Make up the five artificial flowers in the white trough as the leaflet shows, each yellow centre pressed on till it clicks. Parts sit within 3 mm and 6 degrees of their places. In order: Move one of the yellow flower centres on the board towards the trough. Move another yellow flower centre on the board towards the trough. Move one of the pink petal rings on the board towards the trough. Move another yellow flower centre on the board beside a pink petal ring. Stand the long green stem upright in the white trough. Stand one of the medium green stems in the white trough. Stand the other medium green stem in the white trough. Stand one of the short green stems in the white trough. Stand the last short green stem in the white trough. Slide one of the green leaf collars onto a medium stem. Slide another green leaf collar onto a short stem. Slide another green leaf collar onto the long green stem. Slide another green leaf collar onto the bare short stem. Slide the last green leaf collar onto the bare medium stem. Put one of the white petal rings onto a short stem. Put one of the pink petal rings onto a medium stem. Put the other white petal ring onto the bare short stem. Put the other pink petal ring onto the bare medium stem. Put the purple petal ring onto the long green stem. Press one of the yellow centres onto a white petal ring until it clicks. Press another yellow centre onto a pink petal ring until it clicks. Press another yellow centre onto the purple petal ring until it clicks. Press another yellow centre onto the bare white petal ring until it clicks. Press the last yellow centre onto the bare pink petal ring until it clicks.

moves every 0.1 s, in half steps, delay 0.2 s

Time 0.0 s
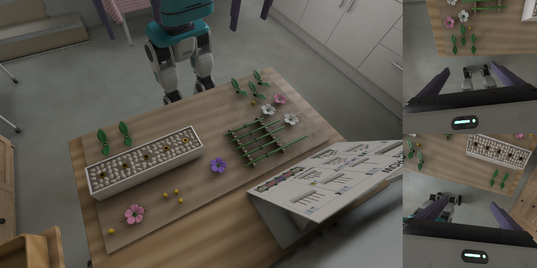C558 R458582383500600500416500445128e394517422 L546599422500600500416500445128e585530486

hold
B505500506
B518500521
B532501538
R508504494 B541502549
L506504498 B541502549
B533501539
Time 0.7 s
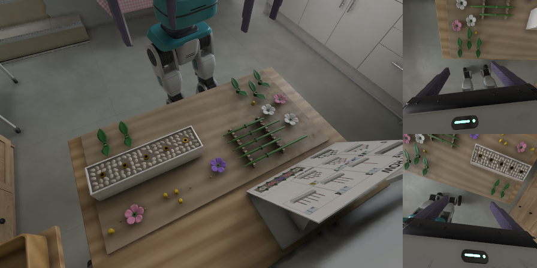C558 R478583371500600500422500437128e410517404 L561599420500600500422500437128e594530488

B517501522
L494496502
R492496504
hold
hold
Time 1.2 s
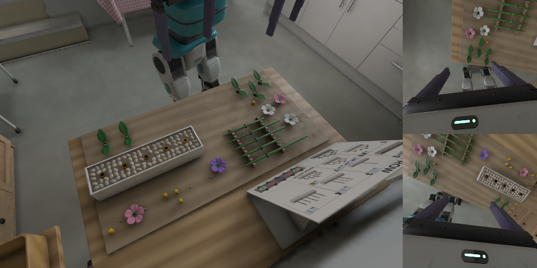C558 R494582365500600500427500431128e424517391 L573598420500600500427500431128e601530489

hold
hold
hold
hold
hold
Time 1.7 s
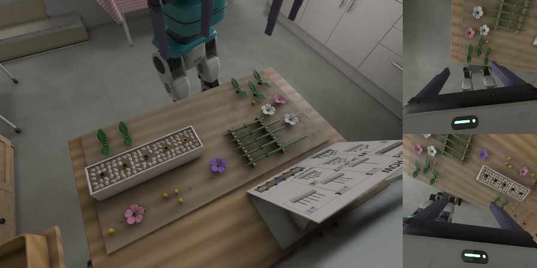C558 R494582365500600500427500431128e424517392 L573599420500600500427500431128e600530489

hold
R504500502502504496500
R512502507506508492500
R519504509511514487500e492506500
R527504514513520481500e486508501
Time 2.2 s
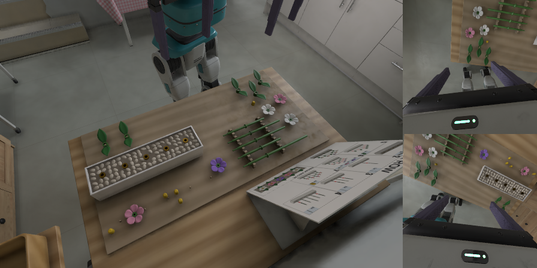C558 R495583366503600502425504434128e423518391 L573599419500600500427500431128e600530489

R535500516517526475500e482514499
R543496517524534471500e480518497
R553490515530540468500e478522495
R559480513536546464500e474524494
R564468506542552460500e472528496
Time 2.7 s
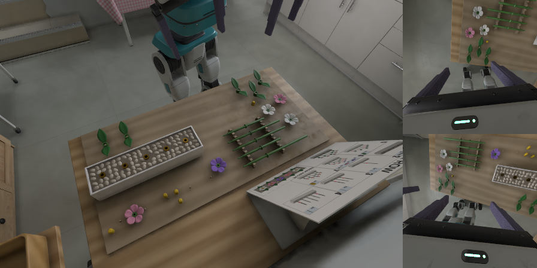C558 R506582370530594517415534461128e418522391 L573599419500600500427500431128e600530489

R566456494550558459500e470534496
R567444480559562457500e468540494
R562432464567566456500e468542494
R552424441575568456500e468546494
R539422416585570455500e470550492
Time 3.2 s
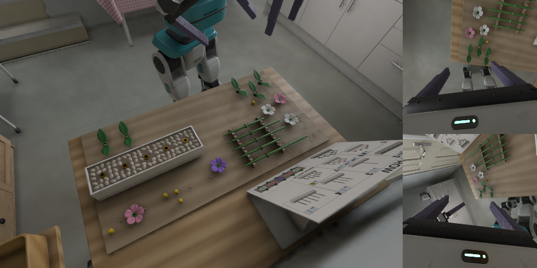C558 R524568366576559527435566537128e410531390 L573599419500600500427500431128e600530489

R522426391595572453500e470556494
R502440368605572454500e472560494
R479464349613570453500e476562493
R460498335619568451500e478568493
R444540332627564449500e484572491
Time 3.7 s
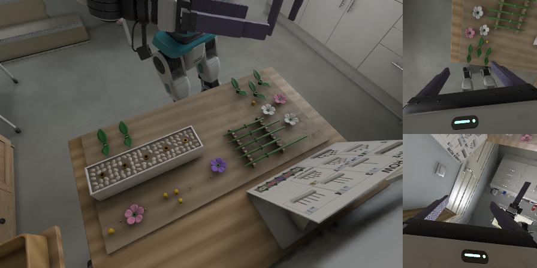C558 R528551334600506493507504600128e403545388 L573598419500600500427500431128e600530489

R426584331631564448500
R404622334631566448500
R396658354631566448500
R410690389629564449500
R430686426611558458500e517568483
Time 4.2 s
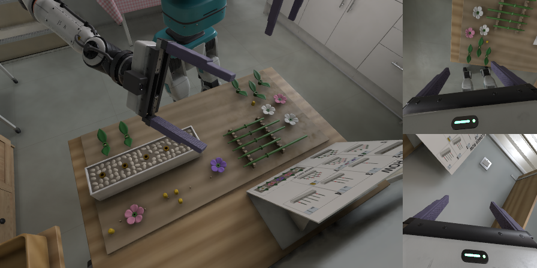C558 R505577289577508436523404516128e401563385 L573599419500600500427500431128e601530489

R447652451586550469500e521550481
R458622465570544474500e525536481
R469612480563542478500e529526478
R478608495561540484500e533520476
R490594505557538485500e535516476
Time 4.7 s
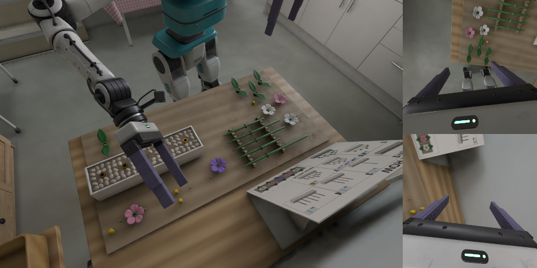C558 R491620276552547429479426436128e407576380 L573599419500600500427500431128e600530489

R495586516555536487500e535510478
R499572520551534489500e535504478
R501560524547534493500e535502480
R503548524542532496500e537492478
R503536524538530498500e535490482
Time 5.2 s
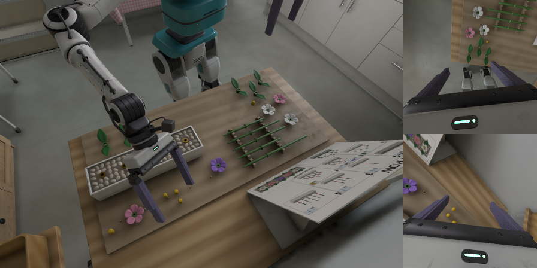C558 R490642280537575445447469421128e417579374 L573599419500600500427500431128e600530489

R501522522534530500500e535486482
R497514524530528500500e531480482
R495504520526526502500e527480486
R495500518522524503500e525484489
R495494516520524503500e525484489
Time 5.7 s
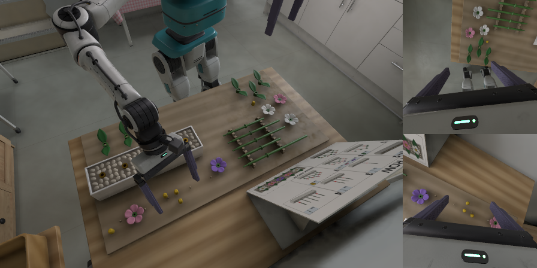C558 R489648287524590464424494435128e426574369 L573599419500600500427500431128e600530489

R493492512518522505500e525482491
R493490510514518505500e521480491
R494488508512516503500e514486497
R492488508508514502500e510488495
R494492508506510502500e508488494
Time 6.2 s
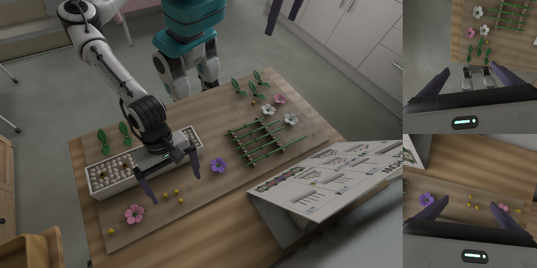C558 R488645290516595473414500449128e432570367 L573599419500600500427500431128e600530489

R496492504506506502500e508492496
R498494500504504502500e506496498
R500498500e502498500
hold
hold
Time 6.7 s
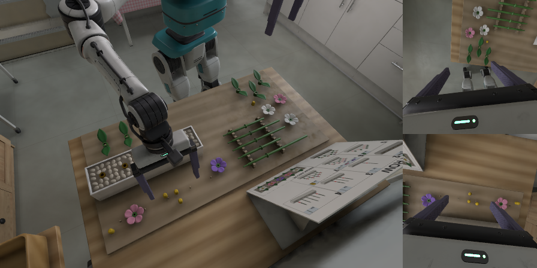C558 R487644291512596476411500455128e433568367 L573599419500600500427500431128e600530489

R500506500500500500460
R500510500500500500460
R500518498500500500460
R500524498
R500526500500500500460
R500526500500500500460
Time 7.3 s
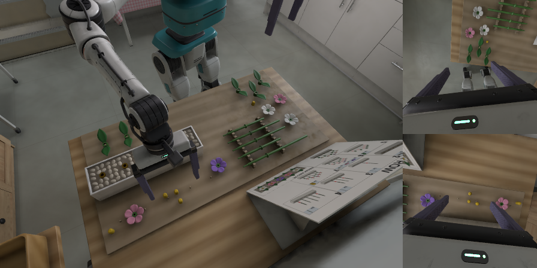C558 R486647291512596476411500455111e434569366 L573599419500600500427500431128e600530489

R500528498498500498460
R500528500500500500469
R500528500500500500500
R500530498
R500536498
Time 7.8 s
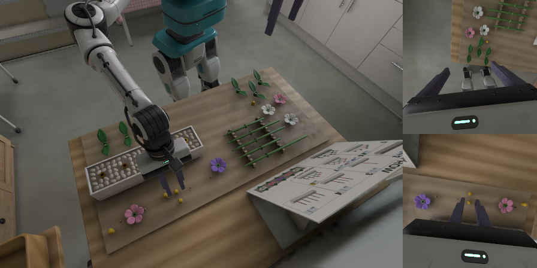C558 R487655291513596476411500454030e435572366 L573599419500600500427500431128e600530489

R500542500
R500534500
R500520500
R500508500
R500502500
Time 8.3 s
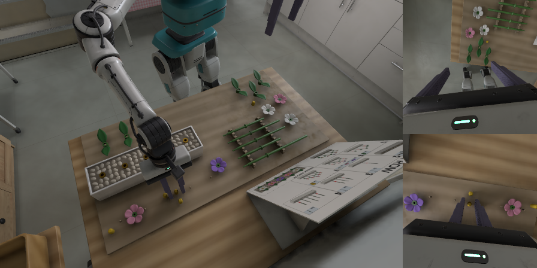C558 R487664290513596476411500455030e438576366 L573599419500600500427500431128e600530489

hold
R500500500500500500470
hold
hold
hold
hold
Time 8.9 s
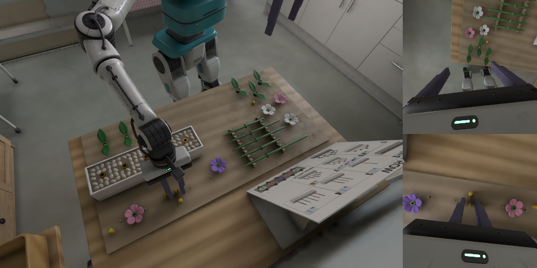C558 R487665290513596475411500455013e438576366 L573599419500600500427500431128e600530489

hold
R500490500
R500472500
R500460500e492476500
R500458500
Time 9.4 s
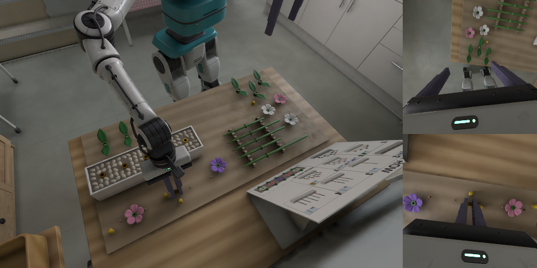C558 R487662290513596475411500454013e437575366 L573599419500600500427500431128e600530489

R500468500
R500486502
hold
hold
R498486504
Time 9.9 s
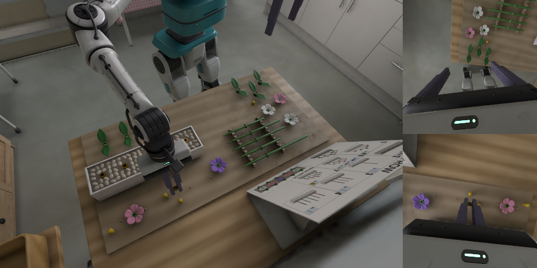C558 R487655291513596475411500455013e435572366 L573599419500600500427500431128e600530489

R495470512
R488450525
R481434543
R472434560
R465446576
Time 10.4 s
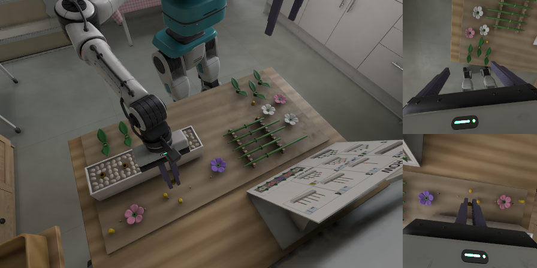C558 R484645296513596475411500455013e426568369 L573599419500600500427500431128e600530489

R461464586
R459480592
R456496594
R456508594
R459524592
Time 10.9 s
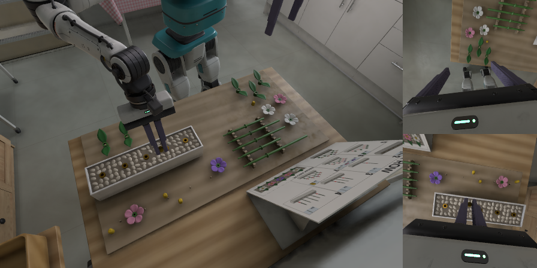C558 R473636320513596474411500455013e404568382 L573599419500600500427500431128e600530489

R461542586
R468560574e461512548 Le500500500
R474574561e474512537
R484580541
R488580525
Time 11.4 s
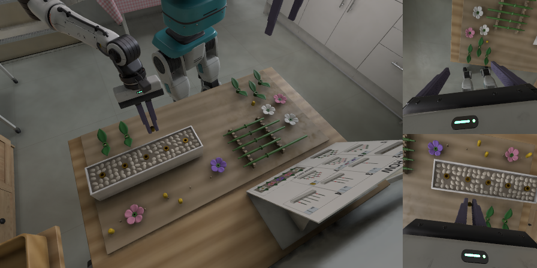C558 R464649341513596475411500455013e392570396 L573599419500600500427500431128e601530489

R493564512
R498546504
R500526502
R500512500500500500514
R500504500500500500513
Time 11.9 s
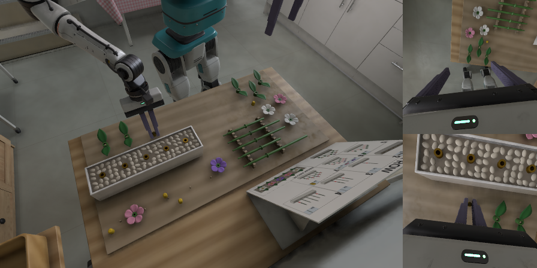C558 R462664345513596475411500454013e393570395 L573599419500600500427500431128e601530489

hold
hold
hold
hold
hold
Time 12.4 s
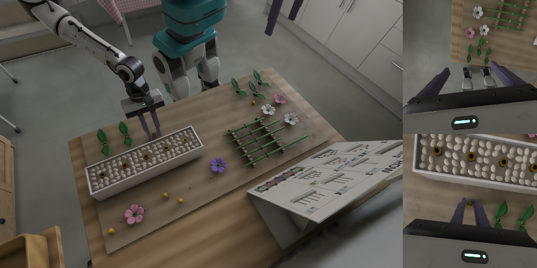C558 R462665345513596475411500454026e393570394 L573599419500600500427500431128e601530489

hold
R500492500
R498480500500500500504
R500458498
R502438492498496500500
R507426476498492498500
R512422459498490498500
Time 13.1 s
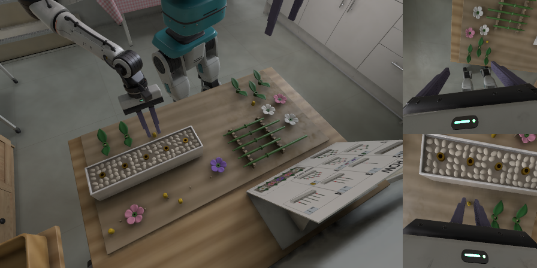C558 R462656344513596475412500453030e391570397 L573599419500600500427500431128e601530489

R518432437496488498500
R525446419496486498500
R528464405496486498500
R528480399496486498500
R528494397496486498500
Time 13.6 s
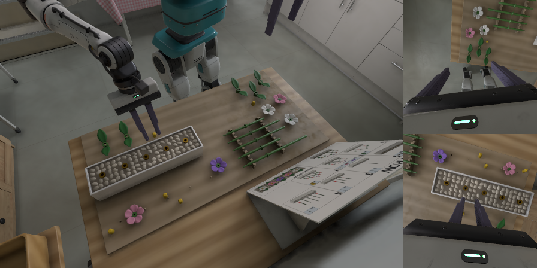C558 R468639325519595474418501443030e397569390 L573599419500600500427500431128e600530489

R528508395494486498500
R528524399494486498500
R528538405494488496500e569498452 Le500500502
R523554419492488496500
R516562435492488498500
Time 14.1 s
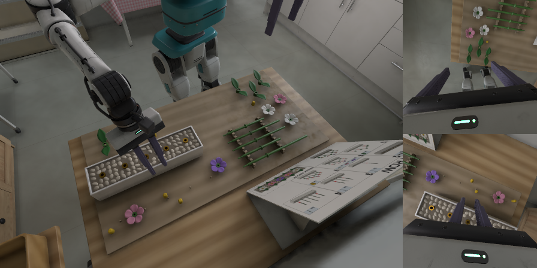C558 R476644295526593475427502431030e415568375 L573599419500600500427500431128e600530490

R508558458494492500500
R503540476496494500500
R501520490
hold
hold
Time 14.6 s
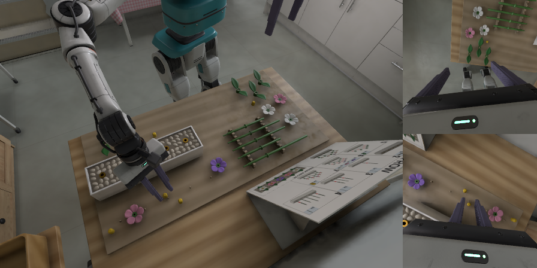C558 R479655287529592474432501426030e426572369 L573599419500600500427500431128e600530489

hold
hold
hold
R498510502
R498522502
R500536502
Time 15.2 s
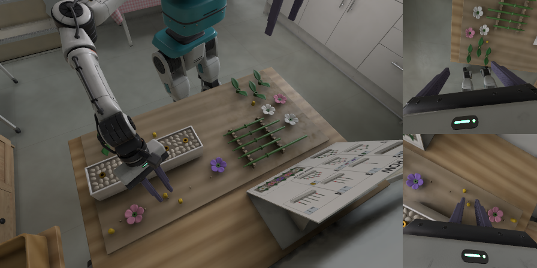C558 R478656287529592473432500427030e426572369 L573599419500600500427500431128e600530489

R500542502
R498534502
R500518500
R500508500
hold
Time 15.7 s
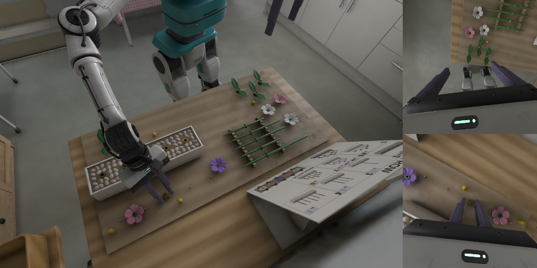C558 R478664288529592474432500427030e428576369 L573599419500600500427500431128e600530489

hold
R500498500500500500470
hold
hold
hold
R500498500
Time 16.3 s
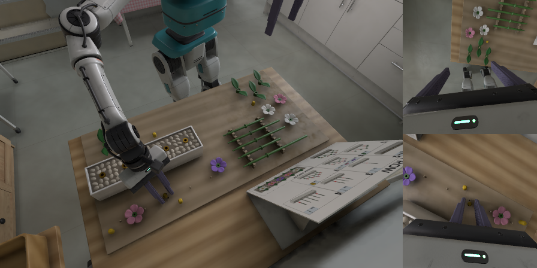C558 R478664288529592474432500427013e428576369 L573599419500600500427500431128e600530489

R500482500
R500464500
R500458500
R500460500
R500478500
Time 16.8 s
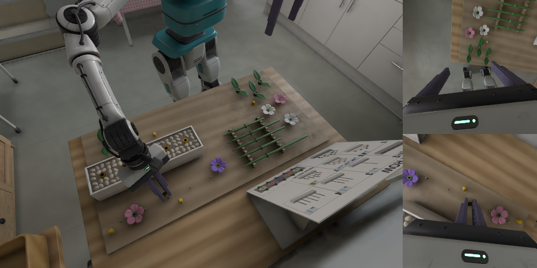C558 R478659288529592473432500427013e426574370 L573599419500600500427500431128e600530489

R498494500
R500500500
hold
R500498500
R494488504e490488505
R482474507e480482507
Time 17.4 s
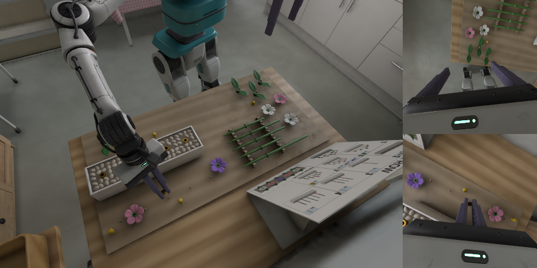C558 R478655288529592474432500427013e425573370 L573599419500600500427500431128e600530489

R463454512500496500500
R443442519500494500500
R426446526500494500500
R414458531502494500500
R408470533502494500500
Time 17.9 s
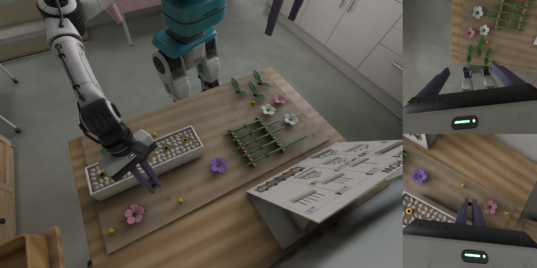C558 R468644291529592474434499425013e412568376 L573599419500600500427500431128e600530489

R404480534500494500500
R402490534500494500500
R402498534
R400506534502496500500
R402510532502494500500
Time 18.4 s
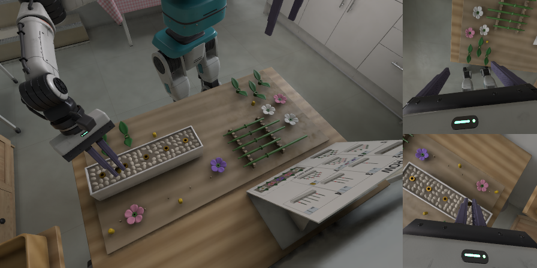C558 R441637301531592475438499421013e396569390 L573599419500600500427500431128e600530489

R404518532500494500500
R406530533500494500500e478510537
R412546529500494500500e485514525
R424560526500496502500
R443572521500496502500
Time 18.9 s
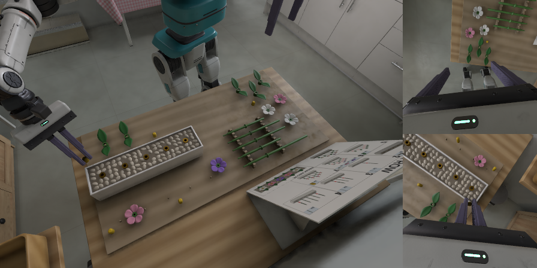C558 R414643310533592477443500418013e389571400 L573598419500600500427500431128e600530490

R459574514500496502500
R478564505
R492548502
R498530502500500500500
R498514500500500500514
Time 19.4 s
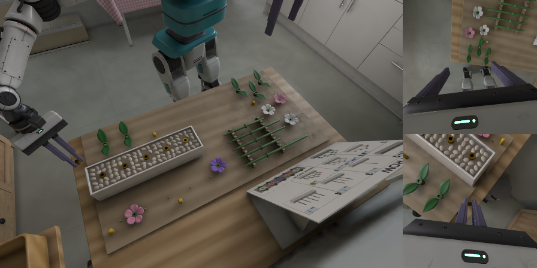C558 R402662314533592478445500416013e391573398 L573599419500600500427500431128e600530490

hold
hold
hold
hold
hold
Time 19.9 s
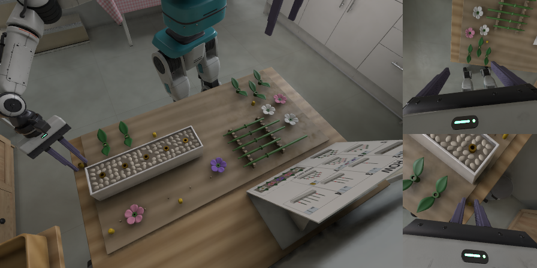C558 R402664314533592478445500416027e391573397 L573599419500600500427500431128e600530489

R500492502
R500478500500500500503
R504460496500504500500
R511444489498510498500
R519438477496520498500
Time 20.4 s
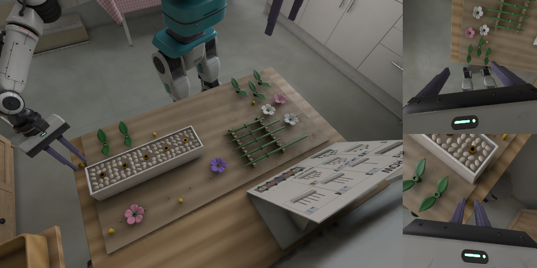C558 R402661314532592478445500417027e390572399 L573599419500600500427500431128e600530489

R530440464496530498500
R537450454494534498500
R541460450494536498500
R541470448494536498500
R539478448492536496500
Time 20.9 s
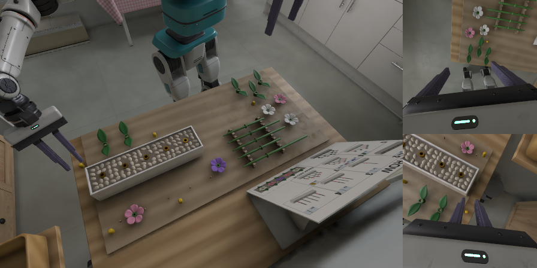C558 R410645305527590467426498433030e389569400 L573599419500600500427500431128e600530489

R539488446492538496500
R539494444494538498500
R541502442494536498500
R539508442492538498500
R539516442492538498500
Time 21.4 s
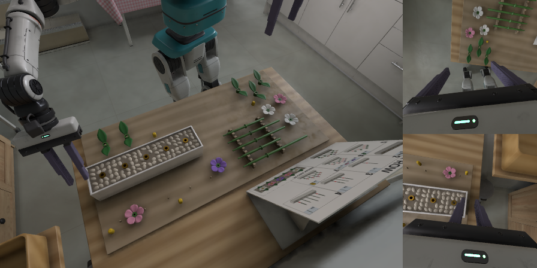C558 R421641290515587454407497463030e395568392 L573599419500600500427500431128e600530489

R540520440494538498500
R540526440494536498500
R540530438492536498500e574508442
R538534440492536498500
R535532442494534498500
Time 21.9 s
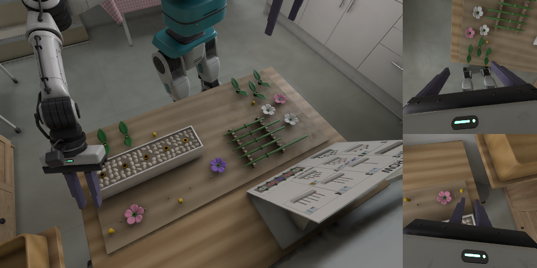C558 R432647273499584446400498498030e412571377 L573599419500600500427500431128e600530489

R527530457496526498500
R518520473496518500500
R505508488
R500502496498502500500
hold
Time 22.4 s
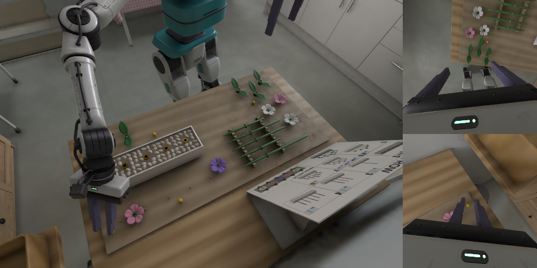C558 R440654261487582444402500522030e430576368 L573599419500600500427500431128e600530489

hold
hold
hold
R500510500
R500520500
R500534500
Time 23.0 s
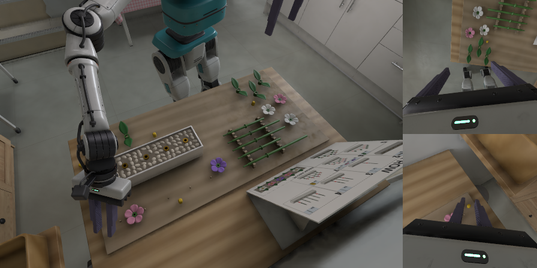C558 R440655261487582444403500522030e430576368 L573599419500600500427500431128e600530489

R500540500
R500532500
R502520500
hold
hold
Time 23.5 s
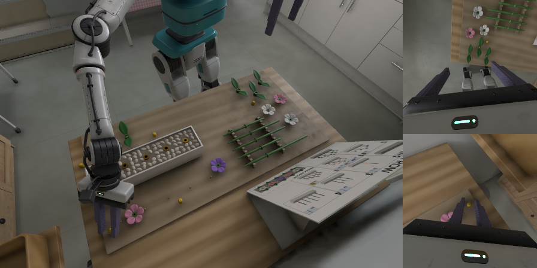C558 R440663261487582444403500522030e434581368 L573599419500600500427500431128e600530489

R500500500500500500470
hold
hold
hold
hold
hold
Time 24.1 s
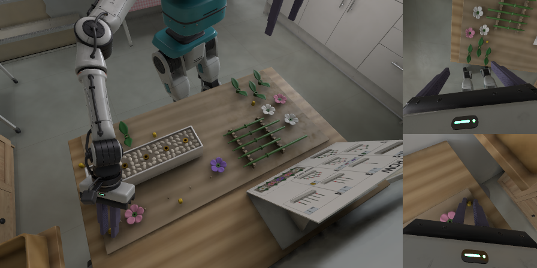C558 R440664261487582444403500523013e434581368 L573599419500600500427500431128e600530489

R500496500
R500480500
R500464500
R498458500
R500460500
R500476500
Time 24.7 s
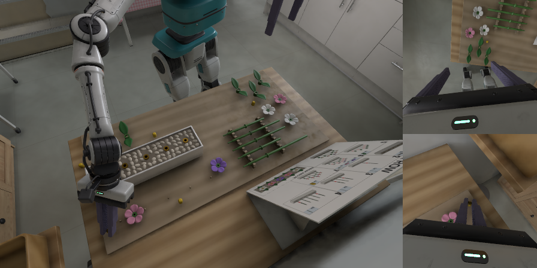C558 R440658261487582444403500522013e431577368 L573599419500600500427500431128e600530489

hold
hold
hold
R496488506500504500500
R491474514500510500500
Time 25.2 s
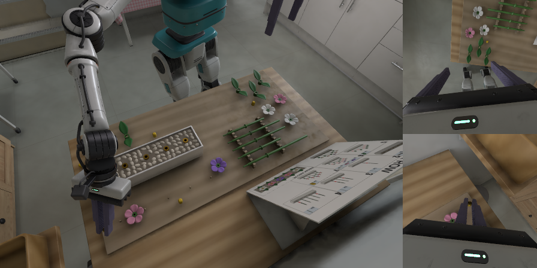C558 R440654261487582444403500523013e430576368 L573599419500600500427500431128e600530489

R480456531500520500500e463468510
R469444548502528500500
R460448566502532500500
R454456575500534500500
R449468583500536500500
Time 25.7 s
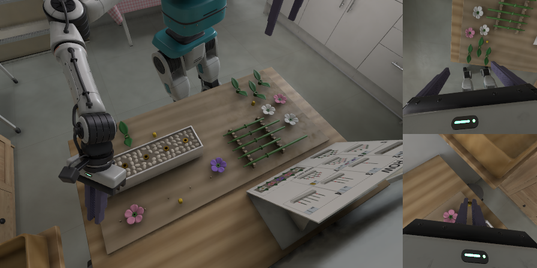C558 R433642272476582448409500542013e418569373 L573599419500600500427500431128e600530489

R447480589502536500500
R446490593502534500500
R446496593502532500500
R446504595502534500500
R446514595502534502500
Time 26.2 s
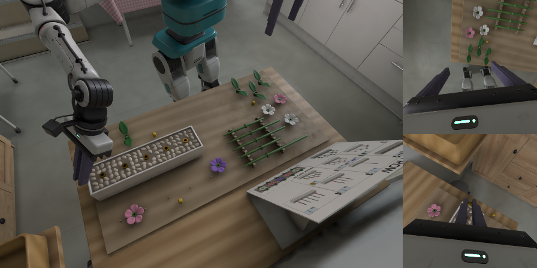C558 R419637296461582457427501568013e401569385 L573599419500600500427500431128e600530489

R449524591502534500500
R451534585502536500500
R455548578502536500500
R462562566502534500500e495506510
R473572551502530500500
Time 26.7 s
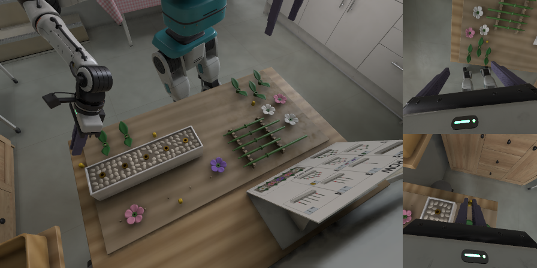C558 R405645320449582472453501588013e393569394 L573599419500600500427500431128e600530489

R482572533502524500500
R491562519500514500500
R498544508500506500500
R500526502
R500512500500500498514
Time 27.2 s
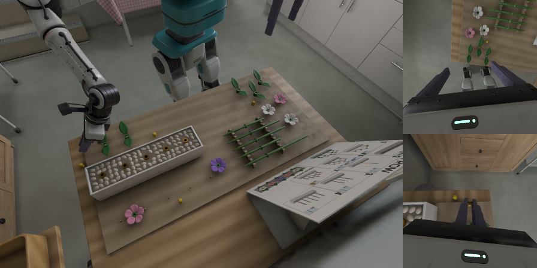C558 R401662329444581483471500596013e396570390 L573599419500600500427500431128e600530490

hold
R500502500
hold
hold
hold
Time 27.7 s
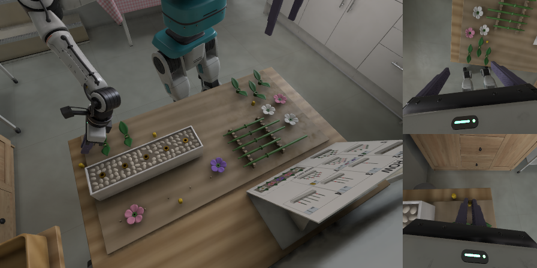C558 R401664329445582483471500596013e396570390 L573599419500600500427500431128e600530490

hold
hold
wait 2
R502490500
R502478500500500500540
R504460498500496500540
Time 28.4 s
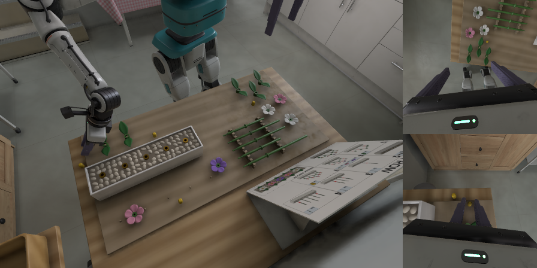C558 R401663329445582483471500596027e396570390 L573599419500600500427500431128e600530490

R508442492502490500540
R519432481502482498540
R528432468502474498540
R539440454502466500520
R549452445502464498500
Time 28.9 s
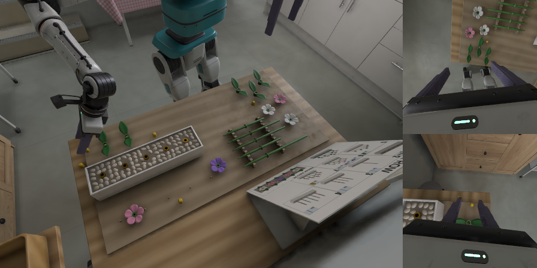C558 R405647325449583477458500591067e393570395 L573599419500600500427500431128e600530490

R558464437504464498500
R562476432504462498500
R568486428502462498500
R570492426502464498500
R573498424502464496500e543494458
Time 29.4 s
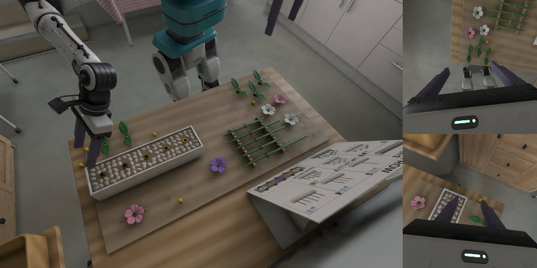C558 R421638307462585463428498570070e399569388 L573599419500600500427500431128e600530490

R573504424502462496500e546488461 Le502496502
R570512428502462498500
R566518430500464498500
R562532438502464496500
R557538443502462496500
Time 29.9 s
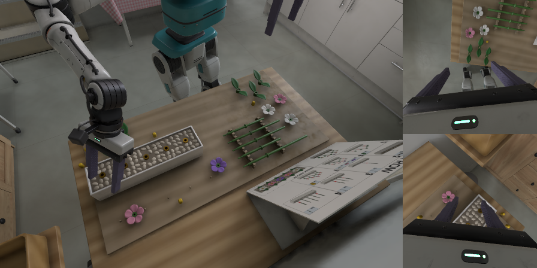C558 R441640286478587455409498540070e413568376 L573599419500600500427500431128e600530490

R549550451502464496500
R540556460500468496500
R528548474500476498500
R515534487500484498500
R506518496500492498500
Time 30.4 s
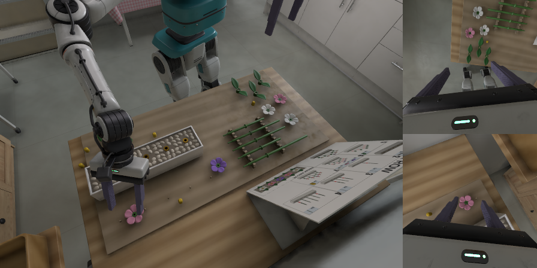C558 R454653274495588453401499510070e425571370 L573599419500600500427500431128e600530490

hold
hold
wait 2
R498510500
R498522500
R500534500
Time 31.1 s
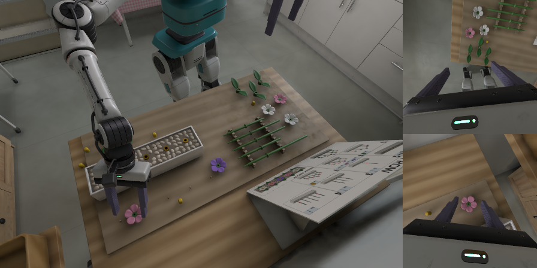C558 R455655273497588453400500507070e426573369 L573599419500600500427500431128e600530489

R502542500
R502534500
R500520500
hold
hold
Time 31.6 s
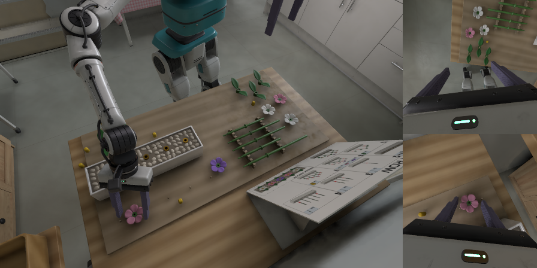C558 R455664273497588453400500507070e429576369 L573599419500600500427500431128e600530489

R500500500500500500460
R500500500500500500460
R500500500500500500460
hold
R500500500500500500460
R500500500500500500490
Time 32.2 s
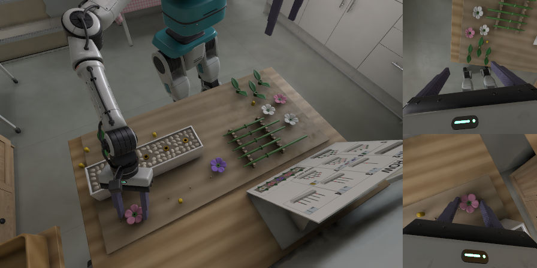C558 R455665273497588453400500507055e429576369 L573599419500600500427500431128e600530489

R500496500500500500490
R500482500500500500490
R500466500
R500458500e490476501
R500460500
R500476500
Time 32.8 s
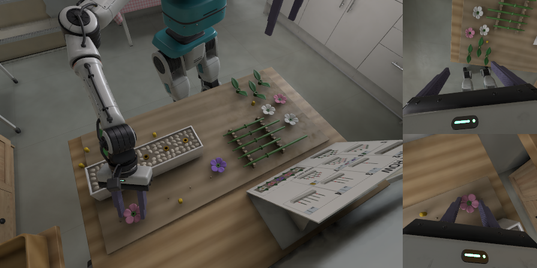C558 R455658273497588453400500507054e427573369 L573599419500600500427500431128e600530489

hold
hold
R500500500
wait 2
R502488506500496500500
R505474516500490500500
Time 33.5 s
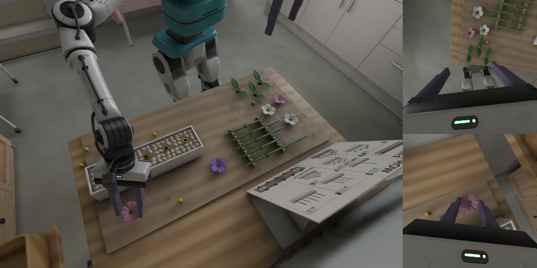C558 R455655273497588453400500507054e426572369 L573599419500600500427500431128e600530489

R510456537500480500500
R515446557500472500500
R518448571502466500500
R521458583502464500500
R525470594502464500500
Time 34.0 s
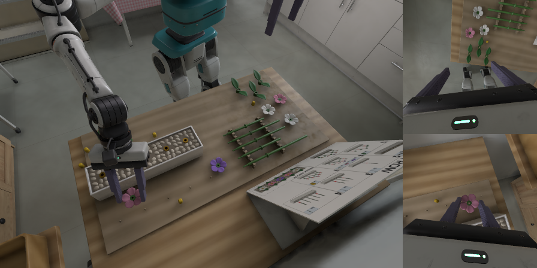C558 R458644285507588453401500486054e411568377 L573599419500600500427500431128e600530489

R524480600502464500500
R526488602502466500500
R526494604502466500500
R526500606502466500500
R524506608502466498500e465512552
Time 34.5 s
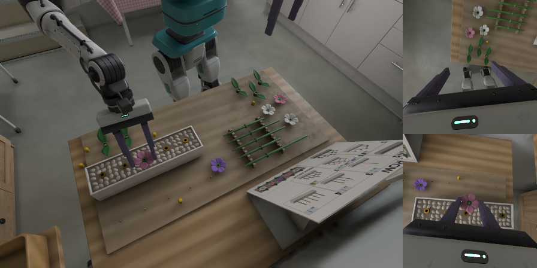C558 R465638313521588457411499454054e395569391 L573599419500600500427500431128e600530489

R526510606502466498500
R526516604502464500500
R524528600502464500500
R522536595502464500500
R519550585502464500500e489500523
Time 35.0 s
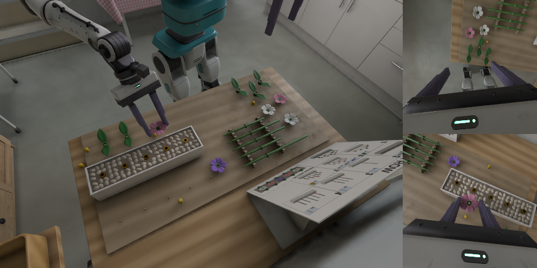C558 R471641341534588466431499428054e386570404 L573599419500600500427500431128e600530489

R516562571502466500500e497504510
R511568551502472500500
R508568533502480500500
R503558516500490500500
R500542504
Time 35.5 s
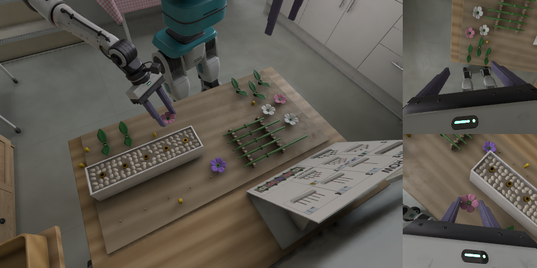C558 R475658359541588478454500411054e386570405 L573599419500600500427500431128e600530489

R500526502
R500512500500500500514
R498504500500500500512
hold
R500500500
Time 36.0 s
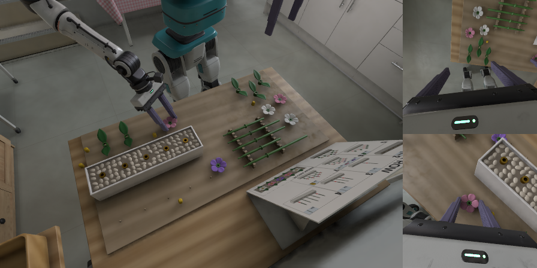C558 R475665359542588478455500411054e388570402 L573599419500600500427500431128e600530489

hold
hold
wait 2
R498488500
R498474500500500500464
R496450498502502500500e486502525
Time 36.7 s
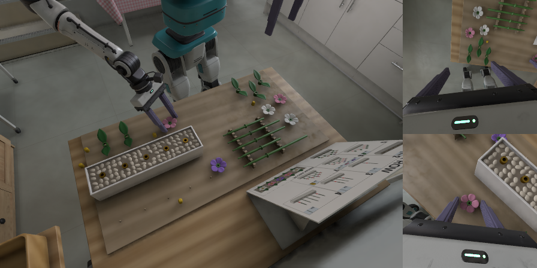C558 R475664359542588478455500411066e387569403 L573599419500600500427500431128e600530489

R497430488502506500500e486506527
R504422466502512502500e496506506
R511424445502518502500
R517438423502522502500
R519454407502522502500
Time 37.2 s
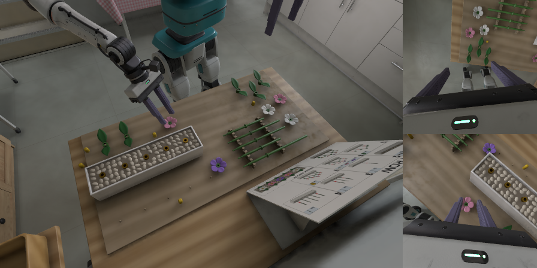C558 R475647354540589477449500414030e386570405 L573598420500600500427500431128e600530490

R522470399502522502500
R522482395502522502500
R522490393500520502500
R522498393500520502500
R522506393500522502500
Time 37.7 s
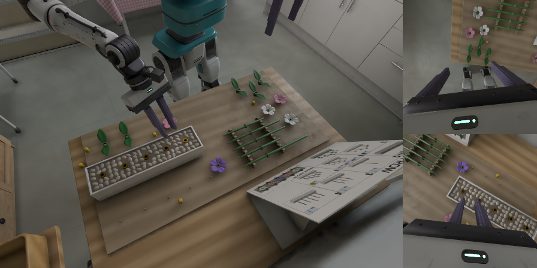C558 R481638327532590472432501427030e399569387 L573599419500600500427500431128e600530489

R522514395500522502500
R520526397500522502500e579494447 Le500500500
R518538401500522504500
R515552411500522504500
R512564427500520502500
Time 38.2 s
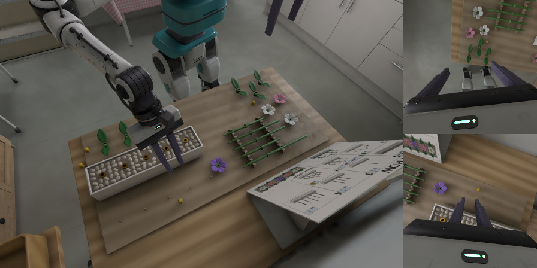C558 R487641298524591468419501442030e421568371 L573599419500600500427500431128e600530490

R507556448498516502500
R502540472498510502500
R499520488
R498506496
hold
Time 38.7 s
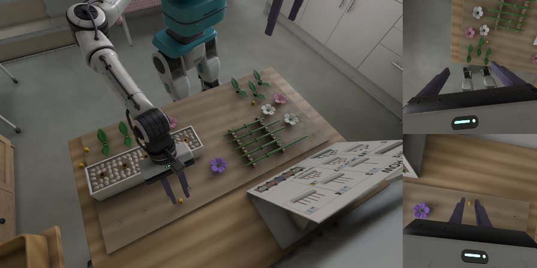C558 R490655284518592466411501454030e436573366 L573599419500600500427500431128e600530490

hold
hold
R500510500
R500522500
R500536500
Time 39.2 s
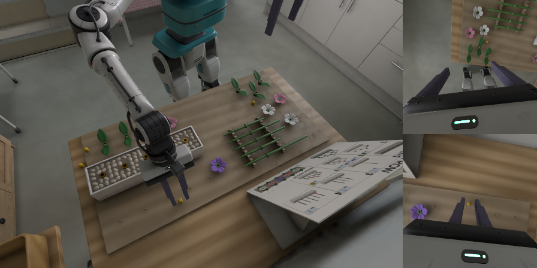C558 R490656284518592465411500454030e436573366 L573599419500600500427500431128e600530489

R500540498
R500532500
R500520500
hold
hold
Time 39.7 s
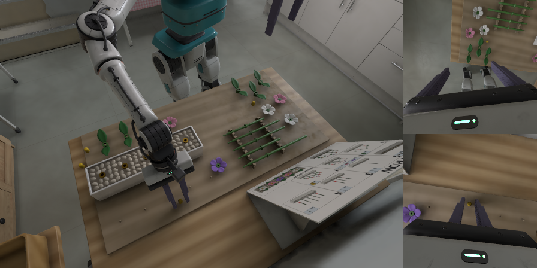C558 R490664283518592465411500454030e439577366 L573599419500600500427500431128e600530489

R500500500500502500470
hold
R500500500
hold
hold
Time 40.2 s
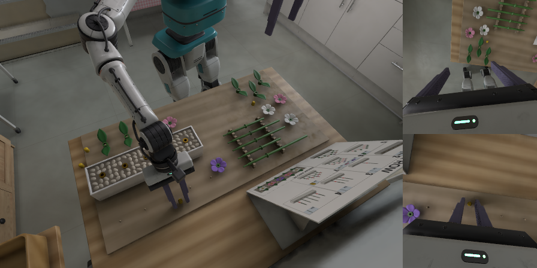C558 R490664284518592465411500455013e439577366 L573599419500600500427500431128e600530489

hold
R500496500
R500482500
R500466500
R500458500e490474501
R500460500
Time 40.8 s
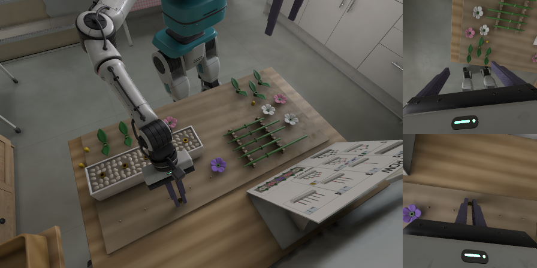C558 R490660283518592465411500455013e437575366 L573599419500600500427500431128e600530489

R500476500
hold
hold
hold
R502486508500494500500
R503470518500488500500
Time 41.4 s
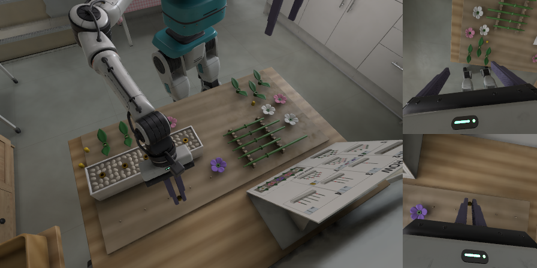C558 R490655283518592465411500455013e436572366 L573599419500600500427500431128e600530489

R504450536500480500500
R505436554500474500500
R506438574500468500500
R507450591502464500500
R508464601502464500500
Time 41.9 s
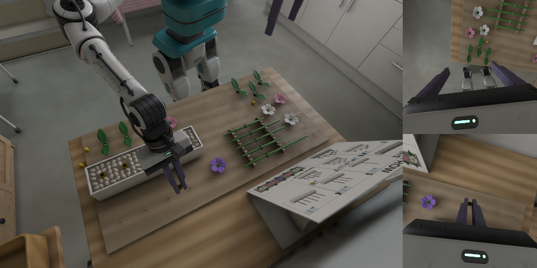C558 R491643293523592468420500440013e423568370 L573599419500600500427500431128e600530489

R510476607502466500500
R508488609504468500500
R508496611504468500500
R508506611502468500500
R508514609502468500500
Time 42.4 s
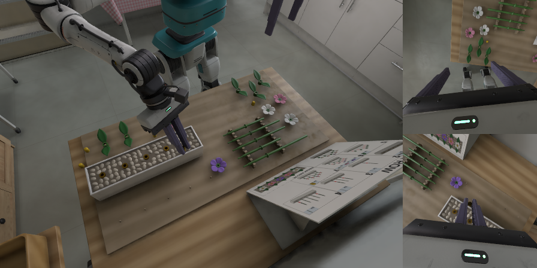C558 R493635322532592477443499418013e408567379 L573599419500600500427500431128e600530489

R508526607502466500500
R508538603502464500500
R507554593502464500500
R503568578502464500500
R502578560502470500500
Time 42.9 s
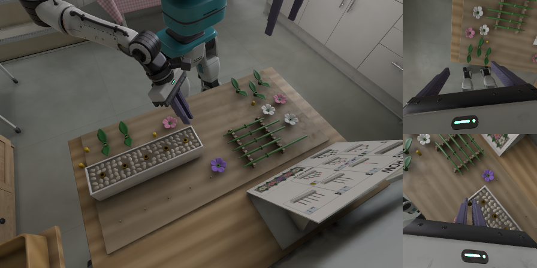C558 R495642351538592488472499404013e401569386 L573599419500600500427500431128e600530489

R502580540502476500500
R501568522500486500500
R500550508500494500500
R500528502
R500512500500500500514
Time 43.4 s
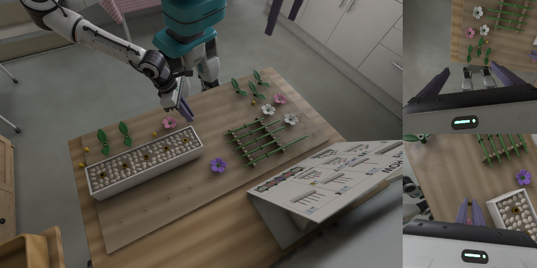C558 R496662363539592498494500400013e403570383 L573599419500600500427500431128e600530489

R500504500500500500513
R500502500
hold
R500500500
hold
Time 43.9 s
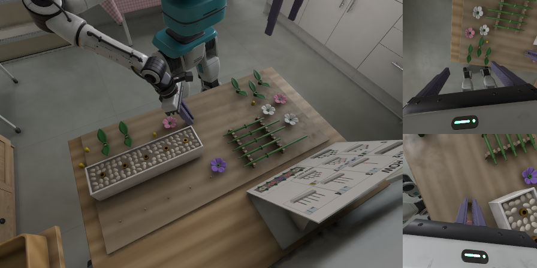C558 R496665363539592498495500400025e404571383 L573599419500600500427500431128e600530489

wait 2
R500490500
R500478500500500500495
R504468498502506500500
R510462495506512500500
R523468489510520501505
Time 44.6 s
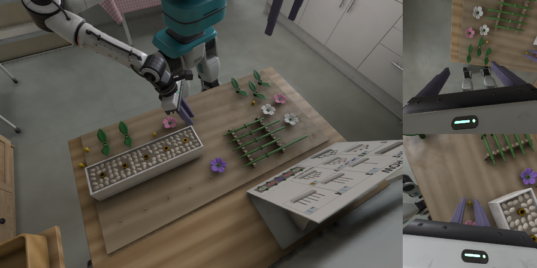C558 R496661363539592498494500400026e403570384 L573599419500600500427500431128e600530489

R535480486514528499500
R539490484516532499500
R541492484516532499500
R541494484516532499500
R539494484516534497500
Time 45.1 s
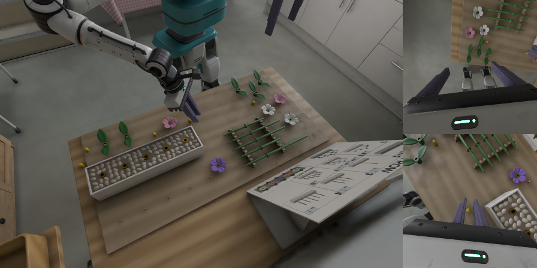C558 R504655359539592500470512405021e409571378 L573599419500600500427500431128e600530489

R539494484516534497500
R539494484518532499500
R539496484518532499500
R539496484516534499500
R537496484514534499500e533498484
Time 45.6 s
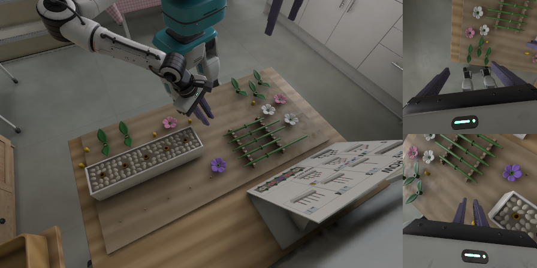C558 R515653355540591503443527423021e419572372 L573599419500600500427500431128e600529489

R537496484516532499500e535496484
R539496484516532497500
R539498484516534497500
R537498484516534499500
R537498484516532499500
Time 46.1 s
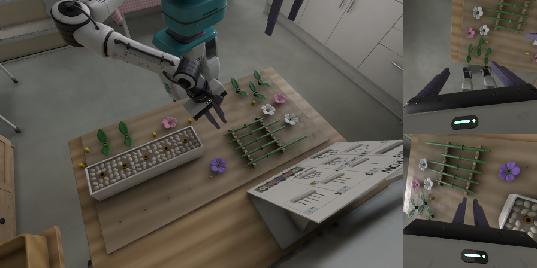C558 R526652351543590504422539451021e428572368 L573599419500600500427500431128e600529489

R537498484516532499500
R539500484516534499500
R539500484516534499500
R537500484516534499500
R537500484516532497500
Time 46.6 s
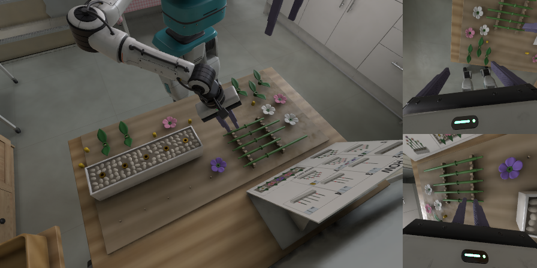C558 R537652346544589504412545485021e438574366 L573599419500600500427500431128e600529489

R537500484516532497500
R537500484516534499500e536496494
R539500484516534499500
R539502482514532499500
R539502484514532499500
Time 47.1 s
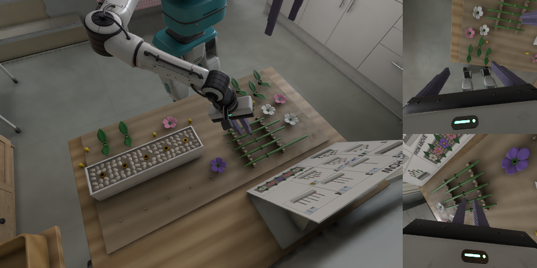C558 R547652342547588504413545521021e448574364 L573599419500600500427500431128e600530490

R539502484516534499500
R539504482516534499500
R539504482516534497500
R539504482516534497500
R539506482516532499500
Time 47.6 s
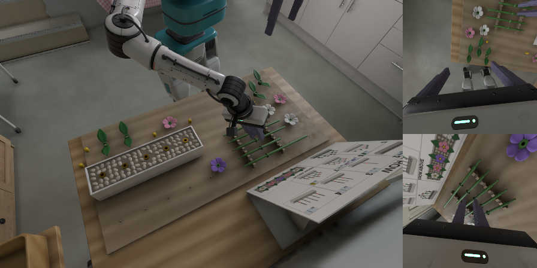C558 R558653337549587503426540554021e459576364 L573599419500600500427500431128e600530489

R539506484516532499500
R539504484514532499500
R537504482514530499500
R529504488510524499500
R516504493506516498500
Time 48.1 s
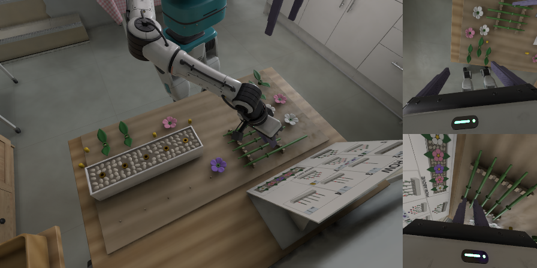C558 R569654333550586501448529580021e472579366 L573599419500600500427500431128e600530489

R506502494
R502500498500502500500
hold
hold
R500510498
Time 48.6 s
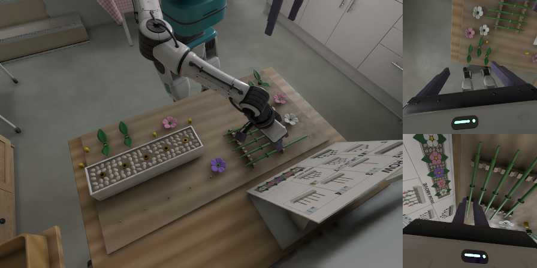C558 R572655331551586500457526586021e474580367 L573599419500600500427500431128e600530489

R502520494e512506505
R504532492e518514509
R505538490e525522510
R504532492
R502518494
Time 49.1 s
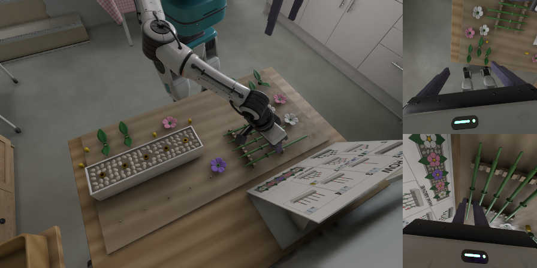C558 R573660330551586500456526586021e478583369 L573599419500600500427500431128e600529489

R500508498
hold
hold
R500500500500500500479
hold
hold
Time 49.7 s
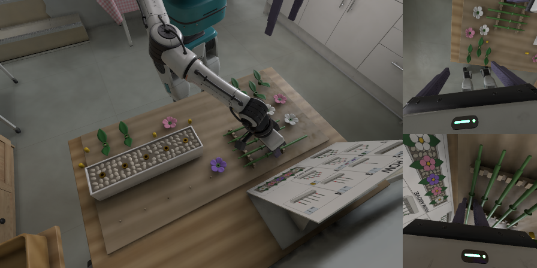C558 R574664329551586500456526586021e480584370 L573599419500600500427500431128e600530489

hold
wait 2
R500498500
R498484502
R496468506
R493462510
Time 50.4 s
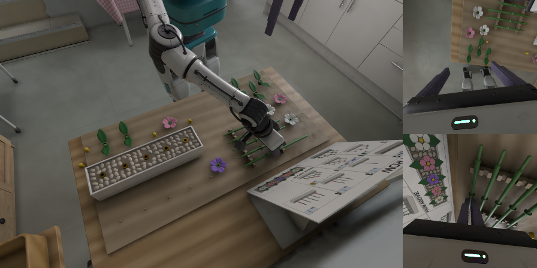C558 R574663329551586500456526586007e479584369 L573599419500600500427500431128e600530489

R495466510
R498480506
R500494502
hold
hold
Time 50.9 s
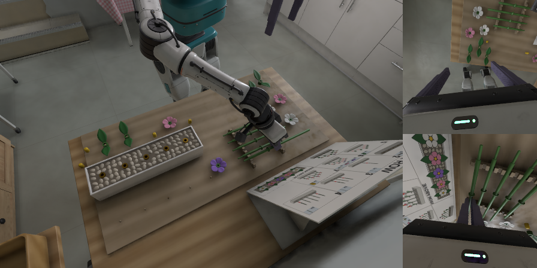C558 R572656331551586500456526586007e475579367 L573599419500600500427500431128e600530489

R488492497496498504500
R472480496492496508500
R448462493487494515500
R426450490483492523500
R416444489478492527500e452434491 Le500500500
R413442489476492527500e450434495
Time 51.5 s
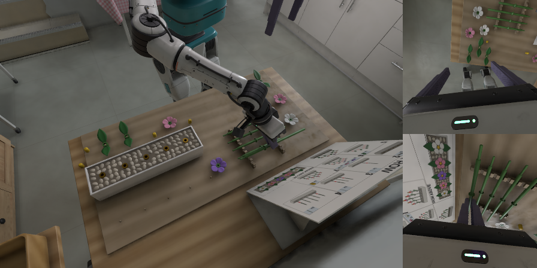C558 R564649330544590494451529582007e467571365 L573599419500600500427500431128e600530489

R413442487478490529500
R413446487478490529500
R413448487476490529500
R413448487476492529500
R415448487478492529500
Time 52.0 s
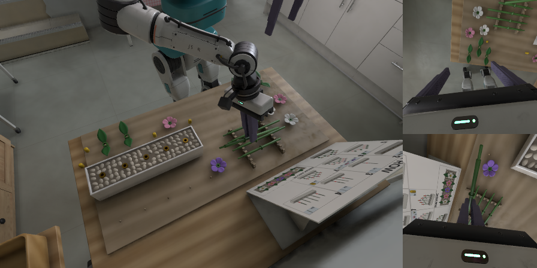C558 R540634326522595476437533570007e453557364 L573599419500600500427500431128e600530489

R415450487476492529500e463466510
R415454487476492529500
R413454487476490529500
R413458485476490529500
R413460485476492529500
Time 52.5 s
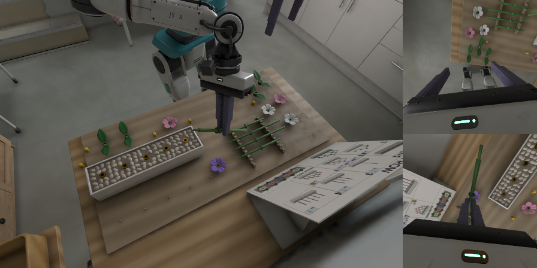C558 R516620323501589455423529557007e441550367 L573599419500600500427500431128e600530489

R413464487476492529500
R413466487476492529500e451496515
R411470487476492529500
R413474487476492527500
R411484487476492527500e443542519
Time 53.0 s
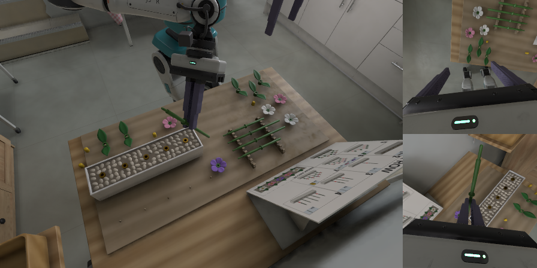C558 R492609319484574435412519543007e427550371 L573598419500600500427500431128e600529489

R411490487476492527500
R413500487476492527500
R420506489479494525500
R440510492485496519500
R462508496489498511500
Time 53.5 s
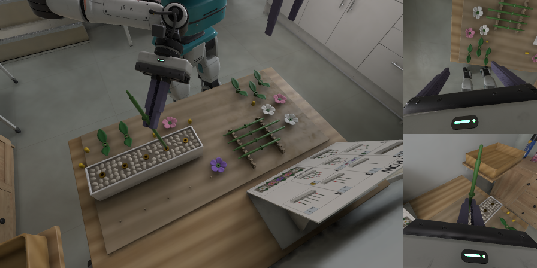C558 R467607315475553419406505533007e409563379 L573599419500600500427500431128e600530490

R482504499
hold
hold
R500504498
R500512498
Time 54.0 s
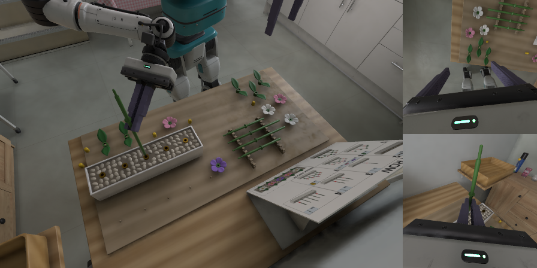C558 R460608315472545415405500531007e405566381 L573599419500600500427500431128e600530489

R500518500
R500524500
R500532500
R500540500500498500500e504508494
R502544500e506512494 Le500500500
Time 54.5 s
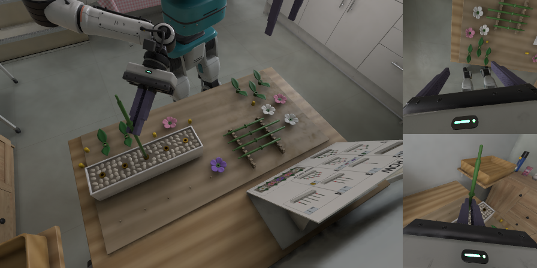C558 R460615314472545415405500531007e406566380 L573599419500600500427500431128e600530489

R500540500e508510492
R500528500e508504494
R500514500500500500514
R500506500
hold
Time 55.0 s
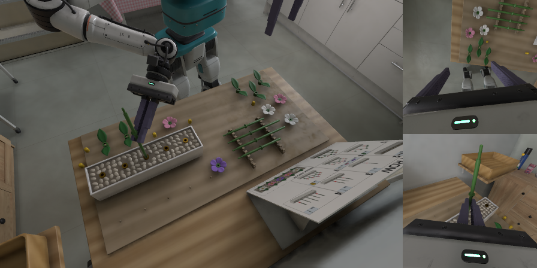C558 R460623314473545415405500531007e408568379 L573599419500600500427500431128e600530489

hold
hold
hold
hold
hold
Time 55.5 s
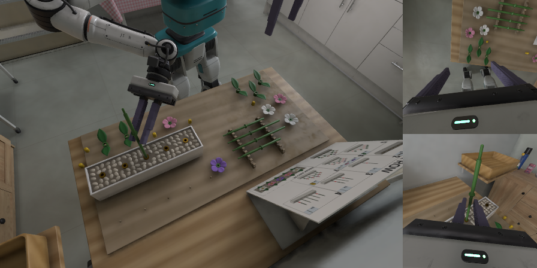C558 R460623314473545415405500531021e408568379 L573599419500600500427500431128e600530489

hold
R505498514
R512498531502500498500
R529502544506502494500
R549506551509506490500
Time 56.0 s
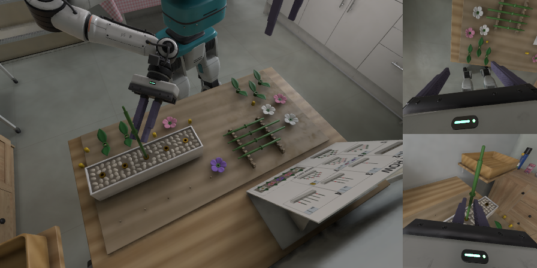C558 R462623318473546415405500531021e409568379 L573599419500600500427500431128e600530489

R568518542515510485500
R579528527523512479500
R583532519525512475500
R583532519526512473500
R583530517526512473500
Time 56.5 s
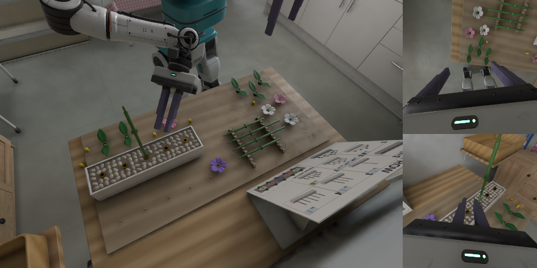C558 R480628328475563426409510540021e426564369 L573599419500600500427500431128e600530489

R583530517525512475500e555494483
R581530517525512475500e551494487
R581530519526512473500
R581528519526512473500
R581526517526512473500
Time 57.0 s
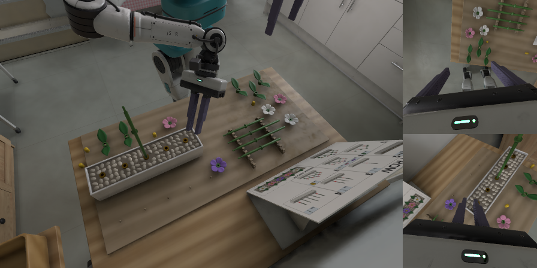C558 R503637333484584447419519555021e441564365 L573599419500600500427500431128e601529489

R581526517524512473500
R581526517523512475500
R581524517523512475500e534512496
R583524519524512473500e534510498
R583524517524512473500
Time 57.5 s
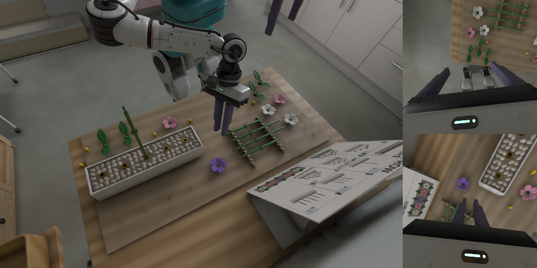C558 R526644338500595470432522570021e452568364 L573599419500600500427500431128e600529489

R583522517526512473500
R585524519526512473500
R585524517524512473500
R585524517523512475500
R583522517521512475500
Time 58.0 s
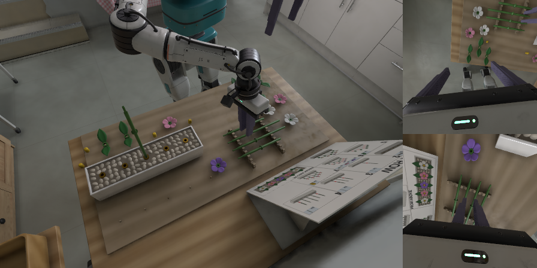C558 R550651343522597492446519582021e463575364 L573599419500600500427500431128e600530490

R563516512517508481500
R540510508511504487500
R520504503504502492500
R506502500
Re498494500
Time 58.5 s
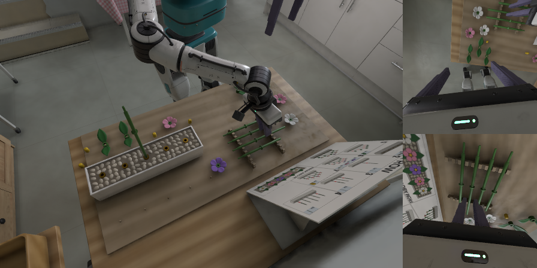C558 R565655346536593504455513588021e470581366 L573599419500600500427500431128e600530490

hold
hold
hold
hold
R500510500
R500522498
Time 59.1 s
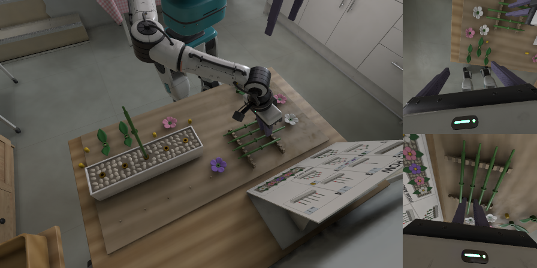C558 R565655346536593504455514588021e470580366 L573599419500600500427500431128e600529489

R500534496
R500540494
R500534496
R500520498
hold
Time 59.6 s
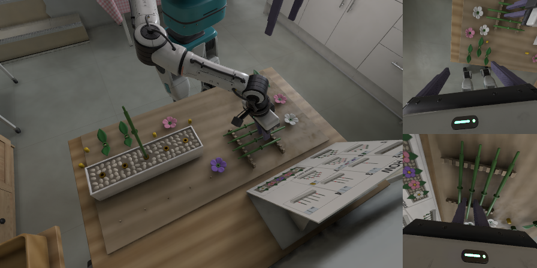C558 R565662345536593504455514588021e472585367 L573599419500600500427500431128e600529489

hold
R500500500500500500479
hold
hold
hold
hold
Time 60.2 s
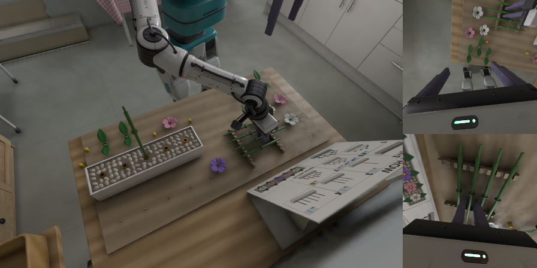C558 R565664345536593504455514588009e472585368 L573599419500600500427500431128e600529489

hold
R500498500
R500484502
R498468502
R498462504
R498466506
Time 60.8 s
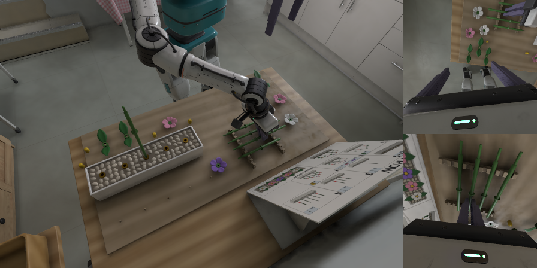C558 R565661345536593504455514588007e471584367 L573599419500600500427500431128e600529489

R500478504e496482496
R500492500
hold
hold
R496486502496496502500
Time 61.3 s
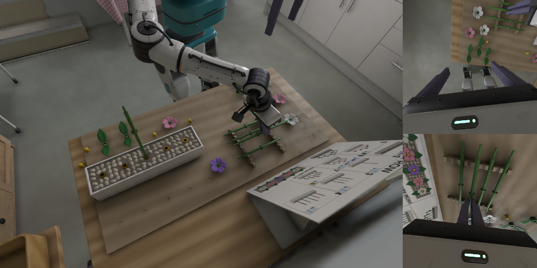C558 R565656346536593504455514588007e470581366 L573599419500600500427500431128e600530490

R490468505492490504500
R481444511488482505500
R473426512484476507500
R465414512481472511500
R459412514481472513500
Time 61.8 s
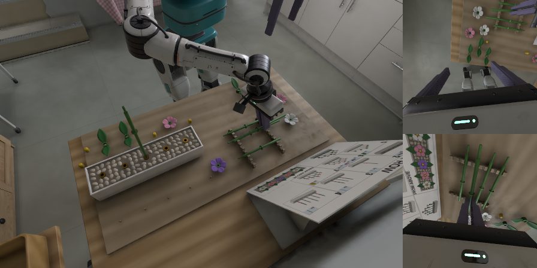C558 R561644348533594499443521580007e465574365 L573599419500600500427500431128e600530489

R455412511479472511500e470448496 Le500500500
R450414507479472513500e464448500
R442418505479472515500e464452502
R436420502479472515500
R428422498477474515500
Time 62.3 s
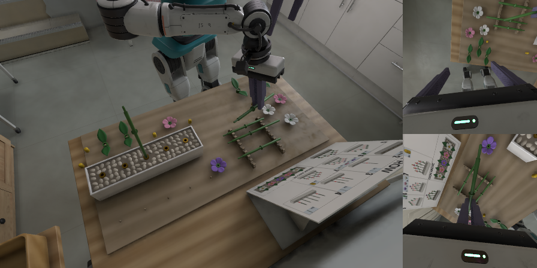C558 R547620350524596487422527556007e456561364 L573599419500600500427500431128e600530490

R418430493477478517500
R411438489479482517500
R405444484479484517500
R399454478479486515500
R395464476481490515500
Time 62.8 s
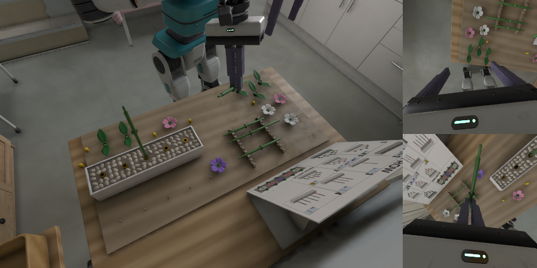C558 R524601348516594470409526533007e440554366 L573599419500600500427500431128e600530490

R393476472483494515500
R394484470483498515500e426512526
R394492468485500513500e424516532
R392498466485502513500
R392504464485504511500
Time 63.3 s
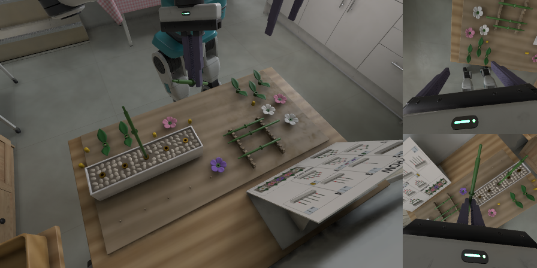C558 R492594339506588453405519524007e419557373 L573599419500600500427500431128e600530490

R394508464485506511500
R396512462485506511500
R396516460485506509500
R398518460483506509500
R400520458481504511500
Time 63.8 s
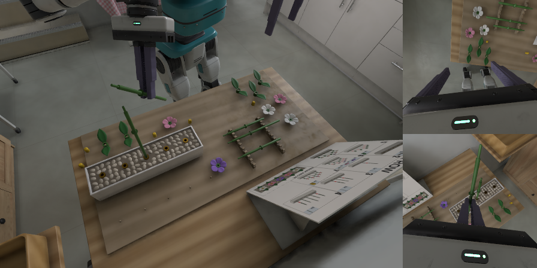C558 R465597329496582443404513526007e400567387 L573599419500600500427500431128e600530490

R405526454477502513500e450536569
R409532453473500512500e458534572
R425536452469498512500e462524570
R445542453467494514500e470516560
R474544458467490514500e480504541
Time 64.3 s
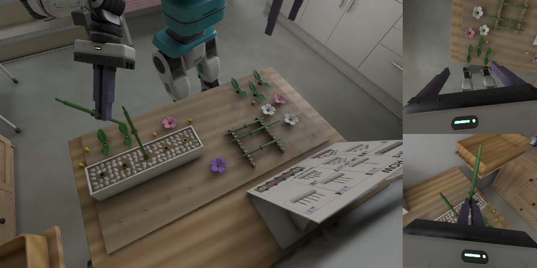C558 R440605316487565426403508524007e386576406 L573599419500600500427500431128e600530489

R502546464469486512500e491496518
R528548472471482510500e502498496
R543544478473482508500e509500481
R543534486480484507500
R534522494488488503500
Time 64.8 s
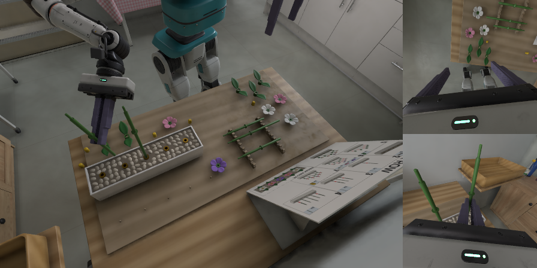C558 R442619307493538408400501508007e385576409 L573598419500600500427500431128e600529489

R518510499496494502500
hold
R500500500500500500500
hold
hold
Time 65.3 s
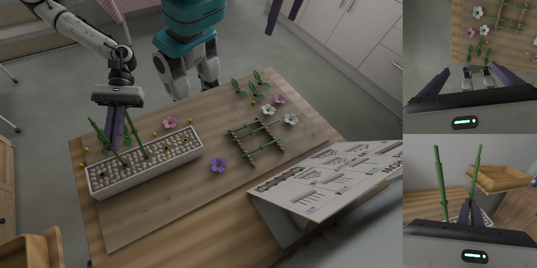C558 R445620307496534406400500505007e386576406 L573599419500600500427500431128e600529489

R500504498
R500510498
R500518500
R500524500e507492486
R500532500e511482477
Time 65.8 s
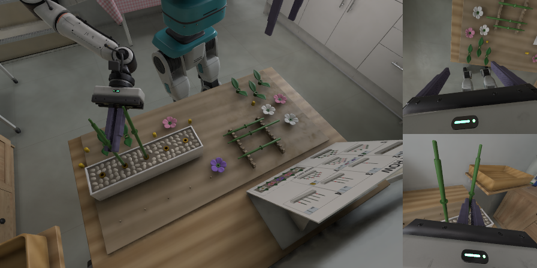C558 R445623306496534406400500505007e386575405 L573599419500600500427500431128e600529489

R500540500e516480471
R500544500e518488471
R500540500e520488469
R500528500
R500514500500502500514
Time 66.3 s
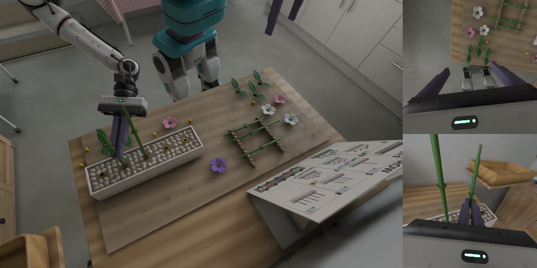C558 R445633306496534406400500505007e391571398 L573599419500600500427500431128e600529489

hold
R500502500
hold
hold
hold
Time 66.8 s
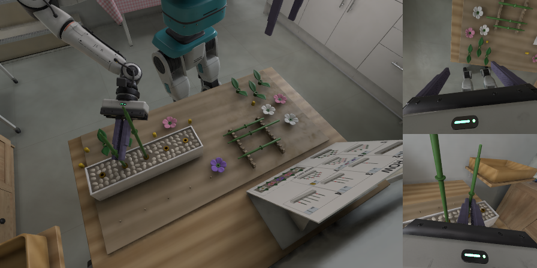C558 R445635306495534406400500506021e392571396 L573599419500600500427500431128e600529489

hold
hold
R501498512
R500496526502500500500e494492506
R501490544506502500500e491488512
R503486554510508499500
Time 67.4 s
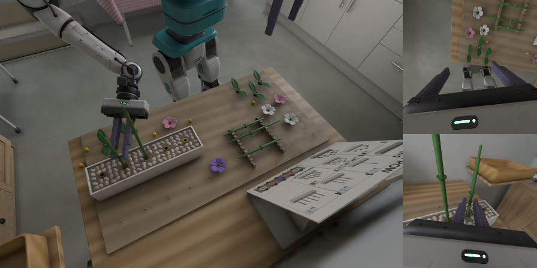C558 R445635309495535406400500505021e391570397 L573599419500600500427500431128e600530489

R505480548516514497500
R508480537524518497500
R512482529528520498500
R517486523528522498500
R521492521528522498500
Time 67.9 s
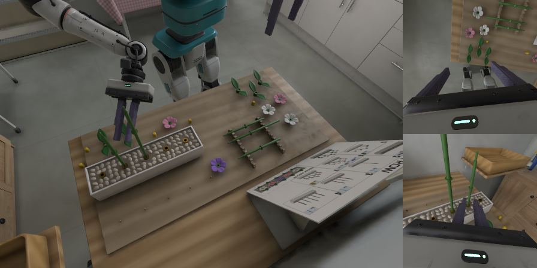C558 R447630321484551416402500519021e390569398 L573599419500600500427500431128e600530489

R523496519526524496500
R529498518526524496500
R535502514526524496500
R541510512526526496500
R547516511524526495500
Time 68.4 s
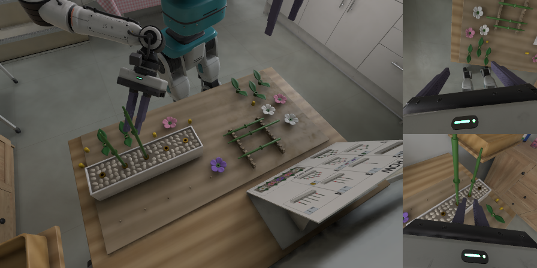C558 R455629326470572437408496539021e402569384 L573599419500600500427500431128e600530489

R556520509522526493500e575484448 Le500500500
R564522510523526491500e577482454
R571524512523524487500
R579528517523522485500
R585528519523520481500
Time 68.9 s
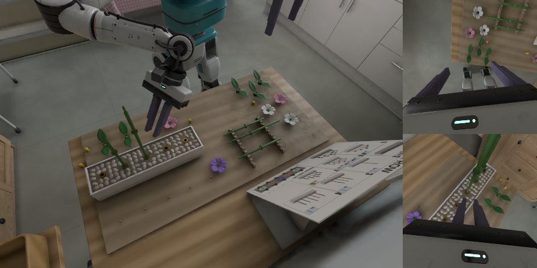C558 R471634329463586464420491560021e423565370 L573599419500600500427500431128e600529489

R589528519521518477500
R589526521519518475500
R591524521520516473500
R591522521520514473500
R591522523518514473500
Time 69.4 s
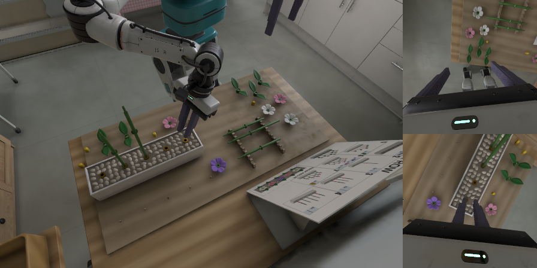C558 R496642335478597489431492572021e440567365 L573599419500600500427500431128e600529489

R591522523518514471500
R591520525518514471500
R591518525516514471500
R591518523516512469500
R591518523516512469500e524520499
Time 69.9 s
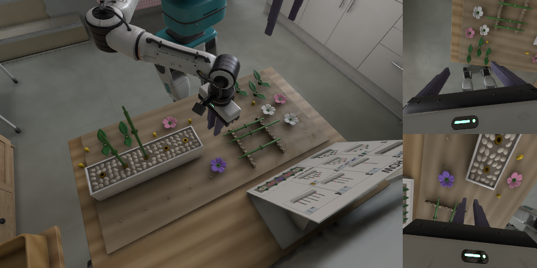C558 R521648342504600508440496580021e449573364 L573599419500600500427500431128e600529489

R593518523516512469500e522518501
R593516523516512469500e522528503
R593514523516512469500e522534505
R589514523514512471500
R581512521512510473500
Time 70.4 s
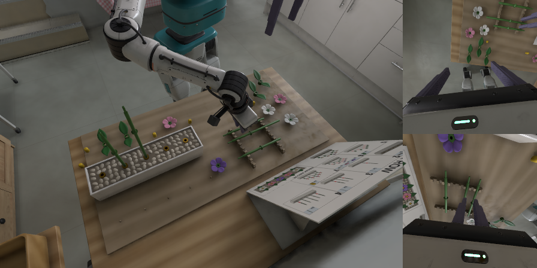C558 R547652349533592521449498586021e457580365 L573599419500600500427500431128e600530489

R561508516509508479500
R537504510505506486500
R518502505502502492500
hold
hold
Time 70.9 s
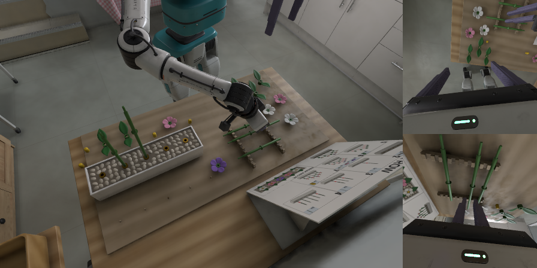C558 R562654353550583526455500589021e461586366 L573599419500600500427500431128e600530489

hold
hold
R498510500
R498522500
R498534500
R500540500
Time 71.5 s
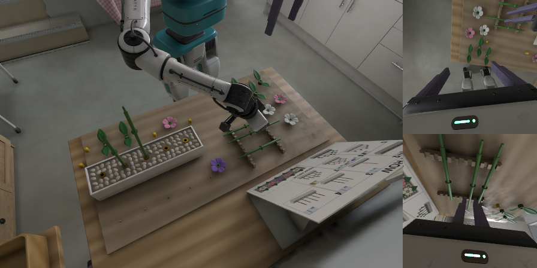C558 R562656353550583526454500589021e461588366 L573599419500600500427500431128e600530489

R500534500
R500520500
hold
R500502500
R500500500498502500479
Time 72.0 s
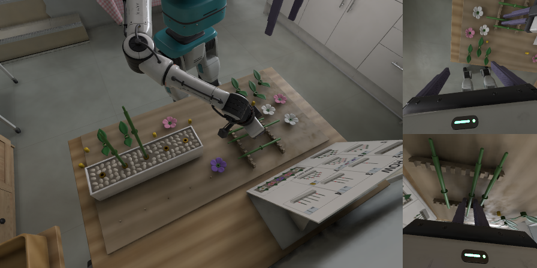C558 R561664353550583526454500589021e462591368 L573599419500600500427500431128e600530489

hold
R500498500500500500500
hold
R500500500
hold
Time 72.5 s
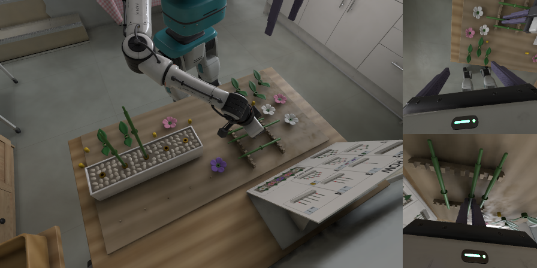C558 R561664353550583525455500589008e462591367 L573599419500600500427500431128e600530489

R500498500
R500484500
R500468500
R500462500e492476494
R500464500
R500478500
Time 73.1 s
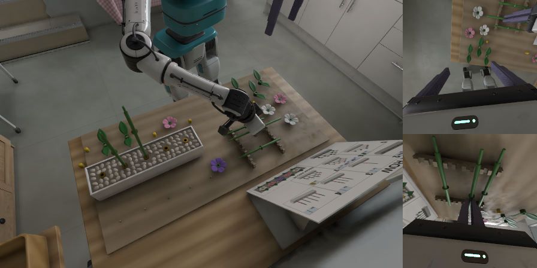C558 R561658353550583525455500589007e460588366 L573599419500600500427500431128e600530489

hold
hold
R492494498498498504500
R482486495492496508500
R467474488485492513500
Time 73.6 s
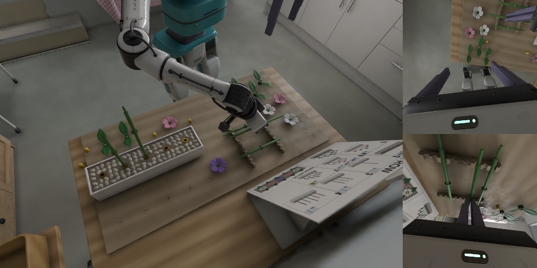C558 R561655353549584525454500589007e460586366 L573599419500600500427500431128e600530489

R453464485481490517500
R447458483477488521500
R443458481475486523500
R443458481477488523500
R443460481477488523500
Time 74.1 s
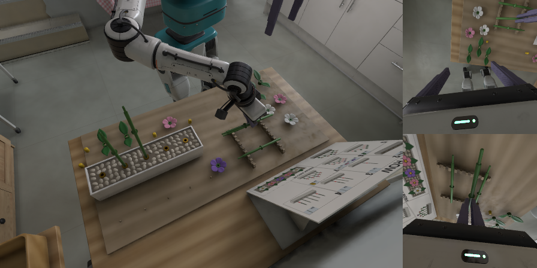C558 R548645348533594511445510583007e455576364 L573599419500600500427500431128e600530489

R441462481475486523500
R441464481475486523500e484464499
R441466479477488523500e486466501
R443468479477488523500e488470501
R441470479475488523500e488480501
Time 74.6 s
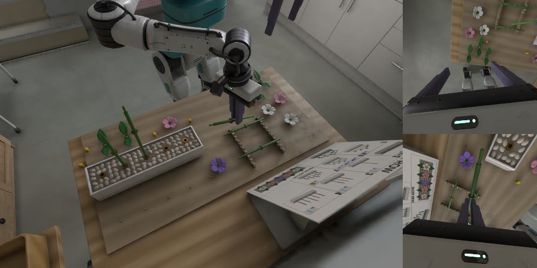C558 R532634343513599490433516572007e450567364 L573599419500600500427500431128e600529489

R439470478475488523500e480482503
R439474478475488523500
R439474476475488523500
R439476478477488523500
R439480478477488523500
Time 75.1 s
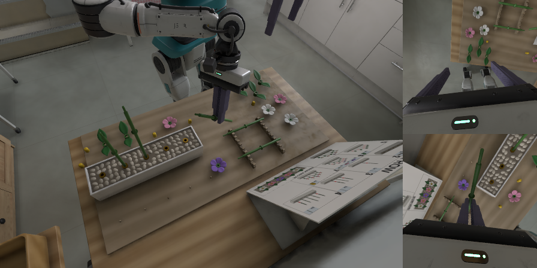C558 R515626336495594466421517559007e444562365 L573599419500600500427500431128e600530489

R437482476475488523500
R437484476475488523500
R435486478475488523500e469496508
R435488478475488523500e463496510
R435492476475488523500
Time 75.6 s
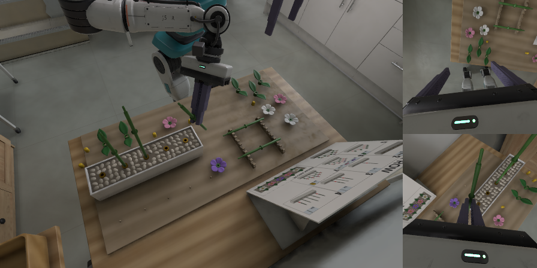C558 R497621330482580444412512545007e435561367 L573599419500600500427500431128e600530490

R433496476475488523500
R435500478477488521500
R441502481479490519500
R457504485483494515500
R473504490489496509500
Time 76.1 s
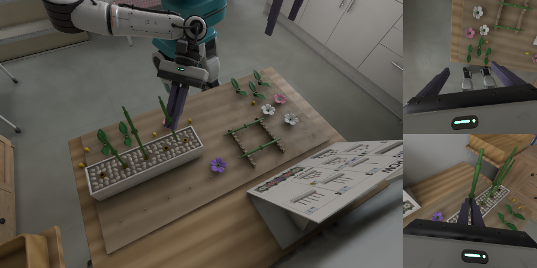C558 R480620324475561424406503533007e423564371 L573599419500600500427500431128e600530490

R488500495
hold
R500500500500500500500
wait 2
R500504500
R500510500
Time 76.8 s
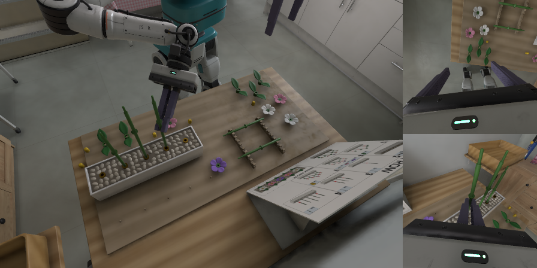C558 R476621323474556421405500531007e420565372 L573599419500600500427500431128e600530490

R500518498
R498524500
R498534500
R500540500e514506495
R500542500e514504493
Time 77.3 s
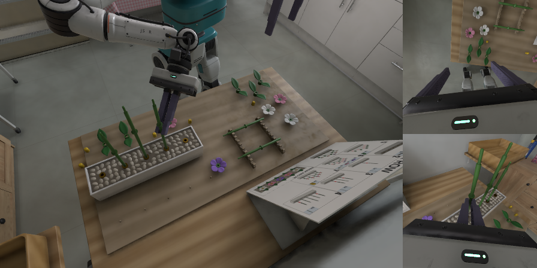C558 R476627322474556421405500531007e421567371 L573599419500600500427500431128e600530490

R500540500
R500528500
R500514500500500500515
R500506500500500500514
hold
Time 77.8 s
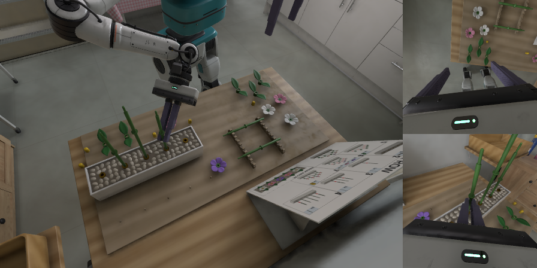C558 R476635322474556421405500531007e424568370 L573599419500600500427500431128e600529489

hold
hold
hold
hold
hold
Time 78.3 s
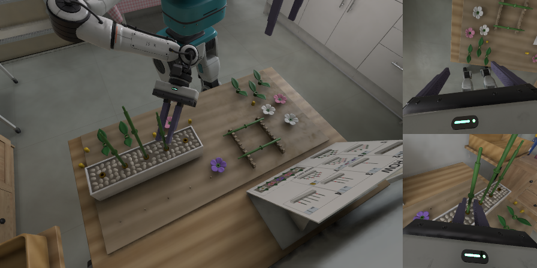C558 R476636322474556421405500531021e424569370 L573599419500600500427500431128e600529489

hold
R505498512
R510496527
R522496541504502496500
R533498550508506492500
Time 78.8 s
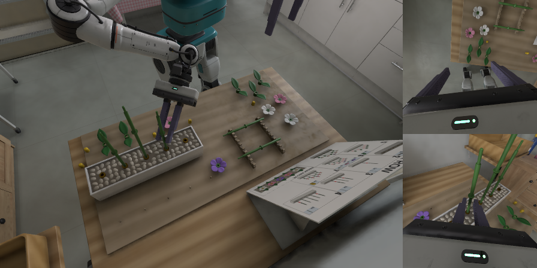C558 R476635324474556421405500531021e425569369 L573599419500600500427500431128e600529489

R544504543515510487500e543494484
R550512531521514483500e537492488
R553516523525516479500e531496490
R553520519527516480500e529498492
R553520517525516479500e525498491
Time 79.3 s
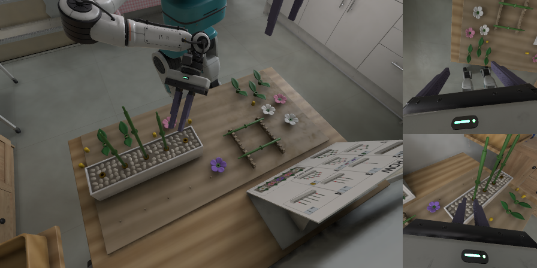C558 R487637335475569432408506540021e435568366 L573599419500600500427500431128e600529489

R553522517525516477500e520500493
R553520517525516477500e516500495
R553518517525514477500
R553518517525514477500
R551520517525516477500
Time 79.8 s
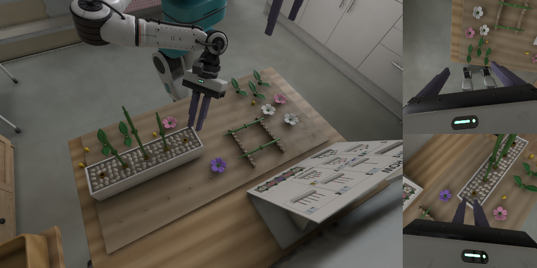C558 R502642340482587455418512556021e442568365 L573599419500600500427500431128e600529489

R551520519523516477500
R553518517523516477500
R553516517525516477500
R553516517525516477500
R553516517525516477500
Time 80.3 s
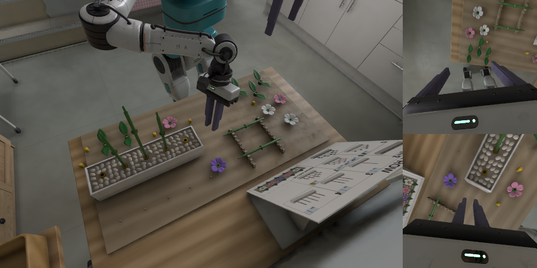C558 R517647345497598479431513571021e446571364 L573599419500600500427500431128e600529489

R555516517523516477500e514508499
R555516517523514477500e514510499
R557514517523514477500
R555514515523516479500
R549512513523514481500
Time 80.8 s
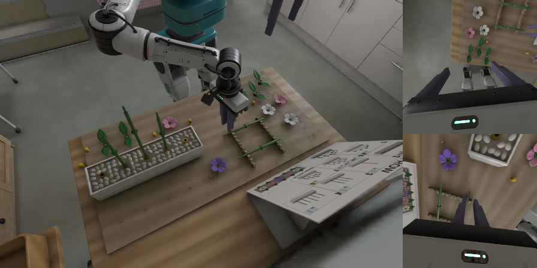C558 R533652350516599502445507583021e449575364 L573599419500600500427500431128e600530490

R537508512517510485500
R524506507509508490500
R512504503504504494500
hold
R500500500
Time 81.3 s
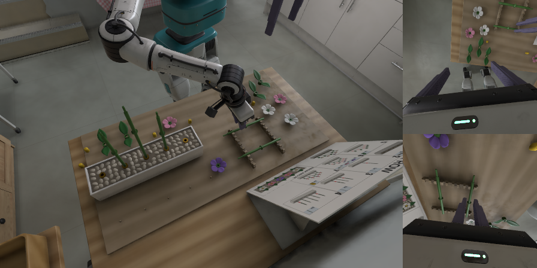C558 R543654353530594515455500589021e452580365 L573599419500600500427500431128e600530490

hold
hold
hold
R498510500
R498522502
R498534502
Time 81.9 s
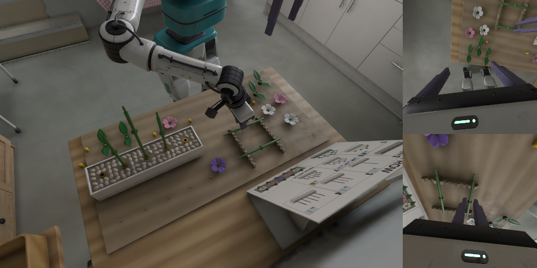C558 R543655353530594515455500589021e452580365 L573599419500600500427500431128e600530490

R498540500
R500534500
R500520500
hold
R500502500
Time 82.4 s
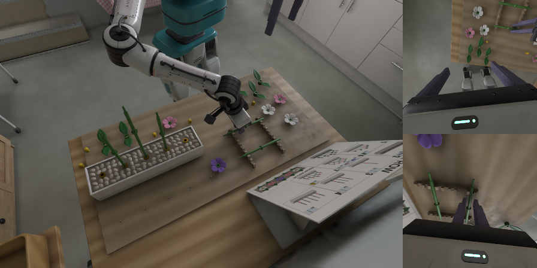C558 R543663353530594515455500589021e453584365 L573599419500600500427500431128e600530490

R500500500500500500479
hold
hold
hold
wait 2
R500496500
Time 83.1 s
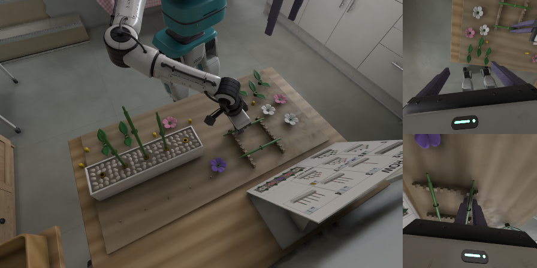C558 R543664353530594515455500589008e453584365 L573599419500600500427500431128e600530490

R500484500
R500468498
R500462500
R500464500
R500478500
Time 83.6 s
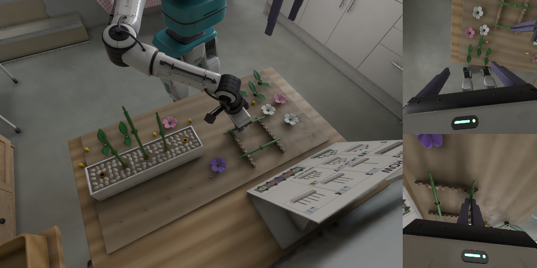C558 R543659353530594515455500589007e452582365 L573599419500600500427500431128e600530490

hold
hold
R486496499496498502500
R468488500492496506500
R440476500487494511500e462470500
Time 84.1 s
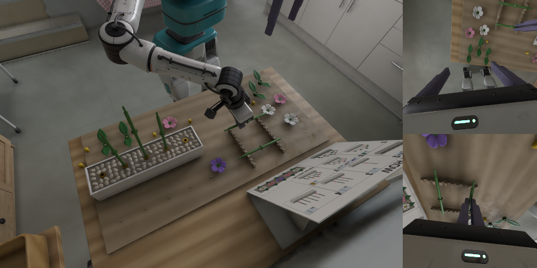C558 R542655353530594515455500589007e450580365 L573599419500600500427500431128e600530490

R416466501483490517500
R404462498479488519500
R398462496479488521500
R396460492477488523500
R396460490477488525500
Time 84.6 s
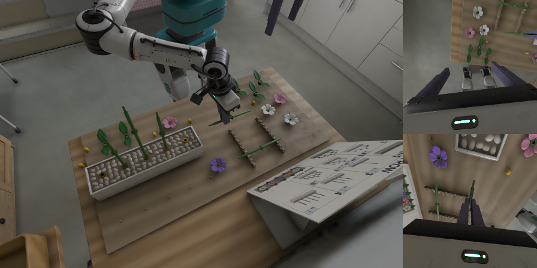C558 R522647353517598501447509584007e435572366 L573599419500600500427500431128e600529489

R397460488477488525500
R399460486475486525500
R401462482475486525500
R401464478475488525500
R405464474475488525500
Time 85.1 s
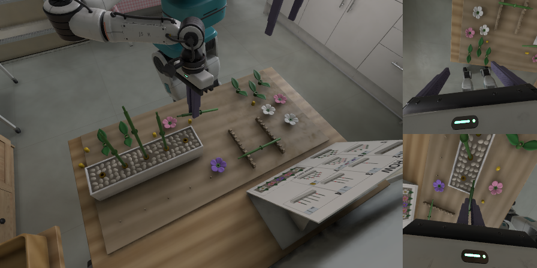C558 R494636350498597478435515574007e419568372 L573599419500600500427500431128e600529489

R408464471475488525500
R410466469475488525500
R414468465475488523500
R418472461475486523500
R420472457475486523500
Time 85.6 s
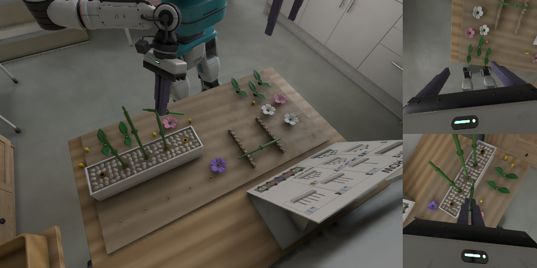C558 R468626342482586453423517561007e404568383 L573599419500600500427500431128e600529489

R423474451473488522500e457504546
R427478446473488522500e461506546
R433480440475488523500e465504544 Le500502500
R436482434473488522500
R442486424473486522500
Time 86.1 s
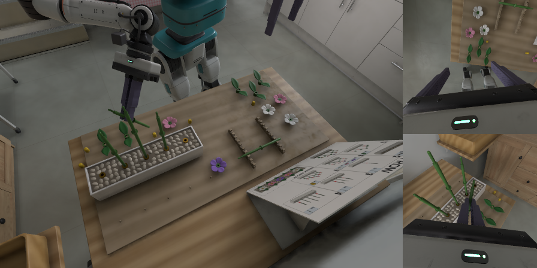C558 R446619328472567431413512547007e392568396 L573599419500600500427500431128e600530490

R449492419475486523500
R457496413475488521500
R465500416477488519500
R478502437483492513500
R488504459490494507500
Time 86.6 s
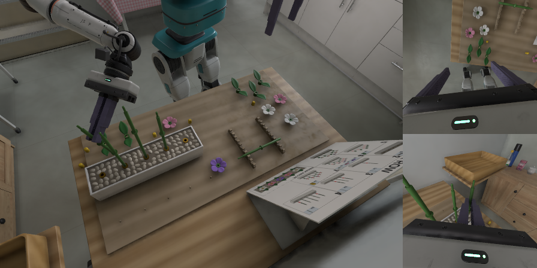C558 R432616306470541414406503534007e389567399 L573599419500600500427500431128e600530490

R495502480
hold
hold
hold
R500506500
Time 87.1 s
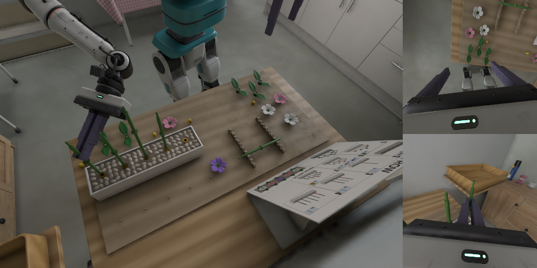C558 R429617299471534410405500530007e390567398 L573599419500600500427500431128e600530490

R500512500
R502518500
R502524500
R500534500
R500540500
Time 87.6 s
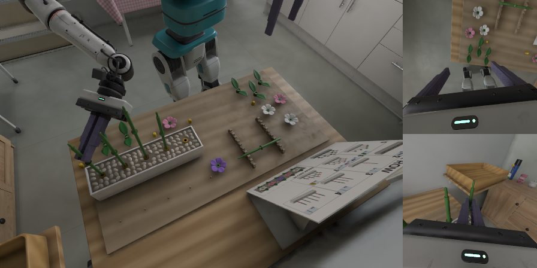C558 R429621298471534410405500531007e391567397 L573599419500600500427500431128e600530490

R500542500
R500540500
R500528500
R500516500500500500514
hold
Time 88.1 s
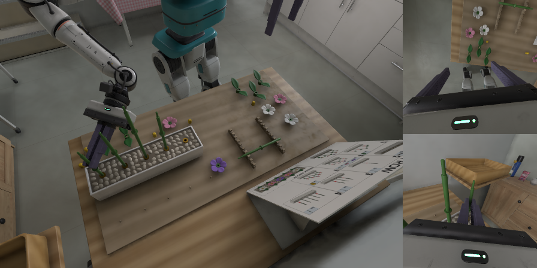C558 R429631298471534410405500530007e394568392 L573599419500600500427500431128e600530490

hold
hold
R500500500
hold
hold
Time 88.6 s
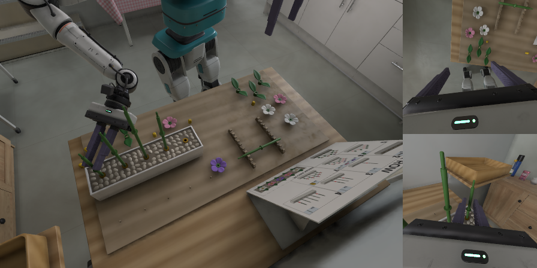C558 R429632298471534410405500530021e395568392 L573599419500600500427500431128e600530490

R503498512
R508494527
R514480543502500496500
R519464555504502494500e476496533 Le502500500
R519444557511504489500
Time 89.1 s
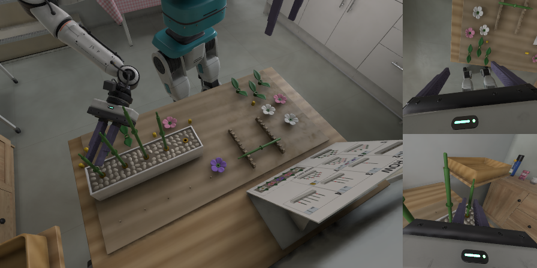C558 R431630304472535411405501530021e393567394 L573599419500600500427500431128e600530490

R519428551515504483500
R523420547517506481500
R531416546519508479500
R539422544521508477500
R547432545523510475500
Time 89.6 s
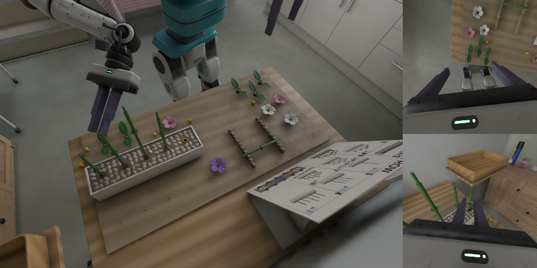C558 R438610319475551418407511536021e386567404 L573599419500600500427500431128e601530489

R558442543525512475500
R564452538525514475500
R570464534523514475500
R574474534523516477500
R580486533525516479500
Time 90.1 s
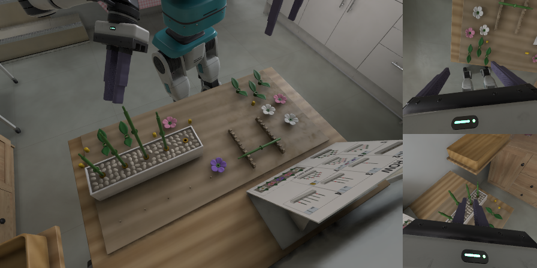C558 R454595330482574435416523550021e396567391 L573599419500600500427500431128e600530489

R586494529525516479500
R589504525525518479500e573476448
R593510523525518479500
R597520522523516479500
R599530518523516477500
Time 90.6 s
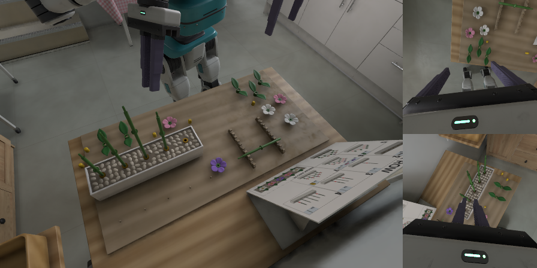C558 R478594338489590457431524568021e416562374 L573599419500600500427500431128e601530489

R599538514523514475500
R600546510521510475500
R598552504520508473500
R594558500520506473500
R590564495518504473500e520520493
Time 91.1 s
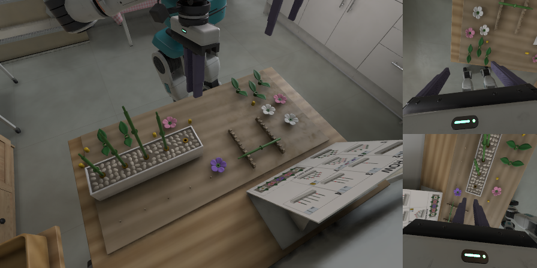C558 R505605342505598479446521581021e431563367 L573599419500600500427500431128e601530489

R587568491516502471500
R581570487514500471500
R579572485512498473500
R575576482510498473500
R573578480508498470500
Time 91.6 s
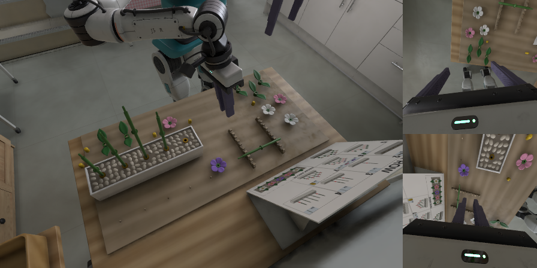C558 R529624340529596495453519586021e439571365 L573599419500600500427500431128e601530489

R569578478508496472500
R565580478506496472500
R562578476504496472500e528544504
R554572475503494476500
R537554480501496482500
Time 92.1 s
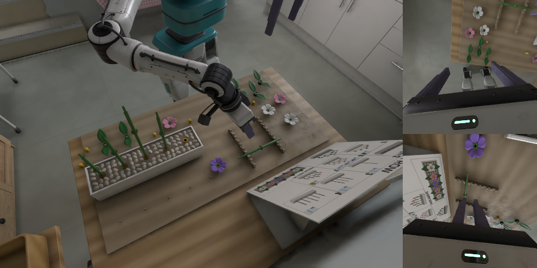C558 R549646335552585504456523587021e447584366 L573599419500600500427500431128e601530489

R523534487501498488500
R510514493
hold
hold
R498500500498500500500
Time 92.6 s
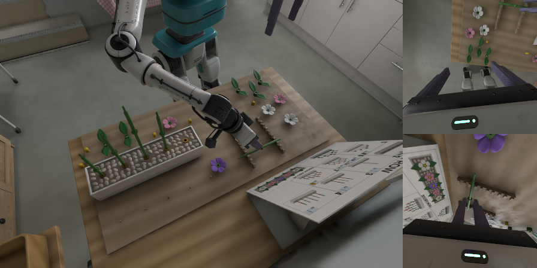C558 R555654332559580507456525586021e452590367 L573599419500600500427500431128e601530489

hold
hold
R500510496
R500522494
R502534494
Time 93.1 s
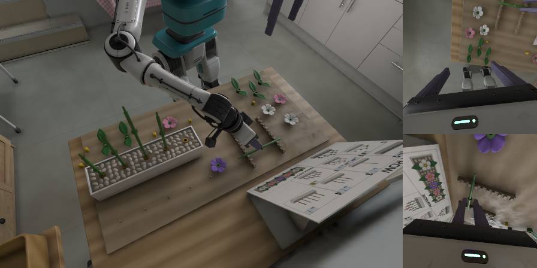C558 R555655331559580506456526586021e452590367 L573599419500600500427500431128e601530489

R502540492
R502532492
R502518494
R502506496
hold
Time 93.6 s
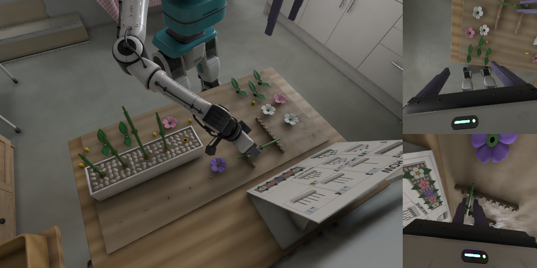C558 R555664330559580506456526586021e455594368 L573599419500600500427500431128e601530489

R500500500
R500500500500500500479
hold
hold
hold
R500498502
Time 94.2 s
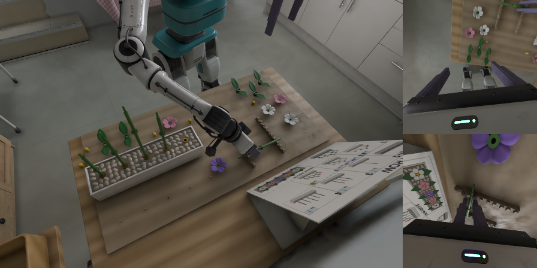C558 R555664330559580506456526586008e455594368 L573599419500600500427500431128e601530489

R498484504
R496470506
R496462508
R495466510
R496480504
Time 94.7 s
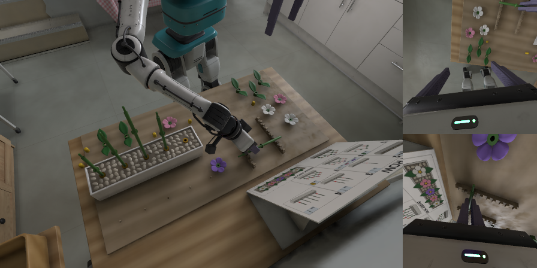C558 R555659331559580506456526586007e453592367 L573599419500600500427500431128e601530489

hold
hold
R502500502
hold
hold
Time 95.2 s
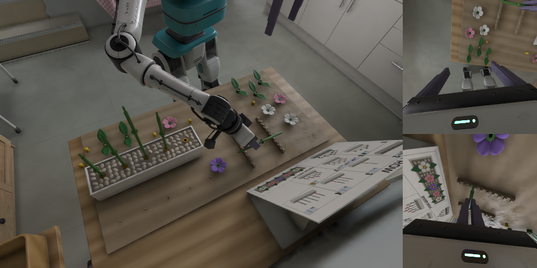C558 R554656331559580506456526586007e451590367 L573599419500600500427500431128e601530489

R494496500496496500500
R486490501490492501500
R476480505484488503500
R467472508478482505500
R461470508474478506500e458470498
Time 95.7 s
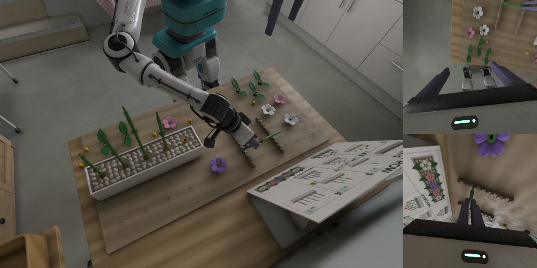C558 R552654332559581504452530582007e447589367 L573599419500600500427500431128e601530489

R462472506472476506500
R464470506472476504500
R464470506474476504500
R464472506474476506500
R464474504472478506500
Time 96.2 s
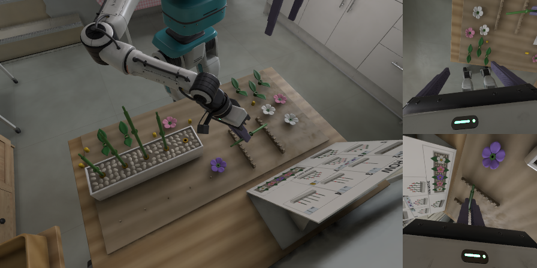C558 R542646334555583494435547560007e435582368 L573599419500600500427500431128e601530489

R466474504472478506500
R466472504474476506500
R466474504474476504500
R468474504472476504500
R468474502472478506500
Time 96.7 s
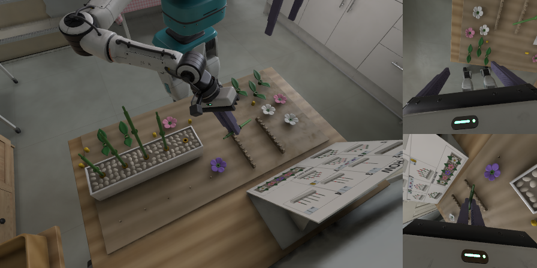C558 R532638335553583483422555529007e424577371 L573599419500600500427500431128e601530489

R468474502472478506500
R468476502472476504500
R468476502472476504500
R468476502474478506500
R468478500474478506500
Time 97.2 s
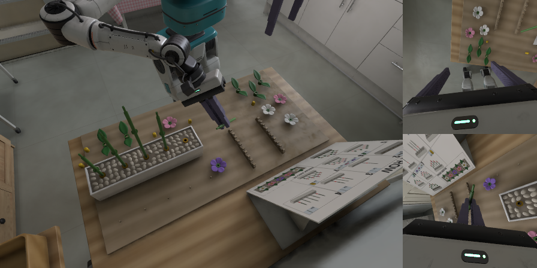C558 R523631336554579472417555495007e413573376 L573599419500600500427500431128e601530489

R468478500472478504500
R466478500472476504500
R466478500472476506500
R468478498472478506500
R468478498472478504500
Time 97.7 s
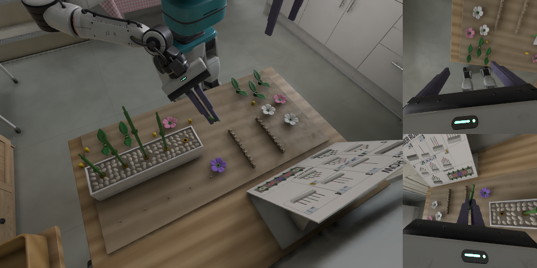C558 R513624336557573463419544462007e402568384 L573599419500600500427500431128e601530489

R466480498472476504500
R464482496472476504500
R464486494472478506500
R464488492472478506500e470488540
R464490492474478504500
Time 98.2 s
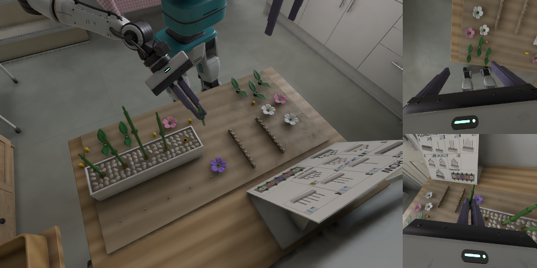C558 R504619335563565457429526435007e393563395 L573599419500600500427500431128e601530489

R467494488474478504500
R469500486474478504500
R477502487480484505500
R484502491488492503500
R492502496494496502500
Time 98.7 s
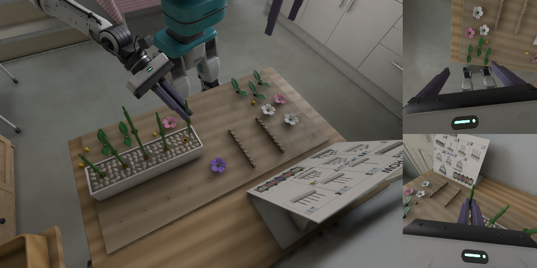C558 R494617332569556455444502417007e388559403 L573599419500600500427500431128e601530489

hold
hold
hold
R500504500
R502510500
R502518500
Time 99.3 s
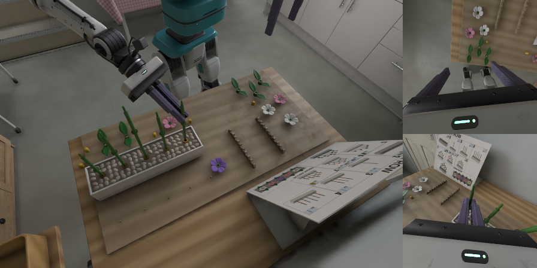C558 R493617331570556455446500416007e388558403 L573599419500600500427500431128e601530489

R500524500
R498534500
R500542500
R500542500
R500538500
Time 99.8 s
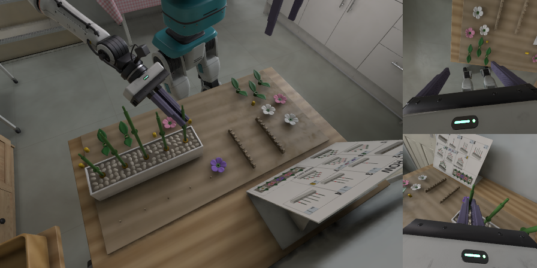C558 R493624331570556455446500416007e389560401 L573599419500600500427500431128e601530489

R500528500
R500514500500500500515
R500506500500500500514
hold
hold
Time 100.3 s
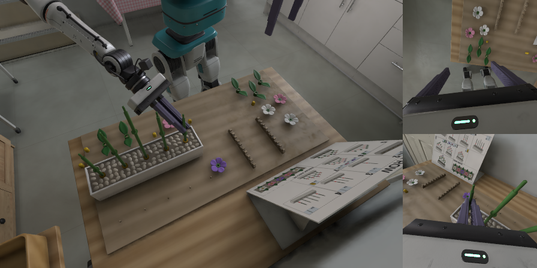C558 R493632331570555455446500416007e390562399 L573599419500600500427500431128e601530489

hold
hold
hold
hold
R490498507 L511500511498496498500
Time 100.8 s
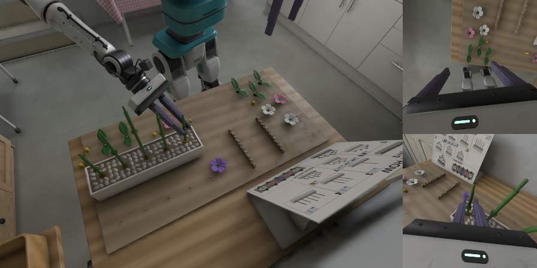C558 R493632331570556455446500416021e390562399 L573599419500600500427500431128e601530489

R479494515502500500514 L525500521496494496500
R473482522504500500500 L536502532496490494500
R473474524504502498500 L546502539496488492500e517490551
R475470525506502498500e488460535 L550502543494488492500
R482448527512504499500e481480547 L559502552493484490500
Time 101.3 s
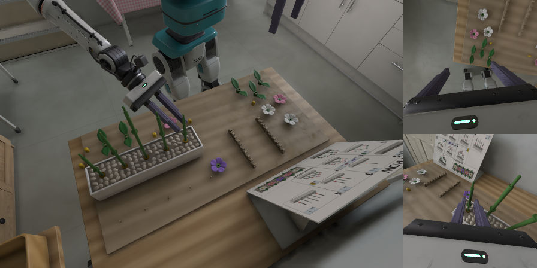C558 R488629335570556455445502416035e388554404 L579599425504600497432501427128e604529498

R496420532520506497500 L574502564493480488500
R510406537526508498500 L584502571491478487500
R522406539528510500500 L586502571491476485500
R536418542530510506500 L582502569493478486500e511514589
R549430547530510508500 L576502567493480488500e505516582
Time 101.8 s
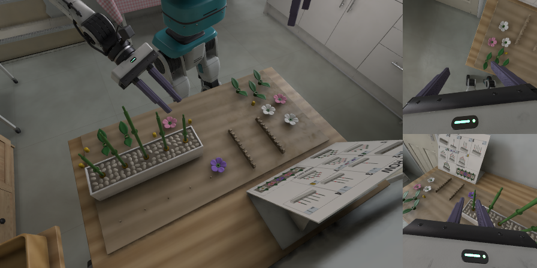C558 R487610343568562461440516422035e384548415 L599599441516598491446500416128e611531522

R563454548525510512500 L557502549495484490500
R573478546519506515500 L536502532496490492500
R568496536515504515500 L521500515500494496500
R553508525509504513500e569610388 L508500504
R543514519505504510500e580636399
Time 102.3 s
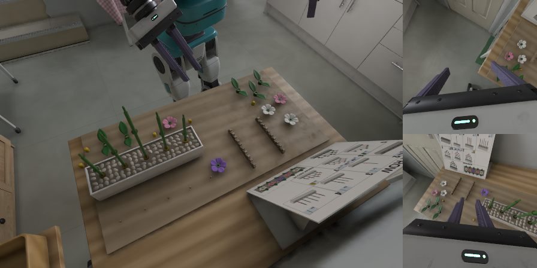C558 R503597356557578472431526432035e395553394 L615600455527596488459500409128e612535537

R541514516506502508500e595620419
R551520521505502512500e608586430
R566538530505502518500e636568434
R580552533503500522500
R582560533501498522500e638538466
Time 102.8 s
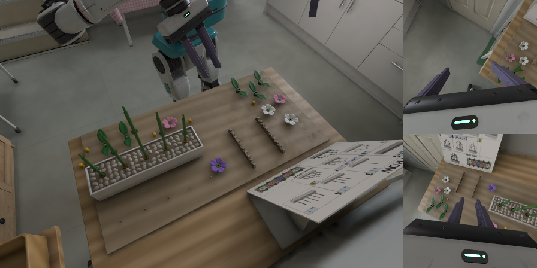C558 R516602362546585476426522436035e424582372 L615600455527596489460500408128e612535537

R578562533501498522500e617510479
R576564533501498520500e603492486
R576566533499500518500e600498496
R574568534499500516500e598496504
R572568536499500516500e595502512
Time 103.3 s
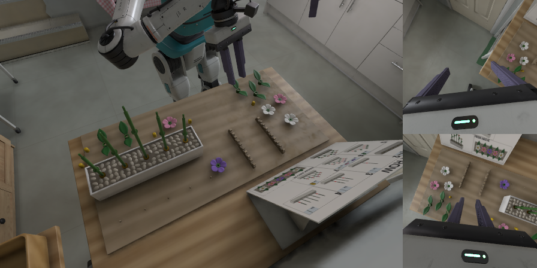C558 R538619371527594477424506436035e458586366 L615600455527596489460500408128e612535537

R570568538497502512500e593514521
R568570544496506508500e586522529
R563572550494508504500
R557570555490510497500
R545566559487512489500
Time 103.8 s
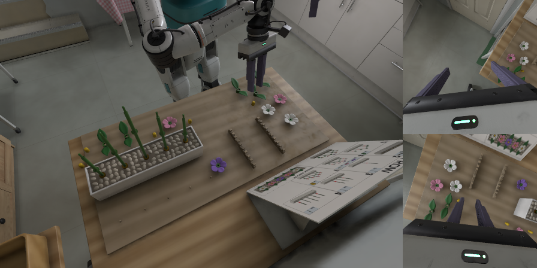C558 R558638382513595473421494439035e483590373 L615600455527596489460500408128e612535537

R531560560485514483500
R517548557483516477500
R505532546485514477500
R498518532491510483500
R497510518495506490500
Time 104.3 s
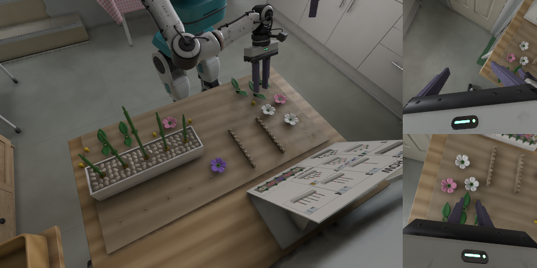C558 R567653398521588457413496451035e493601382 L615600455527596489460500408128e612535537

hold
R498502502
hold
hold
R500510500
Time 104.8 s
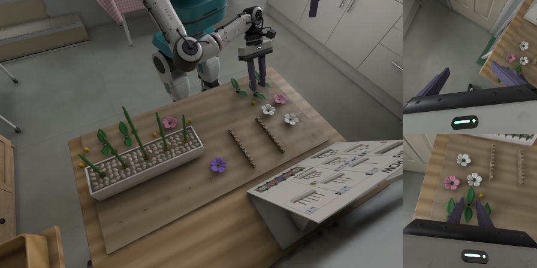C558 R566655401524585453411500455035e493603384 L615600455527596489460500408128e612535537

R500520500
R500534500e498508504
R500542500e496510504
R500534500
R500518500
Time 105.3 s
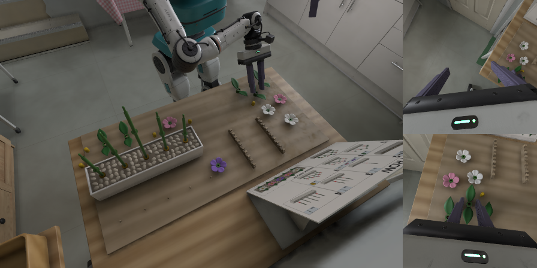C558 R566662401524585453411500455035e492605384 L615600455527596489460500408128e612535537

R500508500
hold
hold
R500498500500500500465
hold
R500500500
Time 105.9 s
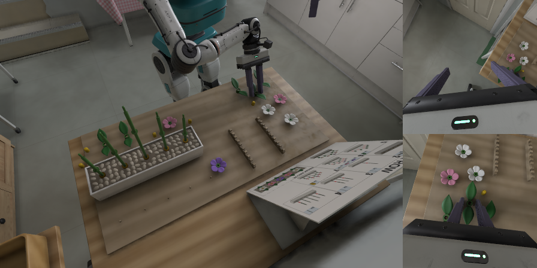C558 R566665401524585453411500455035e492606385 L615600455527596489460500408128e612535537

hold
hold
hold
R500496500
R500480500
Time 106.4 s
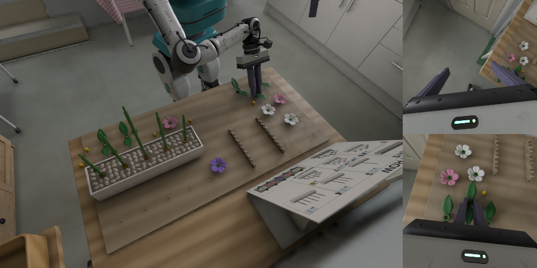C558 R566664401524585453411500455018e492606385 L615600455527596489460500408128e612535537

R500462500
R500452500
R500456500
R500474500
hold
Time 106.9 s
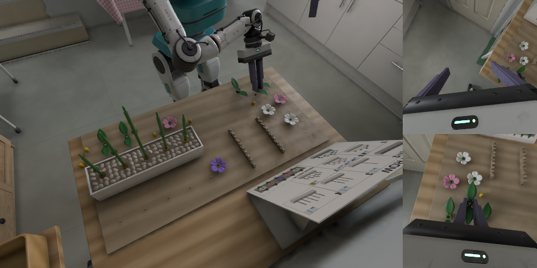C558 R566655401525585453411501454018e493603383 L615600455527596489460500408128e612535537

hold
hold
R494490492
R487474481
R476454467e478470471
R465438452
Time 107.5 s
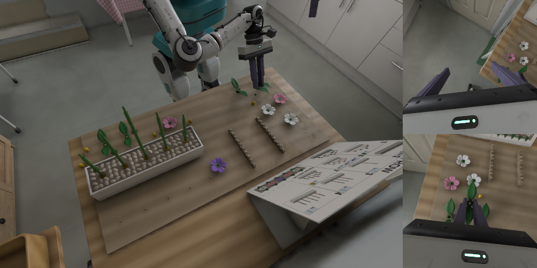C558 R565652399524585453411500454018e492601382 L615600455527596489460500408128e612535537

R457430441e453448453
R452430437e447422449
R448432437e437416452
R445436439e428440464
R441440438e421458473
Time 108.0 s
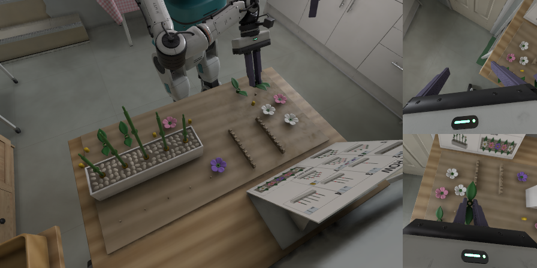C558 R554634385525584453411501454018e477584369 L615600455527596489460500408128e612535537

R438442438
R436444438
R432448438
R430452436
R428456438
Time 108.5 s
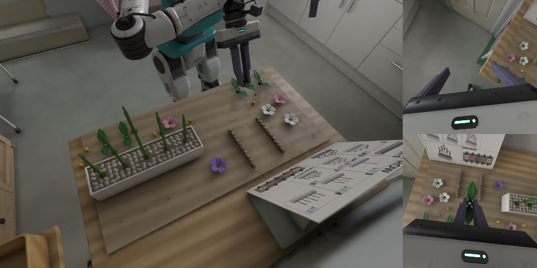C558 R537618368525585453411501454018e453575364 L615600455527596489460500408128e612535537

R426458438
R424460437
R421464439
R419468439
R419472439
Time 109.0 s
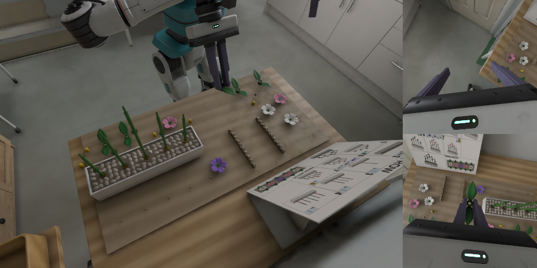C558 R516606350525585453411501454018e426570369 L615600455527596489460500408128e612535537

R417474441
R415474441
R415476441
R417480445
R423484449
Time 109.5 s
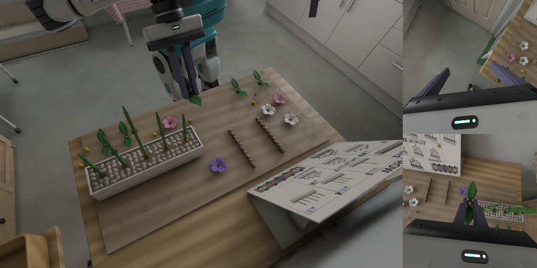C558 R493598333525585453411501454018e406567381 L615600455527596489460500408128e612535537

R442488463
R465494476
R485498489
hold
hold
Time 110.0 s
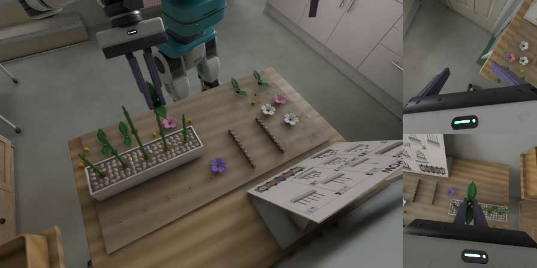C558 R477595323525585453411501454018e399565387 L615600455527596489460500408128e612535537

R500506500500500502500
R500512500
R500522502
R500532502
R500542500
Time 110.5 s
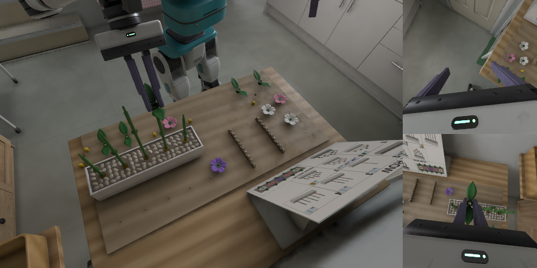C558 R477597323524585453411500455018e398565388 L615600455527596489460500408128e612535537

R500550500
R500562500
R500572500
R498572500
R498562500
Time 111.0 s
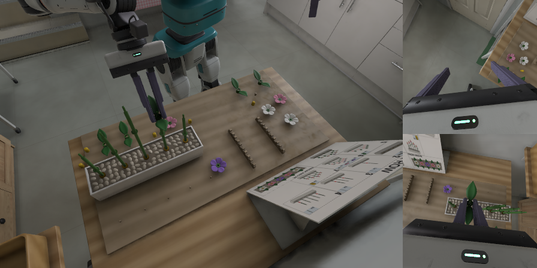C558 R477611323523585453411499455018e396564391 L615600455527596489460500408128e612535537

R500540502
R500520500500500500518
R500508500
hold
hold
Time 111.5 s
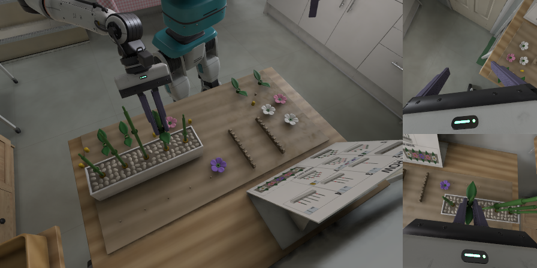C558 R477623323524585453411500455018e395564392 L615600455527596489460500408128e612535537

hold
hold
R498490504
R493478514
R488462529e481500521
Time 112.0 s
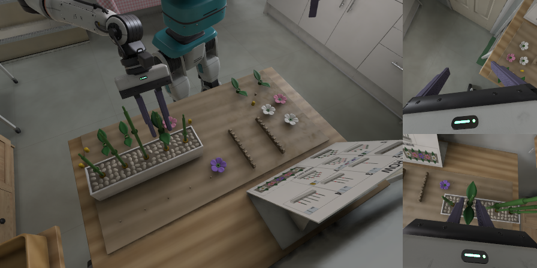C558 R477623323524585453411500455036e395564392 L615600455527596489460500408128e612535537

R489448543
R507446550
R533458552502500500500
R563478548504500502500
R583500549506500502500
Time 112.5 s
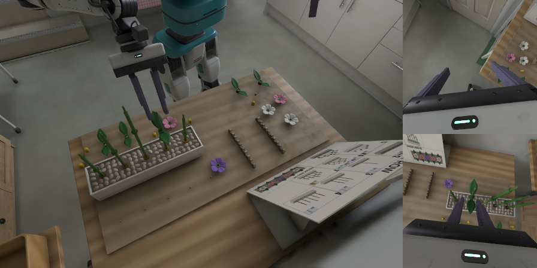C558 R477611334524585452411500455036e393564394 L615600456527596489460500408128e612535537

R589518555
R585526559504500502500
R580532563
R580534565504498502500
R578536567e595522451
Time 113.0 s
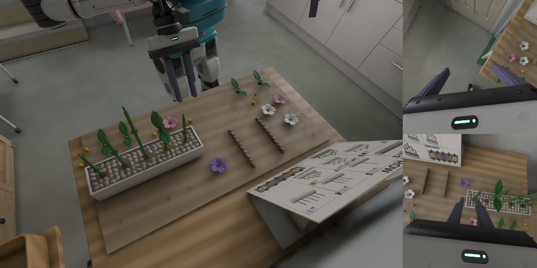C558 R499613349522587456411500455036e413570376 L615600455527596489460500408128e612535537

R578538567504500500500
R576538567
R574540566504500500500
R574540566504500502500
R572540568
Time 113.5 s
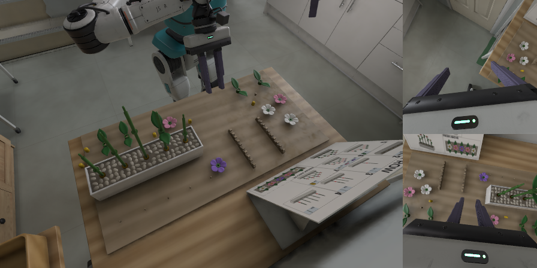C558 R521624368521588458411500455036e442578365 L615600455527596489460500408128e612535537

R572540568502498500500e606526506
R572542570504498500500e600510510
R572542570504500500500e603500518
R572542568504500500500
R570542568504498500500
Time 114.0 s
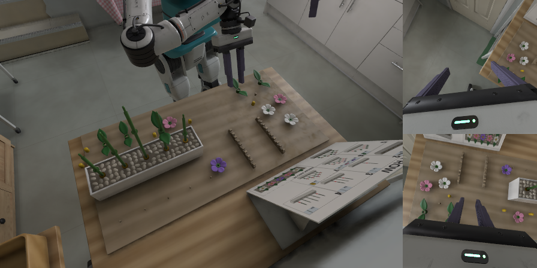C558 R541635387519590461411499455036e473583367 L615600455527596489460500408128e612535537

R570542570504498500500
R570542570504500500500
R570544570e577520553
R568542566502498500500
R562538562504498500500
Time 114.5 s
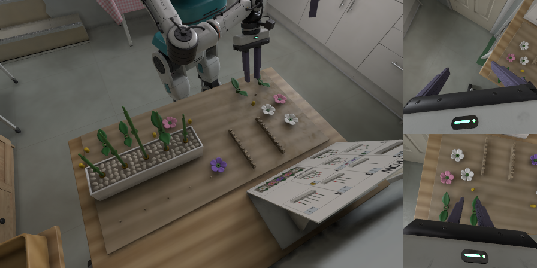C558 R561647406518591463411499455036e497591381 L615600455527596489460500408128e612535537

R545528547
R528518528
R513510513
hold
hold
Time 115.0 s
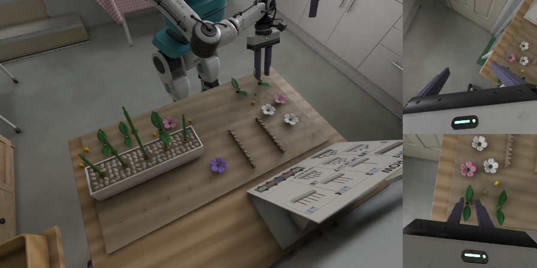C558 R574655419517592465411499455036e508594391 L615600455527596489460500408128e612535537

hold
hold
R500508498
R500520498
R500534500
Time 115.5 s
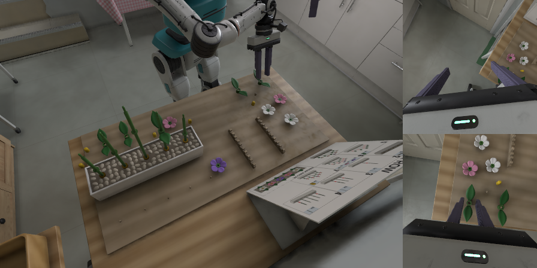C558 R574656419518592465411500454036e507595391 L615600455527596489460500408128e612535537

R500542500
R500534500
R500518500
R500508500
hold
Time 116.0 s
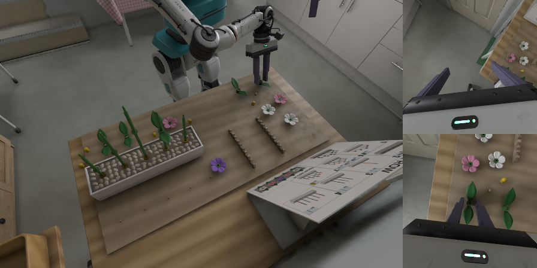C558 R574664419518592465411500454036e506599392 L615600455527596489460500408128e612535537

hold
R500500502500500500464
hold
hold
hold
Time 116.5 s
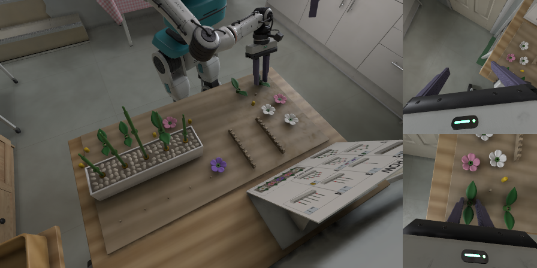C558 R574665419518592465411500454034e506599392 L615600455527596489460500408128e612535537

hold
hold
R500496500
R500480500e502484494
R500462498
R498454498
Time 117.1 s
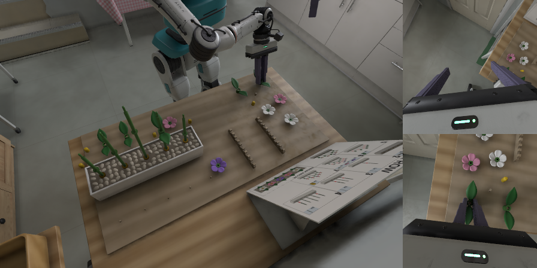C558 R574663419518592465411500454018e507598392 L615600455527596489460500408128e612535537

R500456500
R500474500
hold
hold
R500500500
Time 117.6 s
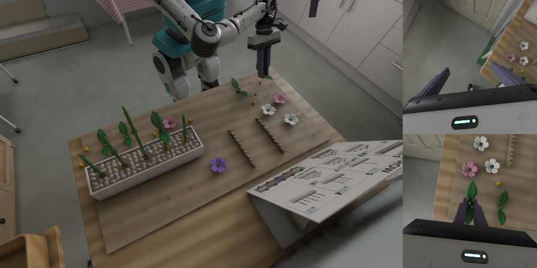C558 R574654419518592465411500454018e507594391 L615600455527596489460500408128e612535537

R498498498
R491494489
R477488477
R459476455
R442466436e439478440
R434462428e428474438
R432462428e421474443
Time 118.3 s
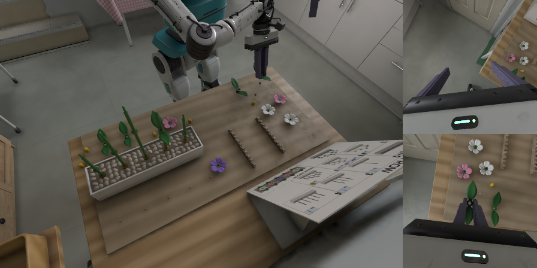C558 R567650411518592465411500454018e498591381 L615600455527596489460500408128e612535537

R430462426
R430462426
R430462426
R432460426
R432460426
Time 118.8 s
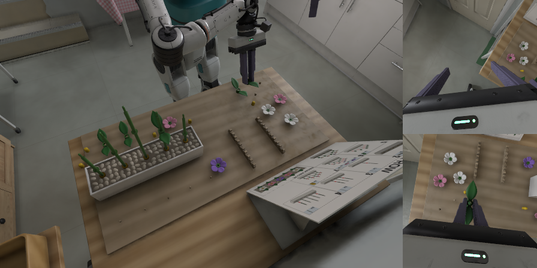C558 R546638389519592465411500454018e473585368 L615600455527596488460500408128e612535537

R432462426e399468484
R432462426e400464492
R432460426
R430460426
R430462426
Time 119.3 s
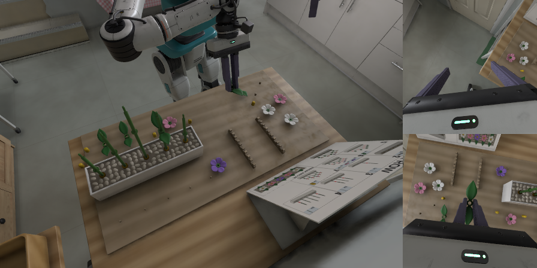C558 R529628370518592465411500454018e445576365 L615600455527596489460500408128e612535537

R432462426
R432460426
R432460426
R432462426
R432462428
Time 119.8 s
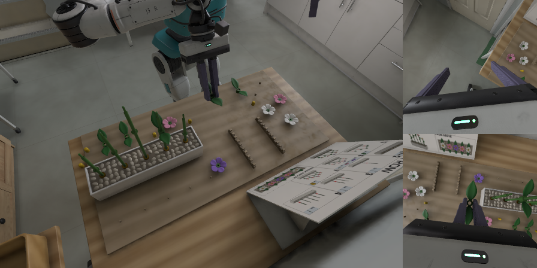C558 R509617349518592465411500454018e422571371 L615600455527596488460500408128e612535537

R438464434
R453474449
R470484468
R487492483
hold
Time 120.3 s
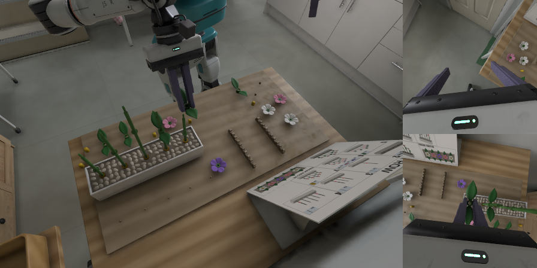C558 R493608332518592465411500454018e412568376 L615600455527596489460500408128e612535537

R500500500
hold
hold
R500506500
R500512500
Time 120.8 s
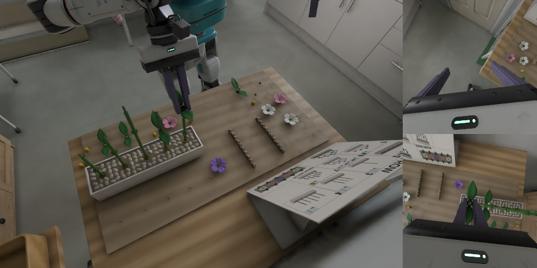C558 R492608331518592465411500454018e412568376 L615600455527596489460500408128e612535537

R502522500
R502532500
R500542502
R500552502
R500564500
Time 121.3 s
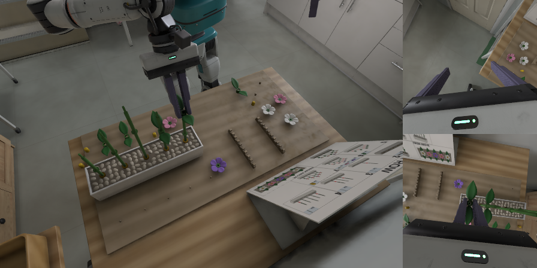C558 R493615331518592465411500454018e411569377 L615600455527596489460500408128e612535537

R500572500
R500570500
R500562500
R500540500
R500520500500500500518
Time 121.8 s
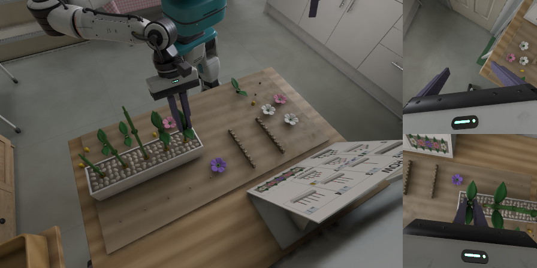C558 R493635331518592465411500455018e409572378 L615600455527596489460500408128e612535537

R500508500
hold
hold
hold
hold
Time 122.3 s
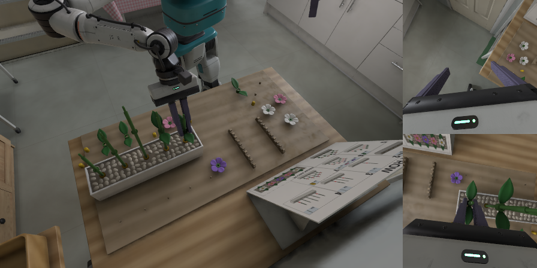C558 R493636331518592465411500455036e409572378 L615600455527596489460500408128e612535537

hold
hold
R498490506
R493478514
R486460531
R481446551
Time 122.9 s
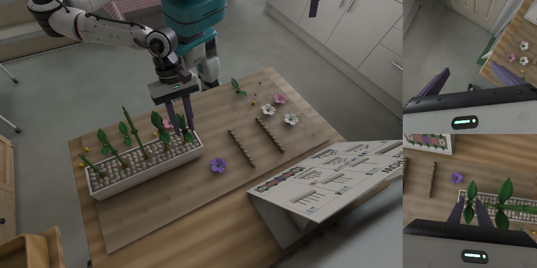C558 R492633334518592465411500455036e408571379 L615600455527596489460500408128e612535537

R494444564
R514454571
R542478575e532502474
R564504576e557508455
R572524574
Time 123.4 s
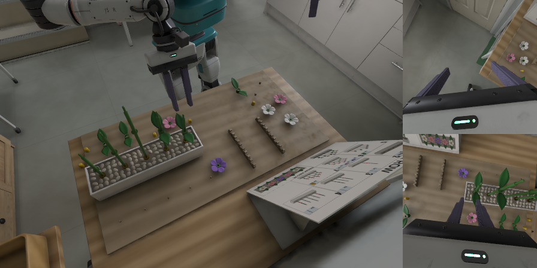C558 R494622350518592464411500455036e408569379 L615600455527596489460500408128e612535537

R570534572
R570542572 L500498500
R570544572
R568544572
R568546570
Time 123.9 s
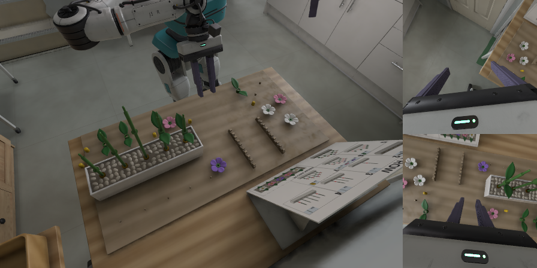C558 R514631371517592465411499455036e432576367 L615600455527596489460500408128e612535537

R568548570
R568548570e606538502
R568548568e603536512
R566548568e599538522
R564548568
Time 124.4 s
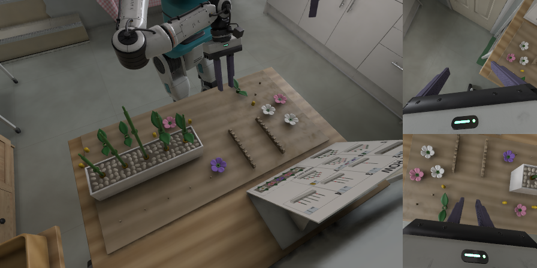C558 R533645390517592465411499455036e463588367 L615600455527596489460500408128e612535537

R560544564
R545534547
R528522530
R513510513
hold
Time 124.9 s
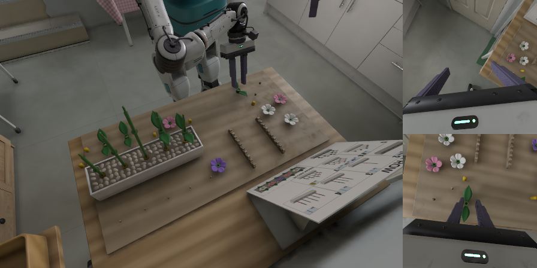C558 R547655405517592464411499455036e483597375 L615600456527596489460500408128e612535537

R500500500
hold
R500500500
R500510500
R500520500
R500534500
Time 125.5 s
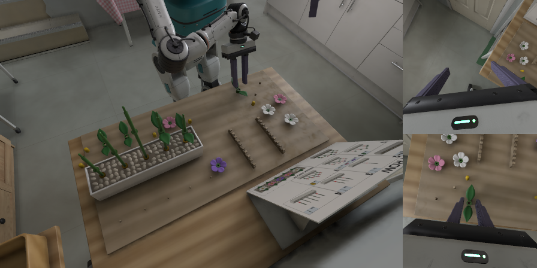C558 R547656405518592465411500455036e483597375 L615600456527596489460500408128e612535537

R500540500
R500532500e494508502
R500518500e496500498
R500508500
R500504500502500500500
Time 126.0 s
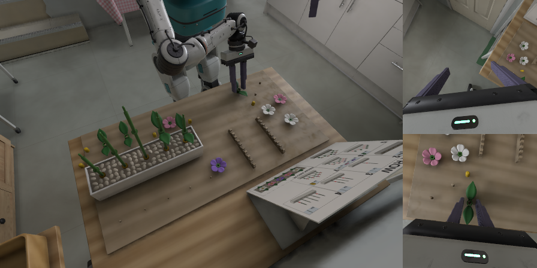C558 R547664405518592465411500455036e482600376 L615600455527596489460500408128e612535537

R500500500
R500500500500500500464
R500500500
hold
hold
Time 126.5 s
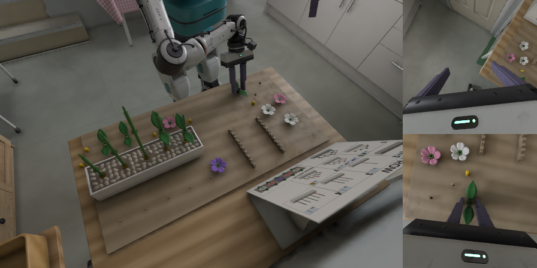C558 R547665405518592465411500454036e482600376 L615600456527596489460500408128e612535537

hold
hold
R500488500
R500470500
R500456500
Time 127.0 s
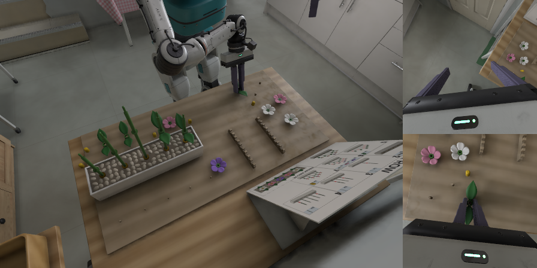C558 R547665405518592465411500455018e482600376 L615600456527596489460500408128e612535537

R500452500
R500464500
R500484500
hold
hold
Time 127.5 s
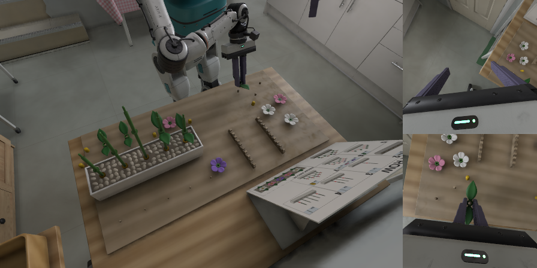C558 R547654405518592465411500454018e483596375 L615600456527596489460500408128e612535537

R492492492
R483480481
R468462466
R455448453e442460467
R447438445
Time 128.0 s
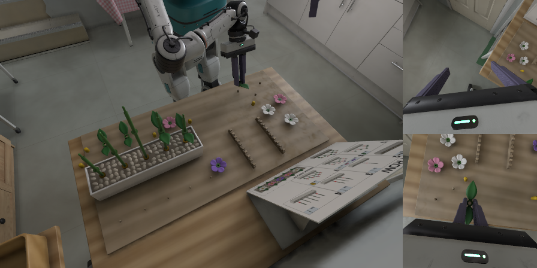C558 R544651402518592466411500454018e478594372 L615600456527596489460500408128e612535537

R443436443
R441438440
R443438439
R443438439
R441438440
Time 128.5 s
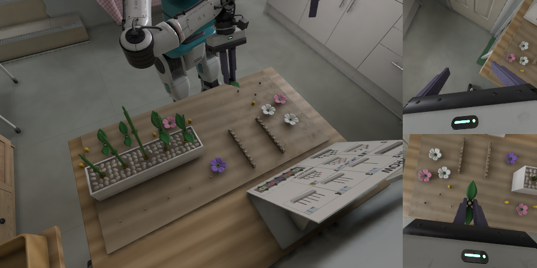C558 R529634387518592466411501454018e455582365 L615600455527596489460500408128e612535537

R441440438
R441440438
R441442438
R442442436
R440444436
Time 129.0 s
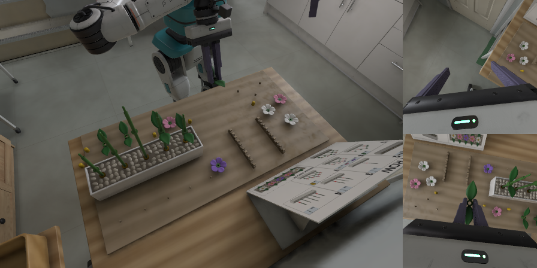C558 R513617370518592466411500454018e430572368 L615600455527596489460500408128e612535537

R440444436
R440446436
R438448434
R438450434
R436452432
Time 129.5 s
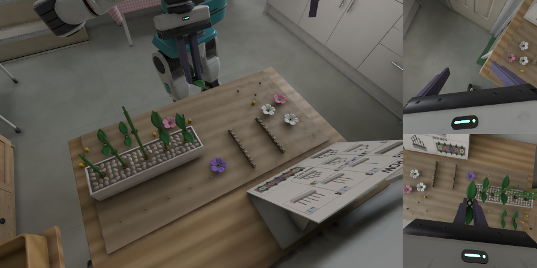C558 R496601352518592466411500454018e413567376 L615600456527596489460500408128e612535537

R434456432
R434458432
R434462430
R434468428
R434476430
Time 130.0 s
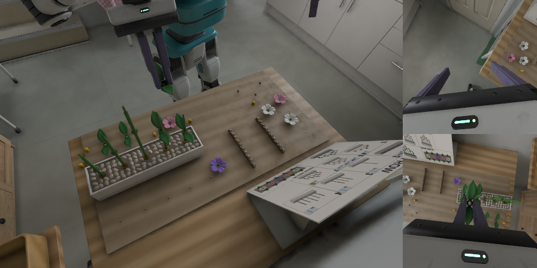C558 R478588333518592466411501454018e406565381 L615600456527596489460500408128e612535537

R438480434
R453488451
R472496470
R489498485
hold
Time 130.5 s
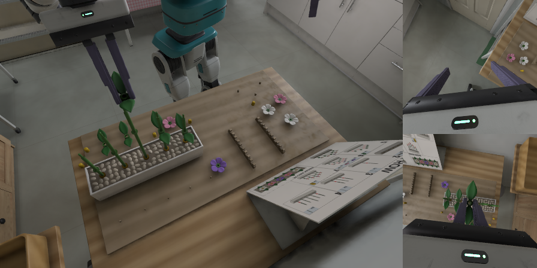C558 R462583316518592466411501454018e406565381 L615600455527596489460500408128e612535537

R500500500
hold
hold
R500504502
R500508506
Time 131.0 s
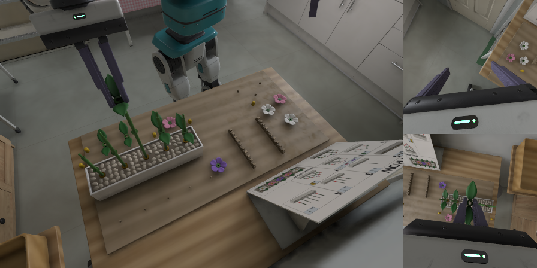C558 R461583315518592465411500454018e406565381 L615600456527596489460500408128e612535537

R500514508
R500522508
R500530506
R500536502
R500546498
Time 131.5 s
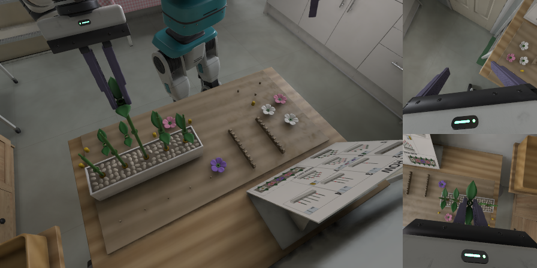C558 R461588317517592465411500455018e402565384 L615600456527596489460500408128e612535537

R500554494
R500564494
R500568494
R500560496e487502511
R500548498e492504508
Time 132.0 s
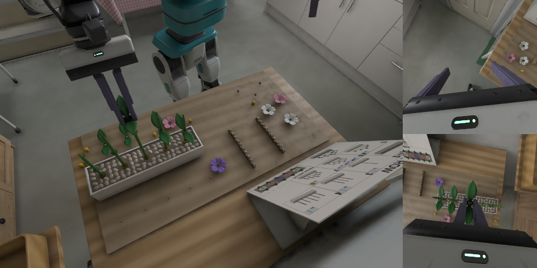C558 R461604316517592465411500455018e398565389 L615600455527596489460500408128e612535537

R500528498e494502504
R500512500500500500518e498502502
R500504500
hold
hold
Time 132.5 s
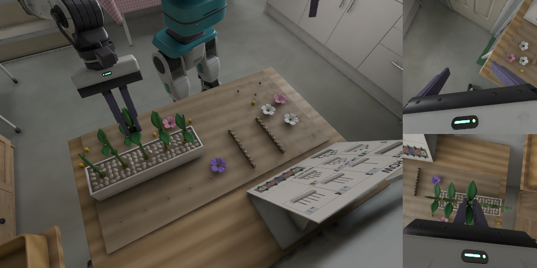C558 R461611315517592465411500455028e397565390 L615600456527596489460500408128e612535537

hold
hold
R498492506
R495482512
R486466527
R475454543
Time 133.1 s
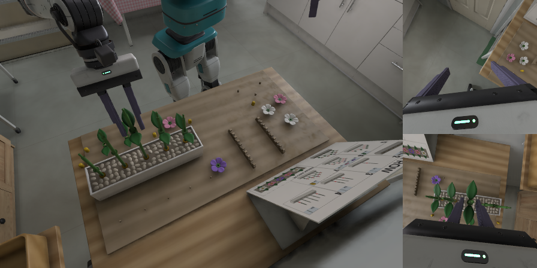C558 R461609317518592465411500454036e396565390 L615600455527596489460500408128e612535537

R463450558
R452460565502500500500
R443488557504500500500e460500562
R437522542e464500566
R438556528504498502500e468500566
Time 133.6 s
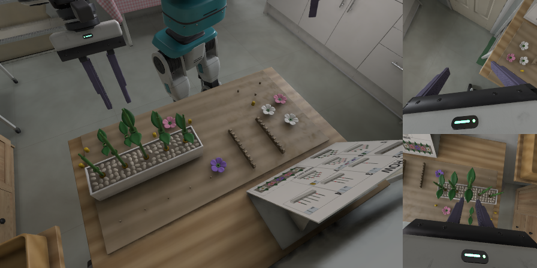C558 R449599331517592466411500455036e387564403 L615600456527596489460500408128e612535537

R443578515504498502500
R448588507504500502500
R450590503
R454592499502500502500
R456592497504500502500e495506514
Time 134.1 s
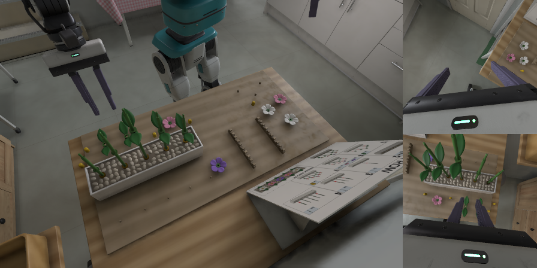C558 R434620336516593468411500454036e381563419 L615600456527596489460500408128e612535537

R456594495e498512506
R458594496
R460590496502502500500
R464580496
R474560494500500502500
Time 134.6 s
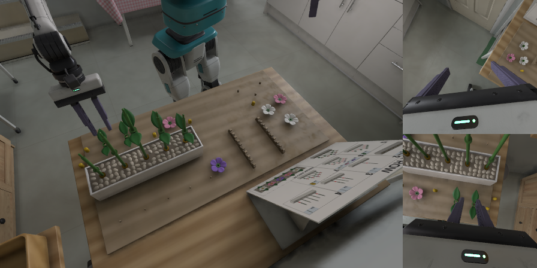C558 R422646335516594471411501454036e380565420 L615600456527596488460500408128e612535537

R484536497
R494516500
R498504500
hold
hold
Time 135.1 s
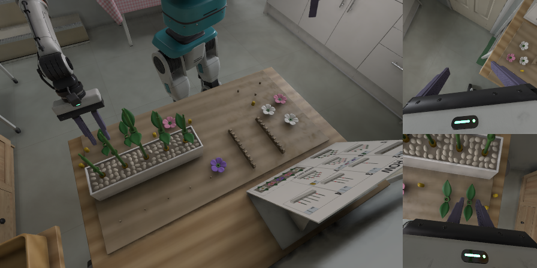C558 R418656334515595471411500454036e381565418 L615600456527596489460500408128e612535537

R500510500
R500520500
R500534500
R500540500e503512488
R500532500
R500518500
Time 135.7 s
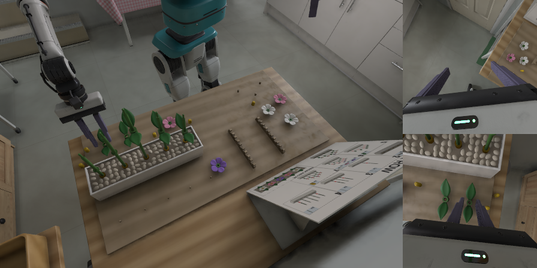C558 R418661334515595471411500454036e381566416 L615600456527596489460500408128e612535537

R500508500
R500502500
hold
R500500500500500500464
hold
hold
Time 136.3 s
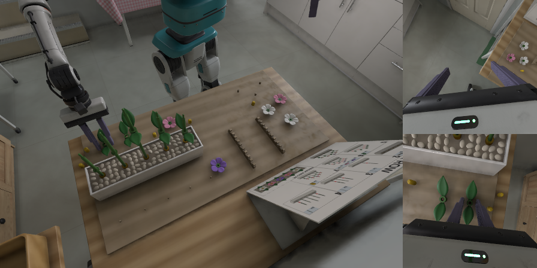C558 R418665334515595471411500454036e382567415 L615600456527596489460500408128e612535537

hold
hold
hold
R500496500
R500480500
R500462502
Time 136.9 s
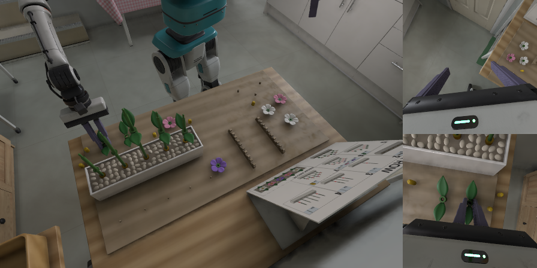C558 R418665334515595471411500454018e382567415 L615600455527596489460500408128e612535537

R500454502
R500456500
R500474500
hold
hold
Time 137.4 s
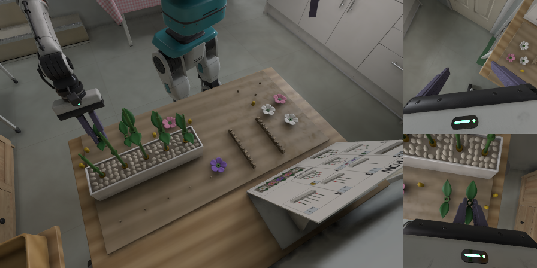C558 R418655334515595471411500454018e381565419 L615600456527596489460500408128e612535537

hold
R502484496
R502464494
R503438490e498502508
R505416484
R509404477502500500500
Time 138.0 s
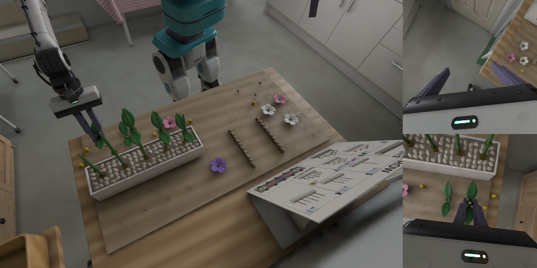C558 R418649333515595471411500454018e380565420 L615600455527596489460500408128e612535537

R512402471
R514406459
R517412447
R524422435e530508432
R526436425
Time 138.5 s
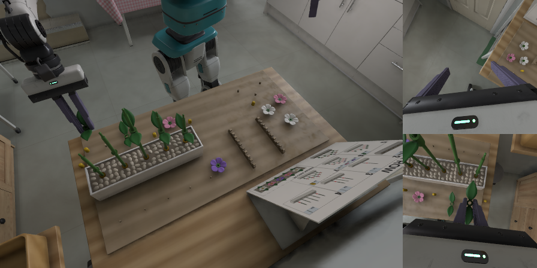C558 R421622324515595472411500454018e383563411 L615600456527596489460500408128e612535537

R529454416
R529470416
R522484435
R512492459
R505496480
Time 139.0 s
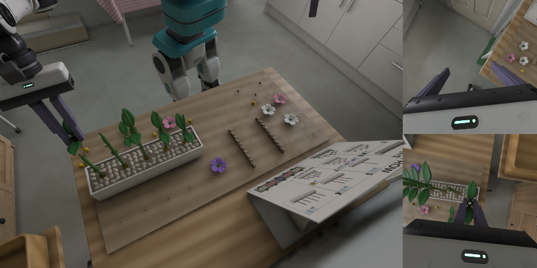C558 R429608302515595473411501454018e397566389 L615600455527596489460500408128e612535537

hold
hold
hold
R500506500
R500514498
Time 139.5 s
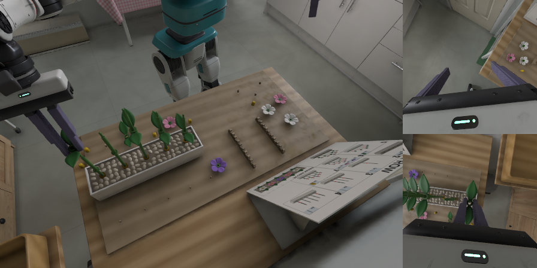C558 R430608300515595472411500454018e399566388 L615600456527596489460500408128e612535537

R500524498
R498532500
R498540500
R500550500
R500564500
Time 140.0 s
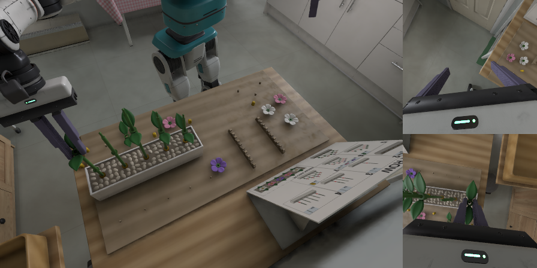C558 R430614300515595472411500454018e397566389 L615600455527596489460500408128e612535537

R500572500
R500570500
R500562500
R500540500
R500520500500500500518
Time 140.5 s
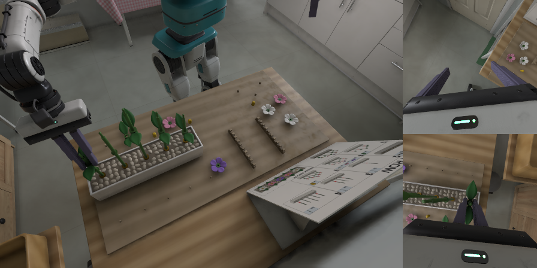C558 R430632300514595472411500454018e397566390 L615600455527596489460500408128e612535537

hold
hold
hold
R500500500
hold
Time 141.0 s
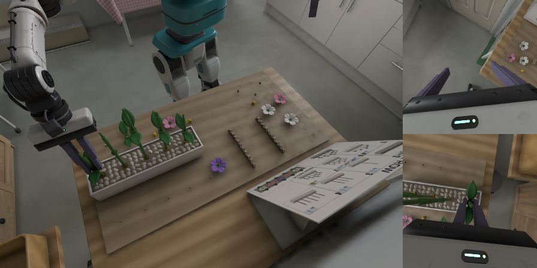C558 R430636300515595472411500454036e397566390 L615600456527596489460500408128e612535537

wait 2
R498492506
R493480512
R486464527
R479452547e465490546
R476450567e458490560
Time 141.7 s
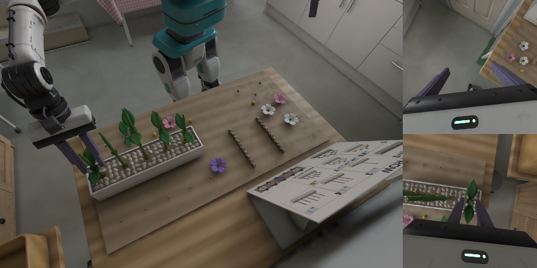C558 R429633301515595472411500454036e394565393 L615600455527596489460500408128e612535537

R479460581
R489482587
R503508588
R517540581
R526566572
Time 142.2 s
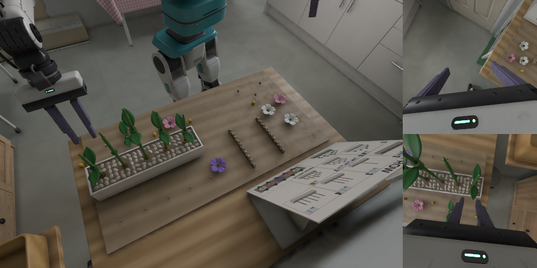C558 R424624322514595471411499455036e383561412 L615600456527596489460500408128e612535537

R529580558e490498527
R531586546e495506510
R532586536
R530580530
R523560521
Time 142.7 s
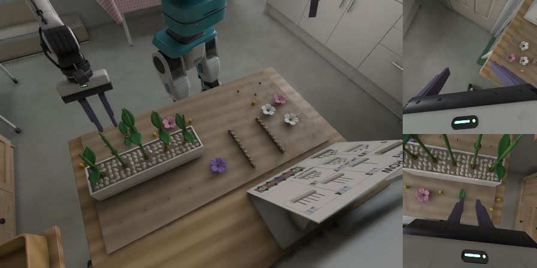C558 R432644339514595471411500455036e381560417 L615600456527596489460500408128e612535537

R513538513
R506516506
R502504502
hold
hold
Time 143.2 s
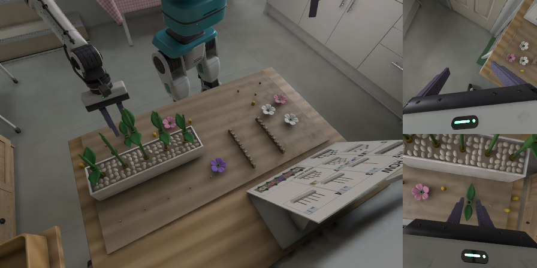C558 R436656343515595472411500454036e382560414 L615600456527596489460500408128e612535537

R500510500
R500520500498500500500
R500534500
R500542502
R500532502
R500518500
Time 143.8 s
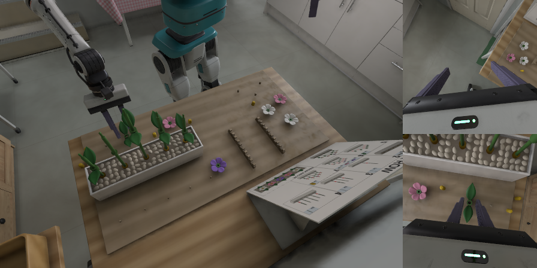C558 R436661343515595471411500454036e383561411 L615600456527596489460500408128e612535537

hold
R498502500
R498500500500500500464
R500500500
hold
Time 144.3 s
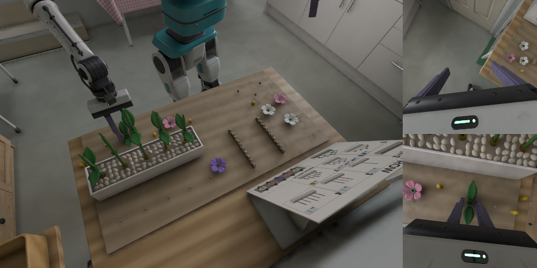C558 R436665343515595471411500454036e384561410 L615600456527596489460500408128e612535537

hold
hold
hold
R500498500
R500480500e495504512
R500460500e488500525
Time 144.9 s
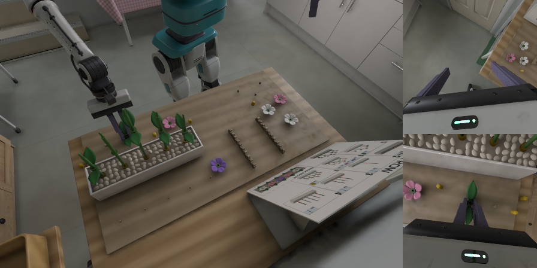C558 R436665343515595471411500454018e384561410 L615600456527596489460500408128e612535537

R500452500
R500458500
R500476500
hold
hold
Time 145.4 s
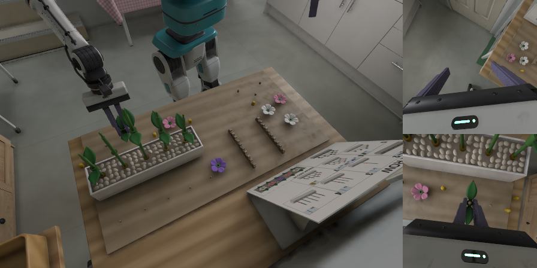C558 R436655343515594471411500454018e382560415 L615600456527596489460500408128e612535537

R500500500
R500498500
R500484498
R500466496
R502440494
R505416490
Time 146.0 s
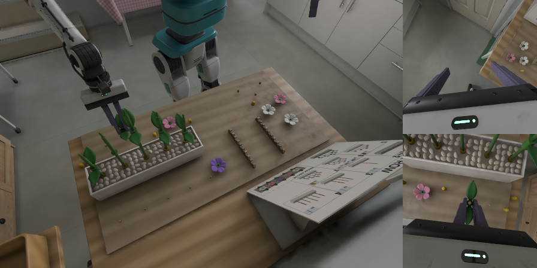C558 R436652343515595471411500455018e382560416 L615600455527596489460500408128e612535537

R505402484e498504508
R507400478e500508496
R508400472e505504482
R510400467e510502469
R512404459e517506453
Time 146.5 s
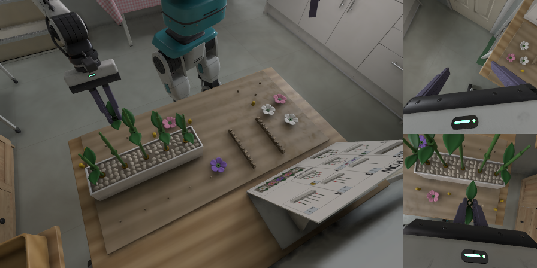C558 R437627339515594471411500454018e381560417 L615600456527596489460500408128e612535537

R515412449e526510437
R518422435
R519432423
R521450417
R523466417
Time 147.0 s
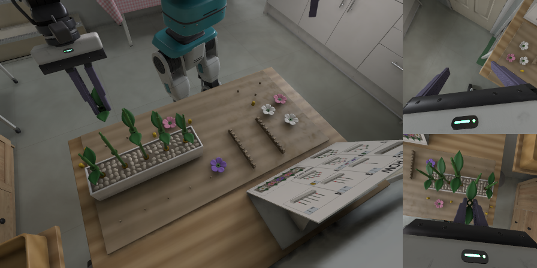C558 R442601322515595472411501454018e390562399 L615600456527596489460500408128e612535537

R518482435
R512492459
R505496480
hold
hold
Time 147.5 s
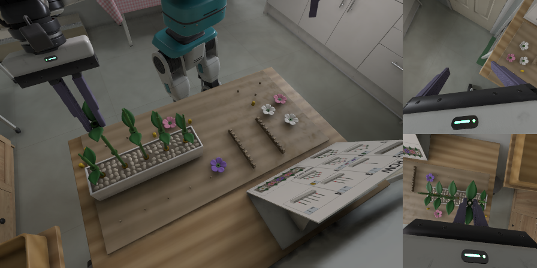C558 R446595308515595472411500454018e402566385 L615600455527596489460500408128e612535537

hold
R500508498
R500514498
R498522498
R498530500
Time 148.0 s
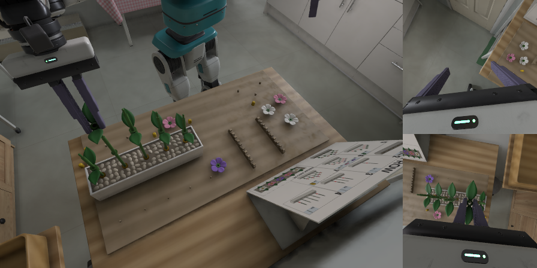C558 R446596307515595471411500454018e401566385 L615600456527596489460500408128e612535537

R500542502
R502550500
R500562500
R500572500
R500572500
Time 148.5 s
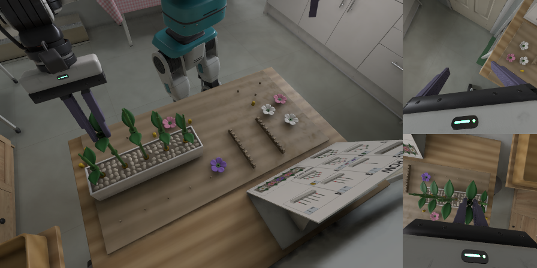C558 R446608307515595471411500454018e398565389 L615600456527596489460500408128e612535537

R500562500
R498540500
R500520500500500500518
hold
hold
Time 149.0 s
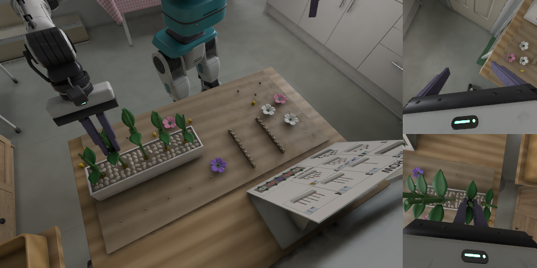C558 R445623307515595471411500455018e396564391 L615600455527596489460500408128e612535537

R500500500
hold
hold
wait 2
R498492506
R493480514
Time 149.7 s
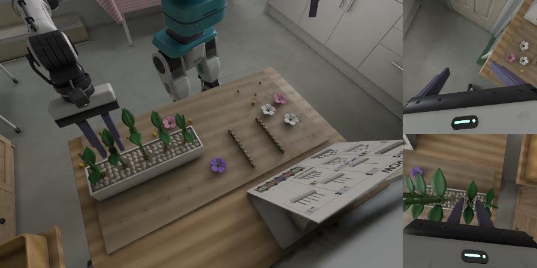C558 R446624307515595471411500455036e396564391 L615600456527596489460500408128e612535537

R482462527
R469448542500502500534e472486538
R451442545496506506500e467486548
R434440540493512512500e469486550
R420440527489518517500
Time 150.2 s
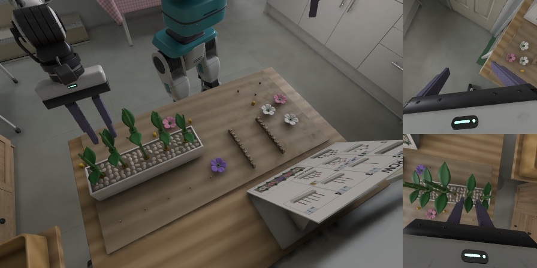C558 R438613316512594469410497457048e390561399 L615600456527596489460500408128e612535537

R415440515487520521500
R425436514485518523500
R445432521483512525500
R488436529485502523500
R532446534489490517500
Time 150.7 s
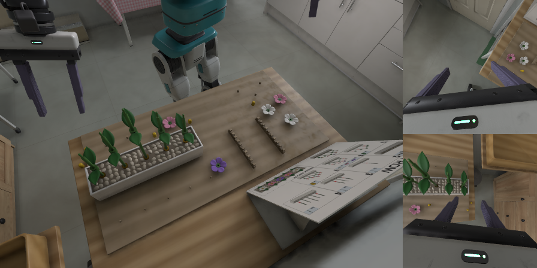C558 R418595322488589455407474473070e384556411 L615600455527596489460500408128e612535537

R570466534495480512500e509508477
R596482534500474504500
R607492528504470500500
R611502529506468498500
R613506527506468496500
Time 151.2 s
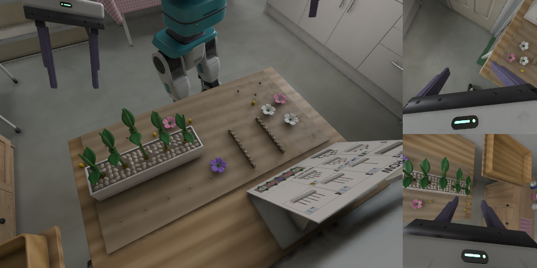C558 R438586331489585449417464458070e387558404 L615600456527596489460500408128e612535537

R611508527508470494500
R611510525508470494500
R611512525508470494500
R611512525508472494500
R609516524508474494500
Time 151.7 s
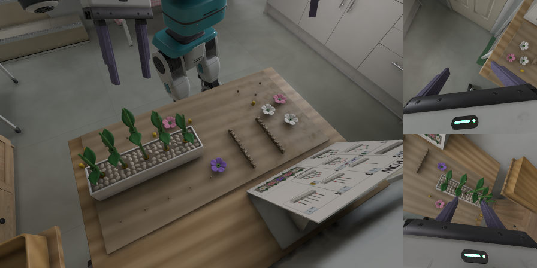C558 R469588339507588454432471433070e400565386 L615600455527596489460500408128e612535537

R609518524506476494500e571524446
R607522524506476494500
R605524524506478494500
R605528524508480494500e574518466
R605530524506482494500e566510474
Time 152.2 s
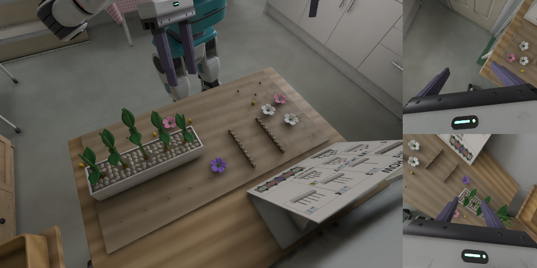C558 R499593346521591464448479417070e421572371 L615600456527596489460500408128e612535537

R603534524506484494500e567512478
R601538522506486494500
R599540522506488496500
R597544522506492496500
R595546522504494494500
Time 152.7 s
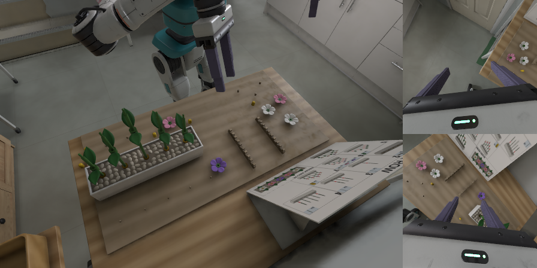C558 R527603352528592474460486409070e442577365 L615600455527596489460500408128e612535537

R593548519504494494500
R593552519504496496500
R591556519504500496500
R589558517504502496500
R585560517504504498500
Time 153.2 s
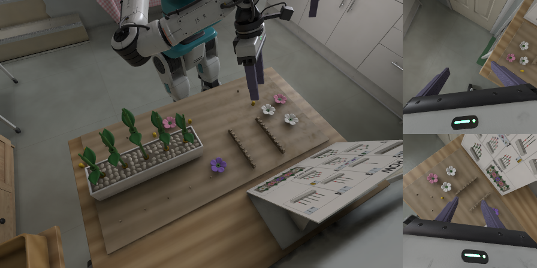C558 R554617358532593480463492407070e463584366 L615600455527596489460500408128e612535537

R583564517504504498500
R583566515504506496500
R581568515504510498500
R577570515504512498500
R575572512504512498500
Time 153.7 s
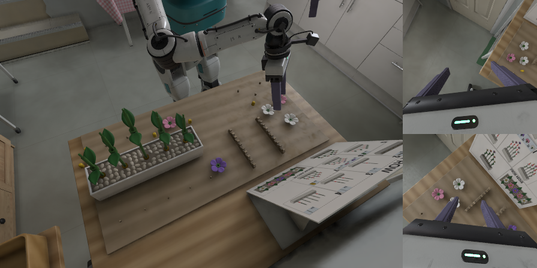C558 R577635363531593483458497409070e484591373 L615600455527596489460500408128e612535537

R572572510502514498500
R566568510502514498500
R548552507502510500500
R528532504500508500500
R512514501
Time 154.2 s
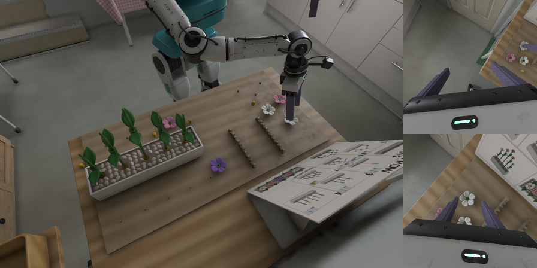C558 R596654367529594483449500414070e502595385 L615600456527596489460500408128e612535537

hold
hold
hold
hold
R500510498
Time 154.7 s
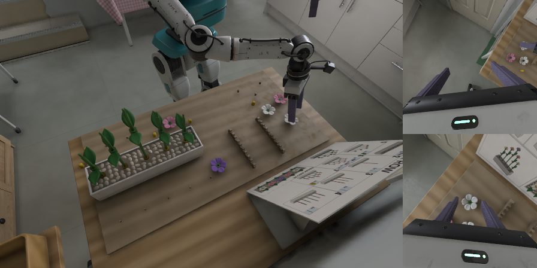C558 R597655367529594482447500415070e503595387 L615600455527596489460500408128e612535537

R500522498
R500534500
R500540500500498500500
R500534500
R502520500
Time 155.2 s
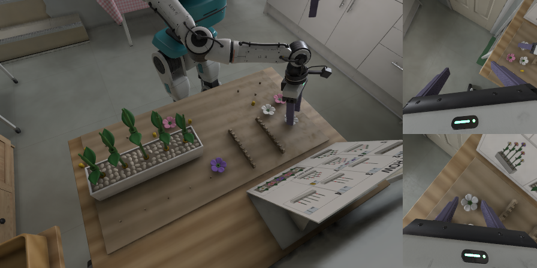C558 R597662367529594482447500415070e503598388 L615600456527596489460500408128e612535537

R500508500
hold
R500500500
R500500500500500498460
R500500500500500498460
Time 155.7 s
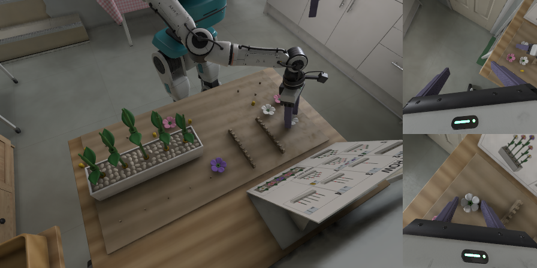C558 R597665367529594482448500415070e503599389 L615600456527596489460500408128e612535537

R500500500500500500460
hold
R500500500500500500490
R500500500500500500490
R500498500500500500490
R500482500
R500464498
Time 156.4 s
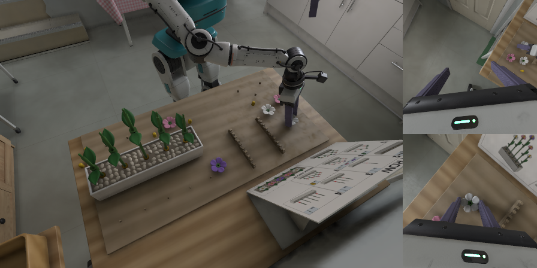C558 R597665367530594482448500415054e503599389 L615600455527596489460500408128e612535537

R500458498
R500460500
R500476502
hold
R500500500
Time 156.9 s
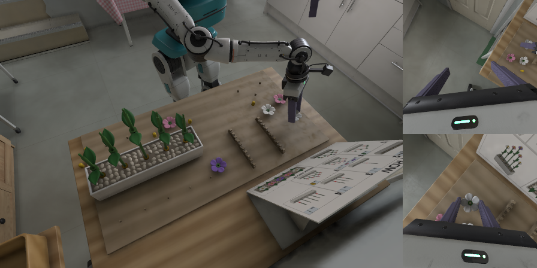C558 R597656367530594482448500415054e503596387 L615600456527596489460500408128e612535537

hold
R498498500
R486494495500502500500
R473488490500504500500
R449474483502508500500
R427464476502512502500e438496456
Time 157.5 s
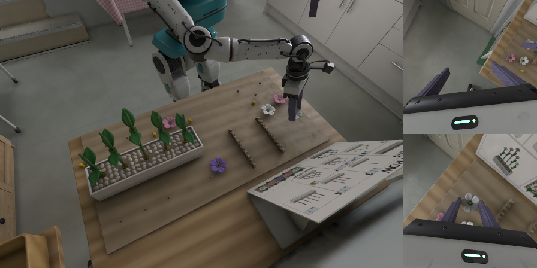C558 R595655366529594481447500415054e500596385 L615600456527596489460500408128e612535537

R416458471500512502500e429492454
R412454471500512502500
R410454471502514502500
R410454471502514500500
R410456471502514500500
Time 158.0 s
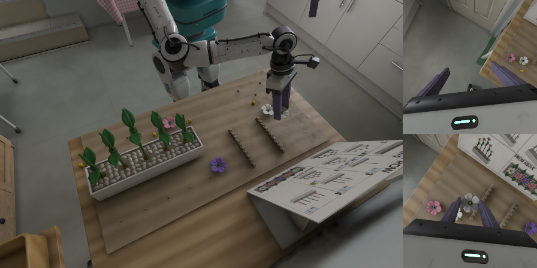C558 R574643359527594478438500422054e480595373 L615600455527596489460500408128e612535537

R410456471502514502500
R410454469500514502500
R412454469500514502500
R410454471502512502500e429472488
R410454471502514502500
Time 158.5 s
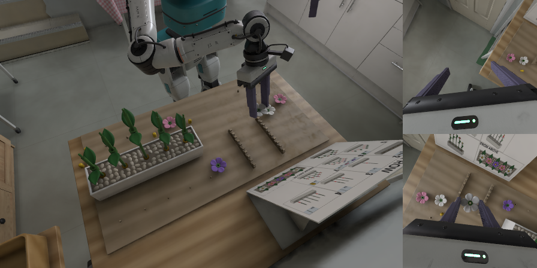C558 R549631350525594475428500431054e460592368 L615600456527596489460500408128e612535537

R410452469500514500500
R410454469500514500500
R410454471500514502500
R412454471500512502500
R412454469502512502500
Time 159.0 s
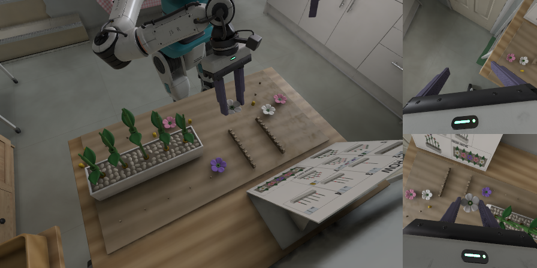C558 R524618342521594472420501441054e439584367 L615600456527596489460500408128e612535537

R412456471502514500500
R414456471500514500500
R421460473500512502500
R443470481500508502500
R465482488500506500500
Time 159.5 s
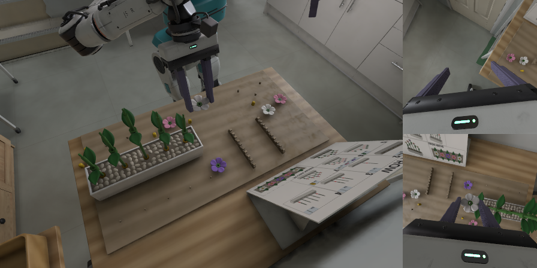C558 R499605334518594470413501451054e423577371 L615600456527596489460500408128e612535537

R482492495
hold
hold
hold
R502508498
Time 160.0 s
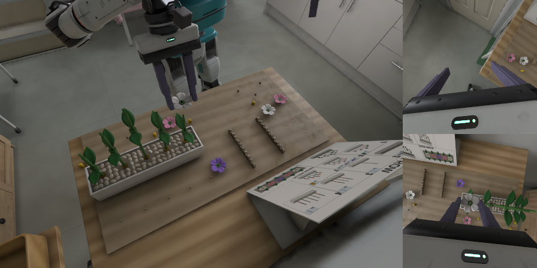C558 R493601332516594469411501454054e419575373 L615600456527596489460500408128e612535537

R502516498
R500528500
R500536500
R500534500
R500528500
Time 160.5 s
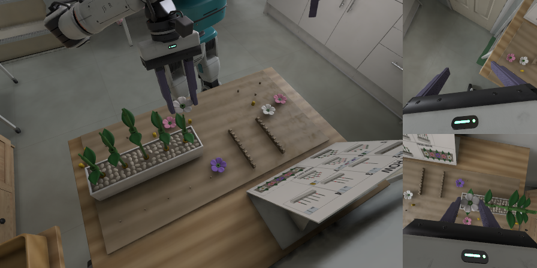C558 R493608332516594469411500454054e417576374 L615600456527596489460500408128e612535537

R500520500
R500514500
R500510500
R500506500
hold
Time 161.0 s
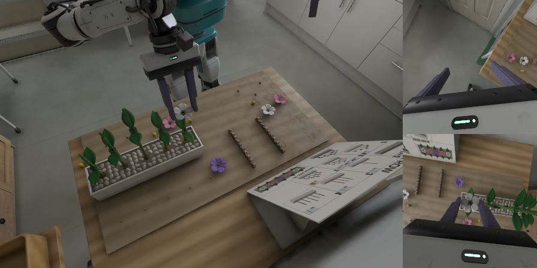C558 R493613332516594469411501454054e416576375 L615600456527596489460500408128e612535537

hold
R500504500
R500508500
R500512500
R500514500
R500512500
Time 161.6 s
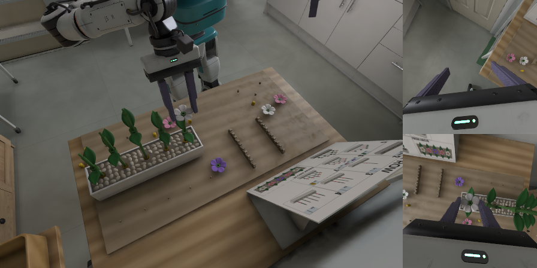C558 R493614332516594469411500454054e415577375 L615600456527596489460500408128e612535537

R500508500500500500514
R500504500500500500508
hold
hold
hold
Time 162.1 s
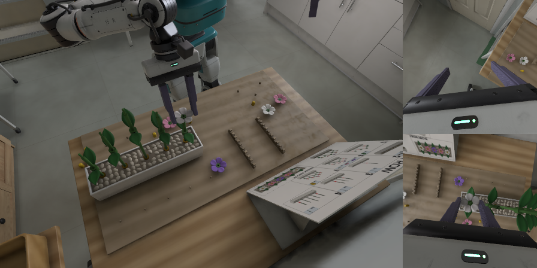C558 R493616332516594469411500454061e414577376 L615600456527596489460500408128e612535537

hold
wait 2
R500490502
R502478504500500500508
R512462507
R525452510
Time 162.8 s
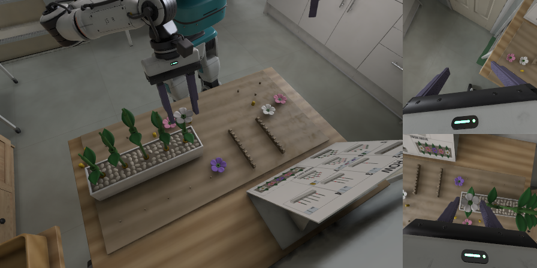C558 R493614332516594469411501454062e415577375 L615600455527596489460500408128e612535537

R549456517500496502500e562502470
R573468524500494502500
R588484531500494500500e578496471
R592500537500494500500e574484476
R592510541498494500500e569492482
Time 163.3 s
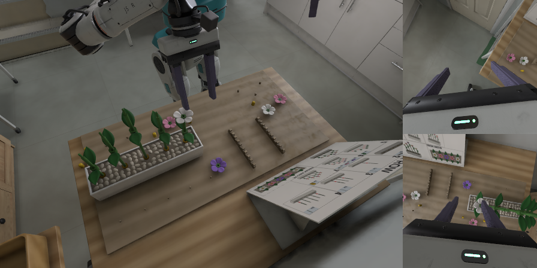C558 R509604338517594470413500451070e432577368 L615600455527596489460500408128e612535537

R590520543500494498500e569494486
R588530545500494498500e563496492
R583534547500492500500e566508496
R581540551500492498500e570516500
R579546551500494498500e568522504
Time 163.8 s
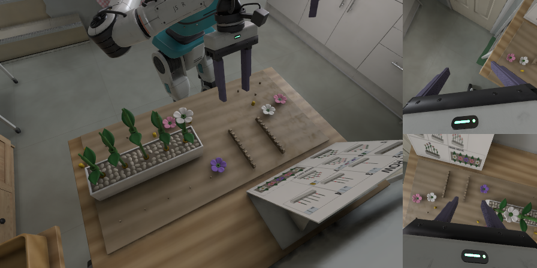C558 R534610350518594471416499446070e452576364 L615600455527596489460500408128e612534537

R577546551500494498500e568522508
R573548552500494500500e564518510
R571550552500494500500e561522514
R573550550500492498500
R571554550500492498500
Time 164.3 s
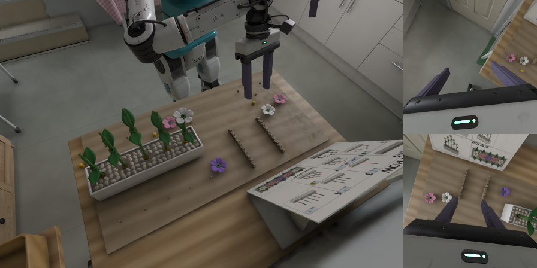C558 R555624364520594472419499441070e471582367 L615600456527596489460500408128e612535537

R569556552500494498500
R567558552500494500500
R565558552500494500500
R565558554500494498500
R565558552500494498500
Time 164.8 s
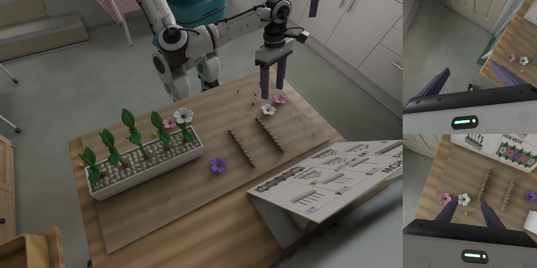C558 R574640379521594473423499436070e489589375 L615600456527596489460500408128e612535537

R561556550500494498500
R555554545500494498500
R540540532
R525524519
R512510509
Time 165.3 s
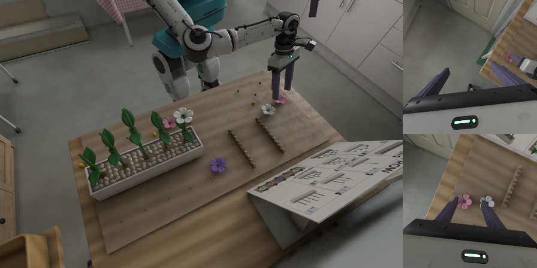C558 R590654392523594474426500433070e503595387 L615600456527596489460500408128e612535537

hold
R500500500500498500500
hold
hold
R500508498
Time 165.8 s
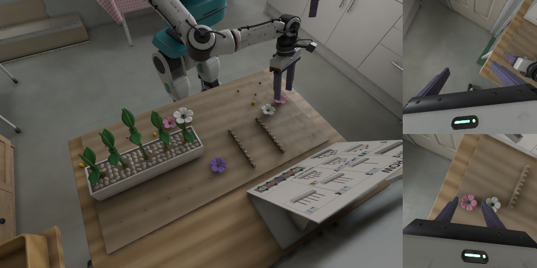C558 R591656393523594475426500432070e504596388 L615600455527596489460500408128e612535537

R500520498
R500534500
R500542500
R500534500
R500518500
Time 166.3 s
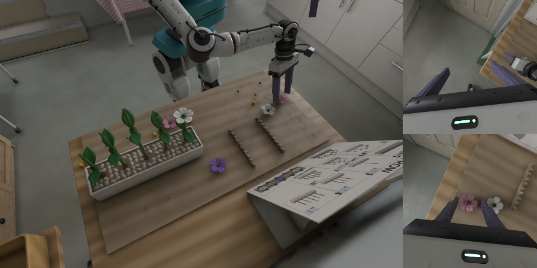C558 R591663393523594475426500432070e503599389 L615600456527596489460500408128e612535537

hold
R500502502
R500500500500500500460
R500500500500500500460
R500500500500500500460
R500500500500500500460
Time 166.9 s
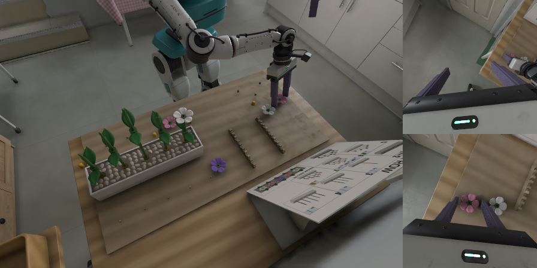C558 R591665393523594475426500432070e503600390 L615600456527596489460500408128e612535537

R500500500500500500490
R500500500500500500490
R500496500500500500490
R500482500
R500466500
R500458500
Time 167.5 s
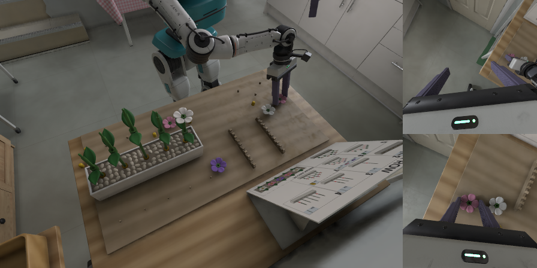C558 R591663393523594475427500432054e503599389 L615600455527596489460500408128e612535537

R500460500
R500476500
hold
hold
R488492491500504500500
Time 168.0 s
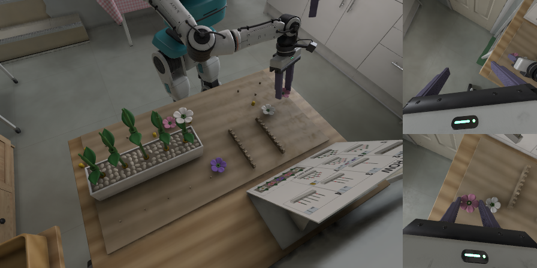C558 R591656393523594475426500432054e504596388 L615600456527596489460500408128e612535537

R473484482500506500500
R452472469500510500500e462490464
R432462460502514500500e449486455
R423456453502518500500e441486454
R419454451500520502500
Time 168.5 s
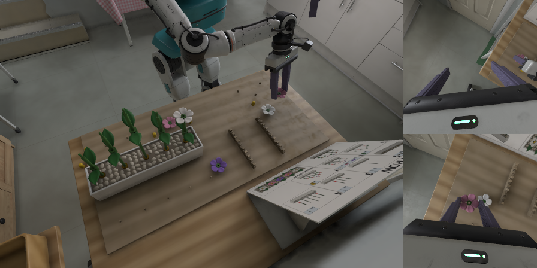C558 R581649387522594473422501438054e495595381 L615600455527596489460500408128e612535537

R417454449500520502500
R417454449500518502500
R417452449500518502500
R417452451500520502500
R417452449500520502500e432464472
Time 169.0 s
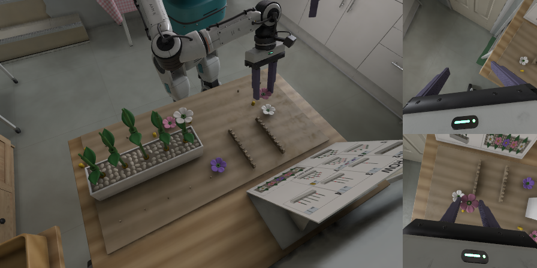C558 R558636373517594470412501453054e477591371 L615600455527596489460500408128e612535537

R417452449500520502500e428446472
R417452449502520502500e427442478
R417454451502518502500e427454486
R417452451500518500500e430466494
R417452449500520500500e430464498
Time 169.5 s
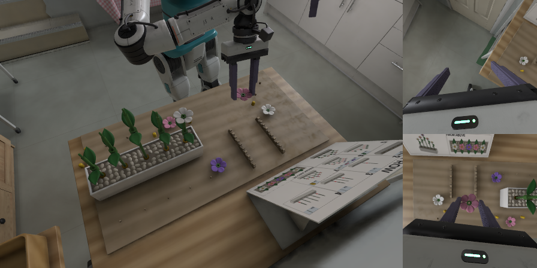C558 R535623359511594467405500470054e457579365 L615600456527596489460500408128e612535537

R417452449500520502500e428458502
R419452451500518502500e432464506
R419452451500518500500
R417454451500518502500
R417452451500520502500
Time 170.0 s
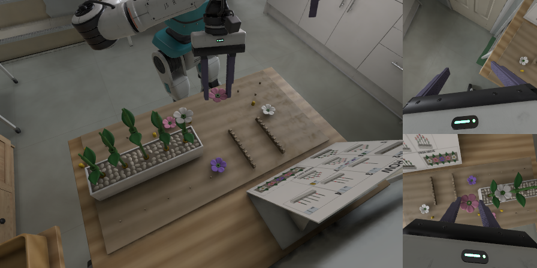C558 R512610345505594466401501487054e437570366 L615600456527596489460500408128e612535537

R419452451500520502500
R419452449500518500500
R419454451500518500500
R421456453500518502500
R426458456498518502500
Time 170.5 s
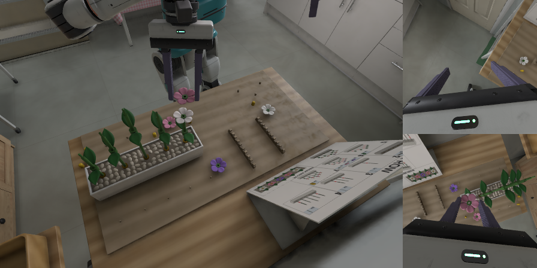C558 R489596331499594466400501505054e424566370 L615600455527596489460500408128e612535537

R446468467498514502500
R467480480
R484492491500504500500
R496498498500502500500
hold
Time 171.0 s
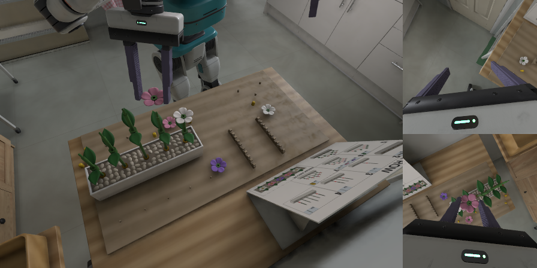C558 R476589324495594467401500515054e420565372 L615600456527596489460500408128e612535537

hold
R500508500
R500516500
R500528498
R500536498
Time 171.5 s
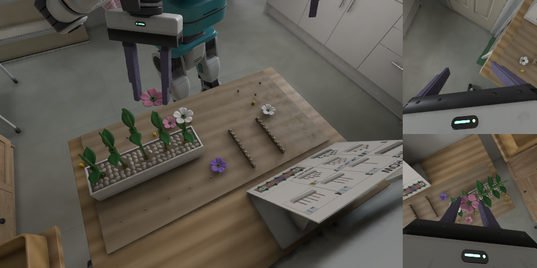C558 R476590323495594466401500515054e420565372 L615600456527596489460500408128e612535537

R500534500
R500528502
R500522500
R500516500
R500510500
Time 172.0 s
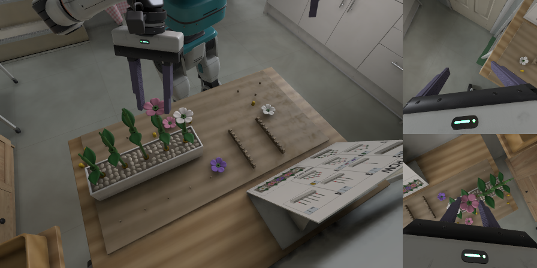C558 R476599323495594466401500515054e417567373 L615600456527596489460500408128e612535537

hold
R500502500
hold
hold
hold
R500502500
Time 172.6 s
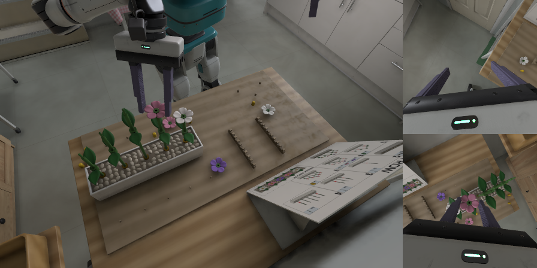C558 R476600323495594466401500515054e417567374 L615600456527596489460500408128e612535537

R500506500
R500512500
R500516500
R500514500
R500508500500500500514
R500504500500500500508
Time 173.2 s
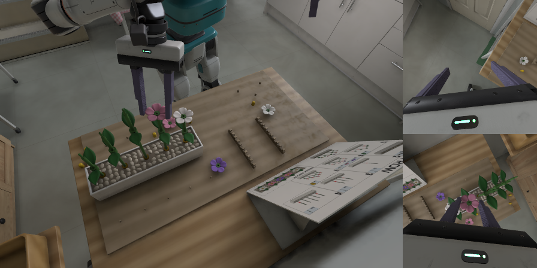C558 R476603323495594466401500515054e416568374 L615600456527596489460500408128e612535537

hold
hold
hold
hold
hold
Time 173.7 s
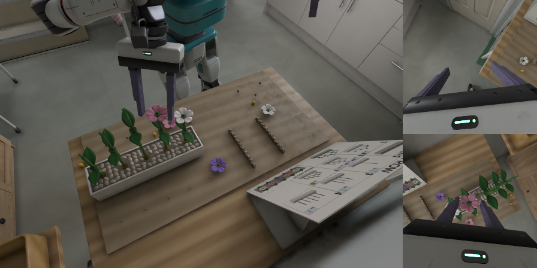C558 R476604323495594466401500515062e415568374 L615600456527596489460500408128e612535537

hold
R500490500
R502478504500500500508
R511462511
R523452517500498500500e527486488
R547464527500496500500e535484484
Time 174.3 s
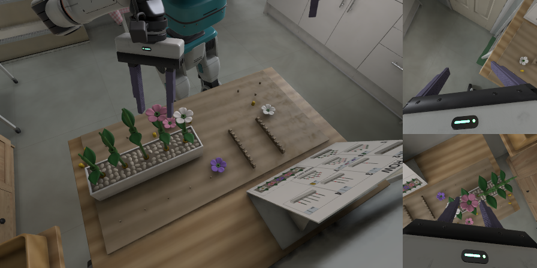C558 R477599324495594466401500515062e417567373 L615600455527596489460500408128e612535537

R566484538500494500500
R580508543500492500500e545494481
R584530543500492500500e545494483
R584542543500492500500e545492485
R582546543500492500500e551496485
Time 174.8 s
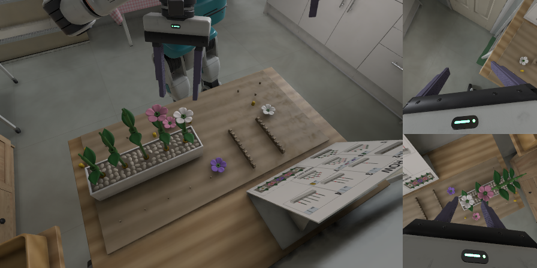C558 R495597335497594466400500509070e429564368 L615600456527596489460500408128e612535537

R580550545500492500500e557506485
R580552543500494498500e557512487
R580552541500492498500
R578554543502492500500
R578556543502492500500
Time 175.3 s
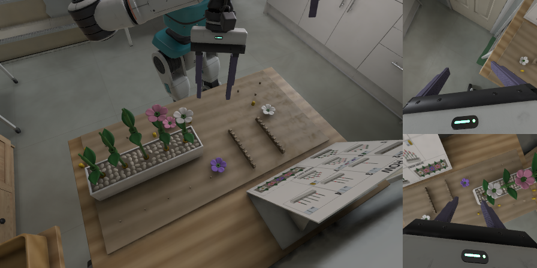C558 R518611347499594465400500502070e446566364 L615600456527596489460500408128e612535537

R576556541500492498500
R576556541500492498500
R576556541500494498500
R578556541500494498500
R576556541500492498500e569522516
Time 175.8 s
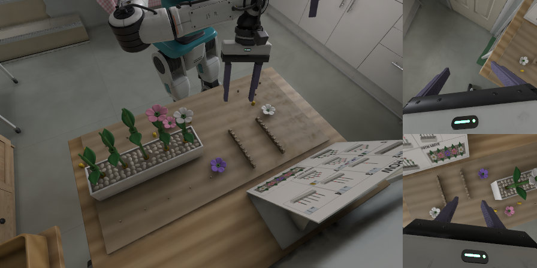C558 R539627358501594466400500496070e466573365 L615600455527596489460500408128e612535537

R576558541500492498500e569520520
R576558539500492500500
R574558540500492500500
R574556540500492498500
R572556538498492498500
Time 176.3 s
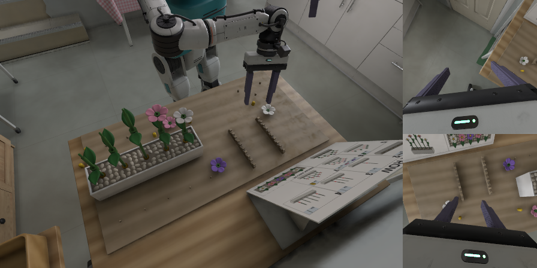C558 R560643370503594466401499489070e486580371 L615600456527596489460500408128e612535537

R566552534498494498500
R549538525500496498500
R529522514500496498500
R512508505
R504502502
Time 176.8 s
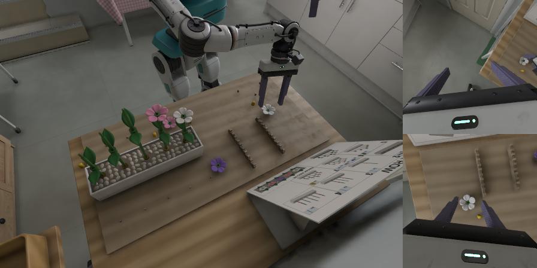C558 R576655377505594466401499484070e500586381 L615600456527596489460500408128e612535537

hold
hold
R500510500
R500522500
R498534500
R498540498
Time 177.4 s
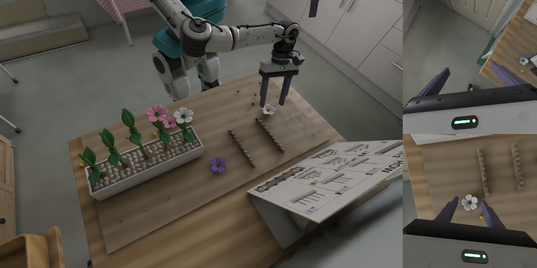C558 R576657378506594466401500484070e500588381 L615600456527596489460500408128e612535537

R500532500
R500520500
hold
hold
R500500502500500500460
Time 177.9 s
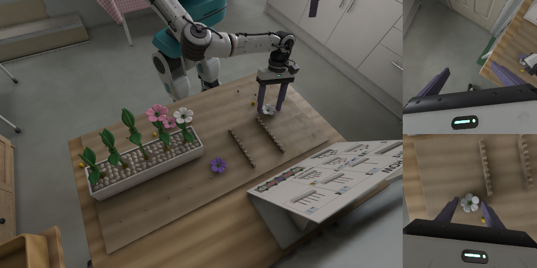C558 R576665378505594466401500484070e500591383 L615600456527596489460500408128e612535537

R500500500500500500460
R500500500500500500460
hold
R500500500500500500460
R500500500500500500490
R500498500500500500490
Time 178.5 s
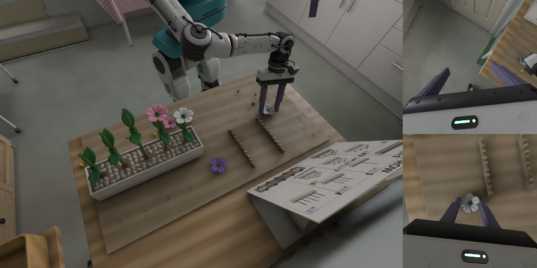C558 R576665378506594466401500484054e500591383 L615600456527596489460500408128e612535537

R500482500500500500490
R500464500
R500458500
R500460500
R500476500
hold
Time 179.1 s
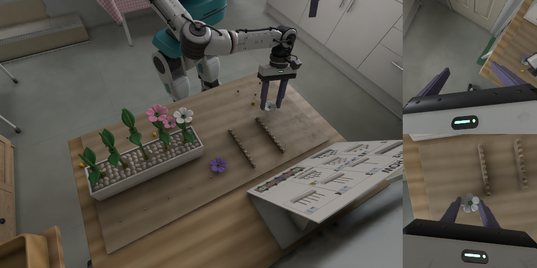C558 R576658378506594466401500484054e500588381 L615600456527596489460500408128e612535537

R500500500
hold
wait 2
R494488504
R487472511
R475448519502498500500
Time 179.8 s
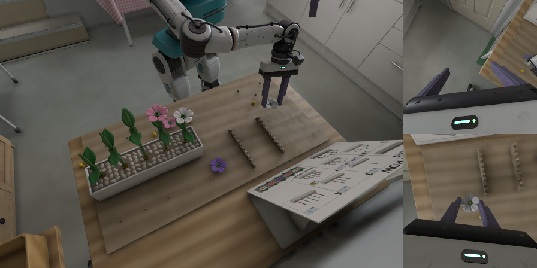C558 R575655378506594466401500484054e499587381 L615600455527596489460500408128e612535537

R462428526502496500500e479466477
R452418527500496502500e473460474
R446416527500496502500e473458476
R443416523500496502500e467440474
R439418518500496502500e463414474
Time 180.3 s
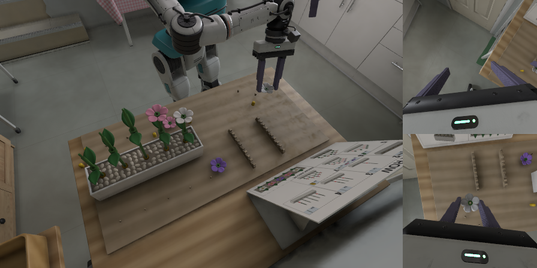C558 R565635385508594466402501480054e493578374 L615600456527596489460500408128e612535537

R431422514e453404477
R427426510502496502500e441410481
R422430505e433426484
R418434499502496502500e426434490
R414440493502496502500e416448491
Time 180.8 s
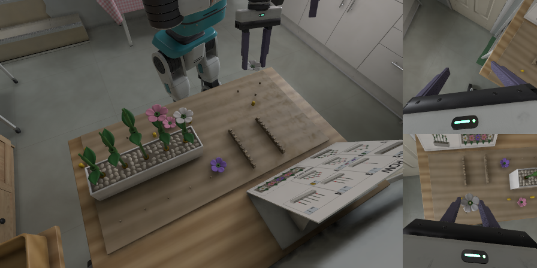C558 R546614388509594466403501476054e478555368 L615600455527596488460500408128e612535537

R411446487502496504500e412468493
R409454481500496502500e404486494
R407460477500496502500e398496498
R404466470500496502500
R404474466500496502500
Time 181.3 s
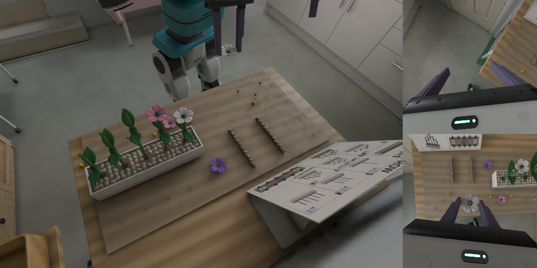C558 R521600384511594467404501472054e451548366 L615600455527596489460500408128e612535537

R404480462500496502500
R404484458
R405490454500498502500
R407494452500496502500
R407496450500496502500
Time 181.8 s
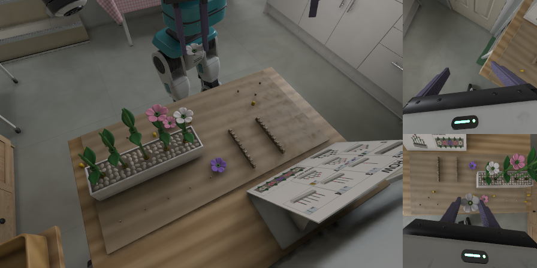C558 R494594373512594467405501468054e419556373 L615600456527596488460500408128e612535537

R407498448500496502500
R409500447
R411502443498498502500
R415504441498496502500
R415504439e463530550
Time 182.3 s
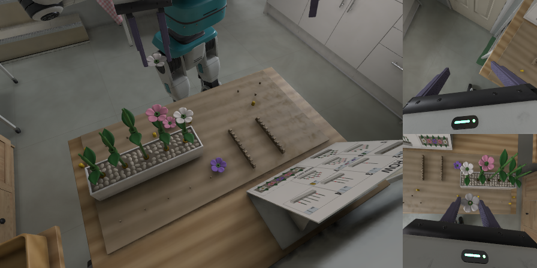C558 R469594359513594468407501464054e396568391 L615600456527596488460500408128e612535537

R418504435500496500500
R422504429
R426506426498496502500
R432508422
R439508416498496502500e507500490
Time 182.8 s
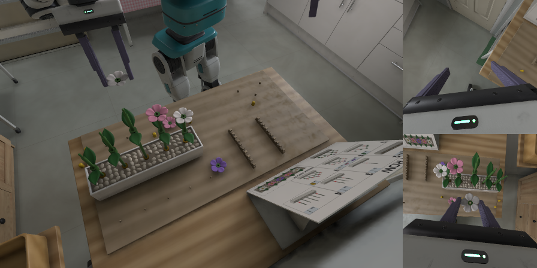C558 R446595340514594469408501460054e388573401 L615600455527596488460500408128e612535537

R445510411498496502500
R455512405498496502500
R466514404498496502500
R480514403
R489514407496498500500
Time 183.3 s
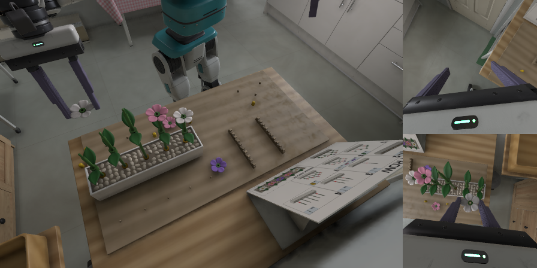C558 R432599316515594470410501456054e392570395 L615600456527596488460500408128e612535537

R498512430
R503506456496498502500
R503502478
hold
hold
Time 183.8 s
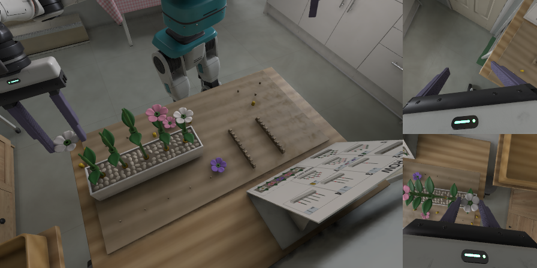C558 R430601300516594469411500454054e399567387 L615600456527596489460500408128e612535537

R502500500
R502502500
R502508500
R502516500
R500526500
R500534500
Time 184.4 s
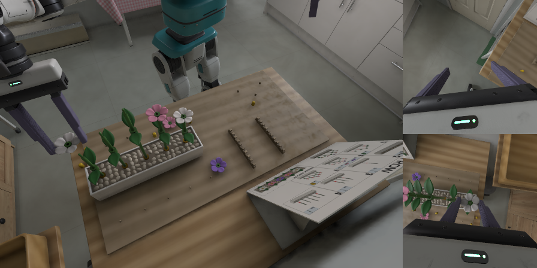C558 R430603300516594469411500455054e399567388 L615600456527596489460500408128e612535537

R502534498
R500528500
R500520500
R500514500
R500510500
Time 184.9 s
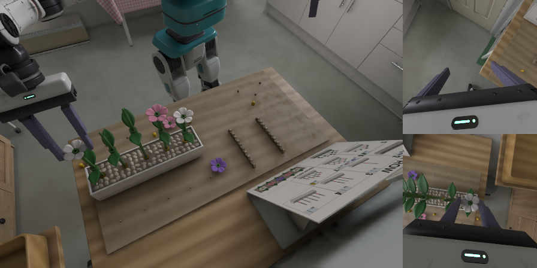C558 R430611300516594469411500455054e397568389 L615600455527596489460500408128e612535537

R500506500
hold
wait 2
R500502500
R500506500
R500512500
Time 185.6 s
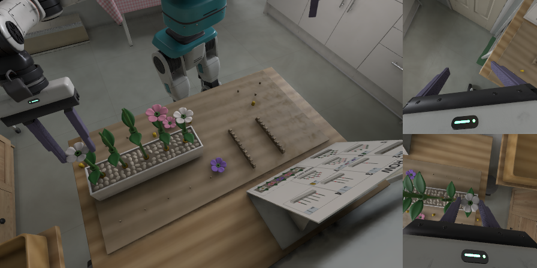C558 R430613300516594469411500455054e397568390 L615600456527596489460500408128e612535537

R500516500
R500514500
R500508500500500500514
R500504500500500500508
hold
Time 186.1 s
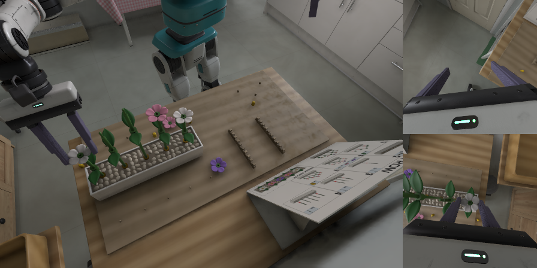C558 R430616300516594469411500455054e396568390 L615600455527596489460500408128e612535537

hold
hold
hold
hold
hold
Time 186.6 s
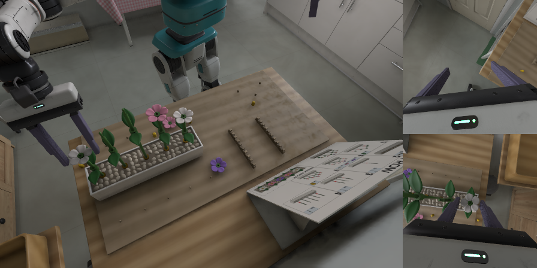C558 R430616300516594469411500455062e396568390 L615600456527596489460500408128e612535537

R500490502
R498478504500502500508
R493462516500504500500
R490450529500506500500
R485448551502514500500
R484456571502522500500e474518539
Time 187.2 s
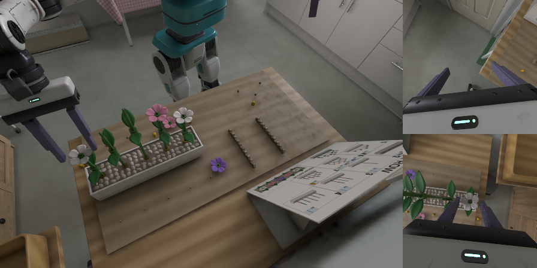C558 R429610302515594468410500456062e395568392 L615600455527596489460500408128e612535537

R487470583500528500500e469526546
R495482590500532500500
R505498586502534498500
R515512579504534498500
R526526572504534500500
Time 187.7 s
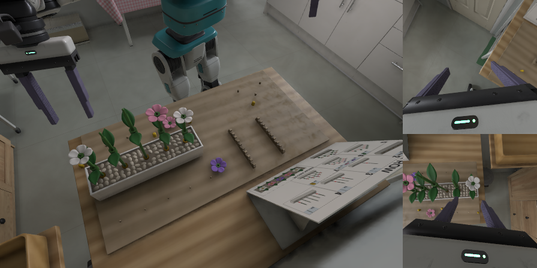C558 R427601323507593465402499480070e387574405 L615600456527596489460500408128e612535537

R534536566502536500500
R545546559502536498500
R551556553502534498500e504502492
R555562547502534498500
R560566542502534498500
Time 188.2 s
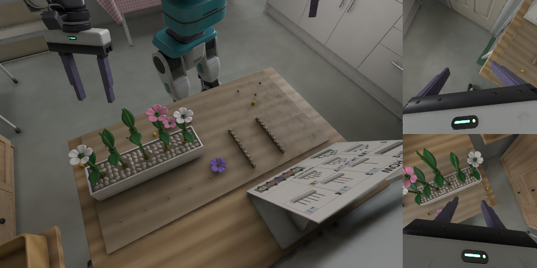C558 R436610342495594465401500514070e385575408 L615600456527596489460500408128e612535537

R562570538502532500500
R562572534502532500500
R562574530502530498500
R563574526500528498500
R565574522500528498500
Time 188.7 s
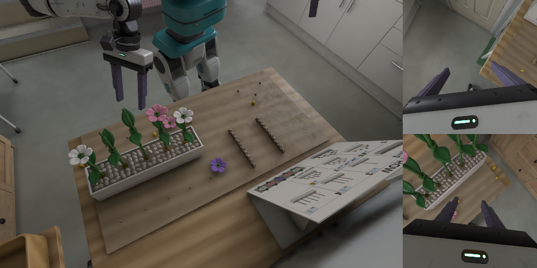C558 R452629352484594469411499545070e393570394 L615600456527596489460500408128e612535537

R565574520500528498500
R563572518500524498500
R557564515500522498500
R541546510500516498500e558504463
R526530508500508498500
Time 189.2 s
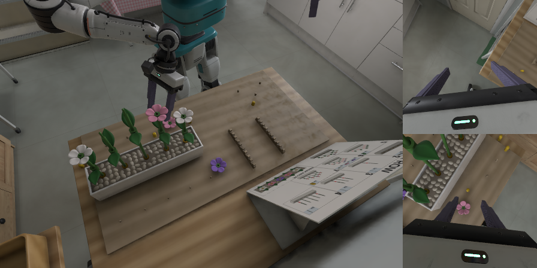C558 R470650358476594474425499566070e415570375 L615600455527596489460500408128e612535537

R512512503500504498500
hold
R500500500
hold
R500502500
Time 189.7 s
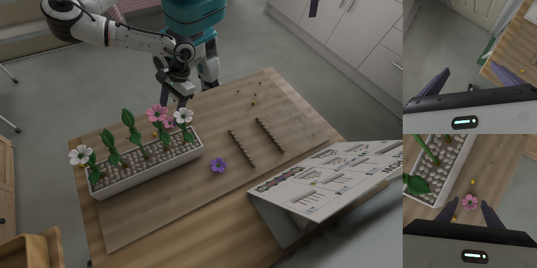C558 R475656359475594476429500571070e420570372 L615600455527596489460500408128e612535537

R500510500
R498520500
R498532500
R500540500
R498534500
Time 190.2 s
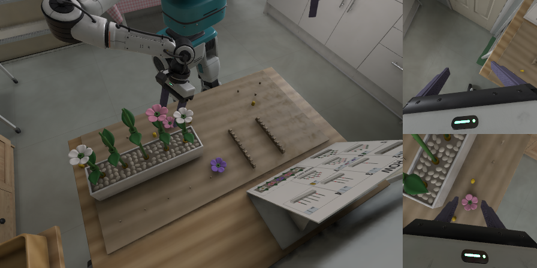C558 R474659359476594476429500571070e420571372 L615600456527596489460500408128e612535537

R500520500
R500508500500500498500
hold
hold
R500500500500500500460
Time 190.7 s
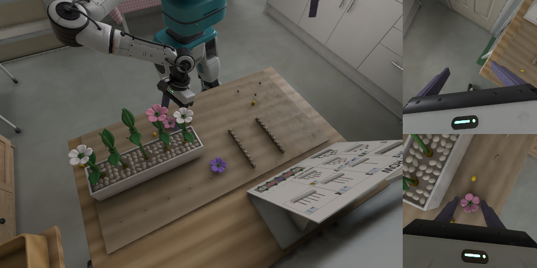C558 R474665359476594476429500571070e421573371 L615600456527596489460500408128e612535537

R500500500500500500460
R500500500500500500460
hold
R500500500500500500460
R500500500500500500490
R500496500500500500490
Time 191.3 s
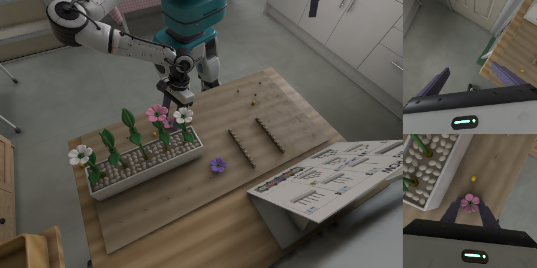C558 R474665359476594476429500571054e421573371 L615600456527596489460500408128e612535537

R500480500500500500490
R502464500
R500458500
R500462500
R500478500
hold
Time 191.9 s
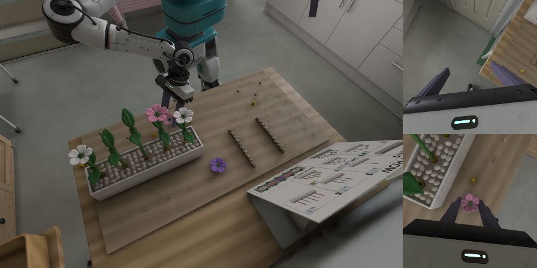C558 R474657359476594476429501571054e419571373 L615600456527596489460500408128e612535537

hold
R500500500
R498498500
R492488500500496500500
R482476497500490500500
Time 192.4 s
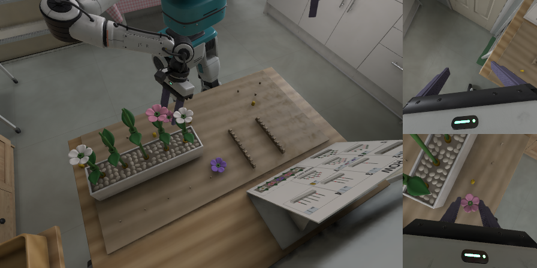C558 R474656359476594476429500571054e418571373 L615600456527596489460500408128e612535537

R464454494500482500500
R451436489500476500500
R443426487500472500500
R441422483500468502500
R443420479500468502500
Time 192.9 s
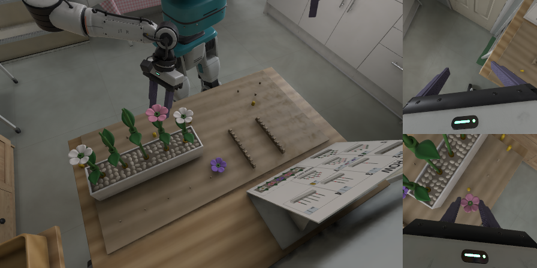C558 R464641357482594472417501556054e402569384 L615600456527596489460500408128e612535537

R446420473500466502500e448516567
R450422469500466502500e461522556
R454424465500466502500e478520539
R458428459500464502500
R465432456500464502500
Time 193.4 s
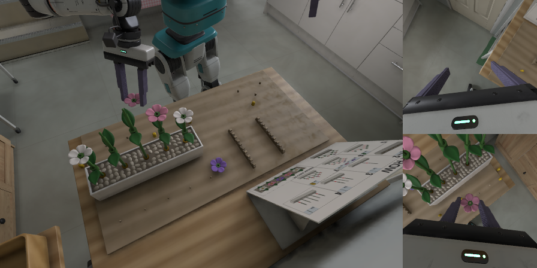C558 R449619349492594467403501526054e388573402 L615600456527596489460500408128e612535537

R471436450500464502500
R477438445500464502500
R484442439498466502500
R492446431498466500500
R500452424498464500500
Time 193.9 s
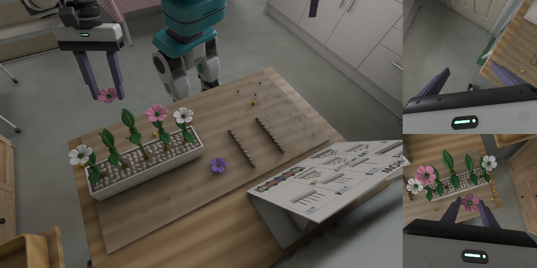C558 R442601335503594467400500492054e389572400 L615600456527596489460500408128e612535537

R509458418498464502500
R515466417498468502500
R521472419498472502500
R518482439496480502500
R512492461496488502500
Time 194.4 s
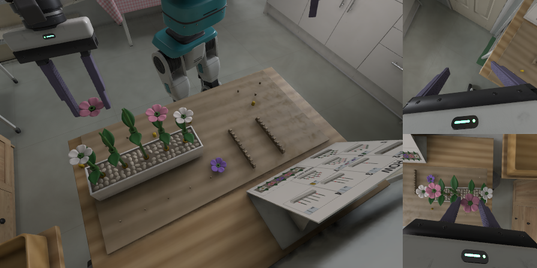C558 R444590313514594470408501460054e400566386 L615600455527596489460500408128e612535537

R505496480498494500500
hold
hold
hold
R500508500
R500518500
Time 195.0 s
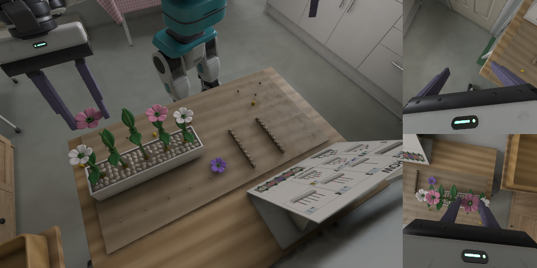C558 R446589308516594470411500455054e403564383 L615600456527596489460500408128e612535537

R502530500
R502536500
R500534500
R500528500
R498520500
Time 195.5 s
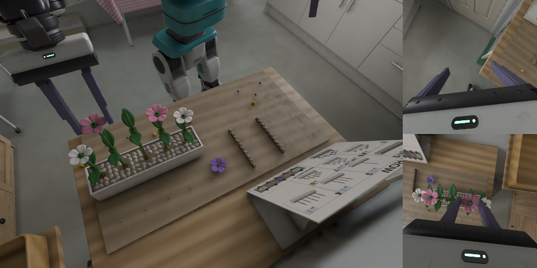C558 R446596308515594470411500455054e401566386 L615600456527596489460500408128e612535537

R500514500
R500510500
R500506500
hold
hold
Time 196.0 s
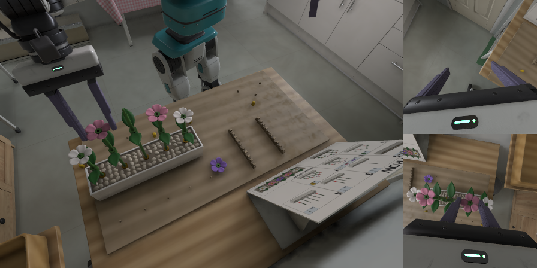C558 R446600308515594470411500455054e399566387 L615600456527596489460500408128e612535537

R500504500
R500508500
R500512500
R500514500
R500512500
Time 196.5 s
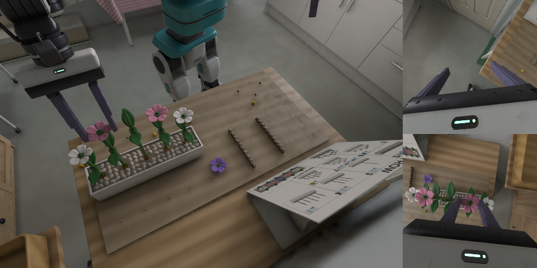C558 R446602308515594470411500455054e399567387 L615600456527596489460500408128e612535537

R500508500500500500514
R500504500500500500508
R500502500
hold
hold
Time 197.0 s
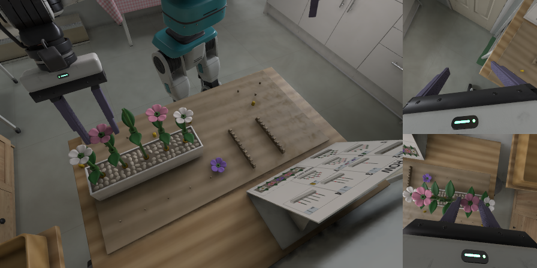C558 R446604308516594470411500455054e399567388 L615600456527596489460500408128e612535537

hold
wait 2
R500490502
R498478506500500500508
R493464520502500496500
R490456537506500492500
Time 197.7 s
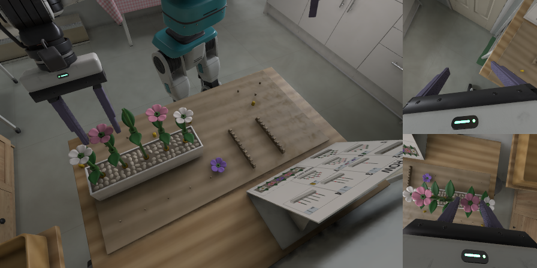C558 R446603308515594470411500455062e399567388 L615600455527596489460500408128e612535537

R484462563511500487500e477512523
R483476587513502481500e466524540 Le500502500
R490486600515506477500e461530552
R506490603517508475500e465528552
R526494598515514477500e469528552
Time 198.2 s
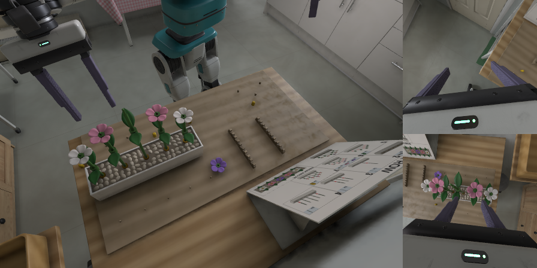C558 R442593324527594477411515457070e391571396 L615600455527596489460500408128e612535537

R547496589513520479500e477526543
R570500572511524481500e488520525
R587504553507526484500
R598508534503528490500
R603508518500530492500
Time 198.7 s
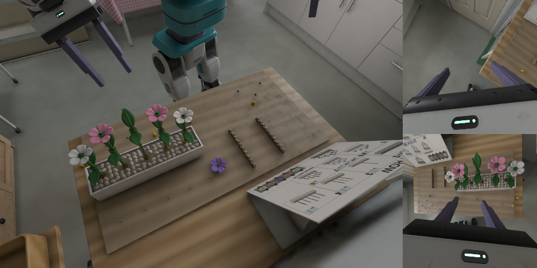C558 R455592348541589480410536476070e386577406 L615600456527596489460500408128e612535537

R604510506498530496500
R604512498496528498500
R603514492496526500500
R601516486496528502500
R599522482496528504500
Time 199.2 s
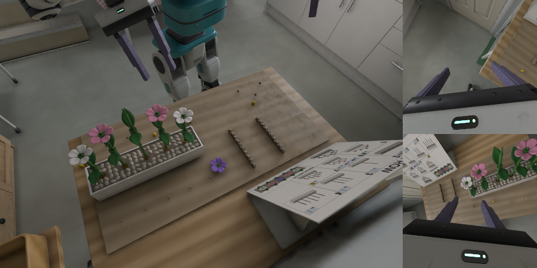C558 R483595351537587467408539501070e395568391 L615600456527596489460500408128e612535537

R595530478494526504500
R590538473494526506500e602470434
R582548469495526510500
R572556462497522512500
R562568460497520512500
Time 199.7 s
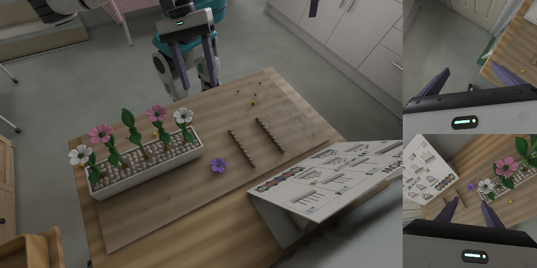C558 R509603345522587456409535524070e424560370 L615600455527596489460500408128e612535537

R547576455499518514500
R535582452499516516500
R523588449501512516500
R513592449503510518500e564526494
R501592446503506518500e558526497
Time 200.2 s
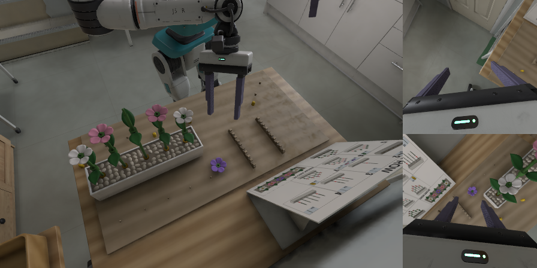C558 R523623333501588453411522540070e449564364 L615600456527596489460500408128e612535537

R493592448503504518500e550530501
R487588451503502516500e542532502
R485580455503502514500
R486560465503500510500
R489538477502500506500
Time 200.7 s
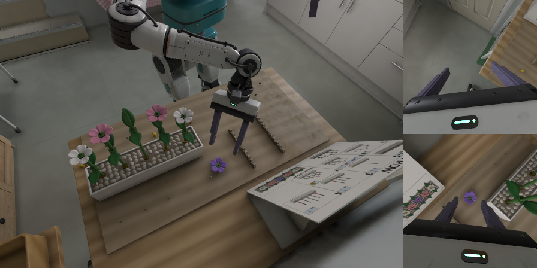C558 R522648319483589457411505546070e464572364 L615600455527596489460500408128e612535537

R493518488500500504500
hold
hold
hold
hold
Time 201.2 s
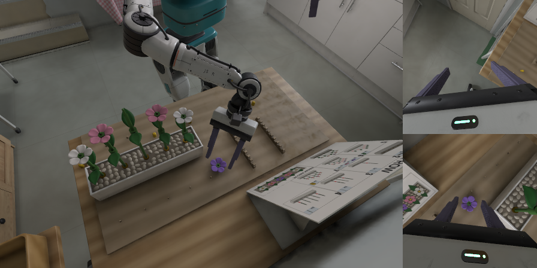C558 R520655315478588459411500546070e466575365 L615600456527596489460500408128e612535537

R498510500
R498520500
R498534500
R500542500
R500534500
R500518500
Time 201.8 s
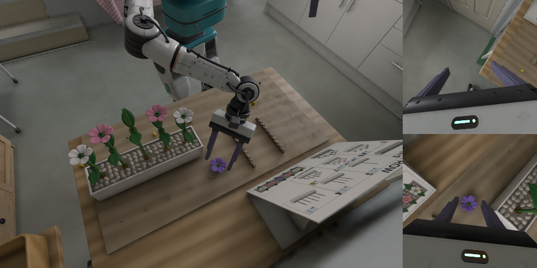C558 R520661315478588458411500546070e467578365 L615600456527596489460500408128e612535537

R500508500
hold
hold
R500500500500500500460
R498498500500500500460
R498498500500500500460
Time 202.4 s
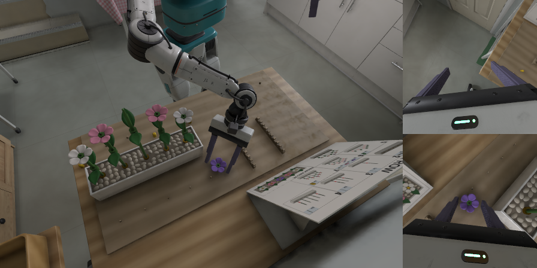C558 R520665315478588458411500546070e468580366 L615600456527596489460500408128e612535537

R500500500
R502500500500500500460
R500500500500500500490
R500498500500500500490
R500482500500500500490
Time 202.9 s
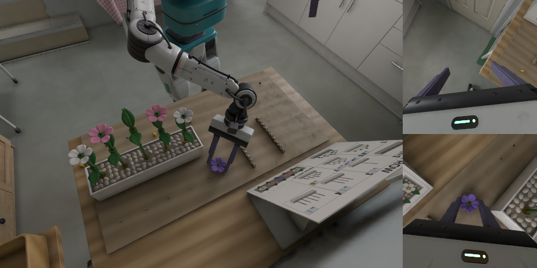C558 R520665315478588458411500546054e468580366 L615600456527596489460500408128e612535537

R500464500
R500458500
R500460500e492476498
R500476500e498482498
hold
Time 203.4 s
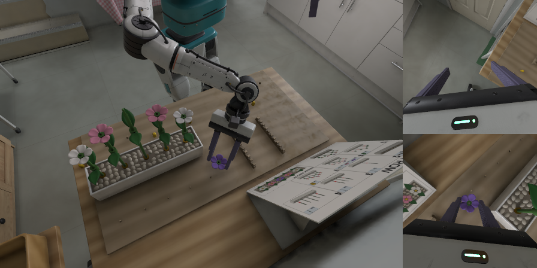C558 R520656315479588458411500546054e466575365 L615600455527596489460500408128e612535537

hold
hold
R500484506500496500500
R499462514498490500500
R499434524498480500500
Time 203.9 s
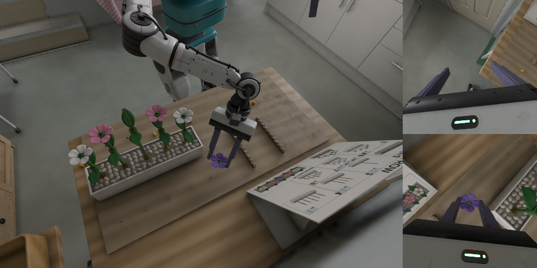C558 R520654315479588458411500545054e465574364 L615600455527596489460500408128e612535537

R498412532498474502500
R498402536498470502500e450452499
R496400538500468502500e454454501
R492400538500468502500e450458505
R490400535498468502500
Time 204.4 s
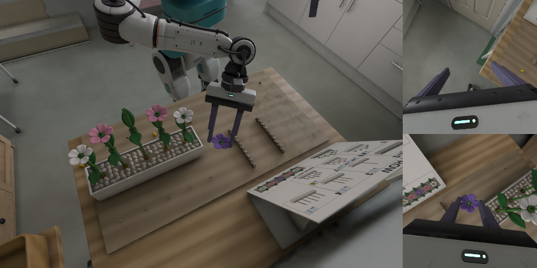C558 R519630324490587452402501521054e451563364 L615600456527596489460500408128e612535537

R488400535498466502500
R486398535498466504500
R480400535498464502500
R474404535500464502500e443474519
R464412532500464502500
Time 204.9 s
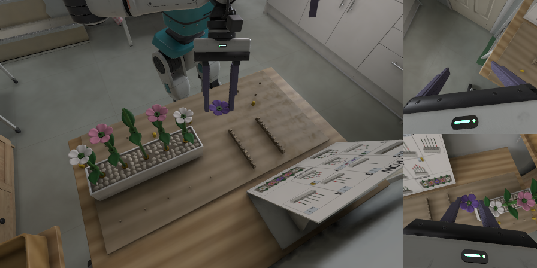C558 R515602334506585448401500487054e437555367 L615600456527596489460500408128e612535537

R456420525500464502500
R439438516500464500500
R422458505502464500500
R410480491502466500500
R405496476502468500500
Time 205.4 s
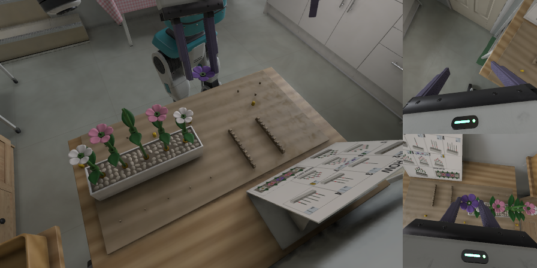C558 R500583340524585453411499454054e416556375 L615600456527596489460500408128e612535537

R408498463504466502500
R412498455504464502500
R419498449502464504500
R427494444502464504500
R435492440502464504500
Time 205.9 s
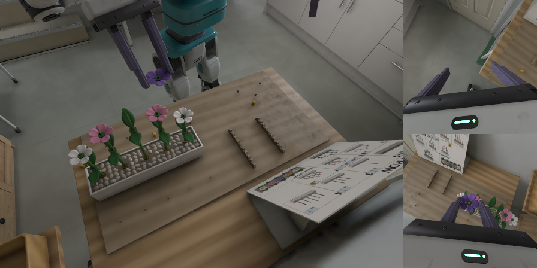C558 R475582329537587466432501427054e400566387 L615600456527596488460500408128e612535537

R443492441500466504500
R459494454500474504500
R476496471500484504500
R491496485
R498498496498498502500
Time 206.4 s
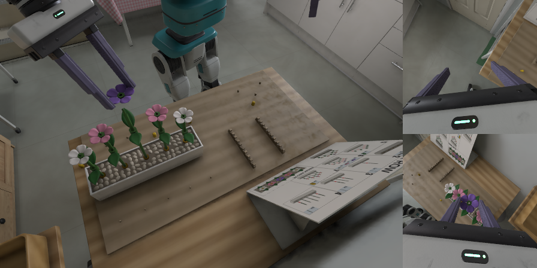C558 R462580316543588480454501411054e403564384 L615600455527596489460500408128e612535537

hold
hold
R500508498
R500518498
R500526498
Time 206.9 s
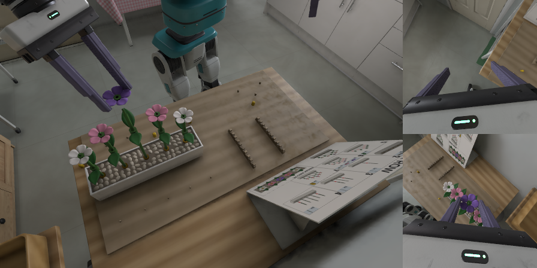C558 R461580315542588479455500411054e403564383 L615600456527596489460500408128e612535537

R500528498
R500522500
R500516502
R500510500
R500506500
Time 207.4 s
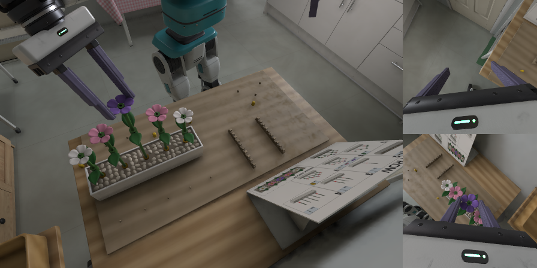C558 R461587315542588479455500411054e401566385 L615600455527596489460500408128e612535537

R500504500
hold
hold
R500502500
R500506500
R500512500
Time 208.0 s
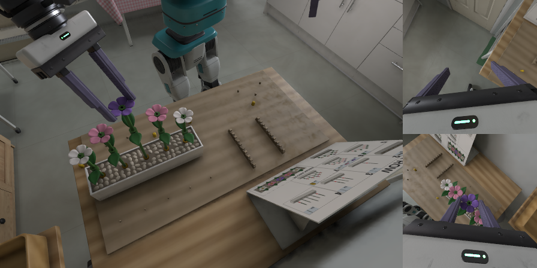C558 R461588315542588479455500411054e401566386 L615600456527596489460500408128e612535537

R500516500
R500514500
R500508500500500500514
R500504500500500500508
hold
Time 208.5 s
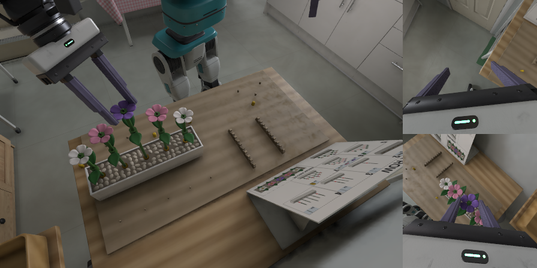C558 R461591315542588479455500411054e400567387 L615600455527596489460500408128e612535537

hold
hold
hold
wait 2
R498488500
R496478502500500502468
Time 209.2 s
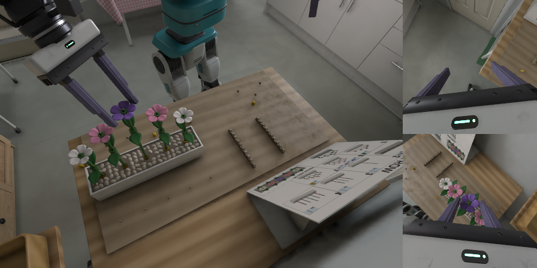C558 R461591315542588479455500411062e399567387 L615600456527596489460500408128e612535537

R483468509500502502500
R465466514502504504500
R441486519506506506500
R424516524507506510500
R419546519509508513500e476524527 Le500500498
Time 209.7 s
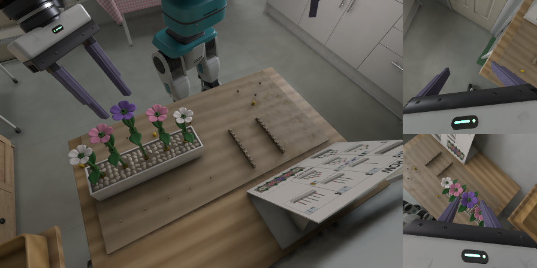C558 R456584317540589479453500412062e399566387 L615600456527596489460500408128e612535537

R421564511509510513500
R428576504509508513500
R432584500509508513500
R438584496507508512500
R440586494507508512500
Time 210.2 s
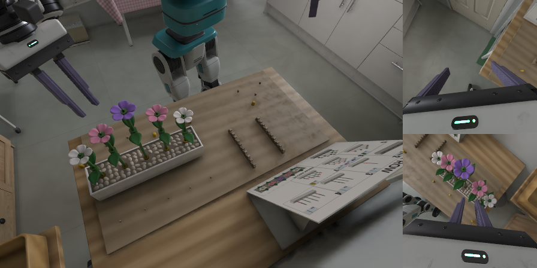C558 R434600321528595484447502415030e393572395 L615600455527596489460500408128e612535537

R442588493507510512500
R444588491507510512500e498508504
R446590491507508510500
R451590489507508510500
R451592489507508512500
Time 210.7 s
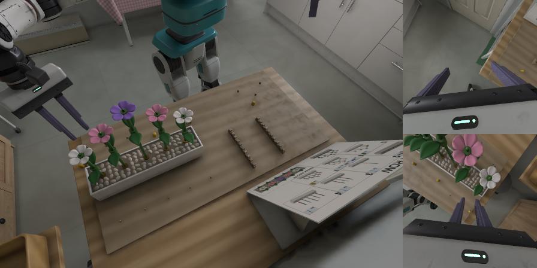C558 R418625319516598490439502420030e391574398 L615600456527596489460500408128e612535537

R453590487505508510500
R455586487505508510500
R459580488505508510500
R471558490
R482534493500502504500
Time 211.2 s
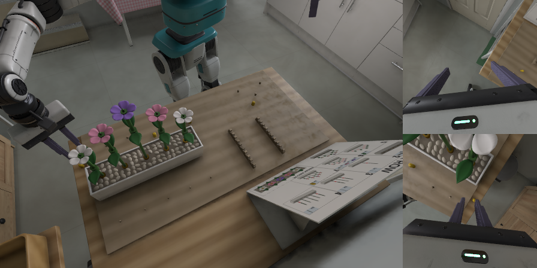C558 R404652316505600497433501426030e396571391 L615600456527596489460500408128e612535537

R490514497500502504500
R498504498
hold
R500500500
hold
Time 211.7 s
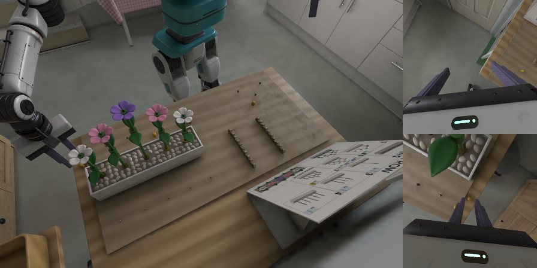C558 R401657315502600497432500427030e397571389 L615600456527596489460500408128e612535537

R500510502
R500520502
R502534500
R500542500
R500532498
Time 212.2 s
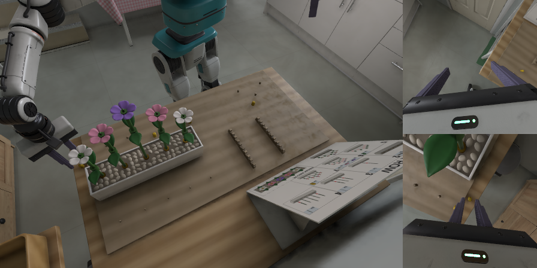C558 R401662315502600498432500427030e398570388 L615600456527596489460500408128e612535537

R500518500
R500508500
hold
hold
R500500500500500500470
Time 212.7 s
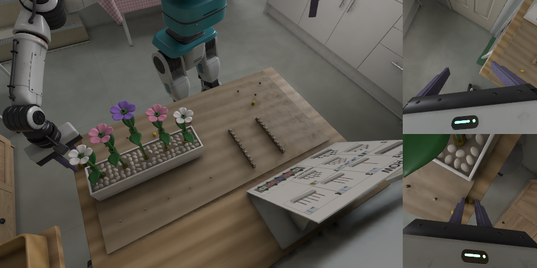C558 R401667315502600497432500427030e400570386 L615600456527596489460500408128e612535537

hold
hold
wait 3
R500496500
R500480500
R500464500
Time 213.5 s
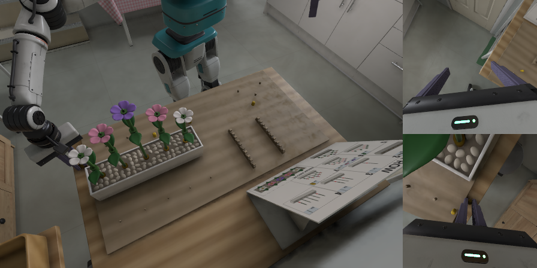C558 R401666315502600497432500427013e400570386 L615600456527596489460500408128e612535537

R500458500
R500462500
R500478500
hold
R500500500
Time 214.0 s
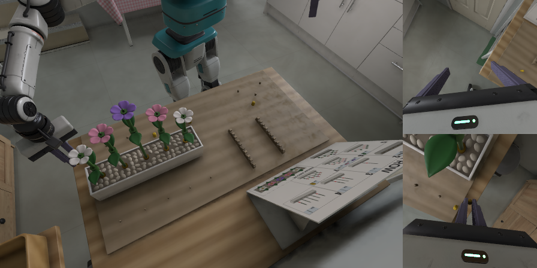C558 R401657315502600497432500427013e397570389 L615600456527596489460500408128e612535537

hold
R500498500
R500488492498502500500
R499474480498506500500
R498450464496510500500
R499428452494512500500
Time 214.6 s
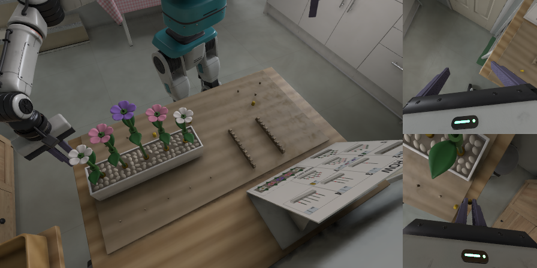C558 R401654313502600496430499428013e398570388 L615600456527596489460500408128e612535537

R503414452494512504500
R506408458496512508500
R512404473499510510500
R519404489503508514500
R530408508507506516500
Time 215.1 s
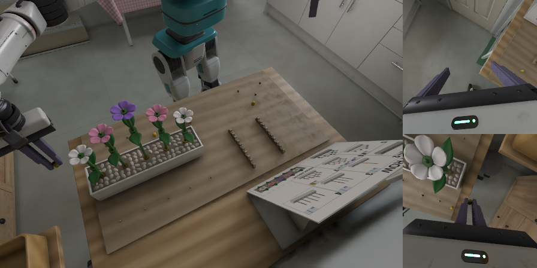C558 R402630301498600492423494436013e405566382 L615600455527596489460500408128e612535537

R543414519509506515500
R561426514508510506500e531468480
R578440503506516498500
R583456489501520488500
R579474479497520482500
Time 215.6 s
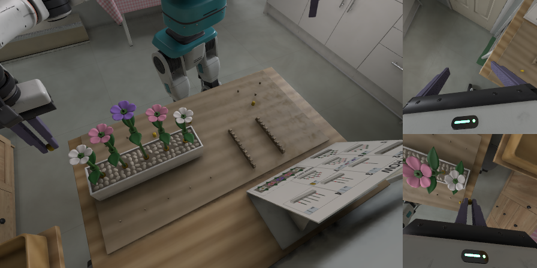C558 R416608303490600499418491444013e413559376 L615600456527596489460500408128e612535537

R557486479497516484500
R535492484497510490500
R516498493
R504500498498500498500
hold
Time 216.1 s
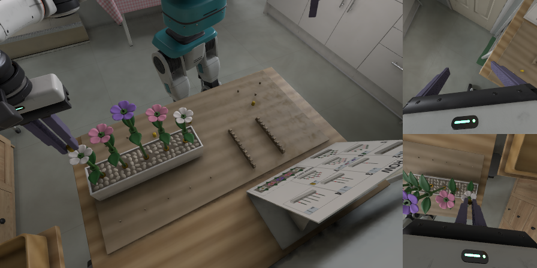C558 R430604299501600497411500454013e419556373 L615600455527596489460500408128e612535537

hold
R500504500
R500510502
R498518504
R498524504
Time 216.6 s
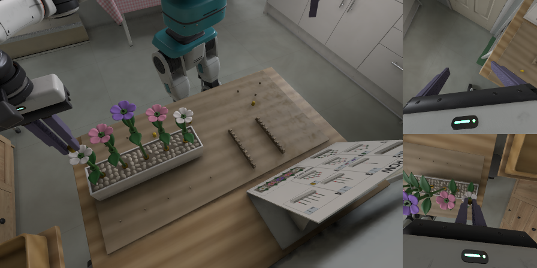C558 R430605299502600497411500454013e418557373 L615600456527596489460500408128e612535537

R498524502
R500520502
R500518500
R500516500
R500512500
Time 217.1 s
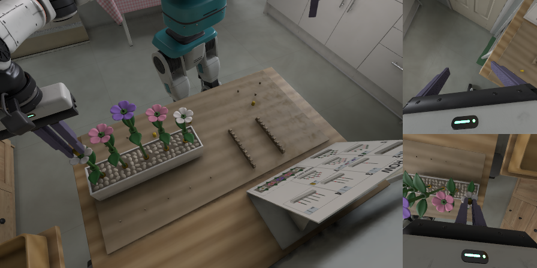C558 R430611300502600497411500454013e416560375 L615600456527596489460500408128e612535537

R500510500
R500510500
hold
R498508500
hold
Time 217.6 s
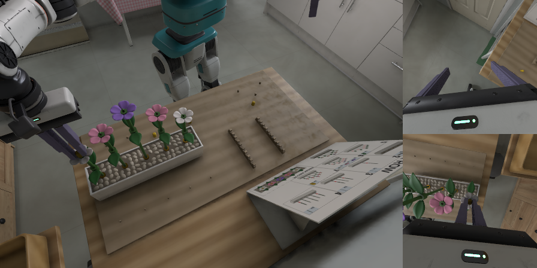C558 R430613300502600496411500454013e415560375 L615600456527596488460500408128e612535537

R498506500
R498502498
R498498498
R500494500
R502492500
R500492500
R500496500
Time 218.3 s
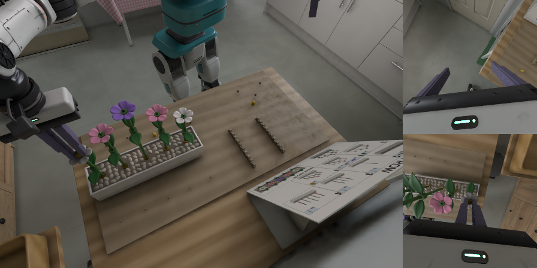C558 R430612300502600497411500454013e416560375 L615600455527596489460500408128e612535537

hold
hold
R500504500
R500506500
R500508500
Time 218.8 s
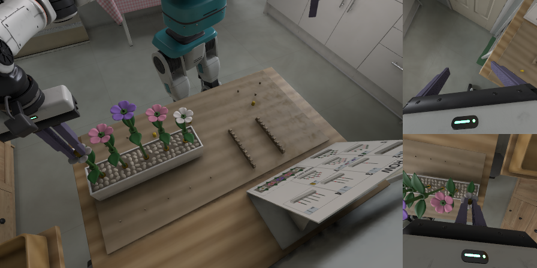C558 R430612300502600497411500454013e416560375 L615600456527596489460500408128e612535537

R500508500500500500515
R500504500500500500504
hold
hold
hold
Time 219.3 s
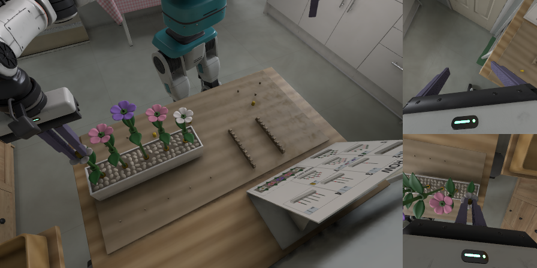C558 R430613300501600497411500454017e416560375 L615600456527596489460500408128e612535537

hold
R500492500
R498482502500500500513
R487472509502496500500
R473472516506492502500
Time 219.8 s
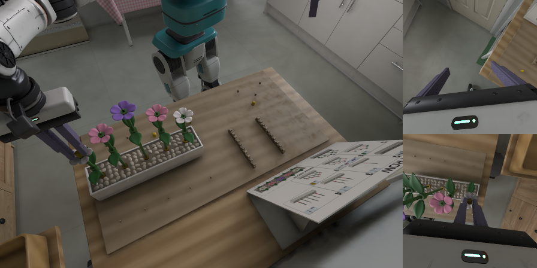C558 R429610301501600497411500454017e416560375 L615600455527596489460500408128e612535537

R452486527512484505500
R436504536516474507500
R427518542516470507500
R427526544518470507500
R429530544518470507500
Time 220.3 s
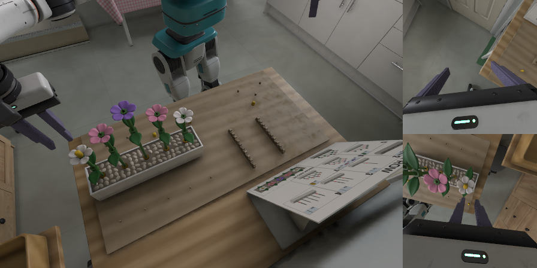C558 R416609308497600507421502439030e413560376 L615600455527596489460500408128e612535537

R435532542518470507500
R445536543518470507500
R459542542518468505500
R484552537516470503500
R510558531514474499500
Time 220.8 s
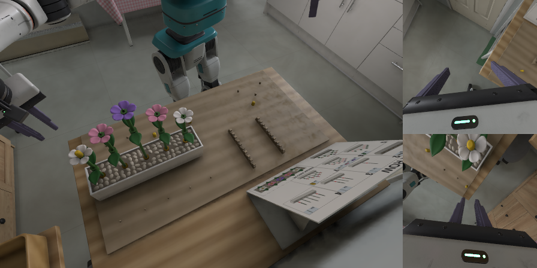C558 R399619320487597522442510419030e407565380 L615600456527596489460500408128e612535537

R539562522510476495500
R557566513505480488500
R554564509495484480500
R538558508489484475500
R520548507486484471500
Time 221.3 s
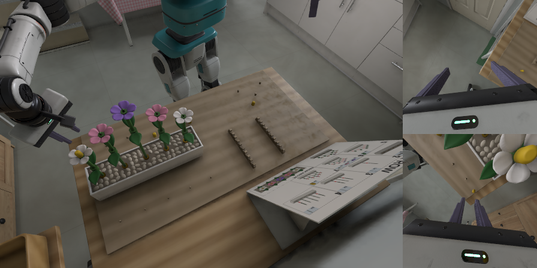C558 R409637326489596525463519409030e403568383 L615600455527596489460500408128e612535537

R506542504484486469500e461516544
R494536504484488469500e461522546 Le502502500
R488530503484486469500
R484528503482486469500
R478526505482488471500
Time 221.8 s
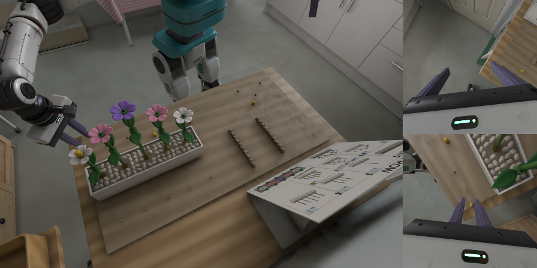C558 R410648328514598511482513403030e393572394 L615600455527596488460500408128e612535537

R476522505482488471500
R476520505483490475500
R482514505489492481500
R490508503493496488500
R496502500
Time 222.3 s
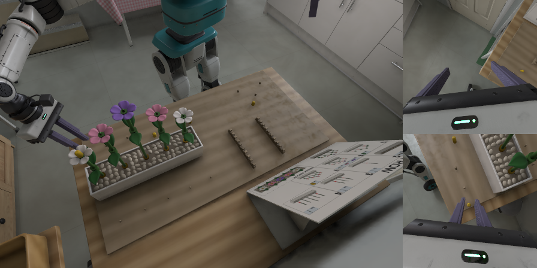C558 R404654329537593499494501400030e388577403 L615600456527596489460500408128e612536537

hold
R500500500
hold
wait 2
R500510500
R498520500500498500500
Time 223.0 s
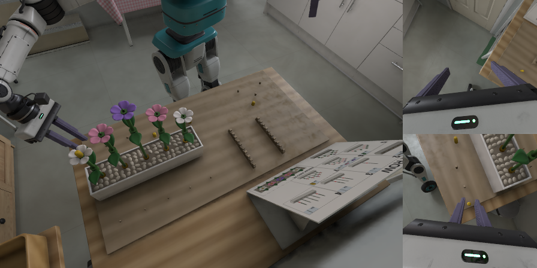C558 R404655329539592498494500400030e388578404 L615600456527596489460500408128e612536537

R498532498
R500540500
R500532500
R500518500
R500508500
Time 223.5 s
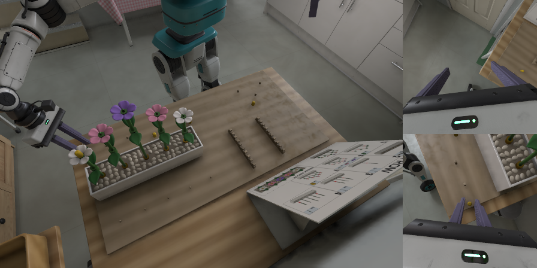C558 R403663329539592498495500400030e389579401 L615600455527596489460500408128e612536537

hold
hold
R500502500500500500470
hold
hold
hold
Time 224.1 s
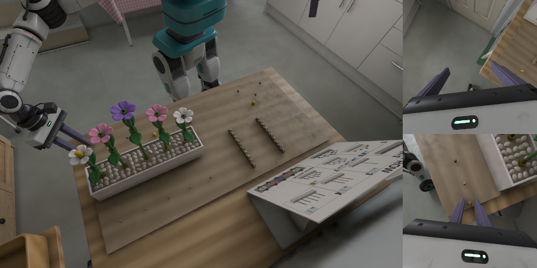C558 R404664329539592498495500400030e389579401 L615600456527596489460500408128e612536537

hold
hold
R500496500
R500480500
R500466502
R500460502
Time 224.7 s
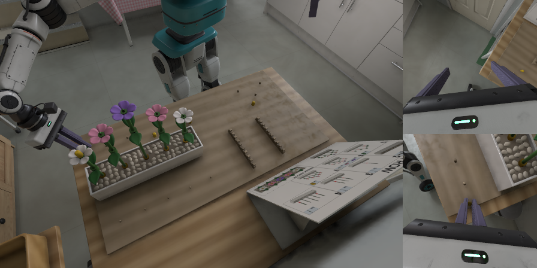C558 R404663329539592498495500400013e389579402 L615600455527596489460500408128e612536537

R500460500
R500476498
R500494500
hold
R500500500
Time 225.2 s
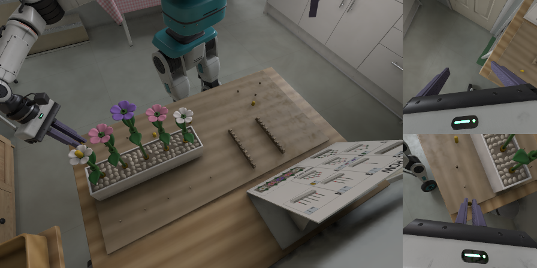C558 R403655329539592498495500400013e388578403 L615600456527596489460500408128e612536537

R500498500
R504488498500502500500
R512474495500506500500
R523450489500510500500
R531428484502512500500
R537416480502514500500e502498498
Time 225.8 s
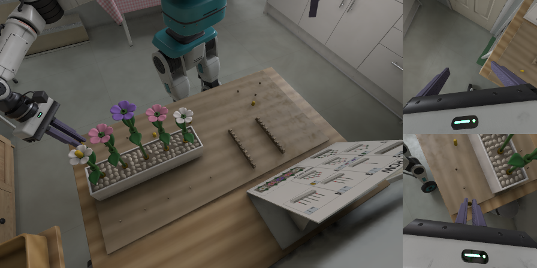C558 R405650328539592497492500400013e387577405 L615600455527596489460500408128e612536537

R541414480500514500500e502496494
R543412478500514498500e505488490
R543414478500516498500e509488481 Le498496504
R545414477500516500500e514490475
R547414477500516500500
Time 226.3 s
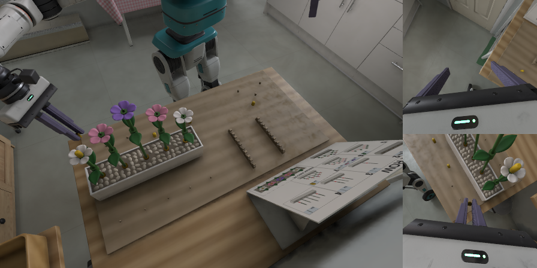C558 R416627323538592491478500402013e388574403 L615600456527596489460500408128e612535537

R549418477502518500500
R552420473502518500500
R556424471500520500500
R560432469500520498500
R566450468500520498500
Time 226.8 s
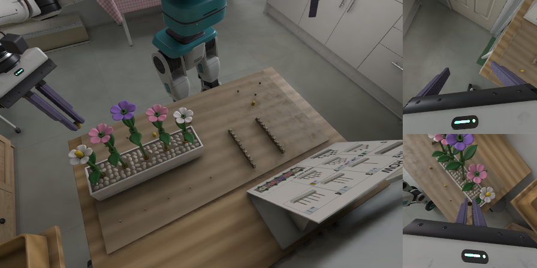C558 R430603316536592485461500408013e394569393 L615600456527596489460500408128e611535537

R564468468500520500500
R550488475498514500500
R531500484498508500500
R514502493
hold
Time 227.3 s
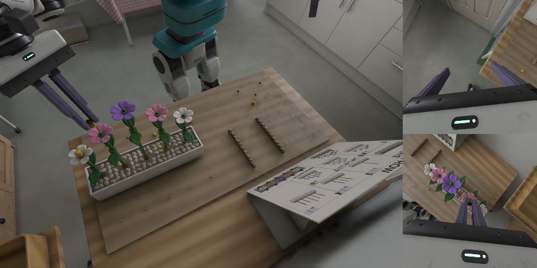C558 R445593308533592479446500416013e401565385 L615600455527596489460500408128e612535537

hold
hold
R500506498
R500510498
R498516500
R498520502
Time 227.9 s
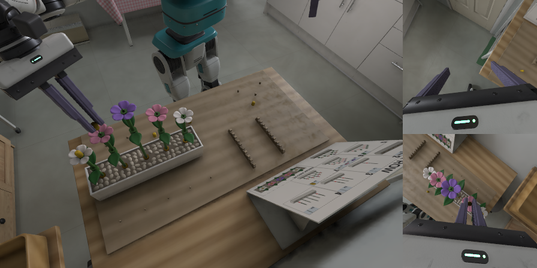C558 R447594307533592479446500416013e401566385 L615600456527596489460500408128e612535537

R500520500
R500516500
R500514500
R500514500
R500510500
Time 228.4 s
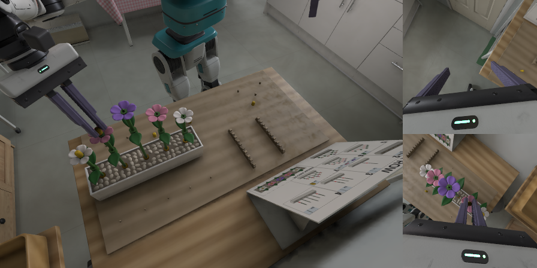C558 R446599307533592479446500416013e400566386 L615600455527596489460500408128e612535537

R498508500
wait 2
R498506500
R500502500
R500498500
R500494498
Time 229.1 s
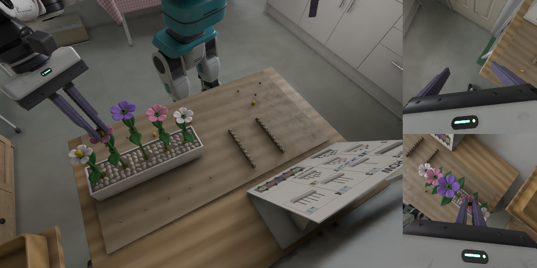C558 R446600307533592478446500416013e399567387 L615600456527596489460500408128e612535537

R500492500
R500492500
hold
hold
R500500500
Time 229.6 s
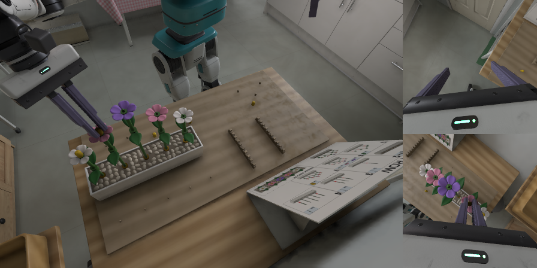C558 R446599307533592479446500416013e400566386 L615600456527596489460500408128e612535537

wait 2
R500504500
R500506500
R500508500
R500506500500500500514
R500504500500500500504
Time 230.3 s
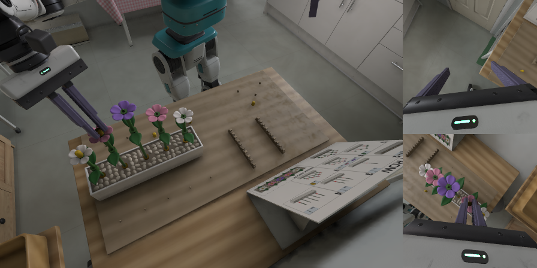C558 R446600307533592479446500416013e400566387 L615600455527596489460500408128e612535537

hold
hold
hold
hold
hold
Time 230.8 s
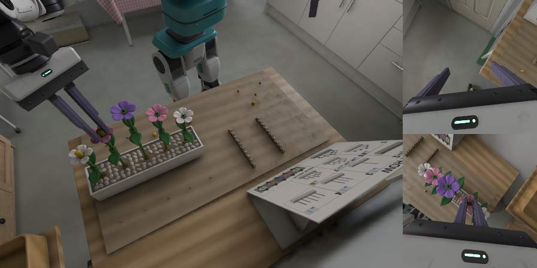C558 R446600307533592479446500416017e400567387 L615600455527596489460500408128e612535537

hold
hold
R500492500
R498482502500500500513
R491474510500502498500
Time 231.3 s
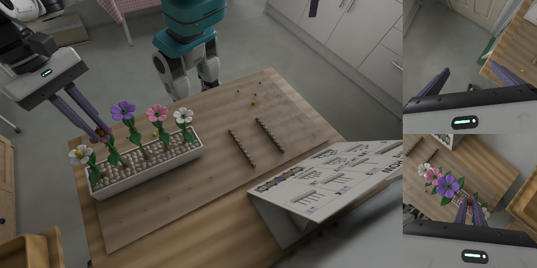C558 R446599307533592479446500416017e400566387 L615600455527596489460500408128e612535537

R483474521500504494500
R470492540499508488500
R459514556499512486500e446536569
R456532566501512490500e447544577
R462548572502510496500e453540581
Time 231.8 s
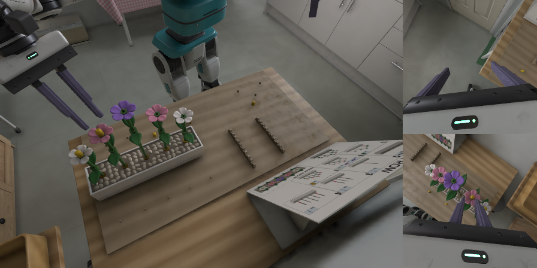C558 R440597316538589475441503420030e392571396 L615600456527596489460500408128e611535537

R476558569504506508500e466528568
R488564563507502518500
R505568552511500525500
R519570545510502527500
R534574538507506522500
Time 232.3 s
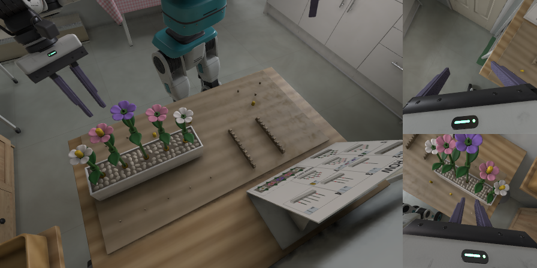C558 R435613333527593477436500423030e384577411 L615600456527596489460500408128e612535537

R544578531503512514500e505494490
R551580525502518506500e502500492
R555580519498522498500
R555578517494526492500
R557576513493528488500
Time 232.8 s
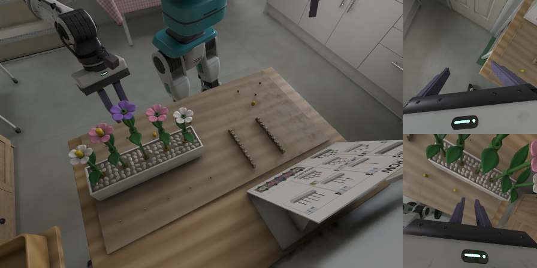C558 R447635342513596477426494433030e384574409 L615600455527596489460500408128e612535537

R556572509491526485500e507502486
R552564509491524485500
R538544506493518488500
R522526503496512492500
R510512501
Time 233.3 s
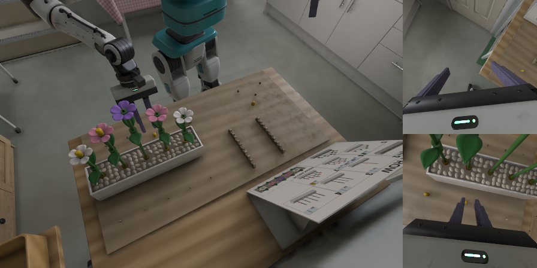C558 R461653345517593466412499452030e386574405 L615600455527596489460500408128e612535537

hold
hold
hold
hold
R500510500
R498520502
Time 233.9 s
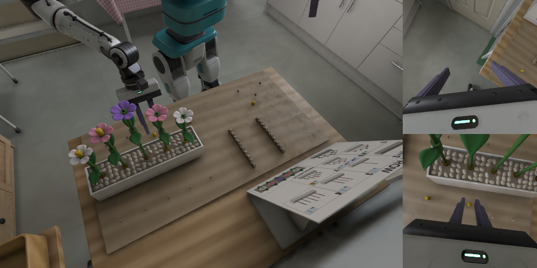C558 R462655345518592466411500454030e387574404 L615600456527596489460500408128e612535537

R498534502
R500542500
R500532500
R500518502
hold
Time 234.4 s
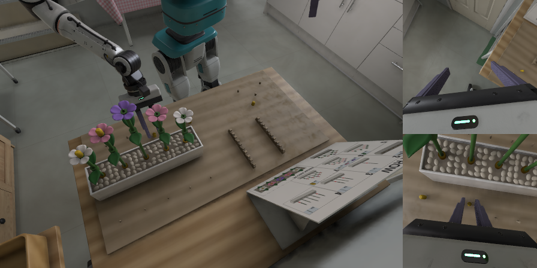C558 R462663345518592466411500454030e389573401 L615600455527596489460500408128e612535537

R498502500
hold
R500500500500500500470
hold
hold
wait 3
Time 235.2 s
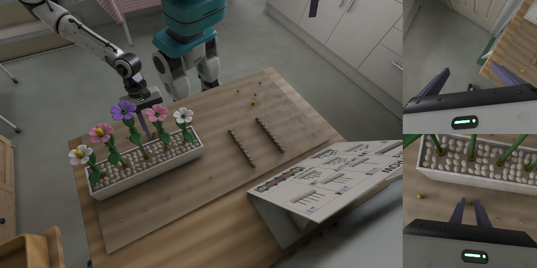C558 R462664345518592466411500454030e389573401 L615600456527596489460500408128e612535537

hold
hold
R500490500
R500474500
R500462500
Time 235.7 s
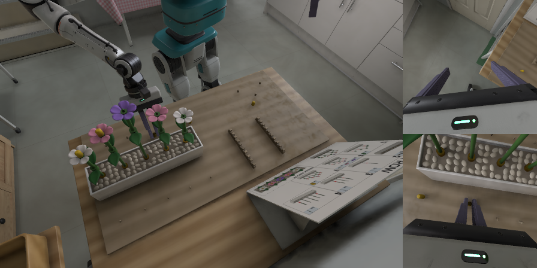C558 R462663345518592466411500454013e388573401 L615600455527596489460500408128e612535537

R500458500
R500468500
R502484500
hold
hold
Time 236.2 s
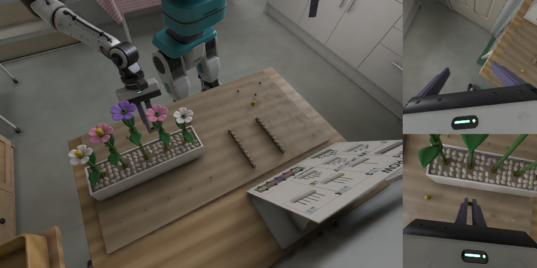C558 R462655345518592466411500454013e387573404 L615600456527596489460500408128e612535537

hold
R498486500
R500466498
R500436496
R500410496e495512512
R500398496
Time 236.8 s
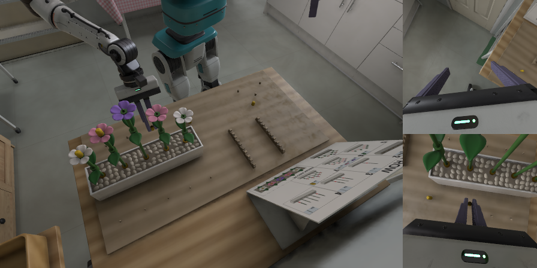C558 R462647345518592465411500454013e386573406 L615600455527596489460500408128e612535537

R500394494500502500500
R500394492
R501392490
R501392490e520498463
R501392488
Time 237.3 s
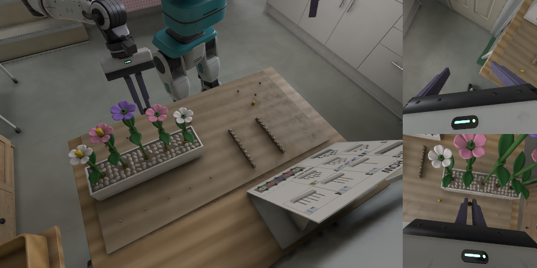C558 R462620343518592465411500455013e387573404 L615600456527596489460500408128e612535537

R501394484
R501394480
R502396474
R500402464
R499422446
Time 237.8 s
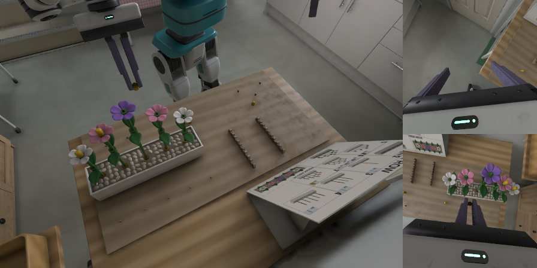C558 R462590339518592465411500455013e396568391 L615600456527596489460500408128e611535537

R500448428
R499488418
R499520418
R498530438
R498528464
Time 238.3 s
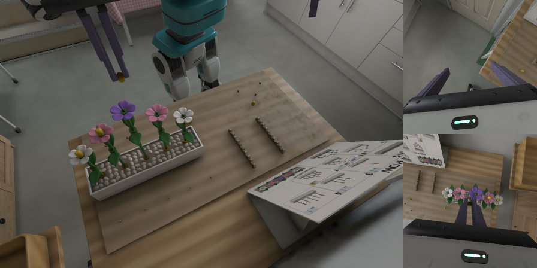C558 R462576322518593467411501454013e406562381 L615600455527596489460500408128e611535537

R499516484
hold
hold
R500502500
hold
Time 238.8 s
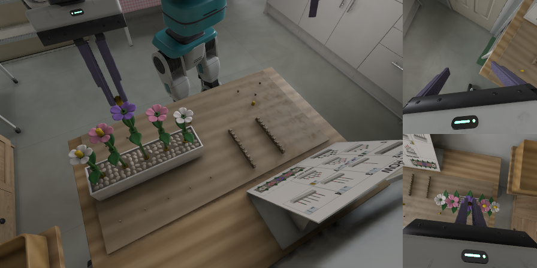C558 R461581315518592465411500455013e406563381 L615600456527596489460500408128e611535537

hold
R500504500
R500510500
R500518500
R500520498
R500518498
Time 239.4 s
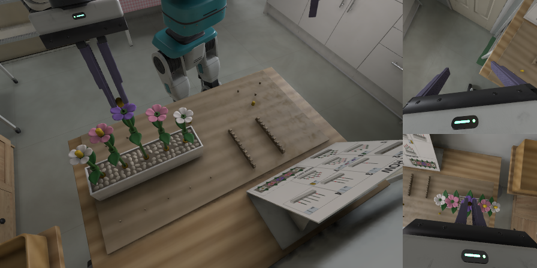C558 R462583315518592465411500455013e405563382 L615600456527596489460500408128e611535537

R500516500
R500514500
R500512500
R500510500
R500508500
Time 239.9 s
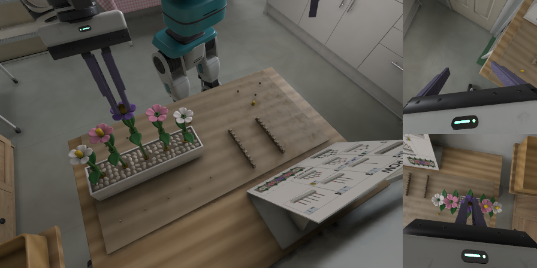C558 R462587315518592465411500455013e404565383 L615600456527596489460500408128e611535537

R500508500
hold
R498506500
R498504500
R500500498
R500494498
R500492500
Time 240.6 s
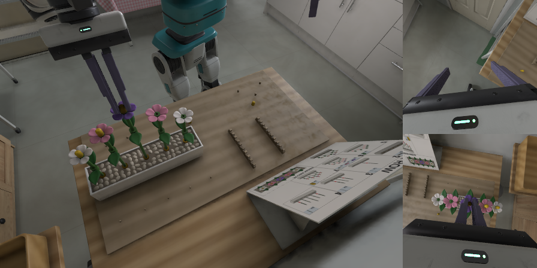C558 R461587315518592465411500455013e404565383 L615600456527596489460500408128e611535537

R500492500
hold
hold
hold
R500504500
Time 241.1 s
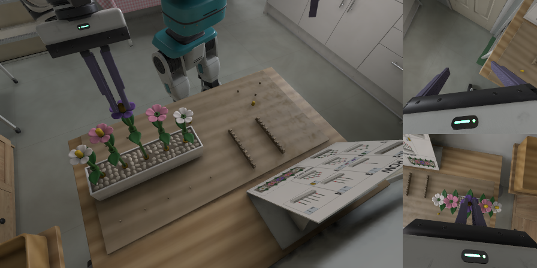C558 R461586315518592465411500455013e404564382 L615600455527596489460500408128e611535537

R500506500
R500508500
R500508500500500500514
R500504500500500500504
hold
R500502500
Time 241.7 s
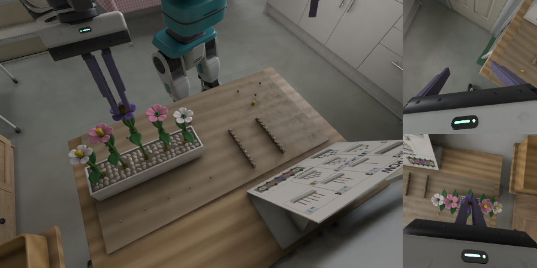C558 R461587315518592465411500455013e404565383 L615600456527596489460500408128e611535537

hold
hold
hold
hold
R500492500
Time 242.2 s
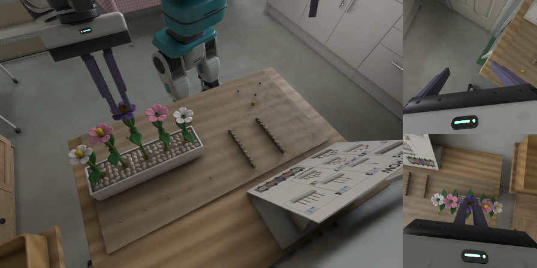C558 R461588315518592465411500455017e404565383 L615600456527596489460500408128e611535537

R500482504500500500513
R501472514
R504468530
R513478557502500500500
R521496579
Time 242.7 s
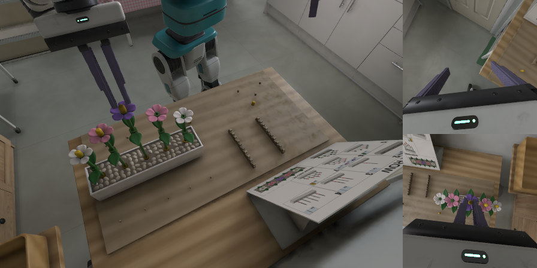C558 R462582318518592465411500455030e404564382 L615600455527596489460500408128e611535537

R529512588502500502500
R535524592504498502500
R543532591
R551536585504500500500
R557542579506500500500
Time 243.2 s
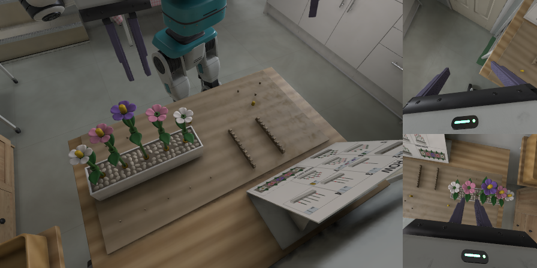C558 R471586342517593466411499454030e401565386 L615600456527596489460500408128e611535537

R562546574
R566550566504500500500e529488478
R570552562504500500500e540480472
R573552556504498500500
R573554550504498500500
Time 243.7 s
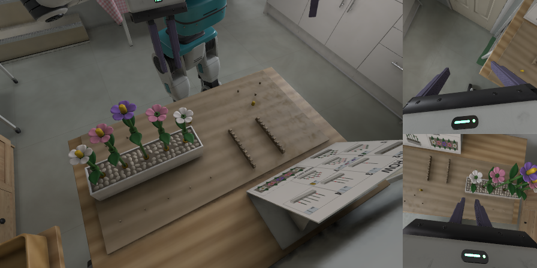C558 R488599361515594468411500455030e407562380 L615600455527596489460500408128e612535537

R575558546
R576558541504500500500
R578558537
R578558533
R578560531504498500500e592504475
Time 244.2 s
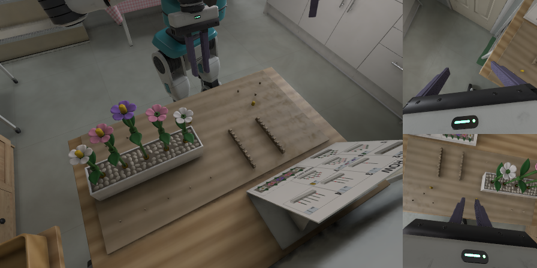C558 R509614374514595471411499455030e429560368 L615600456527596489460500408128e612535537

R580560529e595508482
R581560525e593516487
R581562521502500498500
R581562519
R581562517502500500500
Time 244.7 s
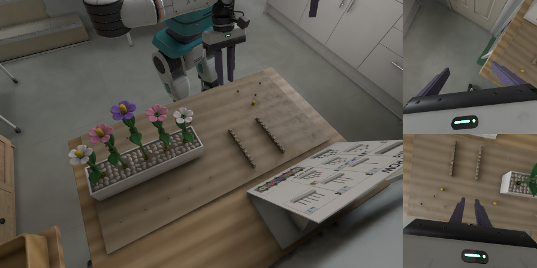C558 R531632381513595473411500455030e456564364 L615600456527596489460500408128e611535537

R583560515
R581560513
R580558511502498498500e569526520
R572554508
R554540505
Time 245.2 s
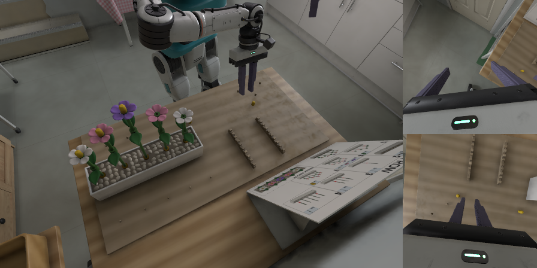C558 R554649386512596475411500455030e480572368 L615600456527596489460500408128e611535537

R534524502500500500500
R516510499
hold
R500500498
hold
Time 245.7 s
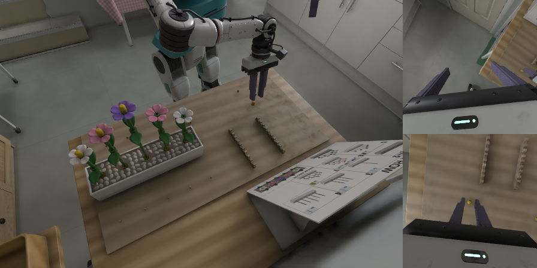C558 R562655387512596475411499455030e488576371 L615600456527596489460500408128e611535537

hold
R500510500
R500520500
R498534500
R500542498
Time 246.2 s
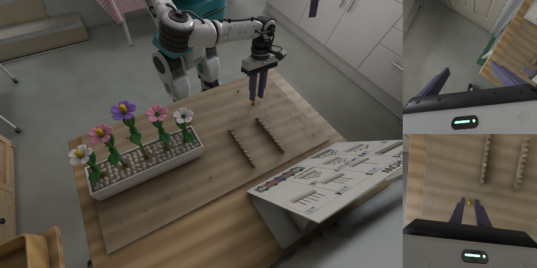C558 R562657387512596475411500454030e487577371 L615600456527596489460500408128e612535537

R500532500
R500518500
R500508500
hold
hold
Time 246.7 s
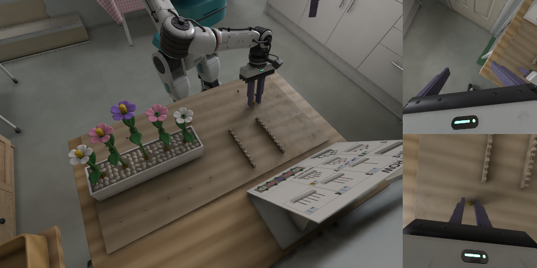C558 R562665387512596475411500455030e488581372 L615600456527596489460500408128e612535537

R500500500500500498470
hold
hold
hold
hold
hold
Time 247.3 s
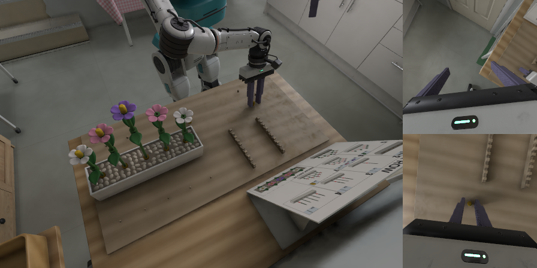C558 R562665387513596475411501454013e487581372 L615600456527596489460500408128e612535537

R500490500
R500472500
R500460500
R500458500e500472496
R500468500
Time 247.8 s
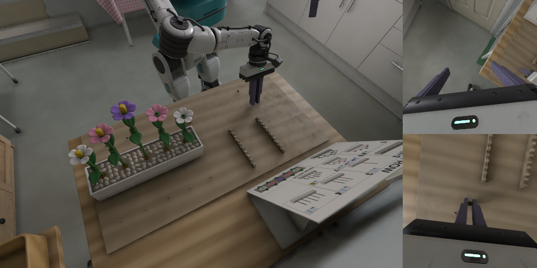C558 R562660387513596475411501454013e487579371 L615600455527596489460500408128e612535537

R500486500
hold
hold
R500500500
R494494496
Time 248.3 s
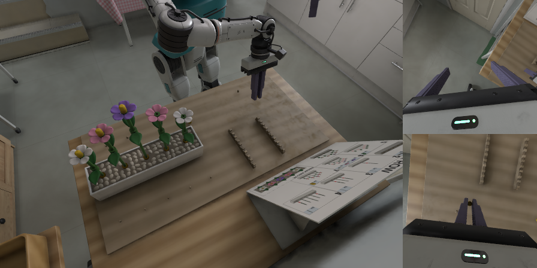C558 R562655387513596475411501454013e487576371 L615600456527596489460500408128e612535537

R485484489
R469470476
R452452461
R443438451
R435434448
R433436446e421462485 Le500500500
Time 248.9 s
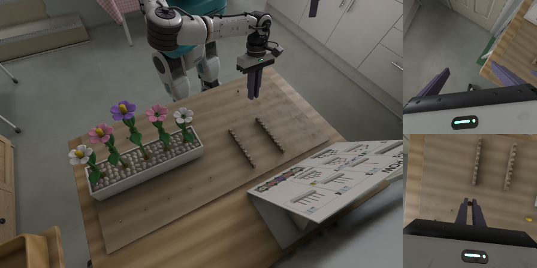C558 R554646380514596475411501454013e474571366 L615600456527596489460500408128e612535537

R433438446
R431438446
R431438444
R429440444
R429442442
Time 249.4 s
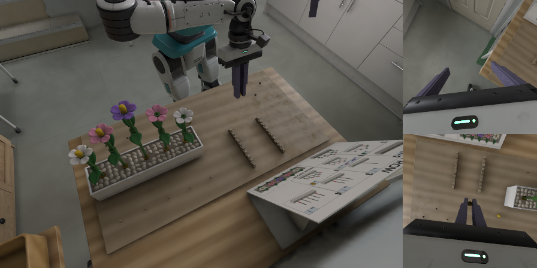C558 R535628365514596475411501454013e450563364 L615600456527596489460500408128e612535537

R427446442
R427450442e431486518
R425454440
R424458437
R422466437
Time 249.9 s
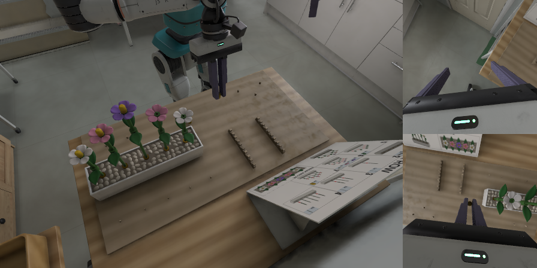C558 R515613349514596475411501454013e429560368 L615600455527596489460500408128e612535537

R424476435
R435486446
R454494463
R475498481
hold
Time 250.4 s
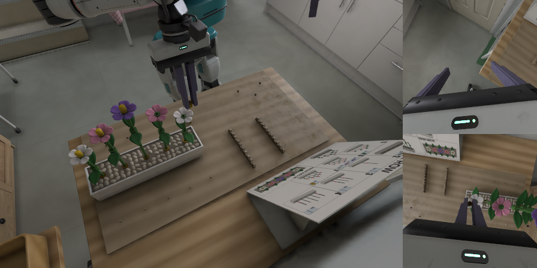C558 R495606333514596476411501454013e417562374 L615600455527596489460500408128e612535537

R498500498
hold
hold
R502506500
R502512500
R502518500
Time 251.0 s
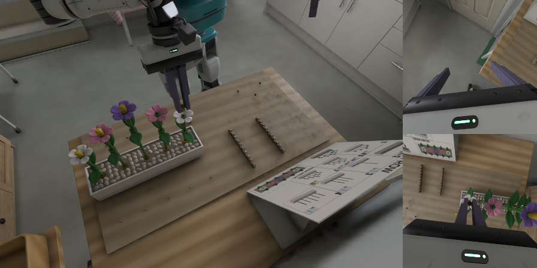C558 R493606331513596475411500454013e416562374 L615600456527596489460500408128e612535537

R500522500
R500520500
R500516500
R500516500
R500514500
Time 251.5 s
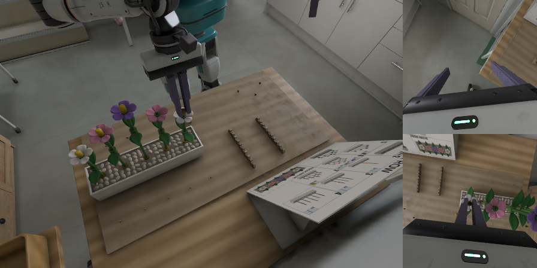C558 R493611331513596475411500454013e416563374 L615600455527596489460500408128e612535537

R500510500
R500508500
hold
hold
R500504500
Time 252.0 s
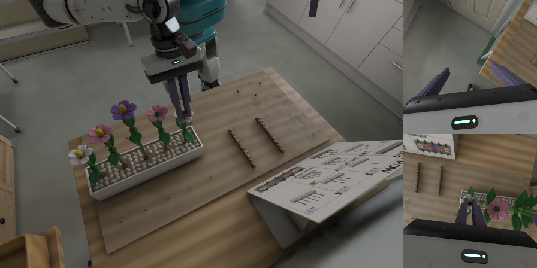C558 R493613331513596475411500454013e415564374 L615600456527596489460500408128e612535537

R500502500
R500498498
R500494498
R500490500
hold
R500496500
hold
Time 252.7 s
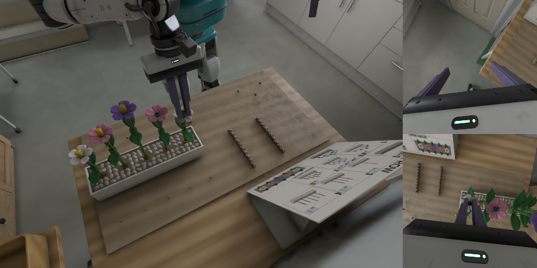C558 R493612331513596475411500454013e416563374 L615600456527596489460500408128e612535537

hold
hold
R500504500
R500506500
R500508500
R500506500500500500515
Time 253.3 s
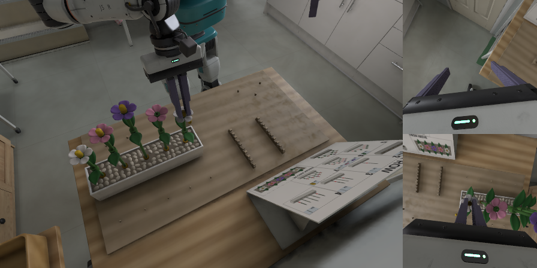C558 R493612331513596475411500454013e416564374 L615600456527596489460500408128e612535537

R500504500500500500504
hold
hold
hold
hold
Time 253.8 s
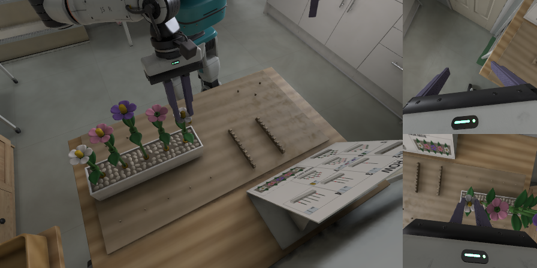C558 R493613331513596475411500454017e416564374 L615600456527596489460500408128e612535537

hold
hold
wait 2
R500490500
R500480504500500500513
R499472516
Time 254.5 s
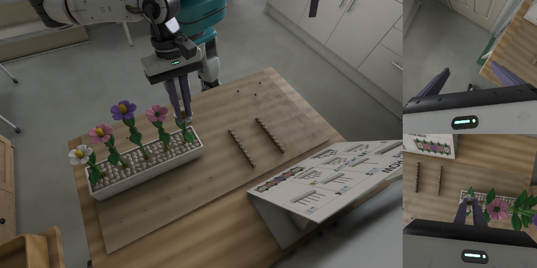C558 R493613331513596475411500455017e416564374 L615600456527596489460500408128e612535537

R494470534
R491488558502500502500
R491516578504500502500
R493548580506500502500
R498572572506500504500
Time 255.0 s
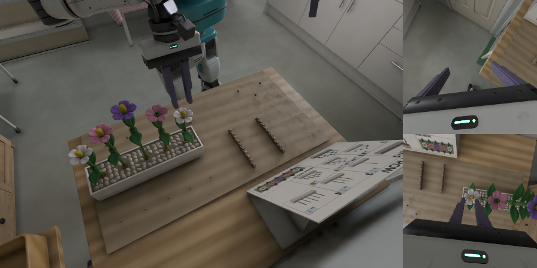C558 R491608341512596476411500454030e412564376 L615600456527596489460500408128e612535537

R503588558508500504500
R507596547508500502500
R510600537506500500500e504508496
R510602529504500500500e513510491
R511600521504500502500e519514485
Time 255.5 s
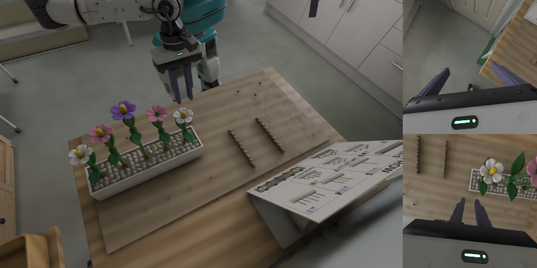C558 R492630358509598481411500455030e411567377 L615600455527596489460500408128e612535537

R511594515504500502500e523516485
R510568509504500500500
R504542506
R502520502
hold
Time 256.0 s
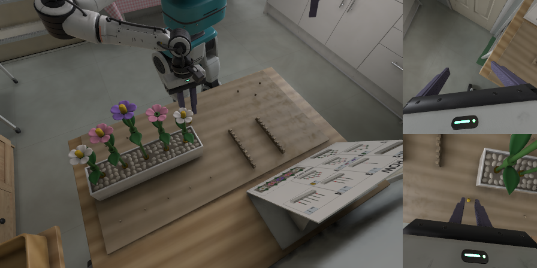C558 R495654362508599485411500455030e416571374 L615600455527596489460500408128e612535537

hold
hold
R500508500
R500520500
R500534500
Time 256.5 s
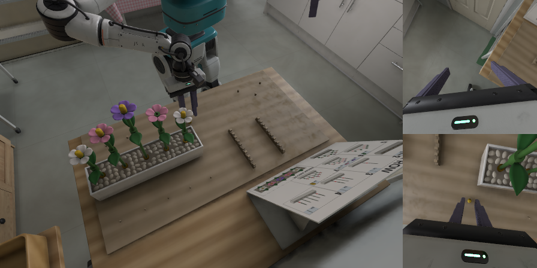C558 R495656362508598484411500455030e417571374 L615600456527596489460500408128e612535537

R500542500
R500534500
R500518500
R500506500
hold
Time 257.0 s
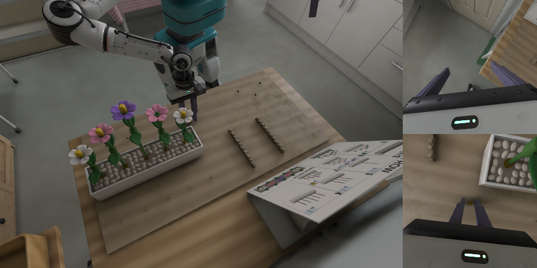C558 R495665362508598485411500455030e418573373 L615600455527596489460500408128e612535537

hold
R500500500500500500470
hold
hold
hold
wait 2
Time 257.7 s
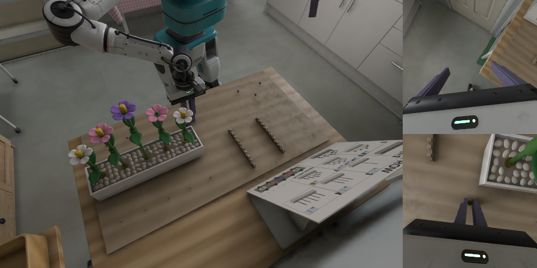C558 R495665362508598485411500455013e418573373 L615600456527596489460500408128e612535537

R500490500
R498472500
R500460500
R500458500
R500468500
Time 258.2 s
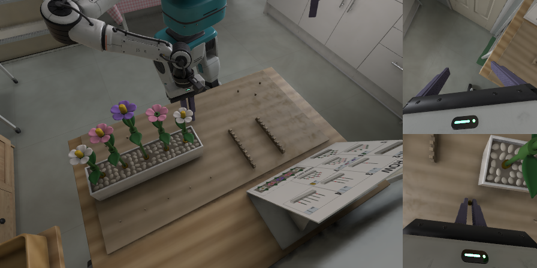C558 R495659362508598484411500455013e417572374 L615600456527596489460500408128e612535537

R500486500
R500498500
hold
hold
R500488498
R498470494
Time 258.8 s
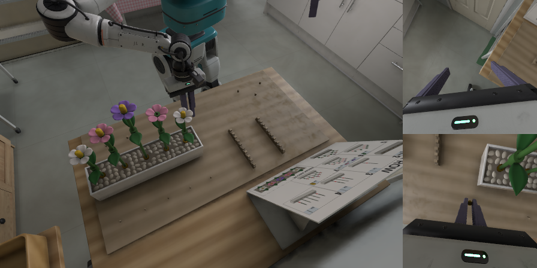C558 R495655362508598485411500455013e416571374 L615600456527596489460500408128e612535537

R495446488
R491424483
R489412479
R489408475
R488408469
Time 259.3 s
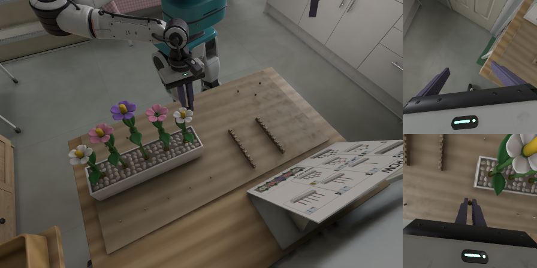C558 R493639359509598484411501455013e412568376 L615600456527596489460500408128e612535537

R486408467
R484410465e502478500 Le500502500
R482412461
R479416453
R477424447
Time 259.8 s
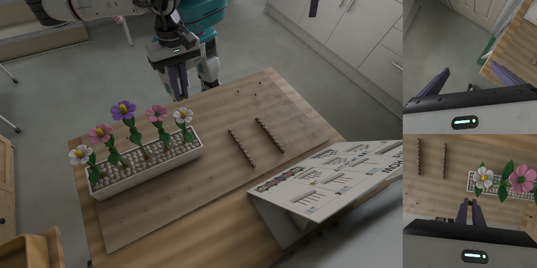C558 R489613349509598485411501455013e412563377 L615600456527596489460500408128e612535537

R473430440
R470438432
R466454428
R468470430
R475484446
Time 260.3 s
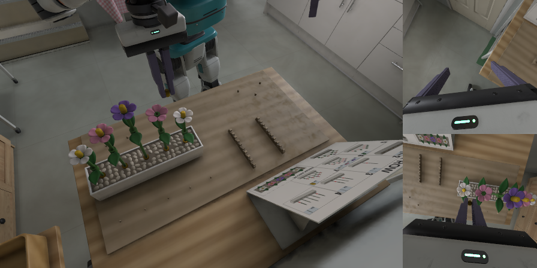C558 R481595332508599486411501455013e415560375 L615600456527596489460500408128e612535537

R484492465
R493498484
hold
hold
hold
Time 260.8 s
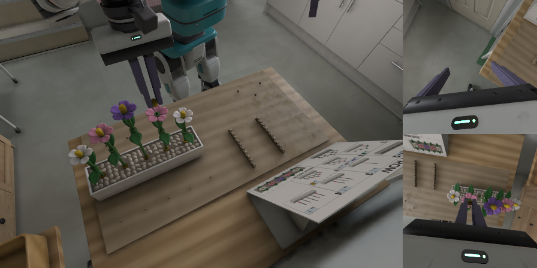C558 R477592324508598485411500455013e417559374 L615600456527596489460500408128e612535537

R500506498
R500510498
R500516500
R500522500
R500524500
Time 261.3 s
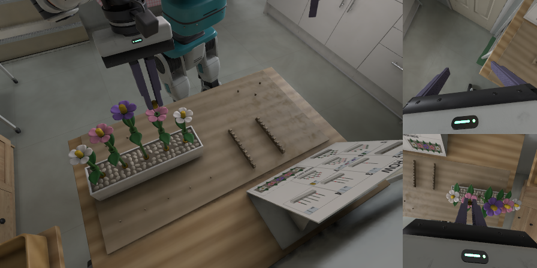C558 R477594323508598485411500455013e417560374 L615600455527596489460500408128e612535537

R500520500
R500516500
R500514500
R500512500
R500512500
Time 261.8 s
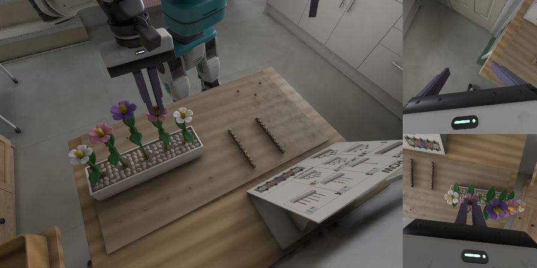C558 R477600323508598484411500455013e415561375 L615600456527596489460500408128e612535537

R500508500
R500508500
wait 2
R500506498
R500504498
R500500500
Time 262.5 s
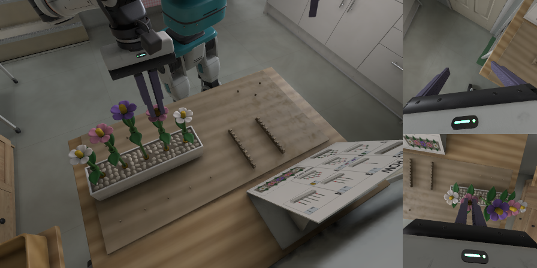C558 R477601323508598484411500455013e415562375 L615600456527596489460500408128e612535537

R500494500
R500492500
R500492500
hold
hold
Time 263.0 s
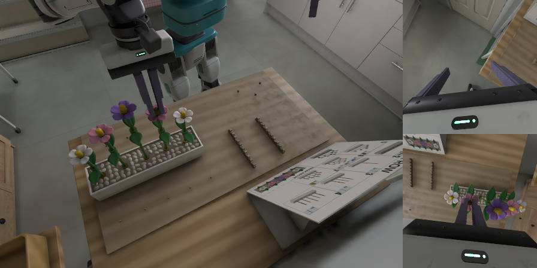C558 R477599323508598485411500455013e415561375 L615600456527596489460500408128e612535537

hold
R500504500
R500506500
R500508500
R500506500500498500515
R500504500500498500504
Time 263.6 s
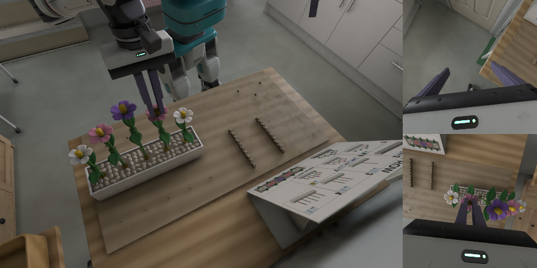C558 R477600323508598485411500455013e415561375 L615600455527596489460500408128e612535537

R500502500500500500500
hold
hold
hold
hold
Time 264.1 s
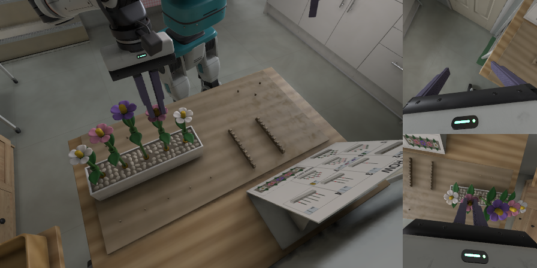C558 R477601323508598485411500454017e415562375 L615600455527596489460500408128e612535537

hold
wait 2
R500490500
R498476502
R498454504e506484498
R496434508e510478497
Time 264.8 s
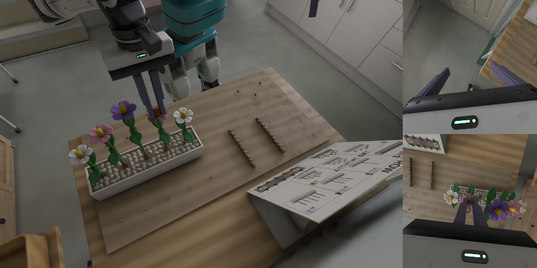C558 R477599323508598485411500454017e415561375 L615600455527596489460500408128e612535537

R493416516e516472495
R491408519500500500540e518468495
R491414519500500500540e512454503
R493426518500500502540e505438512
R493432516500500502540e503436518
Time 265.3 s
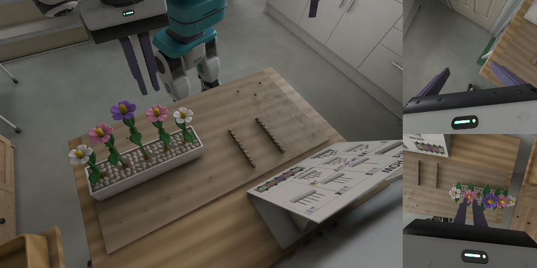C558 R475576327509598484411500454017e419552374 L615600456527596489460500408128e612535537

R493444512500500500540e501446518
R494460508500502500540e501462514
R496480504500500500540e500482508
R498494500500500500540e500494502
R500500500500500500540
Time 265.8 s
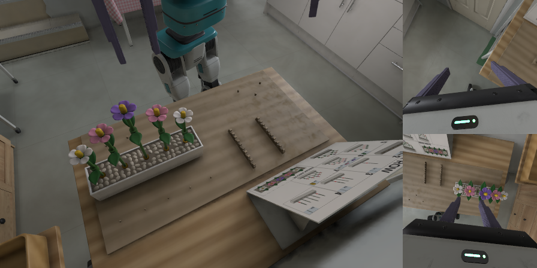C558 R473563330508598484411500455061e419540378 L615600456527596489460500408128e612535537

R502500500500500500535
hold
hold
hold
hold
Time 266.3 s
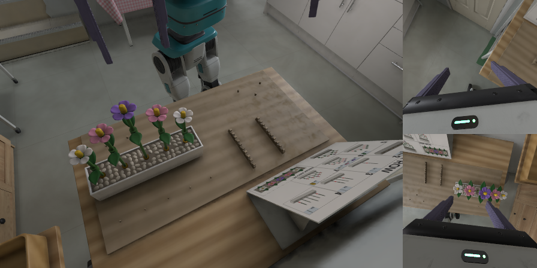C558 R473563330508598484411500454123e419540378 L615600456527596489460500408128e612535537

hold
hold
hold
hold
hold
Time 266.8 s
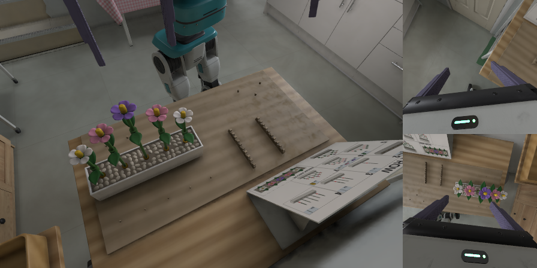C558 R473563330508598484411500454128e419540378 L615600456527596489460500408128e612535537

hold
hold
hold
hold
hold
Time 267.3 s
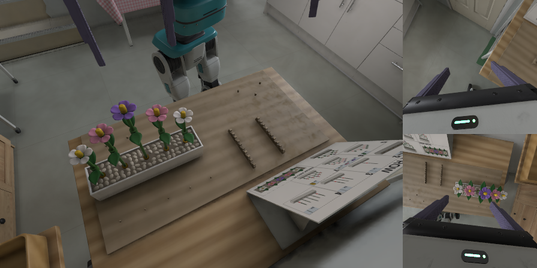C558 R473563330508598484411500454128e419540378 L615600456527596489460500408128e612535537

done
